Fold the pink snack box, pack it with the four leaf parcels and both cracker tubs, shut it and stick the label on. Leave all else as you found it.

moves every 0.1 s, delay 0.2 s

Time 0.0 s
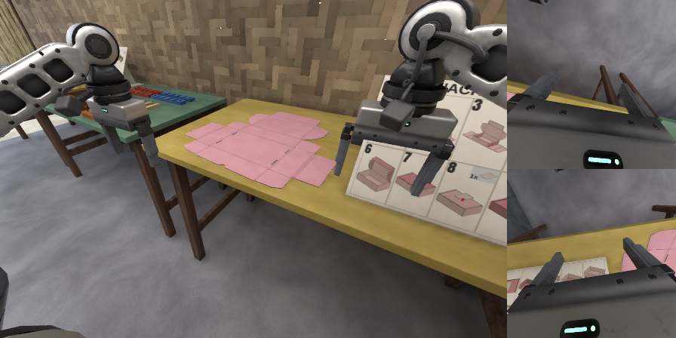C535 R552556320500600500411500546110e592527266 L433561348500600500411500546110e390537299 E527535

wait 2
L502500502501501499500
L505500505503502499500
L508500508505503498500
L512500511506505497500
L515500514508506496500
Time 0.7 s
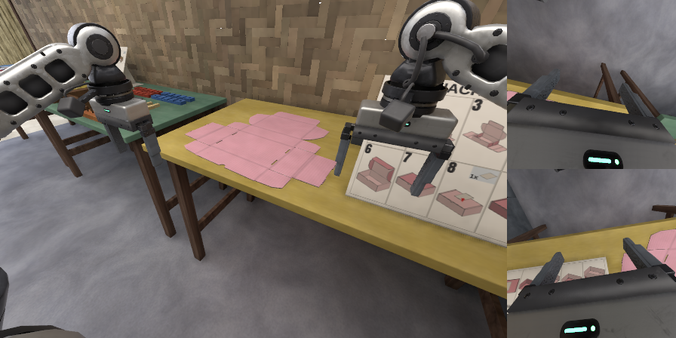C535 R552556320500600500411500546110e592527266 L435561350502600504412500548110e391537299 E527535

L518498517510507495500
L521497519512509494500
L525495522514511494500e502499504
L529492523516512494500
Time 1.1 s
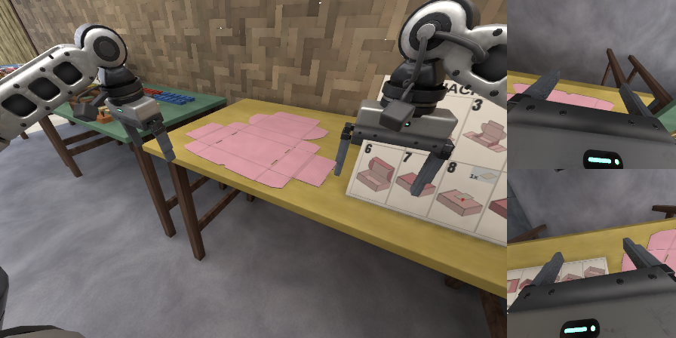C535 R552556320500600500411500546110e592527266 L443560357510598518418498558110e392539301 E527535

L533488525518513494500
L537485525520515493500
L540480524522516493500e506500507
L543474523525517493500e505498506
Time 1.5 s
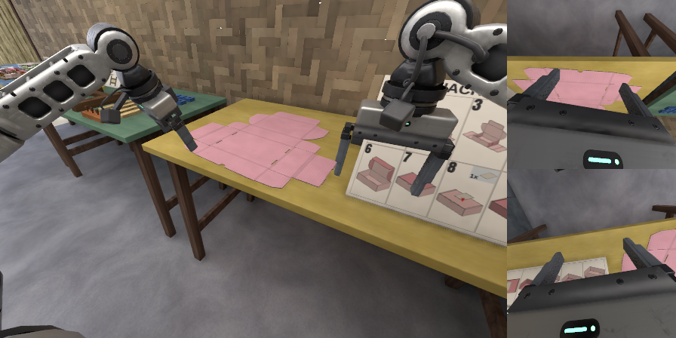C535 R552556320500600500411500546110e592527266 L457555368525588539431488571110e395540305 E527535

L546468520527518493500
L548463516529519493500
L551457510531520494500e509501509
L550454506534520495500e510499509
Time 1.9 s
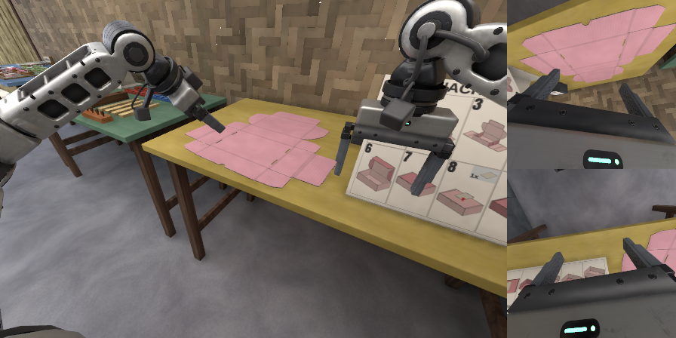C535 R552556320500600500411500546110e592527266 L478541377547564561450463578110e399540308 E527535

L545452504537518496500e508501507
L538455502539516499500e507502506
L533457498542514502500e506502505
L531457493546513504500e506501505
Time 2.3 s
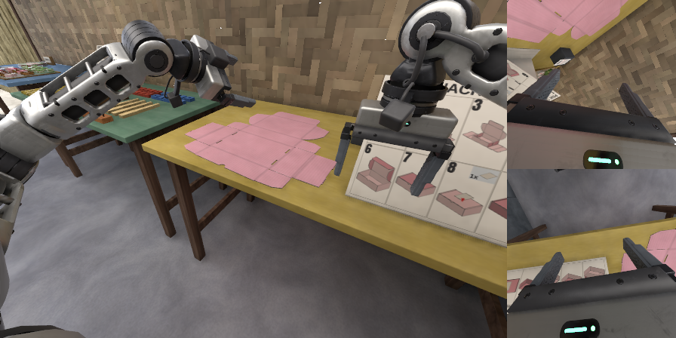C535 R552556320500600500411500546110e592527266 L497521379567525569468426559110e403541312 E527535

L527455488551511506500e507503505
L523456482553508508500e507501505
L522463475554506510500
L523471468555506512500
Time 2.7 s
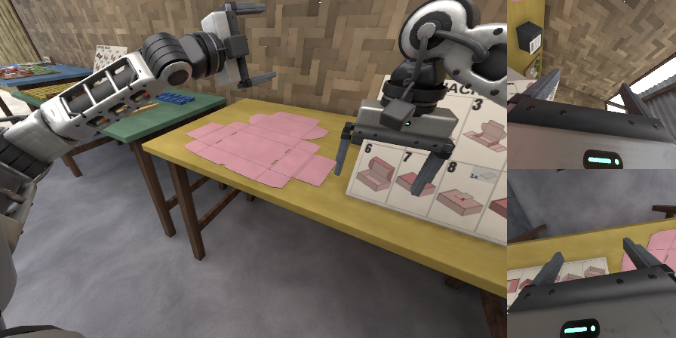C535 R552556320500600500411500546110e592527266 L510502374579482559482402494110e406541315 E527535

L524483462555507513500
L525494455555507514500
L525507451555508514500
L524520451555509515500e510502506
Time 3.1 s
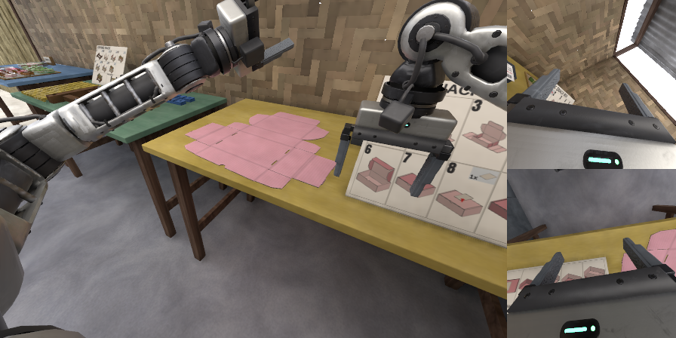C535 R552556320500600500411500546110e592527266 L521494357589462525495437422110e410541317 E527535

L521533454553510516500
L517545459551512517500
L512553465550513518500
L507561473548514519500
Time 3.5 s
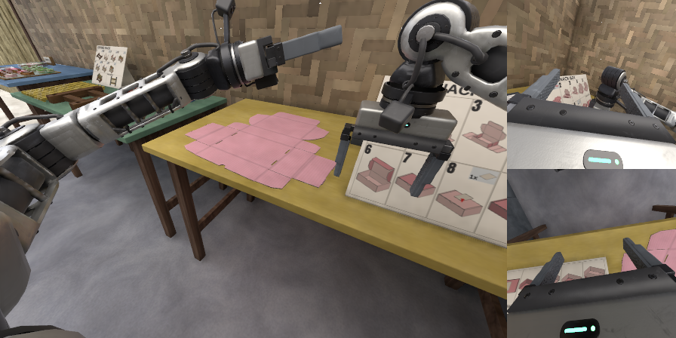C535 R552556320500600500411500546110e592527266 L530508337597482484486513402110e413541320 E527535

L500564481546515519500e509499505
L495561489544516519500e509499505
L491553498541516519500e511496506
L489542505540516518500e514494507
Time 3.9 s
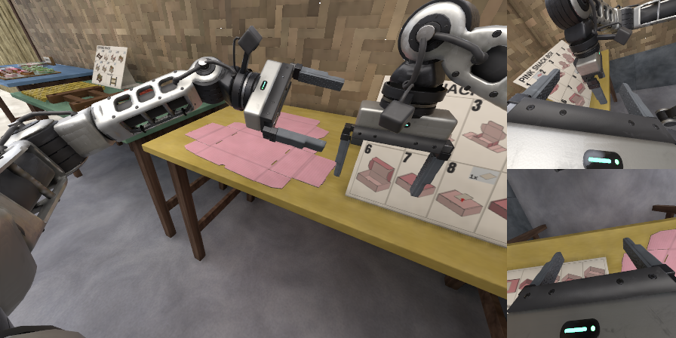C535 R552556320500600500411500546110e592527266 L531535328590528466456565438110e417540321 E527535

L487533513538515518500
L485526519535513518500
L483521523532512518500e512490505
L482515526528510518500e512493506
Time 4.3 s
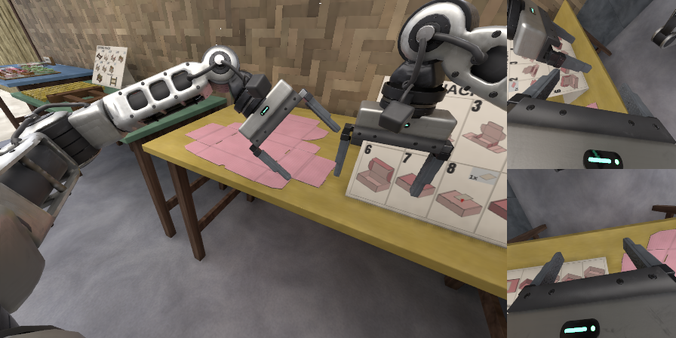C535 R552556320500600500411500546110e592527266 L525551333569569476428569493110e422537324 E527535

L482509527526509518500e513493505
L481505527523507518500e512490504
L482501525520506516500e510490503
L483498523518505515500e507493502
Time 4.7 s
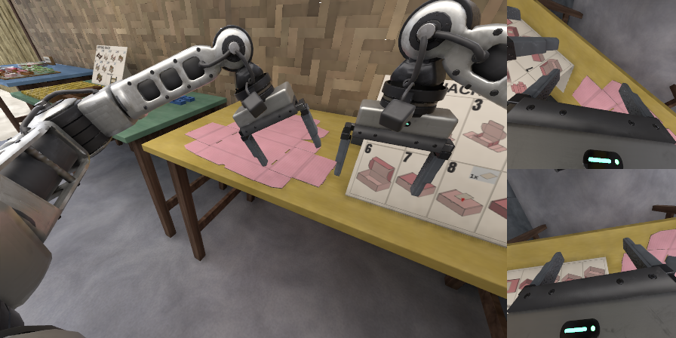C535 R552556320500600500411500546110e592527266 L516555345545590500414543528110e427533326 E527535

L484495520515503514500e507495502
L485493517513501512500e508494502
L487493513511500511500e505494501
L489494509508500509500e505496501
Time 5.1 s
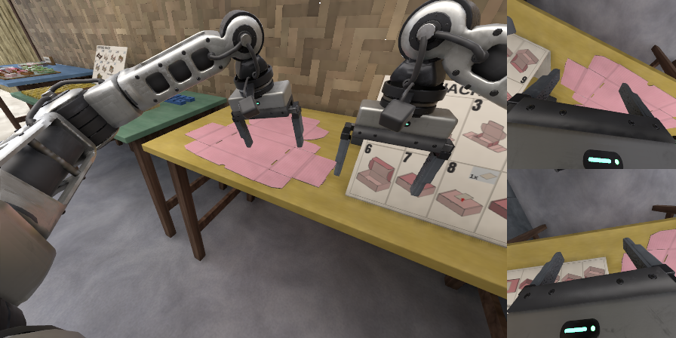C535 R552556320500600500411500546110e592527266 L509553354526595520410516540110e431530327 E527535

L491494507506500507500e505496501
L494495505504500505500e504499501
L496497502503500503500e501498500
L498499501e500499500
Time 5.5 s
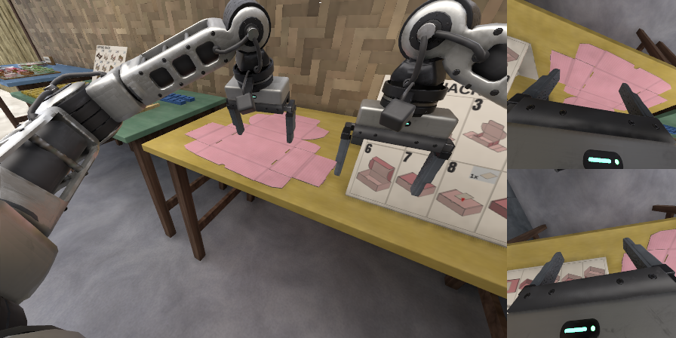C535 R552556320500600500411500546110e592527266 L505550357515594530409501541110e433528327 E527535

hold
hold
hold
hold
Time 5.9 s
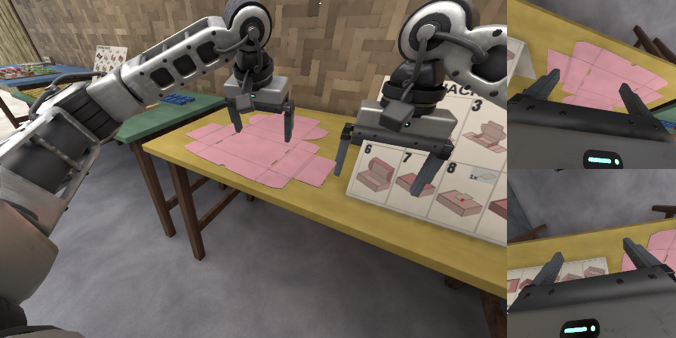C535 R552556320500600500411500546110e592527266 L505550357514594531409500541110e432529327 E527535

B500500501
B500500505
B501500511
L500500500 B502500517
B502500522
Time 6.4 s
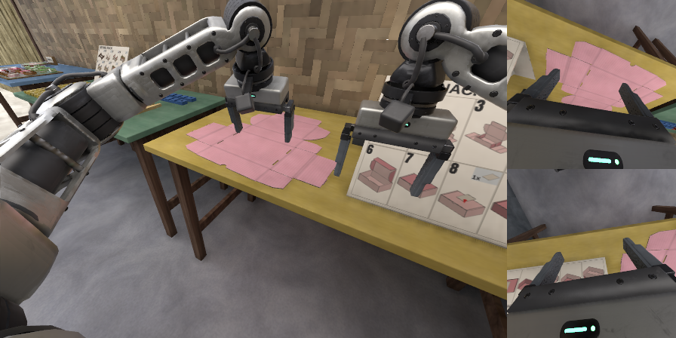C535 R552556320500600500411500546110e592527266 L505550357514594531409500541110e432529327 E527535

B502500527
R499500500 L499500500500499500500 B502500532
B503500537
B503500542
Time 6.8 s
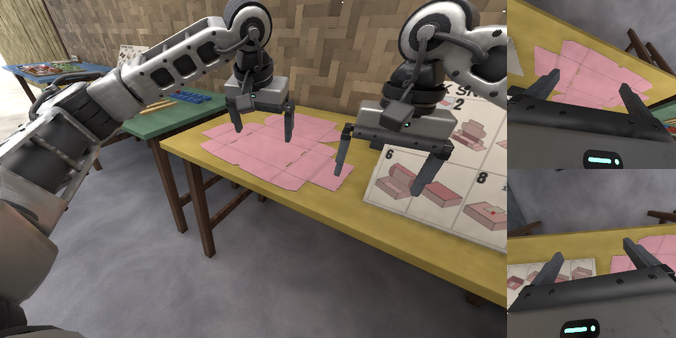C535 R552556320500600500411500546110e592527266 L505550357514594531409500541110e432529327 E527535

B504500547
B504500551
B504500555
L499500500 B505501559
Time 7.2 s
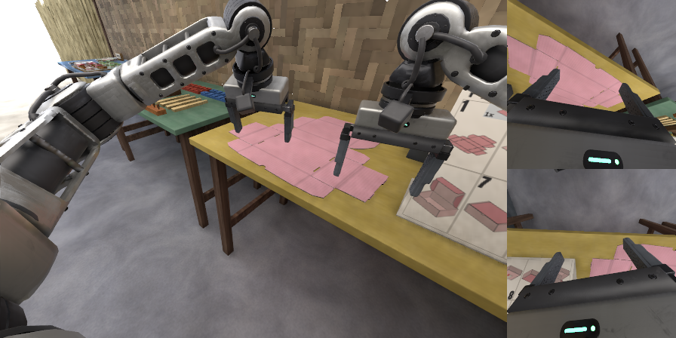C535 R552556320500600500411500546110e592527266 L504550357514594531409500541110e432529327 E527535

B505501563
R499500501 B505500567
B505500570
B506500573
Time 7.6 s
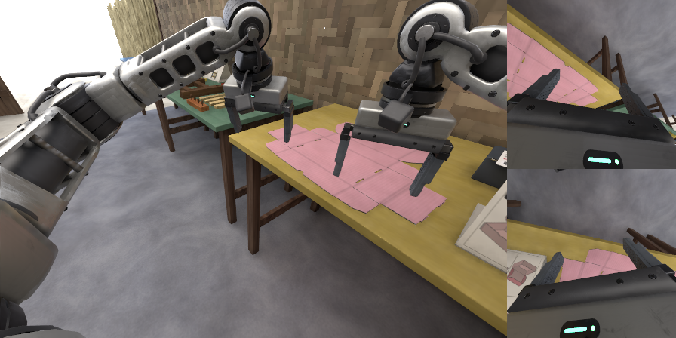C535 R552556320500600500411500546110e591527266 L504550358514594531409500540110e432529327 E527535

B506501575
B506501577
B506500579
B507500581
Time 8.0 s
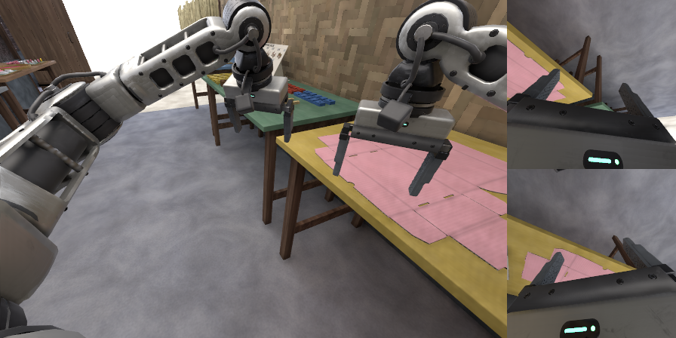C535 R552556320500600500411500546110e591527266 L504550357514594531409500541110e432529327 E527535

B507500583
B506501584
B506501584
B507501584
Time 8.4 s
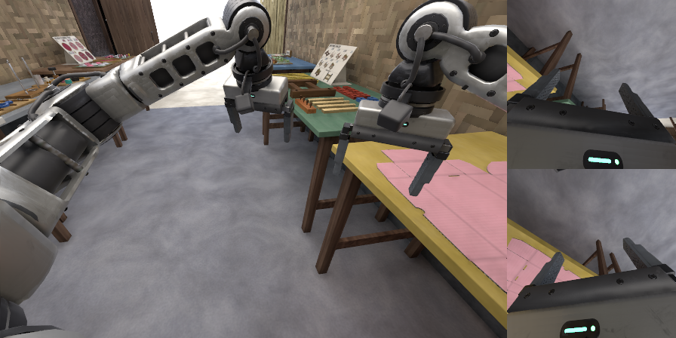C535 R552556320500600500411500546110e591527266 L504550357514594531409500541110e432529327 E527535

L500500500 B507500584
B506500583
B506500582
B507501581
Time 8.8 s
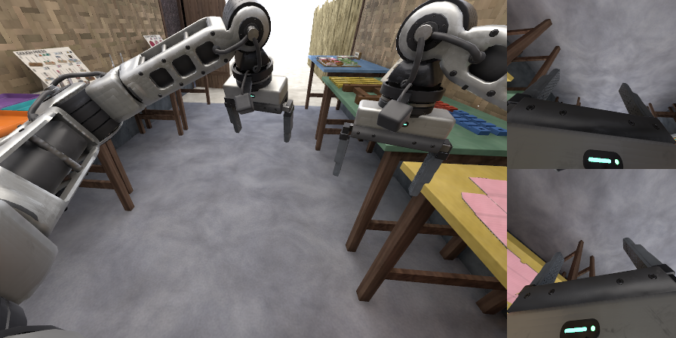C535 R552556320500600500411500546110e591527266 L504550357514594531409500541110e432529327 E527535

B507501580
B506500578
B505500576
B505500573
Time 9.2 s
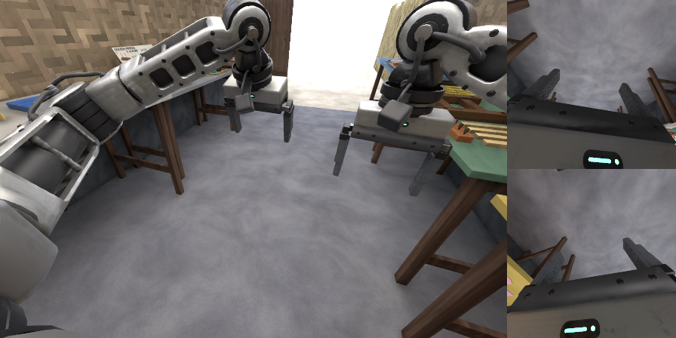C535 R552556320500600500411500546110e591527266 L504550357514594531409500541110e432529327 E527535

B506501570
B506501567
B505500563
B504500560
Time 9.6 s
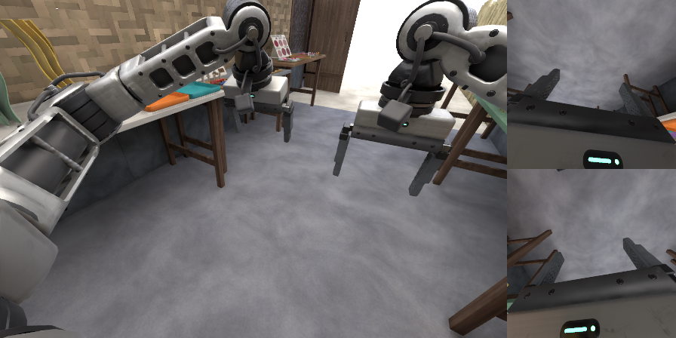C535 R552556320500600500411500546110e591527266 L504550357514594531409500541110e432529327 E527535

B504500556
B504500552
L501500500 B504500547
B504500543
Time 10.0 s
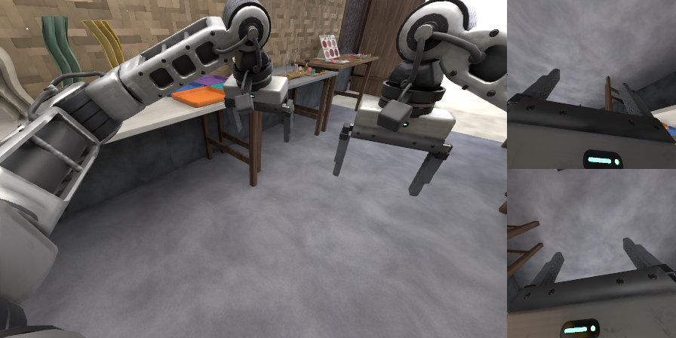C535 R552556320500600500411500546110e591527266 L504550357514594531409500541110e432529327 E527535

R501500500 B503500538
B502500533
B502500527
B502500522
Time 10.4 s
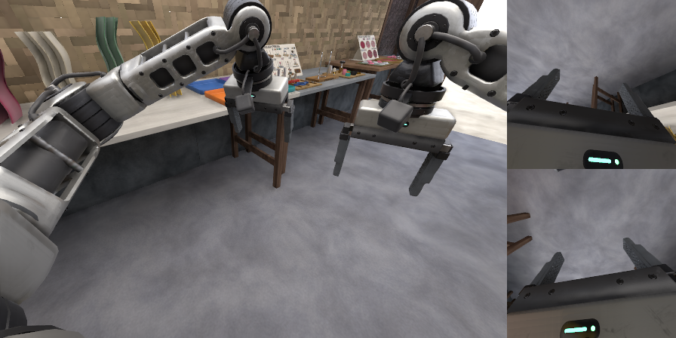C535 R552556320500600500411500546110e592527266 L504550357514594531409500541110e432529327 E527535

L501500500 B502500517
R501500499 B501500512
L501500500 B500500507
B501500501
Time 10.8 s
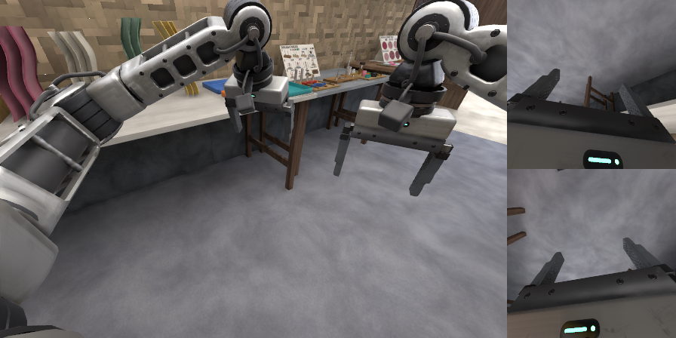C535 R552556320500600500411500546110e592527266 L505550357514594531409500541110e433529327 E527535

B506500493
B513500484
B520500475
L501501500 B526499467
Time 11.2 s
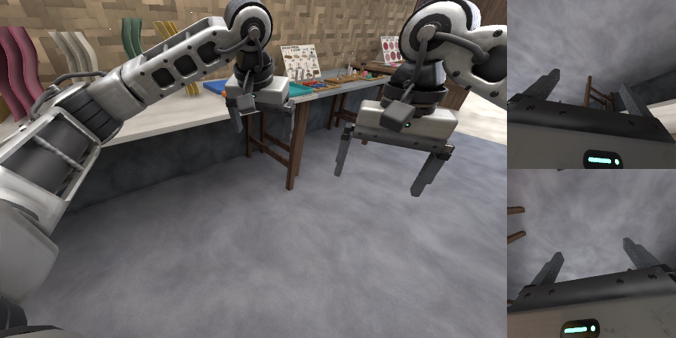C535 R552556320500600500411500546110e592527266 L505550358514594531409500541110e433529328 E527535

L501501500500501500500 B532499459
R501500500 B538499452
L501500501 B543498445
B548497439
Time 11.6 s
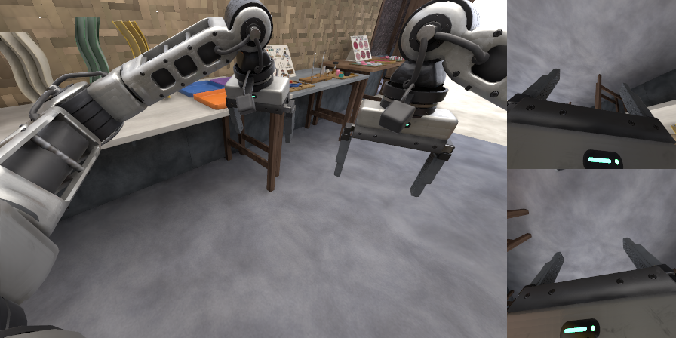C535 R552556320500600500411500546110e592527266 L505550357514594531409500541110e433529328 E527535

B552496434
R501501500 B555496429
L501500500 B558496425
B560496423
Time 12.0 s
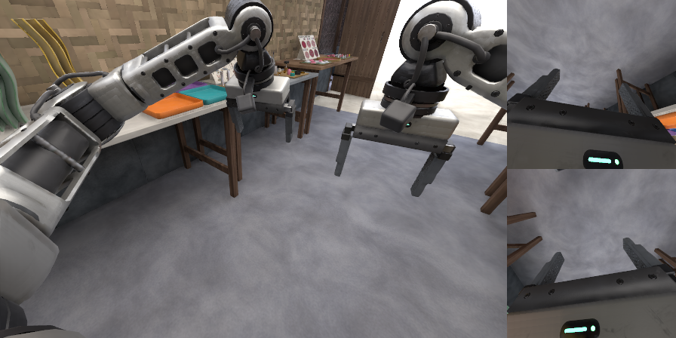C535 R552556320500600500411500546110e592527266 L505550358514594531409500541110e433529327 E527535

B561496421
B562495420
B562495420
B561496422
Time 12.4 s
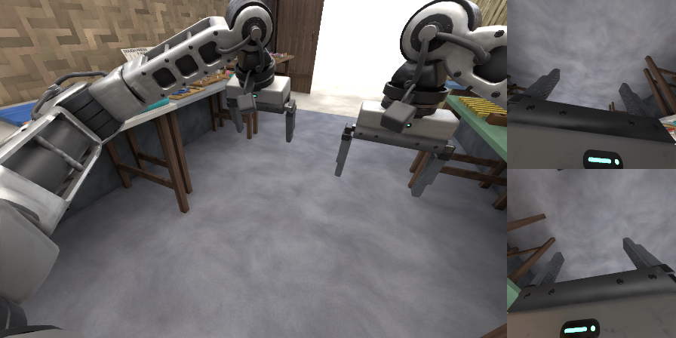C535 R552556320500600500411500546110e592527265 L505550358514594531409500541110e433528328 E527535

B560496424
B557496427
B554496430
R500499499 B550497435
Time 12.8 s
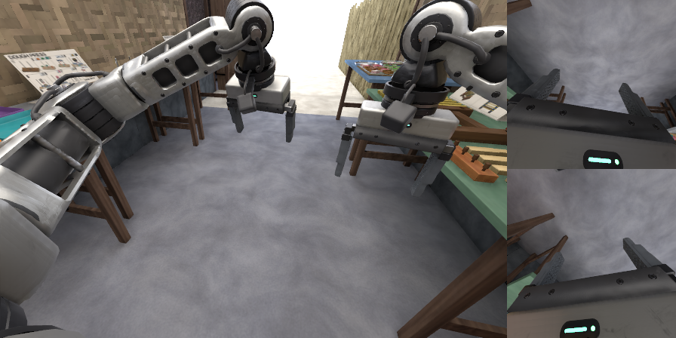C535 R552556320500600500411500546110e592527265 L505550357514594531409500541110e433528327 E527535

B546498441
L499500499 B541498448
B536498455
R499500500 B530499462
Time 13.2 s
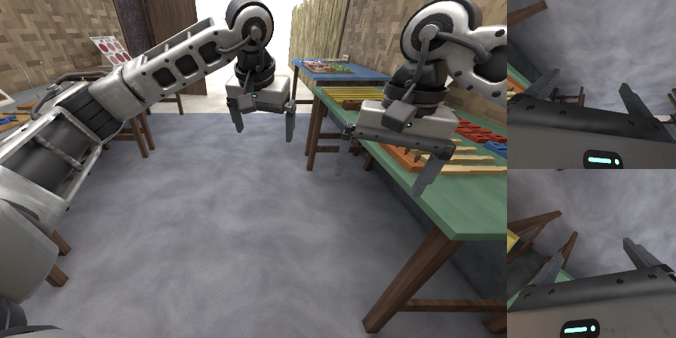C535 R552556320500600500411500546110e592527265 L505550357514594531409500541110e433528327 E527535

B523500470
B516500478
L499499500 B510500487
R499499500 L498499500 B504500494
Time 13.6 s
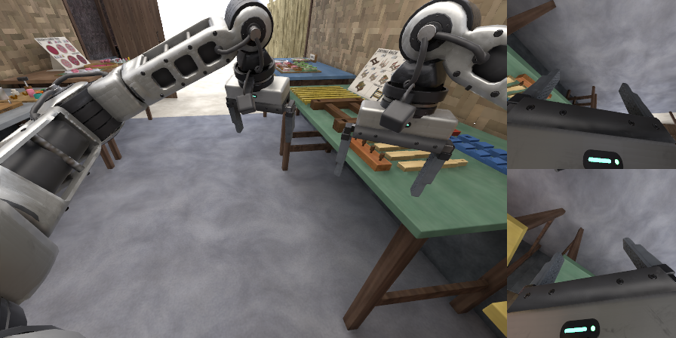C535 R552556320500600500411500546110e592527265 L505550357514594531409500541110e433529327 E527535

B500500494
B498500487
B498500477
L502501500 B498500468
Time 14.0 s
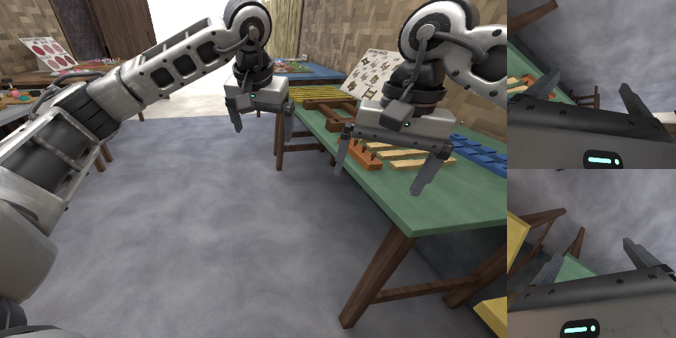C535 R552556320500600500411500546110e592527266 L505550357514594531409500541110e433529327 E527535

R501500499 B498500459
B497500451
B497500444
B496500439
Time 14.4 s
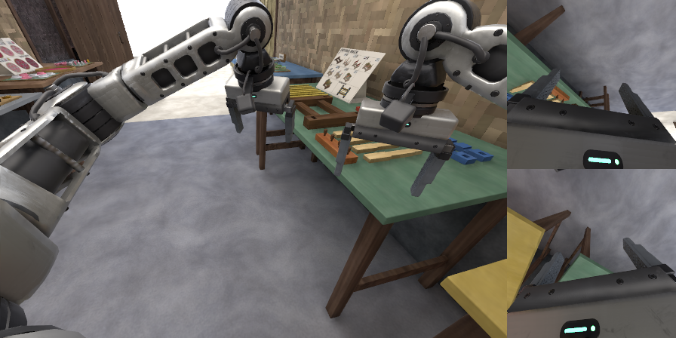C535 R552556320500600500411500546110e592527266 L505551357514594531409500541110e433529327 E527535

B496501433
R501500500 L501499499 B495501428
B495500425
B495500423
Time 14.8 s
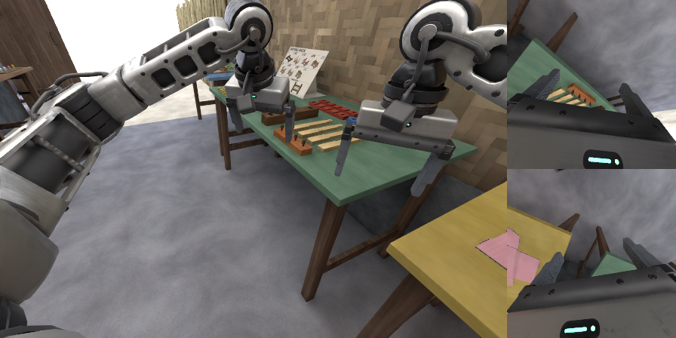C535 R552556320500600500411500546110e592527265 L505550357514594531409500541110e433529327 E527535

B495500421
B494500421
L500500500 B494501422
B495501423
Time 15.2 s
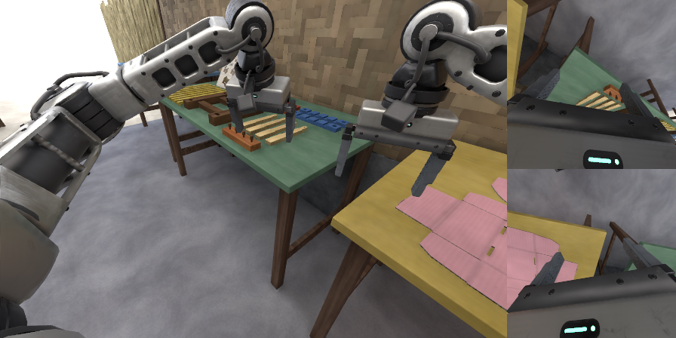C535 R553556320500600500411500546110e592527265 L505550357514594531409500541110e433528327 E527535

B495500426
B495500430
B496500435
R499500500 B496500441
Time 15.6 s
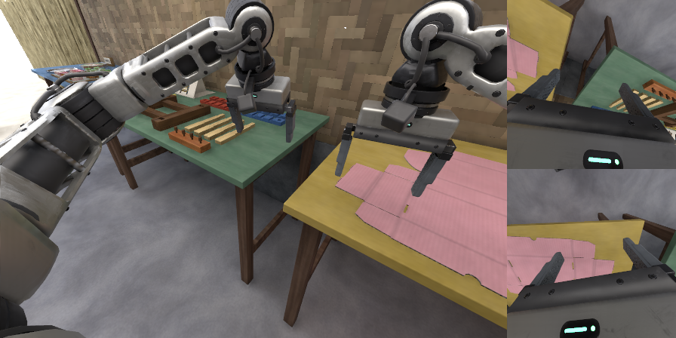C535 R552556320500600500411500546110e592527266 L505550357514594531409500541110e433529328 E527535

B497500448
L499500500 B497501456
B498501464
R499500500 L499500500 B498500472
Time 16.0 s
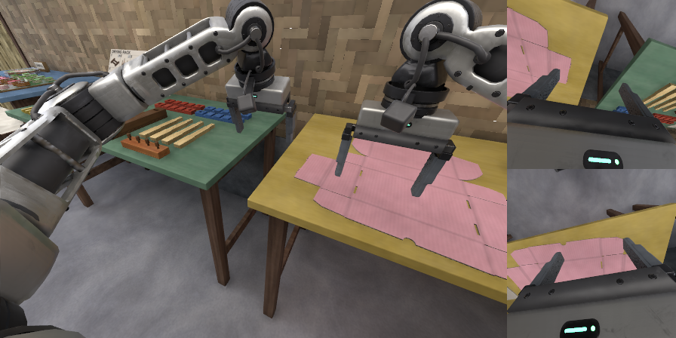C535 R552556320500600500411500546110e592527266 L505550357514594531409500541110e433529328 E527535

B499500480
L499500500 B499500490
R499500501
L499500500
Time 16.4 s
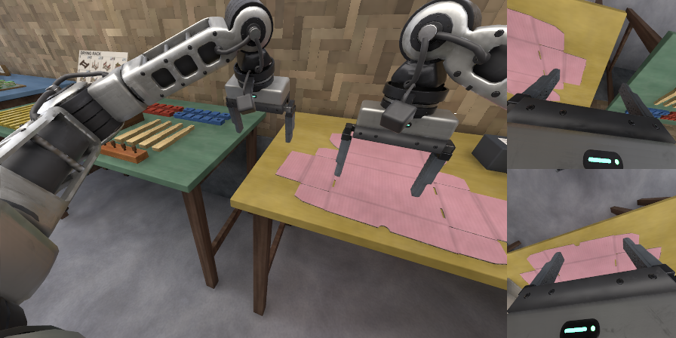C535 R552556320500600500411500546110e592527266 L505550357514594531409500541110e433529327 E527535

hold
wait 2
E492503
E468512
E436524
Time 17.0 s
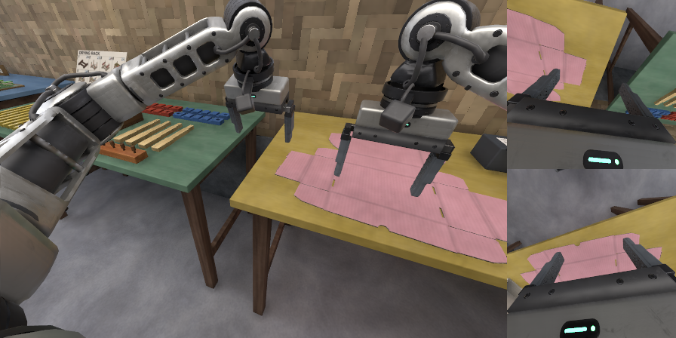C535 R552556320500600500411500546110e592527266 L505550357514594531409500541110e432529327 E527535

E408534
E397538
E405535
E433525
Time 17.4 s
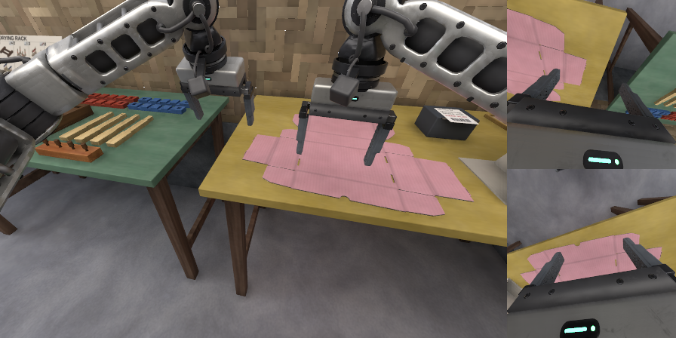C541 R524554332500600500402500519110e578525291 L468548355505594534401500514110e407526306 E511541

hold
hold
hold
hold
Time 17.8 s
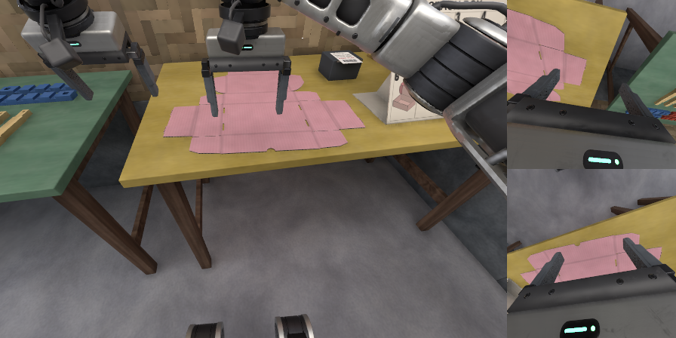C547 R494552336500600500400500491110e557523312 L434546342495594534401500486110e389524278 E495547

hold
hold
R502501503 L502501502
R511507516504500500500e514493498 L514509511
R521514530508500501500e524488497 L528518521500501500500
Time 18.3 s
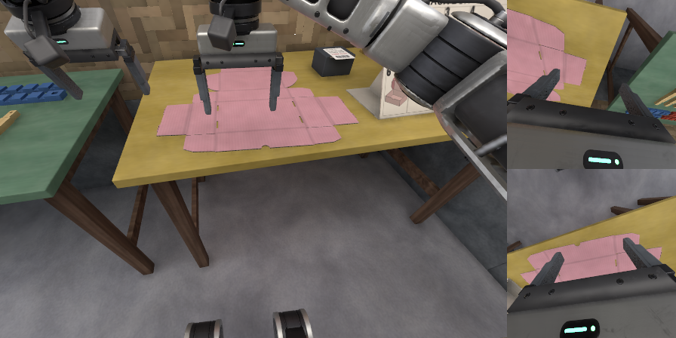C547 R494552337500600500401500490110e556522312 L434546342495594534401500485110e389524278 E494547

R526515537509500501500e524494497 L534521527
R525515537509500501500 L533520528500501500500
R524515536509500501500 L533521527
R526515536509500501500 L534521527501501500500
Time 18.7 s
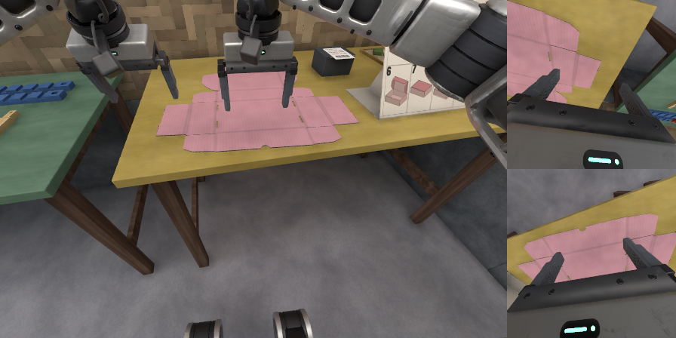C547 R504558351499599513401500490110e566520311 L447554353495594533401500486110e400526287 E494547

R527514536509499501500 L534520527501502500500
R526515536509499501500 L533520526
R524514533509500501500 L530519524
R521511529508500501500 L525516521501501500500
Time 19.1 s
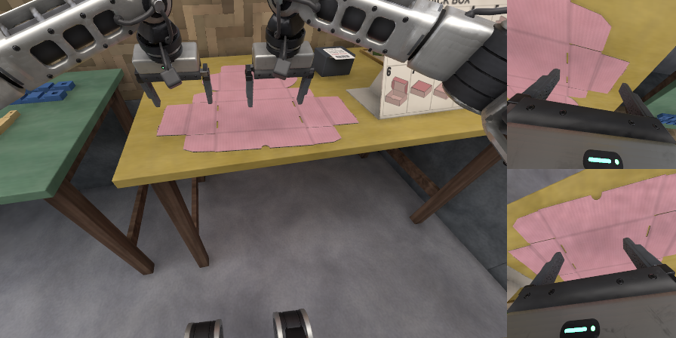C547 R515565367497597526401500489110e573524310 L462564364496594533401500488110e415529296 E494547

R514507520505500501500 L517510514
R508504511503500500500 L509505507
R503501504 L504502503
hold
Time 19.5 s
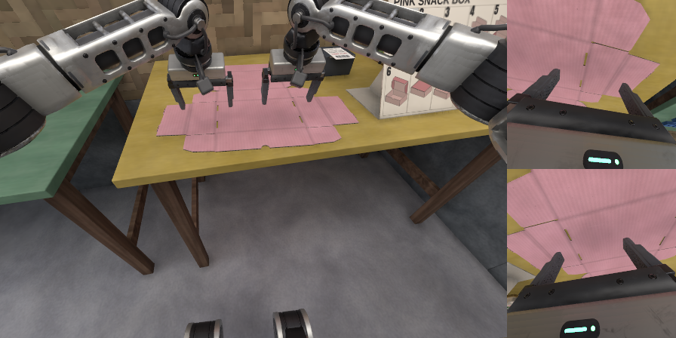C547 R522568376496594534401500489110e576527309 L470569371496594534401500489110e425530299 E494547

hold
hold
hold
R500511513505501501500 L500512513504500500500
R500522525510501502500 L499524525509500501500
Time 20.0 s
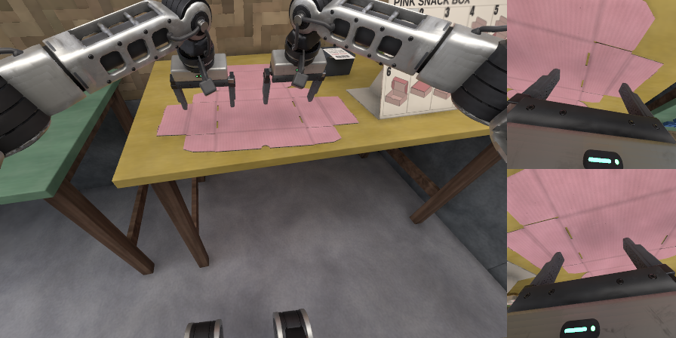C547 R522568377496594534401500489110e576527309 L470569371496594534401500489110e425530299 E494547

R500528529511500501500 L499528529511500501500
R499525527511500501500 L499524527511500501500
R499520517507500501500 L500519517
R500515506 L501514506503500500500
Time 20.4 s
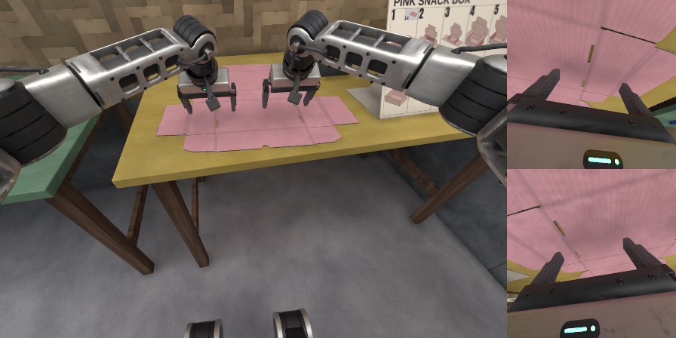C547 R522579388495588548401500489110e575533310 L470580383495588547401500489110e429536300 E494547

R500511500 L501510501
R500510500 L501511500
R500511500 L500512500
R500511498 L500512499498501500500
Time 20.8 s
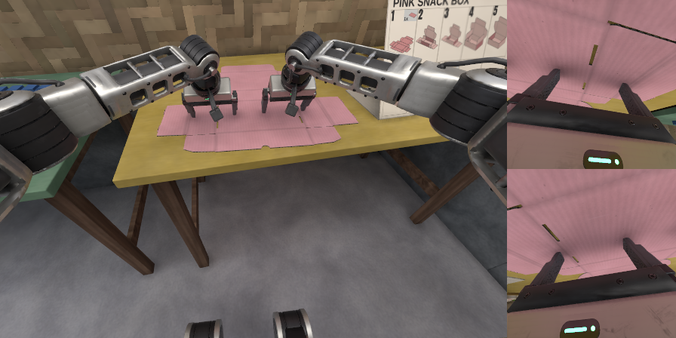C547 R522583390494586551401500489110e574535310 L470583385494586551401500489110e429538300 E494547

R499510491495500500500 L500512492495501500500
R499510482492500499500 L499511482492501499500
R498511473490500499500 L498511473489501499500
R498511468488500499500 L497511468488500499500
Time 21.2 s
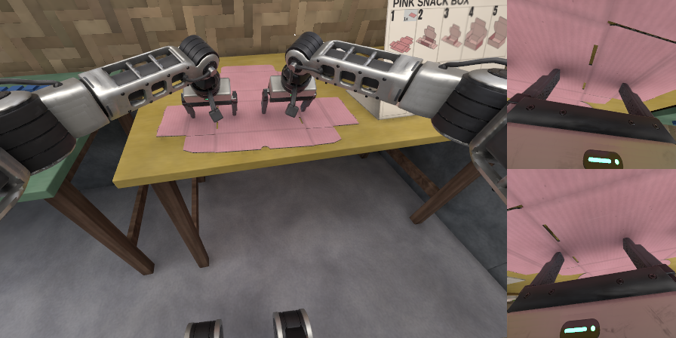C547 R522583387495588548401500490110e575535310 L470583382495588548401500490110e427537299 E494547

R498511464486500499500 L497512464486500498500
R498511460485500499500 L497512461485500498500
R498510458485501499500 L497512459485500499500
R498510457485501499500 L496512459485500499500e486509494
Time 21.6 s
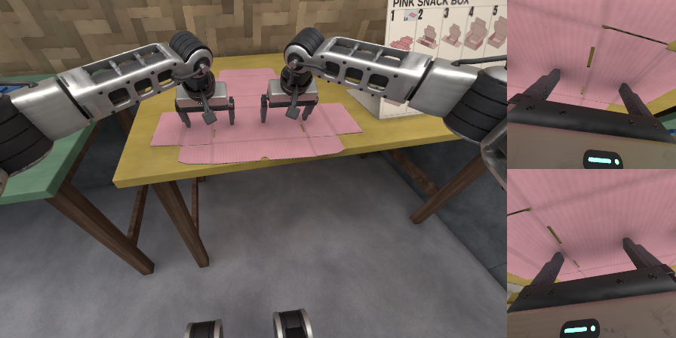C547 R521583373496594534401500490110e579534309 L469583368497594534400500490110e420537298 E494547

R498509458485500499500 L497511459485500498500
R497509460485500499500 L497511460485500498500
R496509461486501499500 L497510463486500499500
R496508464487500499500 L497509466487500499500
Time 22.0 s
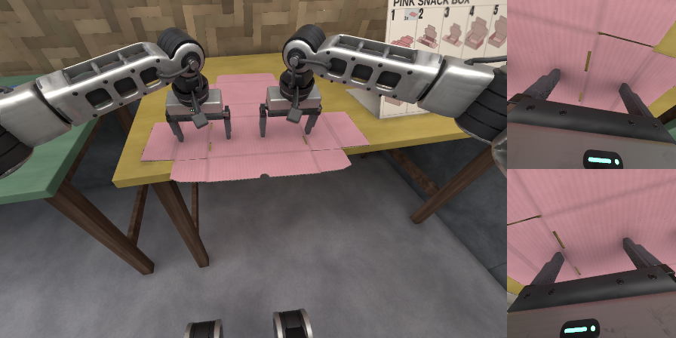C547 R520583356498599516400500491110e581533308 L468583352498599516400500491110e415538295 E494547

R497508469489500499500 L497509470489500499500
R498507475491500499500 L498509475491501499500
R499507484 L499509484
R500507493496500500500
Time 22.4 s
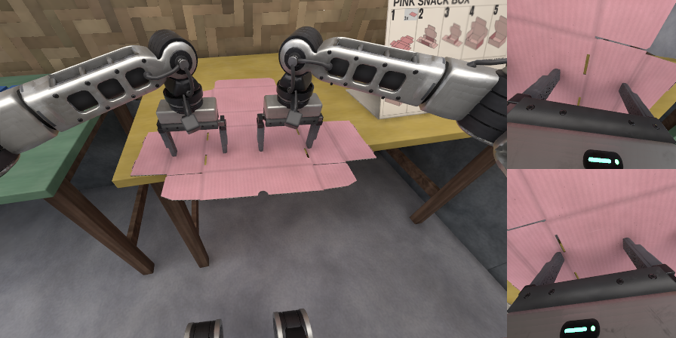C547 R519583344500600503400500491110e582534307 L467583340500600502400500491110e411539294 E494547

hold
hold
R500507494499500500500 L499508493498500500500
R500507490 L498508489
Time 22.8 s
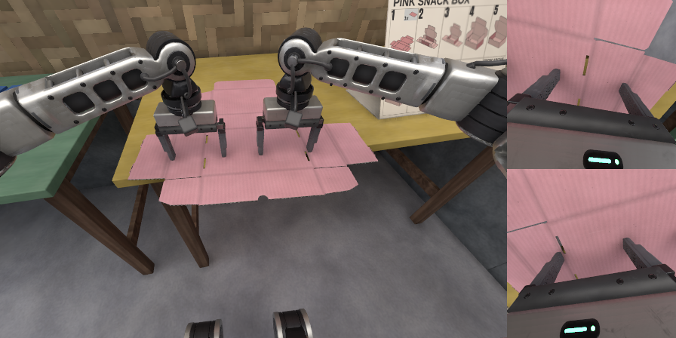C547 R519584343500600501400500491110e581534308 L467584339500600501400500491110e411540293 E494547

R499507488499501500500 L498508488
R499508488 L498508489498501500500
R499508491 L498508492
hold
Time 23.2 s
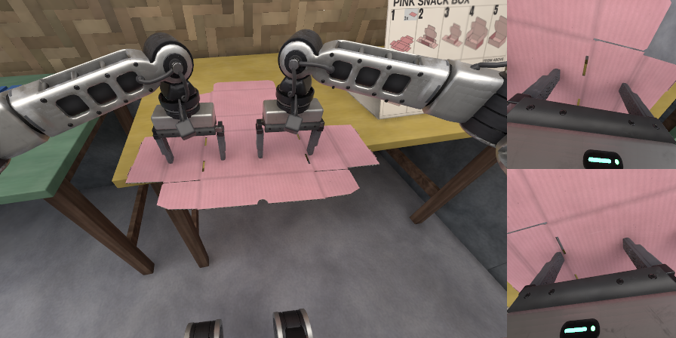C547 R518584339500600502400500492110e583534307 L466584335500600501400500492110e409540292 E494547

hold
R498493492 L497489501498499497500
R496481484 L494472506498497494494
R494482473 L490470517499494487500
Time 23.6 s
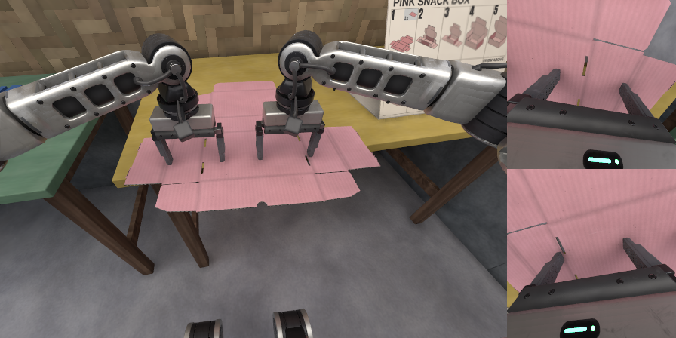C547 R518583337500600500400500492110e583534307 L466582334501600499400501491110e408539292 E494547

R493496464500499500500 L487483524498492481488
R494510470 L484491528498491479500
R495516480 L484492528498491479483
R497515490 L484492528498491479500
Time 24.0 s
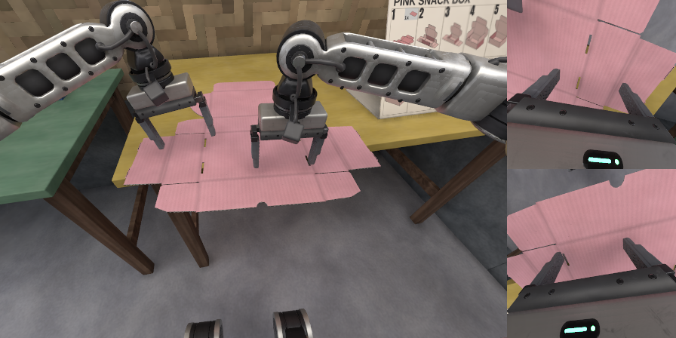C547 R515580324500600501400500491110e585533306 L460572344527596498405526480098e404538289 E494547

R499510497 L483492529498491478495
R500508499 L483492530498491478500
R500509499 L484492530498491479495
R500507499 L484495530498491480500
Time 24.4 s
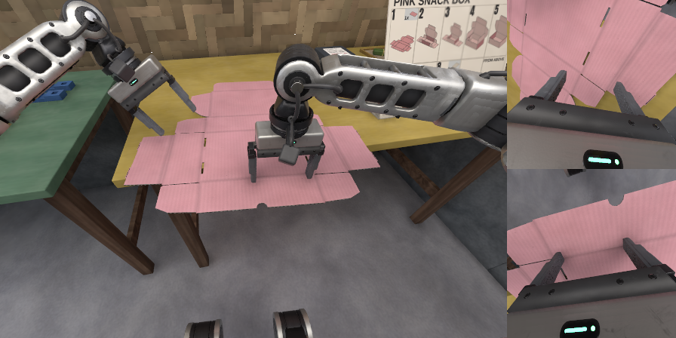C547 R514584322500600501400500491110e585535306 L453569357557582501423554467088e404541289 E494547

R500504500499499500500 L486500527498491482500
L494512517499494488500
R500501500 L502522507
L509518502
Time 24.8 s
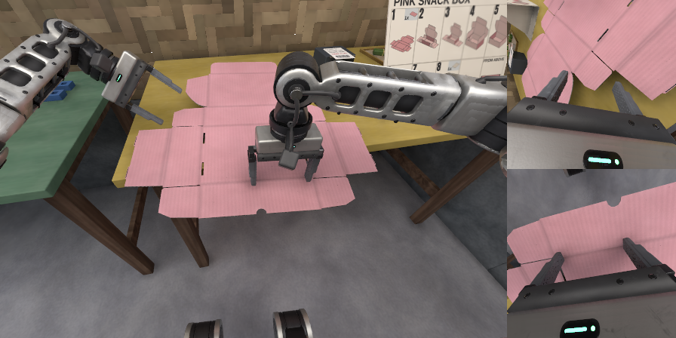C547 R514586321499600500400499490110e585536306 L447569368576564506444571457083e410541293 E494547

L515507501
L517502501
L515502501
L509501501
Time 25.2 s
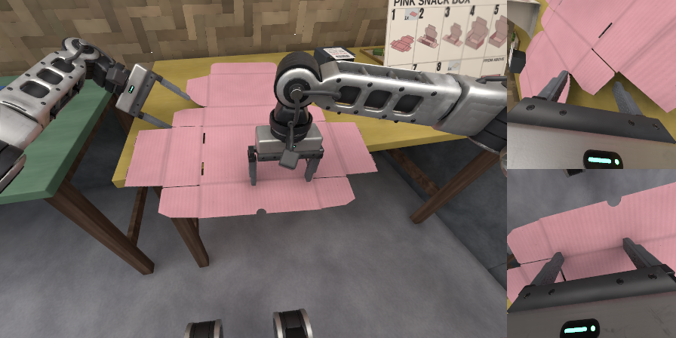C547 R514586321499600500400499490110e585536306 L453574368576564507444571457083e412544293 E494547

hold
hold
hold
R500496500
R500492500
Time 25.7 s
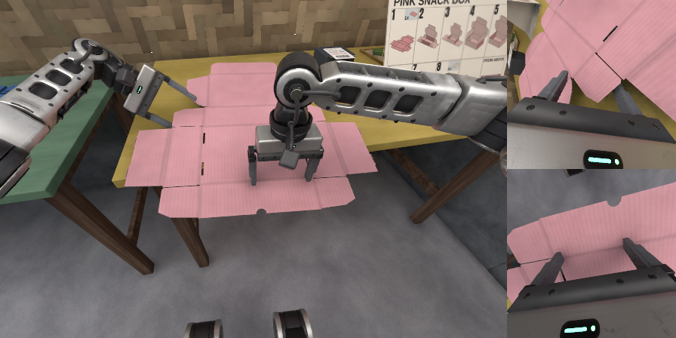C547 R514586321499600500400499490110e585536306 L455574369576564507444571457083e413545293 E494547

R500490501
R500488503
R501480512
R502475524
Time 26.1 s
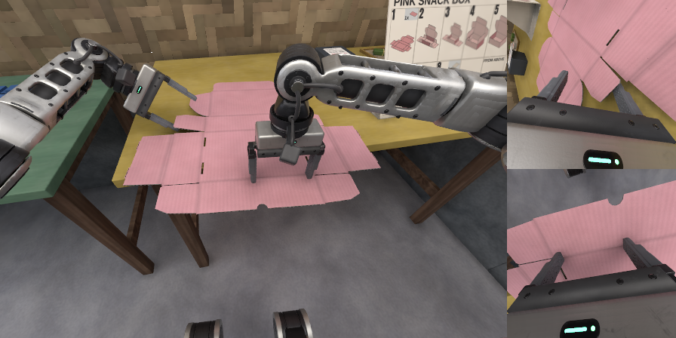C547 R514583322499600500400499490110e584534306 L455574369576564507444571457083e413545293 E494547

R502484536
R501496543
R501502545
R500505543
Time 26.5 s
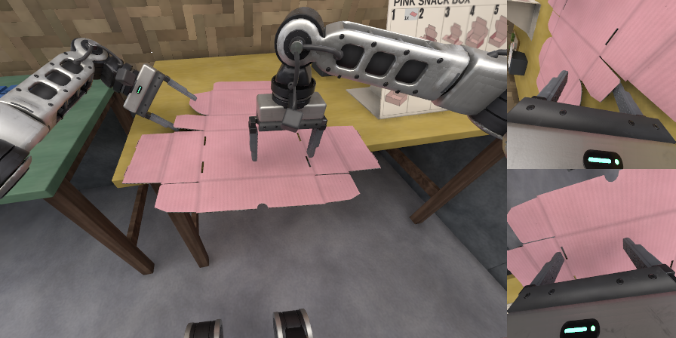C547 R515575334499600499400499490110e580531308 L455574369576564507444571457083e413545293 E494547

R500513531
R501521517
R501521507
R500516502
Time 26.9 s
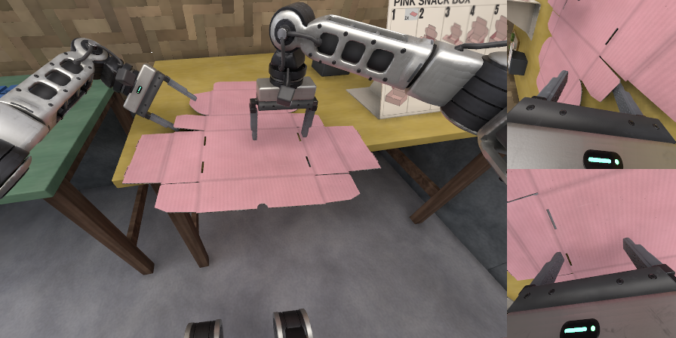C547 R515579349500600499400499490110e574532310 L455574369576565507444571457083e413545293 E494547

R500514499
R500514499
R500515499
L501501501
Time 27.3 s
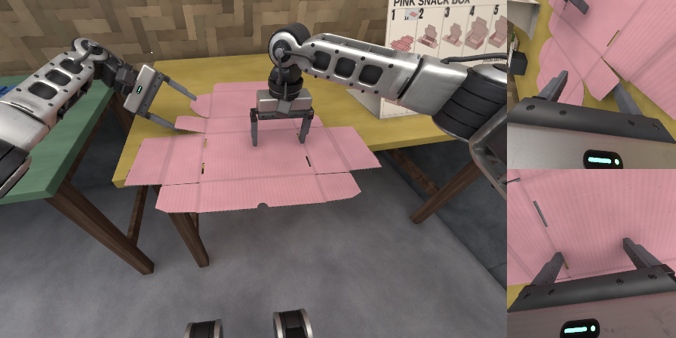C547 R515584351500600501400500490110e574534310 L455574369576564507444571457083e413545293 E494547

hold
hold
L505494501
L510488501
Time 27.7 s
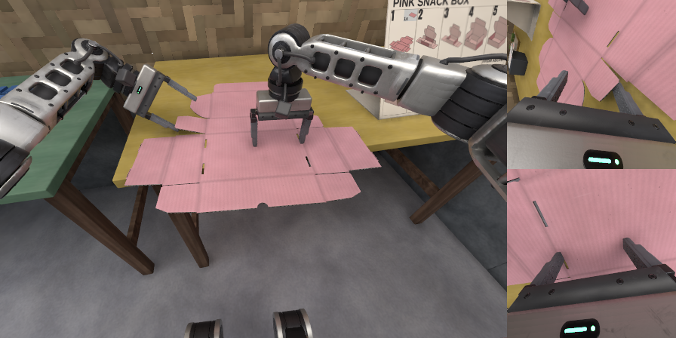C547 R515584351500600501400500490110e574534310 L455574369576565507444571457083e413545293 E494547

L512487505
L512489510501500501500
L515489509503503505500
L519489505505506509500
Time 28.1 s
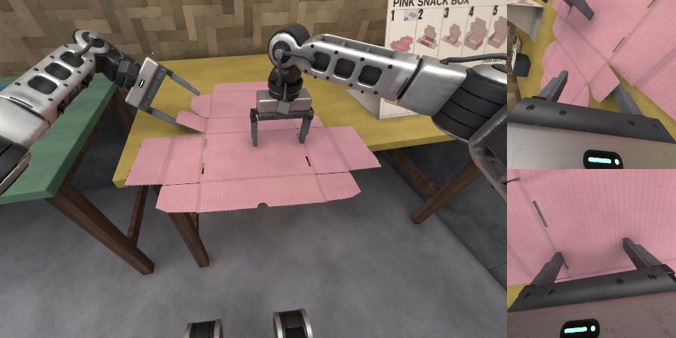C547 R515584351500600501400500490110e574534310 L460569370576565507444571457083e415542295 E494547

L524491503506507510500
L527495502506508511500
L529500501506509512500
L529504500506509512500
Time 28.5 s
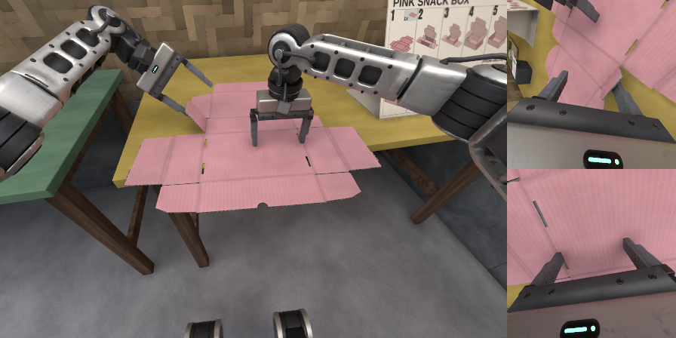C547 R515584351500600501400500490110e574534310 L469564372567574506431565468083e423536299 E494547

L528508499506509511500
L526512499505508510500
L523515499503507510500
L520517500501505510500
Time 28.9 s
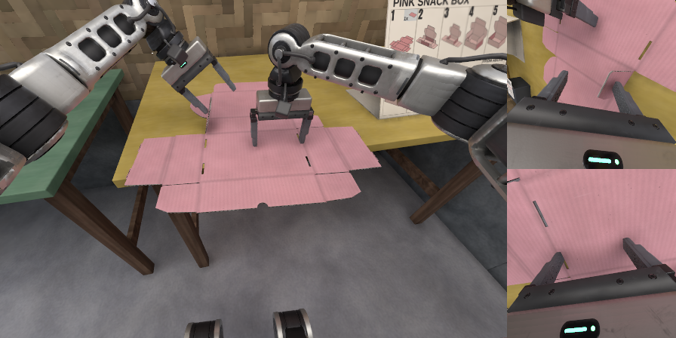C547 R515584351500600501400500490110e574534310 L481566371554584505417554485083e432533301 E494547

L515518502500502508500
L510518502500501507500
L506516502500500506500
L504512502499499504500
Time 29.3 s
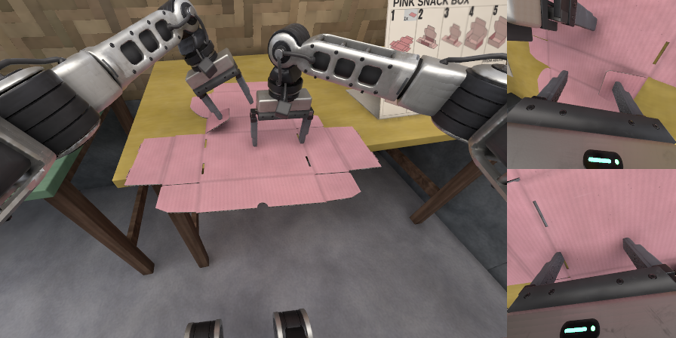C547 R515584351500600501400500490110e574534310 L489573371542591504410542491083e442532302 E494547

L503508501
L501502501500500499500
L495491501500500495500
L488479500500500491500
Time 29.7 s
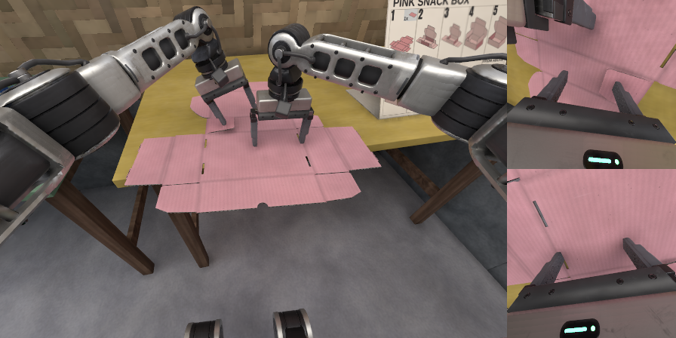C547 R515584351500600501400500490110e574534310 L490577371537593503408537491083e444533302 E494547

L476473501499496488500
L467474501497493486503
L460482500495490486503
L458491497494490489488
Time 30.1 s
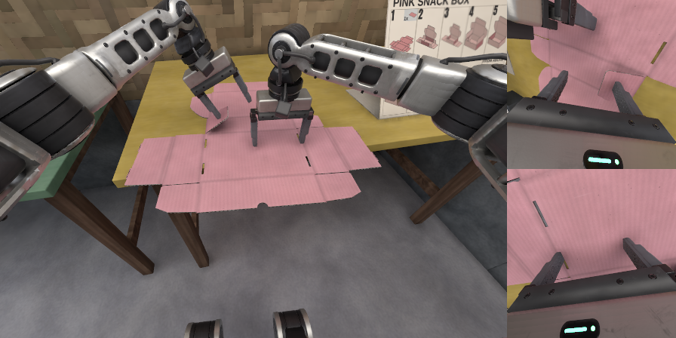C547 R515584351500600501400500490110e574534310 L483567371550586505415550487083e430533301 E494547

L466497486497493499500
L478498473500496510500
L485498465502498515493
L488500458502500518500
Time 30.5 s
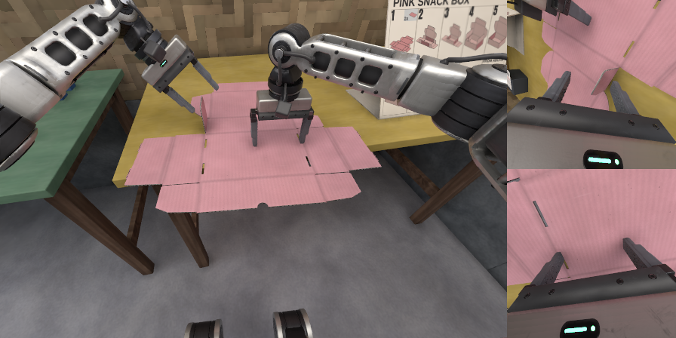C547 R515584351500600501400500490110e574534310 L467563366556583508421556474074e412536294 E494547

L495502454501501519497
L509505455501502516500
L520508457500504513500
L527511459499505512500e509501506
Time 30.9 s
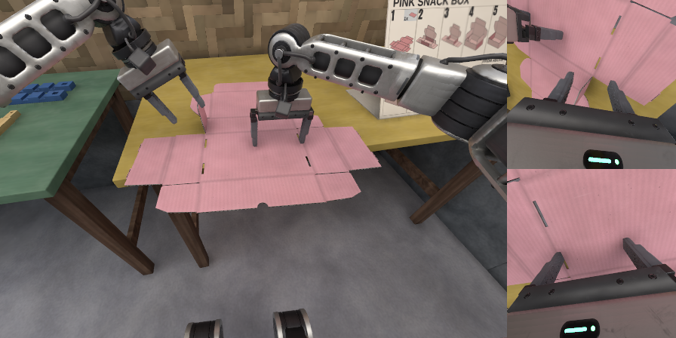C547 R515584351500600501400500490110e574534310 L464562346533594511410535475064e401534288 E494547

L530511461499505511495
L530510461499505510500
L530508461499505510500
L530509461499505510500e526491514
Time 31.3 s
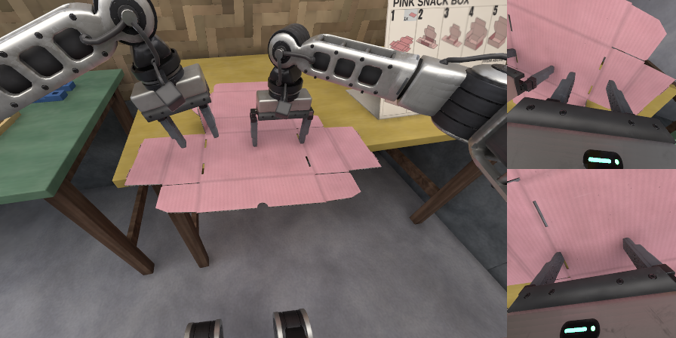C547 R515584351500600501400500490110e574534310 L475567328517598510403518482059e406534291 E494547

L529511462501504509496e526485513
L524515463504504508500e525489511
L518519465508503507500e522496509
Re502506499 L510522468512501504500e517502506
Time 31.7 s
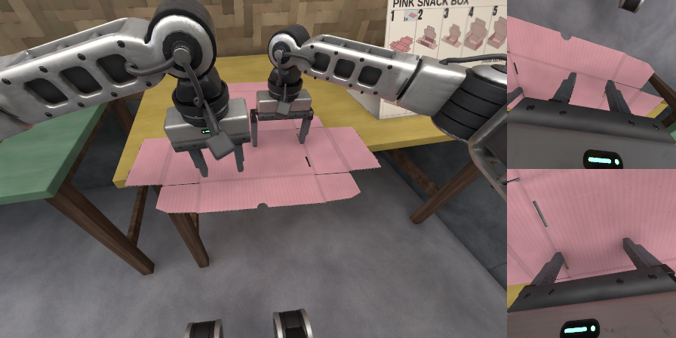C547 R515584351500600501400500490110e574534310 L488571310503599511401504488055e417530297 E494547

Re502505499 L504521474513500502500e512504504
L501515484509500500500e508500503
L501508492504500500500e504496502
Le501498501
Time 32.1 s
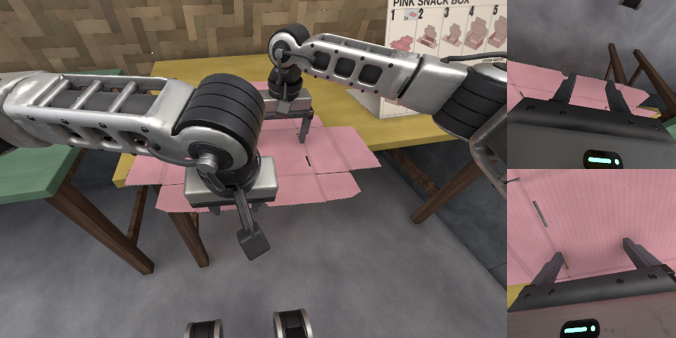C547 R515584351500600501400500490110e574534310 L492580297497596528400500490055e424530299 E494547

hold
hold
hold
L500501501
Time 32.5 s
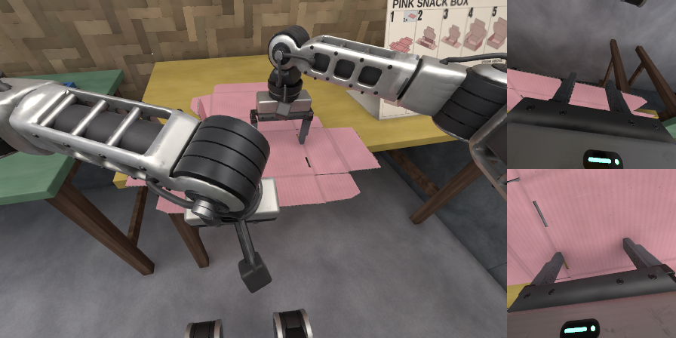C547 R515584351500600501400500490110e574534310 L492581295497595530400500490055e424530299 E494547

hold
L500502502
L500502503
hold
L500501501
hold
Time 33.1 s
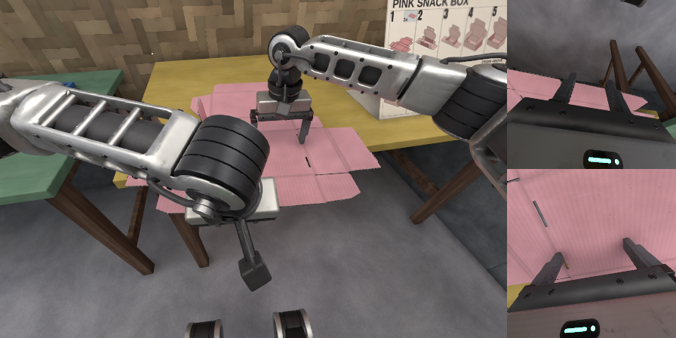C547 R515584351500600501400500490110e574534310 L492582296497595530400500490055e424530299 E494547

L500502501
L500514506507500501500
L500528512515500502500
L500526516515500501500
L499515518510500500500
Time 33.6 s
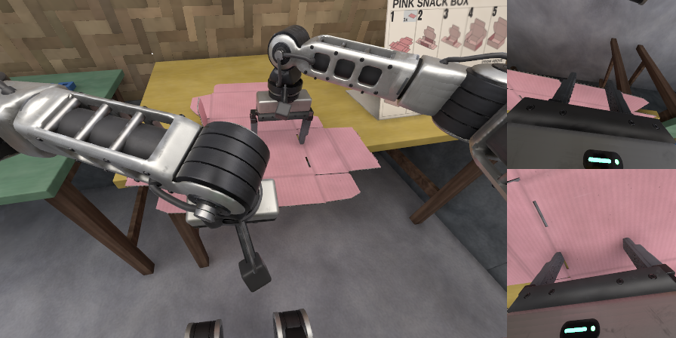C547 R515584351500600501400500490110e574534310 L492586297496593538401500490055e426532300 E494547

L499499514505500500500
L500484507
L500478506
L500478509500500500500
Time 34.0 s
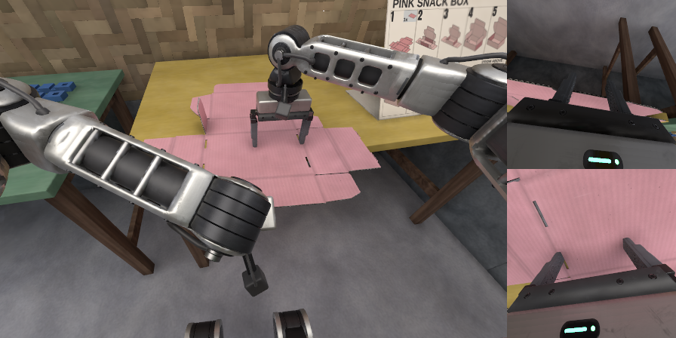C547 R515584351500600501400500490110e574534310 L492590303495587549400500490054e427531300 E494547

L500478512
L499479515
L499481517
L499483519
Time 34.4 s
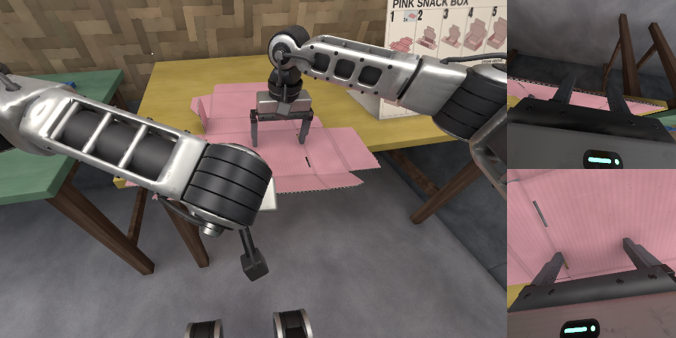C547 R515584351500600501400500490110e574534310 L491580306495587549400500490054e425526299 E494547

L498486520
L498489522
L498493524
L498497525
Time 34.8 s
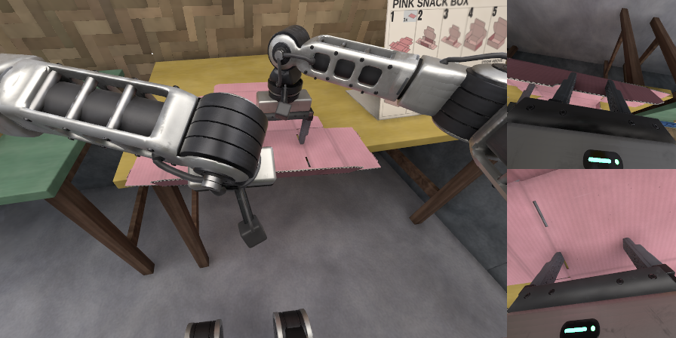C547 R515584351500600501400500490110e574534310 L491574313495587549400500491055e422523298 E494547

L497501525
L497505525
L497508523
L497509520
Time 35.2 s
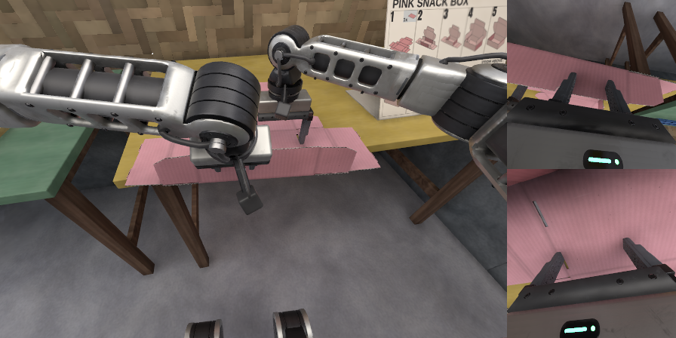C547 R515584351500600501400500491110e574534310 L490573322496587549400500491055e420523298 E494547

L498506513
hold
L500498497
L501494488
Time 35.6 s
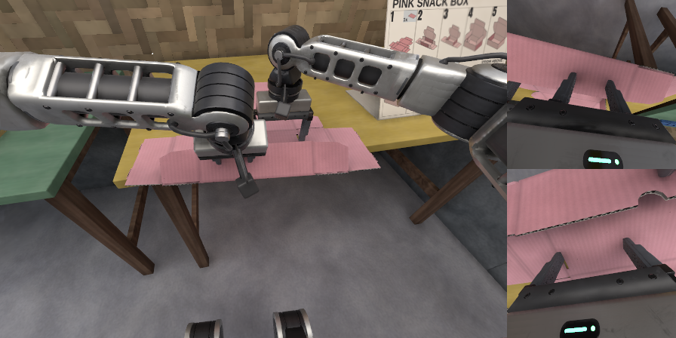C547 R515584351500600501400500491110e574534310 L489576328496587549400500491055e420524298 E494547

L502494479
L502496472499499500497
L499499467497495499500
L495502466495490496493
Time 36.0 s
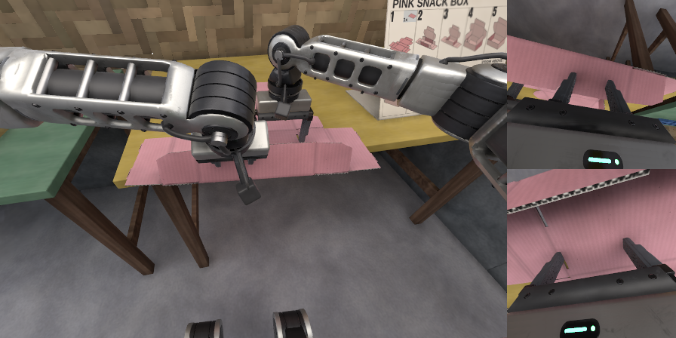C547 R515584351500600501400500491110e574534310 L490573321496587550400501490053e420523298 E494547

L488500472491482493500e493499497
L481493482487475490492e482492492
L479489488486472488500e475494489
L479490490486471488494e473500488
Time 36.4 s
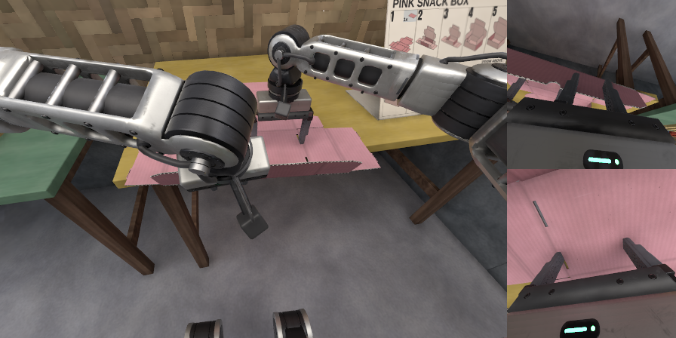C547 R515583351500600501400500491110e574533310 L486571308493591540405506469036e417521296 E494547

L479494492487470488500
L479496495489470488494
L478500497490470488500
L478504499491470489495
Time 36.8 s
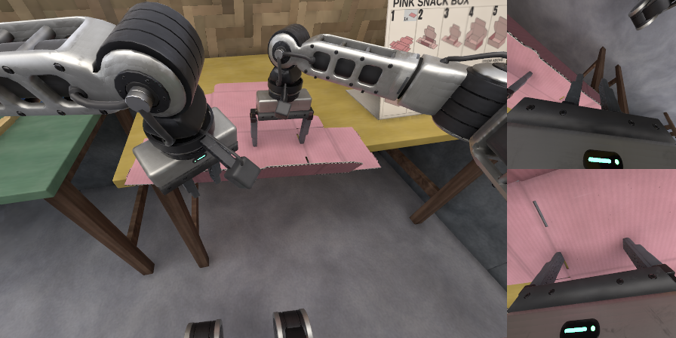C547 R515584351500600501400500491110e574534310 L476567303498598519431513429024e404523290 E494547

L478506501492469489500
L478506502493469489494
L479506502493471489500
L482505501494475491500
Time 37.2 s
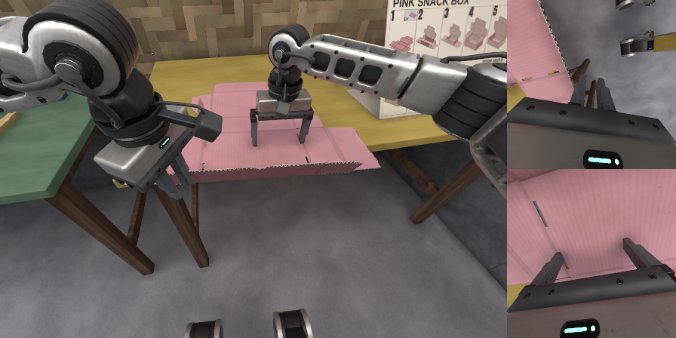C547 R515584351500600501400500491110e574534310 L467569302510599508473511404013e391528280 E494547

L487504501496482494500
L493503502497490496500
L497502502498495498500
hold
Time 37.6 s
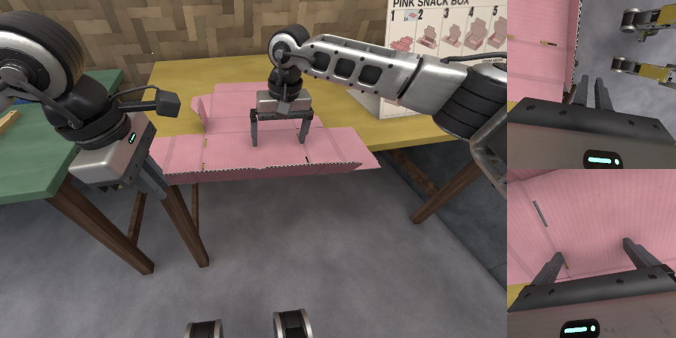C547 R515584351500600501400500491110e574534310 L460570302520598506507504400014e384531271 E494547

hold
L498514509502501501500
L496524517504501501507
L497516518
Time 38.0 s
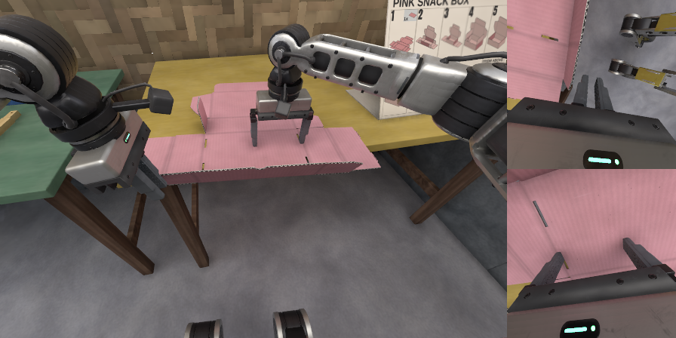C547 R515584351500600501400500491110e574534310 L459571303521598506510504401014e383532271 E494547

L500502515501500500506
L501499515502500501500
L504499515503500501512e505495507
L509498514505500501500
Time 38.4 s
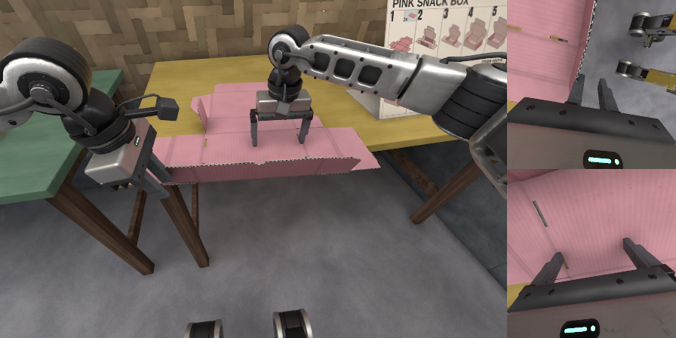C547 R515584351500600501400500491110e574534310 L458575310520597510510508401026e384533272 E494547

L514497513508501500506
L517498510507501500500
L516498507505501500505
L514499506505501500500
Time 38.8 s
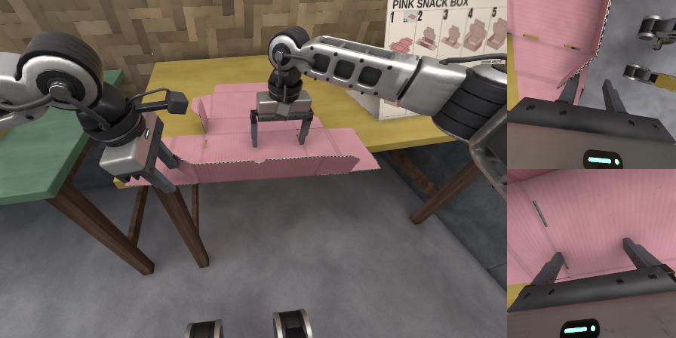C547 R515584351500600501400500491110e574534310 L462574315519596520509518402043e387532276 E494547

L514500506505500500500
L518500506504500500500
L522500505504500500491
L519501503505500500500
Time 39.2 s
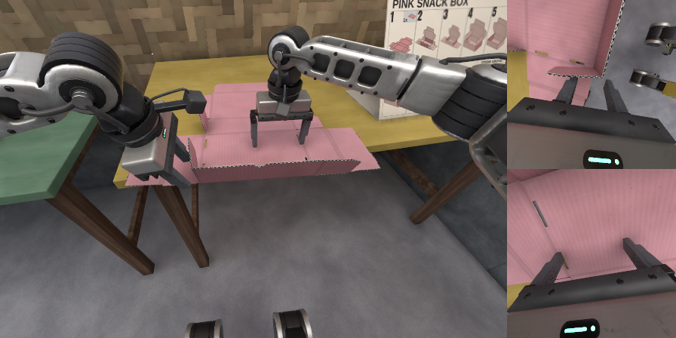C547 R515584351500600501400500491110e574534310 L468574318519595527509525404048e392532281 E494547

L513501500505500500491
L510502499504500500500
L510503498504501500483
L508503497504501501500
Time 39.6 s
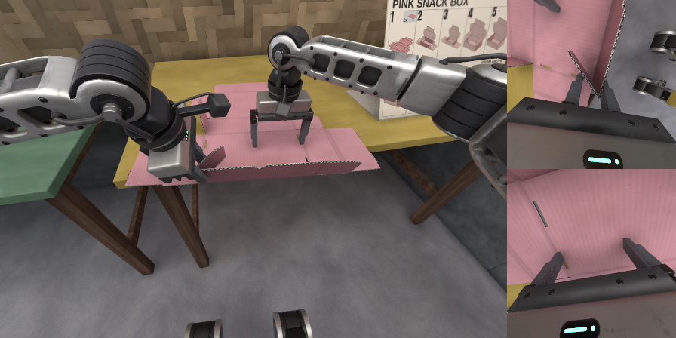C547 R515584351500600501400500491110e574534310 L476574318518592534509532406031e396532285 E494547

L506503497504500501500
L504502498503500500500
L501502500
hold
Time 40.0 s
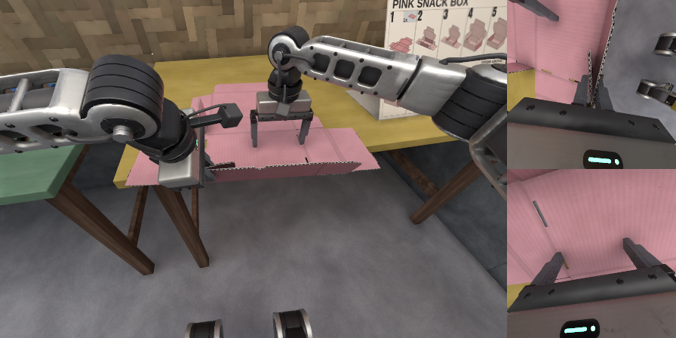C547 R515584351500600501400500491110e574534310 L479575316517590539508539408014e398533286 E494547

L499501501499500500496
L500502501
hold
hold
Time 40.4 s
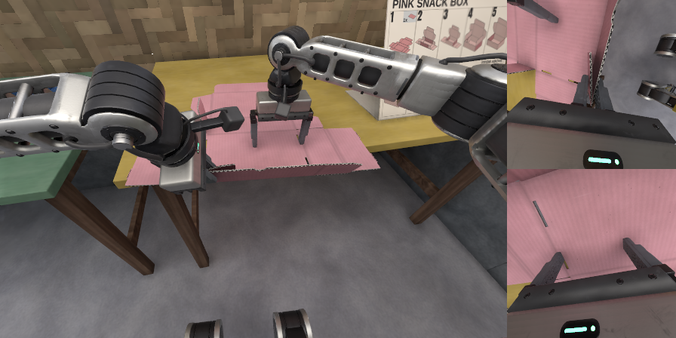C547 R515584351500600501400500491110e574534310 L479575316518590540508539408010e398533286 E494547

L500501501499500500510
L499501502498500500500
L499500504496500500510
L498499505495500500500
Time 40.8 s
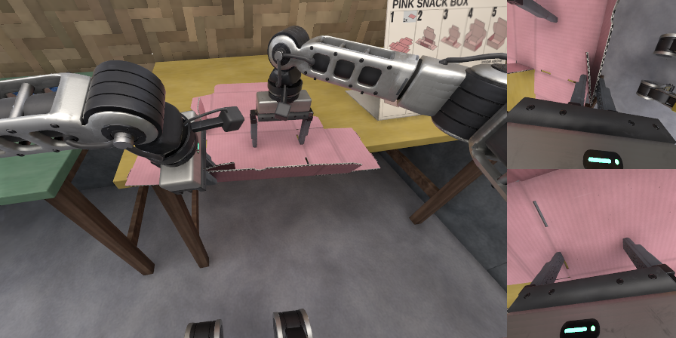C547 R515584351500600501400500491110e574534310 L479575316518591538508537408020e398533286 E494547

L497499504495500499520
L489498505493500499500
L481496506491500499516
L471489505486500496500
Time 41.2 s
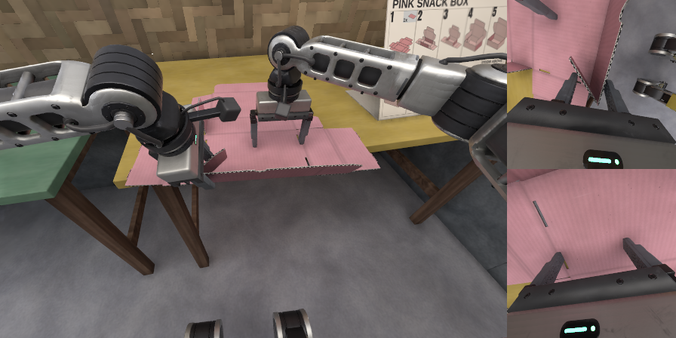C547 R515584351500600501400500491110e574534310 L476574318518593530509529405050e397533285 E494547

L464482504483501491511
L462484513487502484500
L463490525493502478510
L466494534497501475500
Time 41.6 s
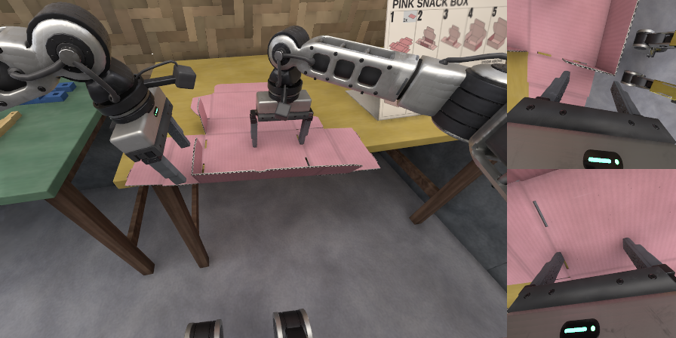C547 R515584351500600501400500491110e574534310 L462567321532594511510508401077e387533275 E494547

L472497540498501475507
L487502546499501477500
L503506550500501480505
L513510552501500483500
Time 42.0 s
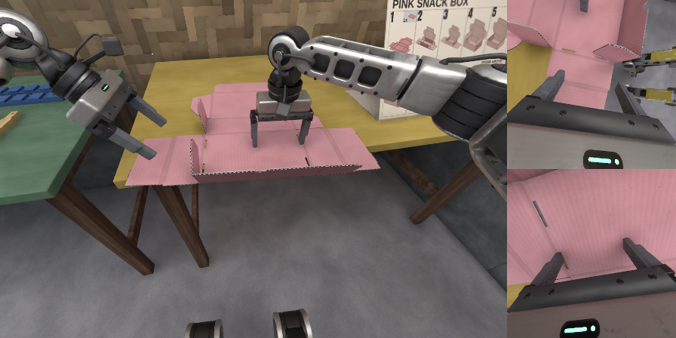C547 R515584351500600501400500491110e574534310 L450566338565576506509500400094e384540271 E494547

L517513552502500485505
L517513548502500486500
L515512542501499488500
L511509529501499492500
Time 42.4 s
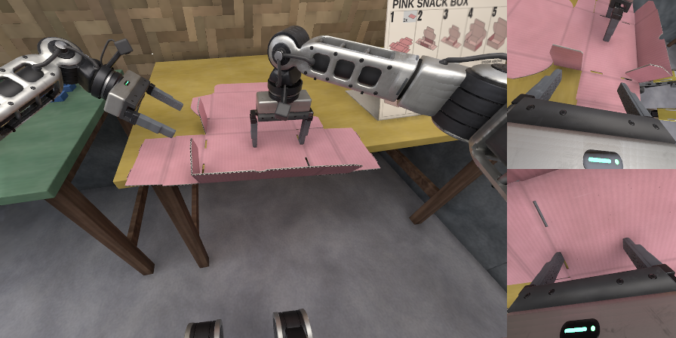C547 R515584351500600501400500491110e574534310 L456570359582557507509500400104e400546285 E494547

L507505515501500496500
L504502507
hold
hold
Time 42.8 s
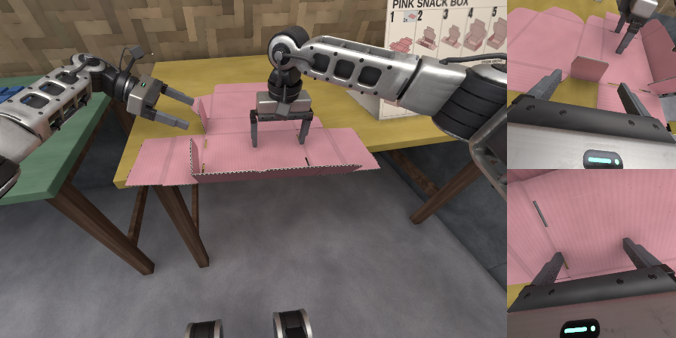C547 R515584351500600501400500491110e574534310 L459572367587549508509500400104e409547291 E494547

hold
L512505503
L524508504
L530509504
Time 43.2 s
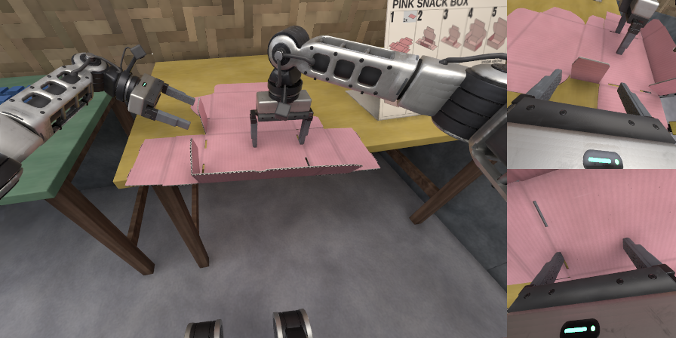C547 R515584351500600501400500491110e574534310 L461572368586550508509500400104e410547292 E494547

L527508503
L517506498
L506503492
L501500491
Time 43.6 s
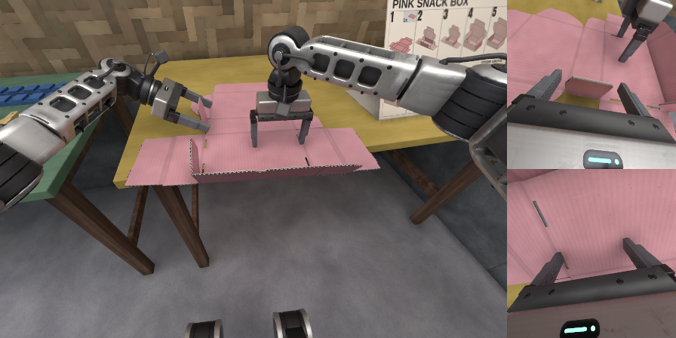C547 R515584351500600501400500491110e574534310 L472575368586550508509500400104e413549293 E494547

L500496493
L501492492500500498500
L501490490499500496500
L501487487498501494500e486501492
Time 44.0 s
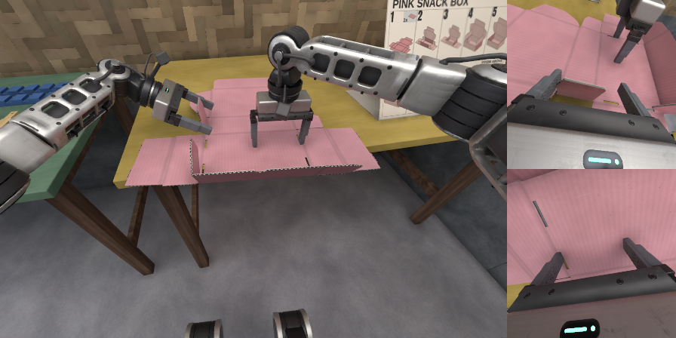C547 R515584351500600501400500490110e574534310 L472573364587549509510501400105e408551289 E494547

L501484484496501493500
L502483481494500492500
L503484478492500492503
L503487476490500491500
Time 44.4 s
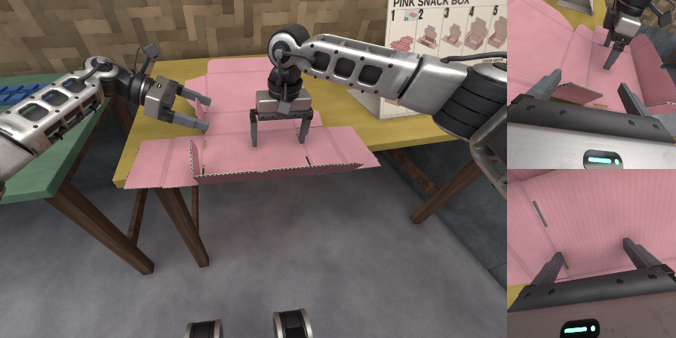C547 R515584351500600500401500489110e574534310 L473566358591541507510495401105e402551285 E494547

L503491475489500490500
L503497475489500491497
L503503476490500492500
L502507480491499494500
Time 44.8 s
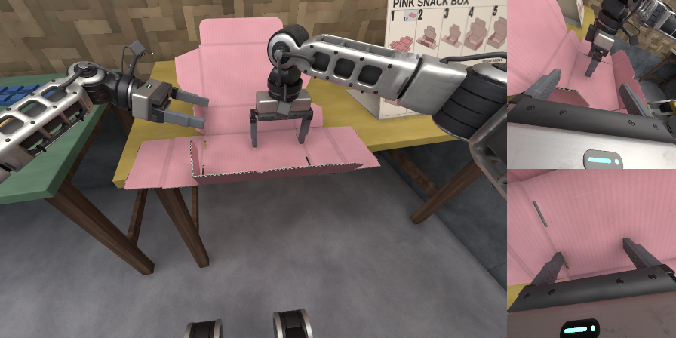C547 R515584351500600500401500489110e574534310 L474560347596528504510481402106e396554279 E494547

L501510484492499495500
L501511488493500496500
L502512492494500498500
L501511497
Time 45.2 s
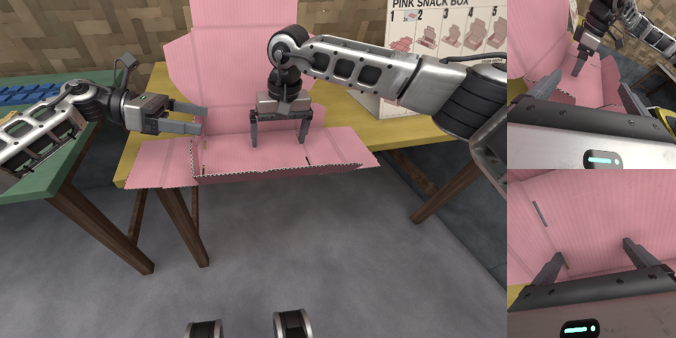C547 R515584351500600501401500489110e574534310 L474560340598520503509473404105e392558273 E494547

hold
hold
L500510494496499500500
L500511488497498500504
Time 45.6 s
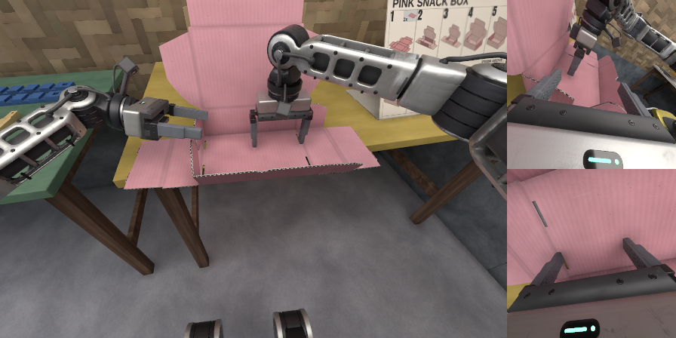C547 R515584351500600501401500489110e574534310 L474560339598519504509473404105e391559272 E494547

L499510491500498501500
L499508498503499501492
L499508502504500501500
L499508503503500501486
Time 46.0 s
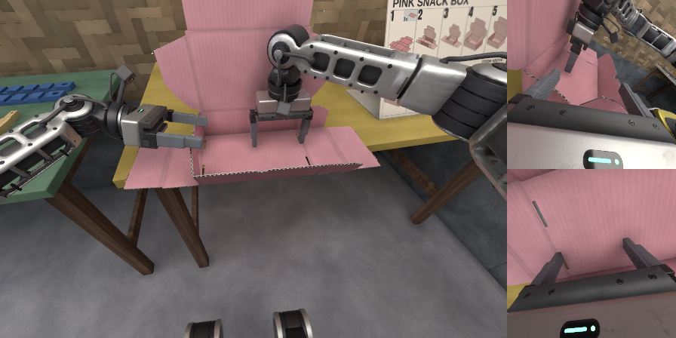C547 R515584351500600501401500489110e574534310 L475562335598519507511476404102e388560267 E494547

L499507507502500501500
L500507508502500501488
L499508509502500501500
L499508509504500501489
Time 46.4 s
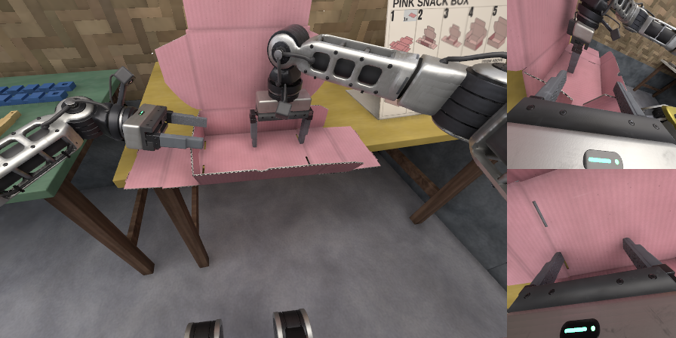C547 R515584351500600501401500489110e574534310 L474564336598520508511482402075e389561268 E494547

L499509509506499502500
L499509508509499502491
L499511507513500502500
L499511506515500502496
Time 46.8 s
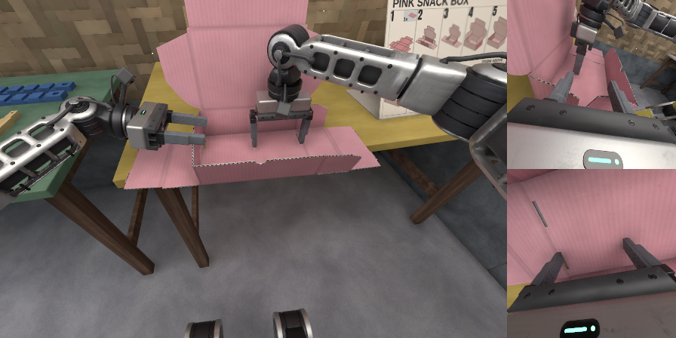C547 R515584351500600501401500489110e574534310 L474565339597520510512494401055e390562269 E494547

L500513504509500502500
L500514502503500502500
hold
L500514500
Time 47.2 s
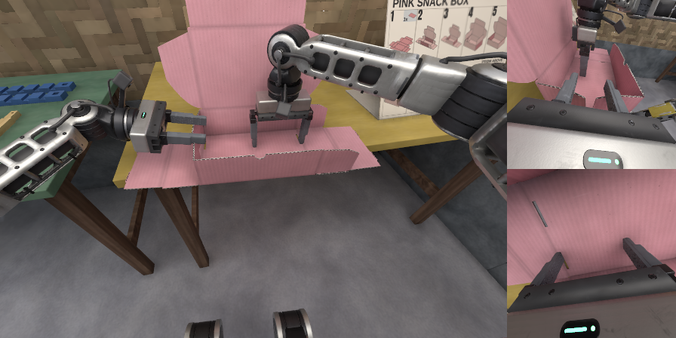C547 R515584351500600501401500489110e574534310 L474565341597519514512510401049e391563268 E494547

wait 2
L501515500495500501496
L501516499491500501491
L501516499490501501500
L500515500491501501500
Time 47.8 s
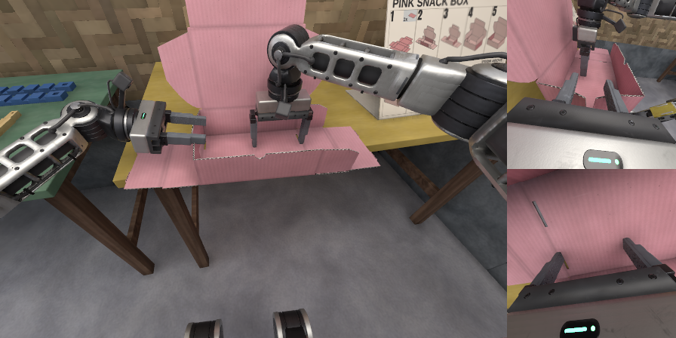C547 R515584351500600501401500489110e574534310 L474566340597519514512507401038e391564268 E494547

L500515501
L500515501496500501500
hold
hold
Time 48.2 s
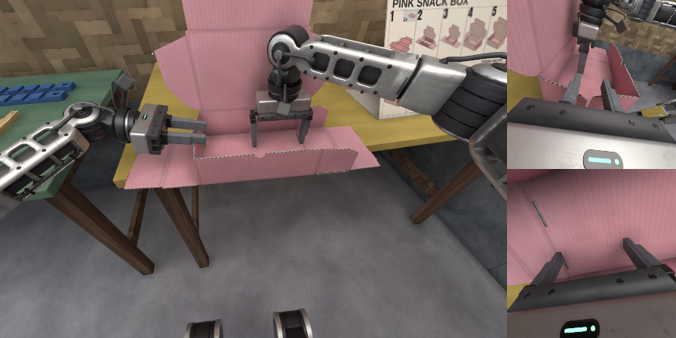C547 R515584351500600501401500489110e574534311 L474567340597519512512499401037e391563268 E494547

R506495492499501500500
R513477486499501502473
R524468491500503510500
R535475499499507517460
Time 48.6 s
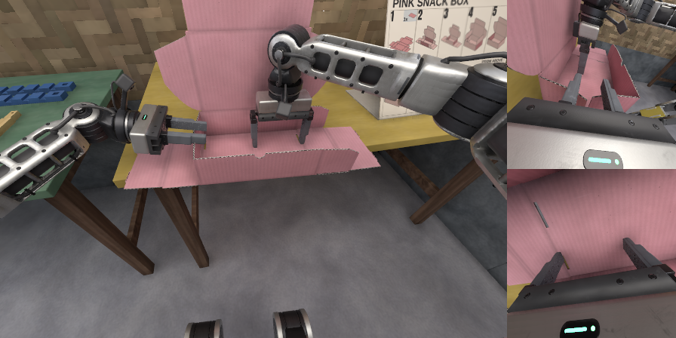C547 R517581348500600500401500489110e578532309 L474566339598519511512498401037e391563268 E494547

R542483504499509522467
R543488506499510524464
R540494510497511526500
R536498516495512528486
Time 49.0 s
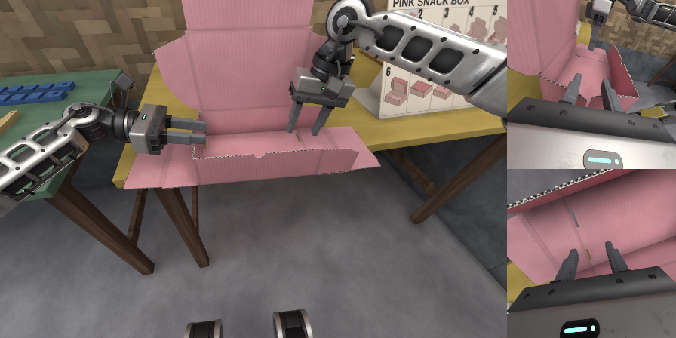C547 R533571348473596501404473499035e601534297 L474566339598519511512498401037e391563268 E494547

R531503520493511529500
R527507523492511528489
R523509528492510526500
R519509532493508523500
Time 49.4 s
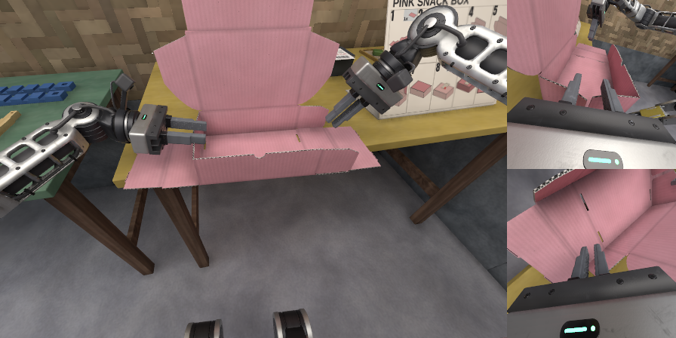C547 R548570354436576502425436518000e609541287 L474567339597519511512498401037e391563268 E494547

R508507536496505513500
R497504537498502504500
R484501527
R476501514
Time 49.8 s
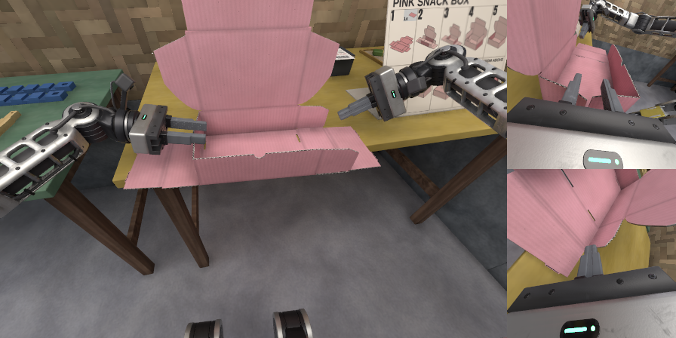C547 R554572369417556504448420531000e598544297 L474567339597519512512498401037e390563268 E494547

R471500505
R471500498501500499500
R483502488502499499500
R497502480504497500500
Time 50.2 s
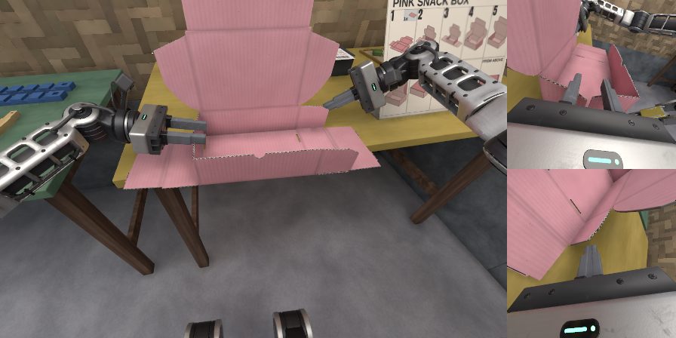C547 R544572373417556504448421531000e594545299 L474567339597519511512498401037e391563268 E494547

R500503476506495500500e525501479
R496504475508495500500e523501481
R491505477509495499500
R486503480509495499500
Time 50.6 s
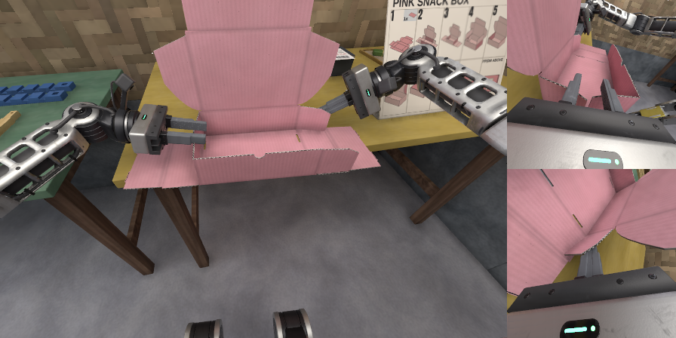C547 R541573364418557505446419522000e604546291 L474567339598519511512498401037e391563268 E494547

R482503483511497494500
R480503486514499490500
R477503488515500488500
R474503491514500487500
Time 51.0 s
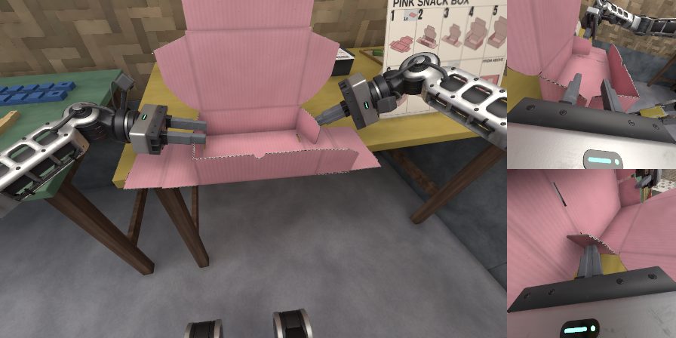C547 R534574356421561511439421505000e610546285 L474567339598519511512498401037e391563268 E494547

R474502498512501487500
R475502505510503488500
R479501510508504490500
R483500513506504492500
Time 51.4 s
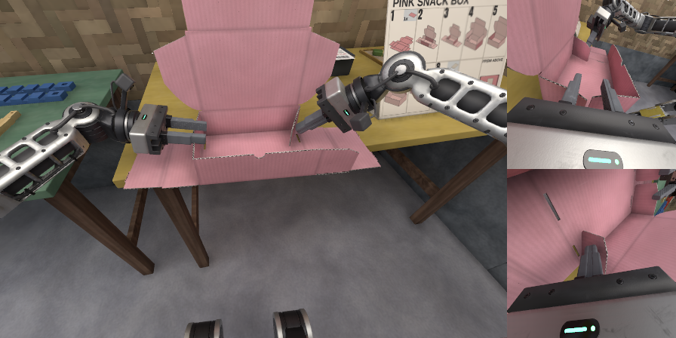C547 R524574353435571525425434491000e608543288 L474567339598519511512498401037e391563268 E494547

R488500513505504494500
R492501512504503496500
R496501508
R499501502
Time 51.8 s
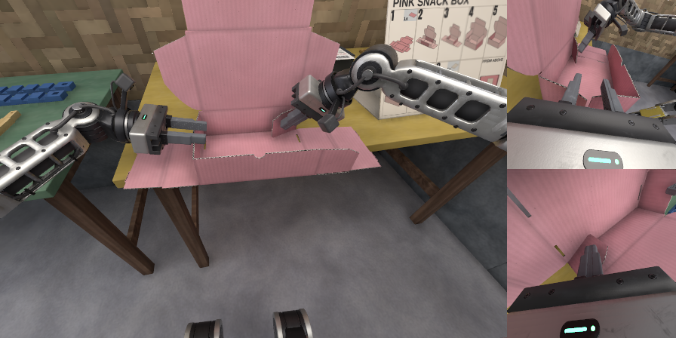C547 R517574357445575536418444490000e603542294 L474567339598519511512498401037e391563268 E494547

R506502494497498503500
R513503487494496507500
R521502485491495510500
R527501488490494512500
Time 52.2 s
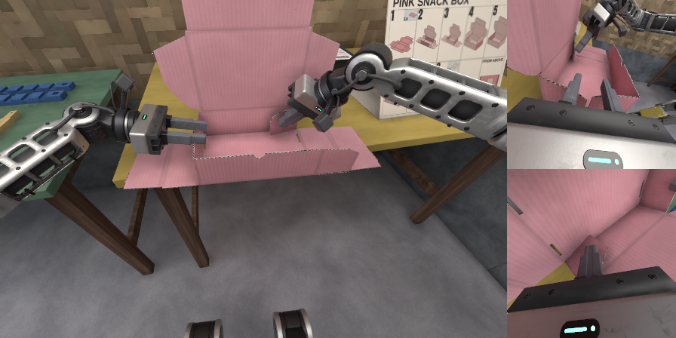C547 R518574356443575534419442490000e605543291 L474567339598519511512498401037e391563268 E494547

R533500498487496514500
R537499506485499513500
R540496498491500501500
R542495483498499488500
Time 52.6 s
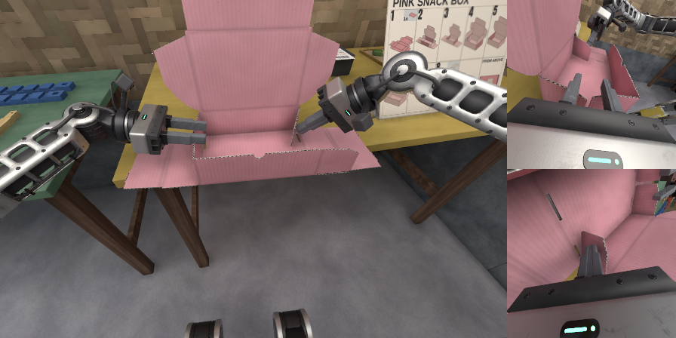C547 R531574353427567518432427497000e611545284 L474567339598519511512498401037e391563268 E494547

R542494475501498482500
R540497473501498481500
R532500471501497482500
R524503468502495483500
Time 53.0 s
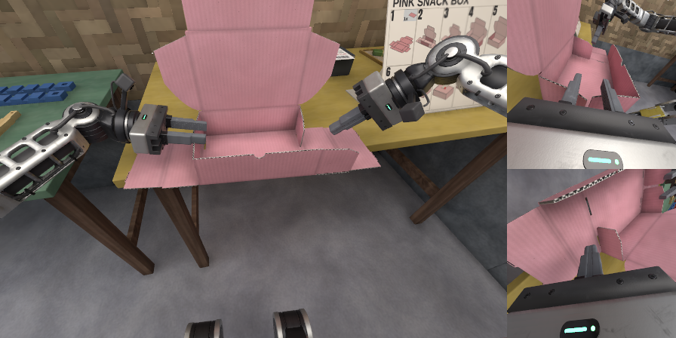C547 R550571345439578514421439498000e619538274 L474567339598519511512498401037e391563268 E494547

R519505467502495484500
R515504467501495486500
R504503468500497492500
R492503471500499497500
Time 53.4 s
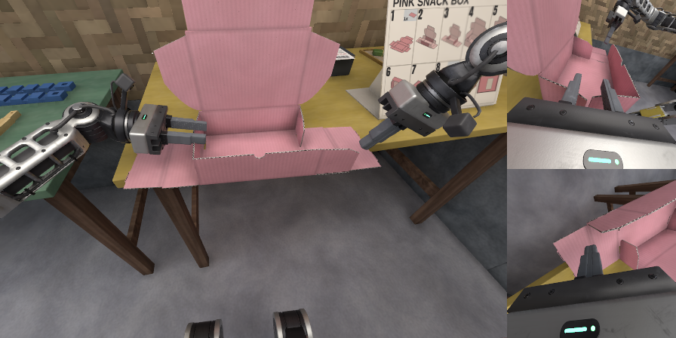C547 R560572330459590514409460491000e624534264 L474567339598519511512498401037e391563268 E494547

R482503480
R475502490
R471503499
R473502505e490504525
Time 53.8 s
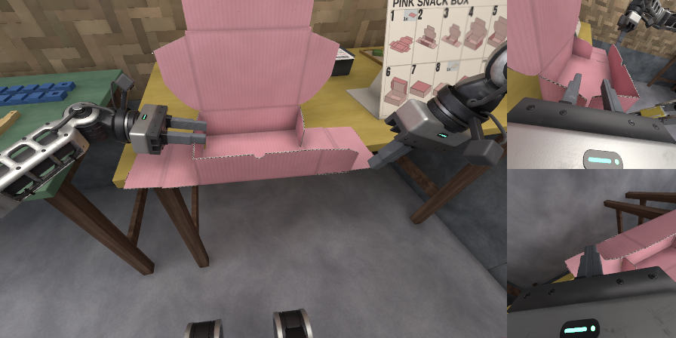C547 R556573319464592514407465489000e625533262 L474567339598519511512498401037e391563268 E494547

R483502505
hold
hold
hold
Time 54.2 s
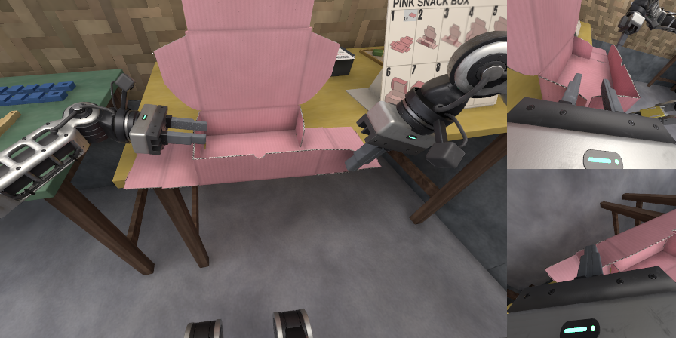C547 R547573320464592514407465489000e622535269 L474567339598519511512498401037e391563268 E494547

hold
hold
R499501502
R499501503
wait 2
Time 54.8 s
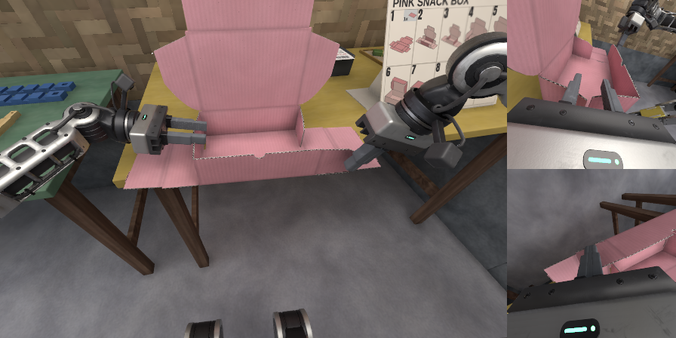C547 R546573320464592514407465489000e622535269 L474567339598519511512498401037e391563268 E494547

R500501501
hold
R500501507499499499500
R501501517497499499500
R499501523496499499500
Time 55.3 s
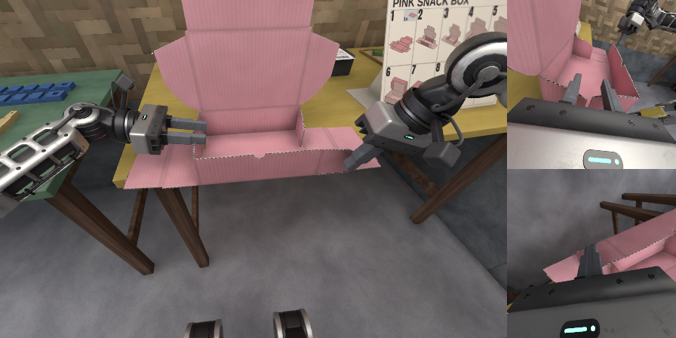C547 R547573321464593513407466489000e621535270 L474567339597519511512498401037e391563268 E494547

R495500524495498499500
R490500523494498499500
R486501521494498499500
R481501518494498499500
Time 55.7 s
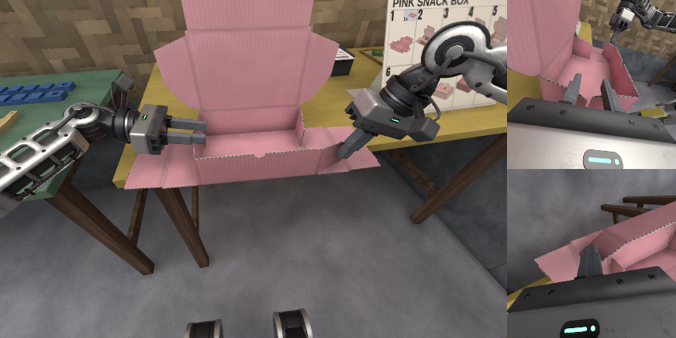C547 R545573331465594505407466489000e615537281 L474567340597519512512498401037e391563268 E494547

R476501516495498499500
R473502512495498500500
R473502507495499500500
R475501500495499499500
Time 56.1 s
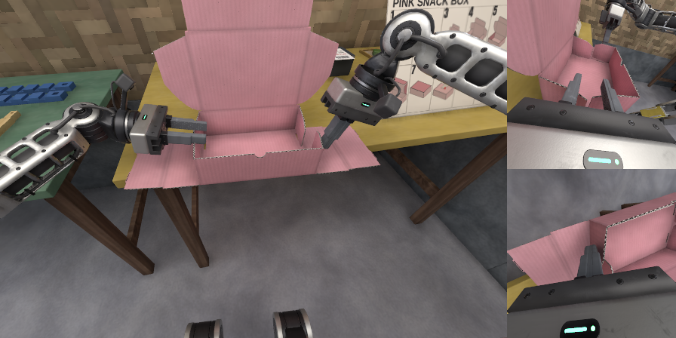C547 R535573337466594495407466488000e605538292 L474567340597519512512498401037e391563268 E494547

R477501492495498499500
R481501486495498500500
R485502485496499500500e495498504
R489502486496499500500
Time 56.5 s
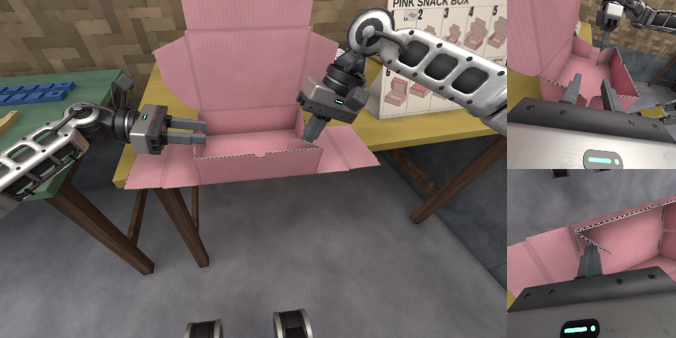C547 R525573334467594487407466489000e598539298 L474567339597519512512498401037e391563268 E494547

R492501488497499500500
R496501491498499500500
hold
R502501505500500500500
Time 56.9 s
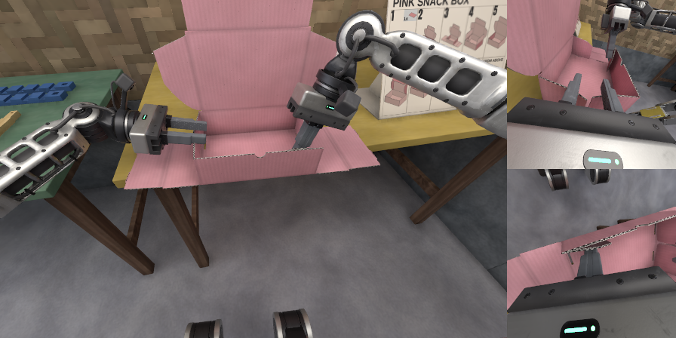C547 R521574328468593483407466489000e597538299 L474567339597519512512498401037e391563268 E494547

R506502514502501500500
R513502521504502500500
R520502523505502501500
R528501519506502501500
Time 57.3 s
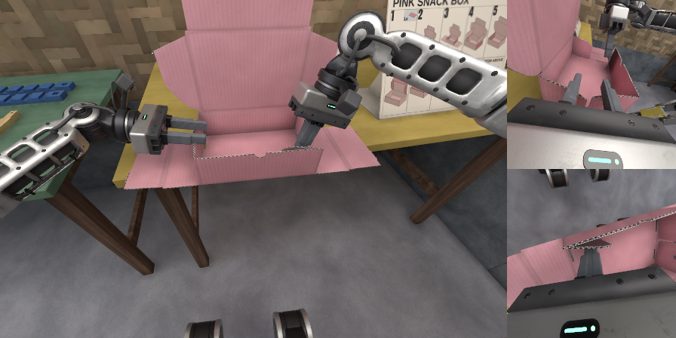C547 R524574333467594487407466489000e598538298 L474567339598519511512498401037e391563268 E494547

R535500510506502500500
R540496503504506502500
R543489500502513506500
R545485499500518509500
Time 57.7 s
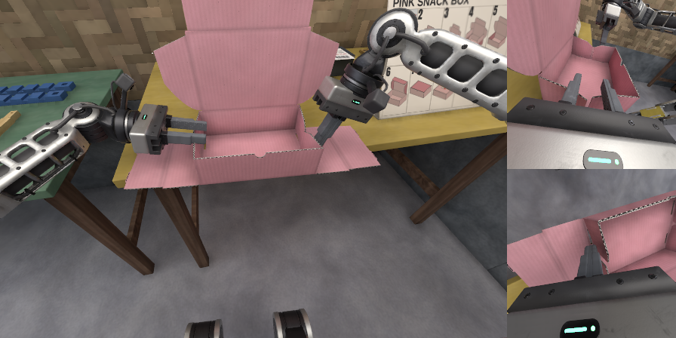C547 R539573338465594496407465492000e607538290 L474567339598519511512498401037e391563268 E494547

R546486499499519510500
R546496502497517510500
R546510506494515510500
R542518509493513510500
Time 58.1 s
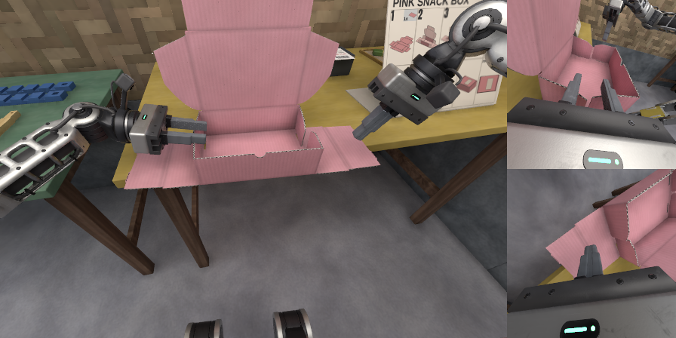C547 R560568337452587507414451517000e620536273 L474567340598519511512498401037e391563268 E494547

R536521510493511509500
R527518509494508506500
R516512506496505503500
R507506503498503502500
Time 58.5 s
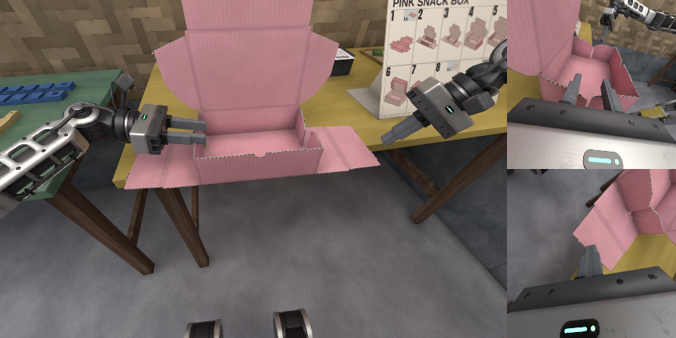C547 R576575341442581507426443535000e623537267 L474567339597519511512498401037e391563268 E494547

R503503502
hold
hold
R499501501
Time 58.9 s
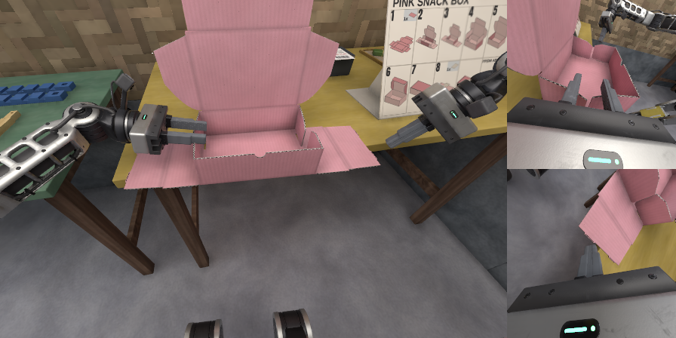C547 R578577341440580508428442538000e623537267 L474567339598519511512498401037e391563268 E494547

hold
hold
R499501502
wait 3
R498516502499499503500 L500516501
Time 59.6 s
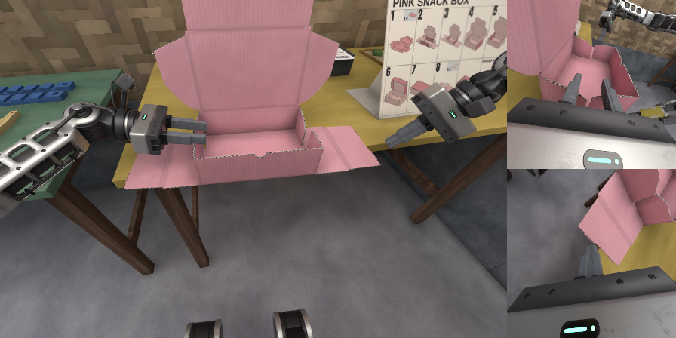C547 R578577341440580508428442538000e623537267 L474567339598519511512498401037e391563268 E494547

R496531503498499508500 L500517501
R489533503498499512500e496510506 L500518501
R482525502498500515500 L500519501498500502500
R473514500498500518500
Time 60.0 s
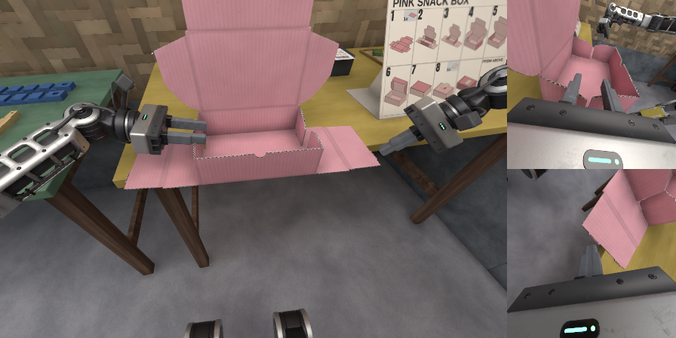C547 R575587342432573505434436538000e621541268 L474567340598519512512499401037e391564268 E494547

R468504500497500518500
R476489501498500513500
R481477501499499508527 L501519500
R482475502499499509500
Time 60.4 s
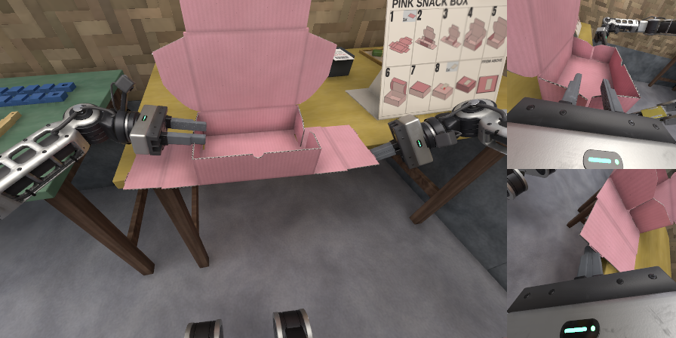C547 R566588342416555504452423541000e620545270 L473567340597519512513499401036e390564268 E494547

R480480504498500512540
R476487507497500516533
R473492507498499518517
R475493504501499515500
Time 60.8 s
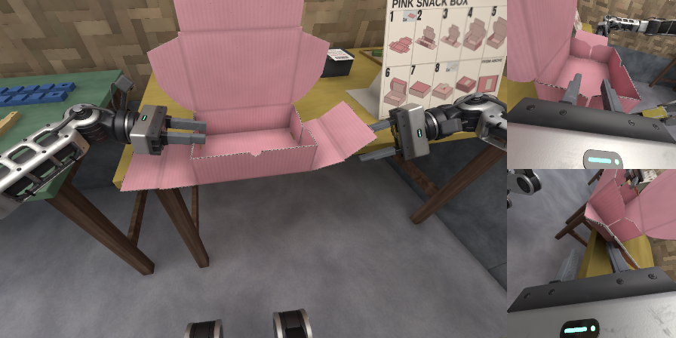C547 R558579343408538502466416543059e618547272 L474567340597518513513499401037e391564268 E494547

R476492500503498510494
R478489498505497504500e499499503
R480487496506497498491
R480485495509496492500
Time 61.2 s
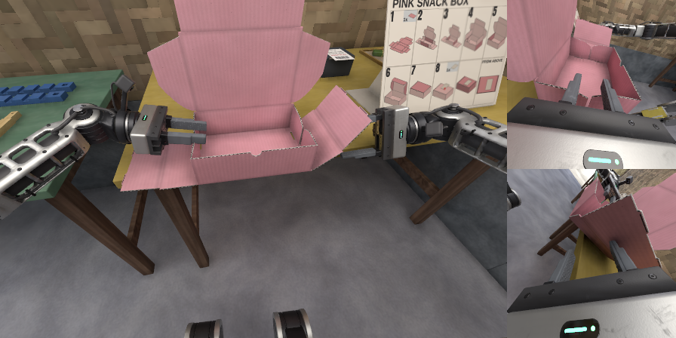C547 R548575344403522501480410538063e616550274 L474567340597518513513499401037e391564268 E494547

R480484495512494488497
R477485494515492485500
R474488493517491483504
R475493494515491479500
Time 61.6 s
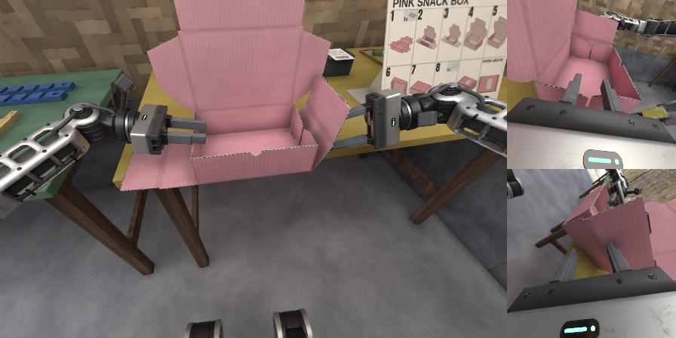C547 R539568341408538498462410520053e617546275 L474567340598518512513499401037e391564268 E494547

R480498495512492478500
R487500497507495483500
R492501499503497490500
R494502500
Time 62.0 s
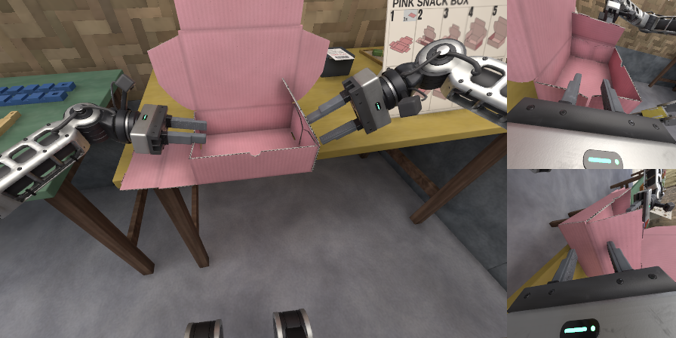C547 R532565339423564498436423498056e614541281 L474567340598518512513499401037e391564268 E494547

R495503500500500499500
hold
hold
R488504503501498492505
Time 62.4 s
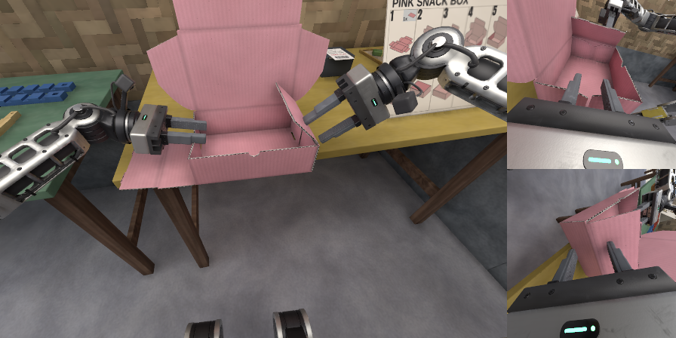C547 R531565338426567499433426496056e613540282 L474567340598518512513499401037e391564268 E494547

R481506507503496483503
R478507509503496480500
R482507511504497478500e470485531
R487510514504498470500e462478534
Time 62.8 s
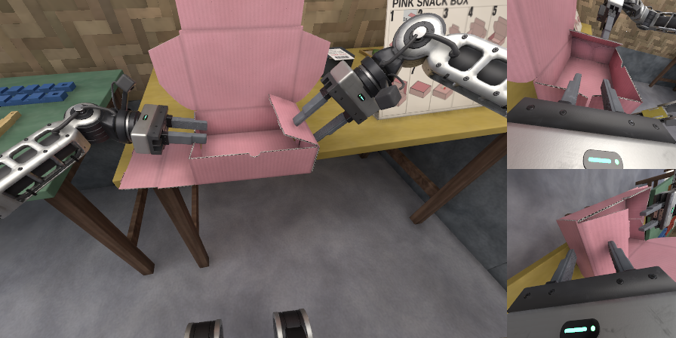C547 R525566340440580499420440490059e607538291 L474567340598518512513500401038e391564268 E494547

R490512517505499465496e455475535
R492512515505500468500
R493510511504501476500
R495508507502501486500
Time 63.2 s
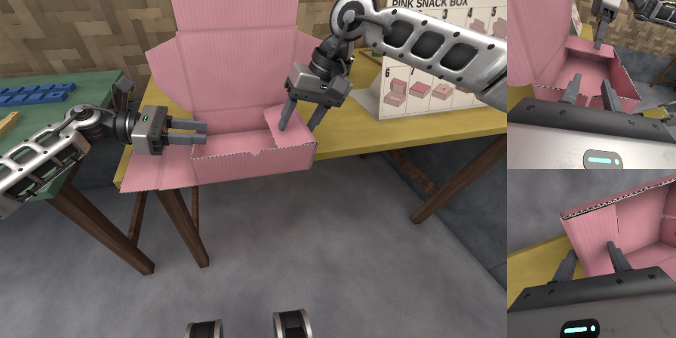C547 R522570346484599504402485485057e589528304 L474567340597518513513500401038e391564268 E494547

R496506505501500493500
hold
R497504503
hold
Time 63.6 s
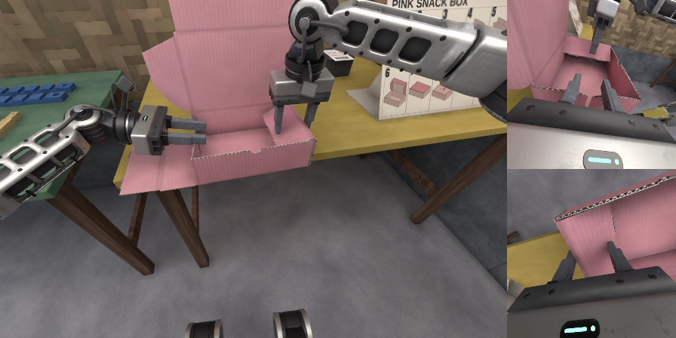C547 R522571347500600507401501485057e583526307 L474567340597518513514500401038e391564268 E494547

hold
R501510500499496501490
R505516499499492501483
R504521498499493501500
R503524498
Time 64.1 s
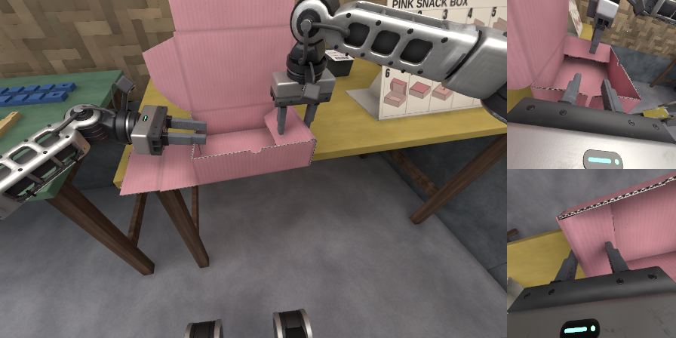C547 R523573348499600508402501480042e584527307 L473567340597519513513500401038e391564268 E494547

R504522500502500501500
R505518501506500502500
R504512501509500503500
R502509502509500502486
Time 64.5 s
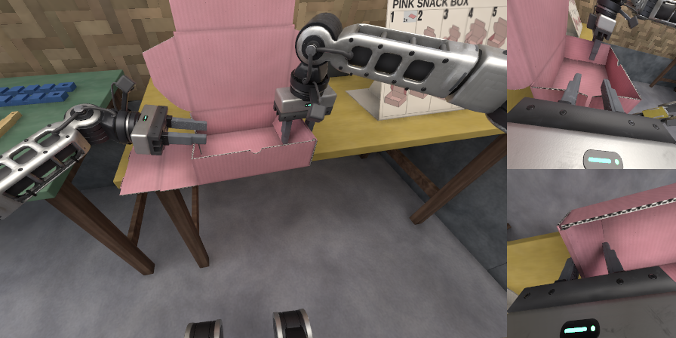C547 R525580347497599513403500477040e589530305 L474567340597518513513500401038e391564268 E494547

R501508502506500501500
R502506501503500501484
R502505501501500502500
R498504499499500503493
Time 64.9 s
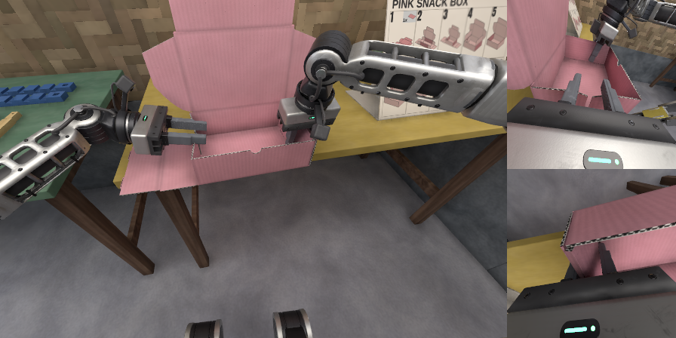C547 R526582348494597524403500477015e593532302 L473567340597519513513500401038e391564268 E494547

R499504500498500503493
R498503500497499504495
R499502500497499506495
R500500500497499508495
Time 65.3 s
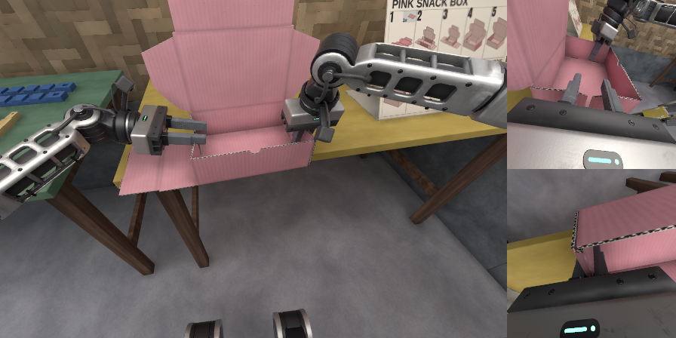C547 R527582348493597524403498478009e595532301 L474567340597518513513500401038e391564268 E494547

R500501500497499505500
R500502501498499501500
R500502500499500498500
R501503500499500497500
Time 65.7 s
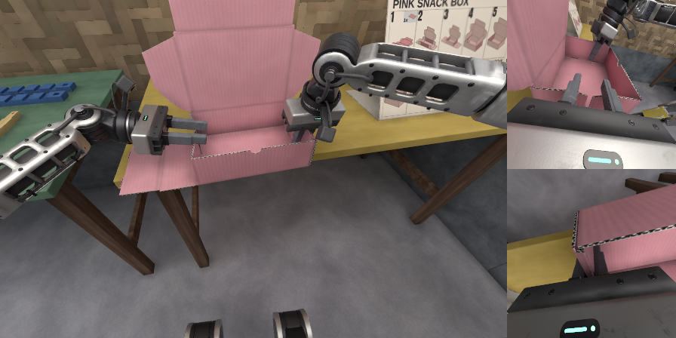C547 R527582348493597524403499478009e594532301 L474567340597518513513500401038e391564268 E494547

R501503500499500497500
hold
hold
L506512502499495503503
L510504505501490503503
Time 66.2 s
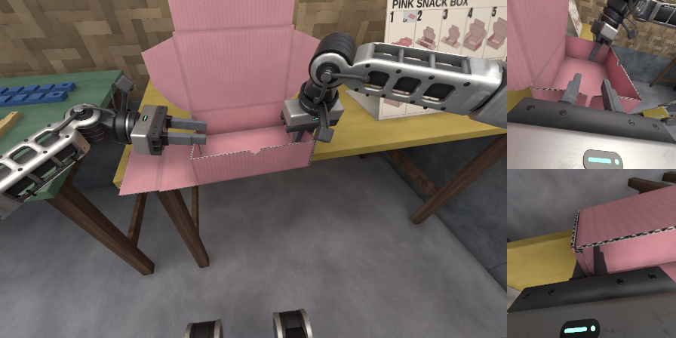C547 R527582348495597524403500478009e594532301 L474567340597518513513500401038e391564268 E494547

L509495504501494502503
L505486502
L500476500500500502497
L492475497500500505492
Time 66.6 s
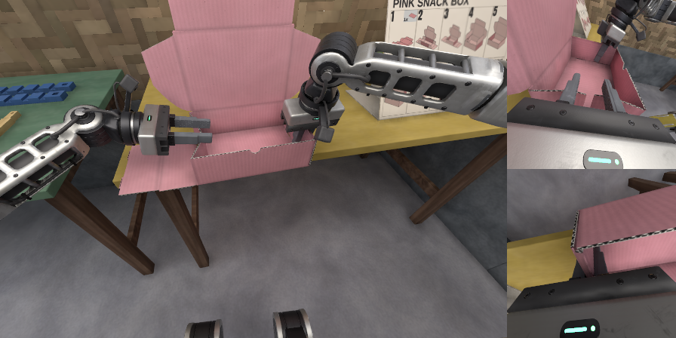C547 R527582347495597525403501478009e594532301 L477565341595521522522502403042e389562267 E494547

L477484487505502510500
L464496476511503515495
R502503496499499498500 L457501470514504518500
R503503491 L457501468515505519494
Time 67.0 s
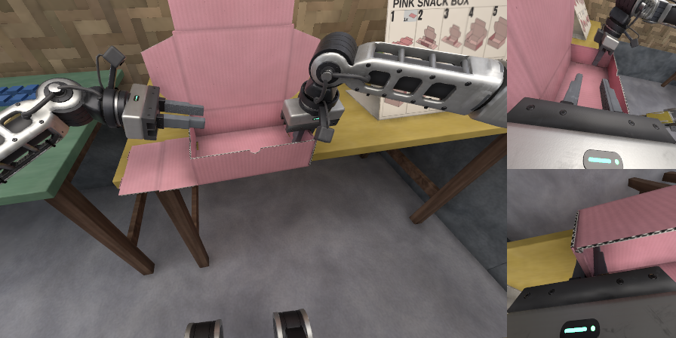C547 R527582347495597524403501478009e594532301 L470557337593530522520510403029e382553262 E494547

R503503489 L456502469515506519500
R503503489499499498500 L456506471515508520493
R503503489 L459514475516511521500
R503503488499498498500 L462522479517513523493
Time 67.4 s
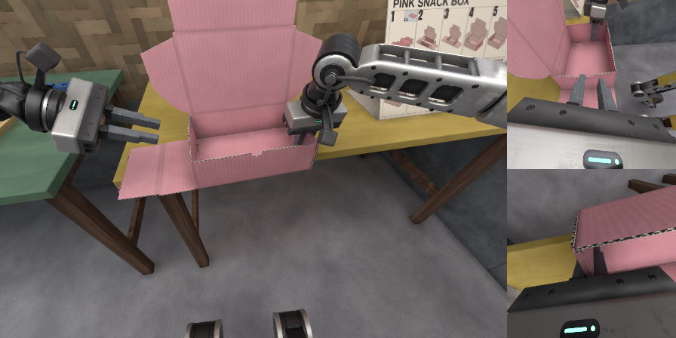C547 R528582344495597524403501477009e596532300 L450558323582551525506536407016e372543245 E494547

R503503489 L465528483517515523500
R503504490 L469531486515516522493
R502504493 L472530490514515521500
L476525492512513518500
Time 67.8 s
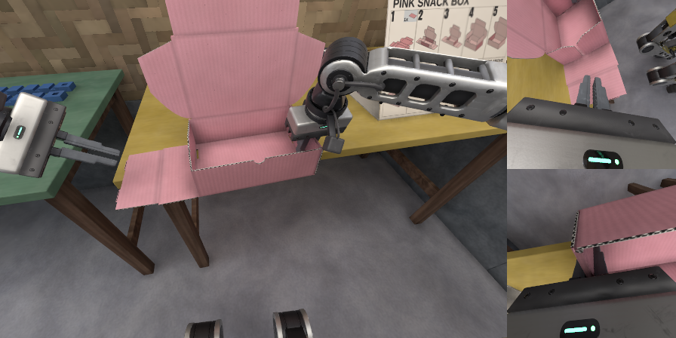C547 R529582340494597524403501476009e599532298 L434567315567570526473555421000e370537233 E494547

L484517494508509512500
L492510497505505507500
L497505499
L499502500500500501500
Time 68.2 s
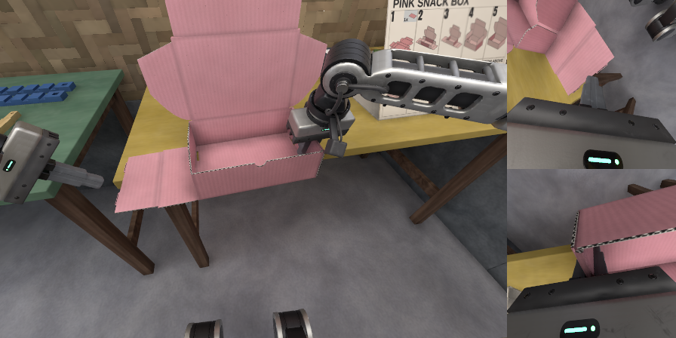C547 R529582339495597524403501476009e599532298 L425577311554580527447557437000e369534229 E494547

hold
hold
hold
hold
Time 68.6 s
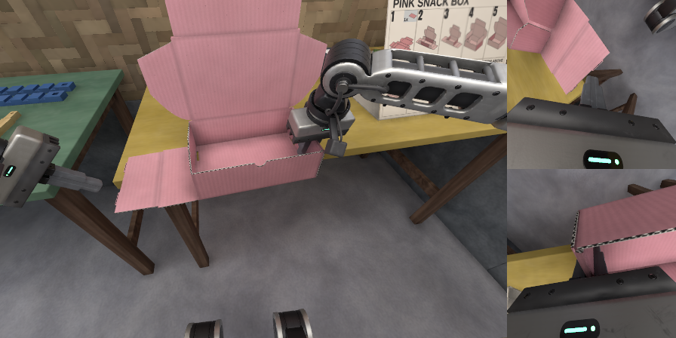C547 R529582339495597524403501476009e599532298 L425578311553580528446557438000e369534229 E494547

L500499500
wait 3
L501516502501500496500
L503531504502501492500
L509532507503501488500
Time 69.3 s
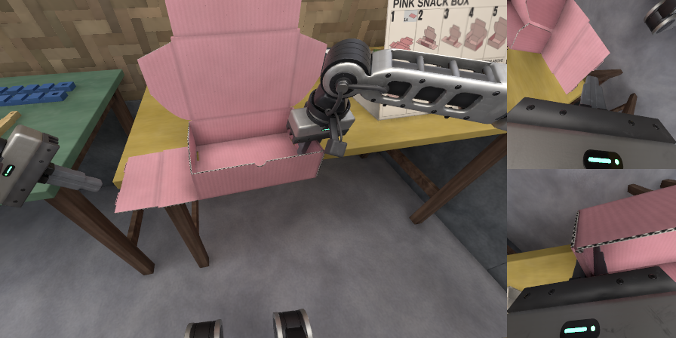C547 R529582339495597524403501476009e599532298 L425578311554580528446558438000e369534229 E494547

L517524509504500485500
L525514510504500483500
L529502511505500483500
L522487508504500488500e501505507
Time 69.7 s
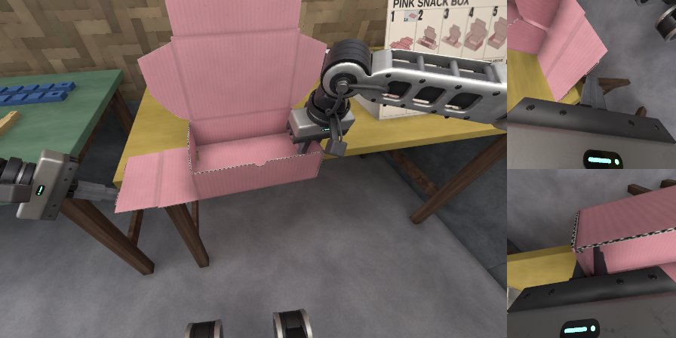C547 R529582339495597524403501476009e599532298 L430590314569566531459570442000e370541231 E494547

R498504498499498498500 L517475504502501492527
L517474505502501491500
R495504497499498498500 L517480509502500488540
L521486513503500484533
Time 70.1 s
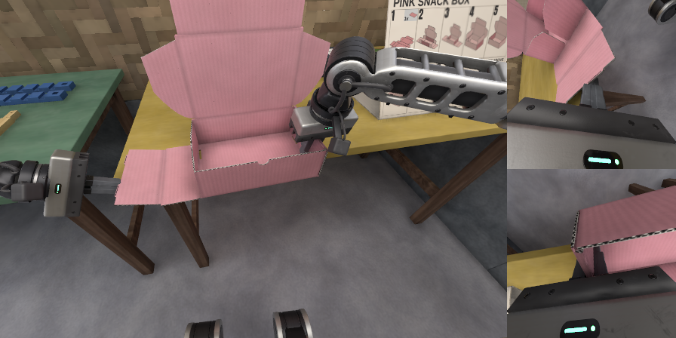C547 R531582339495597525403501477009e600532297 L437583317579551534472579446021e370541233 E494547

L522492513505500482523
L522493510506501486500
L522492507507502492495
L521488504507503498500
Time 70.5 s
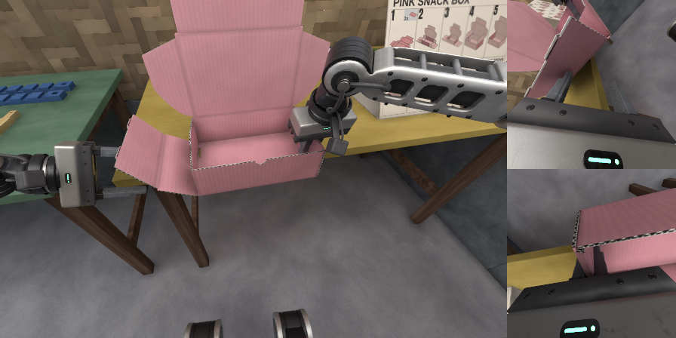C547 R530581339495597525403501477009e599532298 L446578322589529536492587451068e372549237 E494547

L520486501505504503492
L520483500506504510500
L521483501507505516500
L523484501509508520500
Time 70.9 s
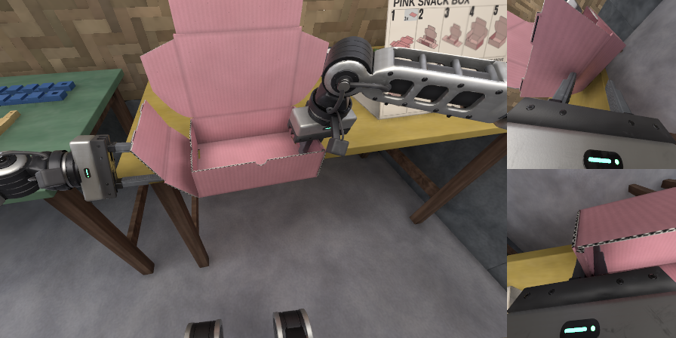C547 R530582339495597524403501476009e599532298 L455572324590525534490591459055e373550241 E494547

L525487501510510522500
L524492502506509524500
L520497503502507525504
L513499503501504519500
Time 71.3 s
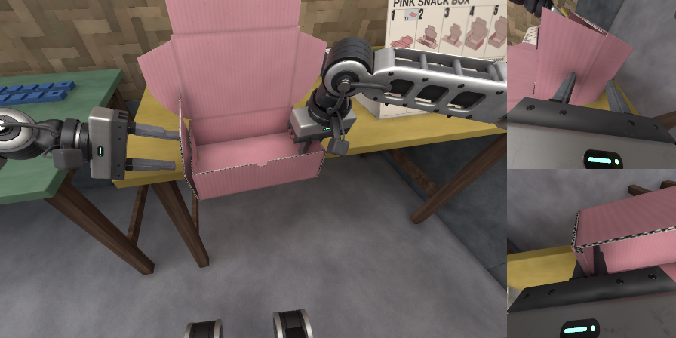C547 R530582338494597524403501475009e599532297 L465566324583548528458587475055e376546254 E494547

L509500502501502511500
L505501501500501504497
hold
hold
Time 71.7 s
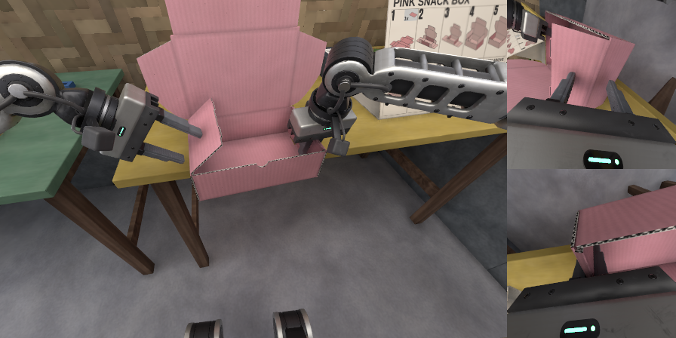C547 R530582338494597524403501475009e599532297 L470565325570567526436575480059e380543263 E494547

L500503500
hold
hold
L503504503498501509500
L506506506496502518503
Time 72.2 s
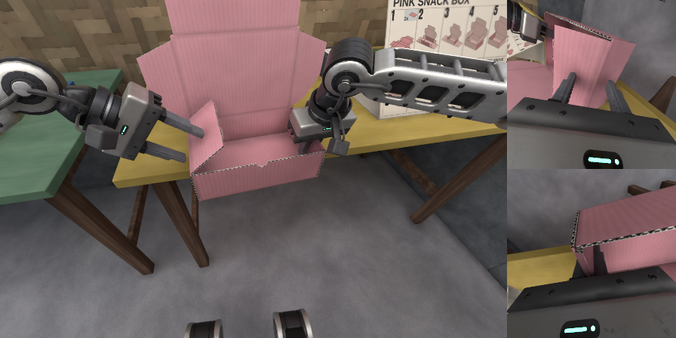C547 R530582339494597525403501475009e599532297 L470565325570566525437575480056e380543263 E494547

L507506508496502521500e521482534
Re496497503 L506506508496501522500
L505508508493501529500
L503511507490500535497
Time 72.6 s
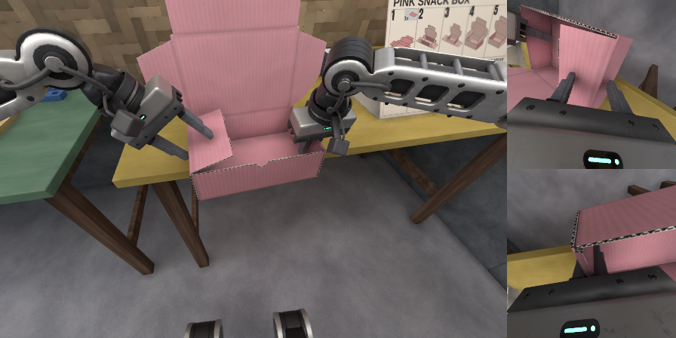C547 R530581339494597524403501475009e599531298 L473566328548585520417552478059e389536277 E494547

L501511506491500534500
L499511505493500527488
L498512503496500515500
L498515501499500504492
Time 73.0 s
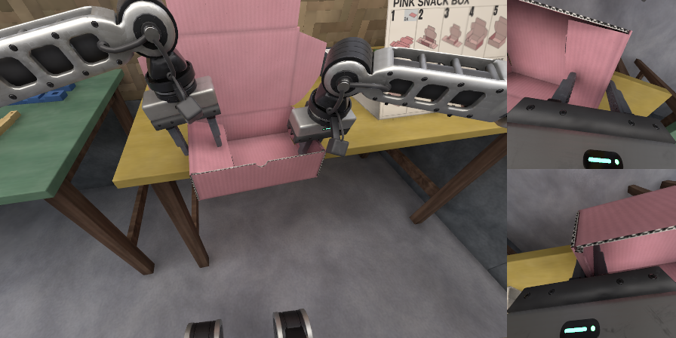C547 R530582339495597524403501476009e599531298 L473570330502600508403504475048e409526293 E494547

L497519500
L498522500
L497521499503500500500
L496518498507500501500
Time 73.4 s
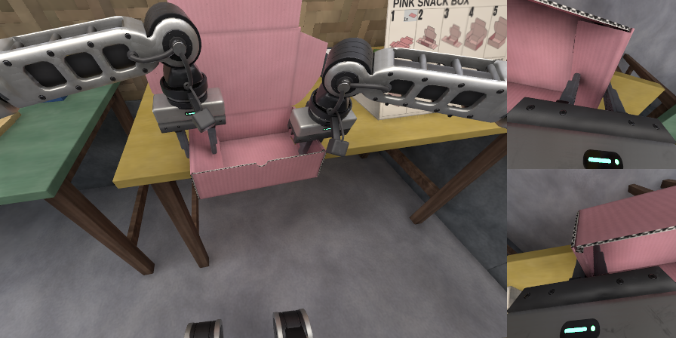C547 R530582339495597525403501476009e599531298 L471575330498600507403500475041e409527293 E494547

L497513498509500502500
L498509499509500502486
L499506499506500502500
L499505499503500501482
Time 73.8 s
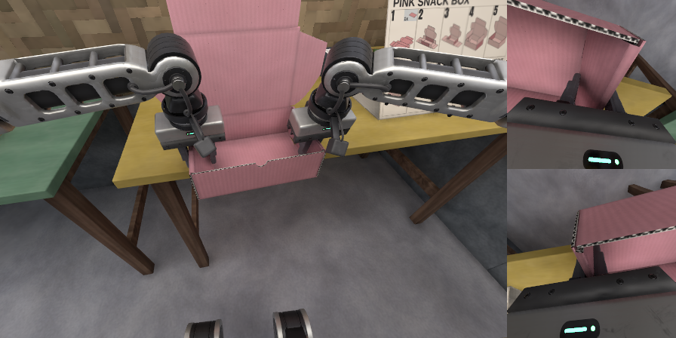C547 R530582339495597524403501476009e599531298 L470581330494598520403500475031e406529292 E494547

L498506500501500499500
L498506500501500498490
L498506500500500499490
L498506499500500499490
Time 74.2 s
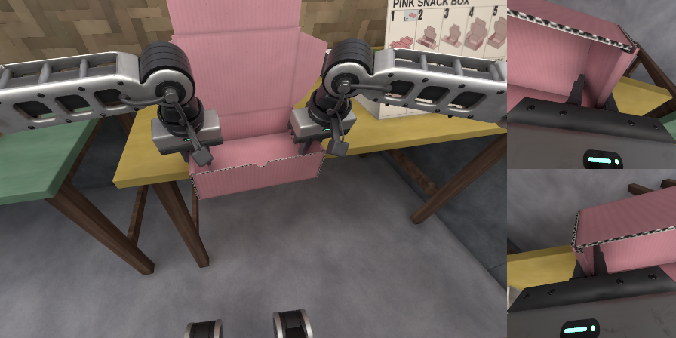C547 R530582339495597525403501476009e599531298 L469581330498597525403504475023e404530290 E494547

L498505499500500497490
L498504499500500497490
L498504499499500501491
L499505500498500505492
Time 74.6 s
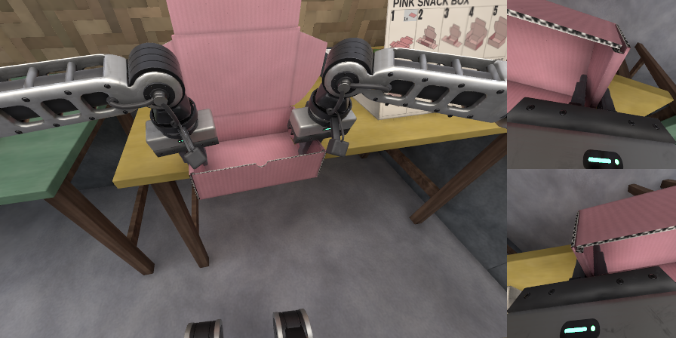C547 R530582339495597525403501476009e599531298 L468580329501597526404508475016e401530288 E494547

L499505500497500507493
L500505500497500507494
L501505500498500504495
L502505500499499501495
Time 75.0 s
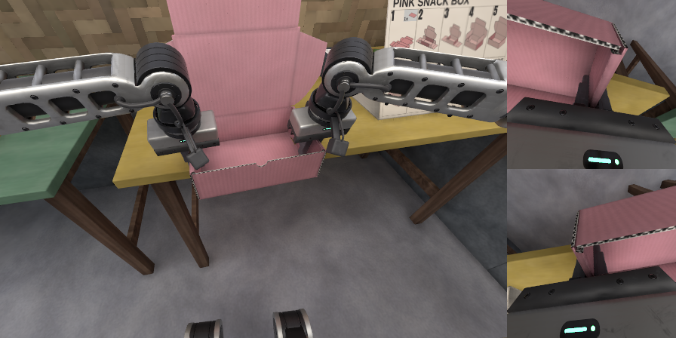C547 R530582339495597524403501476009e599531298 L468581329493597524403499475009e404529290 E494547

L502505500498499501495
hold
hold
R497499507 L500501508
R495495516 L497498516
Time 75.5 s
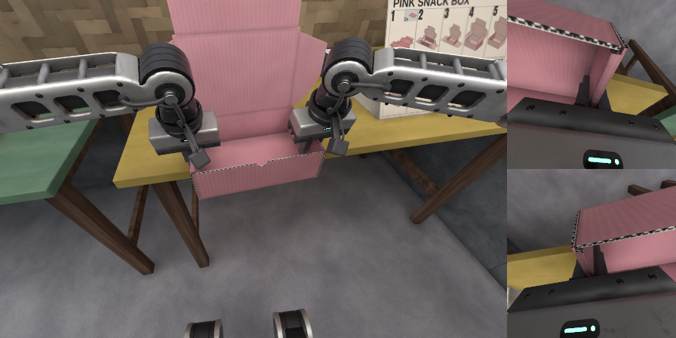C547 R530582339495597524403501476009e599531298 L468581329493597524403499475009e404529290 E494547

R492495521500500498500 L495497523499500502500
R492496522 L494499525
R492498522501501499500 L495500526500500502500
R492498522 L495500527500500502500
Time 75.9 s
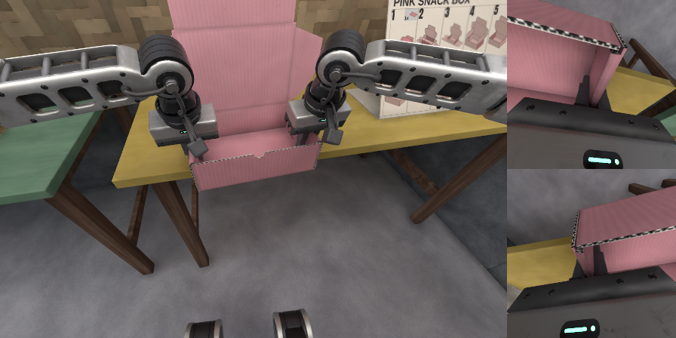C547 R528581346495597523403501476009e594531301 L466580336494597523403499476009e406529291 E494547

R492498522501501499500 L495500527500500502500
R492499521 L495500526500500502500
R492503519 L496504522
R493507516 L497508517
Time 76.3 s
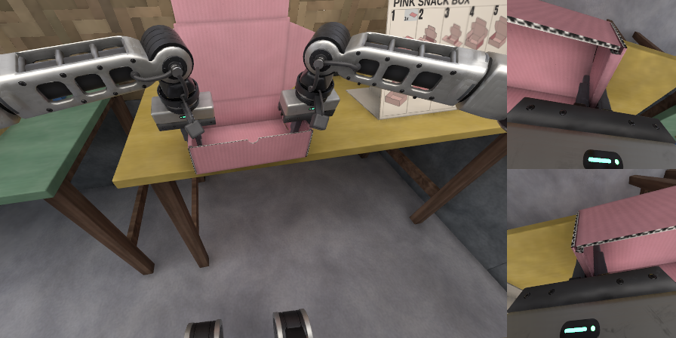C547 R526581355496597523402501479009e588531304 L463580348494597523402499479009e409529293 E494547

R495505509 L499507509
hold
L501506502
hold
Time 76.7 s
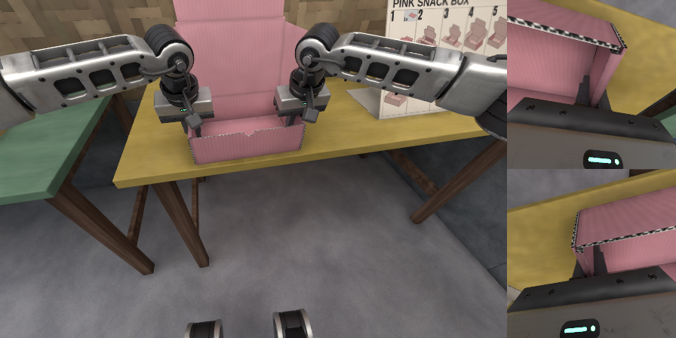C547 R525582361495597524402501479009e585532306 L462581354494597524402499479009e410529294 E494547

R497503501501500498508 L501506502500499502508
R497503503507500500500 L500505502506500503500
R498503506514500502500 L500505502513501504500
R498504507516500503508 L500506502515500504508
R498507507514500502500 L500508501514500504500
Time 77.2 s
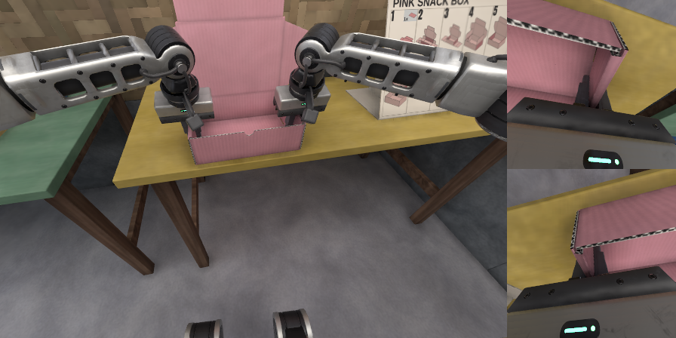C547 R524582362494595531402501479009e588532305 L462581354492595531402499479010e408529293 E494547

R498511506510500501500 L501511500509500502500
R499516504506500500500 L501515500504500501500
R499520502 L501518500
R500522502 L501520500
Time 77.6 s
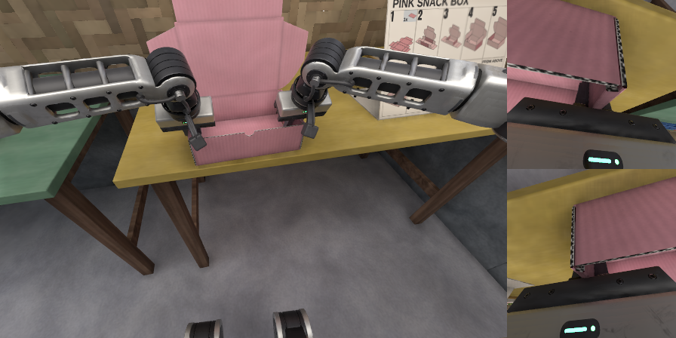C547 R524582365490588546402501478010e591534304 L462582356489588546402499478010e407530292 E494547

R500523502 L501522500
R500525502 L501524500
R500525502 L500524501501501502500
R500525502
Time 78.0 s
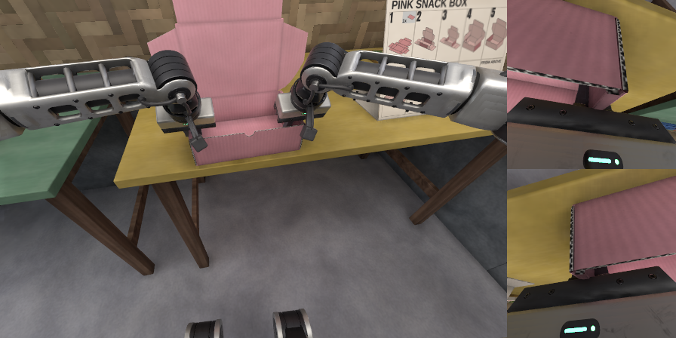C547 R524582366491588546402501479010e591534304 L462582356489588546402499478010e407531293 E494547

hold
hold
hold
hold
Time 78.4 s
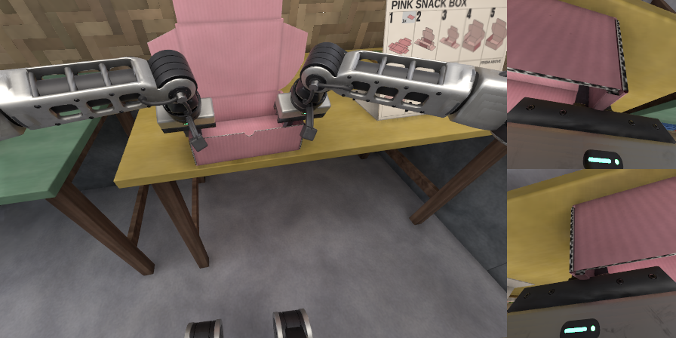C547 R524582366491588546402501479010e590534304 L462582356489588545402499478010e407531293 E494547

hold
R499518502502499500514 L500517501502501502490
R499511502502499500530 L500512500501500502500
R499504502502499501500 L501506500
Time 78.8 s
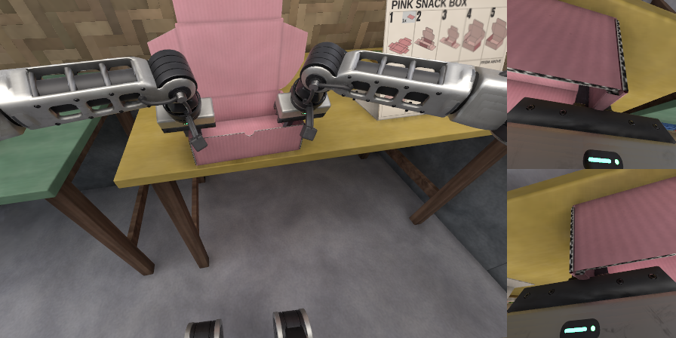C547 R524582365491588546402501479010e591534304 L462582356489589545402499478010e407530293 E494547

R499495502502499501509 L501501500501499501500
R501477499497499499500 L501500500
R503459494491500498509
R505451488488501497500
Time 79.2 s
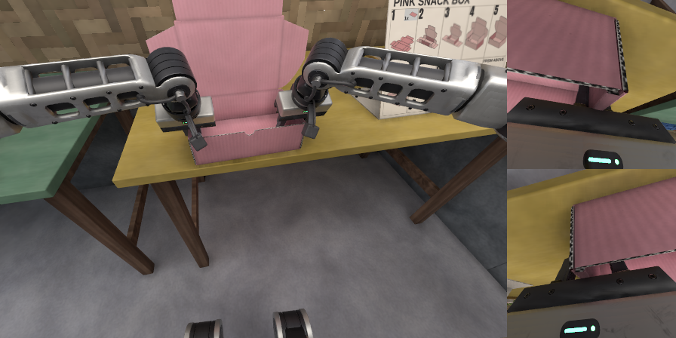C547 R524580364490589544403500477049e591531303 L462581355489588545403499478009e407530292 E494547

R510453485487502497504 L499499499
R522463480488506498500 L496490492
R534476475489510499500 L493481484500501501500
R541487473491513500500 L489484477500502500500
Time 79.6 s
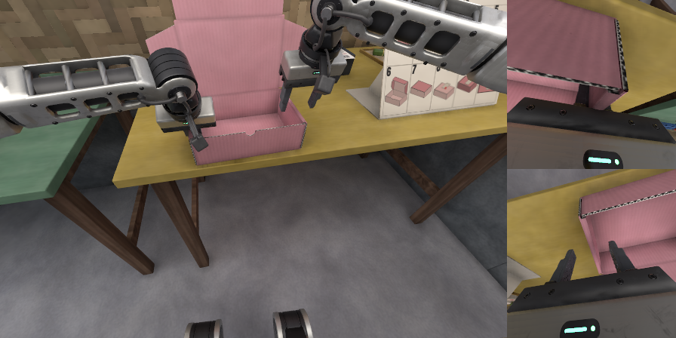C547 R527559358494596527402499480062e590521303 L462581354488588545403498477009e406529291 E494547

R545493473492514500500 L485492472500502500500
R546495473493515500500 L484498470500502500500
R546495472493515500503 L485499469500503499500
R545496472492515500500 L485499468500503499500
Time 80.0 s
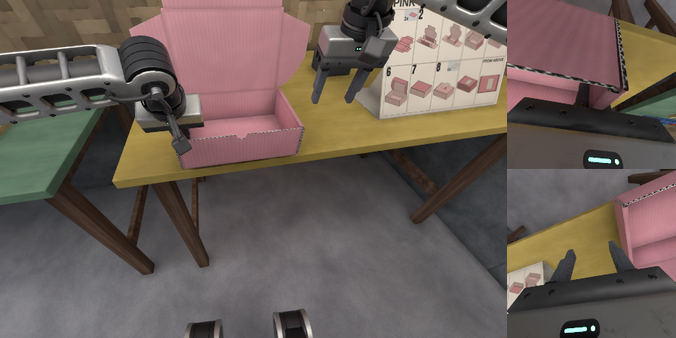C547 R546553347498599515400498499062e602520294 L456575343488588546402497480009e396526284 E494547

R544497472493515500500e526500471 L485498469500502500500
R541499474493514500500 L487498473500502500500
R535499477494512500500 L489499477
R523499485496508500500 L493500484499501500500
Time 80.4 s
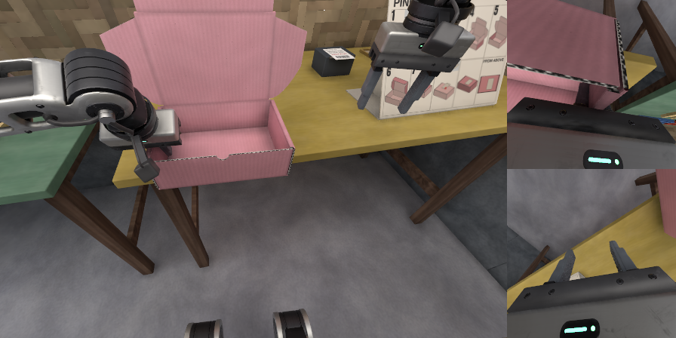C547 R565551334500600506402499522065e614521282 L449574329490588547401498484009e387526275 E494547

R513499492497504500504 L496500491
R506500497
R502501499500501500497 L500500499500500499500
R500501500
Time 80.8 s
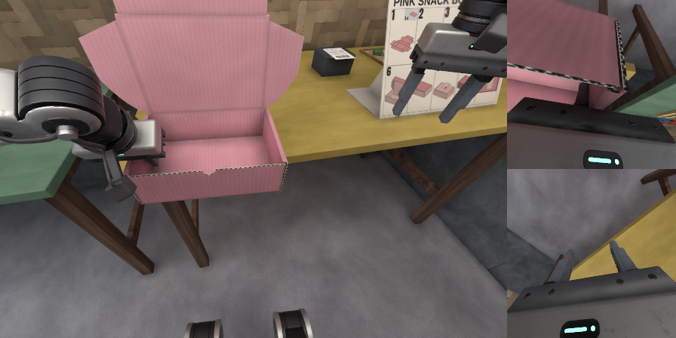C547 R574550328500600500405500532069e617522277 L446574323491588547401497486009e384526272 E494547

hold
hold
hold
hold
hold
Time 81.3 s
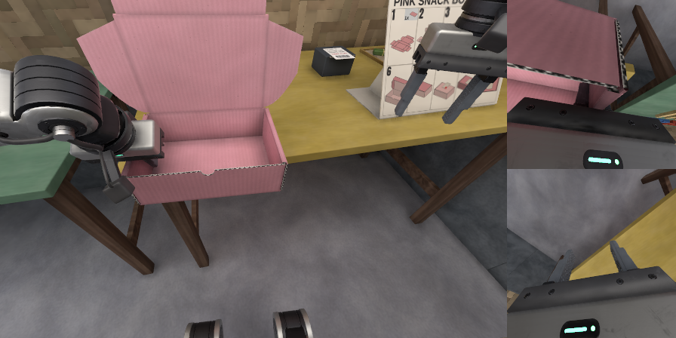C547 R574550328500600500406500533066e617522277 L447574323491588546401498486009e384526271 E494547

R500500499
R501500499
R501500499
L500500500
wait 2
R500499500 L500499500
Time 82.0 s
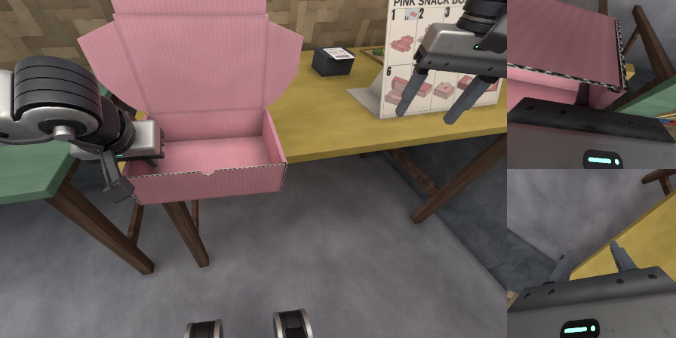C547 R575550328500600500406500533066e618522276 L447574323491588546401498486009e384526271 E494547

R500495500e500494500 L500495500e499493499
R500489500e500488500 L500489500e499487499
R500485500e500483500 L500484500e499483499
R500481500e500480500 L500480500e499480499
R500476500e499477501 L500476500e499477499
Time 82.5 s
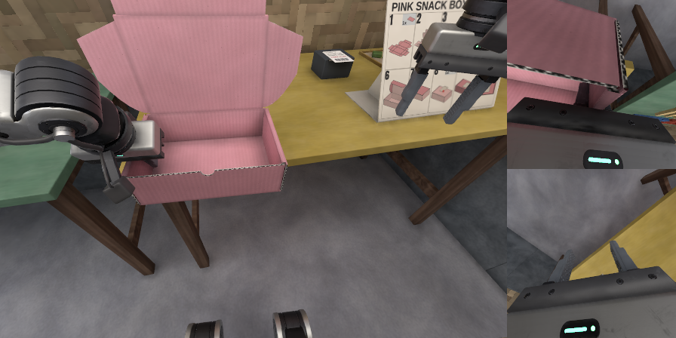C547 R575550328500600500406500533066e618522276 L446574323491588546401498486009e384526271 E494547

R500472500e498477502 L500472500e500476500
R500476500e499478502 L500475500e500478499
R500479500e500479500 L501479500e500480500
R500480500e500479500 L500480500e499480499
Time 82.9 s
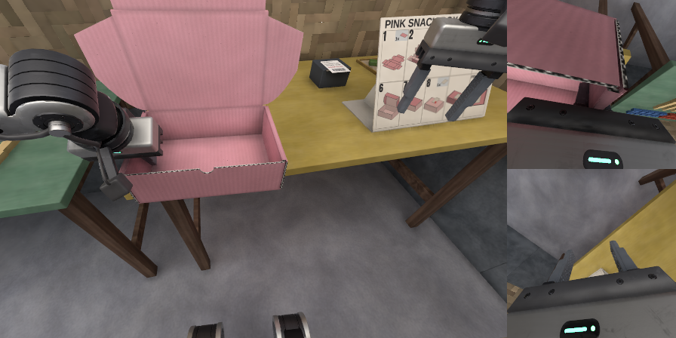C547 R575549328500600500406500533066e617521277 L446572323491588547401498486009e384525271 E494547

R500480500e500479500 L500479500e499479499
R500479500e500479500 L500479500e499479499
R500479500e500479500 L500479500e500479499
R500481500e500481500 L500481500e500481499
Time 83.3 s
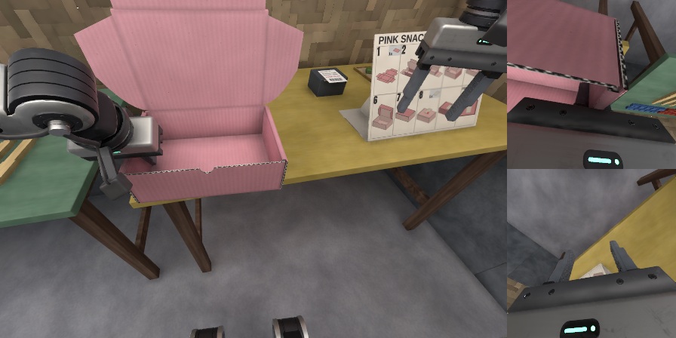C547 R575549328500600500406500533066e617521277 L446572323491588546401498486009e384525271 E494547

R500484500e500483500 L501484500e499483499
R500484500e500484501 L501484500e500485500
R500482500e500482500 L500481500e499482499
R500483499e500482500 L500482500e499482499
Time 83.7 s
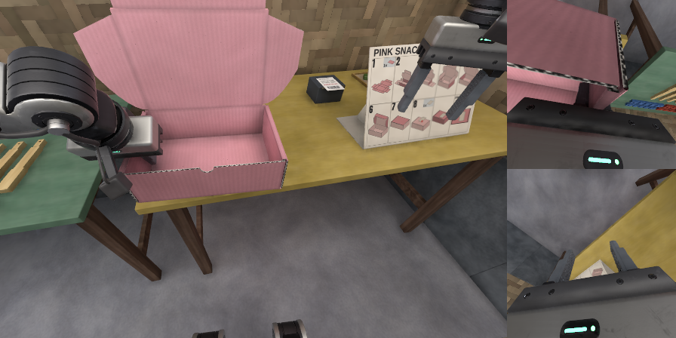C547 R575548328500600500406500533066e617521277 L447572323491588546401498486009e384525271 E494547

R500483499e500482500 L500483500e499483499
R500482500e500481501 L500481500e499482499
R500480500e500480501 L500480500e499480499
R500479500e500478500 L500479500e499479499
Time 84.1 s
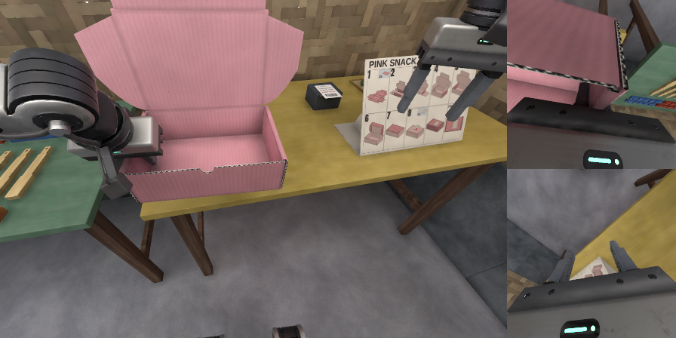C547 R574549328500600500406500533066e617521277 L446572323491588546401498486009e384525271 E494547

R500480500e500479500 L500480500e499480499
R500484500e501481499 L500484500e499481499
R501490500e501486499 L500490500e499487499
L501495500
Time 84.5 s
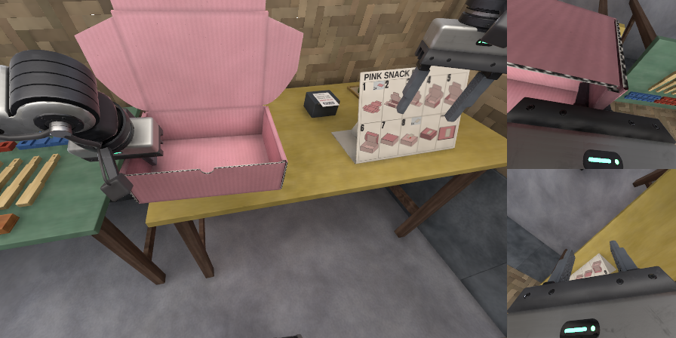C547 R574550328500600500406500533066e617521277 L446573323491588546401498486009e384526271 E494547

hold
L500499500
hold
hold
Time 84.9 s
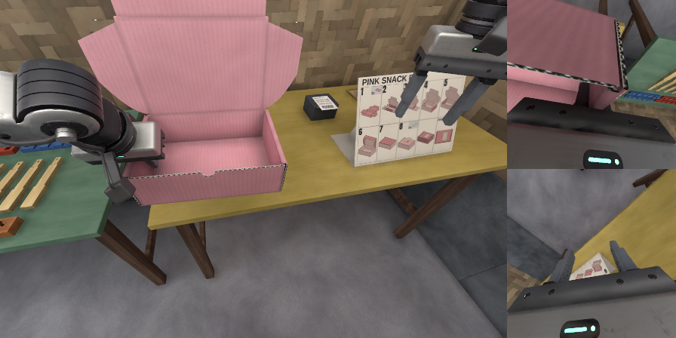C547 R575551328500600500406500533066e618522276 L446574323491588546401498486009e384526271 E494547

E499501
E486507
E460518
E433530
E420536
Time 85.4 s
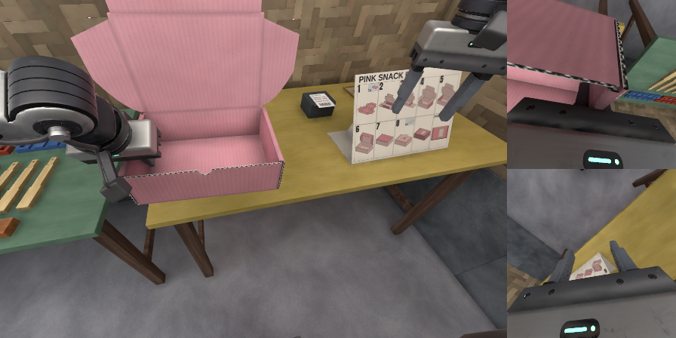C549 R569550333500600500404500527066e615521283 L441574320489588546402498480009e382526265 E491549

E430532
E456520
hold
hold
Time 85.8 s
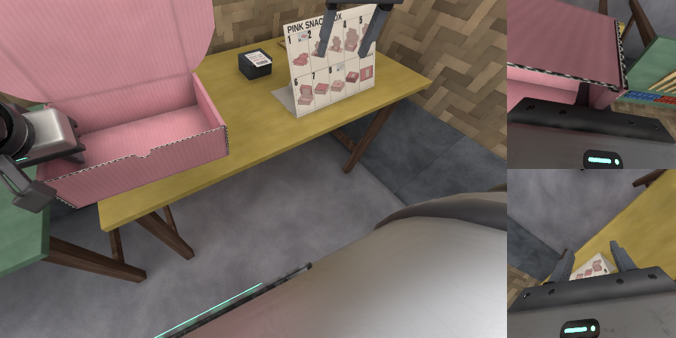C557 R535548351500600500400500497066e594519317 L417571301476588540412498452009e377523230 E473556

hold
hold
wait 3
B500500503
B500500508
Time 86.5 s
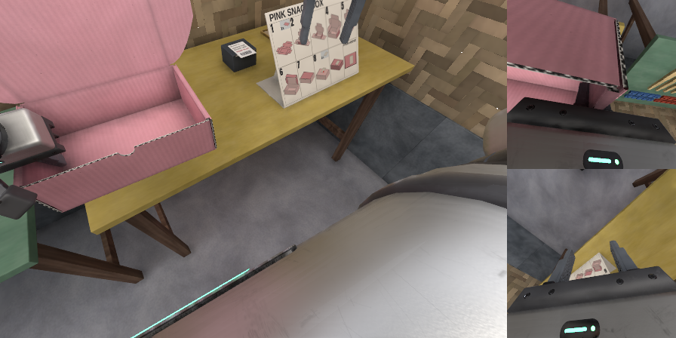C557 R532547352500600500400500495066e592518320 L415571299475588540414498450009e377523227 E472557

B500500513
B500500517
B500500521
R499500500 B500500525
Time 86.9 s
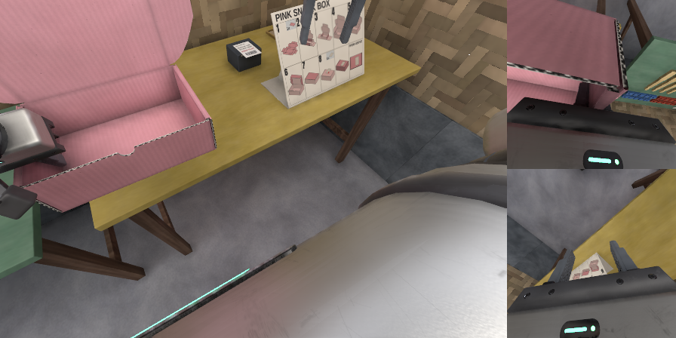C557 R532547352500600500400500495066e591518320 L415571299475588540414498450009e377523227 E472557

B500500530
B500500534
L500500499 B500500539
B500500543
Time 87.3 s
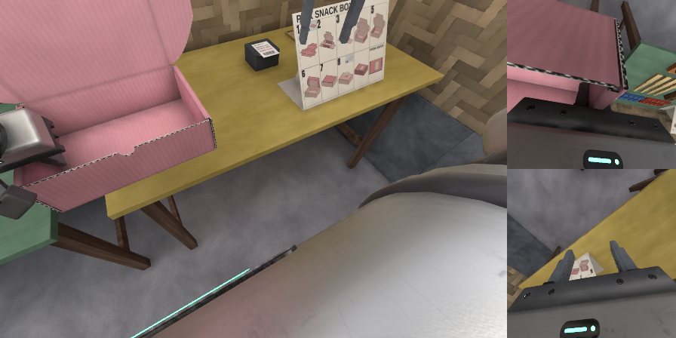C557 R532547352500600500400500495066e591518320 L415571299475588540414498450009e377523227 E472557

B500500546
B500500550
L500499500 B499500554
R499499500500499500500 B499500558
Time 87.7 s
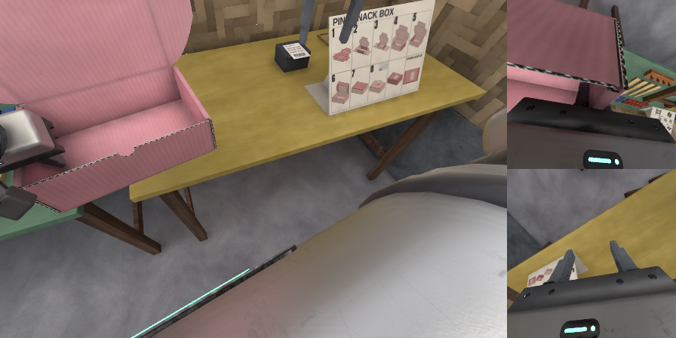C557 R532547352500600500400500495066e591518320 L415571299475588540414498450009e377523227 E472557

B500500561
B500500564
L500500500 B500500567
B500500569
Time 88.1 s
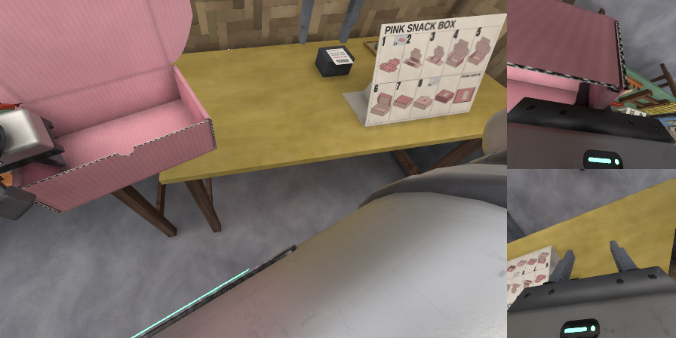C557 R532547352500600500400500494066e591518320 L415571299475588540414498450009e377523227 E472557

B500500572
B500500575
B500500577
B500500578
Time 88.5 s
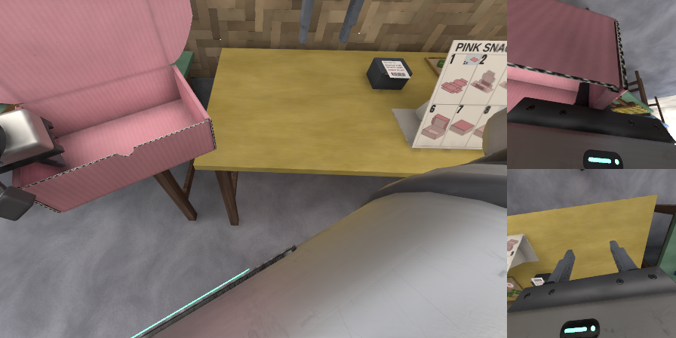C557 R532547352500600500400500494066e591518320 L415571299475588540414498450009e377523227 E472557

B499500580
B499500582
B500500583
B500500583
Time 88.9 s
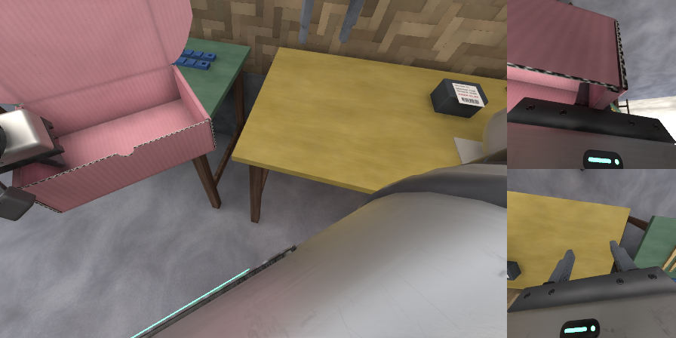C557 R532547352500600500400500494066e591518320 L415571299475588540414498450009e377523227 E472557

L499500500 B500500584
B500500585
R499500499 B500500585
B499500585
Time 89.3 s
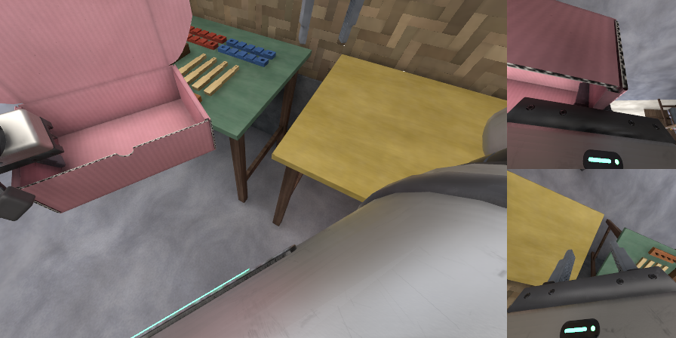C557 R532547352500600500400500494066e591518320 L415571299475588540414498450009e377523227 E472557

R500500500 B499500584
B500500584
B500500583
B500500582
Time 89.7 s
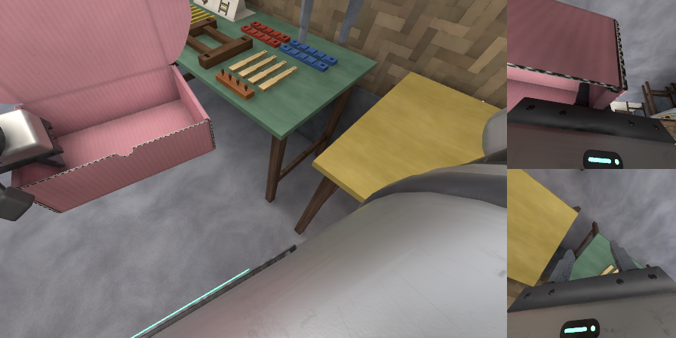C557 R532547352500600500400500494066e591518320 L415571299475588540414498450009e377523227 E472557

B500500581
B500500579
B500500577
B500500575
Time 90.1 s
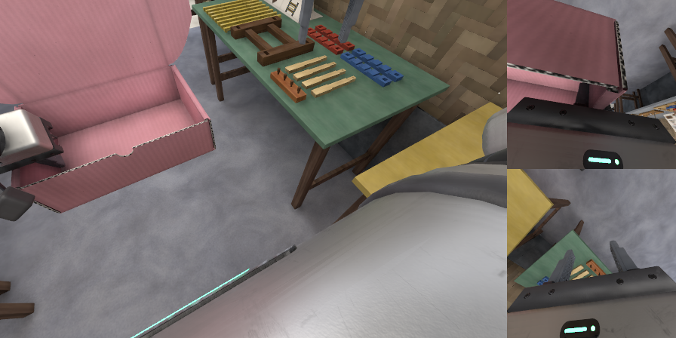C557 R532547352500600500400500494066e591518320 L415571299475588540414498450009e377523227 E472557

L501499500 B499500573
B499500571
B500500568
R501500500 B500500565
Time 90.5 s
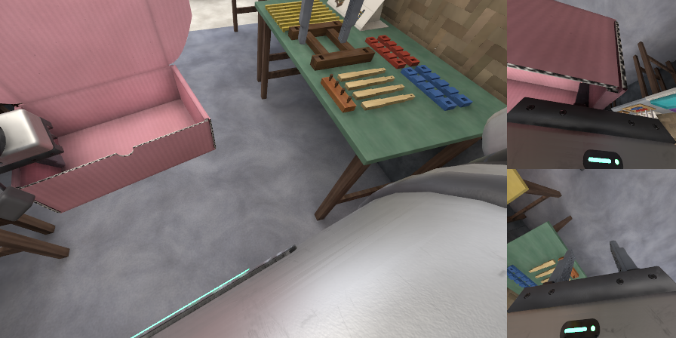C557 R532547352500600500400500494066e591518320 L415571299475588540414498450009e377523227 E472557

B500500562
B500500558
B500500555
B500500552
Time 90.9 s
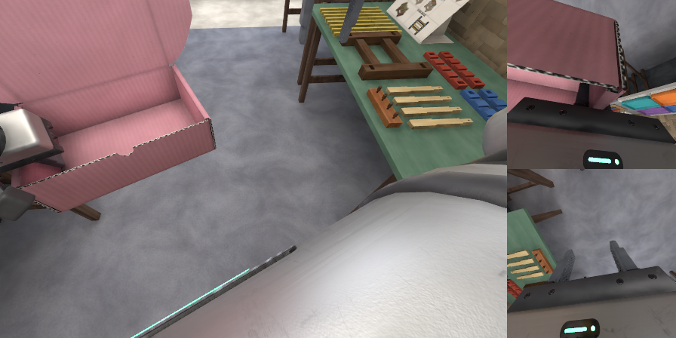C557 R532547352500600500400500494066e591518320 L415571299475588540414498450009e377523227 E472557

B500500548
B500500544
L501500501 B500500540
B499500536
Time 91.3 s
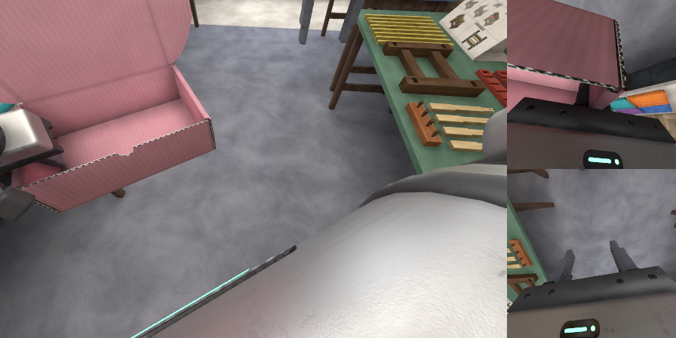C557 R532547352500600500400500494066e591518320 L415571299475588540414498450009e377523227 E472557

R501500500 B499500531
B500500527
B500500523
B500500518
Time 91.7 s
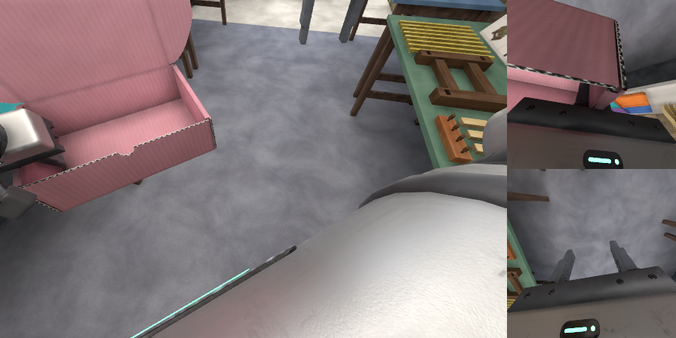C557 R532547352500600500400500494066e591518320 L415571299475588540414498450009e377523227 E472557

R501500499500501500500 B500500514
B500500509
B500500504
hold
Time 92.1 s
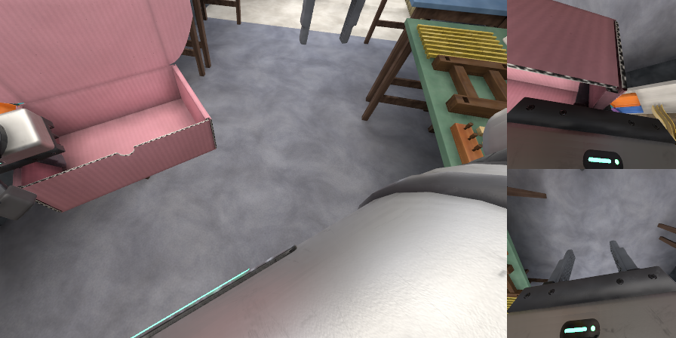C557 R532547352500600500400500495066e591518320 L415571299475588540414498450009e377523227 E472557

hold
hold
B497500498
B492500494
B486500489
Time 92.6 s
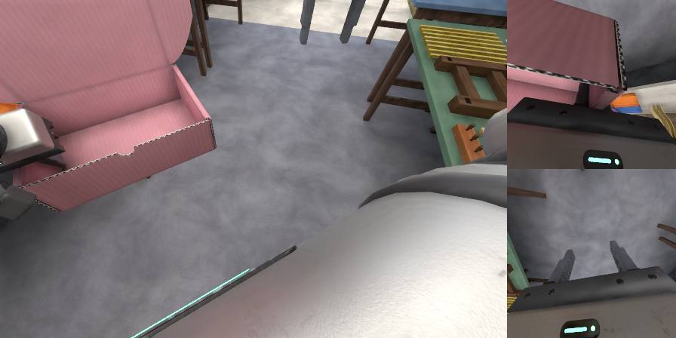C557 R532547351500600500400500495066e592518320 L415571299475588540414498450009e377523227 E472557

B480500484
B475501480
B470501477
B465501473
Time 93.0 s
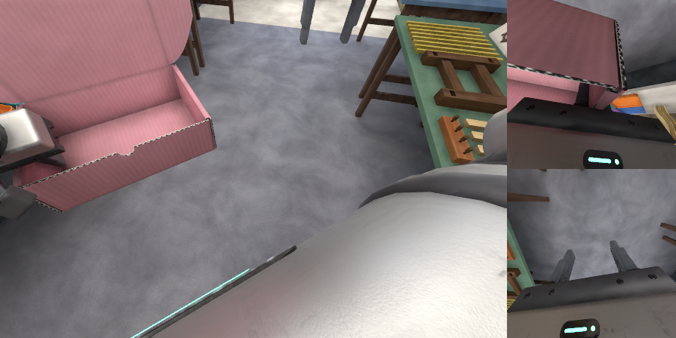C557 R532547351500600500400500495066e591518320 L415571299475588540414498450009e377523227 E472557

R501500499 B461501469
L501499500 B456501465
B452501461
B448502458
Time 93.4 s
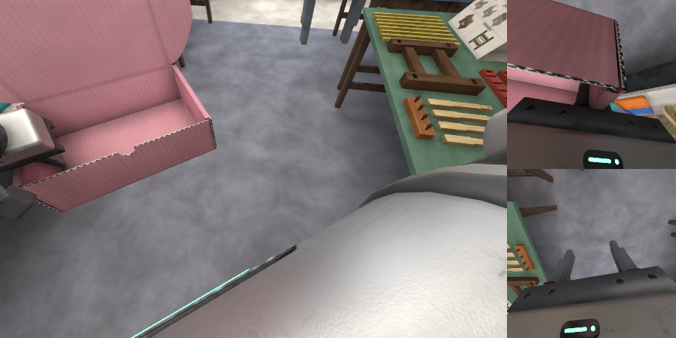C557 R532547351500600500400500495066e592518320 L415571299475588540414498450009e377523227 E472557

B444503456
R500499499 B441503453
B438503450
B435503448
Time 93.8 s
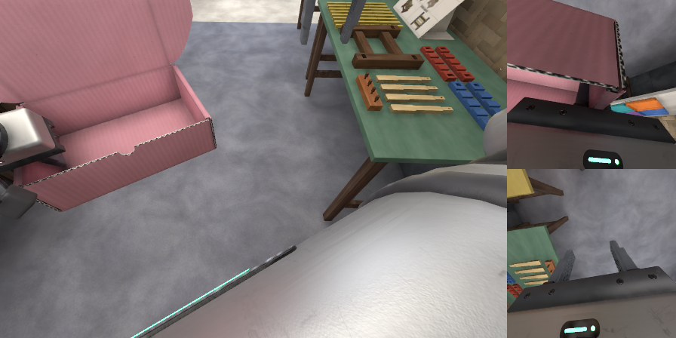C557 R532547351500600500400500495066e592519320 L415571299475588540414498450009e377523227 E472557

R501500500 B433503447
B431503445
B430504444
L501500500 B429504443
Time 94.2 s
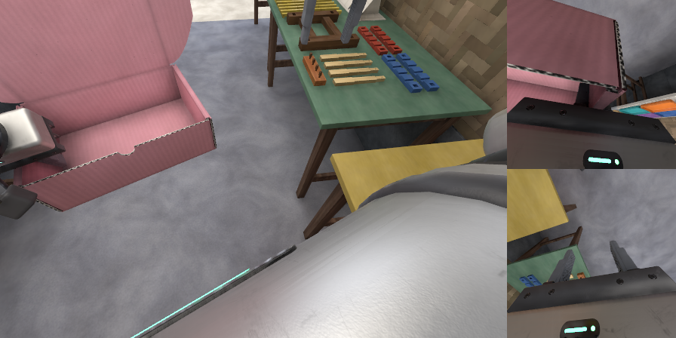C557 R533547351500600500400500495066e592519320 L415571299474588540414498450009e377523227 E472557

B428504443
B427504442
B428504442
B429504443
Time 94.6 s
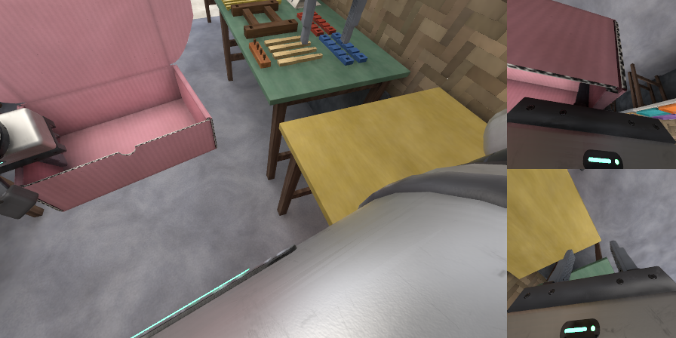C557 R533547351500600500400500495066e592519319 L415571299474588540414498450009e377523228 E472557

B429503444
B430503445
B433503446
B435503448
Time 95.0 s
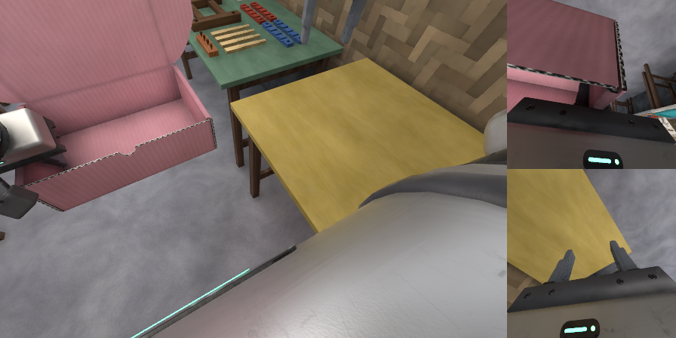C557 R533547351500600500400500495066e592519320 L415571299474588540414498450009e377523228 E472557

B437503450
B440503452
B444503455
L499500500 B447502458
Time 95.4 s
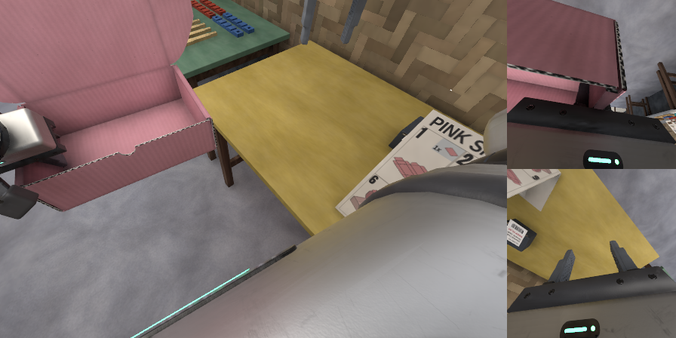C557 R533547351500600500400500495066e592519320 L415571299474588540414498450009e377523228 E472557

B451502461
R499500500 B455501464
B460501468
B465501471
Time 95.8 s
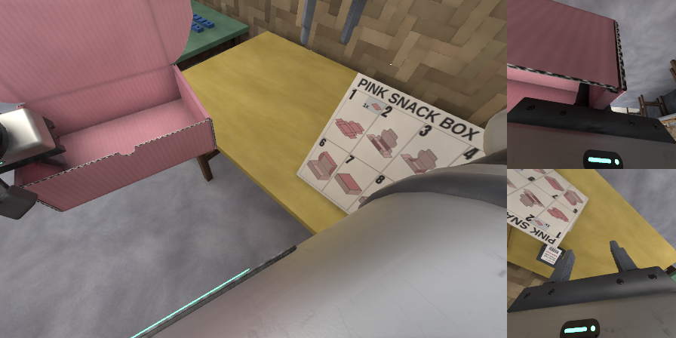C557 R533547352500600500400500495066e592519320 L415571299474588540414498450009e377523228 E472557

B469501475
B474500480
B479500484
R499500501 L499500500 B485500488
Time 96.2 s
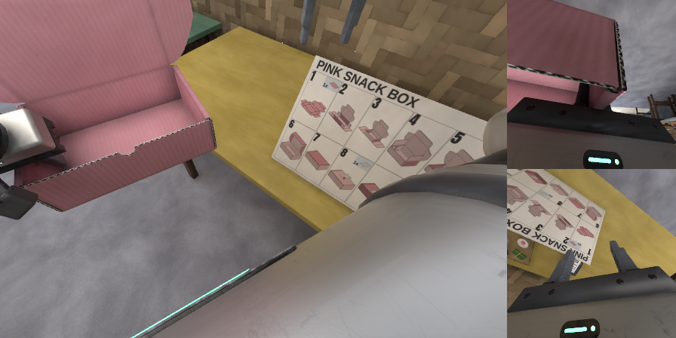C557 R532547352500600500400500495066e591519320 L415571299474588540414498450009e377523228 E472557

B491500492
B496500496
hold
hold
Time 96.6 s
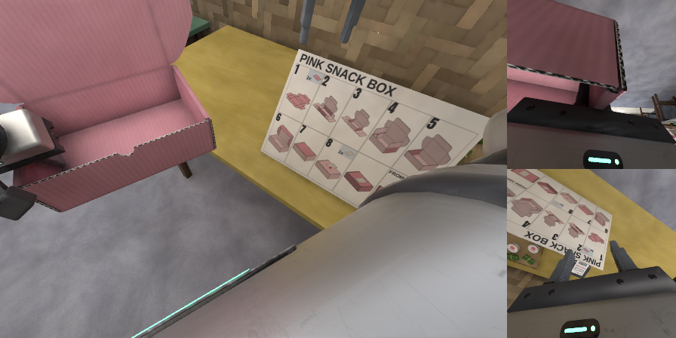C557 R532547352500600500400500495066e591518320 L415571299475588540414498450009e377523227 E472557

hold
hold
hold
B505500495
B516500485
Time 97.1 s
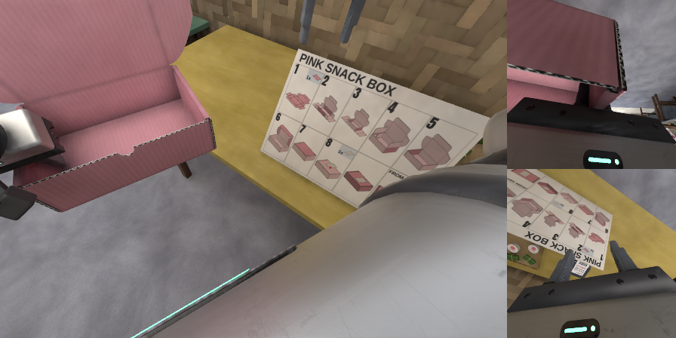C557 R532547352500600500400500495066e591518320 L415571299475588540414498450009e377523227 E472557

B530499473
B542499462
R501501502 B551498454
L501500501 B557497448
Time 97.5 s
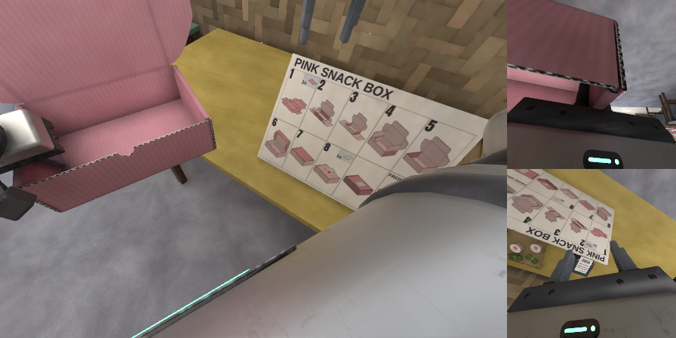C557 R532547352500600500400500495066e591518320 L415571299475588540414498450009e377523227 E472557

L501500501 B560497445
B560497445
B556497448
B550498454
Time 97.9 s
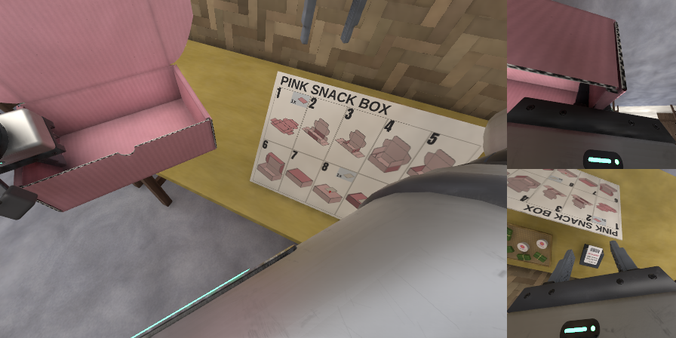C557 R533547351500600500400500495066e592518320 L415571299475588540414498450009e377523227 E472557

R501500499 B541499462
B530499472
B517499484
R500499498 L500498498
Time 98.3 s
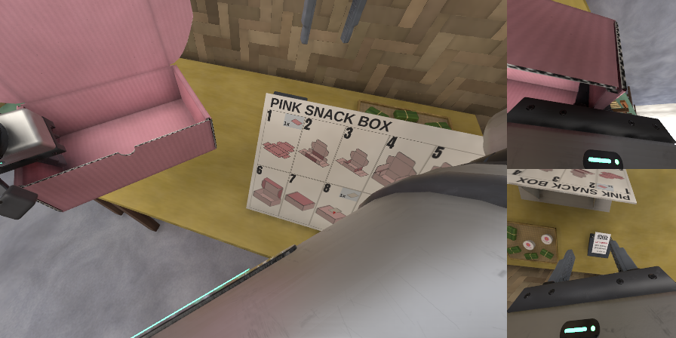C557 R533547351500600500400500495066e592518319 L415571299475588539414498450009e377523227 E472557

hold
hold
hold
hold
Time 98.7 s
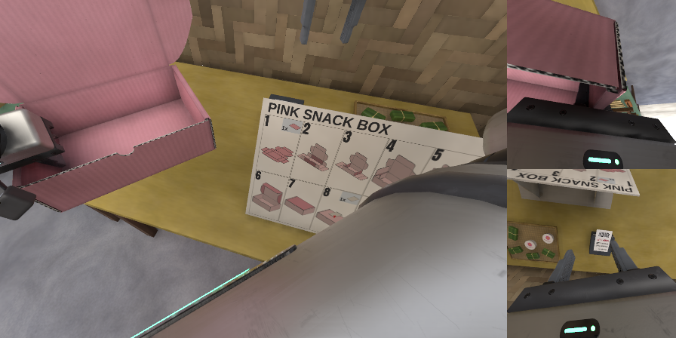C557 R532547351500600500400500495066e591519320 L415571299475588540414498450009e377523227 E472557

hold
R500500500
hold
hold
hold
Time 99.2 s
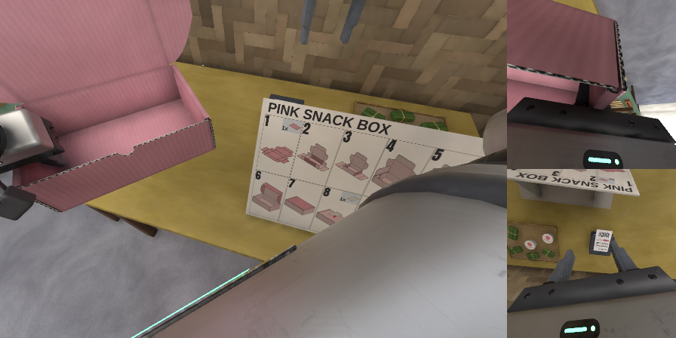C557 R532547352500600500400500495066e591518320 L415571299475588540414498450009e377523227 E472557

hold
Re502491497
Re504487495
Re503486495
Re503487495
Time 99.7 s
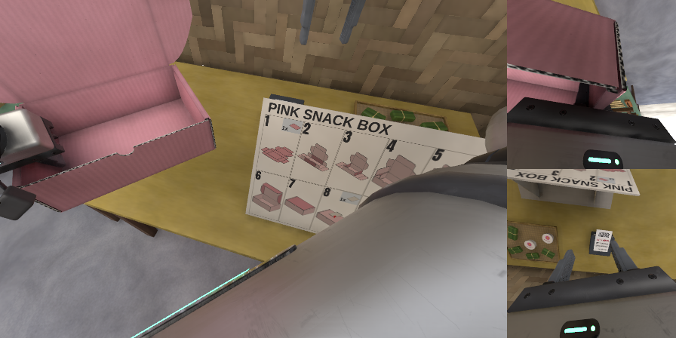C557 R532547352500600500400500495066e592515319 L415571299475588540414498450009e377523227 E472557

Re502487495
Re501486495
Re501486495
Re500485495
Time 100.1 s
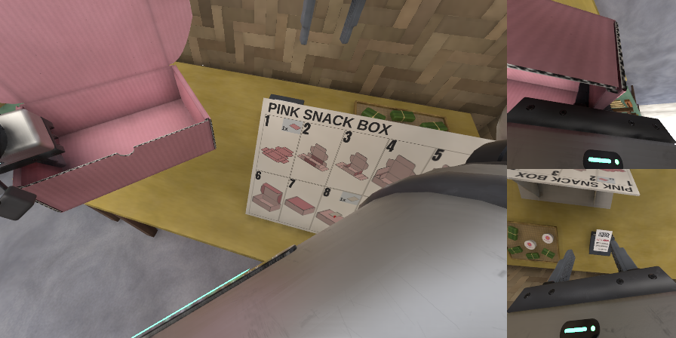C557 R532547352500600500400500495066e593509317 L415571299475588540414498450009e377523227 E472557

Re500484494
Re499484494
Re499485494
Re498483493
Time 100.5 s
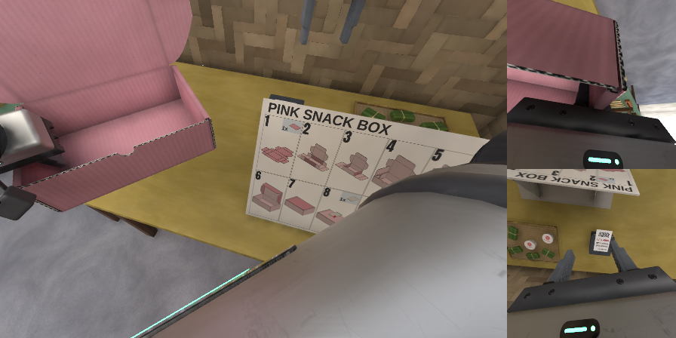C557 R532547352500600500400500495066e593503314 L415571299475588540414498450009e377523227 E472557

Re497480492
Re496482493
hold
hold
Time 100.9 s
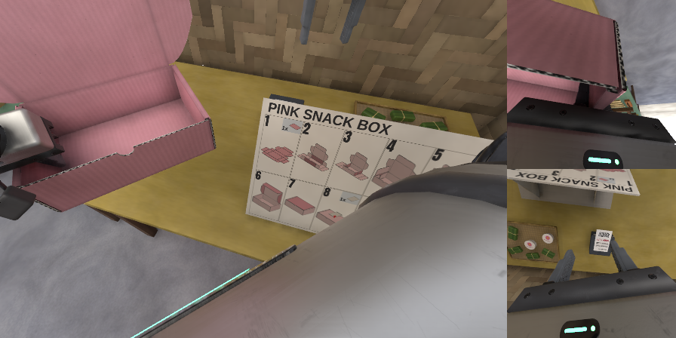C557 R532547352500600500400500495066e592495311 L415571299475588540414498450009e377523227 E472557

hold
L501521504
L502544509
L503553511
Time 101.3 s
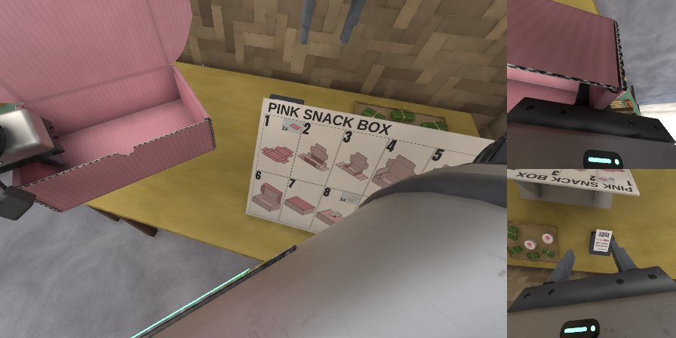C557 R532547352500600500400500495066e592494311 L415574300475588540414498450009e377525228 E472557

L504552511
L503550510
L502549509
L502550508
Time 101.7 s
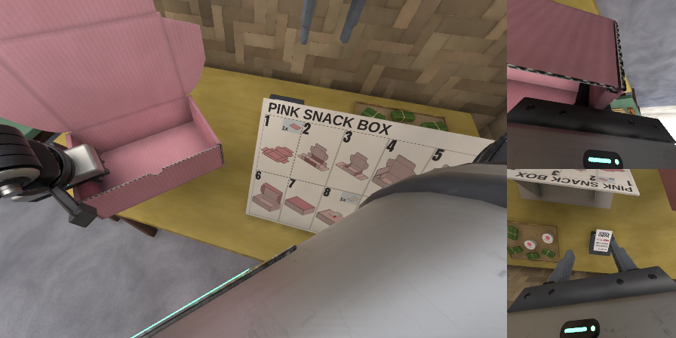C557 R532547352500600500400500495066e592494311 L416597304474588540414498450009e379536234 E472557

R503502501500502500503 L503551507
R518511507500515500500e512517499 L502548505
R535522513500528500500e522535498 L502541502
R544527517500534500500e525542495 L502529501
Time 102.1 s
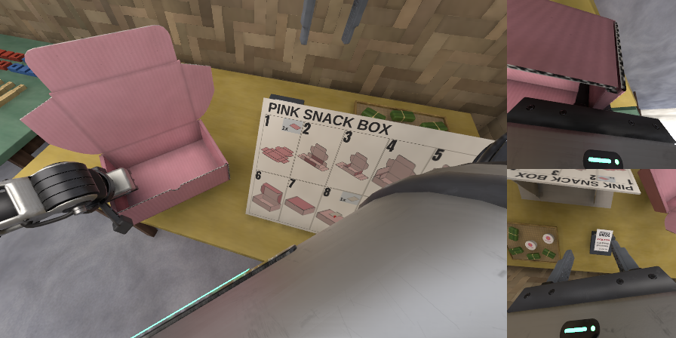C557 R536549353500600500400500505069e594497311 L417620307474588540414498449009e383547238 E472557

R545528517500535500505e522541493 L501518500500500500514
R545530516500535500500e519539491 L500508500500500499511
R546534515500535499500e516533489 L499502500501500499529
R545538514500535499500 L499500500
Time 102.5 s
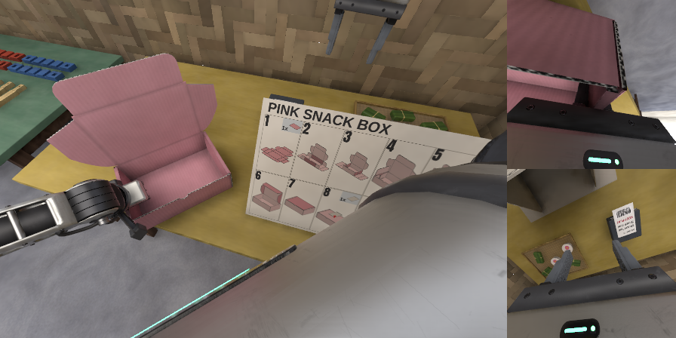C557 R555562360499600500416500555074e604516308 L418628308475588540414499450020e385551238 E472557

R542541512501534500500 L499496499500501499528
R540546510501532500500 L501480497496501497500
R539550507500530499505 L503463495492500495536
R538551503500528499500 L505457493489500494500e493470503
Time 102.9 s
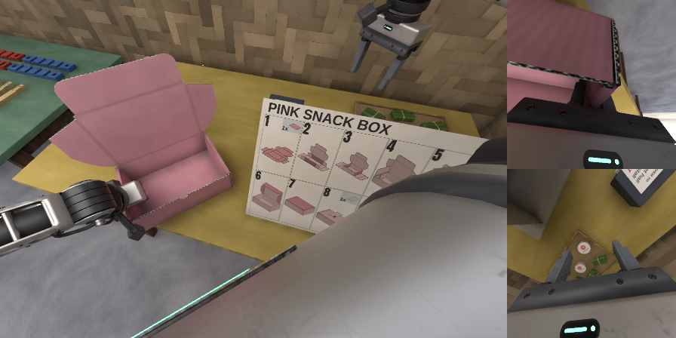C557 R574580365499600500455500589074e609525302 L418624307478590538413500450028e384549237 E472557

R536551499501526500497 L503457491489500494506
R535552497501525500500 L492463487490500494500
R532550498500523500500 L479472483490500495500
R518530500500514500500 L467483483492500496500
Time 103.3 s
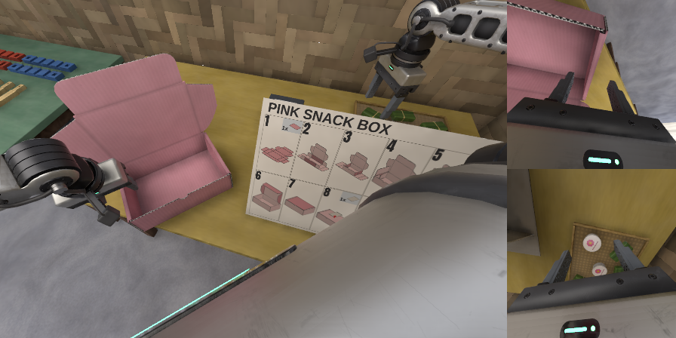C557 R591604365500600500496500600079e610528299 L417606303486596524413500450062e380537235 E472557

R505509501 L461491484494500497504
R500500500 L461494484495500497500
L467495485496500497500
L478496490497500499500
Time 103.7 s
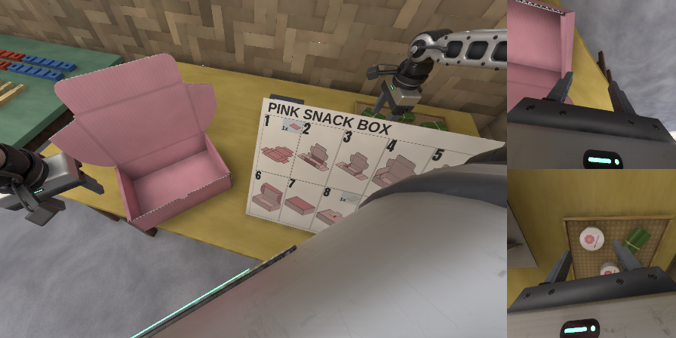C557 R596612365500600500508500600076e610528301 L402601295492599514413500450066e376532224 E472557

L488497495498500500500
L495499498
hold
hold
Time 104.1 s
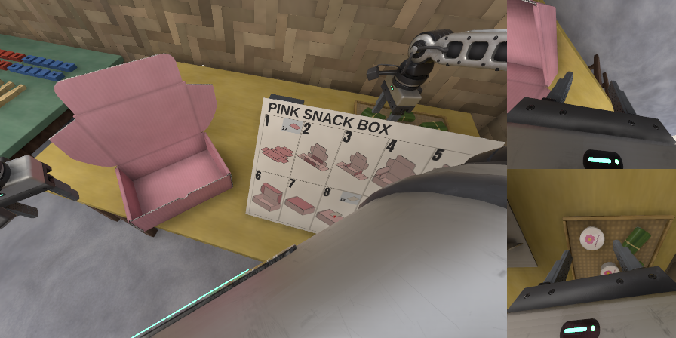C557 R596612365500600500508500600076e610528301 L395600292493599512413500450066e375531219 E472557

R501523501
R502544502e486503520 Le501500500
R501542502e486507518 Le501500500
R500528501501500500500e490508511
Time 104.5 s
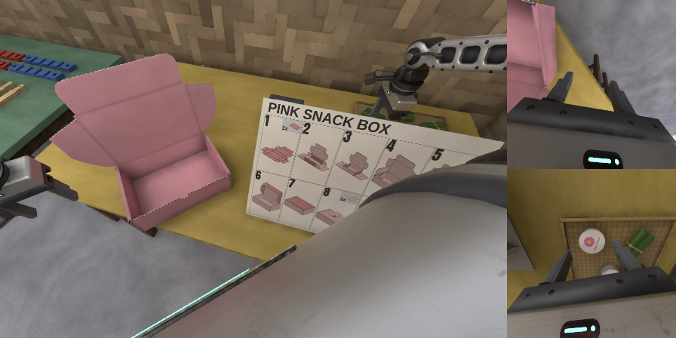C557 R596621366500600500508500600076e607528306 L395599292493599511413500450066e375531219 E472557

R500514500
hold
hold
R500500500500500500476
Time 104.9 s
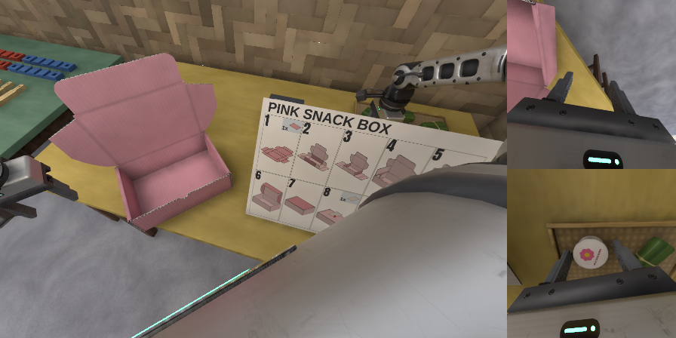C557 R596629366500600500508500600076e604530309 L395600292493599511413499450066e375531219 E472557

R500500500
hold
hold
R500496500
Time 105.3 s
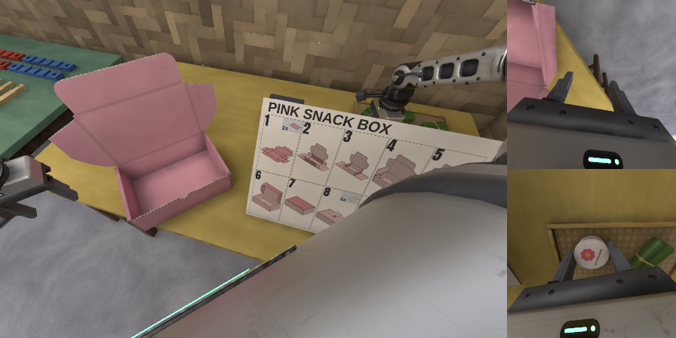C557 R596629366500600500508500600056e604530309 L395600292493599511413500450066e375531219 E472557

R500478500500500500495
R500462500
R500471500
hold
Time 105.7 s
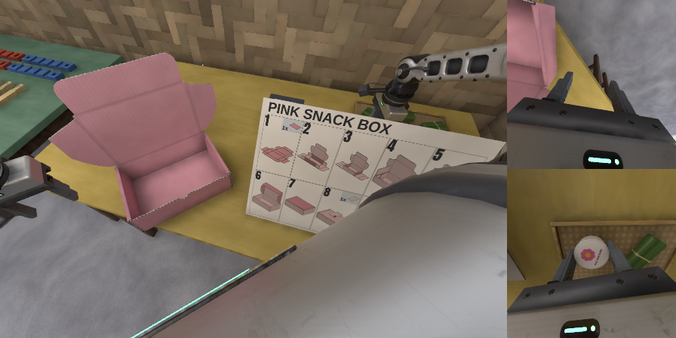C557 R596620366500600501508499600056e607529304 L395600292493599511413500450066e375531219 E472557

R500500500
hold
R496497500500499500500
R475486503500492500500
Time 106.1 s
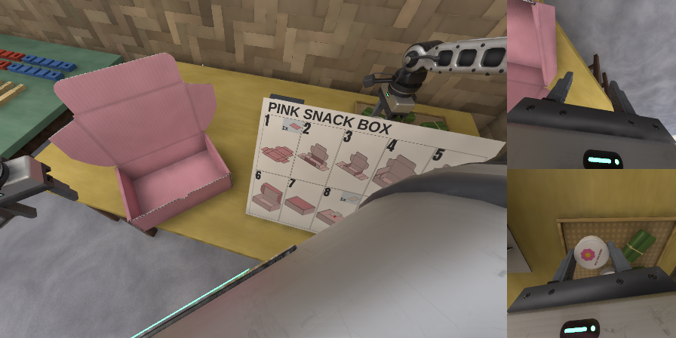C557 R596617366500600500508500600056e608529303 L395600292493599511413500450066e375531219 E472557

R453473506500484500500
R443466506500481500500
R442466506500481500500
R442469506499481500500
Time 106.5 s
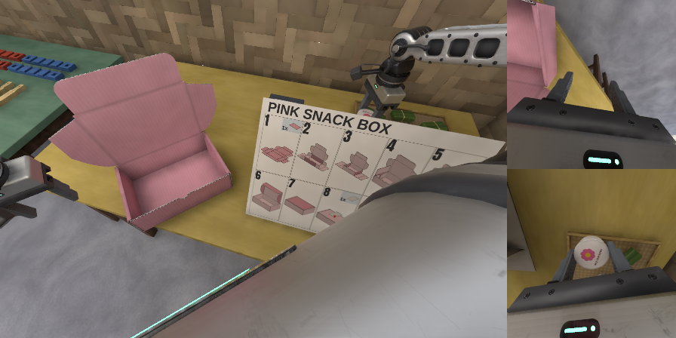C557 R579607368500600501488499599056e606527306 L395600292493599511413499450066e375531219 E472557

R442471506499480500500
R442472504500478500500
R442474500500477500500
R441477496500476500500
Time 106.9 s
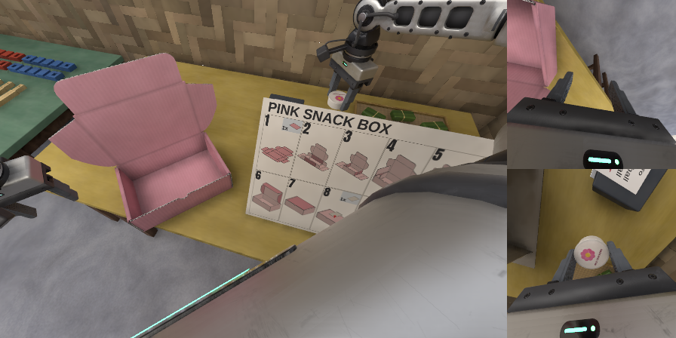C557 R553594370500600500458500591056e597524315 L395600292493599511413499450066e375531219 E472557

R439479492500474501500
R438482487500472501500
R439486482500471500500
R440490478500471500500
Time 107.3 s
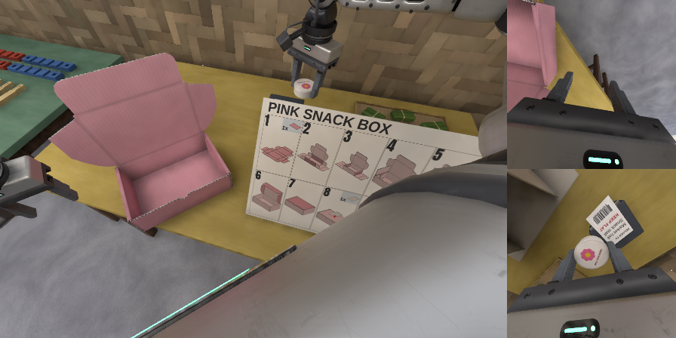C557 R526584367500600501426500567056e584520325 L395600292493599511413499450066e375531219 E472557

R441493475499471500500e461491515
R441496472499471500500
R442498469500473501500
R444500466500475501500
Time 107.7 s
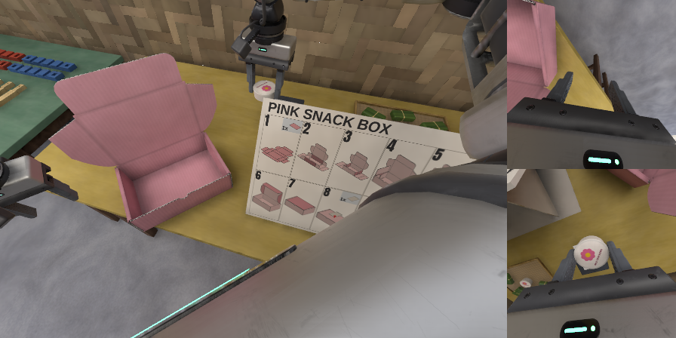C557 R500581356501600500404501527056e567517332 L395600292493599511413499450066e375531219 E472557

R446501464500476500500
R450504461500477500500e455498502
R453506458500479501500
R455507457500481501500
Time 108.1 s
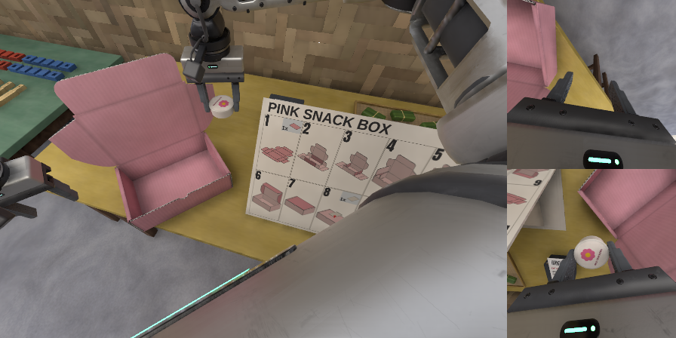C557 R476582340501600500401501490056e547516334 L395600292493599511413499450066e375531219 E472557

R455509457500482500500
R456516456500483500500
R457524457500485501500
R463536463499489501500
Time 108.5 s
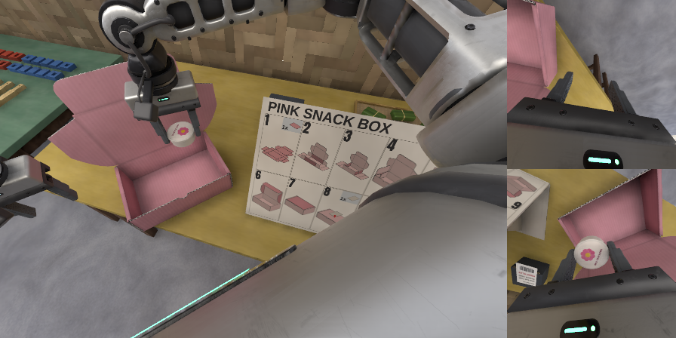C557 R456586321501600500407501462056e525519331 L395599292493599511413499450066e375531219 E472557

R471545471500492500500
R480550481500495501500
R488552488500498501500
R496551495
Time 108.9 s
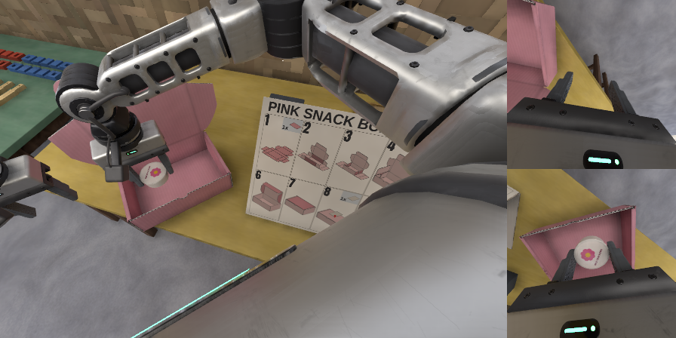C557 R442605307501600500413500450056e509530325 L395599292493599511413499450066e375531219 E472557

R500548500
R500539502
R500528501
R500515501
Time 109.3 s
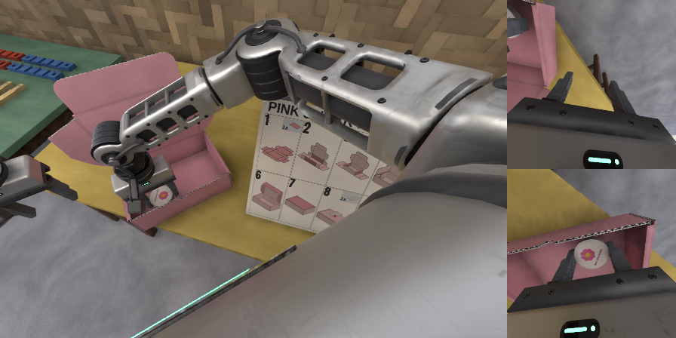C557 R441625306500600500414500450056e506542320 L395599292493599511413499450066e375531219 E472557

hold
hold
hold
hold
hold
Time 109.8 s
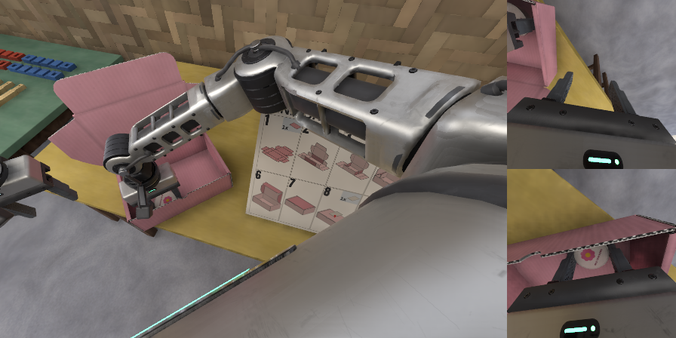C557 R441629306500600500413500450056e505545320 L395599292493599511413500450066e375531219 E472557

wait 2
R501500500500500500514
R500500500500500500511
R500500500
hold
R501485500e501487504
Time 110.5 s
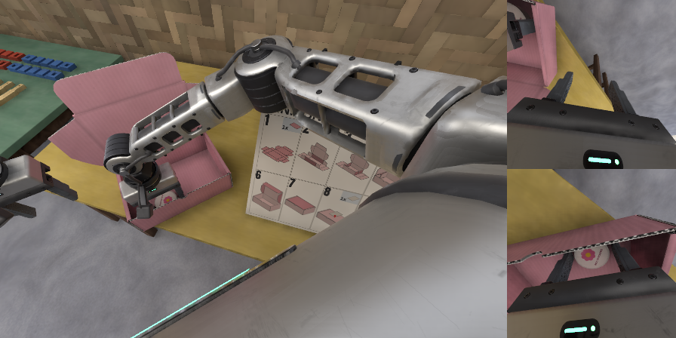C557 R441629306500600500413500450067e505544320 L395599292493599511413500450066e375531219 E472557

R501458501
R504440504
R508437508
R514440515500502500500
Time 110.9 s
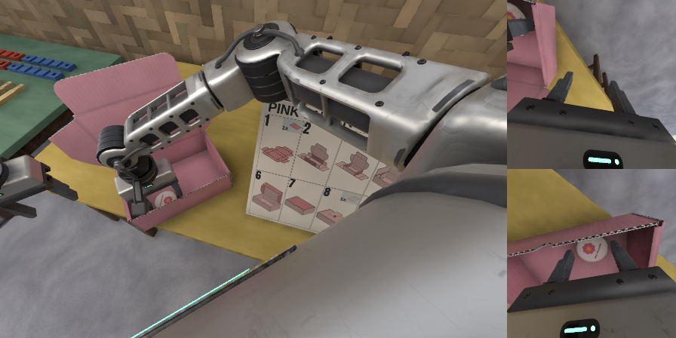C557 R442617306500600500413500450067e508534323 L395600292493599511413500450066e375531219 E472557

R520445521500504499500
R527452528500505499505
R534461536500507500500
R540471542501510500500
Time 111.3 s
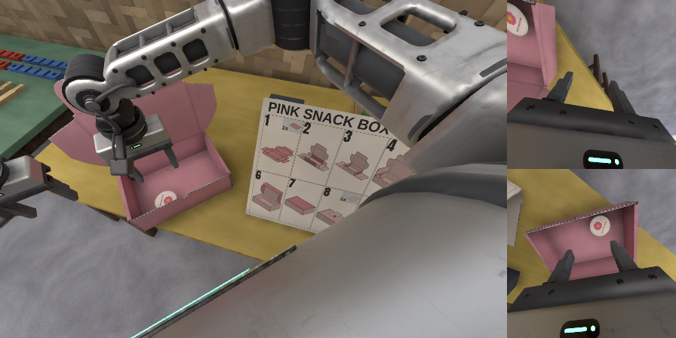C557 R449592314500600501412500453071e520520330 L395600292493599511413500450066e375531219 E472557

R543482544501511499500
R545490544501512499500
R547495544501513499500e545494503
R549497543501513499504
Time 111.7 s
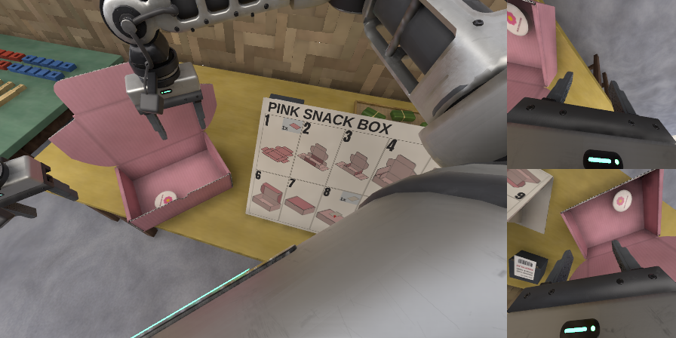C557 R467580332500600502406501467072e541516334 L395600292493599511413500450066e375531219 E472557

R550499540502514499500
R552501537502516499504
R553501534502517499500
R554502531502518499500
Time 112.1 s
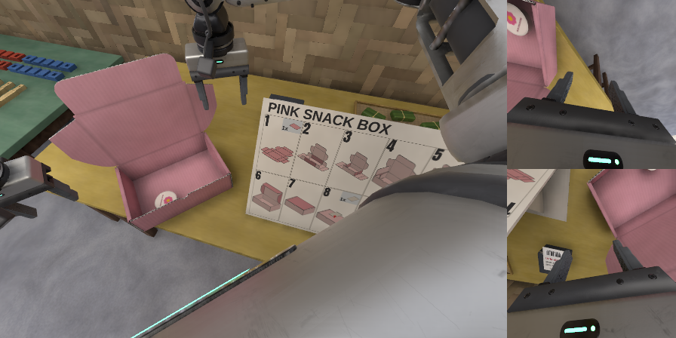C557 R489580350501600504401502488078e560516333 L395600292493599511413500450066e375531219 E472557

R556504528502519499500
R558506525502519500500e538504486
R560508522502519500500e538504483
R561510518503518499500e535506482
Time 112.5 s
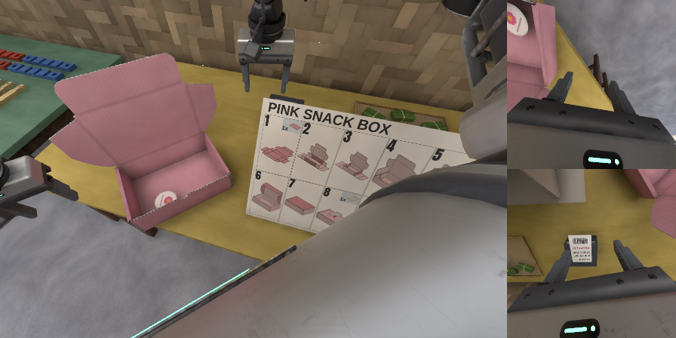C557 R514581364503600506401503516078e578518328 L395600292493599511413500450066e375531219 E472557

R562513514502517499500
R562515511502516499500
R562518509502515499500
R561521506501513499500
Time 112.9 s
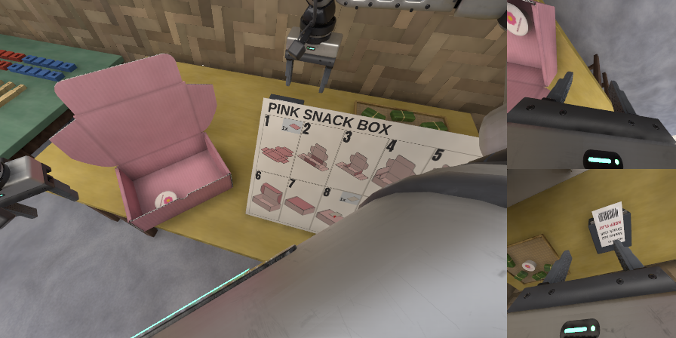C557 R541586371506600508410502543078e593522319 L395600292493599511413500450066e375531219 E472557

R561523503501512499500
R561524500501511500500
R562523498502511500500
R561523497502511499500
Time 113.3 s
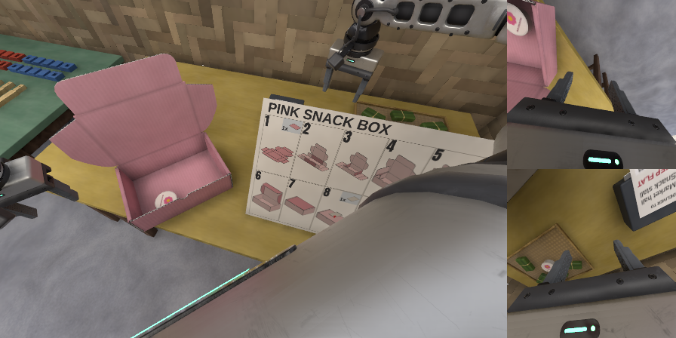C557 R568596373508599508420502560078e604526309 L395600292493599511413500450066e375531219 E472557

R559522497501510499500
R559520497501509500500
R561518497501508500500
R559514497501507500500
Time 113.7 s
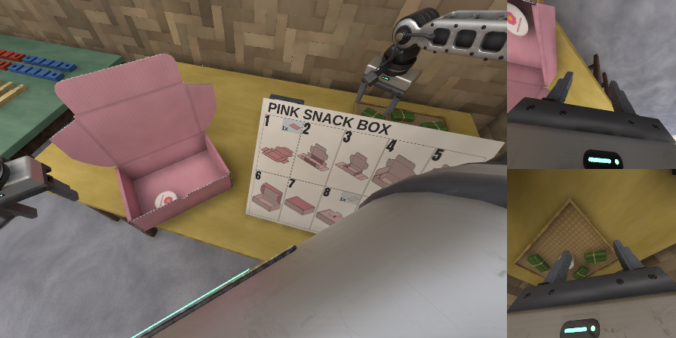C557 R595606372510599508431501572078e610528301 L395600292493599511413500450066e375531219 E472557

R554508496501506499500
R542503497501504499500
R526501499
R512501500500501500500
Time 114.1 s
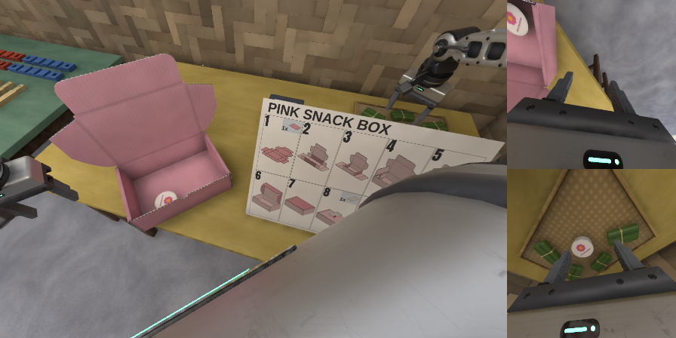C557 R620611370511599509438500579078e611529299 L395600292493599511413500450066e375531219 E472557

R504501500
hold
hold
hold
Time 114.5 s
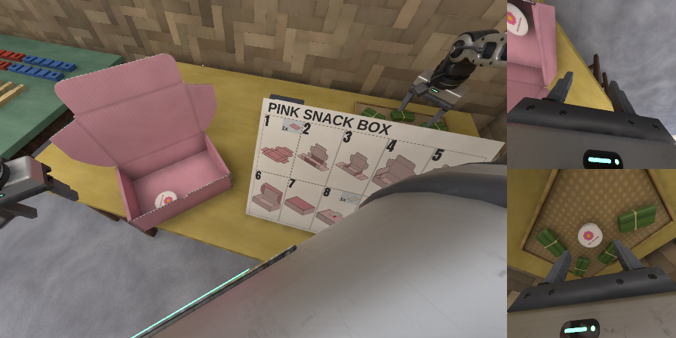C557 R625611370511599509439500580078e611529299 L395600292493599511413500450066e375531219 E472557

hold
R499500500
hold
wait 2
R501523500
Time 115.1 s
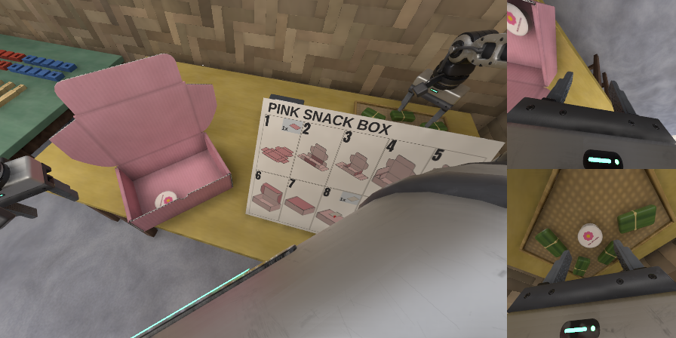C557 R625611370511599509439500579078e611529299 L395600292493599511413500450066e375531219 E472557

R502544500
R502542501
R501528501
R500514500
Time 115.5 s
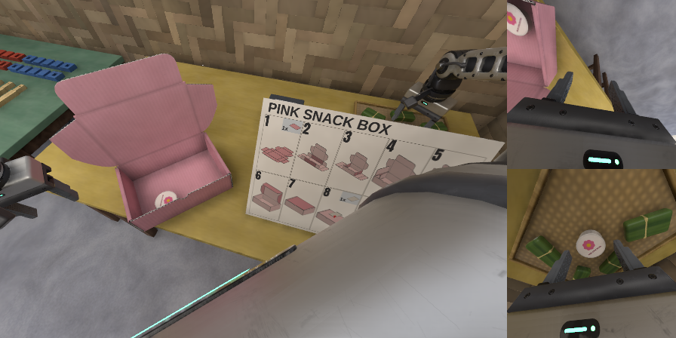C557 R625625370511599508439500579078e606532306 L395600292493599511413499450066e375531219 E472557

R500504500
hold
R500500500500500500474
R500500500
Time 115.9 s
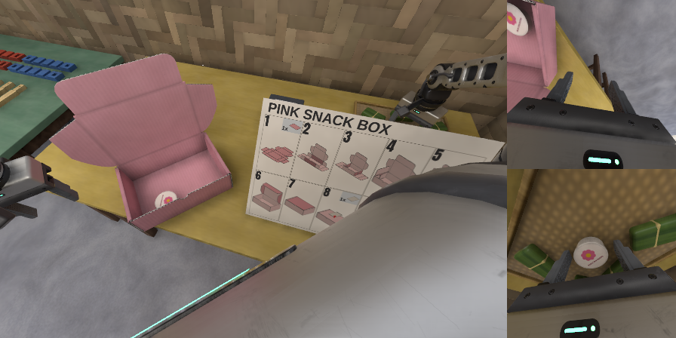C557 R626629370511599509439500579078e604534308 L395600292493599511413500450066e375531219 E472557

hold
hold
R500496500
R500478500500500500495
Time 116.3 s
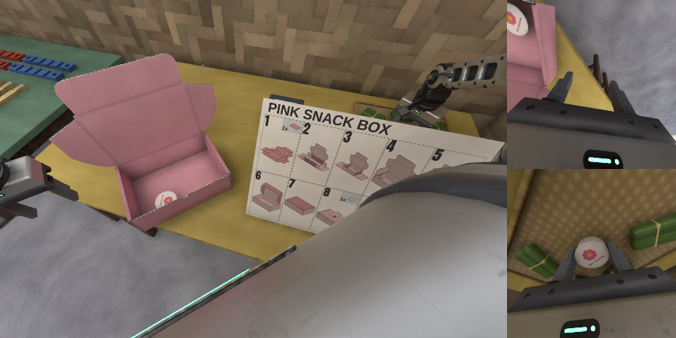C557 R626629370511599509439500579056e604534308 L395600292493599511413500450066e375531219 E472557

R501462500
R501471499
hold
hold
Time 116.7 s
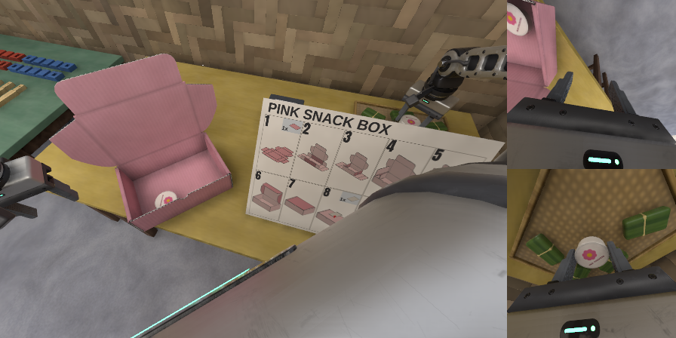C557 R626617370511599509439500579056e609530303 L395600293493599512413500450066e375531220 E472557

hold
R474491501500497500500
R447482502500495500500
R439477502500494499500
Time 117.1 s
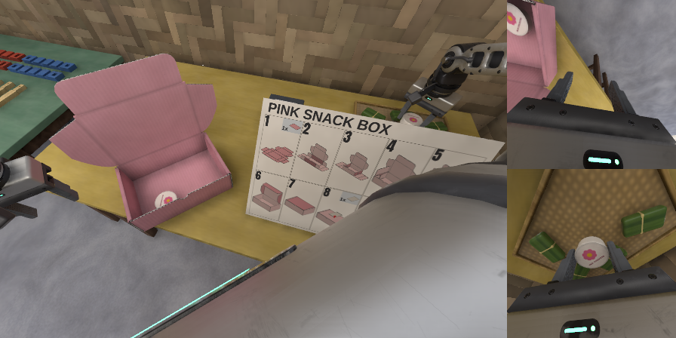C557 R621616370510599509438500578056e609530301 L395600292493599511413499450066e375531219 E472557

R440477502500493500500
R440478503499492501500
R438478504499491501500
R437476504500490500500
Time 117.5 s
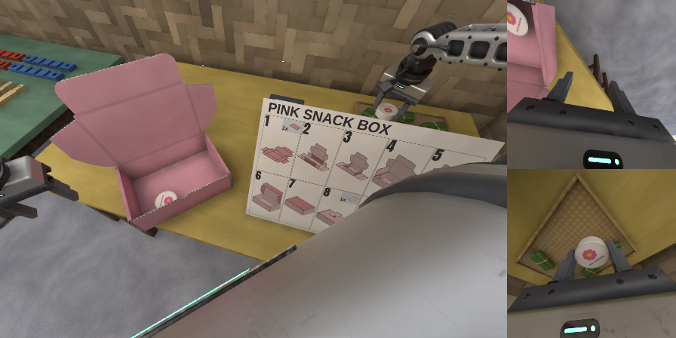C557 R594606372510599510430500571056e609528301 L395600292493599511413499450066e375531219 E472557

R438474504500489500500
R439475503500489500500e482493522 Le499500500
R439477501500489500500e479491524
R437478498500488500500e476491524
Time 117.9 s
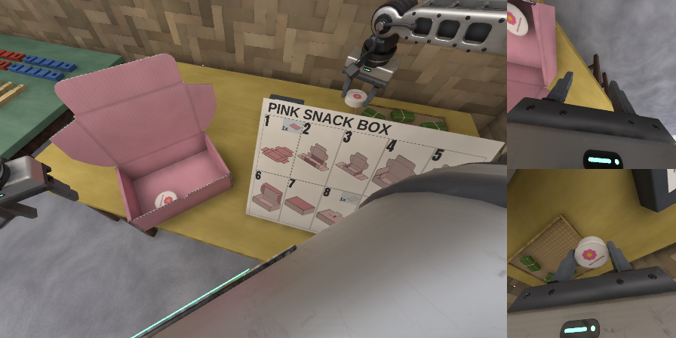C557 R567595373509599512419500559056e603527309 L395600292493599511413499450066e375531219 E472557

R435480494499486501500
R435481491499485501500
R436483488500484500500
R437487484500482500500
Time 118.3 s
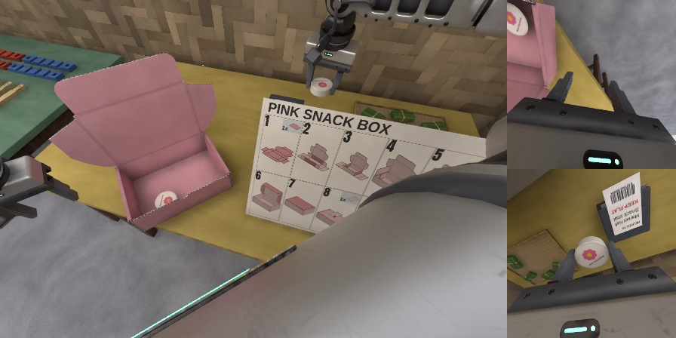C557 R538586371506599513409500541056e592523320 L395600292493599511413499450066e375531219 E472557

R438490481500481501500
R440492478500480501500e464493517
R441494474500480500500e462491515
R444495470500480500500
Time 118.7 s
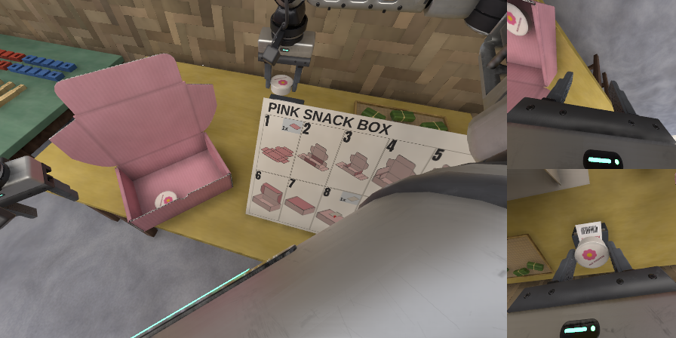C557 R511581363502599514401500513056e576520329 L395600292493599511413499450066e375531219 E472557

R446497466500480500500
R449500462499480501500
R451503458499481501500
R455508455500482500500
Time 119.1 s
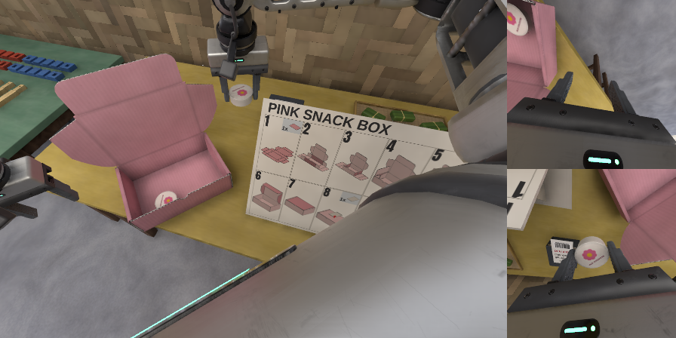C557 R487580348498599514402500482056e559519334 L395600292493599511413499450066e375531219 E472557

R459514452500483500500e458501501
R465526454500485501500
R471536459500488501500
R478543469500492500500
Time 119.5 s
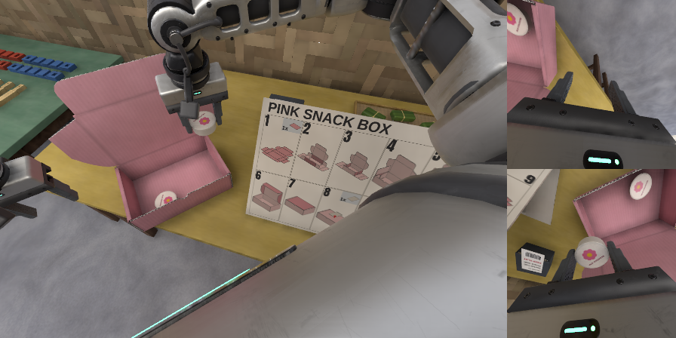C557 R468586328495599513409501458056e541520335 L395599292493599511413499450066e375531219 E472557

R483543479500495500500
R490532488
R495518494500499501500
R498507497
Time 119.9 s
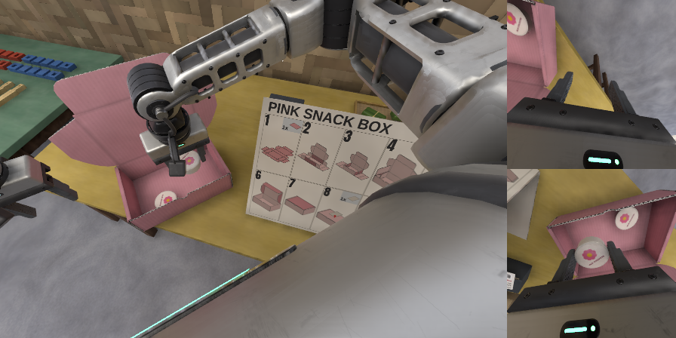C557 R461603317494599512413501450056e530529333 L395599292493599511413499450066e375531219 E472557

hold
hold
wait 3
R500499501
hold
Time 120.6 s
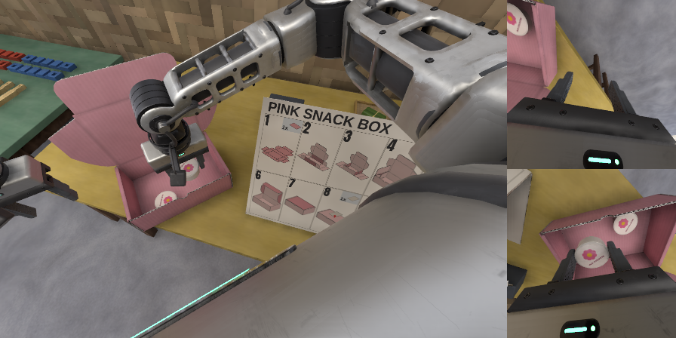C557 R460605316493599512414500449056e529531333 L395599292493599511413500450066e375531219 E472557

hold
hold
Re499494500
Re493481499
Re490472497 L500500500
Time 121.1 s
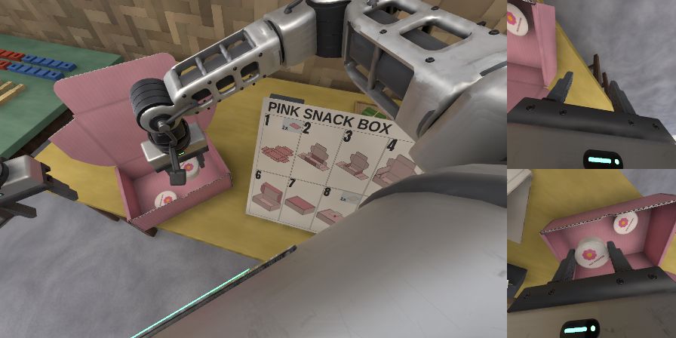C557 R460605317493599512414500449056e529529333 L395599292493599511413500450066e375531219 E472557

Re488469495
Re489472494
Re489474493
hold
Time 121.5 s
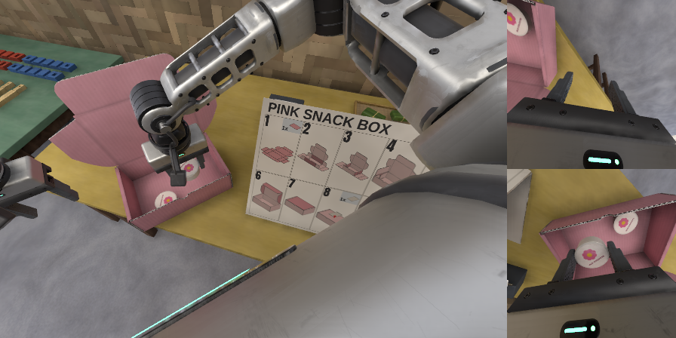C557 R460605317493599513414500449056e524517331 L395600292493599511413499450066e375531219 E472557

R500500500
hold
hold
hold
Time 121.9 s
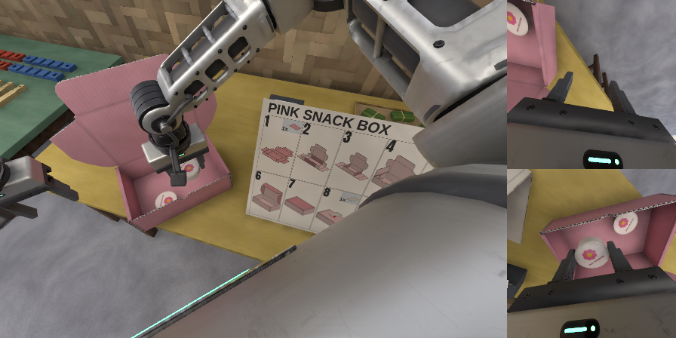C557 R460606317493599512414500449056e522514330 L395600292493599511413499450066e375531219 E472557

R499519501e494508499
R498538501
R498544500
R499540500
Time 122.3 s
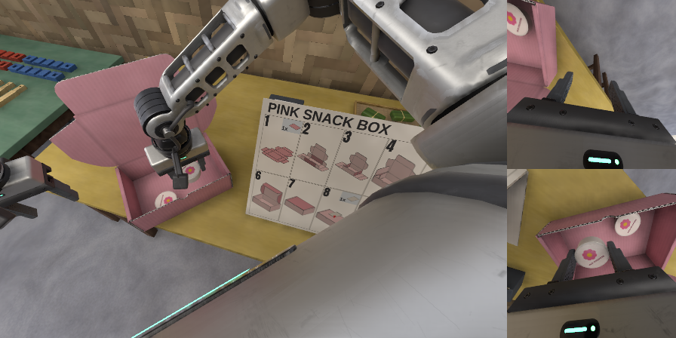C557 R460614317493599512414500450056e519518329 L395600292493599511413499450066e375531219 E472557

R501532500
R501522500e498519499
R501512500e501513500
hold
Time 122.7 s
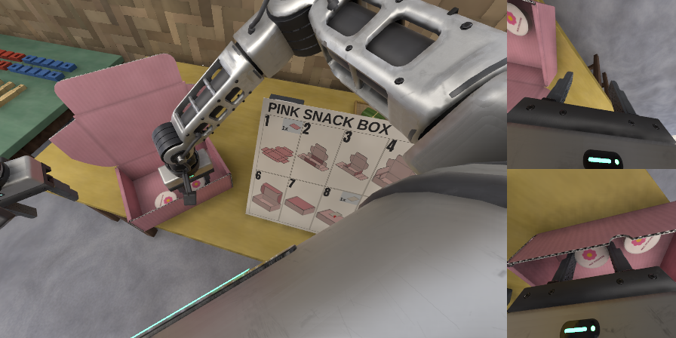C557 R460628317493599512414500449056e517529329 L395600292493599511413500450066e375531219 E472557

hold
hold
R500499500500500500514
R500499500500500500511
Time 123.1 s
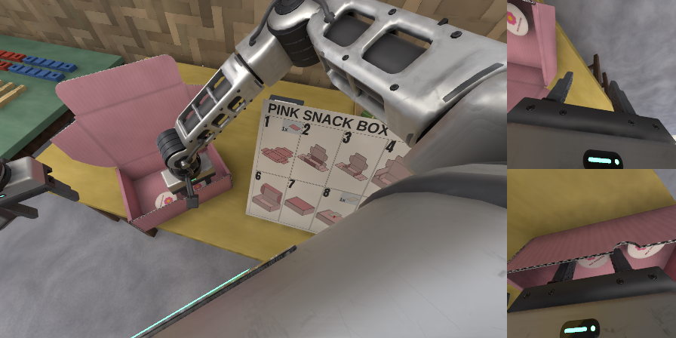C557 R460630317493599512414500449056e517531329 L395600292493599511413500450066e375531220 E472557

hold
hold
R500496501
R499473502
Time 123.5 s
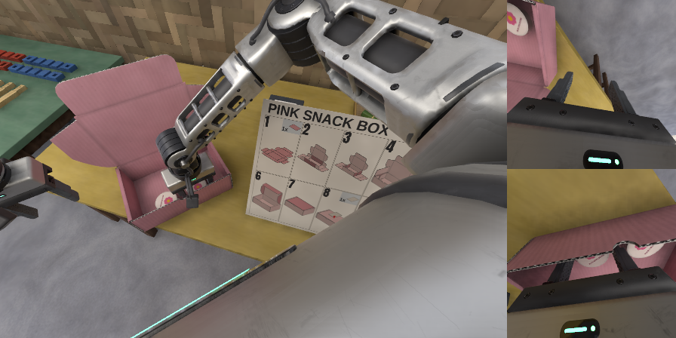C557 R460629317493599512414500449067e517531329 L395600292493599511413500450066e375531220 E472557

R499448502
R503438504
R507439507499501500500
R511440514500503499500
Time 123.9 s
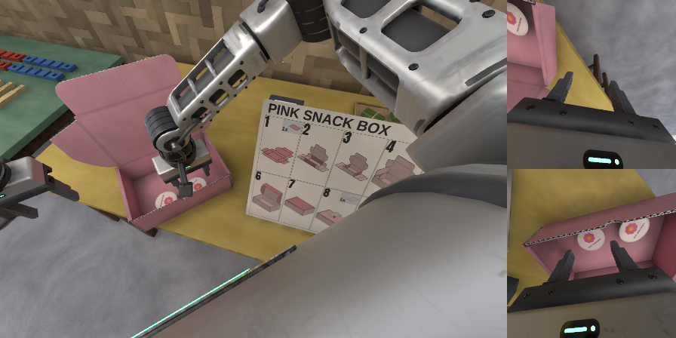C557 R460611318493599513414500449067e522518330 L395600292493599511413500450066e375531220 E472557

R516443521500504499505
R523452531500507500500e537474500
R531463540501511500509e540480499
R537475545501514499500
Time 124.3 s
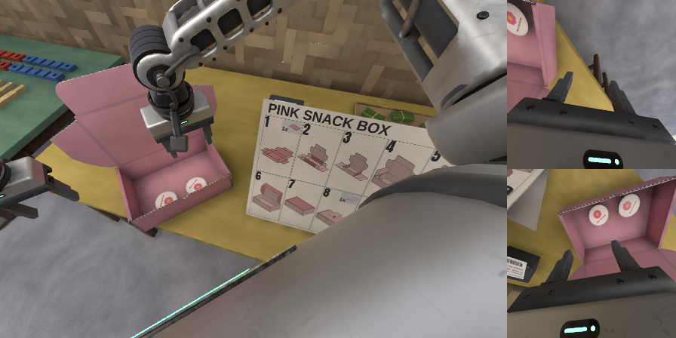C557 R467586328494599513410500456072e537505331 L395600292493599511413500450066e375531220 E472557

R540485547502515499505
R544493546502516499500
R548498543502517499500
R551500538502518499500e537501494
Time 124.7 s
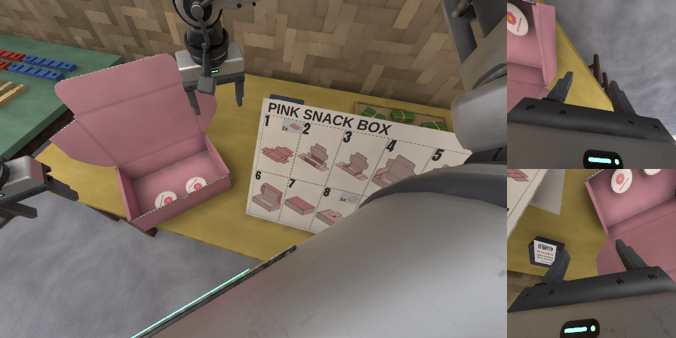C557 R485578348498599516403501477085e554502331 L395600292493599511413500450066e375531219 E472557

R554501533503519500503e538504492
R556503529503519500500e542515492
R558507526502518499500
R558510524502518499500e537520489
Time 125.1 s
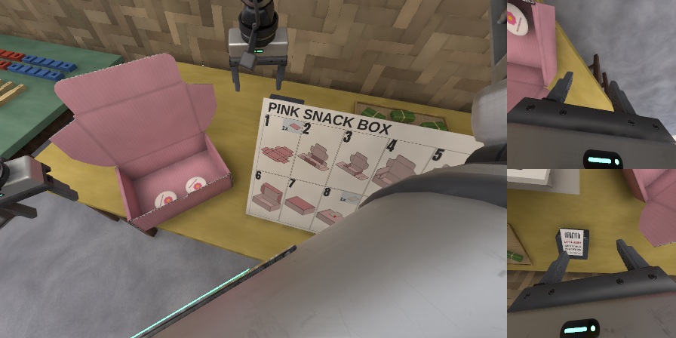C557 R509578363503598520400502505088e572506328 L395600292493599511413500450066e375531219 E472557

R559512521502517499500e536520486
R560514519502516499500
R560514518502515499500
R559515517502514499500
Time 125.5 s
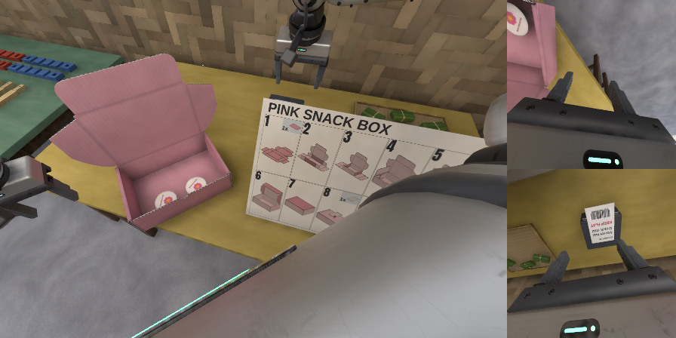C557 R535584372509597520405502531088e588514321 L395600292493599511413500450066e375531219 E472557

R559517516502513500500
R559521515502512500500
R560523514501512499500
R558524514501511499500
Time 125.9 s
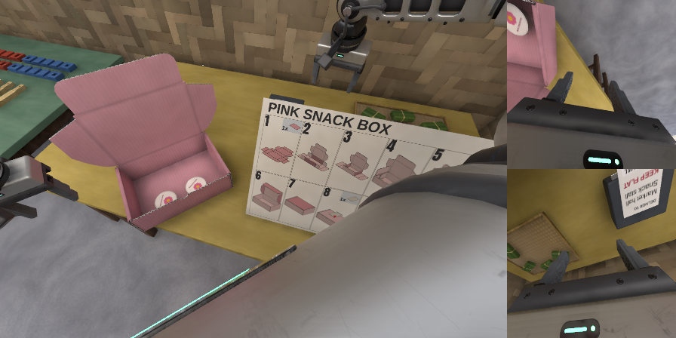C557 R562591379513597521413501550088e599521314 L395600292493599511413500450066e375531219 E472557

R556524515502510500500
R557524514502510500500
R556524512501510499500
R552522511501509499500
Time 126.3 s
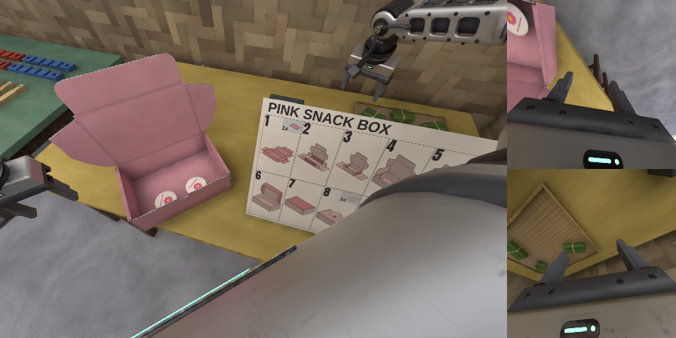C557 R588602386517597520423500564088e602525311 L395600292493599511413500450066e375531219 E472557

R544518510502507500500
R530512507501505500500
R516506505501503500500
R505502503
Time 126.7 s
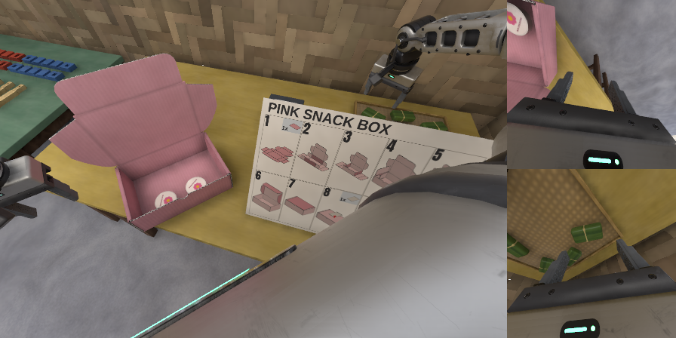C557 R607610389520596519431500572088e599528314 L395600292493599511413499450066e375531219 E472557

hold
hold
hold
R500500500
hold
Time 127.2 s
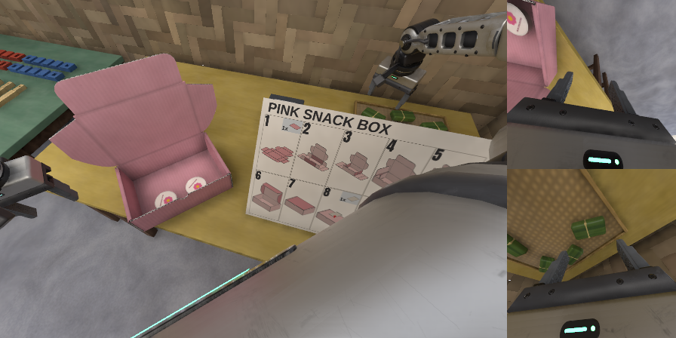C557 R608611390520596519431499573088e599528314 L395600292493599511413500450066e375531219 E472557

hold
R500501499
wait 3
R498523499
R497545497
R499543498499500499500
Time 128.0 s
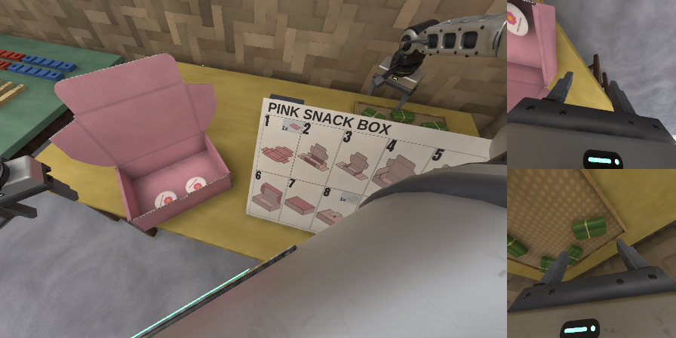C557 R608612390520596520431499573088e598530315 L395600292493599511413500450066e375531220 E472557

R499528500
R499513500
hold
R500500500
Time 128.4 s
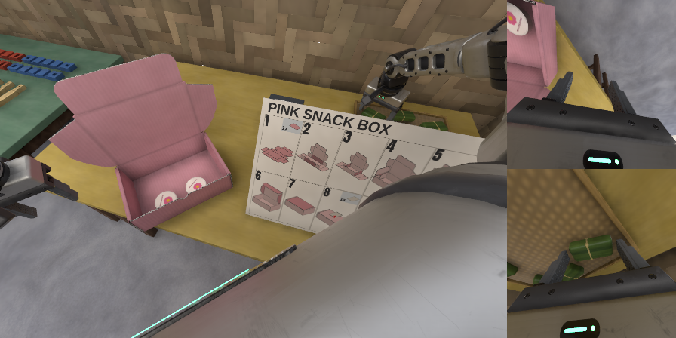C557 R608629389521596518431501573088e592536319 L395600292493599511413500450066e375531219 E472557

R500500500500500500481
hold
hold
hold
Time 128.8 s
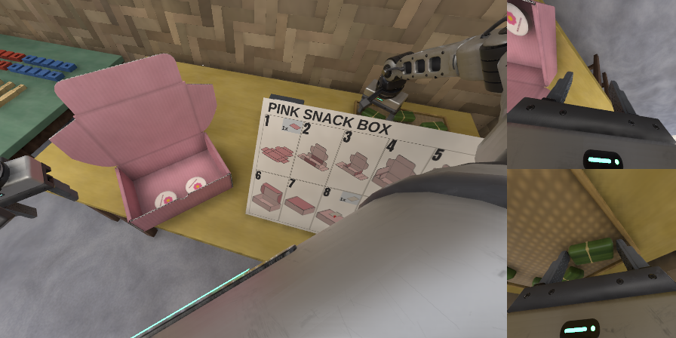C557 R608629389520596519431501573074e592536319 L395600292493599511413500450066e375531219 E472557

R500496500500500500493
R501477500500500500504
R501461499
R501471498
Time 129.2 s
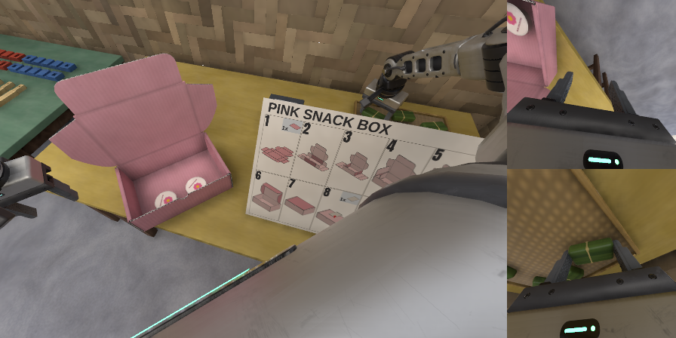C557 R608625389521596519431501573074e594534318 L395600292493599511413499450066e375531219 E472557

R500490500
R500500501
hold
hold
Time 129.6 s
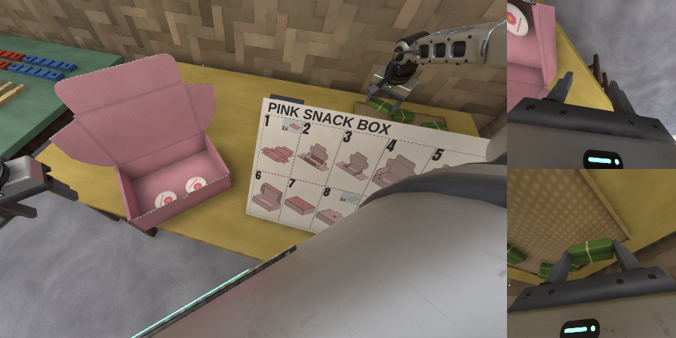C557 R608617389520596519431501573074e598530315 L395600292493599511413499450066e375531219 E472557

hold
hold
R475487495500496500500
R451475489500491500500
R443469486500490500500
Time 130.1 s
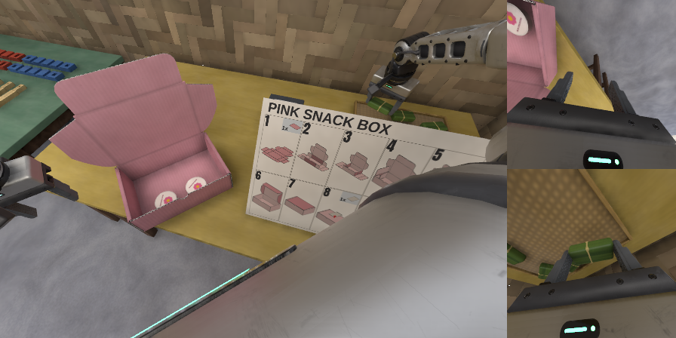C557 R604615388520596519430501571074e599529314 L395600292493599511413499450066e375531219 E472557

R443470486500490501500
R443470487500490501500
R443469488500490500500
R442470489500490500500
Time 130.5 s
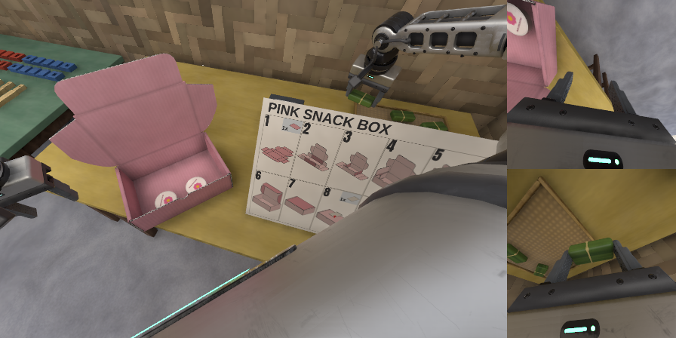C557 R579602382516596522419500559074e603526310 L395600292493599511413499450066e375531219 E472557

R442472489499489500500e487487512
R441473487499488500500
R440474485500487500500
R440478484500486500500
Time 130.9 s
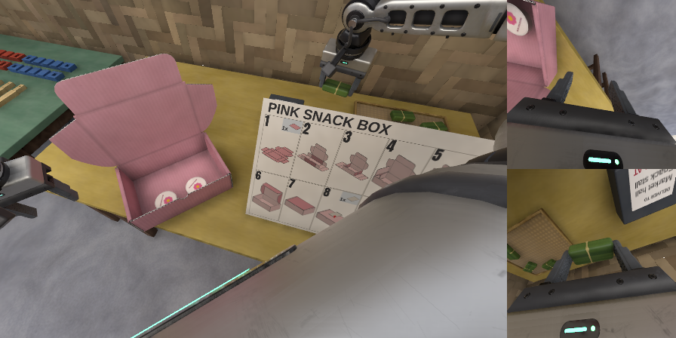C557 R553589377513596525411500545074e597521315 L395600292493599511413499450066e375531219 E472557

R439482483499485501500
R438485480499484501500
R437487478500483500500e466486518
R438489478500482500500e463486517
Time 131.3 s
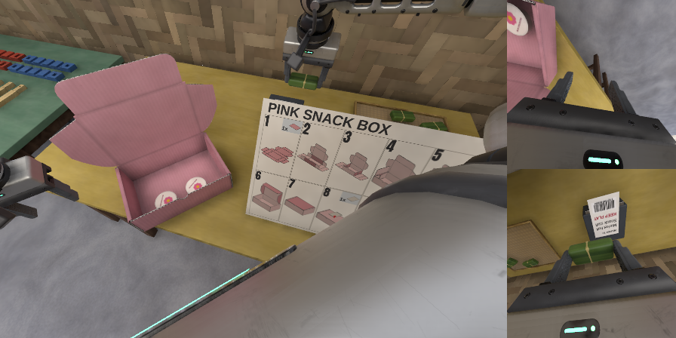C557 R526581369506596526403500523074e586517323 L395600292493599511413499450066e375531219 E472557

R439491477500482500500e462489515
R440495474500483501500e460491513
R440498471500483501500
R440500470500484500500
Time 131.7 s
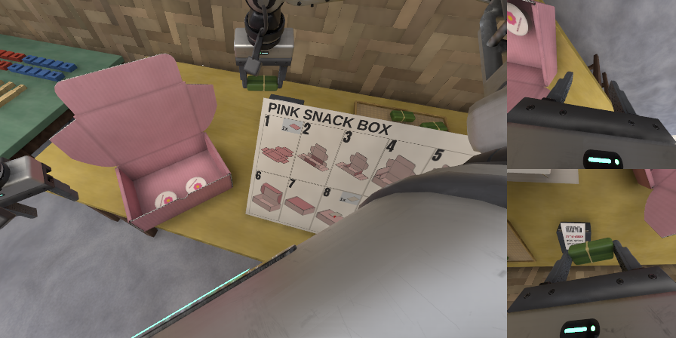C557 R498577359499596528400500496074e568511330 L395600292493599511413499450066e375531219 E472557

R441502470500485500500
R442503470500486501500
R443504470499487501500
R442507470500488501500e446503495
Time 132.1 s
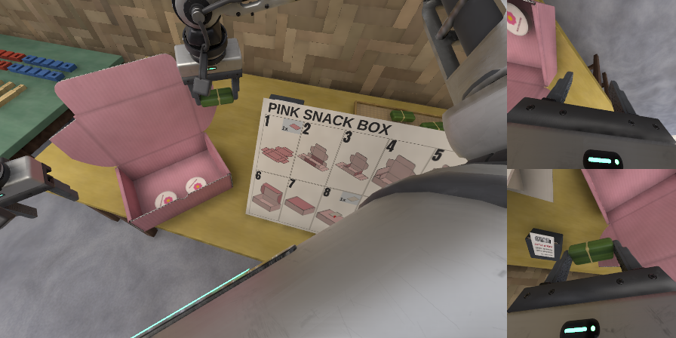C557 R472578345493596527404501473074e546511333 L395600292493599511413499450066e375531219 E472557

R442512469500488500500e446506491
R446522470500489500500e448513488
R453534473500491501500
R463545478500494501500
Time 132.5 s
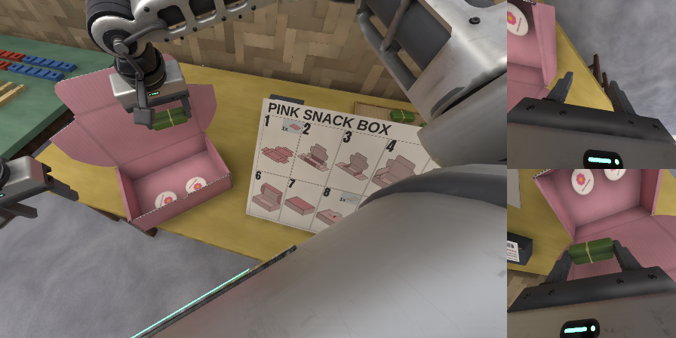C557 R447584332489596524410501456074e522515330 L395600292493599511413499450066e375531220 E472557

R472551483500496501500
R481553490501497501500
R489553496
R496551499
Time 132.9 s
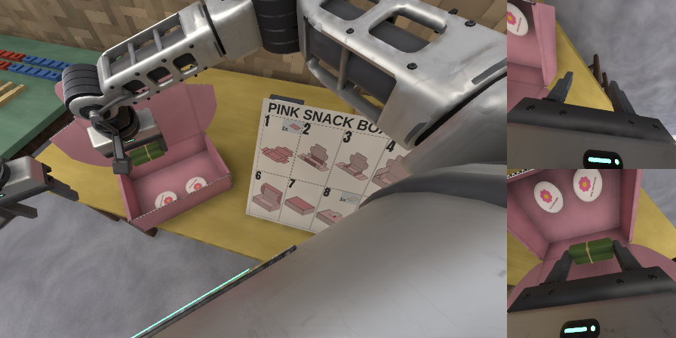C557 R433605324487596523414500450074e507528324 L395600292493599511413499450066e375531220 E472557

R500549500
R501540502
R501528502500500500500
R501514501
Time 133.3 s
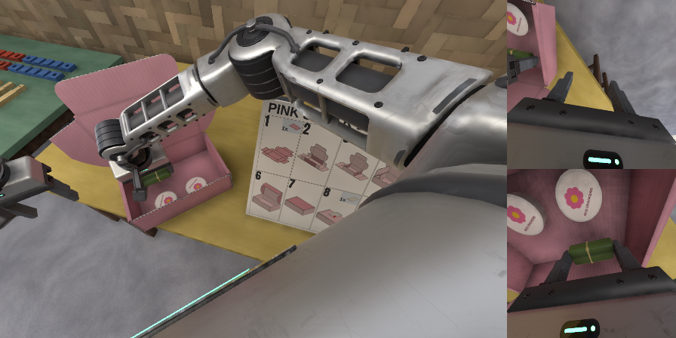C557 R432626323486596524414500450074e503541319 L395600292493599511413499450066e375531219 E472557

hold
hold
hold
hold
R500500500500500500514
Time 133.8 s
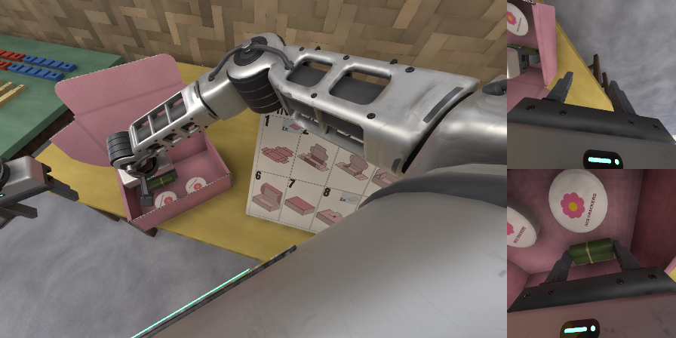C557 R432629323486596524414500449074e503543318 L395600292493599511413500450066e375531219 E472557

R500500500500500500510
hold
hold
R500485501
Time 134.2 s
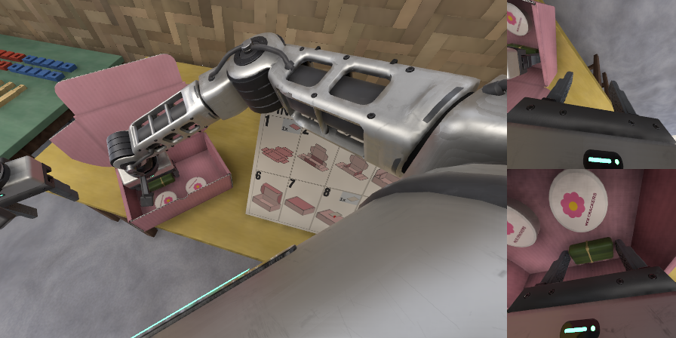C557 R432629323486596524414500449084e503543318 L395600292493599511413500450066e375531219 E472557

R500458502
R504440504
R510436505500501500500
R517439509499502500500
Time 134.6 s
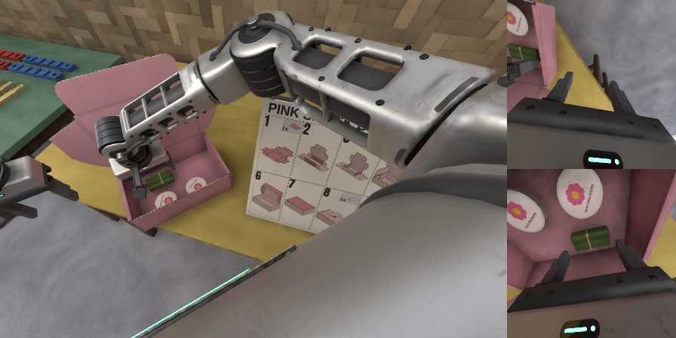C557 R433614324486596524414500449084e506533322 L395600292493599511413500450066e375531219 E472557

R523442514499503500500
R532449520499505499495
R543460525499507499500
R552473529498509500490
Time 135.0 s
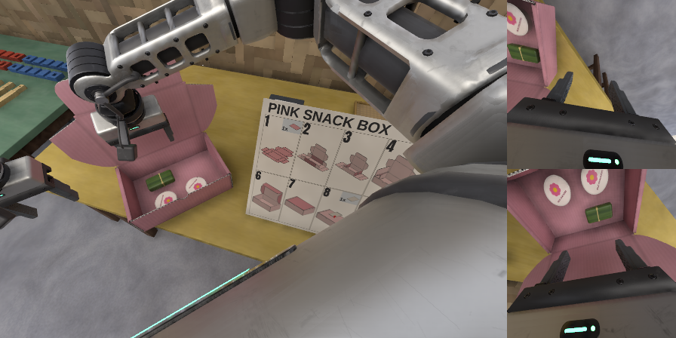C557 R443588330487596524411499454084e519518329 L395600292493599511413500450066e375531219 E472557

R556484532498511500500e554487510
R557492532498512499495
R557495532498513499500
R559497532498514500496
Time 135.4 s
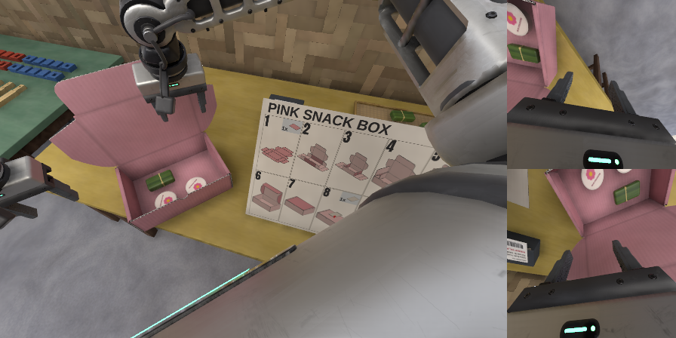C557 R466579343490597523405498468069e542512333 L395600292493599511413500450066e375531219 E472557

R559498530498514500500
R560499528498515499500
R560501526498516499500
R561504525497517500500e543504486
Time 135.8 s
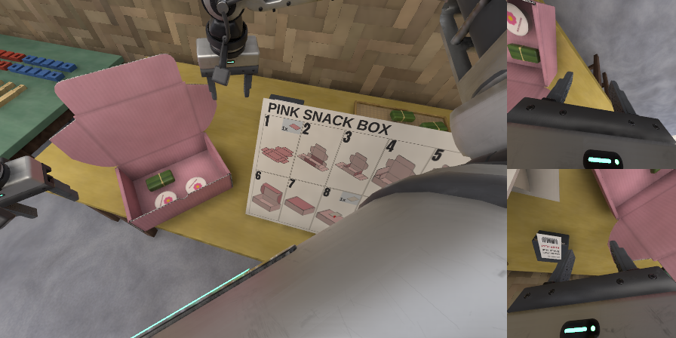C557 R493578356495597522401497489065e565513332 L395600292493599511413500450066e375531219 E472557

R562506524497518500500
R562507521498518500503
R562510519498517500500
R563512516498516500495
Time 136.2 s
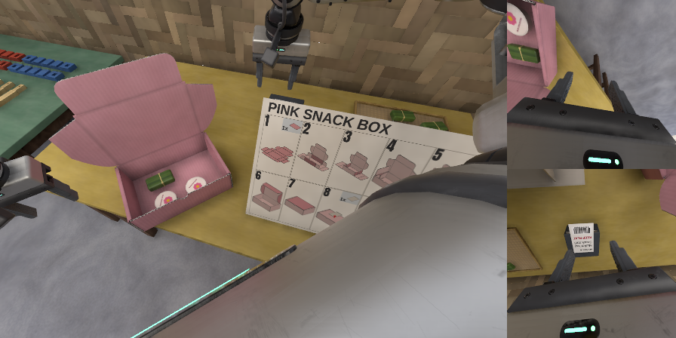C557 R520580367500598519401497516068e584516325 L395600292493599511413500450066e375531219 E472557

R564514511498516499500
R563516506498515499500
R562519502498513500500
R561522499498512500500
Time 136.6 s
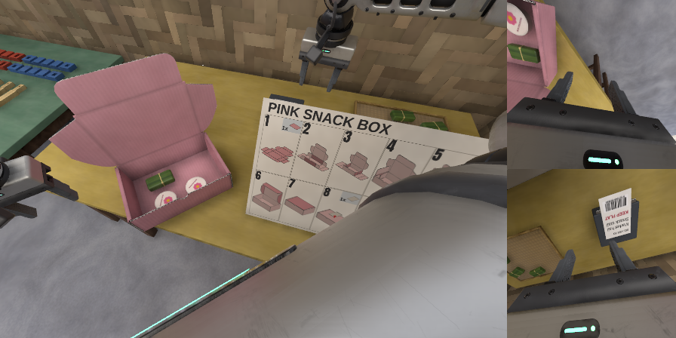C557 R548587372504599515408498540063e598522315 L395600292493599511413500450066e375531219 E472557

R559525496499511500500
R558526493499510500500
R558527490499510500500
R558526489499509500500
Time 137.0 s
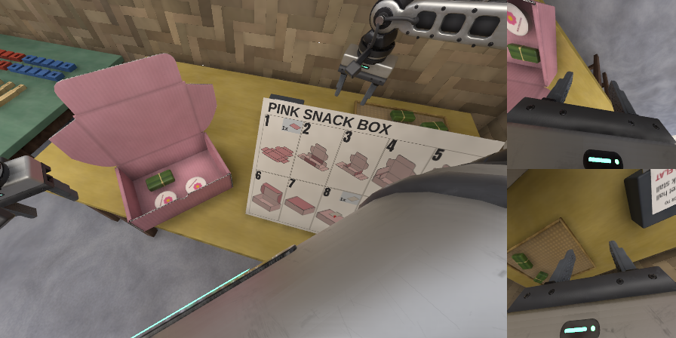C557 R575597370506599511416498555063e608527303 L395600292493599511413500450066e375531219 E472557

R560523490499508500500
R561520488499507500500
R561516484499506499500e510506478
R562511481499505499500e509508476
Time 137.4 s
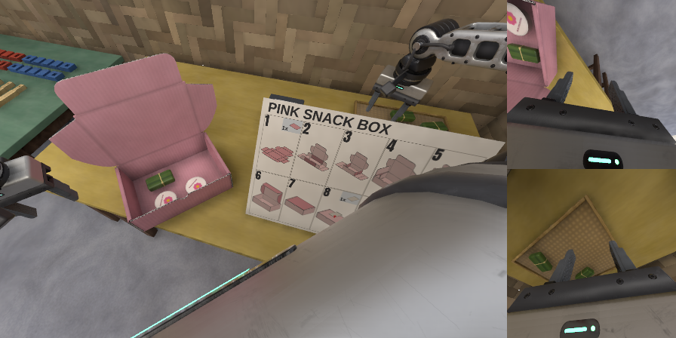C557 R601608365506599509424499565063e614529294 L395600292493599511413500450066e375531219 E472557

R562506479500504500500
R559503480500503500500
R554502481
R540500486500501500500
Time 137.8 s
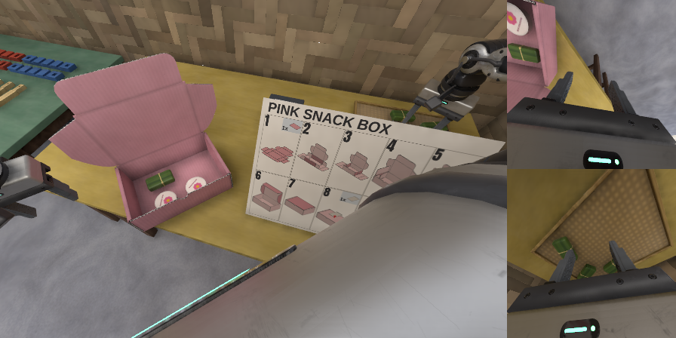C557 R629611356507599508428500570063e617531285 L395600292493599511413500450066e375531219 E472557

R524500491
R511500496500501499500
hold
hold
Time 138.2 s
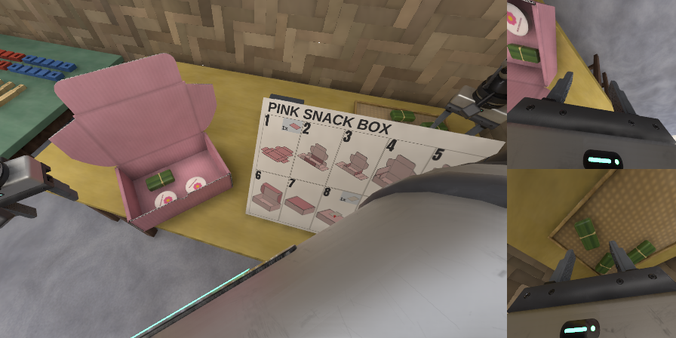C557 R641611351507599508429500571063e618532282 L395600292493599511413500450066e375531219 E472557

R500500500
hold
R501506500503498499503
R501516501508495497500e503507490
R501523500511493496494
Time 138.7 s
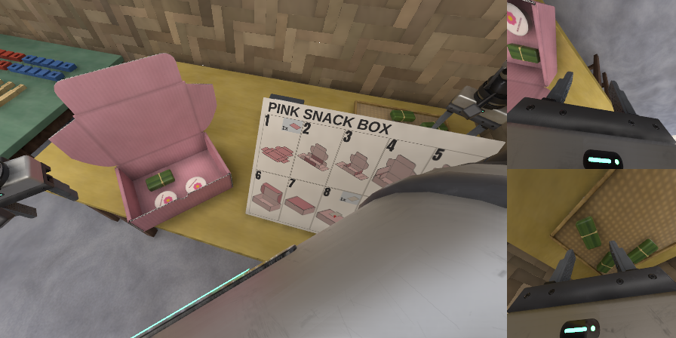C557 R641612351508599509429499570066e618532282 L395600292493599511413500450066e375531219 E472557

R501524500512492495500
R501524499510493496500
R499524499
R499518499
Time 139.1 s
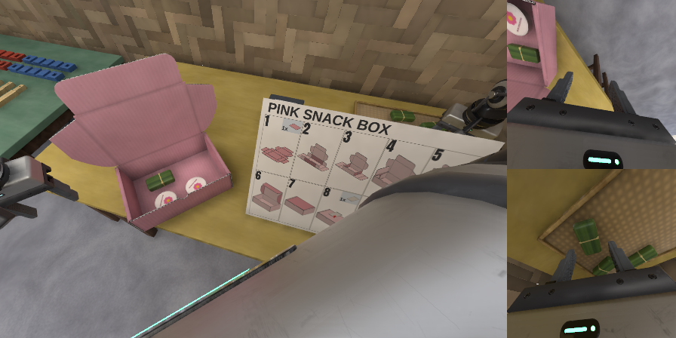C557 R642623351513596526421494561060e620535276 L395600292493599511413500450066e375531219 E472557

R500508500
hold
hold
R500499500500500500474
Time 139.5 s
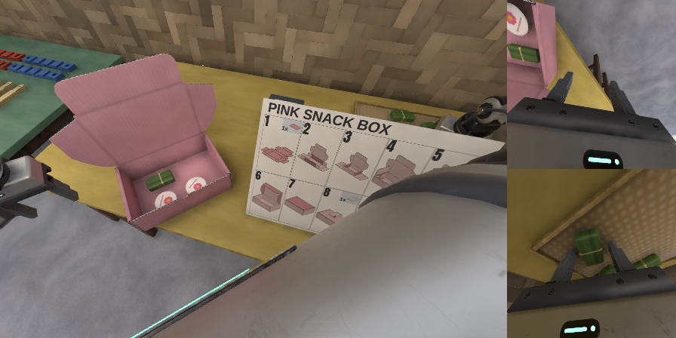C557 R642628351513595527421493561060e619535278 L395600292493599511413500450066e375531219 E472557

hold
R500500500
hold
R500489501
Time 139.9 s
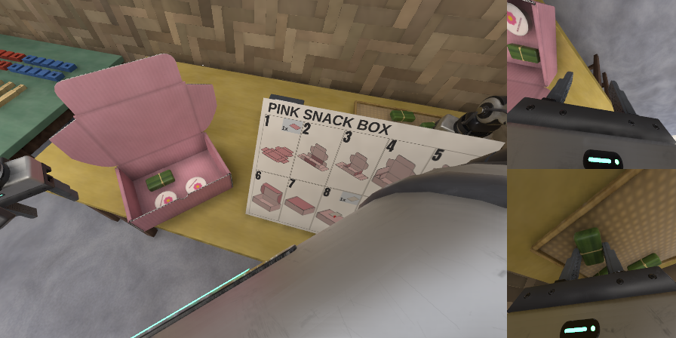C557 R642628351513595527421493561040e619535278 L395600292493599511413500450066e375531219 E472557

R500469501500500500493e504497482
R501465500e504497482
R501481500500500500504e502499493
hold
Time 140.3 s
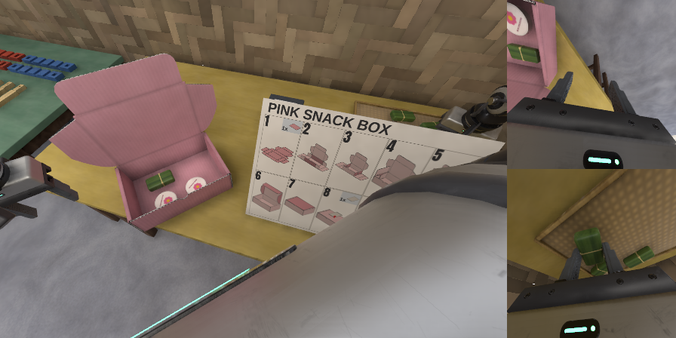C557 R642618351513595527421493561040e620534273 L395600292493599511413500450066e375531220 E472557

hold
hold
hold
hold
R476487508
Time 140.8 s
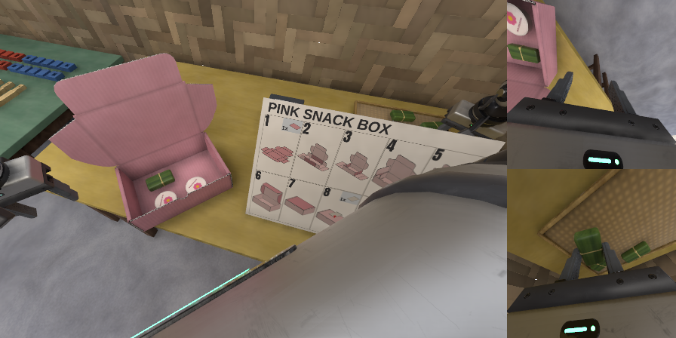C557 R642617351512595527421493561040e620534273 L395600292493599511413500450066e375531219 E472557

R451474517500499500500
R442471521e499494509
R442475521500498500500e497498515
R442477520500497500500e495499521
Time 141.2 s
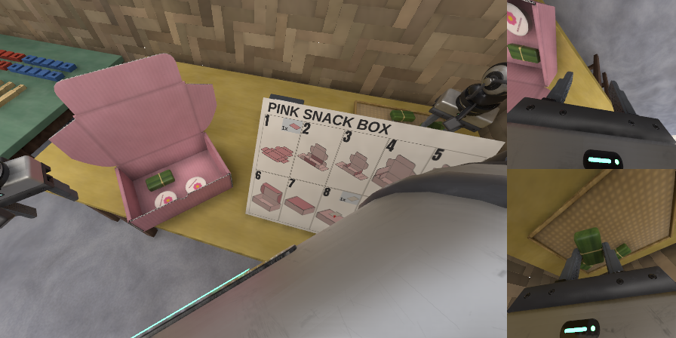C557 R625607357513595528420493560040e620531275 L395599292493599511413500450066e375531219 E472557

R442478520500496500500e494496524
R441479517500494500500e492496527
R439480515500493500500e490496529
R437480513500492500500
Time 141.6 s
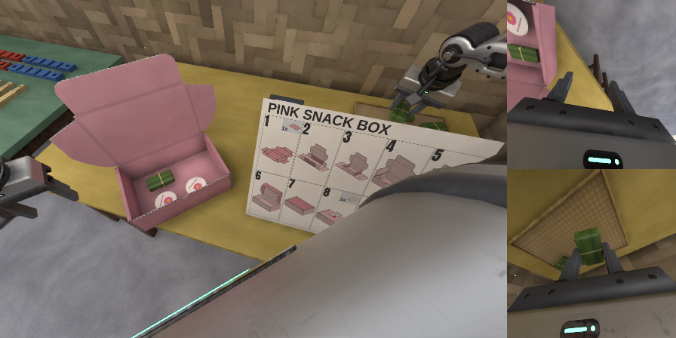C557 R599598366511595528416494555040e618530285 L395600292493599511413499450066e375531219 E472557

R435481510500491500500
R435482509500491500500
R436483507500490500500
R436484504499489500500
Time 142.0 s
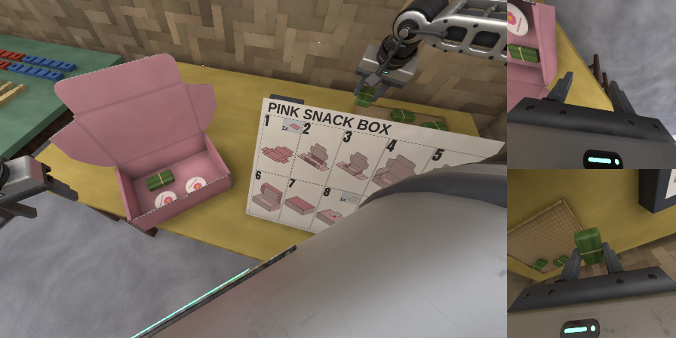C557 R571590371508595530410494544040e611527299 L395600292493599511413499450066e375531219 E472557

R435485502500489499500e470490535
R435486499500488499500e470487532
R435486494500486500500e468488529
R436489488500485500500e467489526
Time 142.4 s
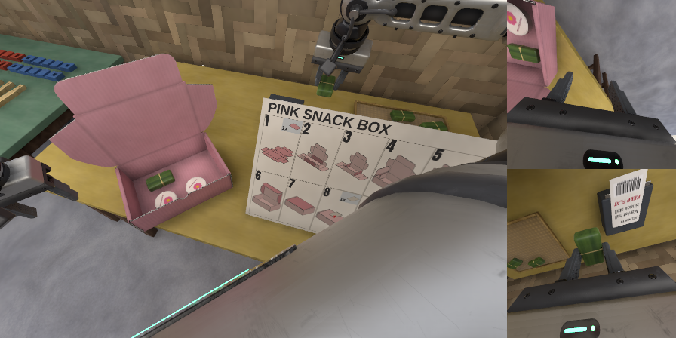C557 R542583372504595530404496527040e598523315 L395600292493599511413499450066e375531219 E472557

R437491483500485499500
R437492479500484499500
R437494477500483499500
R438494476500483500500
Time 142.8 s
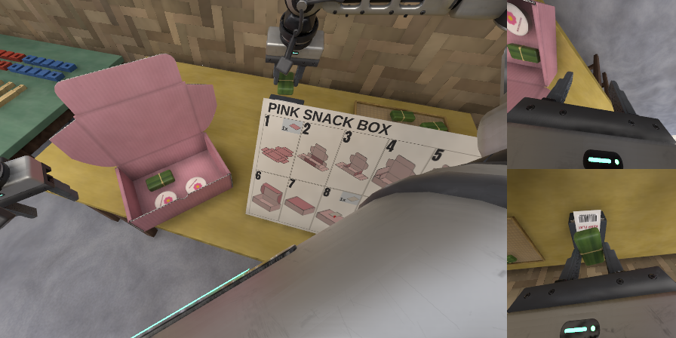C557 R513579365499595530400497504040e582519326 L395600292493599511413499450066e375531219 E472557

R440495475499483500500
R441498473500483499500e452493512
R441501471500483499500e450495509
R442508471500484500500e451501506
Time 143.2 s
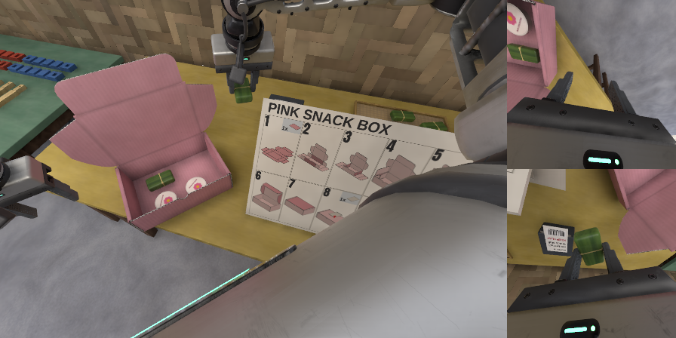C557 R486577354492595529402499478040e562516333 L395600292493599511413499450066e375531219 E472557

R445517471500485500500e450506502
R452530474500487500500
R459541477500490500500
R469546482500493500500
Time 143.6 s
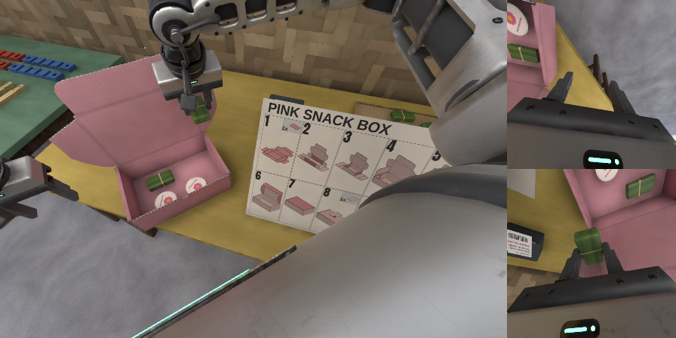C557 R462584341487596526410500456040e540518334 L395599292493599511413499450066e375531219 E472557

R479546487500496500500
R488534493500498501500
R495518497500499501500
R499507499
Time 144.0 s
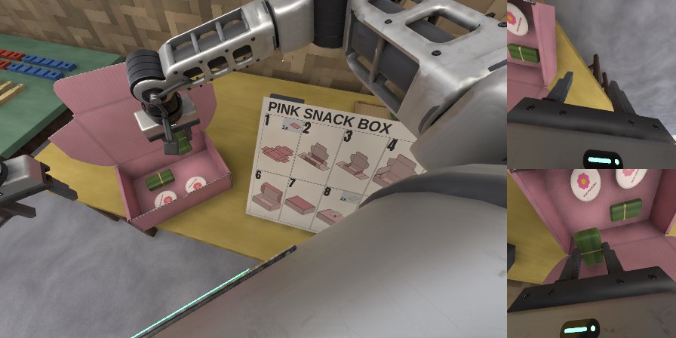C557 R451602335485596525414500450040e527529332 L395599292493599511413499450066e375531219 E472557

hold
hold
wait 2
R500500500
Re495487499
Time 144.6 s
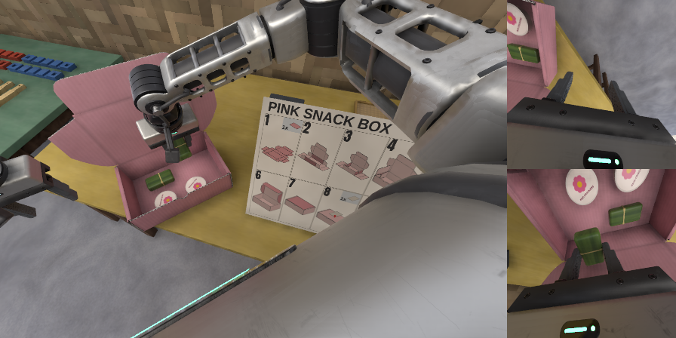C557 R451604335485596525414500449040e527530332 L395599292493599511413500450066e375531219 E472557

Re491476497 Le500497500
Re490472496
Re488473494
Re486473492
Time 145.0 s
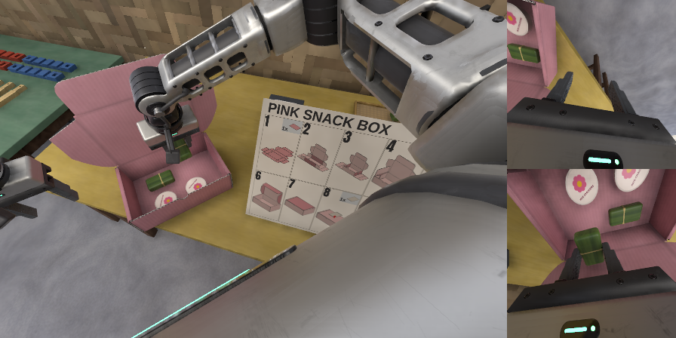C557 R451605335485596525414500449040e524522331 L395600292493599511413500450066e375531220 E472557

Re486475491
Re490483493
hold
hold
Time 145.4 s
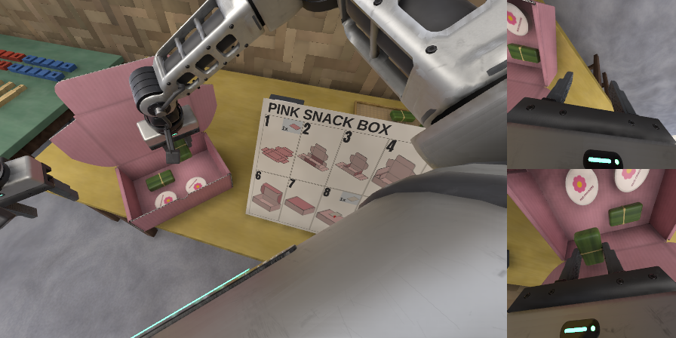C557 R451605335485596525414500449040e519512328 L395600292493599512413500450066e375531220 E472557

hold
R500518500e497517502
R500536500e497533504
R499544501e497541503
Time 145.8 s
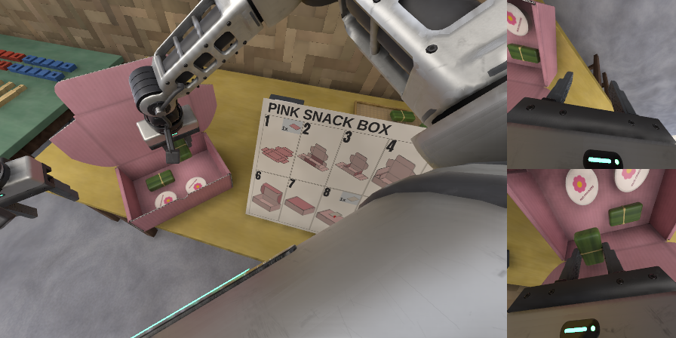C557 R451608335485596525414500449040e518515328 L395600293493599512413500450066e375531220 E472557

R499542501e498540501 Le500501499
R500534500
R500522499
R501511499
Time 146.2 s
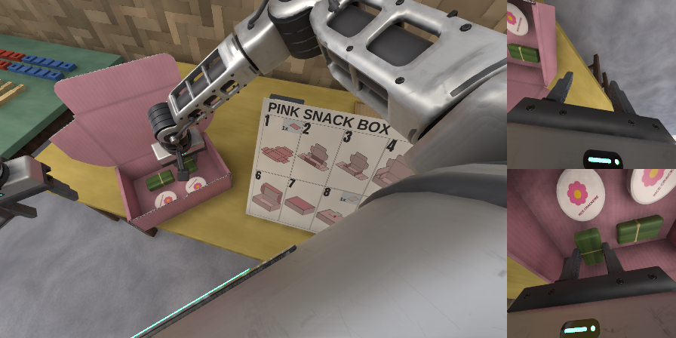C557 R451626335485596525414500450040e517531328 L395600292493599511413500450066e375531219 E472557

hold
hold
R500501500500500499514
R500501500500500499510
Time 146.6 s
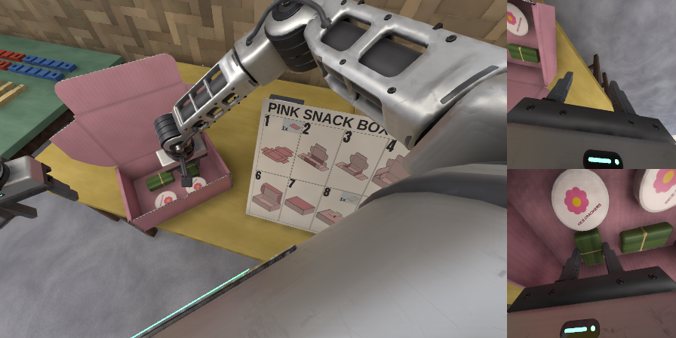C557 R451628335485596525414499449040e516532328 L395600292493599511413500450066e375531220 E472557

hold
hold
R500485500
R501458500
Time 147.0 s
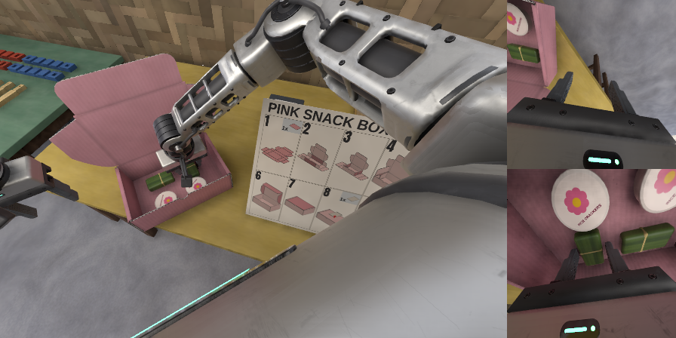C557 R451629335486596525414500449050e516533328 L395600292493599511413500450066e375531219 E472557

R504439501
R507434504500501500500
R512435508500503500500
R517436511500504500500
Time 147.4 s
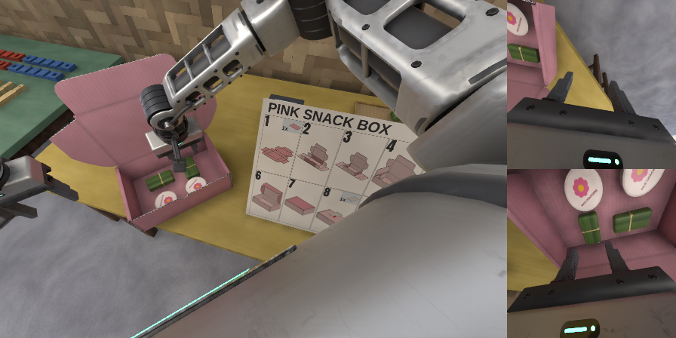C557 R452605336485596525413500450050e523518331 L395600292493599511413500450066e375531220 E472557

R525441515501508500504
R536450521502513500500e536468497
R545462526503518500510
R552476530504522499500
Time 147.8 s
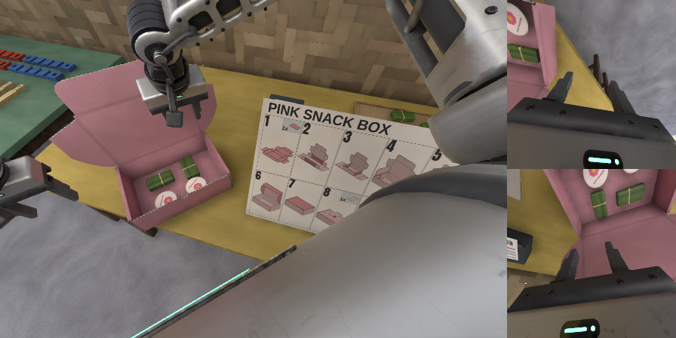C557 R464580342488595529408500461054e538502330 L395600292493599511413500450066e375531220 E472557

R558488532504525499503
R562495531504526500500
R563499529504526500500
R562502527504526500500e541511496
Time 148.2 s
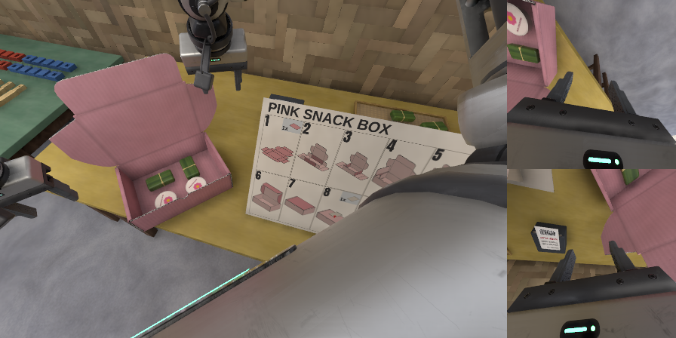C557 R489573356500593537400501496063e557499329 L395600292493599511413500450066e375531219 E472557

R561505525505526500500e540517495
R562507523505526500500e538522494
R562509522504525500504
R562512520504524500500e535522489
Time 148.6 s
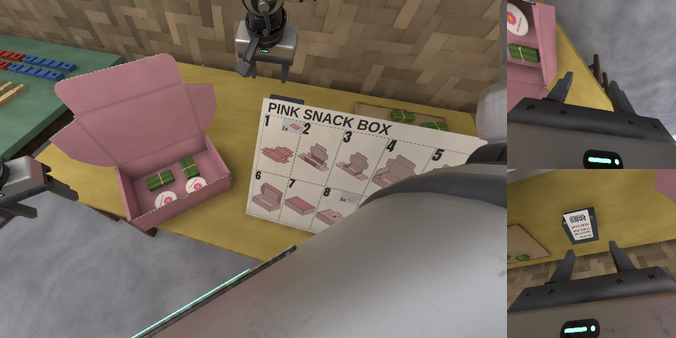C557 R516574367515590540407499536063e575506326 L395600292493599511413500450066e375531219 E472557

R562516518504522499500e531522488
R562518517504520499500e529520486
R563520513503519500500e528522484
R563521509503517500500e528521481
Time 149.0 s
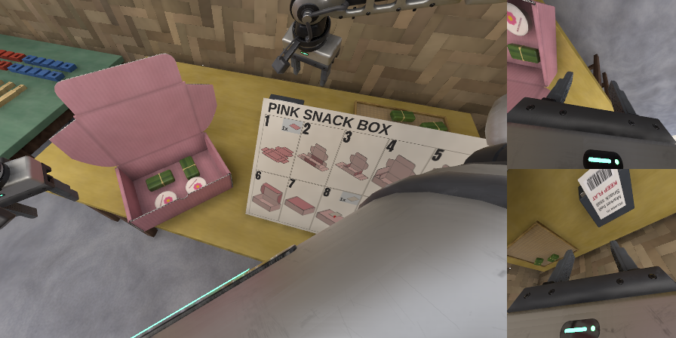C557 R544581375528588538424497565067e589515321 L395600292493599511413500450066e375531219 E472557

R563523507503515500503
R562525505503514500500
R561526505503513500500
R560526505502513500494
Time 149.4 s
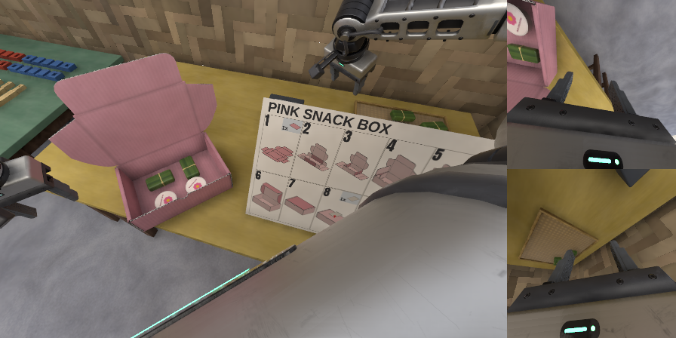C557 R572591378537587533442493581070e601523312 L395600292493599511413500450066e375531219 E472557

R560526506502512500500
R560526508502511500500
R560523510502511500500
R560518512502510500500
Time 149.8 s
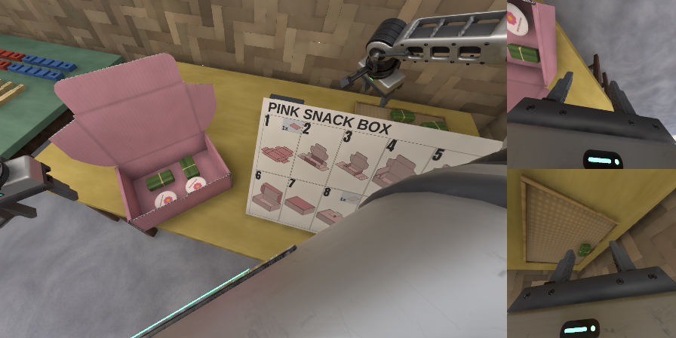C557 R599603381543586528459491591064e606527307 L395600292493599512413500450066e375531219 E472557

R558511514502508500500
R553505516502506500500
R541502514501504500500
R523501510
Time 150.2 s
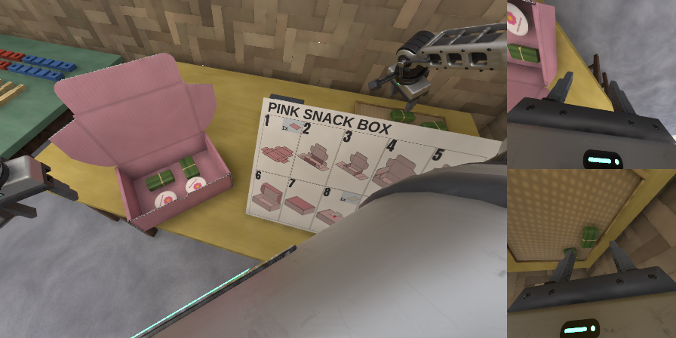C557 R625609387546585524471488595064e603529309 L395600292493599512413500450066e375531219 E472557

R509500506
R502500503501500500500
hold
R499500500
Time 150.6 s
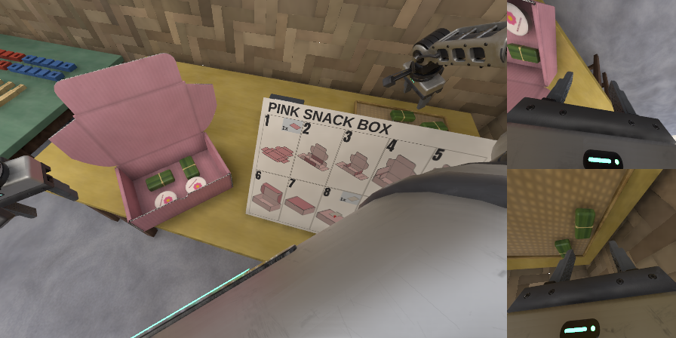C557 R632609389547585524473488595064e601530312 L395600292493599511413500450066e375531219 E472557

hold
R500512501501503500500
R501533502503508499500
R502542502503509499500
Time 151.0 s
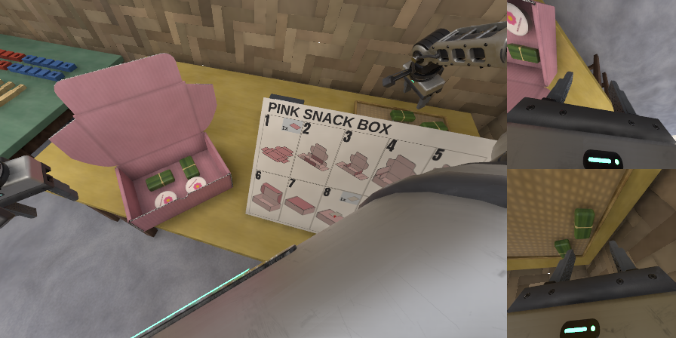C557 R632611390547585524474487596064e600531313 L395600293493599512413500450066e375531220 E472557

R501535500
R500521499
R500509500
hold
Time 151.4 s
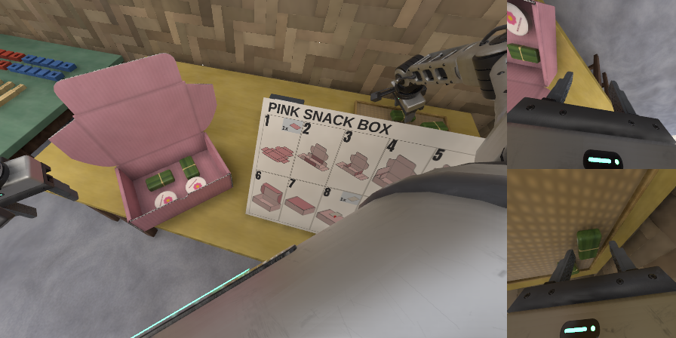C557 R632626390550584522482485597064e591540319 L395600292493599511413500450066e375531219 E472557

hold
R500499500500500500470
hold
hold
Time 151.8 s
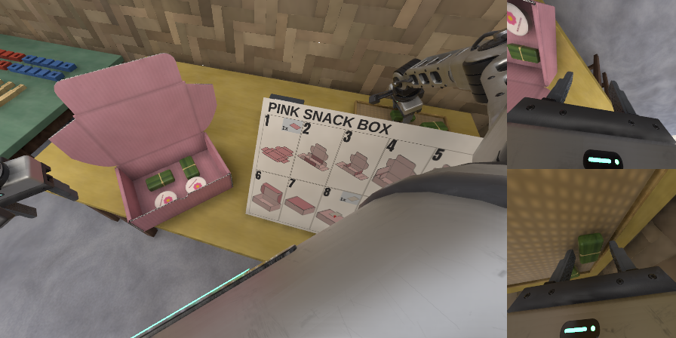C557 R632626390549584523482485597055e591540319 L395600292493599511413500450066e375531219 E472557

hold
R500488500
R501467501500500500492
R501465500
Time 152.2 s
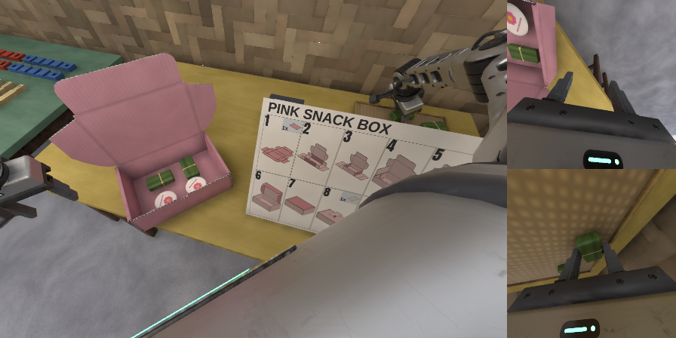C557 R632624390550584522482485597041e592539318 L395600292493599511413499450066e375531219 E472557

R500482500
hold
hold
hold
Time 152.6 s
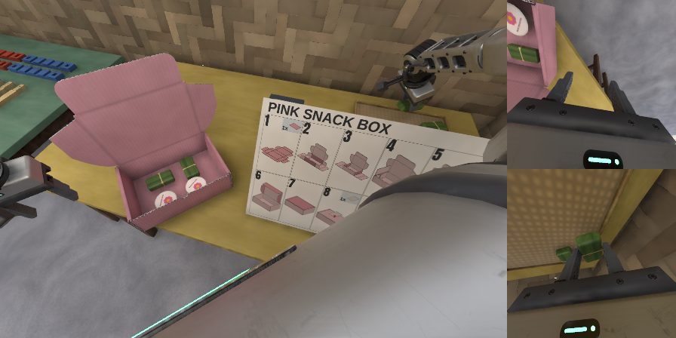C557 R632615390549584522482485597041e597533316 L395600292493599511413499450066e375531219 E472557

R479494492500498500500
R456487485500496499500
R446481483500494499500
R444479484499493500500
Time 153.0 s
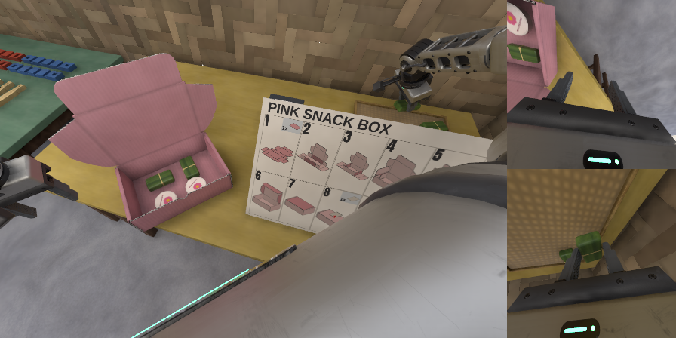C557 R623612387549584524479485597041e601530312 L395600292493599511413499450066e375531219 E472557

R443477488499492500500
R443475492499491499500
R443472494499489499500
R444469495498488499500
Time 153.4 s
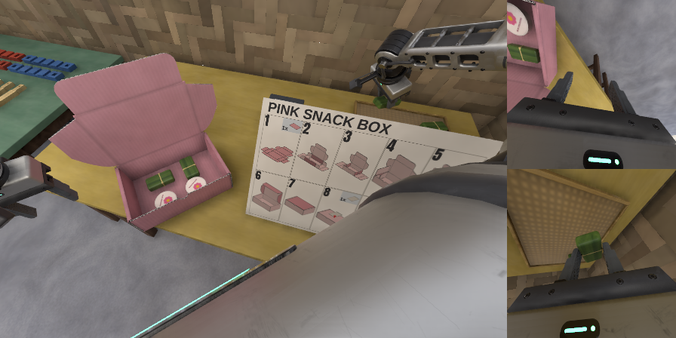C557 R598602382547583529467485593041e605527308 L395600292493599511413499450066e375531220 E472557

R445468495498488499500
R444468496499488499500
R443470496499487499500
R442471496499486499500
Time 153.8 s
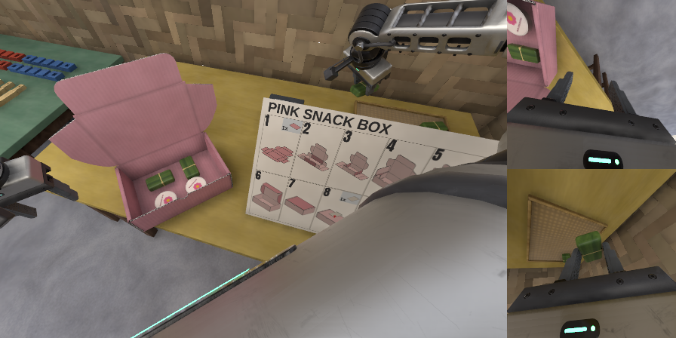C557 R574588379542583536450488586041e601525311 L395600292493599511413499450066e375531220 E472557

R442472494498485499500
R441474492498484499500
R441479489498482499500
R441482487498480499500
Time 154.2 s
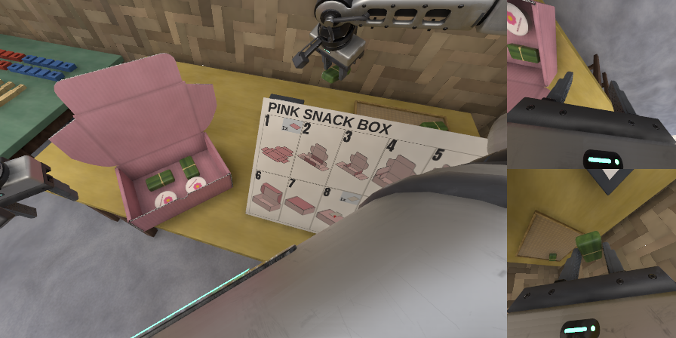C557 R548576377534584543431490572041e592521320 L395600292493599511413499450066e375531219 E472557

R440485484499478499500e473487515
R440488481498477499500
R441492478498476498500
R442495476498475498500
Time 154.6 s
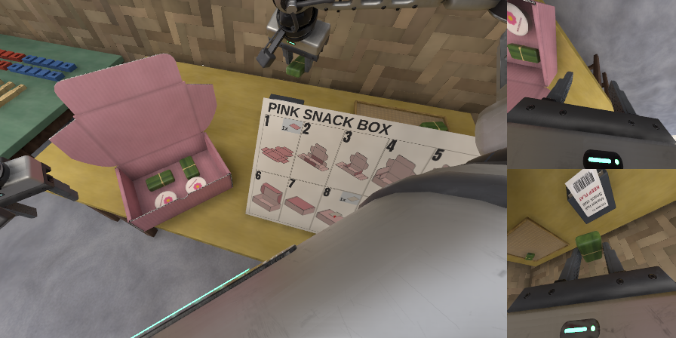C557 R521569370520584550411494546041e580516327 L395600292493599511413499450066e375531220 E472557

R442497475498476499500
R440499473498477499500e463493510
R440502472498477499500e459493508
R442505472498479499500
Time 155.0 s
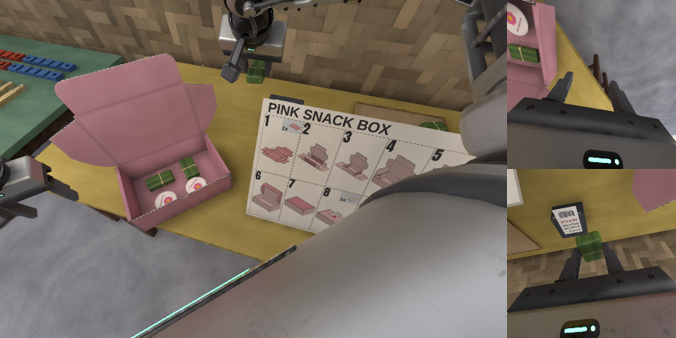C557 R495568359503585552401497511041e564513332 L395600292493599511413499450066e375531220 E472557

R444507470498481499500
R444509468498481499500
R444512467499482500500
R446516466499483500500
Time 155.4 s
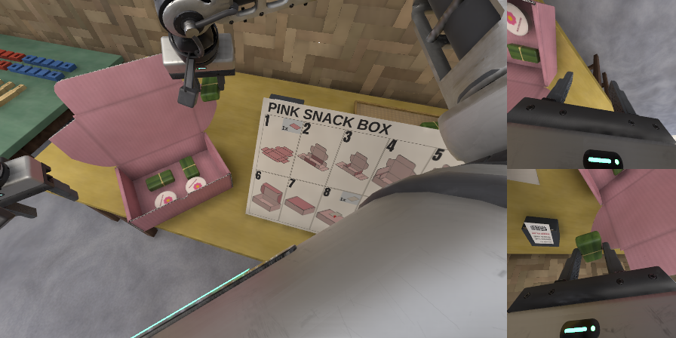C557 R469570345490587548402499480041e545513334 L395600292493599511413499450066e375531219 E472557

R449522467499485499500
R452529468499487499500
R459538473499489500500
R467545480499492500500
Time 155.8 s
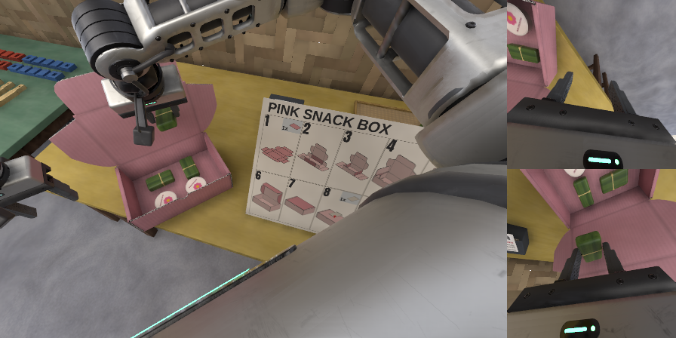C557 R446580331480588543409500458041e523518331 L395600292493599511413499450066e375531220 E472557

R474550485500495500500
R480553488500497501500
R489553492
R498550497
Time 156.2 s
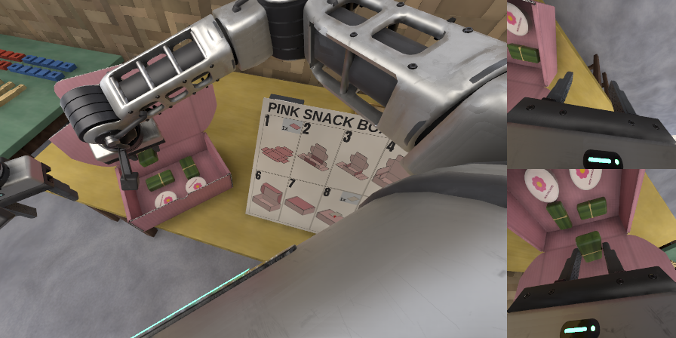C557 R433602323477589540414500450041e510531325 L395600292493599511413499450066e375531220 E472557

R502541500
R502530501
R502517501
R501506501500500500500
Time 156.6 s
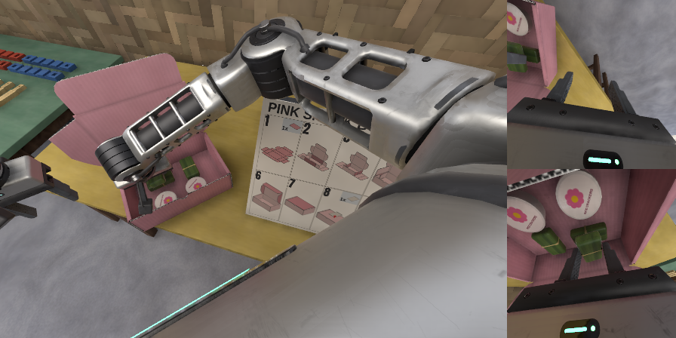C557 R433620322476588540414500449041e508542322 L395600292493599511413499450066e375531219 E472557

R501502500
hold
hold
R500501501500500499514
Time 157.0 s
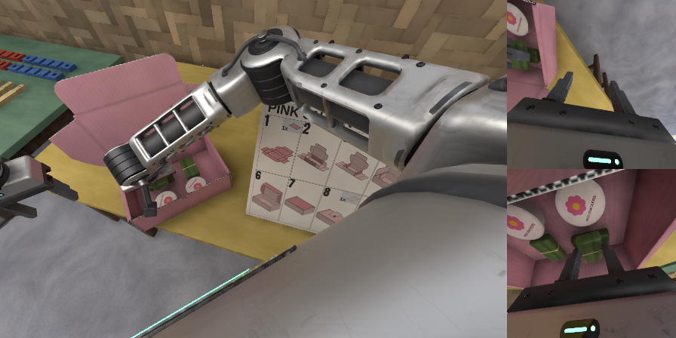C557 R433621322476588540414500449040e508542322 L395600292493599511413500450066e375531220 E472557

R500501501500500500509
R500501500500500500500
hold
R500499500
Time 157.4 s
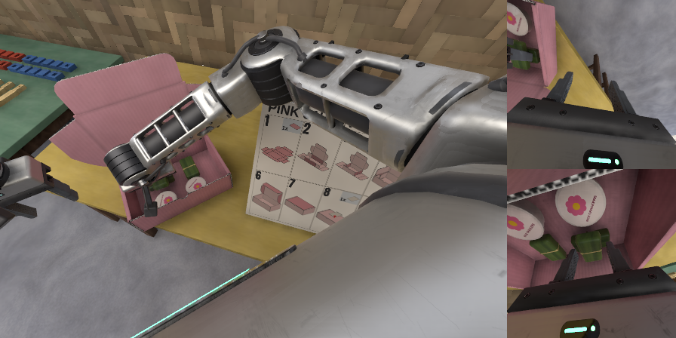C557 R433622322476588540414500449049e508543322 L395600292493599511413500450066e375531219 E472557

R500482501
R501456503
R506441506500501500500
R514439509500502500500
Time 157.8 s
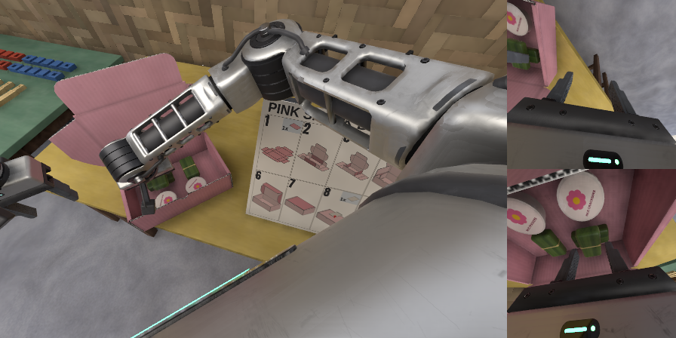C557 R433612322476588540414500449049e509537324 L395600292493599511413500450066e375531219 E472557

R521442514500503500500
R527445517500505500503
R534452522500508500500
R541461528500510500505
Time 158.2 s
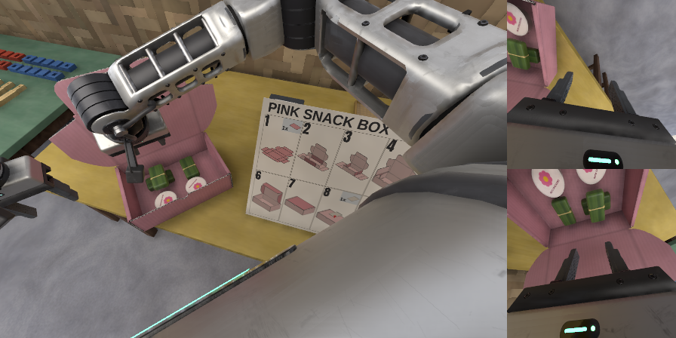C557 R442587328477588542411499454051e520521330 L395600292493599511413500450066e375531219 E472557

R547472532500512500500
R551480532500514500503
R554486532500515500500
R555489532500516500500
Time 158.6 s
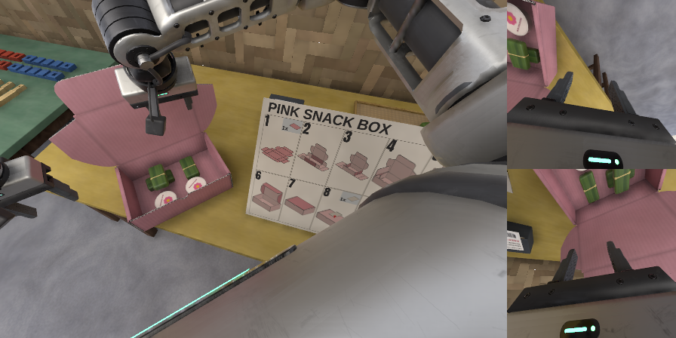C557 R462573341484588545405499470059e539514334 L395600292493599511413500450066e375531219 E472557

R556492532500517500500
R557494531500518501503
R559497529501519501500
R560499528501520501500e542502489
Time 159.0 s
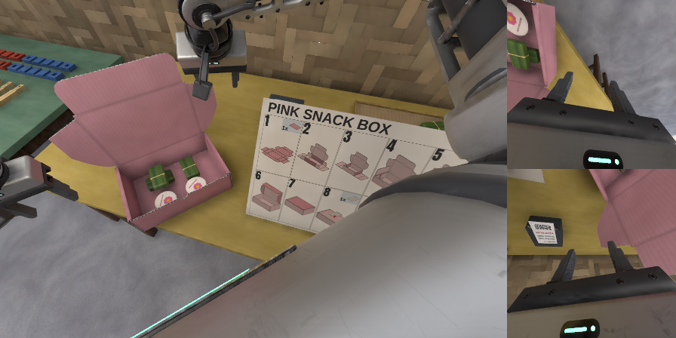C557 R487569355495588548400497495062e561514333 L395600292493599511413500450066e375531219 E472557

R561501527500522500500e540501487
R561504527500522500500
R561508525501522501500
R563513522501522501500
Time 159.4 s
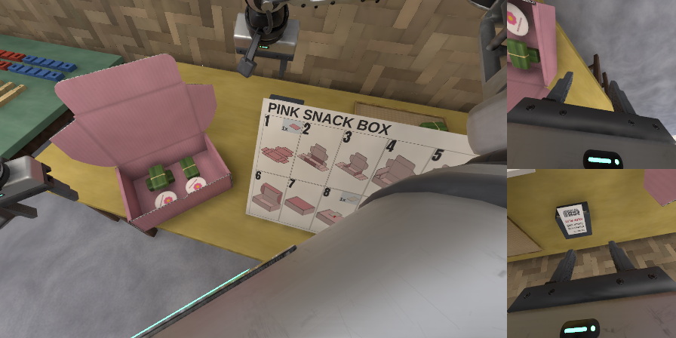C557 R514570367509588547404496527062e579516327 L395600292493599512413500450066e375531220 E472557

R563516519501521501500
R561519515500519500500
R560520512500517500500
R559521509501516501500
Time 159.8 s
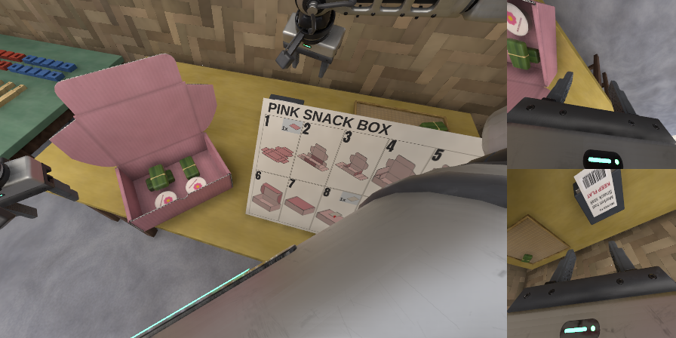C557 R542577375523588543417494556062e593521319 L395600292493599511413500450066e375531219 E472557

R558524505501514501500
R557527503500513500500
R556529503500512500500
R556530504500511501500
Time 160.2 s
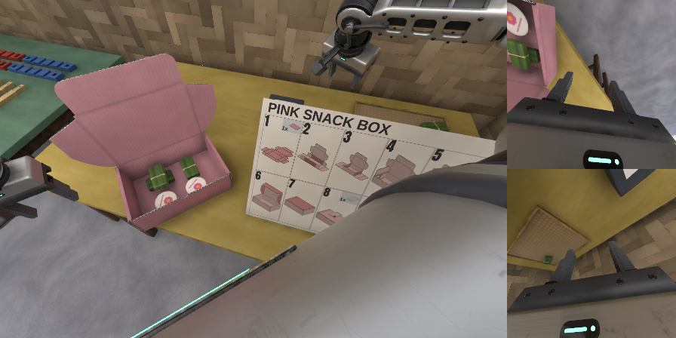C557 R568587378531588537432493573062e603526310 L395600292493599511413500450066e375531220 E472557

R556530502500511501500
R556529499501511500500
R557526498501510500500
R559523498500508500500
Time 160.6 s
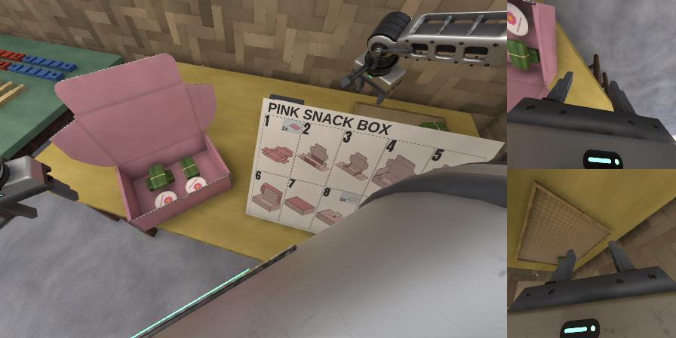C557 R593601379536588531446492584062e608528303 L395600292493599511413500450066e375531219 E472557

R561518498500507500500
R561512497501506501500
R562507497501505501500
R563504498500503500500
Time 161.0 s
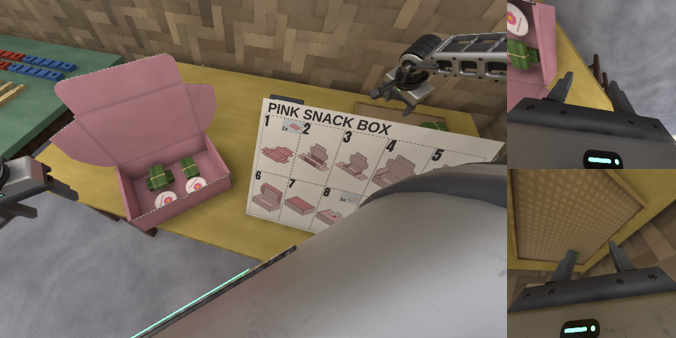C557 R620609378539588527456492589062e611529299 L395600292493599511413500450066e375531219 E472557

R560502499500502499500
R554500499500502500500
R541499498
R525499498
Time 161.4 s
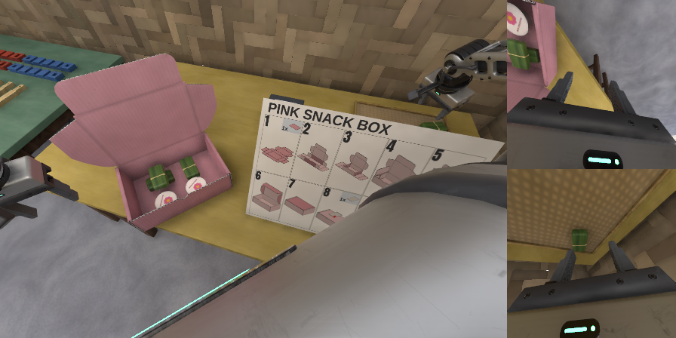C557 R646610377540588526460492591062e610530300 L395600292493599511413500450066e375531219 E472557

R511499499
R503500500
hold
hold
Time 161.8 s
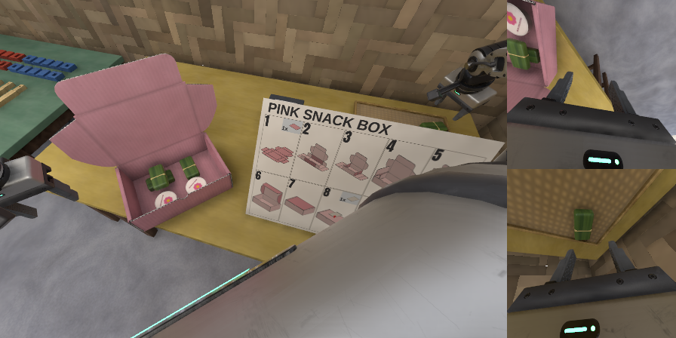C557 R653610376540588526460491591062e610530301 L395600292493599511413500450066e375531219 E472557

R500504500500501500500
R501523498500503500500
R501542497500505499500
R501540498
R501528499
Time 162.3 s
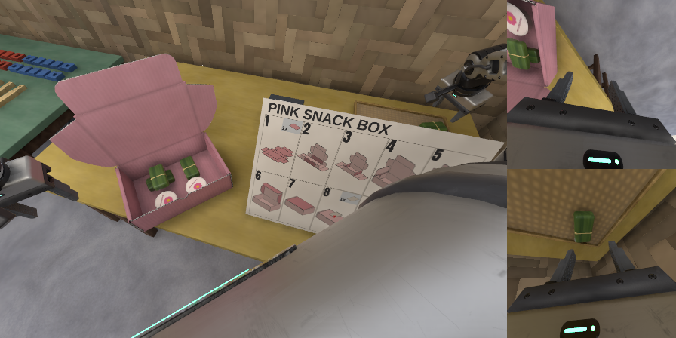C557 R654617376540588524463491592062e606534306 L395600292493599512413500450066e375531220 E472557

R501513498
hold
R500500500
R500500500500501500473
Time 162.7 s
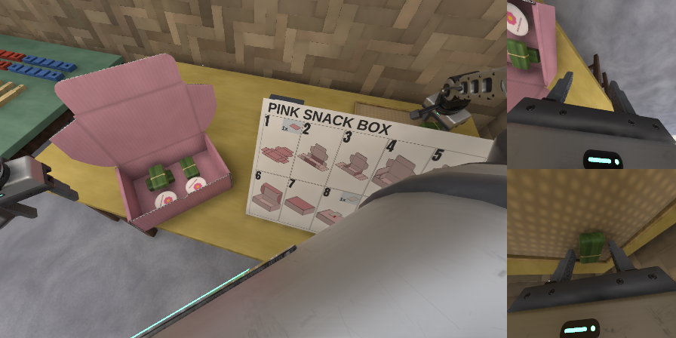C557 R654627375541588524464492593062e602539309 L395600292493599511413500450066e375531219 E472557

hold
hold
hold
R500496500
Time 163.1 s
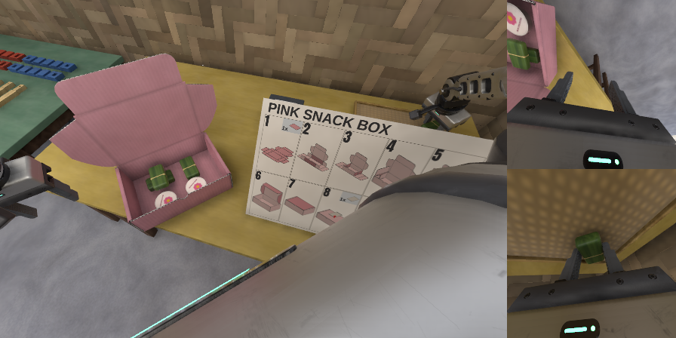C557 R654627375542588523465492593040e602539309 L395600292493599511413500450066e375531219 E472557

R500478501500500500492
R501462500
R501471499
hold
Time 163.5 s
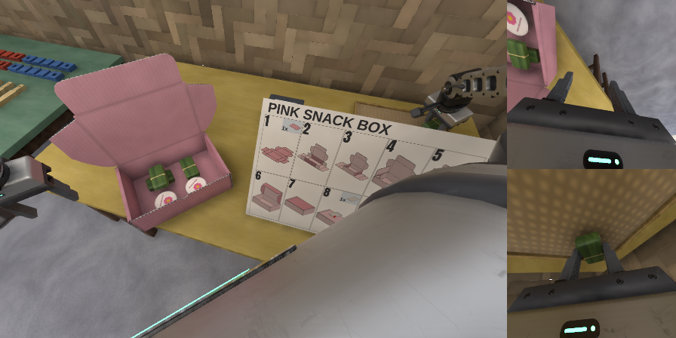C557 R654621375542588523465492593040e606533305 L395600292493599511413499450066e375531219 E472557

hold
hold
R471496502500499500500
R442492505500498500500
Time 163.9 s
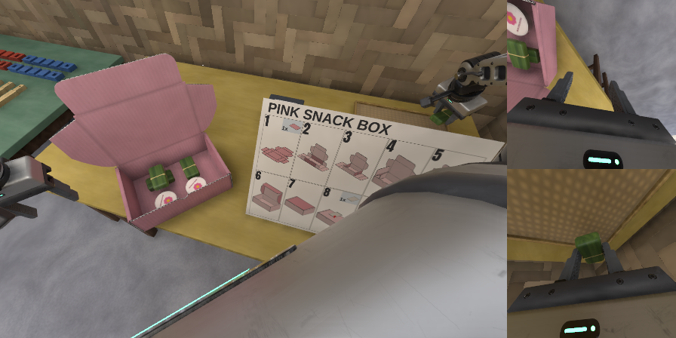C557 R654616375542588523465492593040e607532304 L395600292493599511413499450066e375531219 E472557

R432489507501497500500
R433489505500497500500
R434488504500496500500
R434486504500495500500
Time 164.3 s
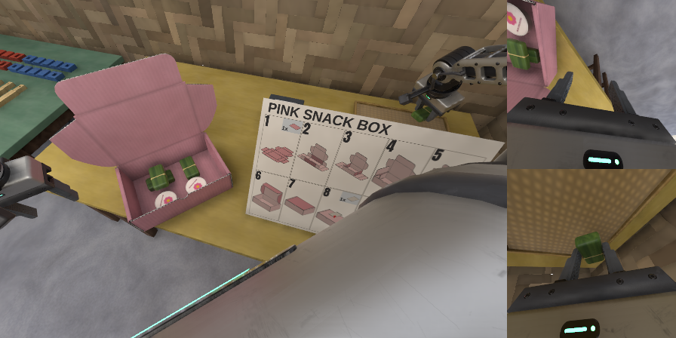C557 R631613377541588525462491592040e610529300 L395600292493599511413499450066e375531220 E472557

R435481503500493500500
R437476502499492500500
R440472501499490500500
R441470501500489500500
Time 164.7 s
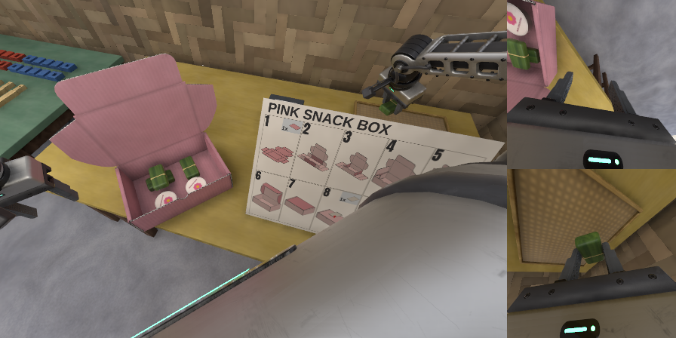C557 R602605378539588529454492588040e608529303 L395600292493599511413499450066e375531219 E472557

R442468499500489499500e490495514
R443467499499488499500e487492516 Le499498500
R443467499499487500500
R441469497499487499500
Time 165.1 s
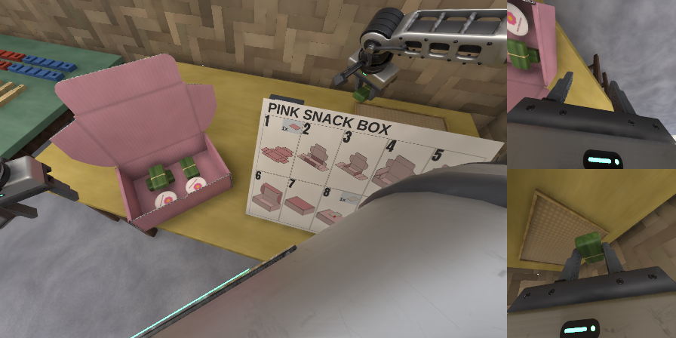C557 R576592378534587535440492579040e604528309 L395600292493599511413500450066e375531220 E472557

R439472494500485499500
R438475492500484499500
R438478489499482499500e473490521
R437482486499480499500e471488520
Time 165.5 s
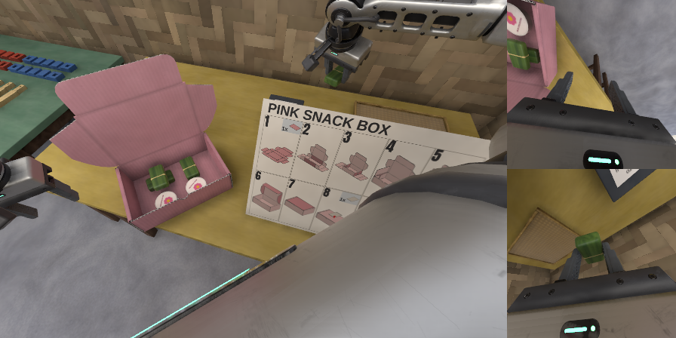C557 R549578377527587541423494564040e594524318 L395600292493599511413499450066e375531220 E472557

R435485482500479500500
R435488479500477499500
R436492477499476499500
R437495475499476499500
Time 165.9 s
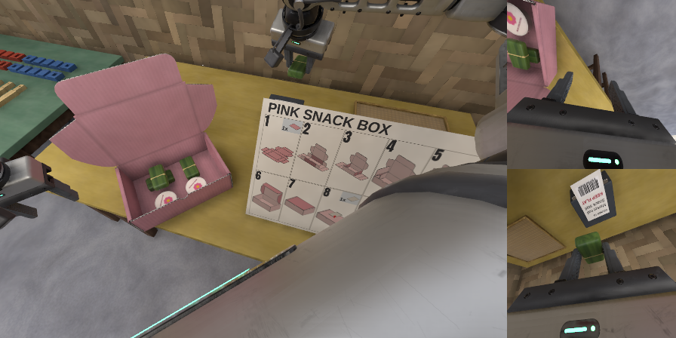C557 R521570370515587547407495537040e580520327 L395600292493599511413499450066e375531220 E472557

R438499473499476499500
R438503472499475499500e460496511
R438508470499475499500e457496508
R440513468500476500500
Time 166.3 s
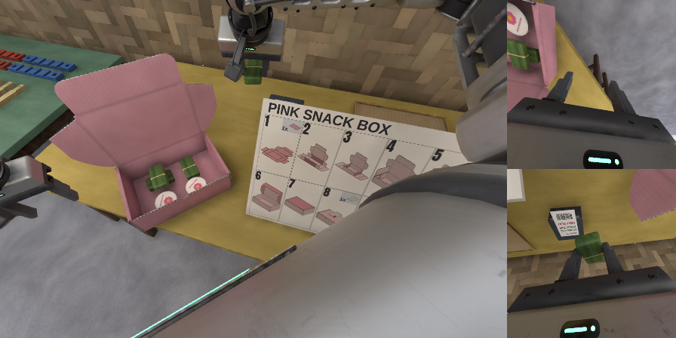C557 R493569358499588548400498501040e563518333 L395600292493599511413499450066e375530220 E472557

R445520467500478500500
R452528467499480500500
R459540470499484499500
R466548475500488500500
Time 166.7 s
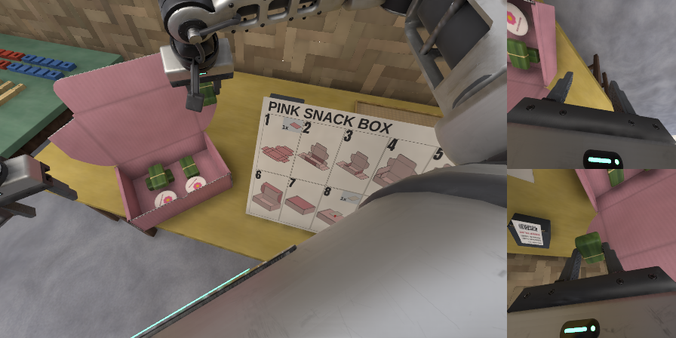C557 R467575344484588545406500466040e544520335 L395599292493599511413499450066e375530220 E472557

R476551482500492500500
R484548488500495500500
R491535494
R496519498500499501500
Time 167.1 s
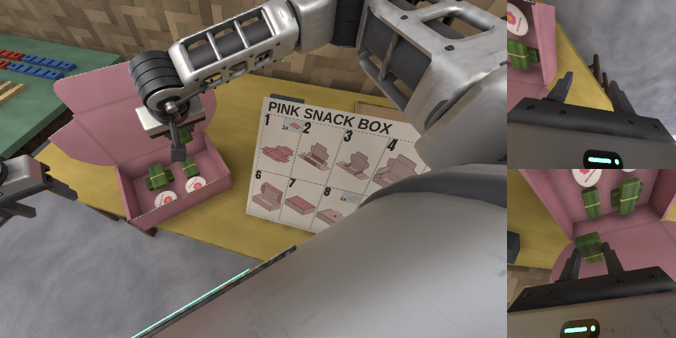C557 R454596334478589541413501451040e531532333 L395599292493599511413499450066e375530220 E472557

R499507500
R500502500
hold
hold
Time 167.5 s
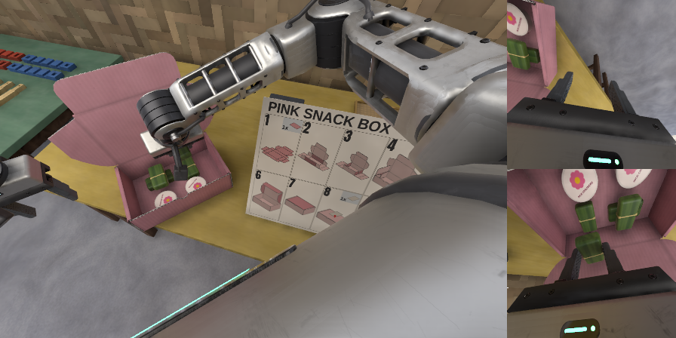C557 R452604333476588540414500449040e530535333 L395599292493599511413499450066e375530219 E472557

hold
Re496487500
Re489472499
Re487468498 Le500501500
Re488469496
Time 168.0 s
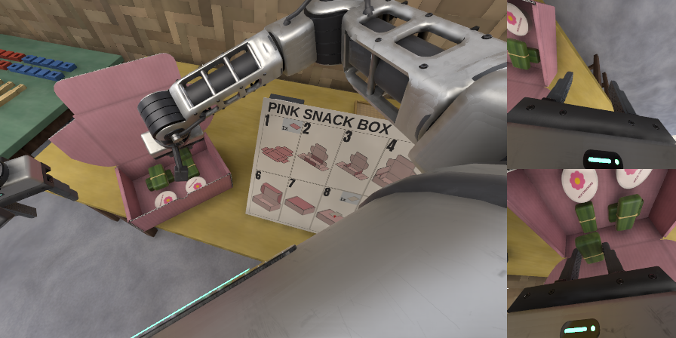C557 R451604333476588541414500449040e528529333 L395600292493599511413500450066e375530220 E472557

Re487469494
Re485472492
Re490482494
hold
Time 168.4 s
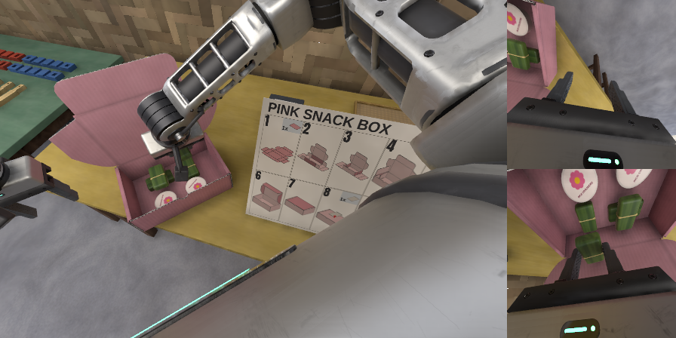C557 R452605333476588540414500449040e522516330 L395600292493599511413499450066e375531219 E472557

hold
hold
hold
R500516499
R500532499
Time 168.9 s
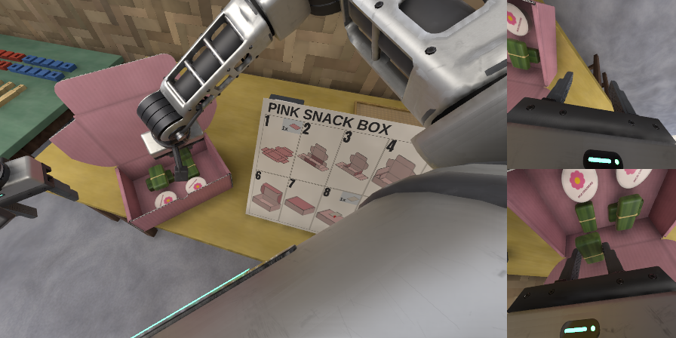C557 R452604333476588540414500449040e521515329 L395600292493599511413500450066e375531219 E472557

R500536499
R500532500e499531501 Le500499500
R501524500e502528501
R501515501
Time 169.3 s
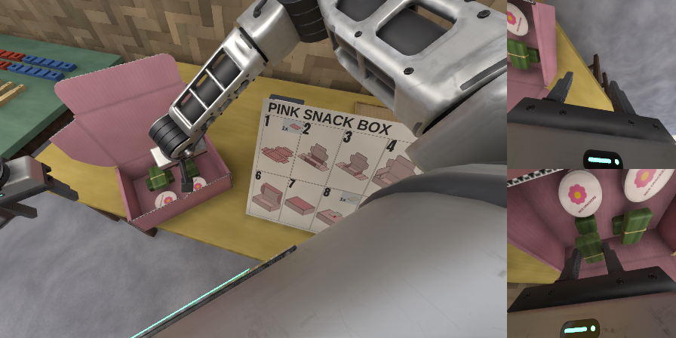C557 R452619333476588540414500449040e519527329 L395600292493599511413500450066e375531220 E472557

R500507500
hold
hold
R500501500500500499514 L497499507497488491492
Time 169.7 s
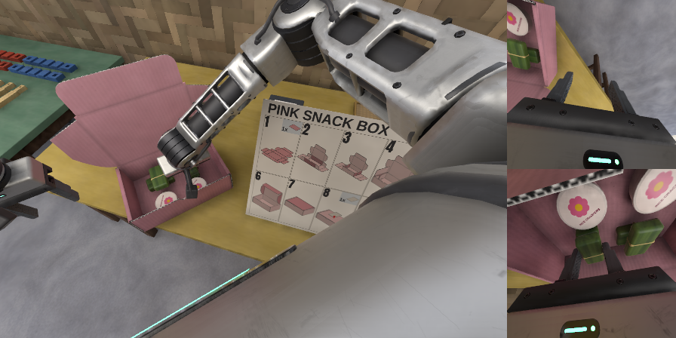C557 R452623333476588541414500449040e519531330 L395600292493599512413500450066e375531220 E472557

R500497500500500499508 L494497514495476482485
R499477500 L493496517494473480500
R501455501498502501494 L493495517494473480492
R508450502491508503500 L493493517494472480500
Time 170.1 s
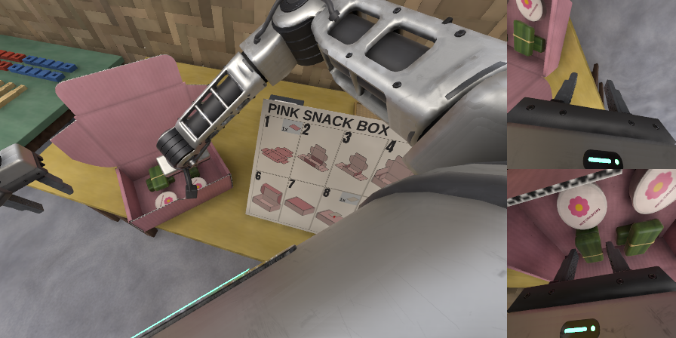C557 R452619333477588541414500449048e520528330 L393599297512599505432512428051e376532224 E472557

R515456504483514504496 L493493518494472480492
R520466506476518506500 L493493519494473480500
R523475507473521507497 L492493519494473480493
R524479507472522508500 L492493519494472480500
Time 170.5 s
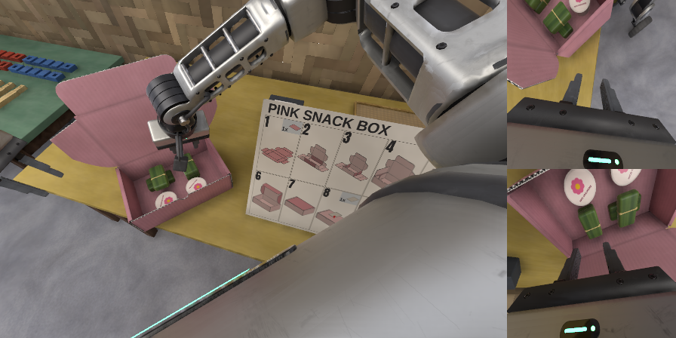C557 R457600334477594524406485468042e534517333 L390596305540592507473519405035e378535231 E472557

R523479507473522508497 L491493519494472480492
R522477507473522507500 L490493520494473481500
R520476509472522507500 L491494521494473481494
R516476513473522506500 L497494523495474482500
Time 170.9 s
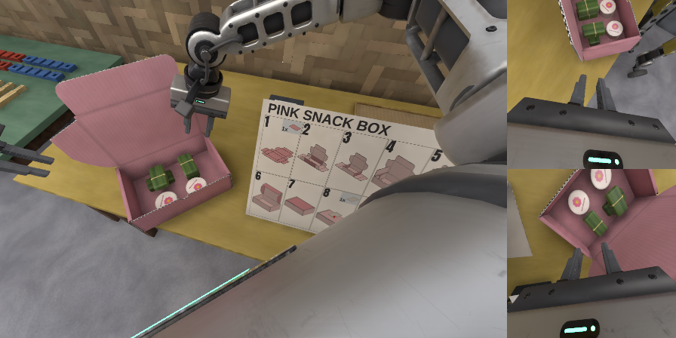C557 R468590337468594493406469511036e555519334 L386593314560577520520510403020e381539237 E472557

R511477518473522505500 L505494525496478484500
R504476525473523504500 L519497524497487491500
R499476531474524503500 L530500520499496497500
R494475534474524503500 L522500512
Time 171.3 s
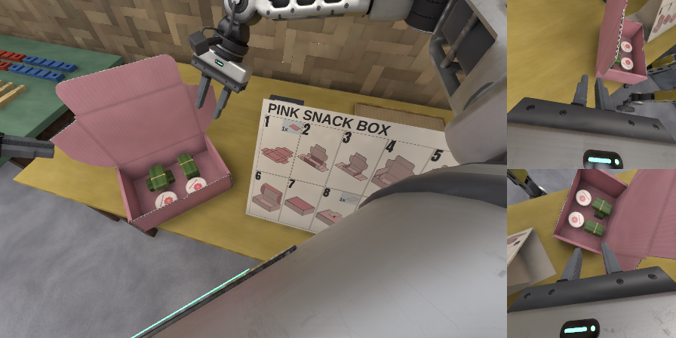C557 R473579346453583469420475555036e563524333 L389591325568564536550495414014e384543241 E472557

R490476534475523502503
R482486523479519502500 L500500500
R474499509485514501494e478506503
R469511495492507500500e479505501
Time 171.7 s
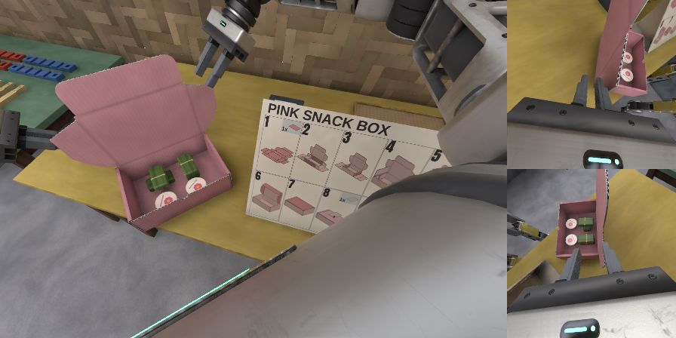C557 R468569359438567460444499583039e557527334 L395591327568564536550495414014e384543242 E472557

R468518485498502500497
R471520481
R475517483
R483512488
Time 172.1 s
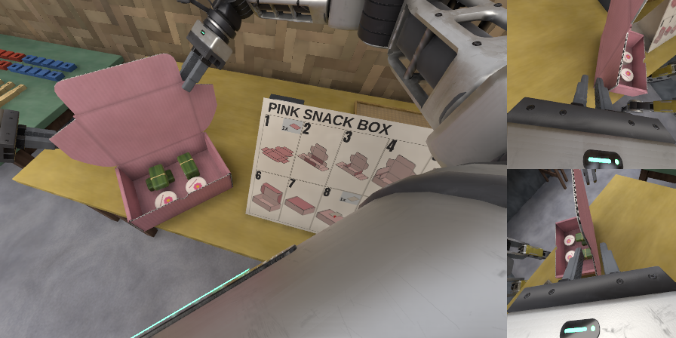C557 R454575354436564458450505586032e548529335 L395590327568564536550495414014e384543242 E472557

R491507494 L500500500
R497503498
hold
R500500500
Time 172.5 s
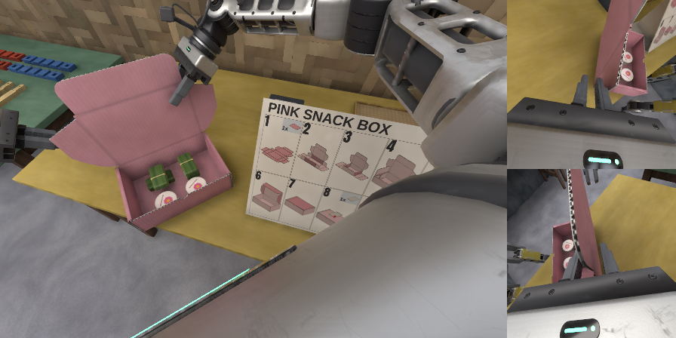C557 R449579351436564459450505586032e544531335 L395590327568564536550495414014e384543242 E472557

hold
R500500500500500500484
hold
R501500501500500501483 L501500499500500500508
L504499494e495496490
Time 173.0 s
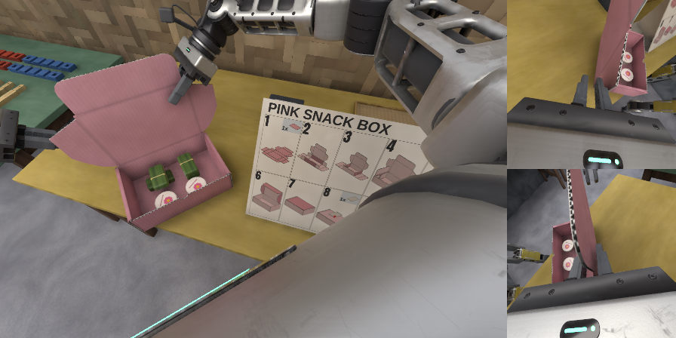C557 R449579351436564459450505586016e545531335 L395590327568564536550496414014e384543242 E472557

R501500500 L509498488500500500516
L514498486
R501501501500501500500 L519499487500500500510
L524499493
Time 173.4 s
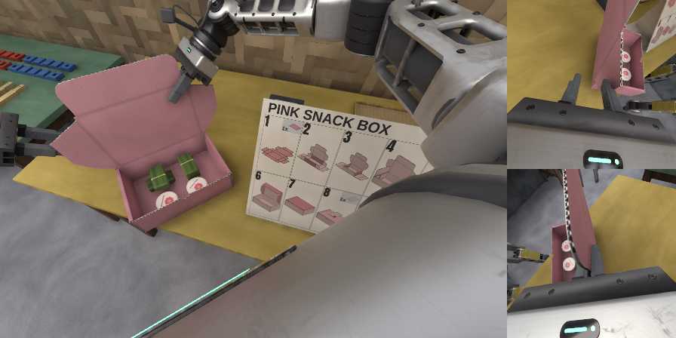C557 R450579350436564458448505586003e545532335 L398590323567564537551496414038e381542235 E472557

L525499499
L522499504
L518500506
L519500508500500499497
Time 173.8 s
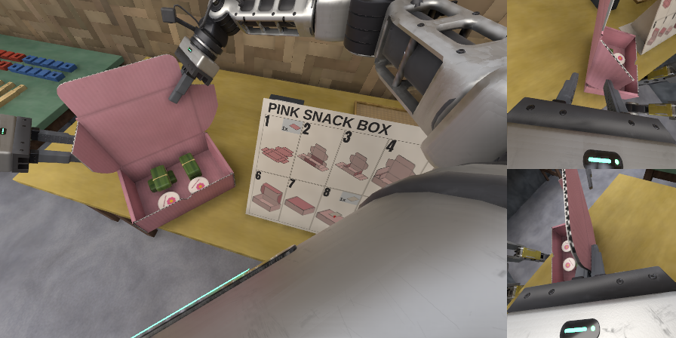C557 R450579351436564458449505586003e545531335 L407590322567565536550496414048e379542231 E472557

L520499510500500499482
L518500512
L516500514500500500484
L510501514
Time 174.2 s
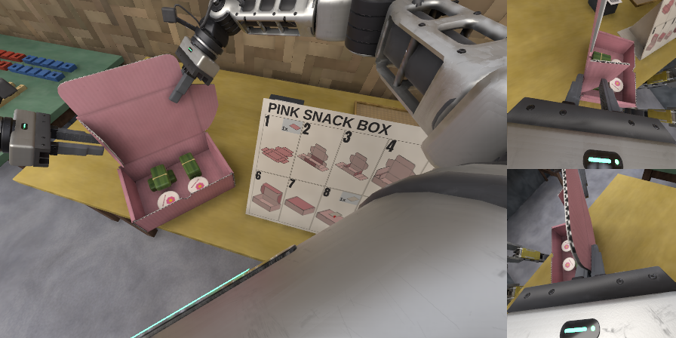C557 R450579351435564459450505586003e545531335 L415590326568564536550496414030e381542235 E472557

R496500499 L509500512500501499492
L503500509501500499485
L503500506
hold
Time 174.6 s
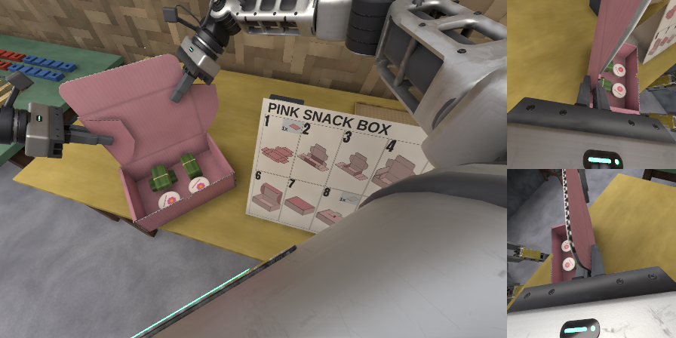C557 R451579351436564459449505586003e545531335 L417590330567564536550495414006e383543239 E472557

R495500497500501500523
R496500498
R501500501
R518501510
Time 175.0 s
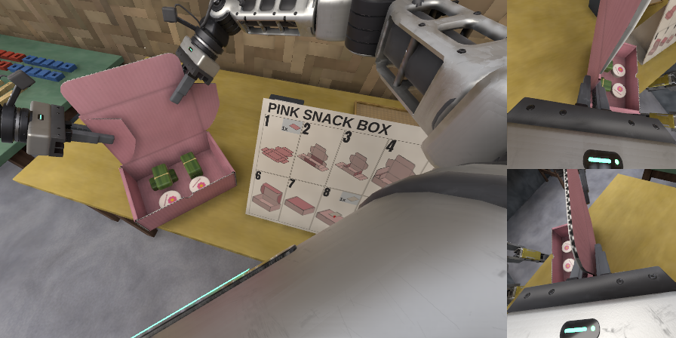C557 R450579351435564459450505586026e545531335 L417590331568564536550495414006e383543240 E472557

R533503520
R540505524
R541508524500500500496
R540513522
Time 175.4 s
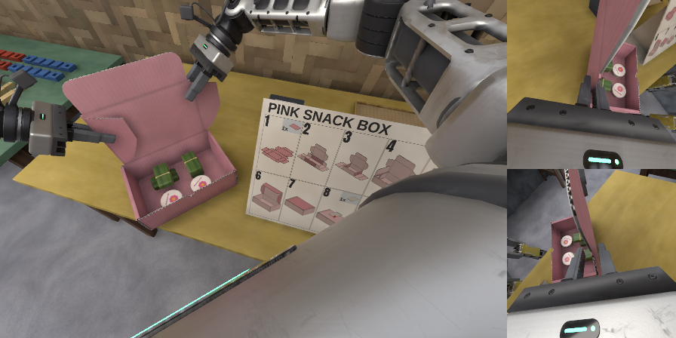C557 R462580358435564459450505587026e552532335 L418590331568564536550496414006e383543240 E472557

R537517520500500500493
R520516523
R501514527
R485510515 L499500501500500500500
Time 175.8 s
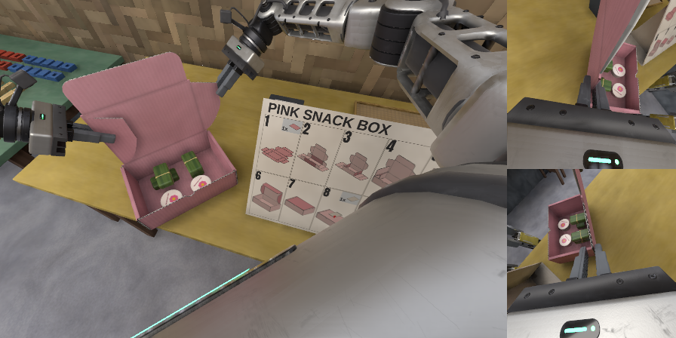C557 R477587368435564460450504587015e554537334 L417590331568564536550496414006e383543240 E472557

R475505496501499500507
R479501485501500500500e500496502
R491500483500500500516
R498500480
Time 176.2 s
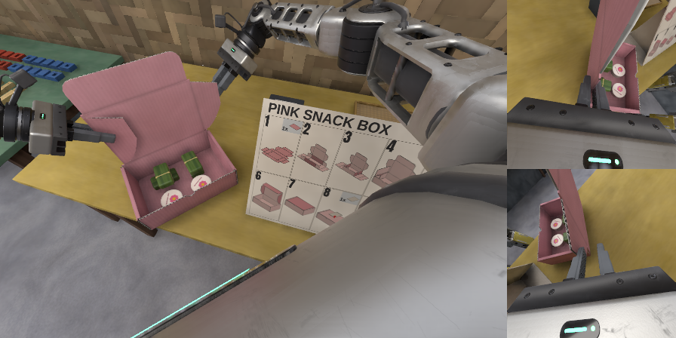C557 R470589369435564460450504587021e546538334 L417590331568564536550495413006e383543240 E472557

R497500475500500500511
R491501472
R487501475499500500500
R486501480
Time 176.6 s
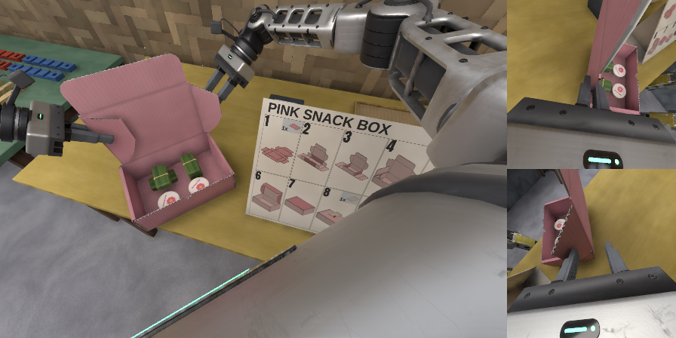C557 R469589360435565460450503587048e555536334 L417590331568564535549495413006e383543240 E472557

R487501484500500500497
R486500486
R481499486500500500485
R479499488
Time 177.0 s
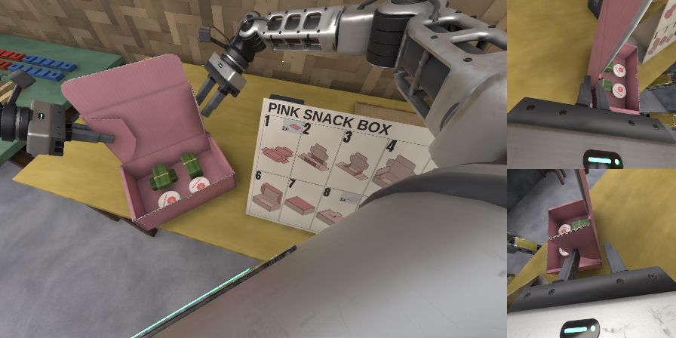C557 R463590353435565460450504587045e555536334 L417590331568564535549496413006e383543240 E472557

R478499491499499501483
R481500495
R484500497499499500485
R489500499
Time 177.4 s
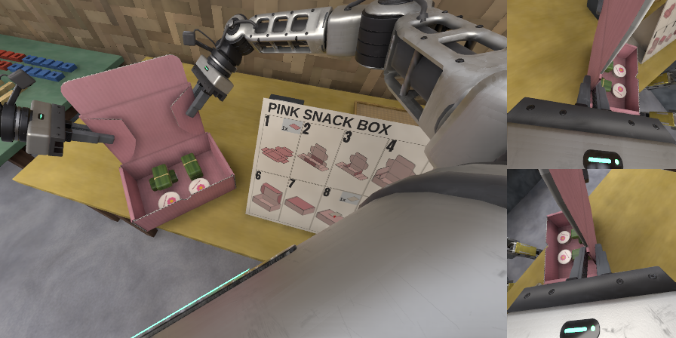C557 R455590351435564460450504587015e549537334 L417590331568564535549495413006e383543240 E472557

R492499499
hold
hold
L505500502500499500518
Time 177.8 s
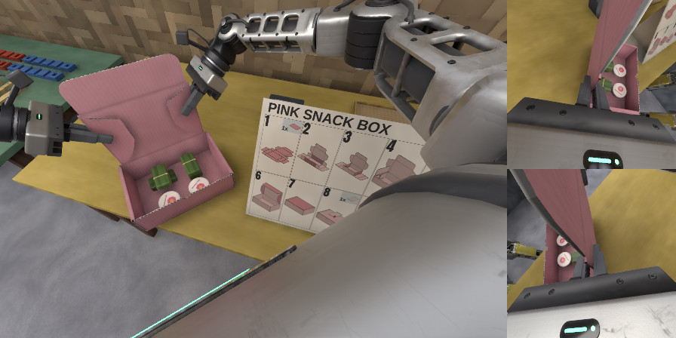C557 R453590351436565459449504586008e546537334 L416590331568564535549495413006e383543240 E472557

L507499501
L506500498500498500517
L502500494
L498501492500499500518
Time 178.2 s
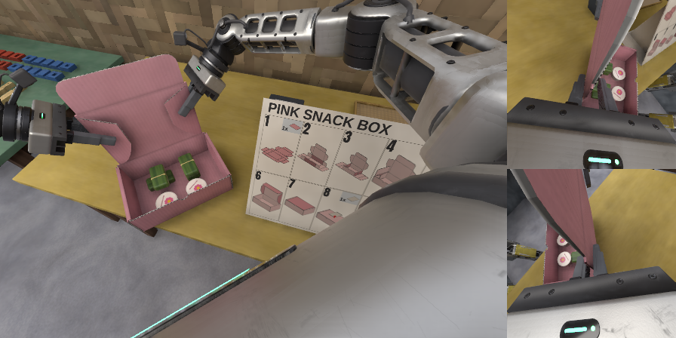C557 R452590351436564459450505586008e546537334 L418589330568564536550495414038e383543239 E472557

L492500489
L485500486500500500496
L472500480e493496483
R500500500501501501500 L463499476500500501482e492494479
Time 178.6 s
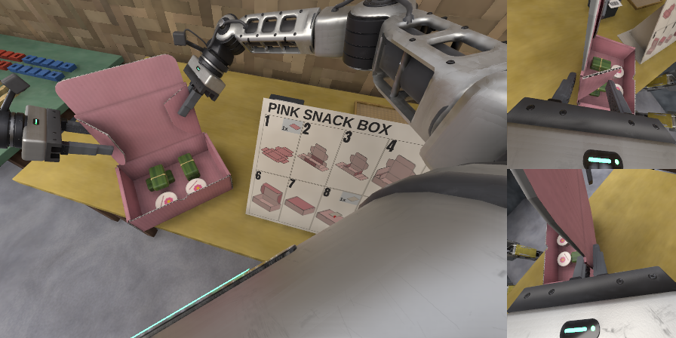C557 R452590351436565459449505586008e546537334 L415589326568564536551495414052e381543234 E472557

R506500496506501504500 L469493481504500507500e491490478
R512500492511500507500 L481488490508500513482
R513501490514500508500e533495498 L488484495509500516500
R510502489515499509500e528497497 L491482497509499517500
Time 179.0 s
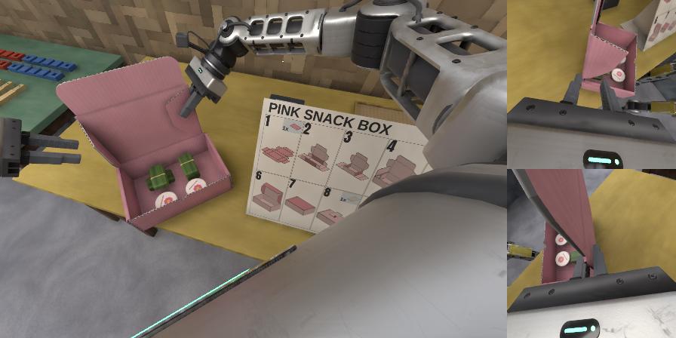C557 R455589349432564465450494587008e553536334 L402587318561568541551506414016e377538225 E472557

R508503488515499509500 L501473503508497520500
R507504489514499508500 L515463509506496521500
R504503493509500505500 L529468513502496517500
R502502498503500502500 L537481514497496512503
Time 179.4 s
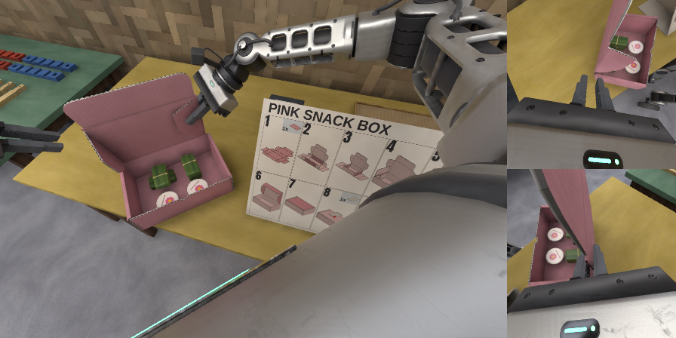C557 R458591344424561479452469582008e565536333 L403575319537577551548531418016e375530219 E472557

L539487514494496510500
L540487513494496509495
L540485513495496509500
L539485512495496509500
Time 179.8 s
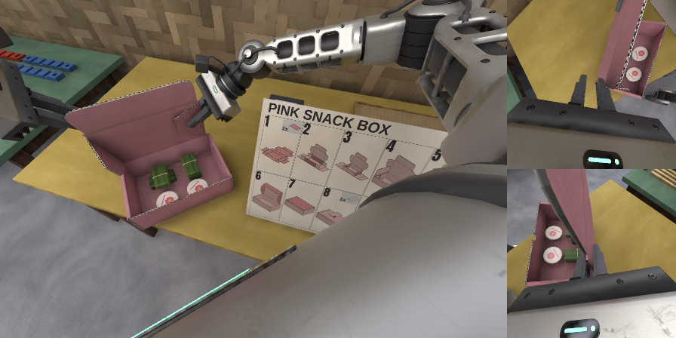C557 R458591343423561481453466581008e566536332 L420567325521585548547534419014e379522233 E472557

L537486511495496508500e523477538
L532487510495497507500
L521491506497498505500
L511496503499499502500
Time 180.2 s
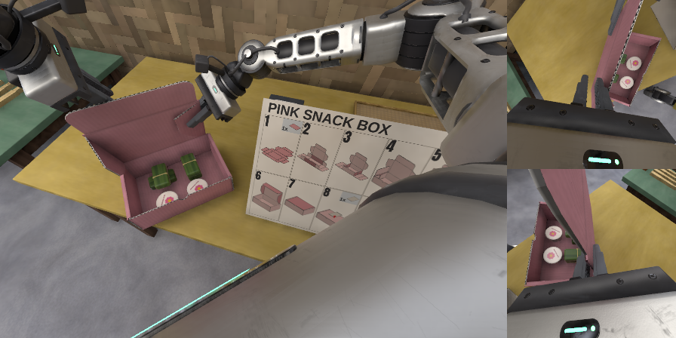C557 R458591343423561481453466581008e566536332 L436561330507591542547534419014e388512250 E472557

L504499501
L501499501500500500500
hold
hold
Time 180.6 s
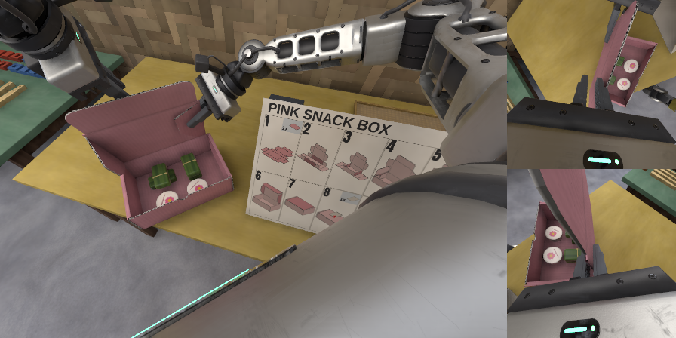C557 R458591343423561481453466581008e566536332 L439560331504591541548534419014e391511253 E472557

L503503496498504499508
L506506491497507498524
L507511488
L507517486498502499510
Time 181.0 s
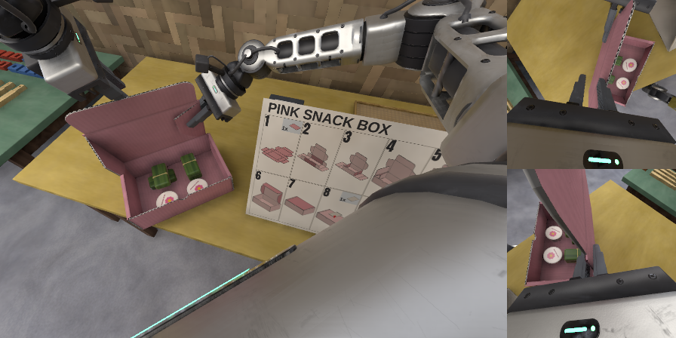C557 R458591343423561480453466581008e566536332 L440560329508592539544532416038e390512252 E472557

L504521490492501497500
L500522495486500495511
R499497504 L499522497484500493500
L500522497484500493507
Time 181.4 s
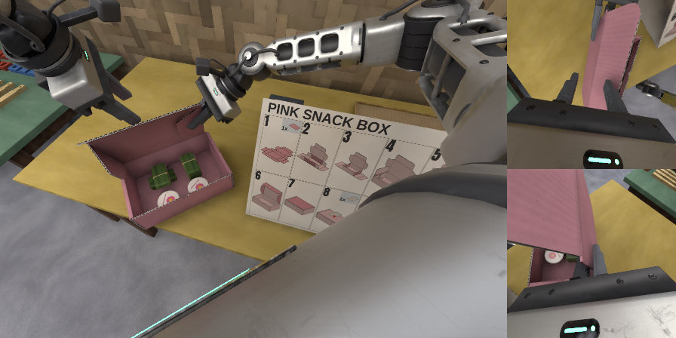C557 R458592342423561480452465580008e566536332 L442566325513595529544521413058e390515253 E472557

L499526498482500492500
R500497504 L499528499480500491500
L498523500485500493497
L498517500492501497494
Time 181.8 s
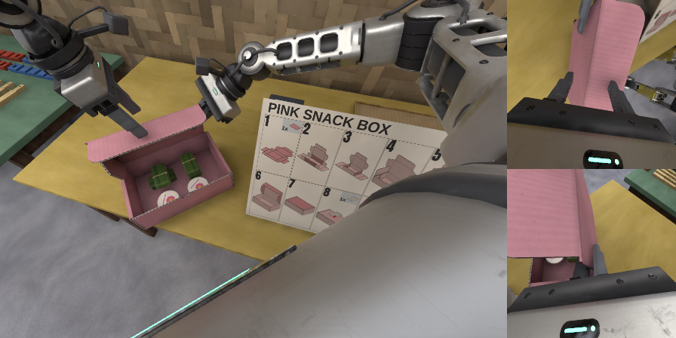C557 R458592343423561480452465580008e566536332 L442575325526596503545491411065e394522259 E472557

L497513500496501499500
L497512500497500499500
L498509500498500500500
hold
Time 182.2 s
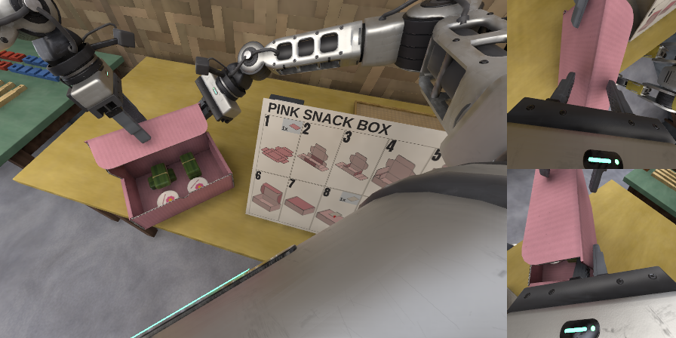C557 R458592343423561480452466581008e566536332 L442580325531595494544480412059e397525262 E472557

L499504499
hold
R500498501500501501516
R503499501499502500500
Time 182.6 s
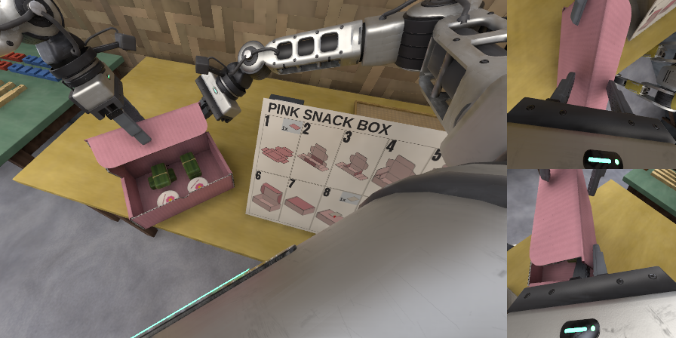C557 R458591343423561480452466581008e566536332 L442581325531595493544479413059e397526262 E472557

R506500500498503499522
R507502500
R508502500499501500518 L499503500500500500500
R513502502
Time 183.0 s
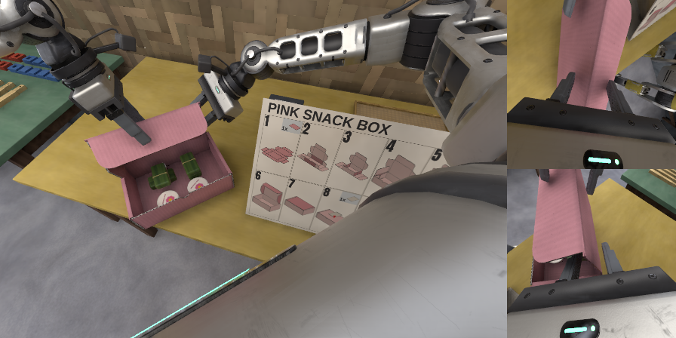C557 R460591343423561482455467583038e568535332 L442581325531595493544480412059e397526262 E472557

R519502505 L499504500501500501503
R526502512 L501508497505498505500
R531501518 L504512492509497508495
R532500519 L506513490511498510500
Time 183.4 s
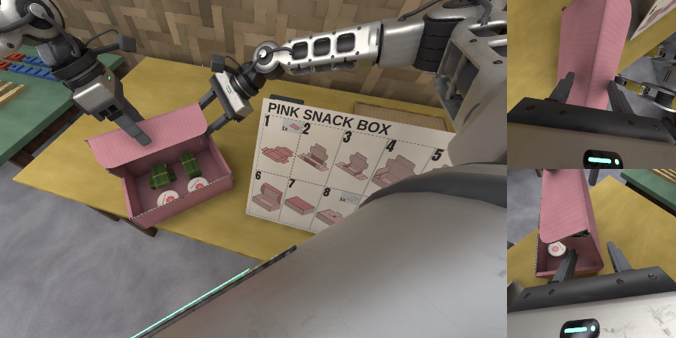C557 R469592346423561482455468583056e574536329 L442582324529596496545483413062e396526261 E472557

R529500517500500500505 L507513489511499511500
R518500511 L507514489511499511497e496492495
R506500504 L507515489511500510500e497492496
R500500501500500500497 L507515489511500510500
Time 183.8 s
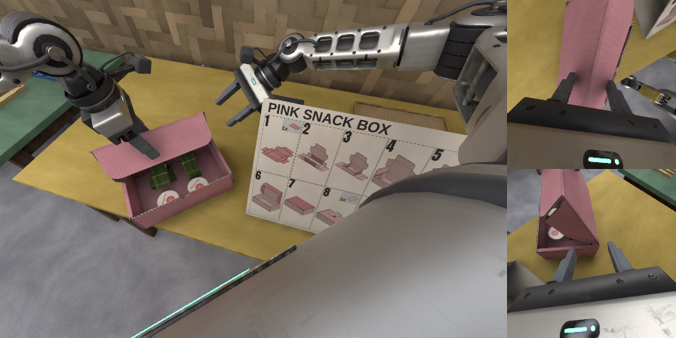C557 R481592353423561482455468583061e581537326 L445587320513598513548505413055e392523257 E472557

L506516490511499511500
R500501500 L505516491511499511500
L504516492511500510500
L504517492511499510504
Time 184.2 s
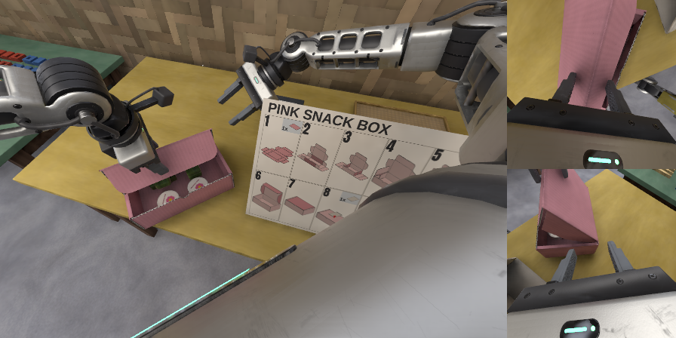C557 R481592353423561482455467583058e581537326 L447593315496595530547528416055e393521258 E472557

L504516493510499509500
L502509496506499506500
hold
hold
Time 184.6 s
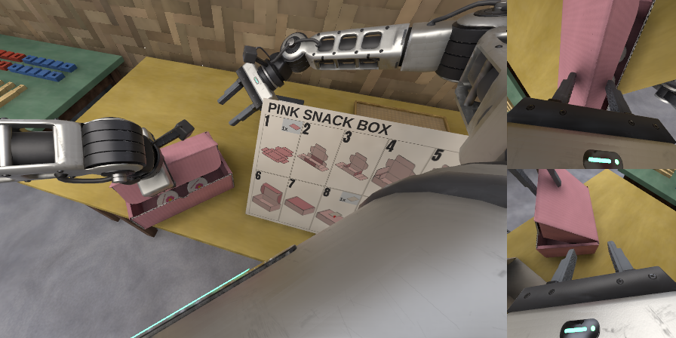C557 R481592353423561482455468583058e581537326 L449599312484589543543545422057e396524261 E472557

L499501501500500500496
hold
hold
L500508499504499504500
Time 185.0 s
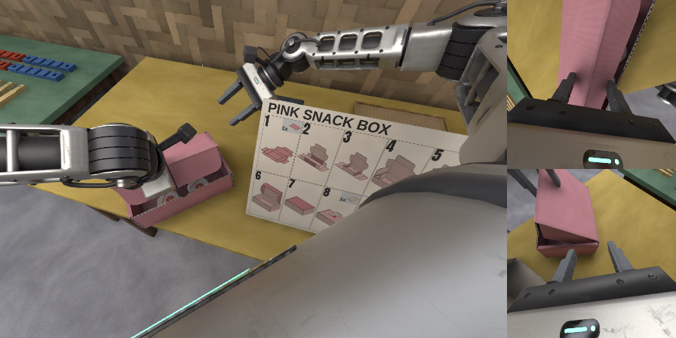C557 R481592353423561482455467583058e581537326 L449599312484589543543546422057e396524262 E472557

L501514497509499509500
L502517496511499510500
R500498501501498499500 L502516497509498508506
R503488506506491497500 L501511497498498501500
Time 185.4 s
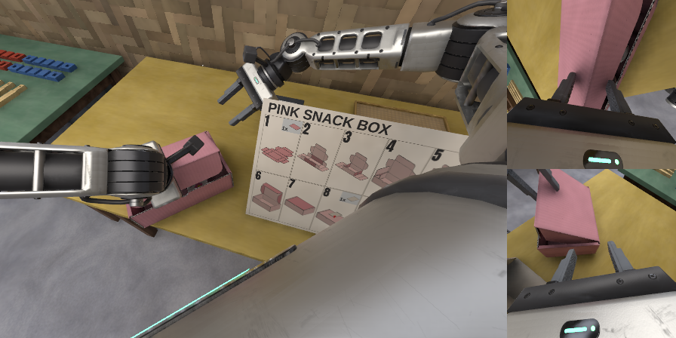C557 R481592353423561482455467583058e581537326 L449604311474582552539558428057e400529265 E472557

R507478512512483494504e490483507 L501504497486499493505
R508476514515480492500 L502502496481500489500
R509478512515480492500 L502502495480500489508e494491495
R511481510514480492500 L503505494480500489500
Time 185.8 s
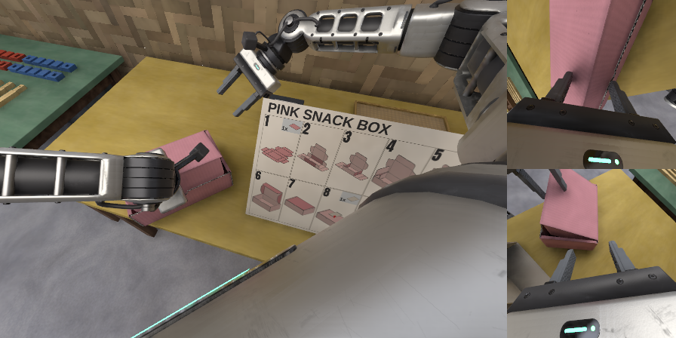C557 R483584357432570477436460566062e578531328 L450607310478589539543545422068e400529265 E472557

R512484508514480492504 L504508493481500489500
R512487506515479492500 L504512494483501490500
R513489506515479492504 L503512496487500492500
R514490505514480492500 L502512498490500495500
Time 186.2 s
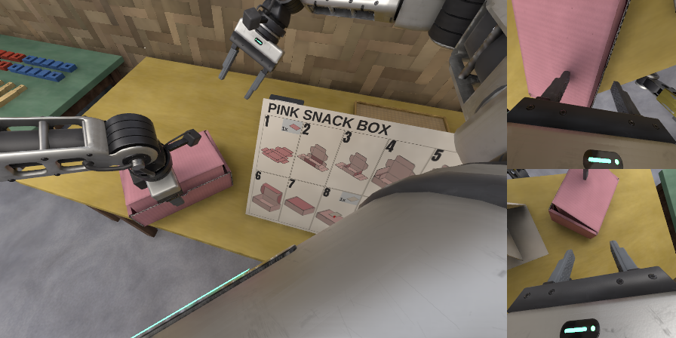C557 R489577361449583475415458533066e573526330 L451610307493599512547514413076e399530264 E472557

R515491505514480492505 L502512499493500496500
R515492505515480493500 L502508498496500497500
R514492504515480493504 L502501498497499498496
R515492504514480492500 L506486505497495495500
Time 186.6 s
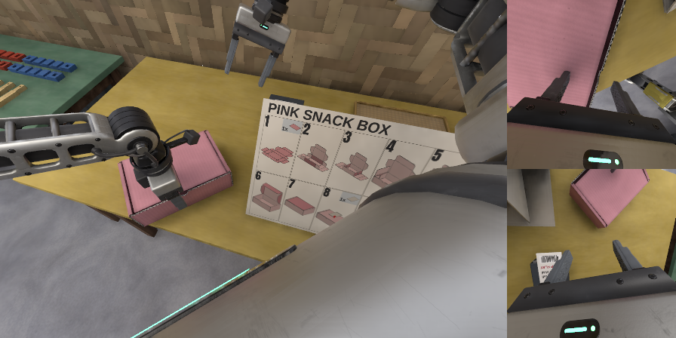C557 R495573363467593482406465495075e572521331 L452614307500600502548502412077e399533264 E472557

R516492504514480492504 L511469514498489490492
R515491505515480492500e504488497 L516461525498480484500
R515491505515480492505 L522465532497474480493
R515491506514480492500 L523473535497472478500
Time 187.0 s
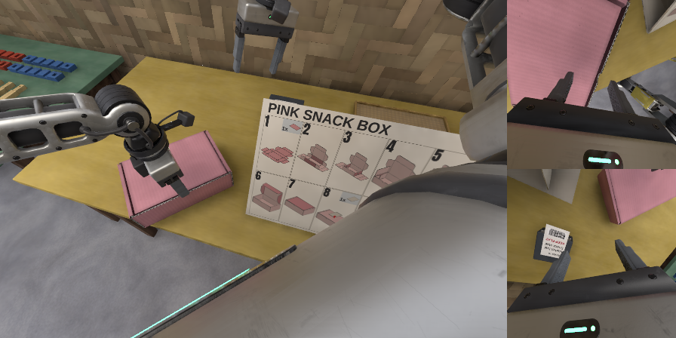C557 R502569365482598496410482460083e573517330 L457603312515599499562490422064e399531264 E472557

R514491506513481493500 L522479535497472478494
R508494503508488495500 L520486533497472478500
R503498501 L519492531498472478495
L518497530498471478500
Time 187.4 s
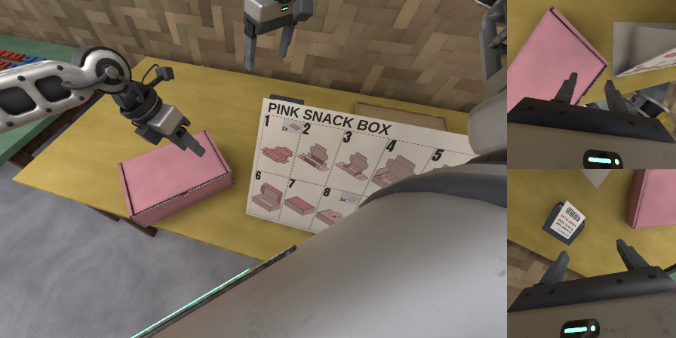C557 R508565367491599510423500436088e576514328 L467593328545589508581462456051e400536265 E472557

L517499529497471477496
L515502529498472477500
R499500500 L514504529498472478495
L514506529497471478500e506519498
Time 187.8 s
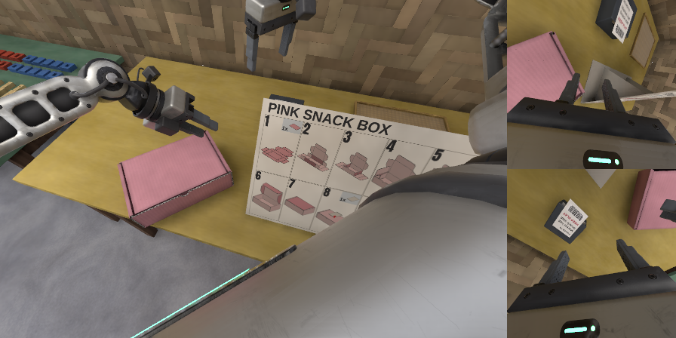C557 R508565367491599510423500436088e576514328 L474592341565570529574433493042e402546263 E472557

L514506528498472478496e507516499
L512507525498474480500e509514501
L510506521498477483500
L507504514499484488500
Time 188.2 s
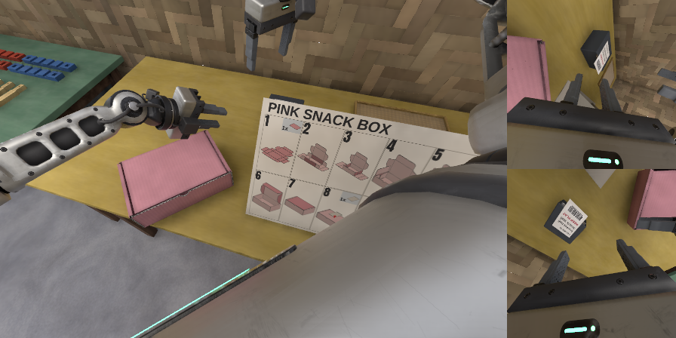C557 R508565367491599510423500436088e576514328 L480594353567550555545414523033e405553263 E472557

L504502508500492493500
L502501503500497497500
hold
hold
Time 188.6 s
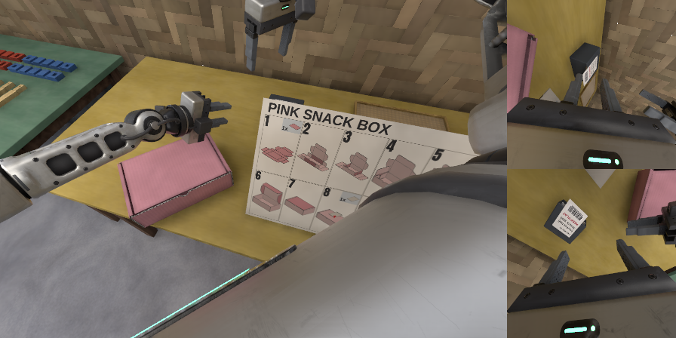C557 R508565367491599510423500436088e576514328 L482596357564542565529409530033e408554264 E472557

hold
B500500495
B500500481
R501500500 B500500464
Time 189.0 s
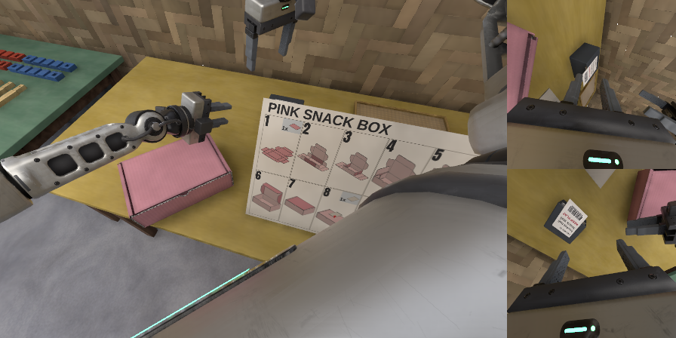C557 R508565367492599510423500436088e576514328 L482596357564542565529409530033e408554264 E472557

R502500500 B500500451
R502500500 L502500500 B500500448
B500500455
B500500469
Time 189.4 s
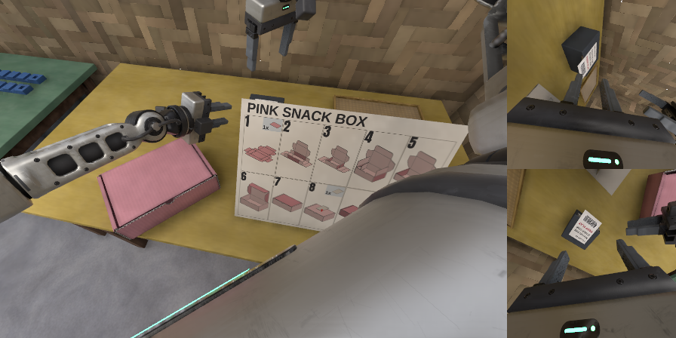C557 R508565367491599510423500436088e576514328 L482596357564542564529409530033e407554264 E472557

L498500500
R498500500
L498500500
hold
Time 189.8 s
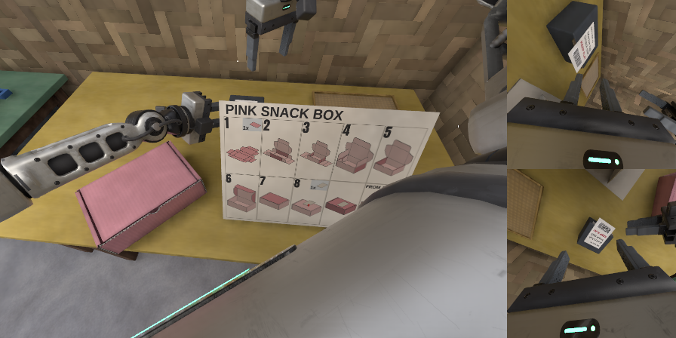C557 R508565367491599510423500436088e576514328 L482596357564542565529409530033e407554264 E472557

hold
R500500500
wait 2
L501503500
L506520503
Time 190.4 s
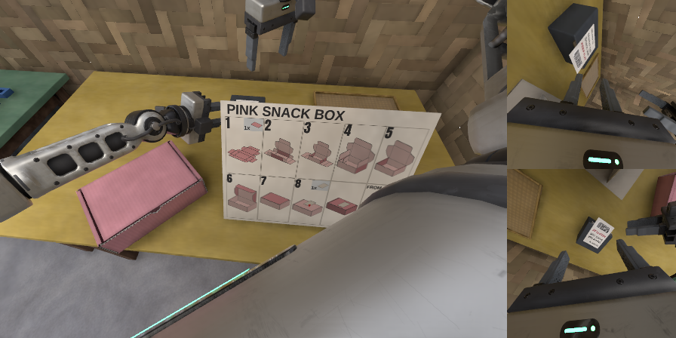C557 R508565367491599510423500436088e576514328 L482595357564542565529409530033e407554264 E472557

L511537506
L512539510500499500500
L510530515
L508518519
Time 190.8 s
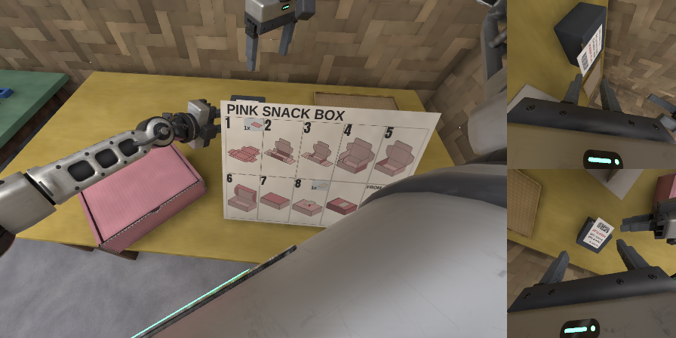C557 R508565367491599510423500436088e576514328 L485606359564542564529409530033e417566264 E472557

L506509519
L503503512
hold
hold
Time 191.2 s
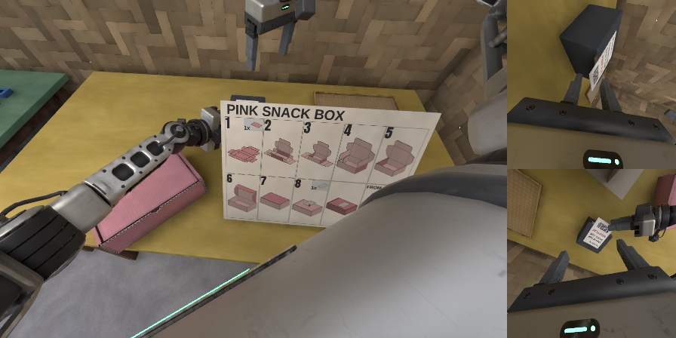C557 R508565367491599510423500436088e576514328 L488613367564542565529409530033e430570266 E472557

L500500500500500501467
hold
hold
hold
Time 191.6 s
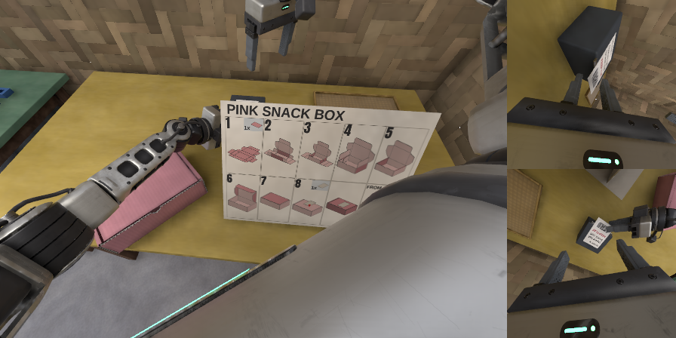C557 R508565367491599510423500436088e576514328 L488613367563543565530410530010e430569267 E472557

L500503500
L500491502
L500478504
L501469504
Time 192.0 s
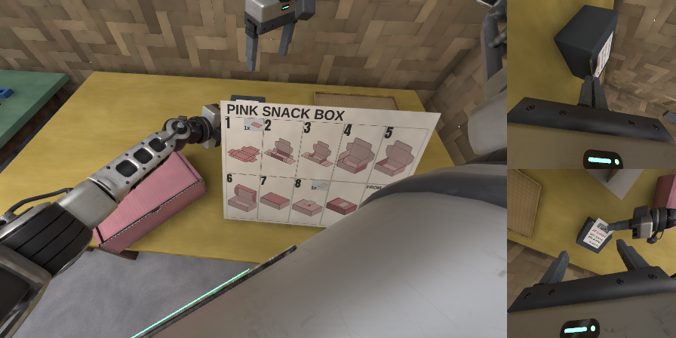C557 R508565367491599510423500436088e576514328 L488611367563541565529409530002e428568267 E472557

L501468504
L501469504
L501474503
L500482502
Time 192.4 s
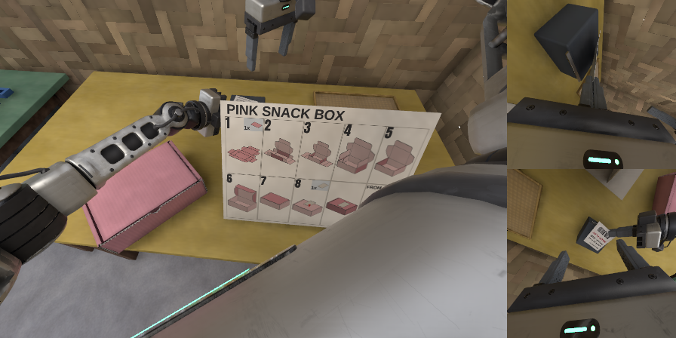C557 R508565367491599510423500436088e576514328 L489598369563543565530409530000e422558271 E472557

L500490501
L501495500
hold
hold
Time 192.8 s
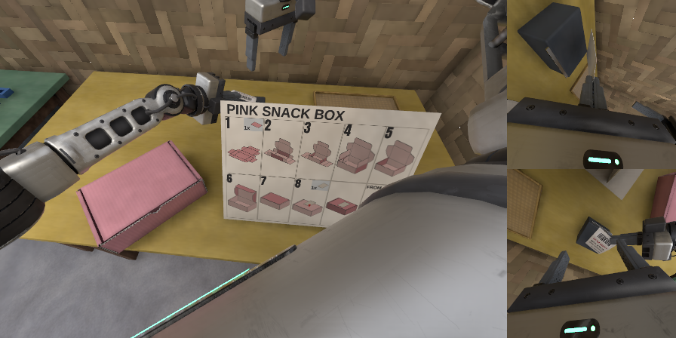C557 R508565367491599510423500436088e576514328 L489591370563543565530410530000e421554272 E472557

hold
L494497492503498494500
R497500499500500500489 L488493484506496489500
R479501492 L481490479508493488500
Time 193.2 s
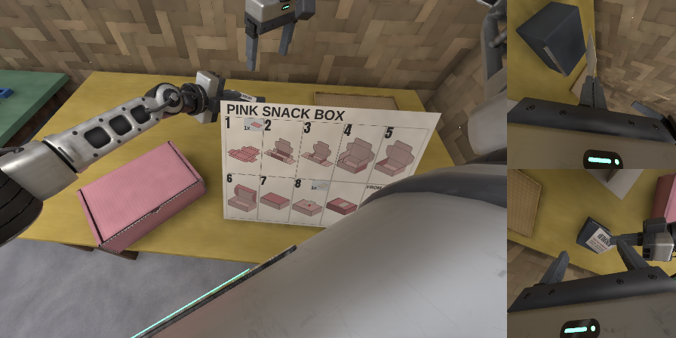C557 R508565367491599510423500436088e576514328 L489591370563541565529409530000e418556270 E472557

R461503485500500500489 L480488476508491488500
R458504484 L477490474507491488500e466481484
R462503486 L474493474506490490500e471488481
R463504485500499500490 L471496471505488491500e473494477
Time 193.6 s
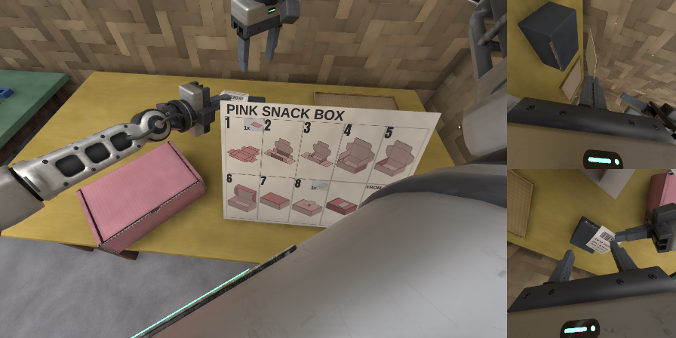C557 R496566363492599510423500436066e566513331 L480586360561522576508403521000e404553262 E472557

R459506483 L464498467504485492500
R455507481500500500492 L459501461503482492500
R454508478 L457503455501481494500
R455511476500500501494e461500499 L458504452499480496500e478503459
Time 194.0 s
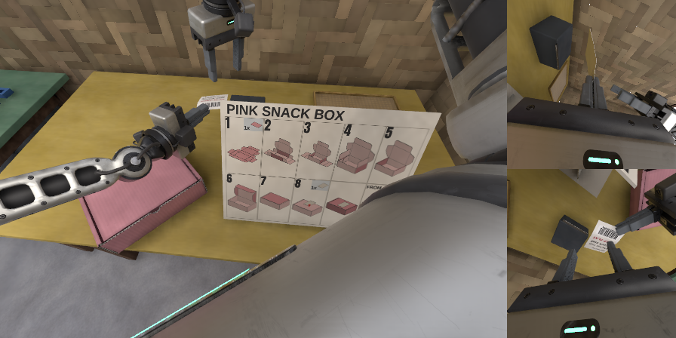C557 R479568356492599510423500436048e551513334 L465585346546509589491401514000e391552249 E472557

R457512476 L461506452497480498500e482500462
R458514476500500500496 L464510451495482499500e485501462
R458516475 L465513451493483501500e488501462
R459517473500499501496 L469514453492485502500e491500465
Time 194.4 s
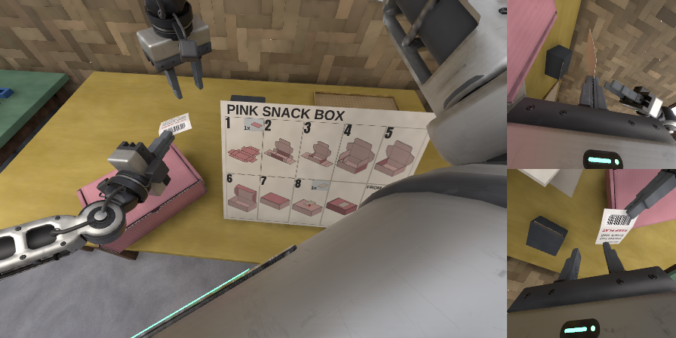C557 R459573346492599510423500436038e532514333 L447588325518510598482403514000e382553231 E472557

R460519472 L475513456492487502500e493498469
R462521473501500500497 L482516466493491502500
R462520473 L491522484497496502500
R463521473 L498528497500499501500
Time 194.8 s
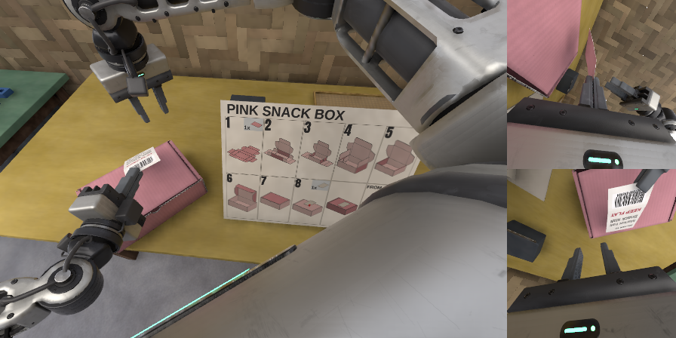C557 R441581334491599510424500435031e514519327 L435593304496523597480404521000e379552217 E472557

R464523475 L501529501
R471527479500500501497 L500523501
R484533487 L500511501
R494532496
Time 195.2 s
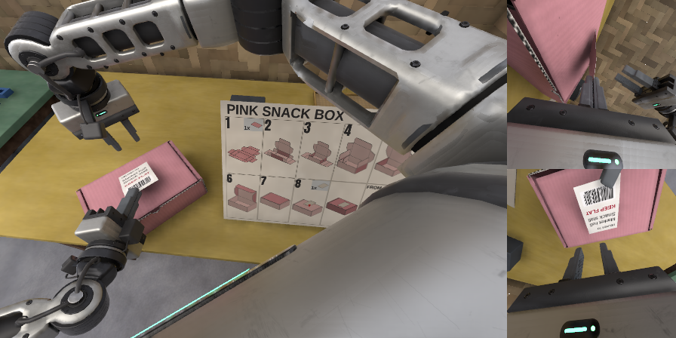C557 R425591322492599510424501436028e499526317 L433605302494524597481404522000e382558218 E472557

R498522500
R499511500 L500500500
hold
hold
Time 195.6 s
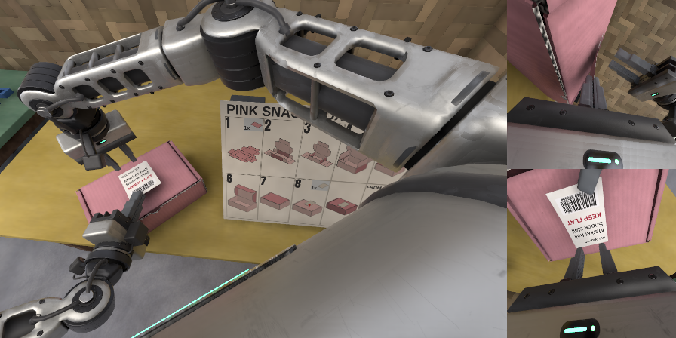C557 R422603320491599510423500436028e496532315 L433607302494524597481404522000e382558218 E472557

hold
hold
R501513502
R501524504
R500522502
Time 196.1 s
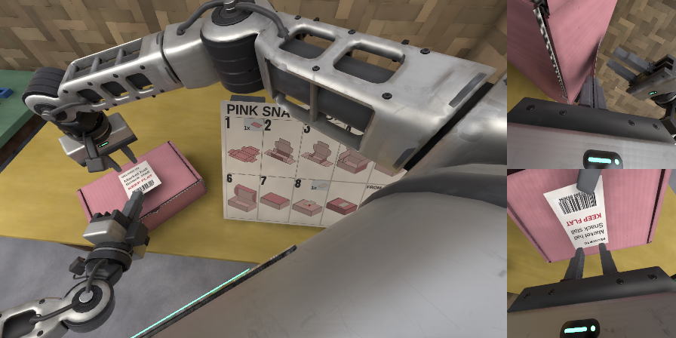C557 R421604320491599511423500436028e496533315 L433607302494524597481404522000e382558218 E472557

R500514501
R500511500
R500510500 L500500500500500500514
R500510500 L501500500500500500508
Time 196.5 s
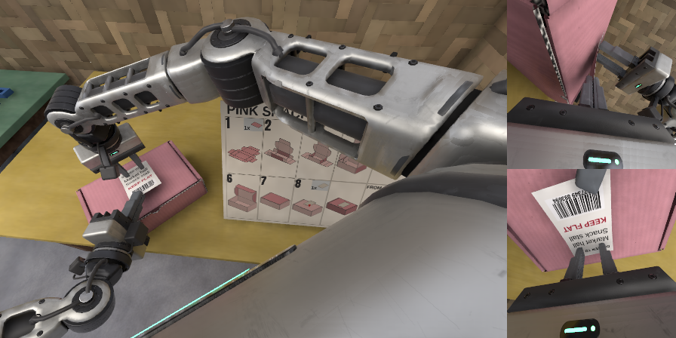C557 R422612321491599510423500436028e496537313 L433607302494524597481404522000e382558218 E472557

hold
R501510499 L499501500500500500508
hold
L499501501
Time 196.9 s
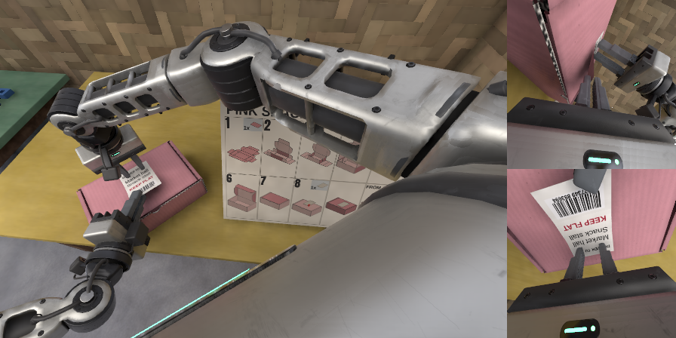C557 R421612322491599511423500436028e495538314 L433607302494523597481404522009e382558218 E472557

L500500501
L502500498e500499502
L505500493e500500501
L510498488
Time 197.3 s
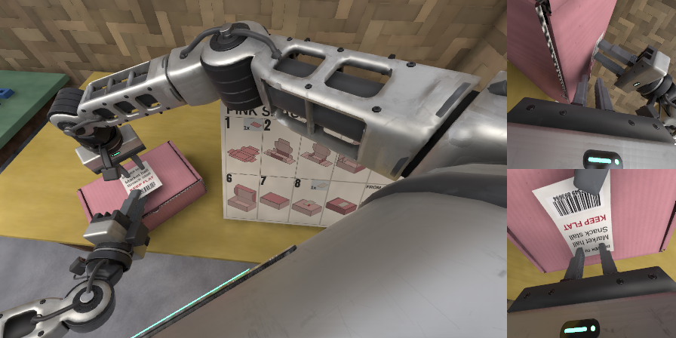C557 R421612322491599511423500436028e495538314 L433607302494523597481404522014e382558218 E472557

L514498484
L511498488
L506500493
hold
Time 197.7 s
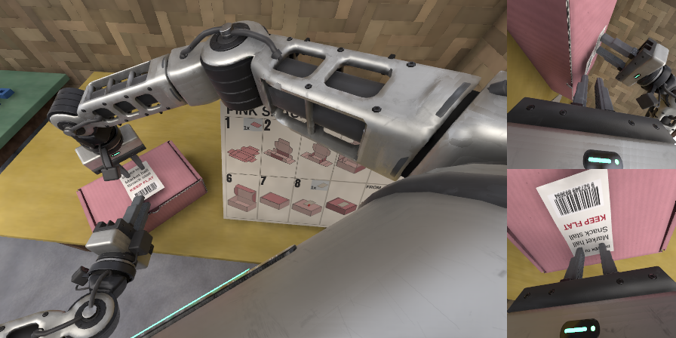C557 R421612322491599511423500436028e495538314 L438606296494524597481404522014e382560217 E472557

hold
L499500501
hold
hold
hold
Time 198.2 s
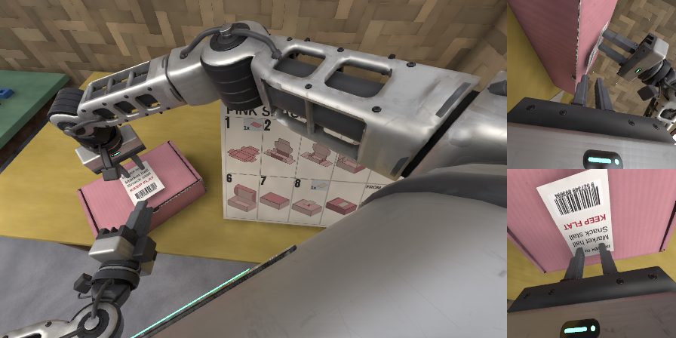C557 R421612322491599511423500436028e495538314 L439606295494523597481404522014e383561217 E472557

hold
L498501501
hold
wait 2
R502501498 L484496487
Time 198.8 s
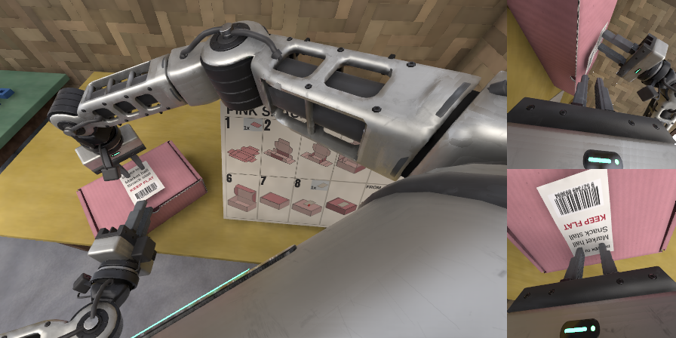C557 R421612322491599511423500436028e495538314 L439606295494523597481404522014e383561217 E472557

R505493495 L468492473499500500509e485471462
R512492487 L460491471e487464455
R517497481 L458492478500500500517e493465455
R512504486 L457494482e498467457
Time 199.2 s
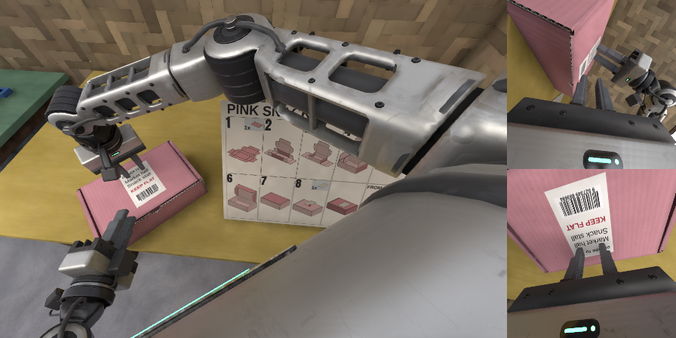C557 R424610319491599511424500436028e498535316 L428603286494524597481404523023e378550203 E472557

R504508494 L459495483e502471462
R500510498 L475497490
R500507499 L492499497
R501500497
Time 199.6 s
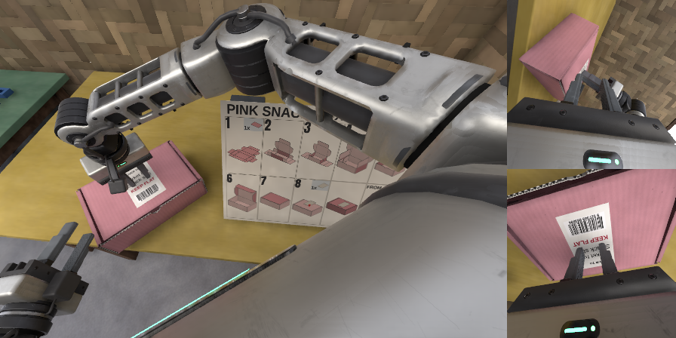C557 R427612315491599511423500436028e500535318 L412600279494524597481404523033e378538188 E472557

R504494494
R512493486
R518497479
R513504485
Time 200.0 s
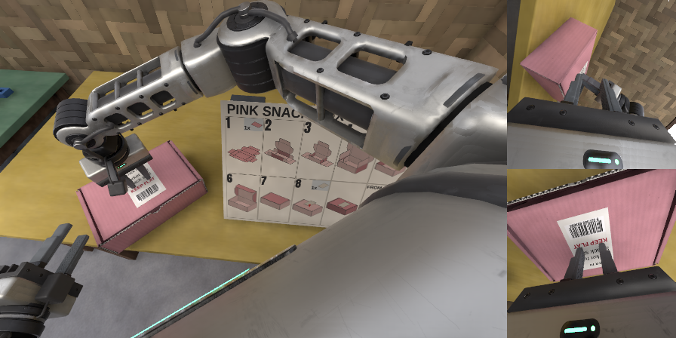C557 R430611311491599510424500436028e502533319 L411600279494524597481404523033e378538187 E472557

R504508495
R501509499
R501508499
R502507498
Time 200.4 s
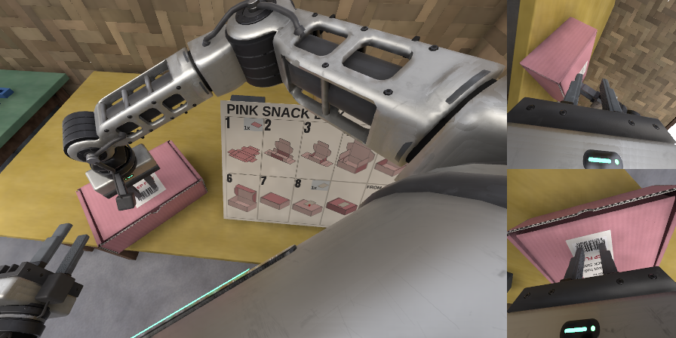C557 R433613308491599511423500436028e503534320 L412600279494524597481404523033e378538187 E472557

R503507497
R504507496
hold
hold
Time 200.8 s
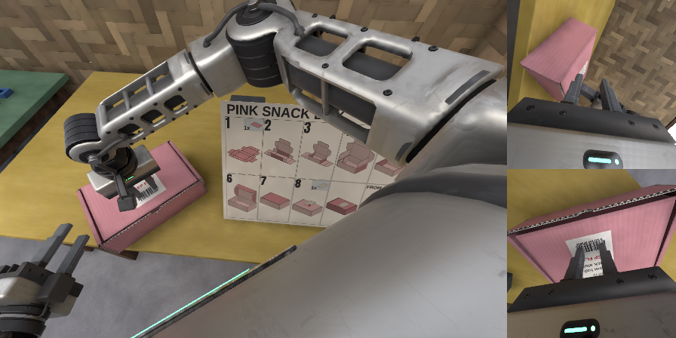C557 R433613307490599511423500436028e503534321 L412601279493524597481404523033e378539187 E472557

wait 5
R503490501499500499505 L500500500
R504473505499500499514
R503464515
R504467522500500500512
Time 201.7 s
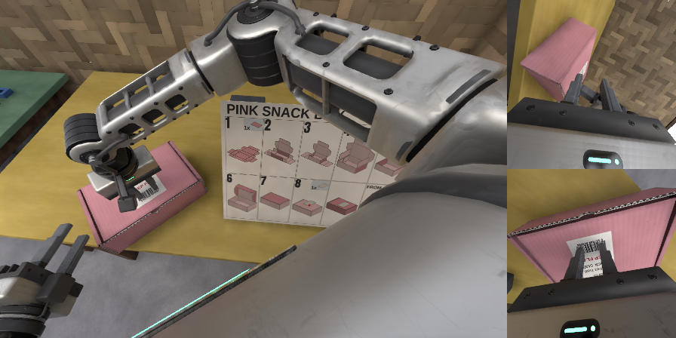C557 R434609308491599511423500436042e505530322 L412600279493524597481404523033e378538187 E472557

R505469527
R506471528500500499512
R506472526
R505475523
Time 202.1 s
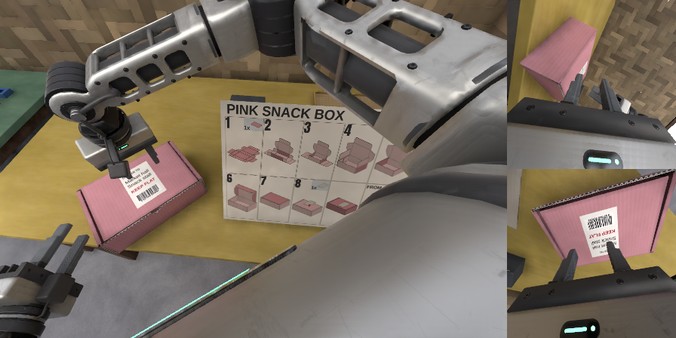C557 R436595317491599511423500436066e511523325 L412600279493524597481404523033e378538187 E472557

R503483516
R501492509500500500500
R500497503
hold
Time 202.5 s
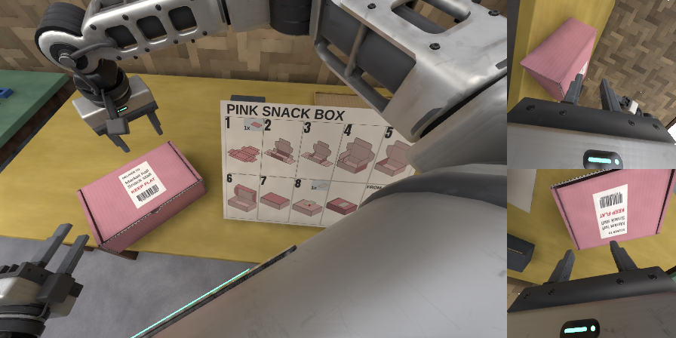C557 R438585326492599510423500436066e514519327 L412600279493524597481404523033e378538187 E472557

hold
L482492489500500500516
L464484479500500500533
L460481477501500500500
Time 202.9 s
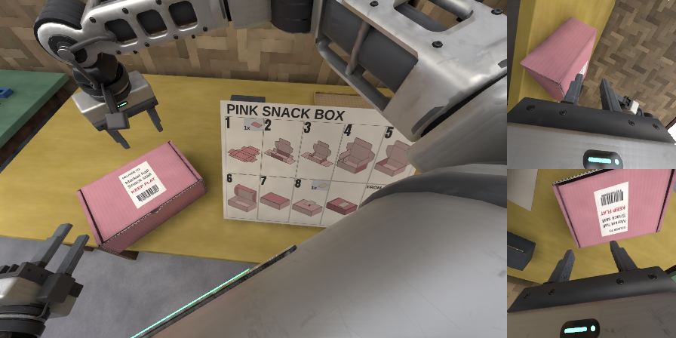C557 R438585326492599510423500436066e514519327 L411600279494524597481404523033e379536183 E472557

R500500500 L465484480
L476490487
L487495493
L495498497
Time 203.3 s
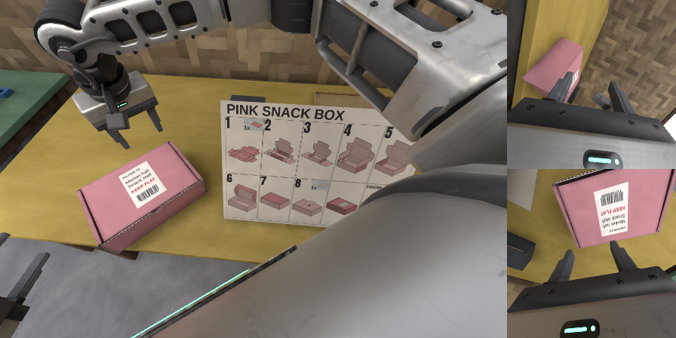C557 R438585326492599510424500436066e514519327 L395593269493524597481404522066e386526168 E472557

hold
L500500500
hold
hold
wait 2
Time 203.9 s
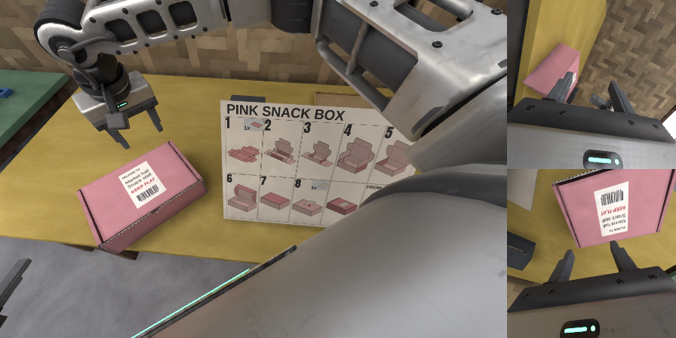C557 R438585326492599511423500436066e514519327 L393592268494523597481404522066e387525167 E472557

hold
hold
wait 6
L500500500499500500500
hold
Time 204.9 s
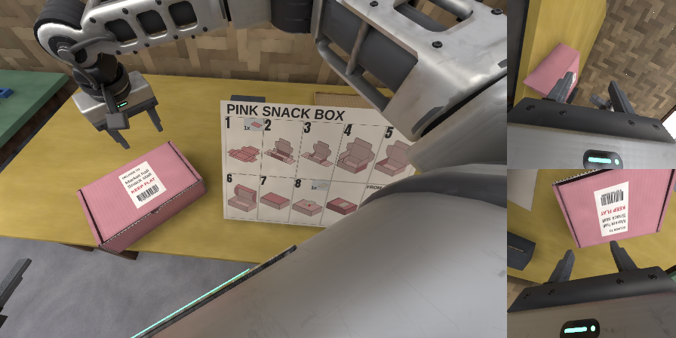C557 R438585326492599511423500436066e514519327 L393592268494523597481404522066e387525168 E472557

done
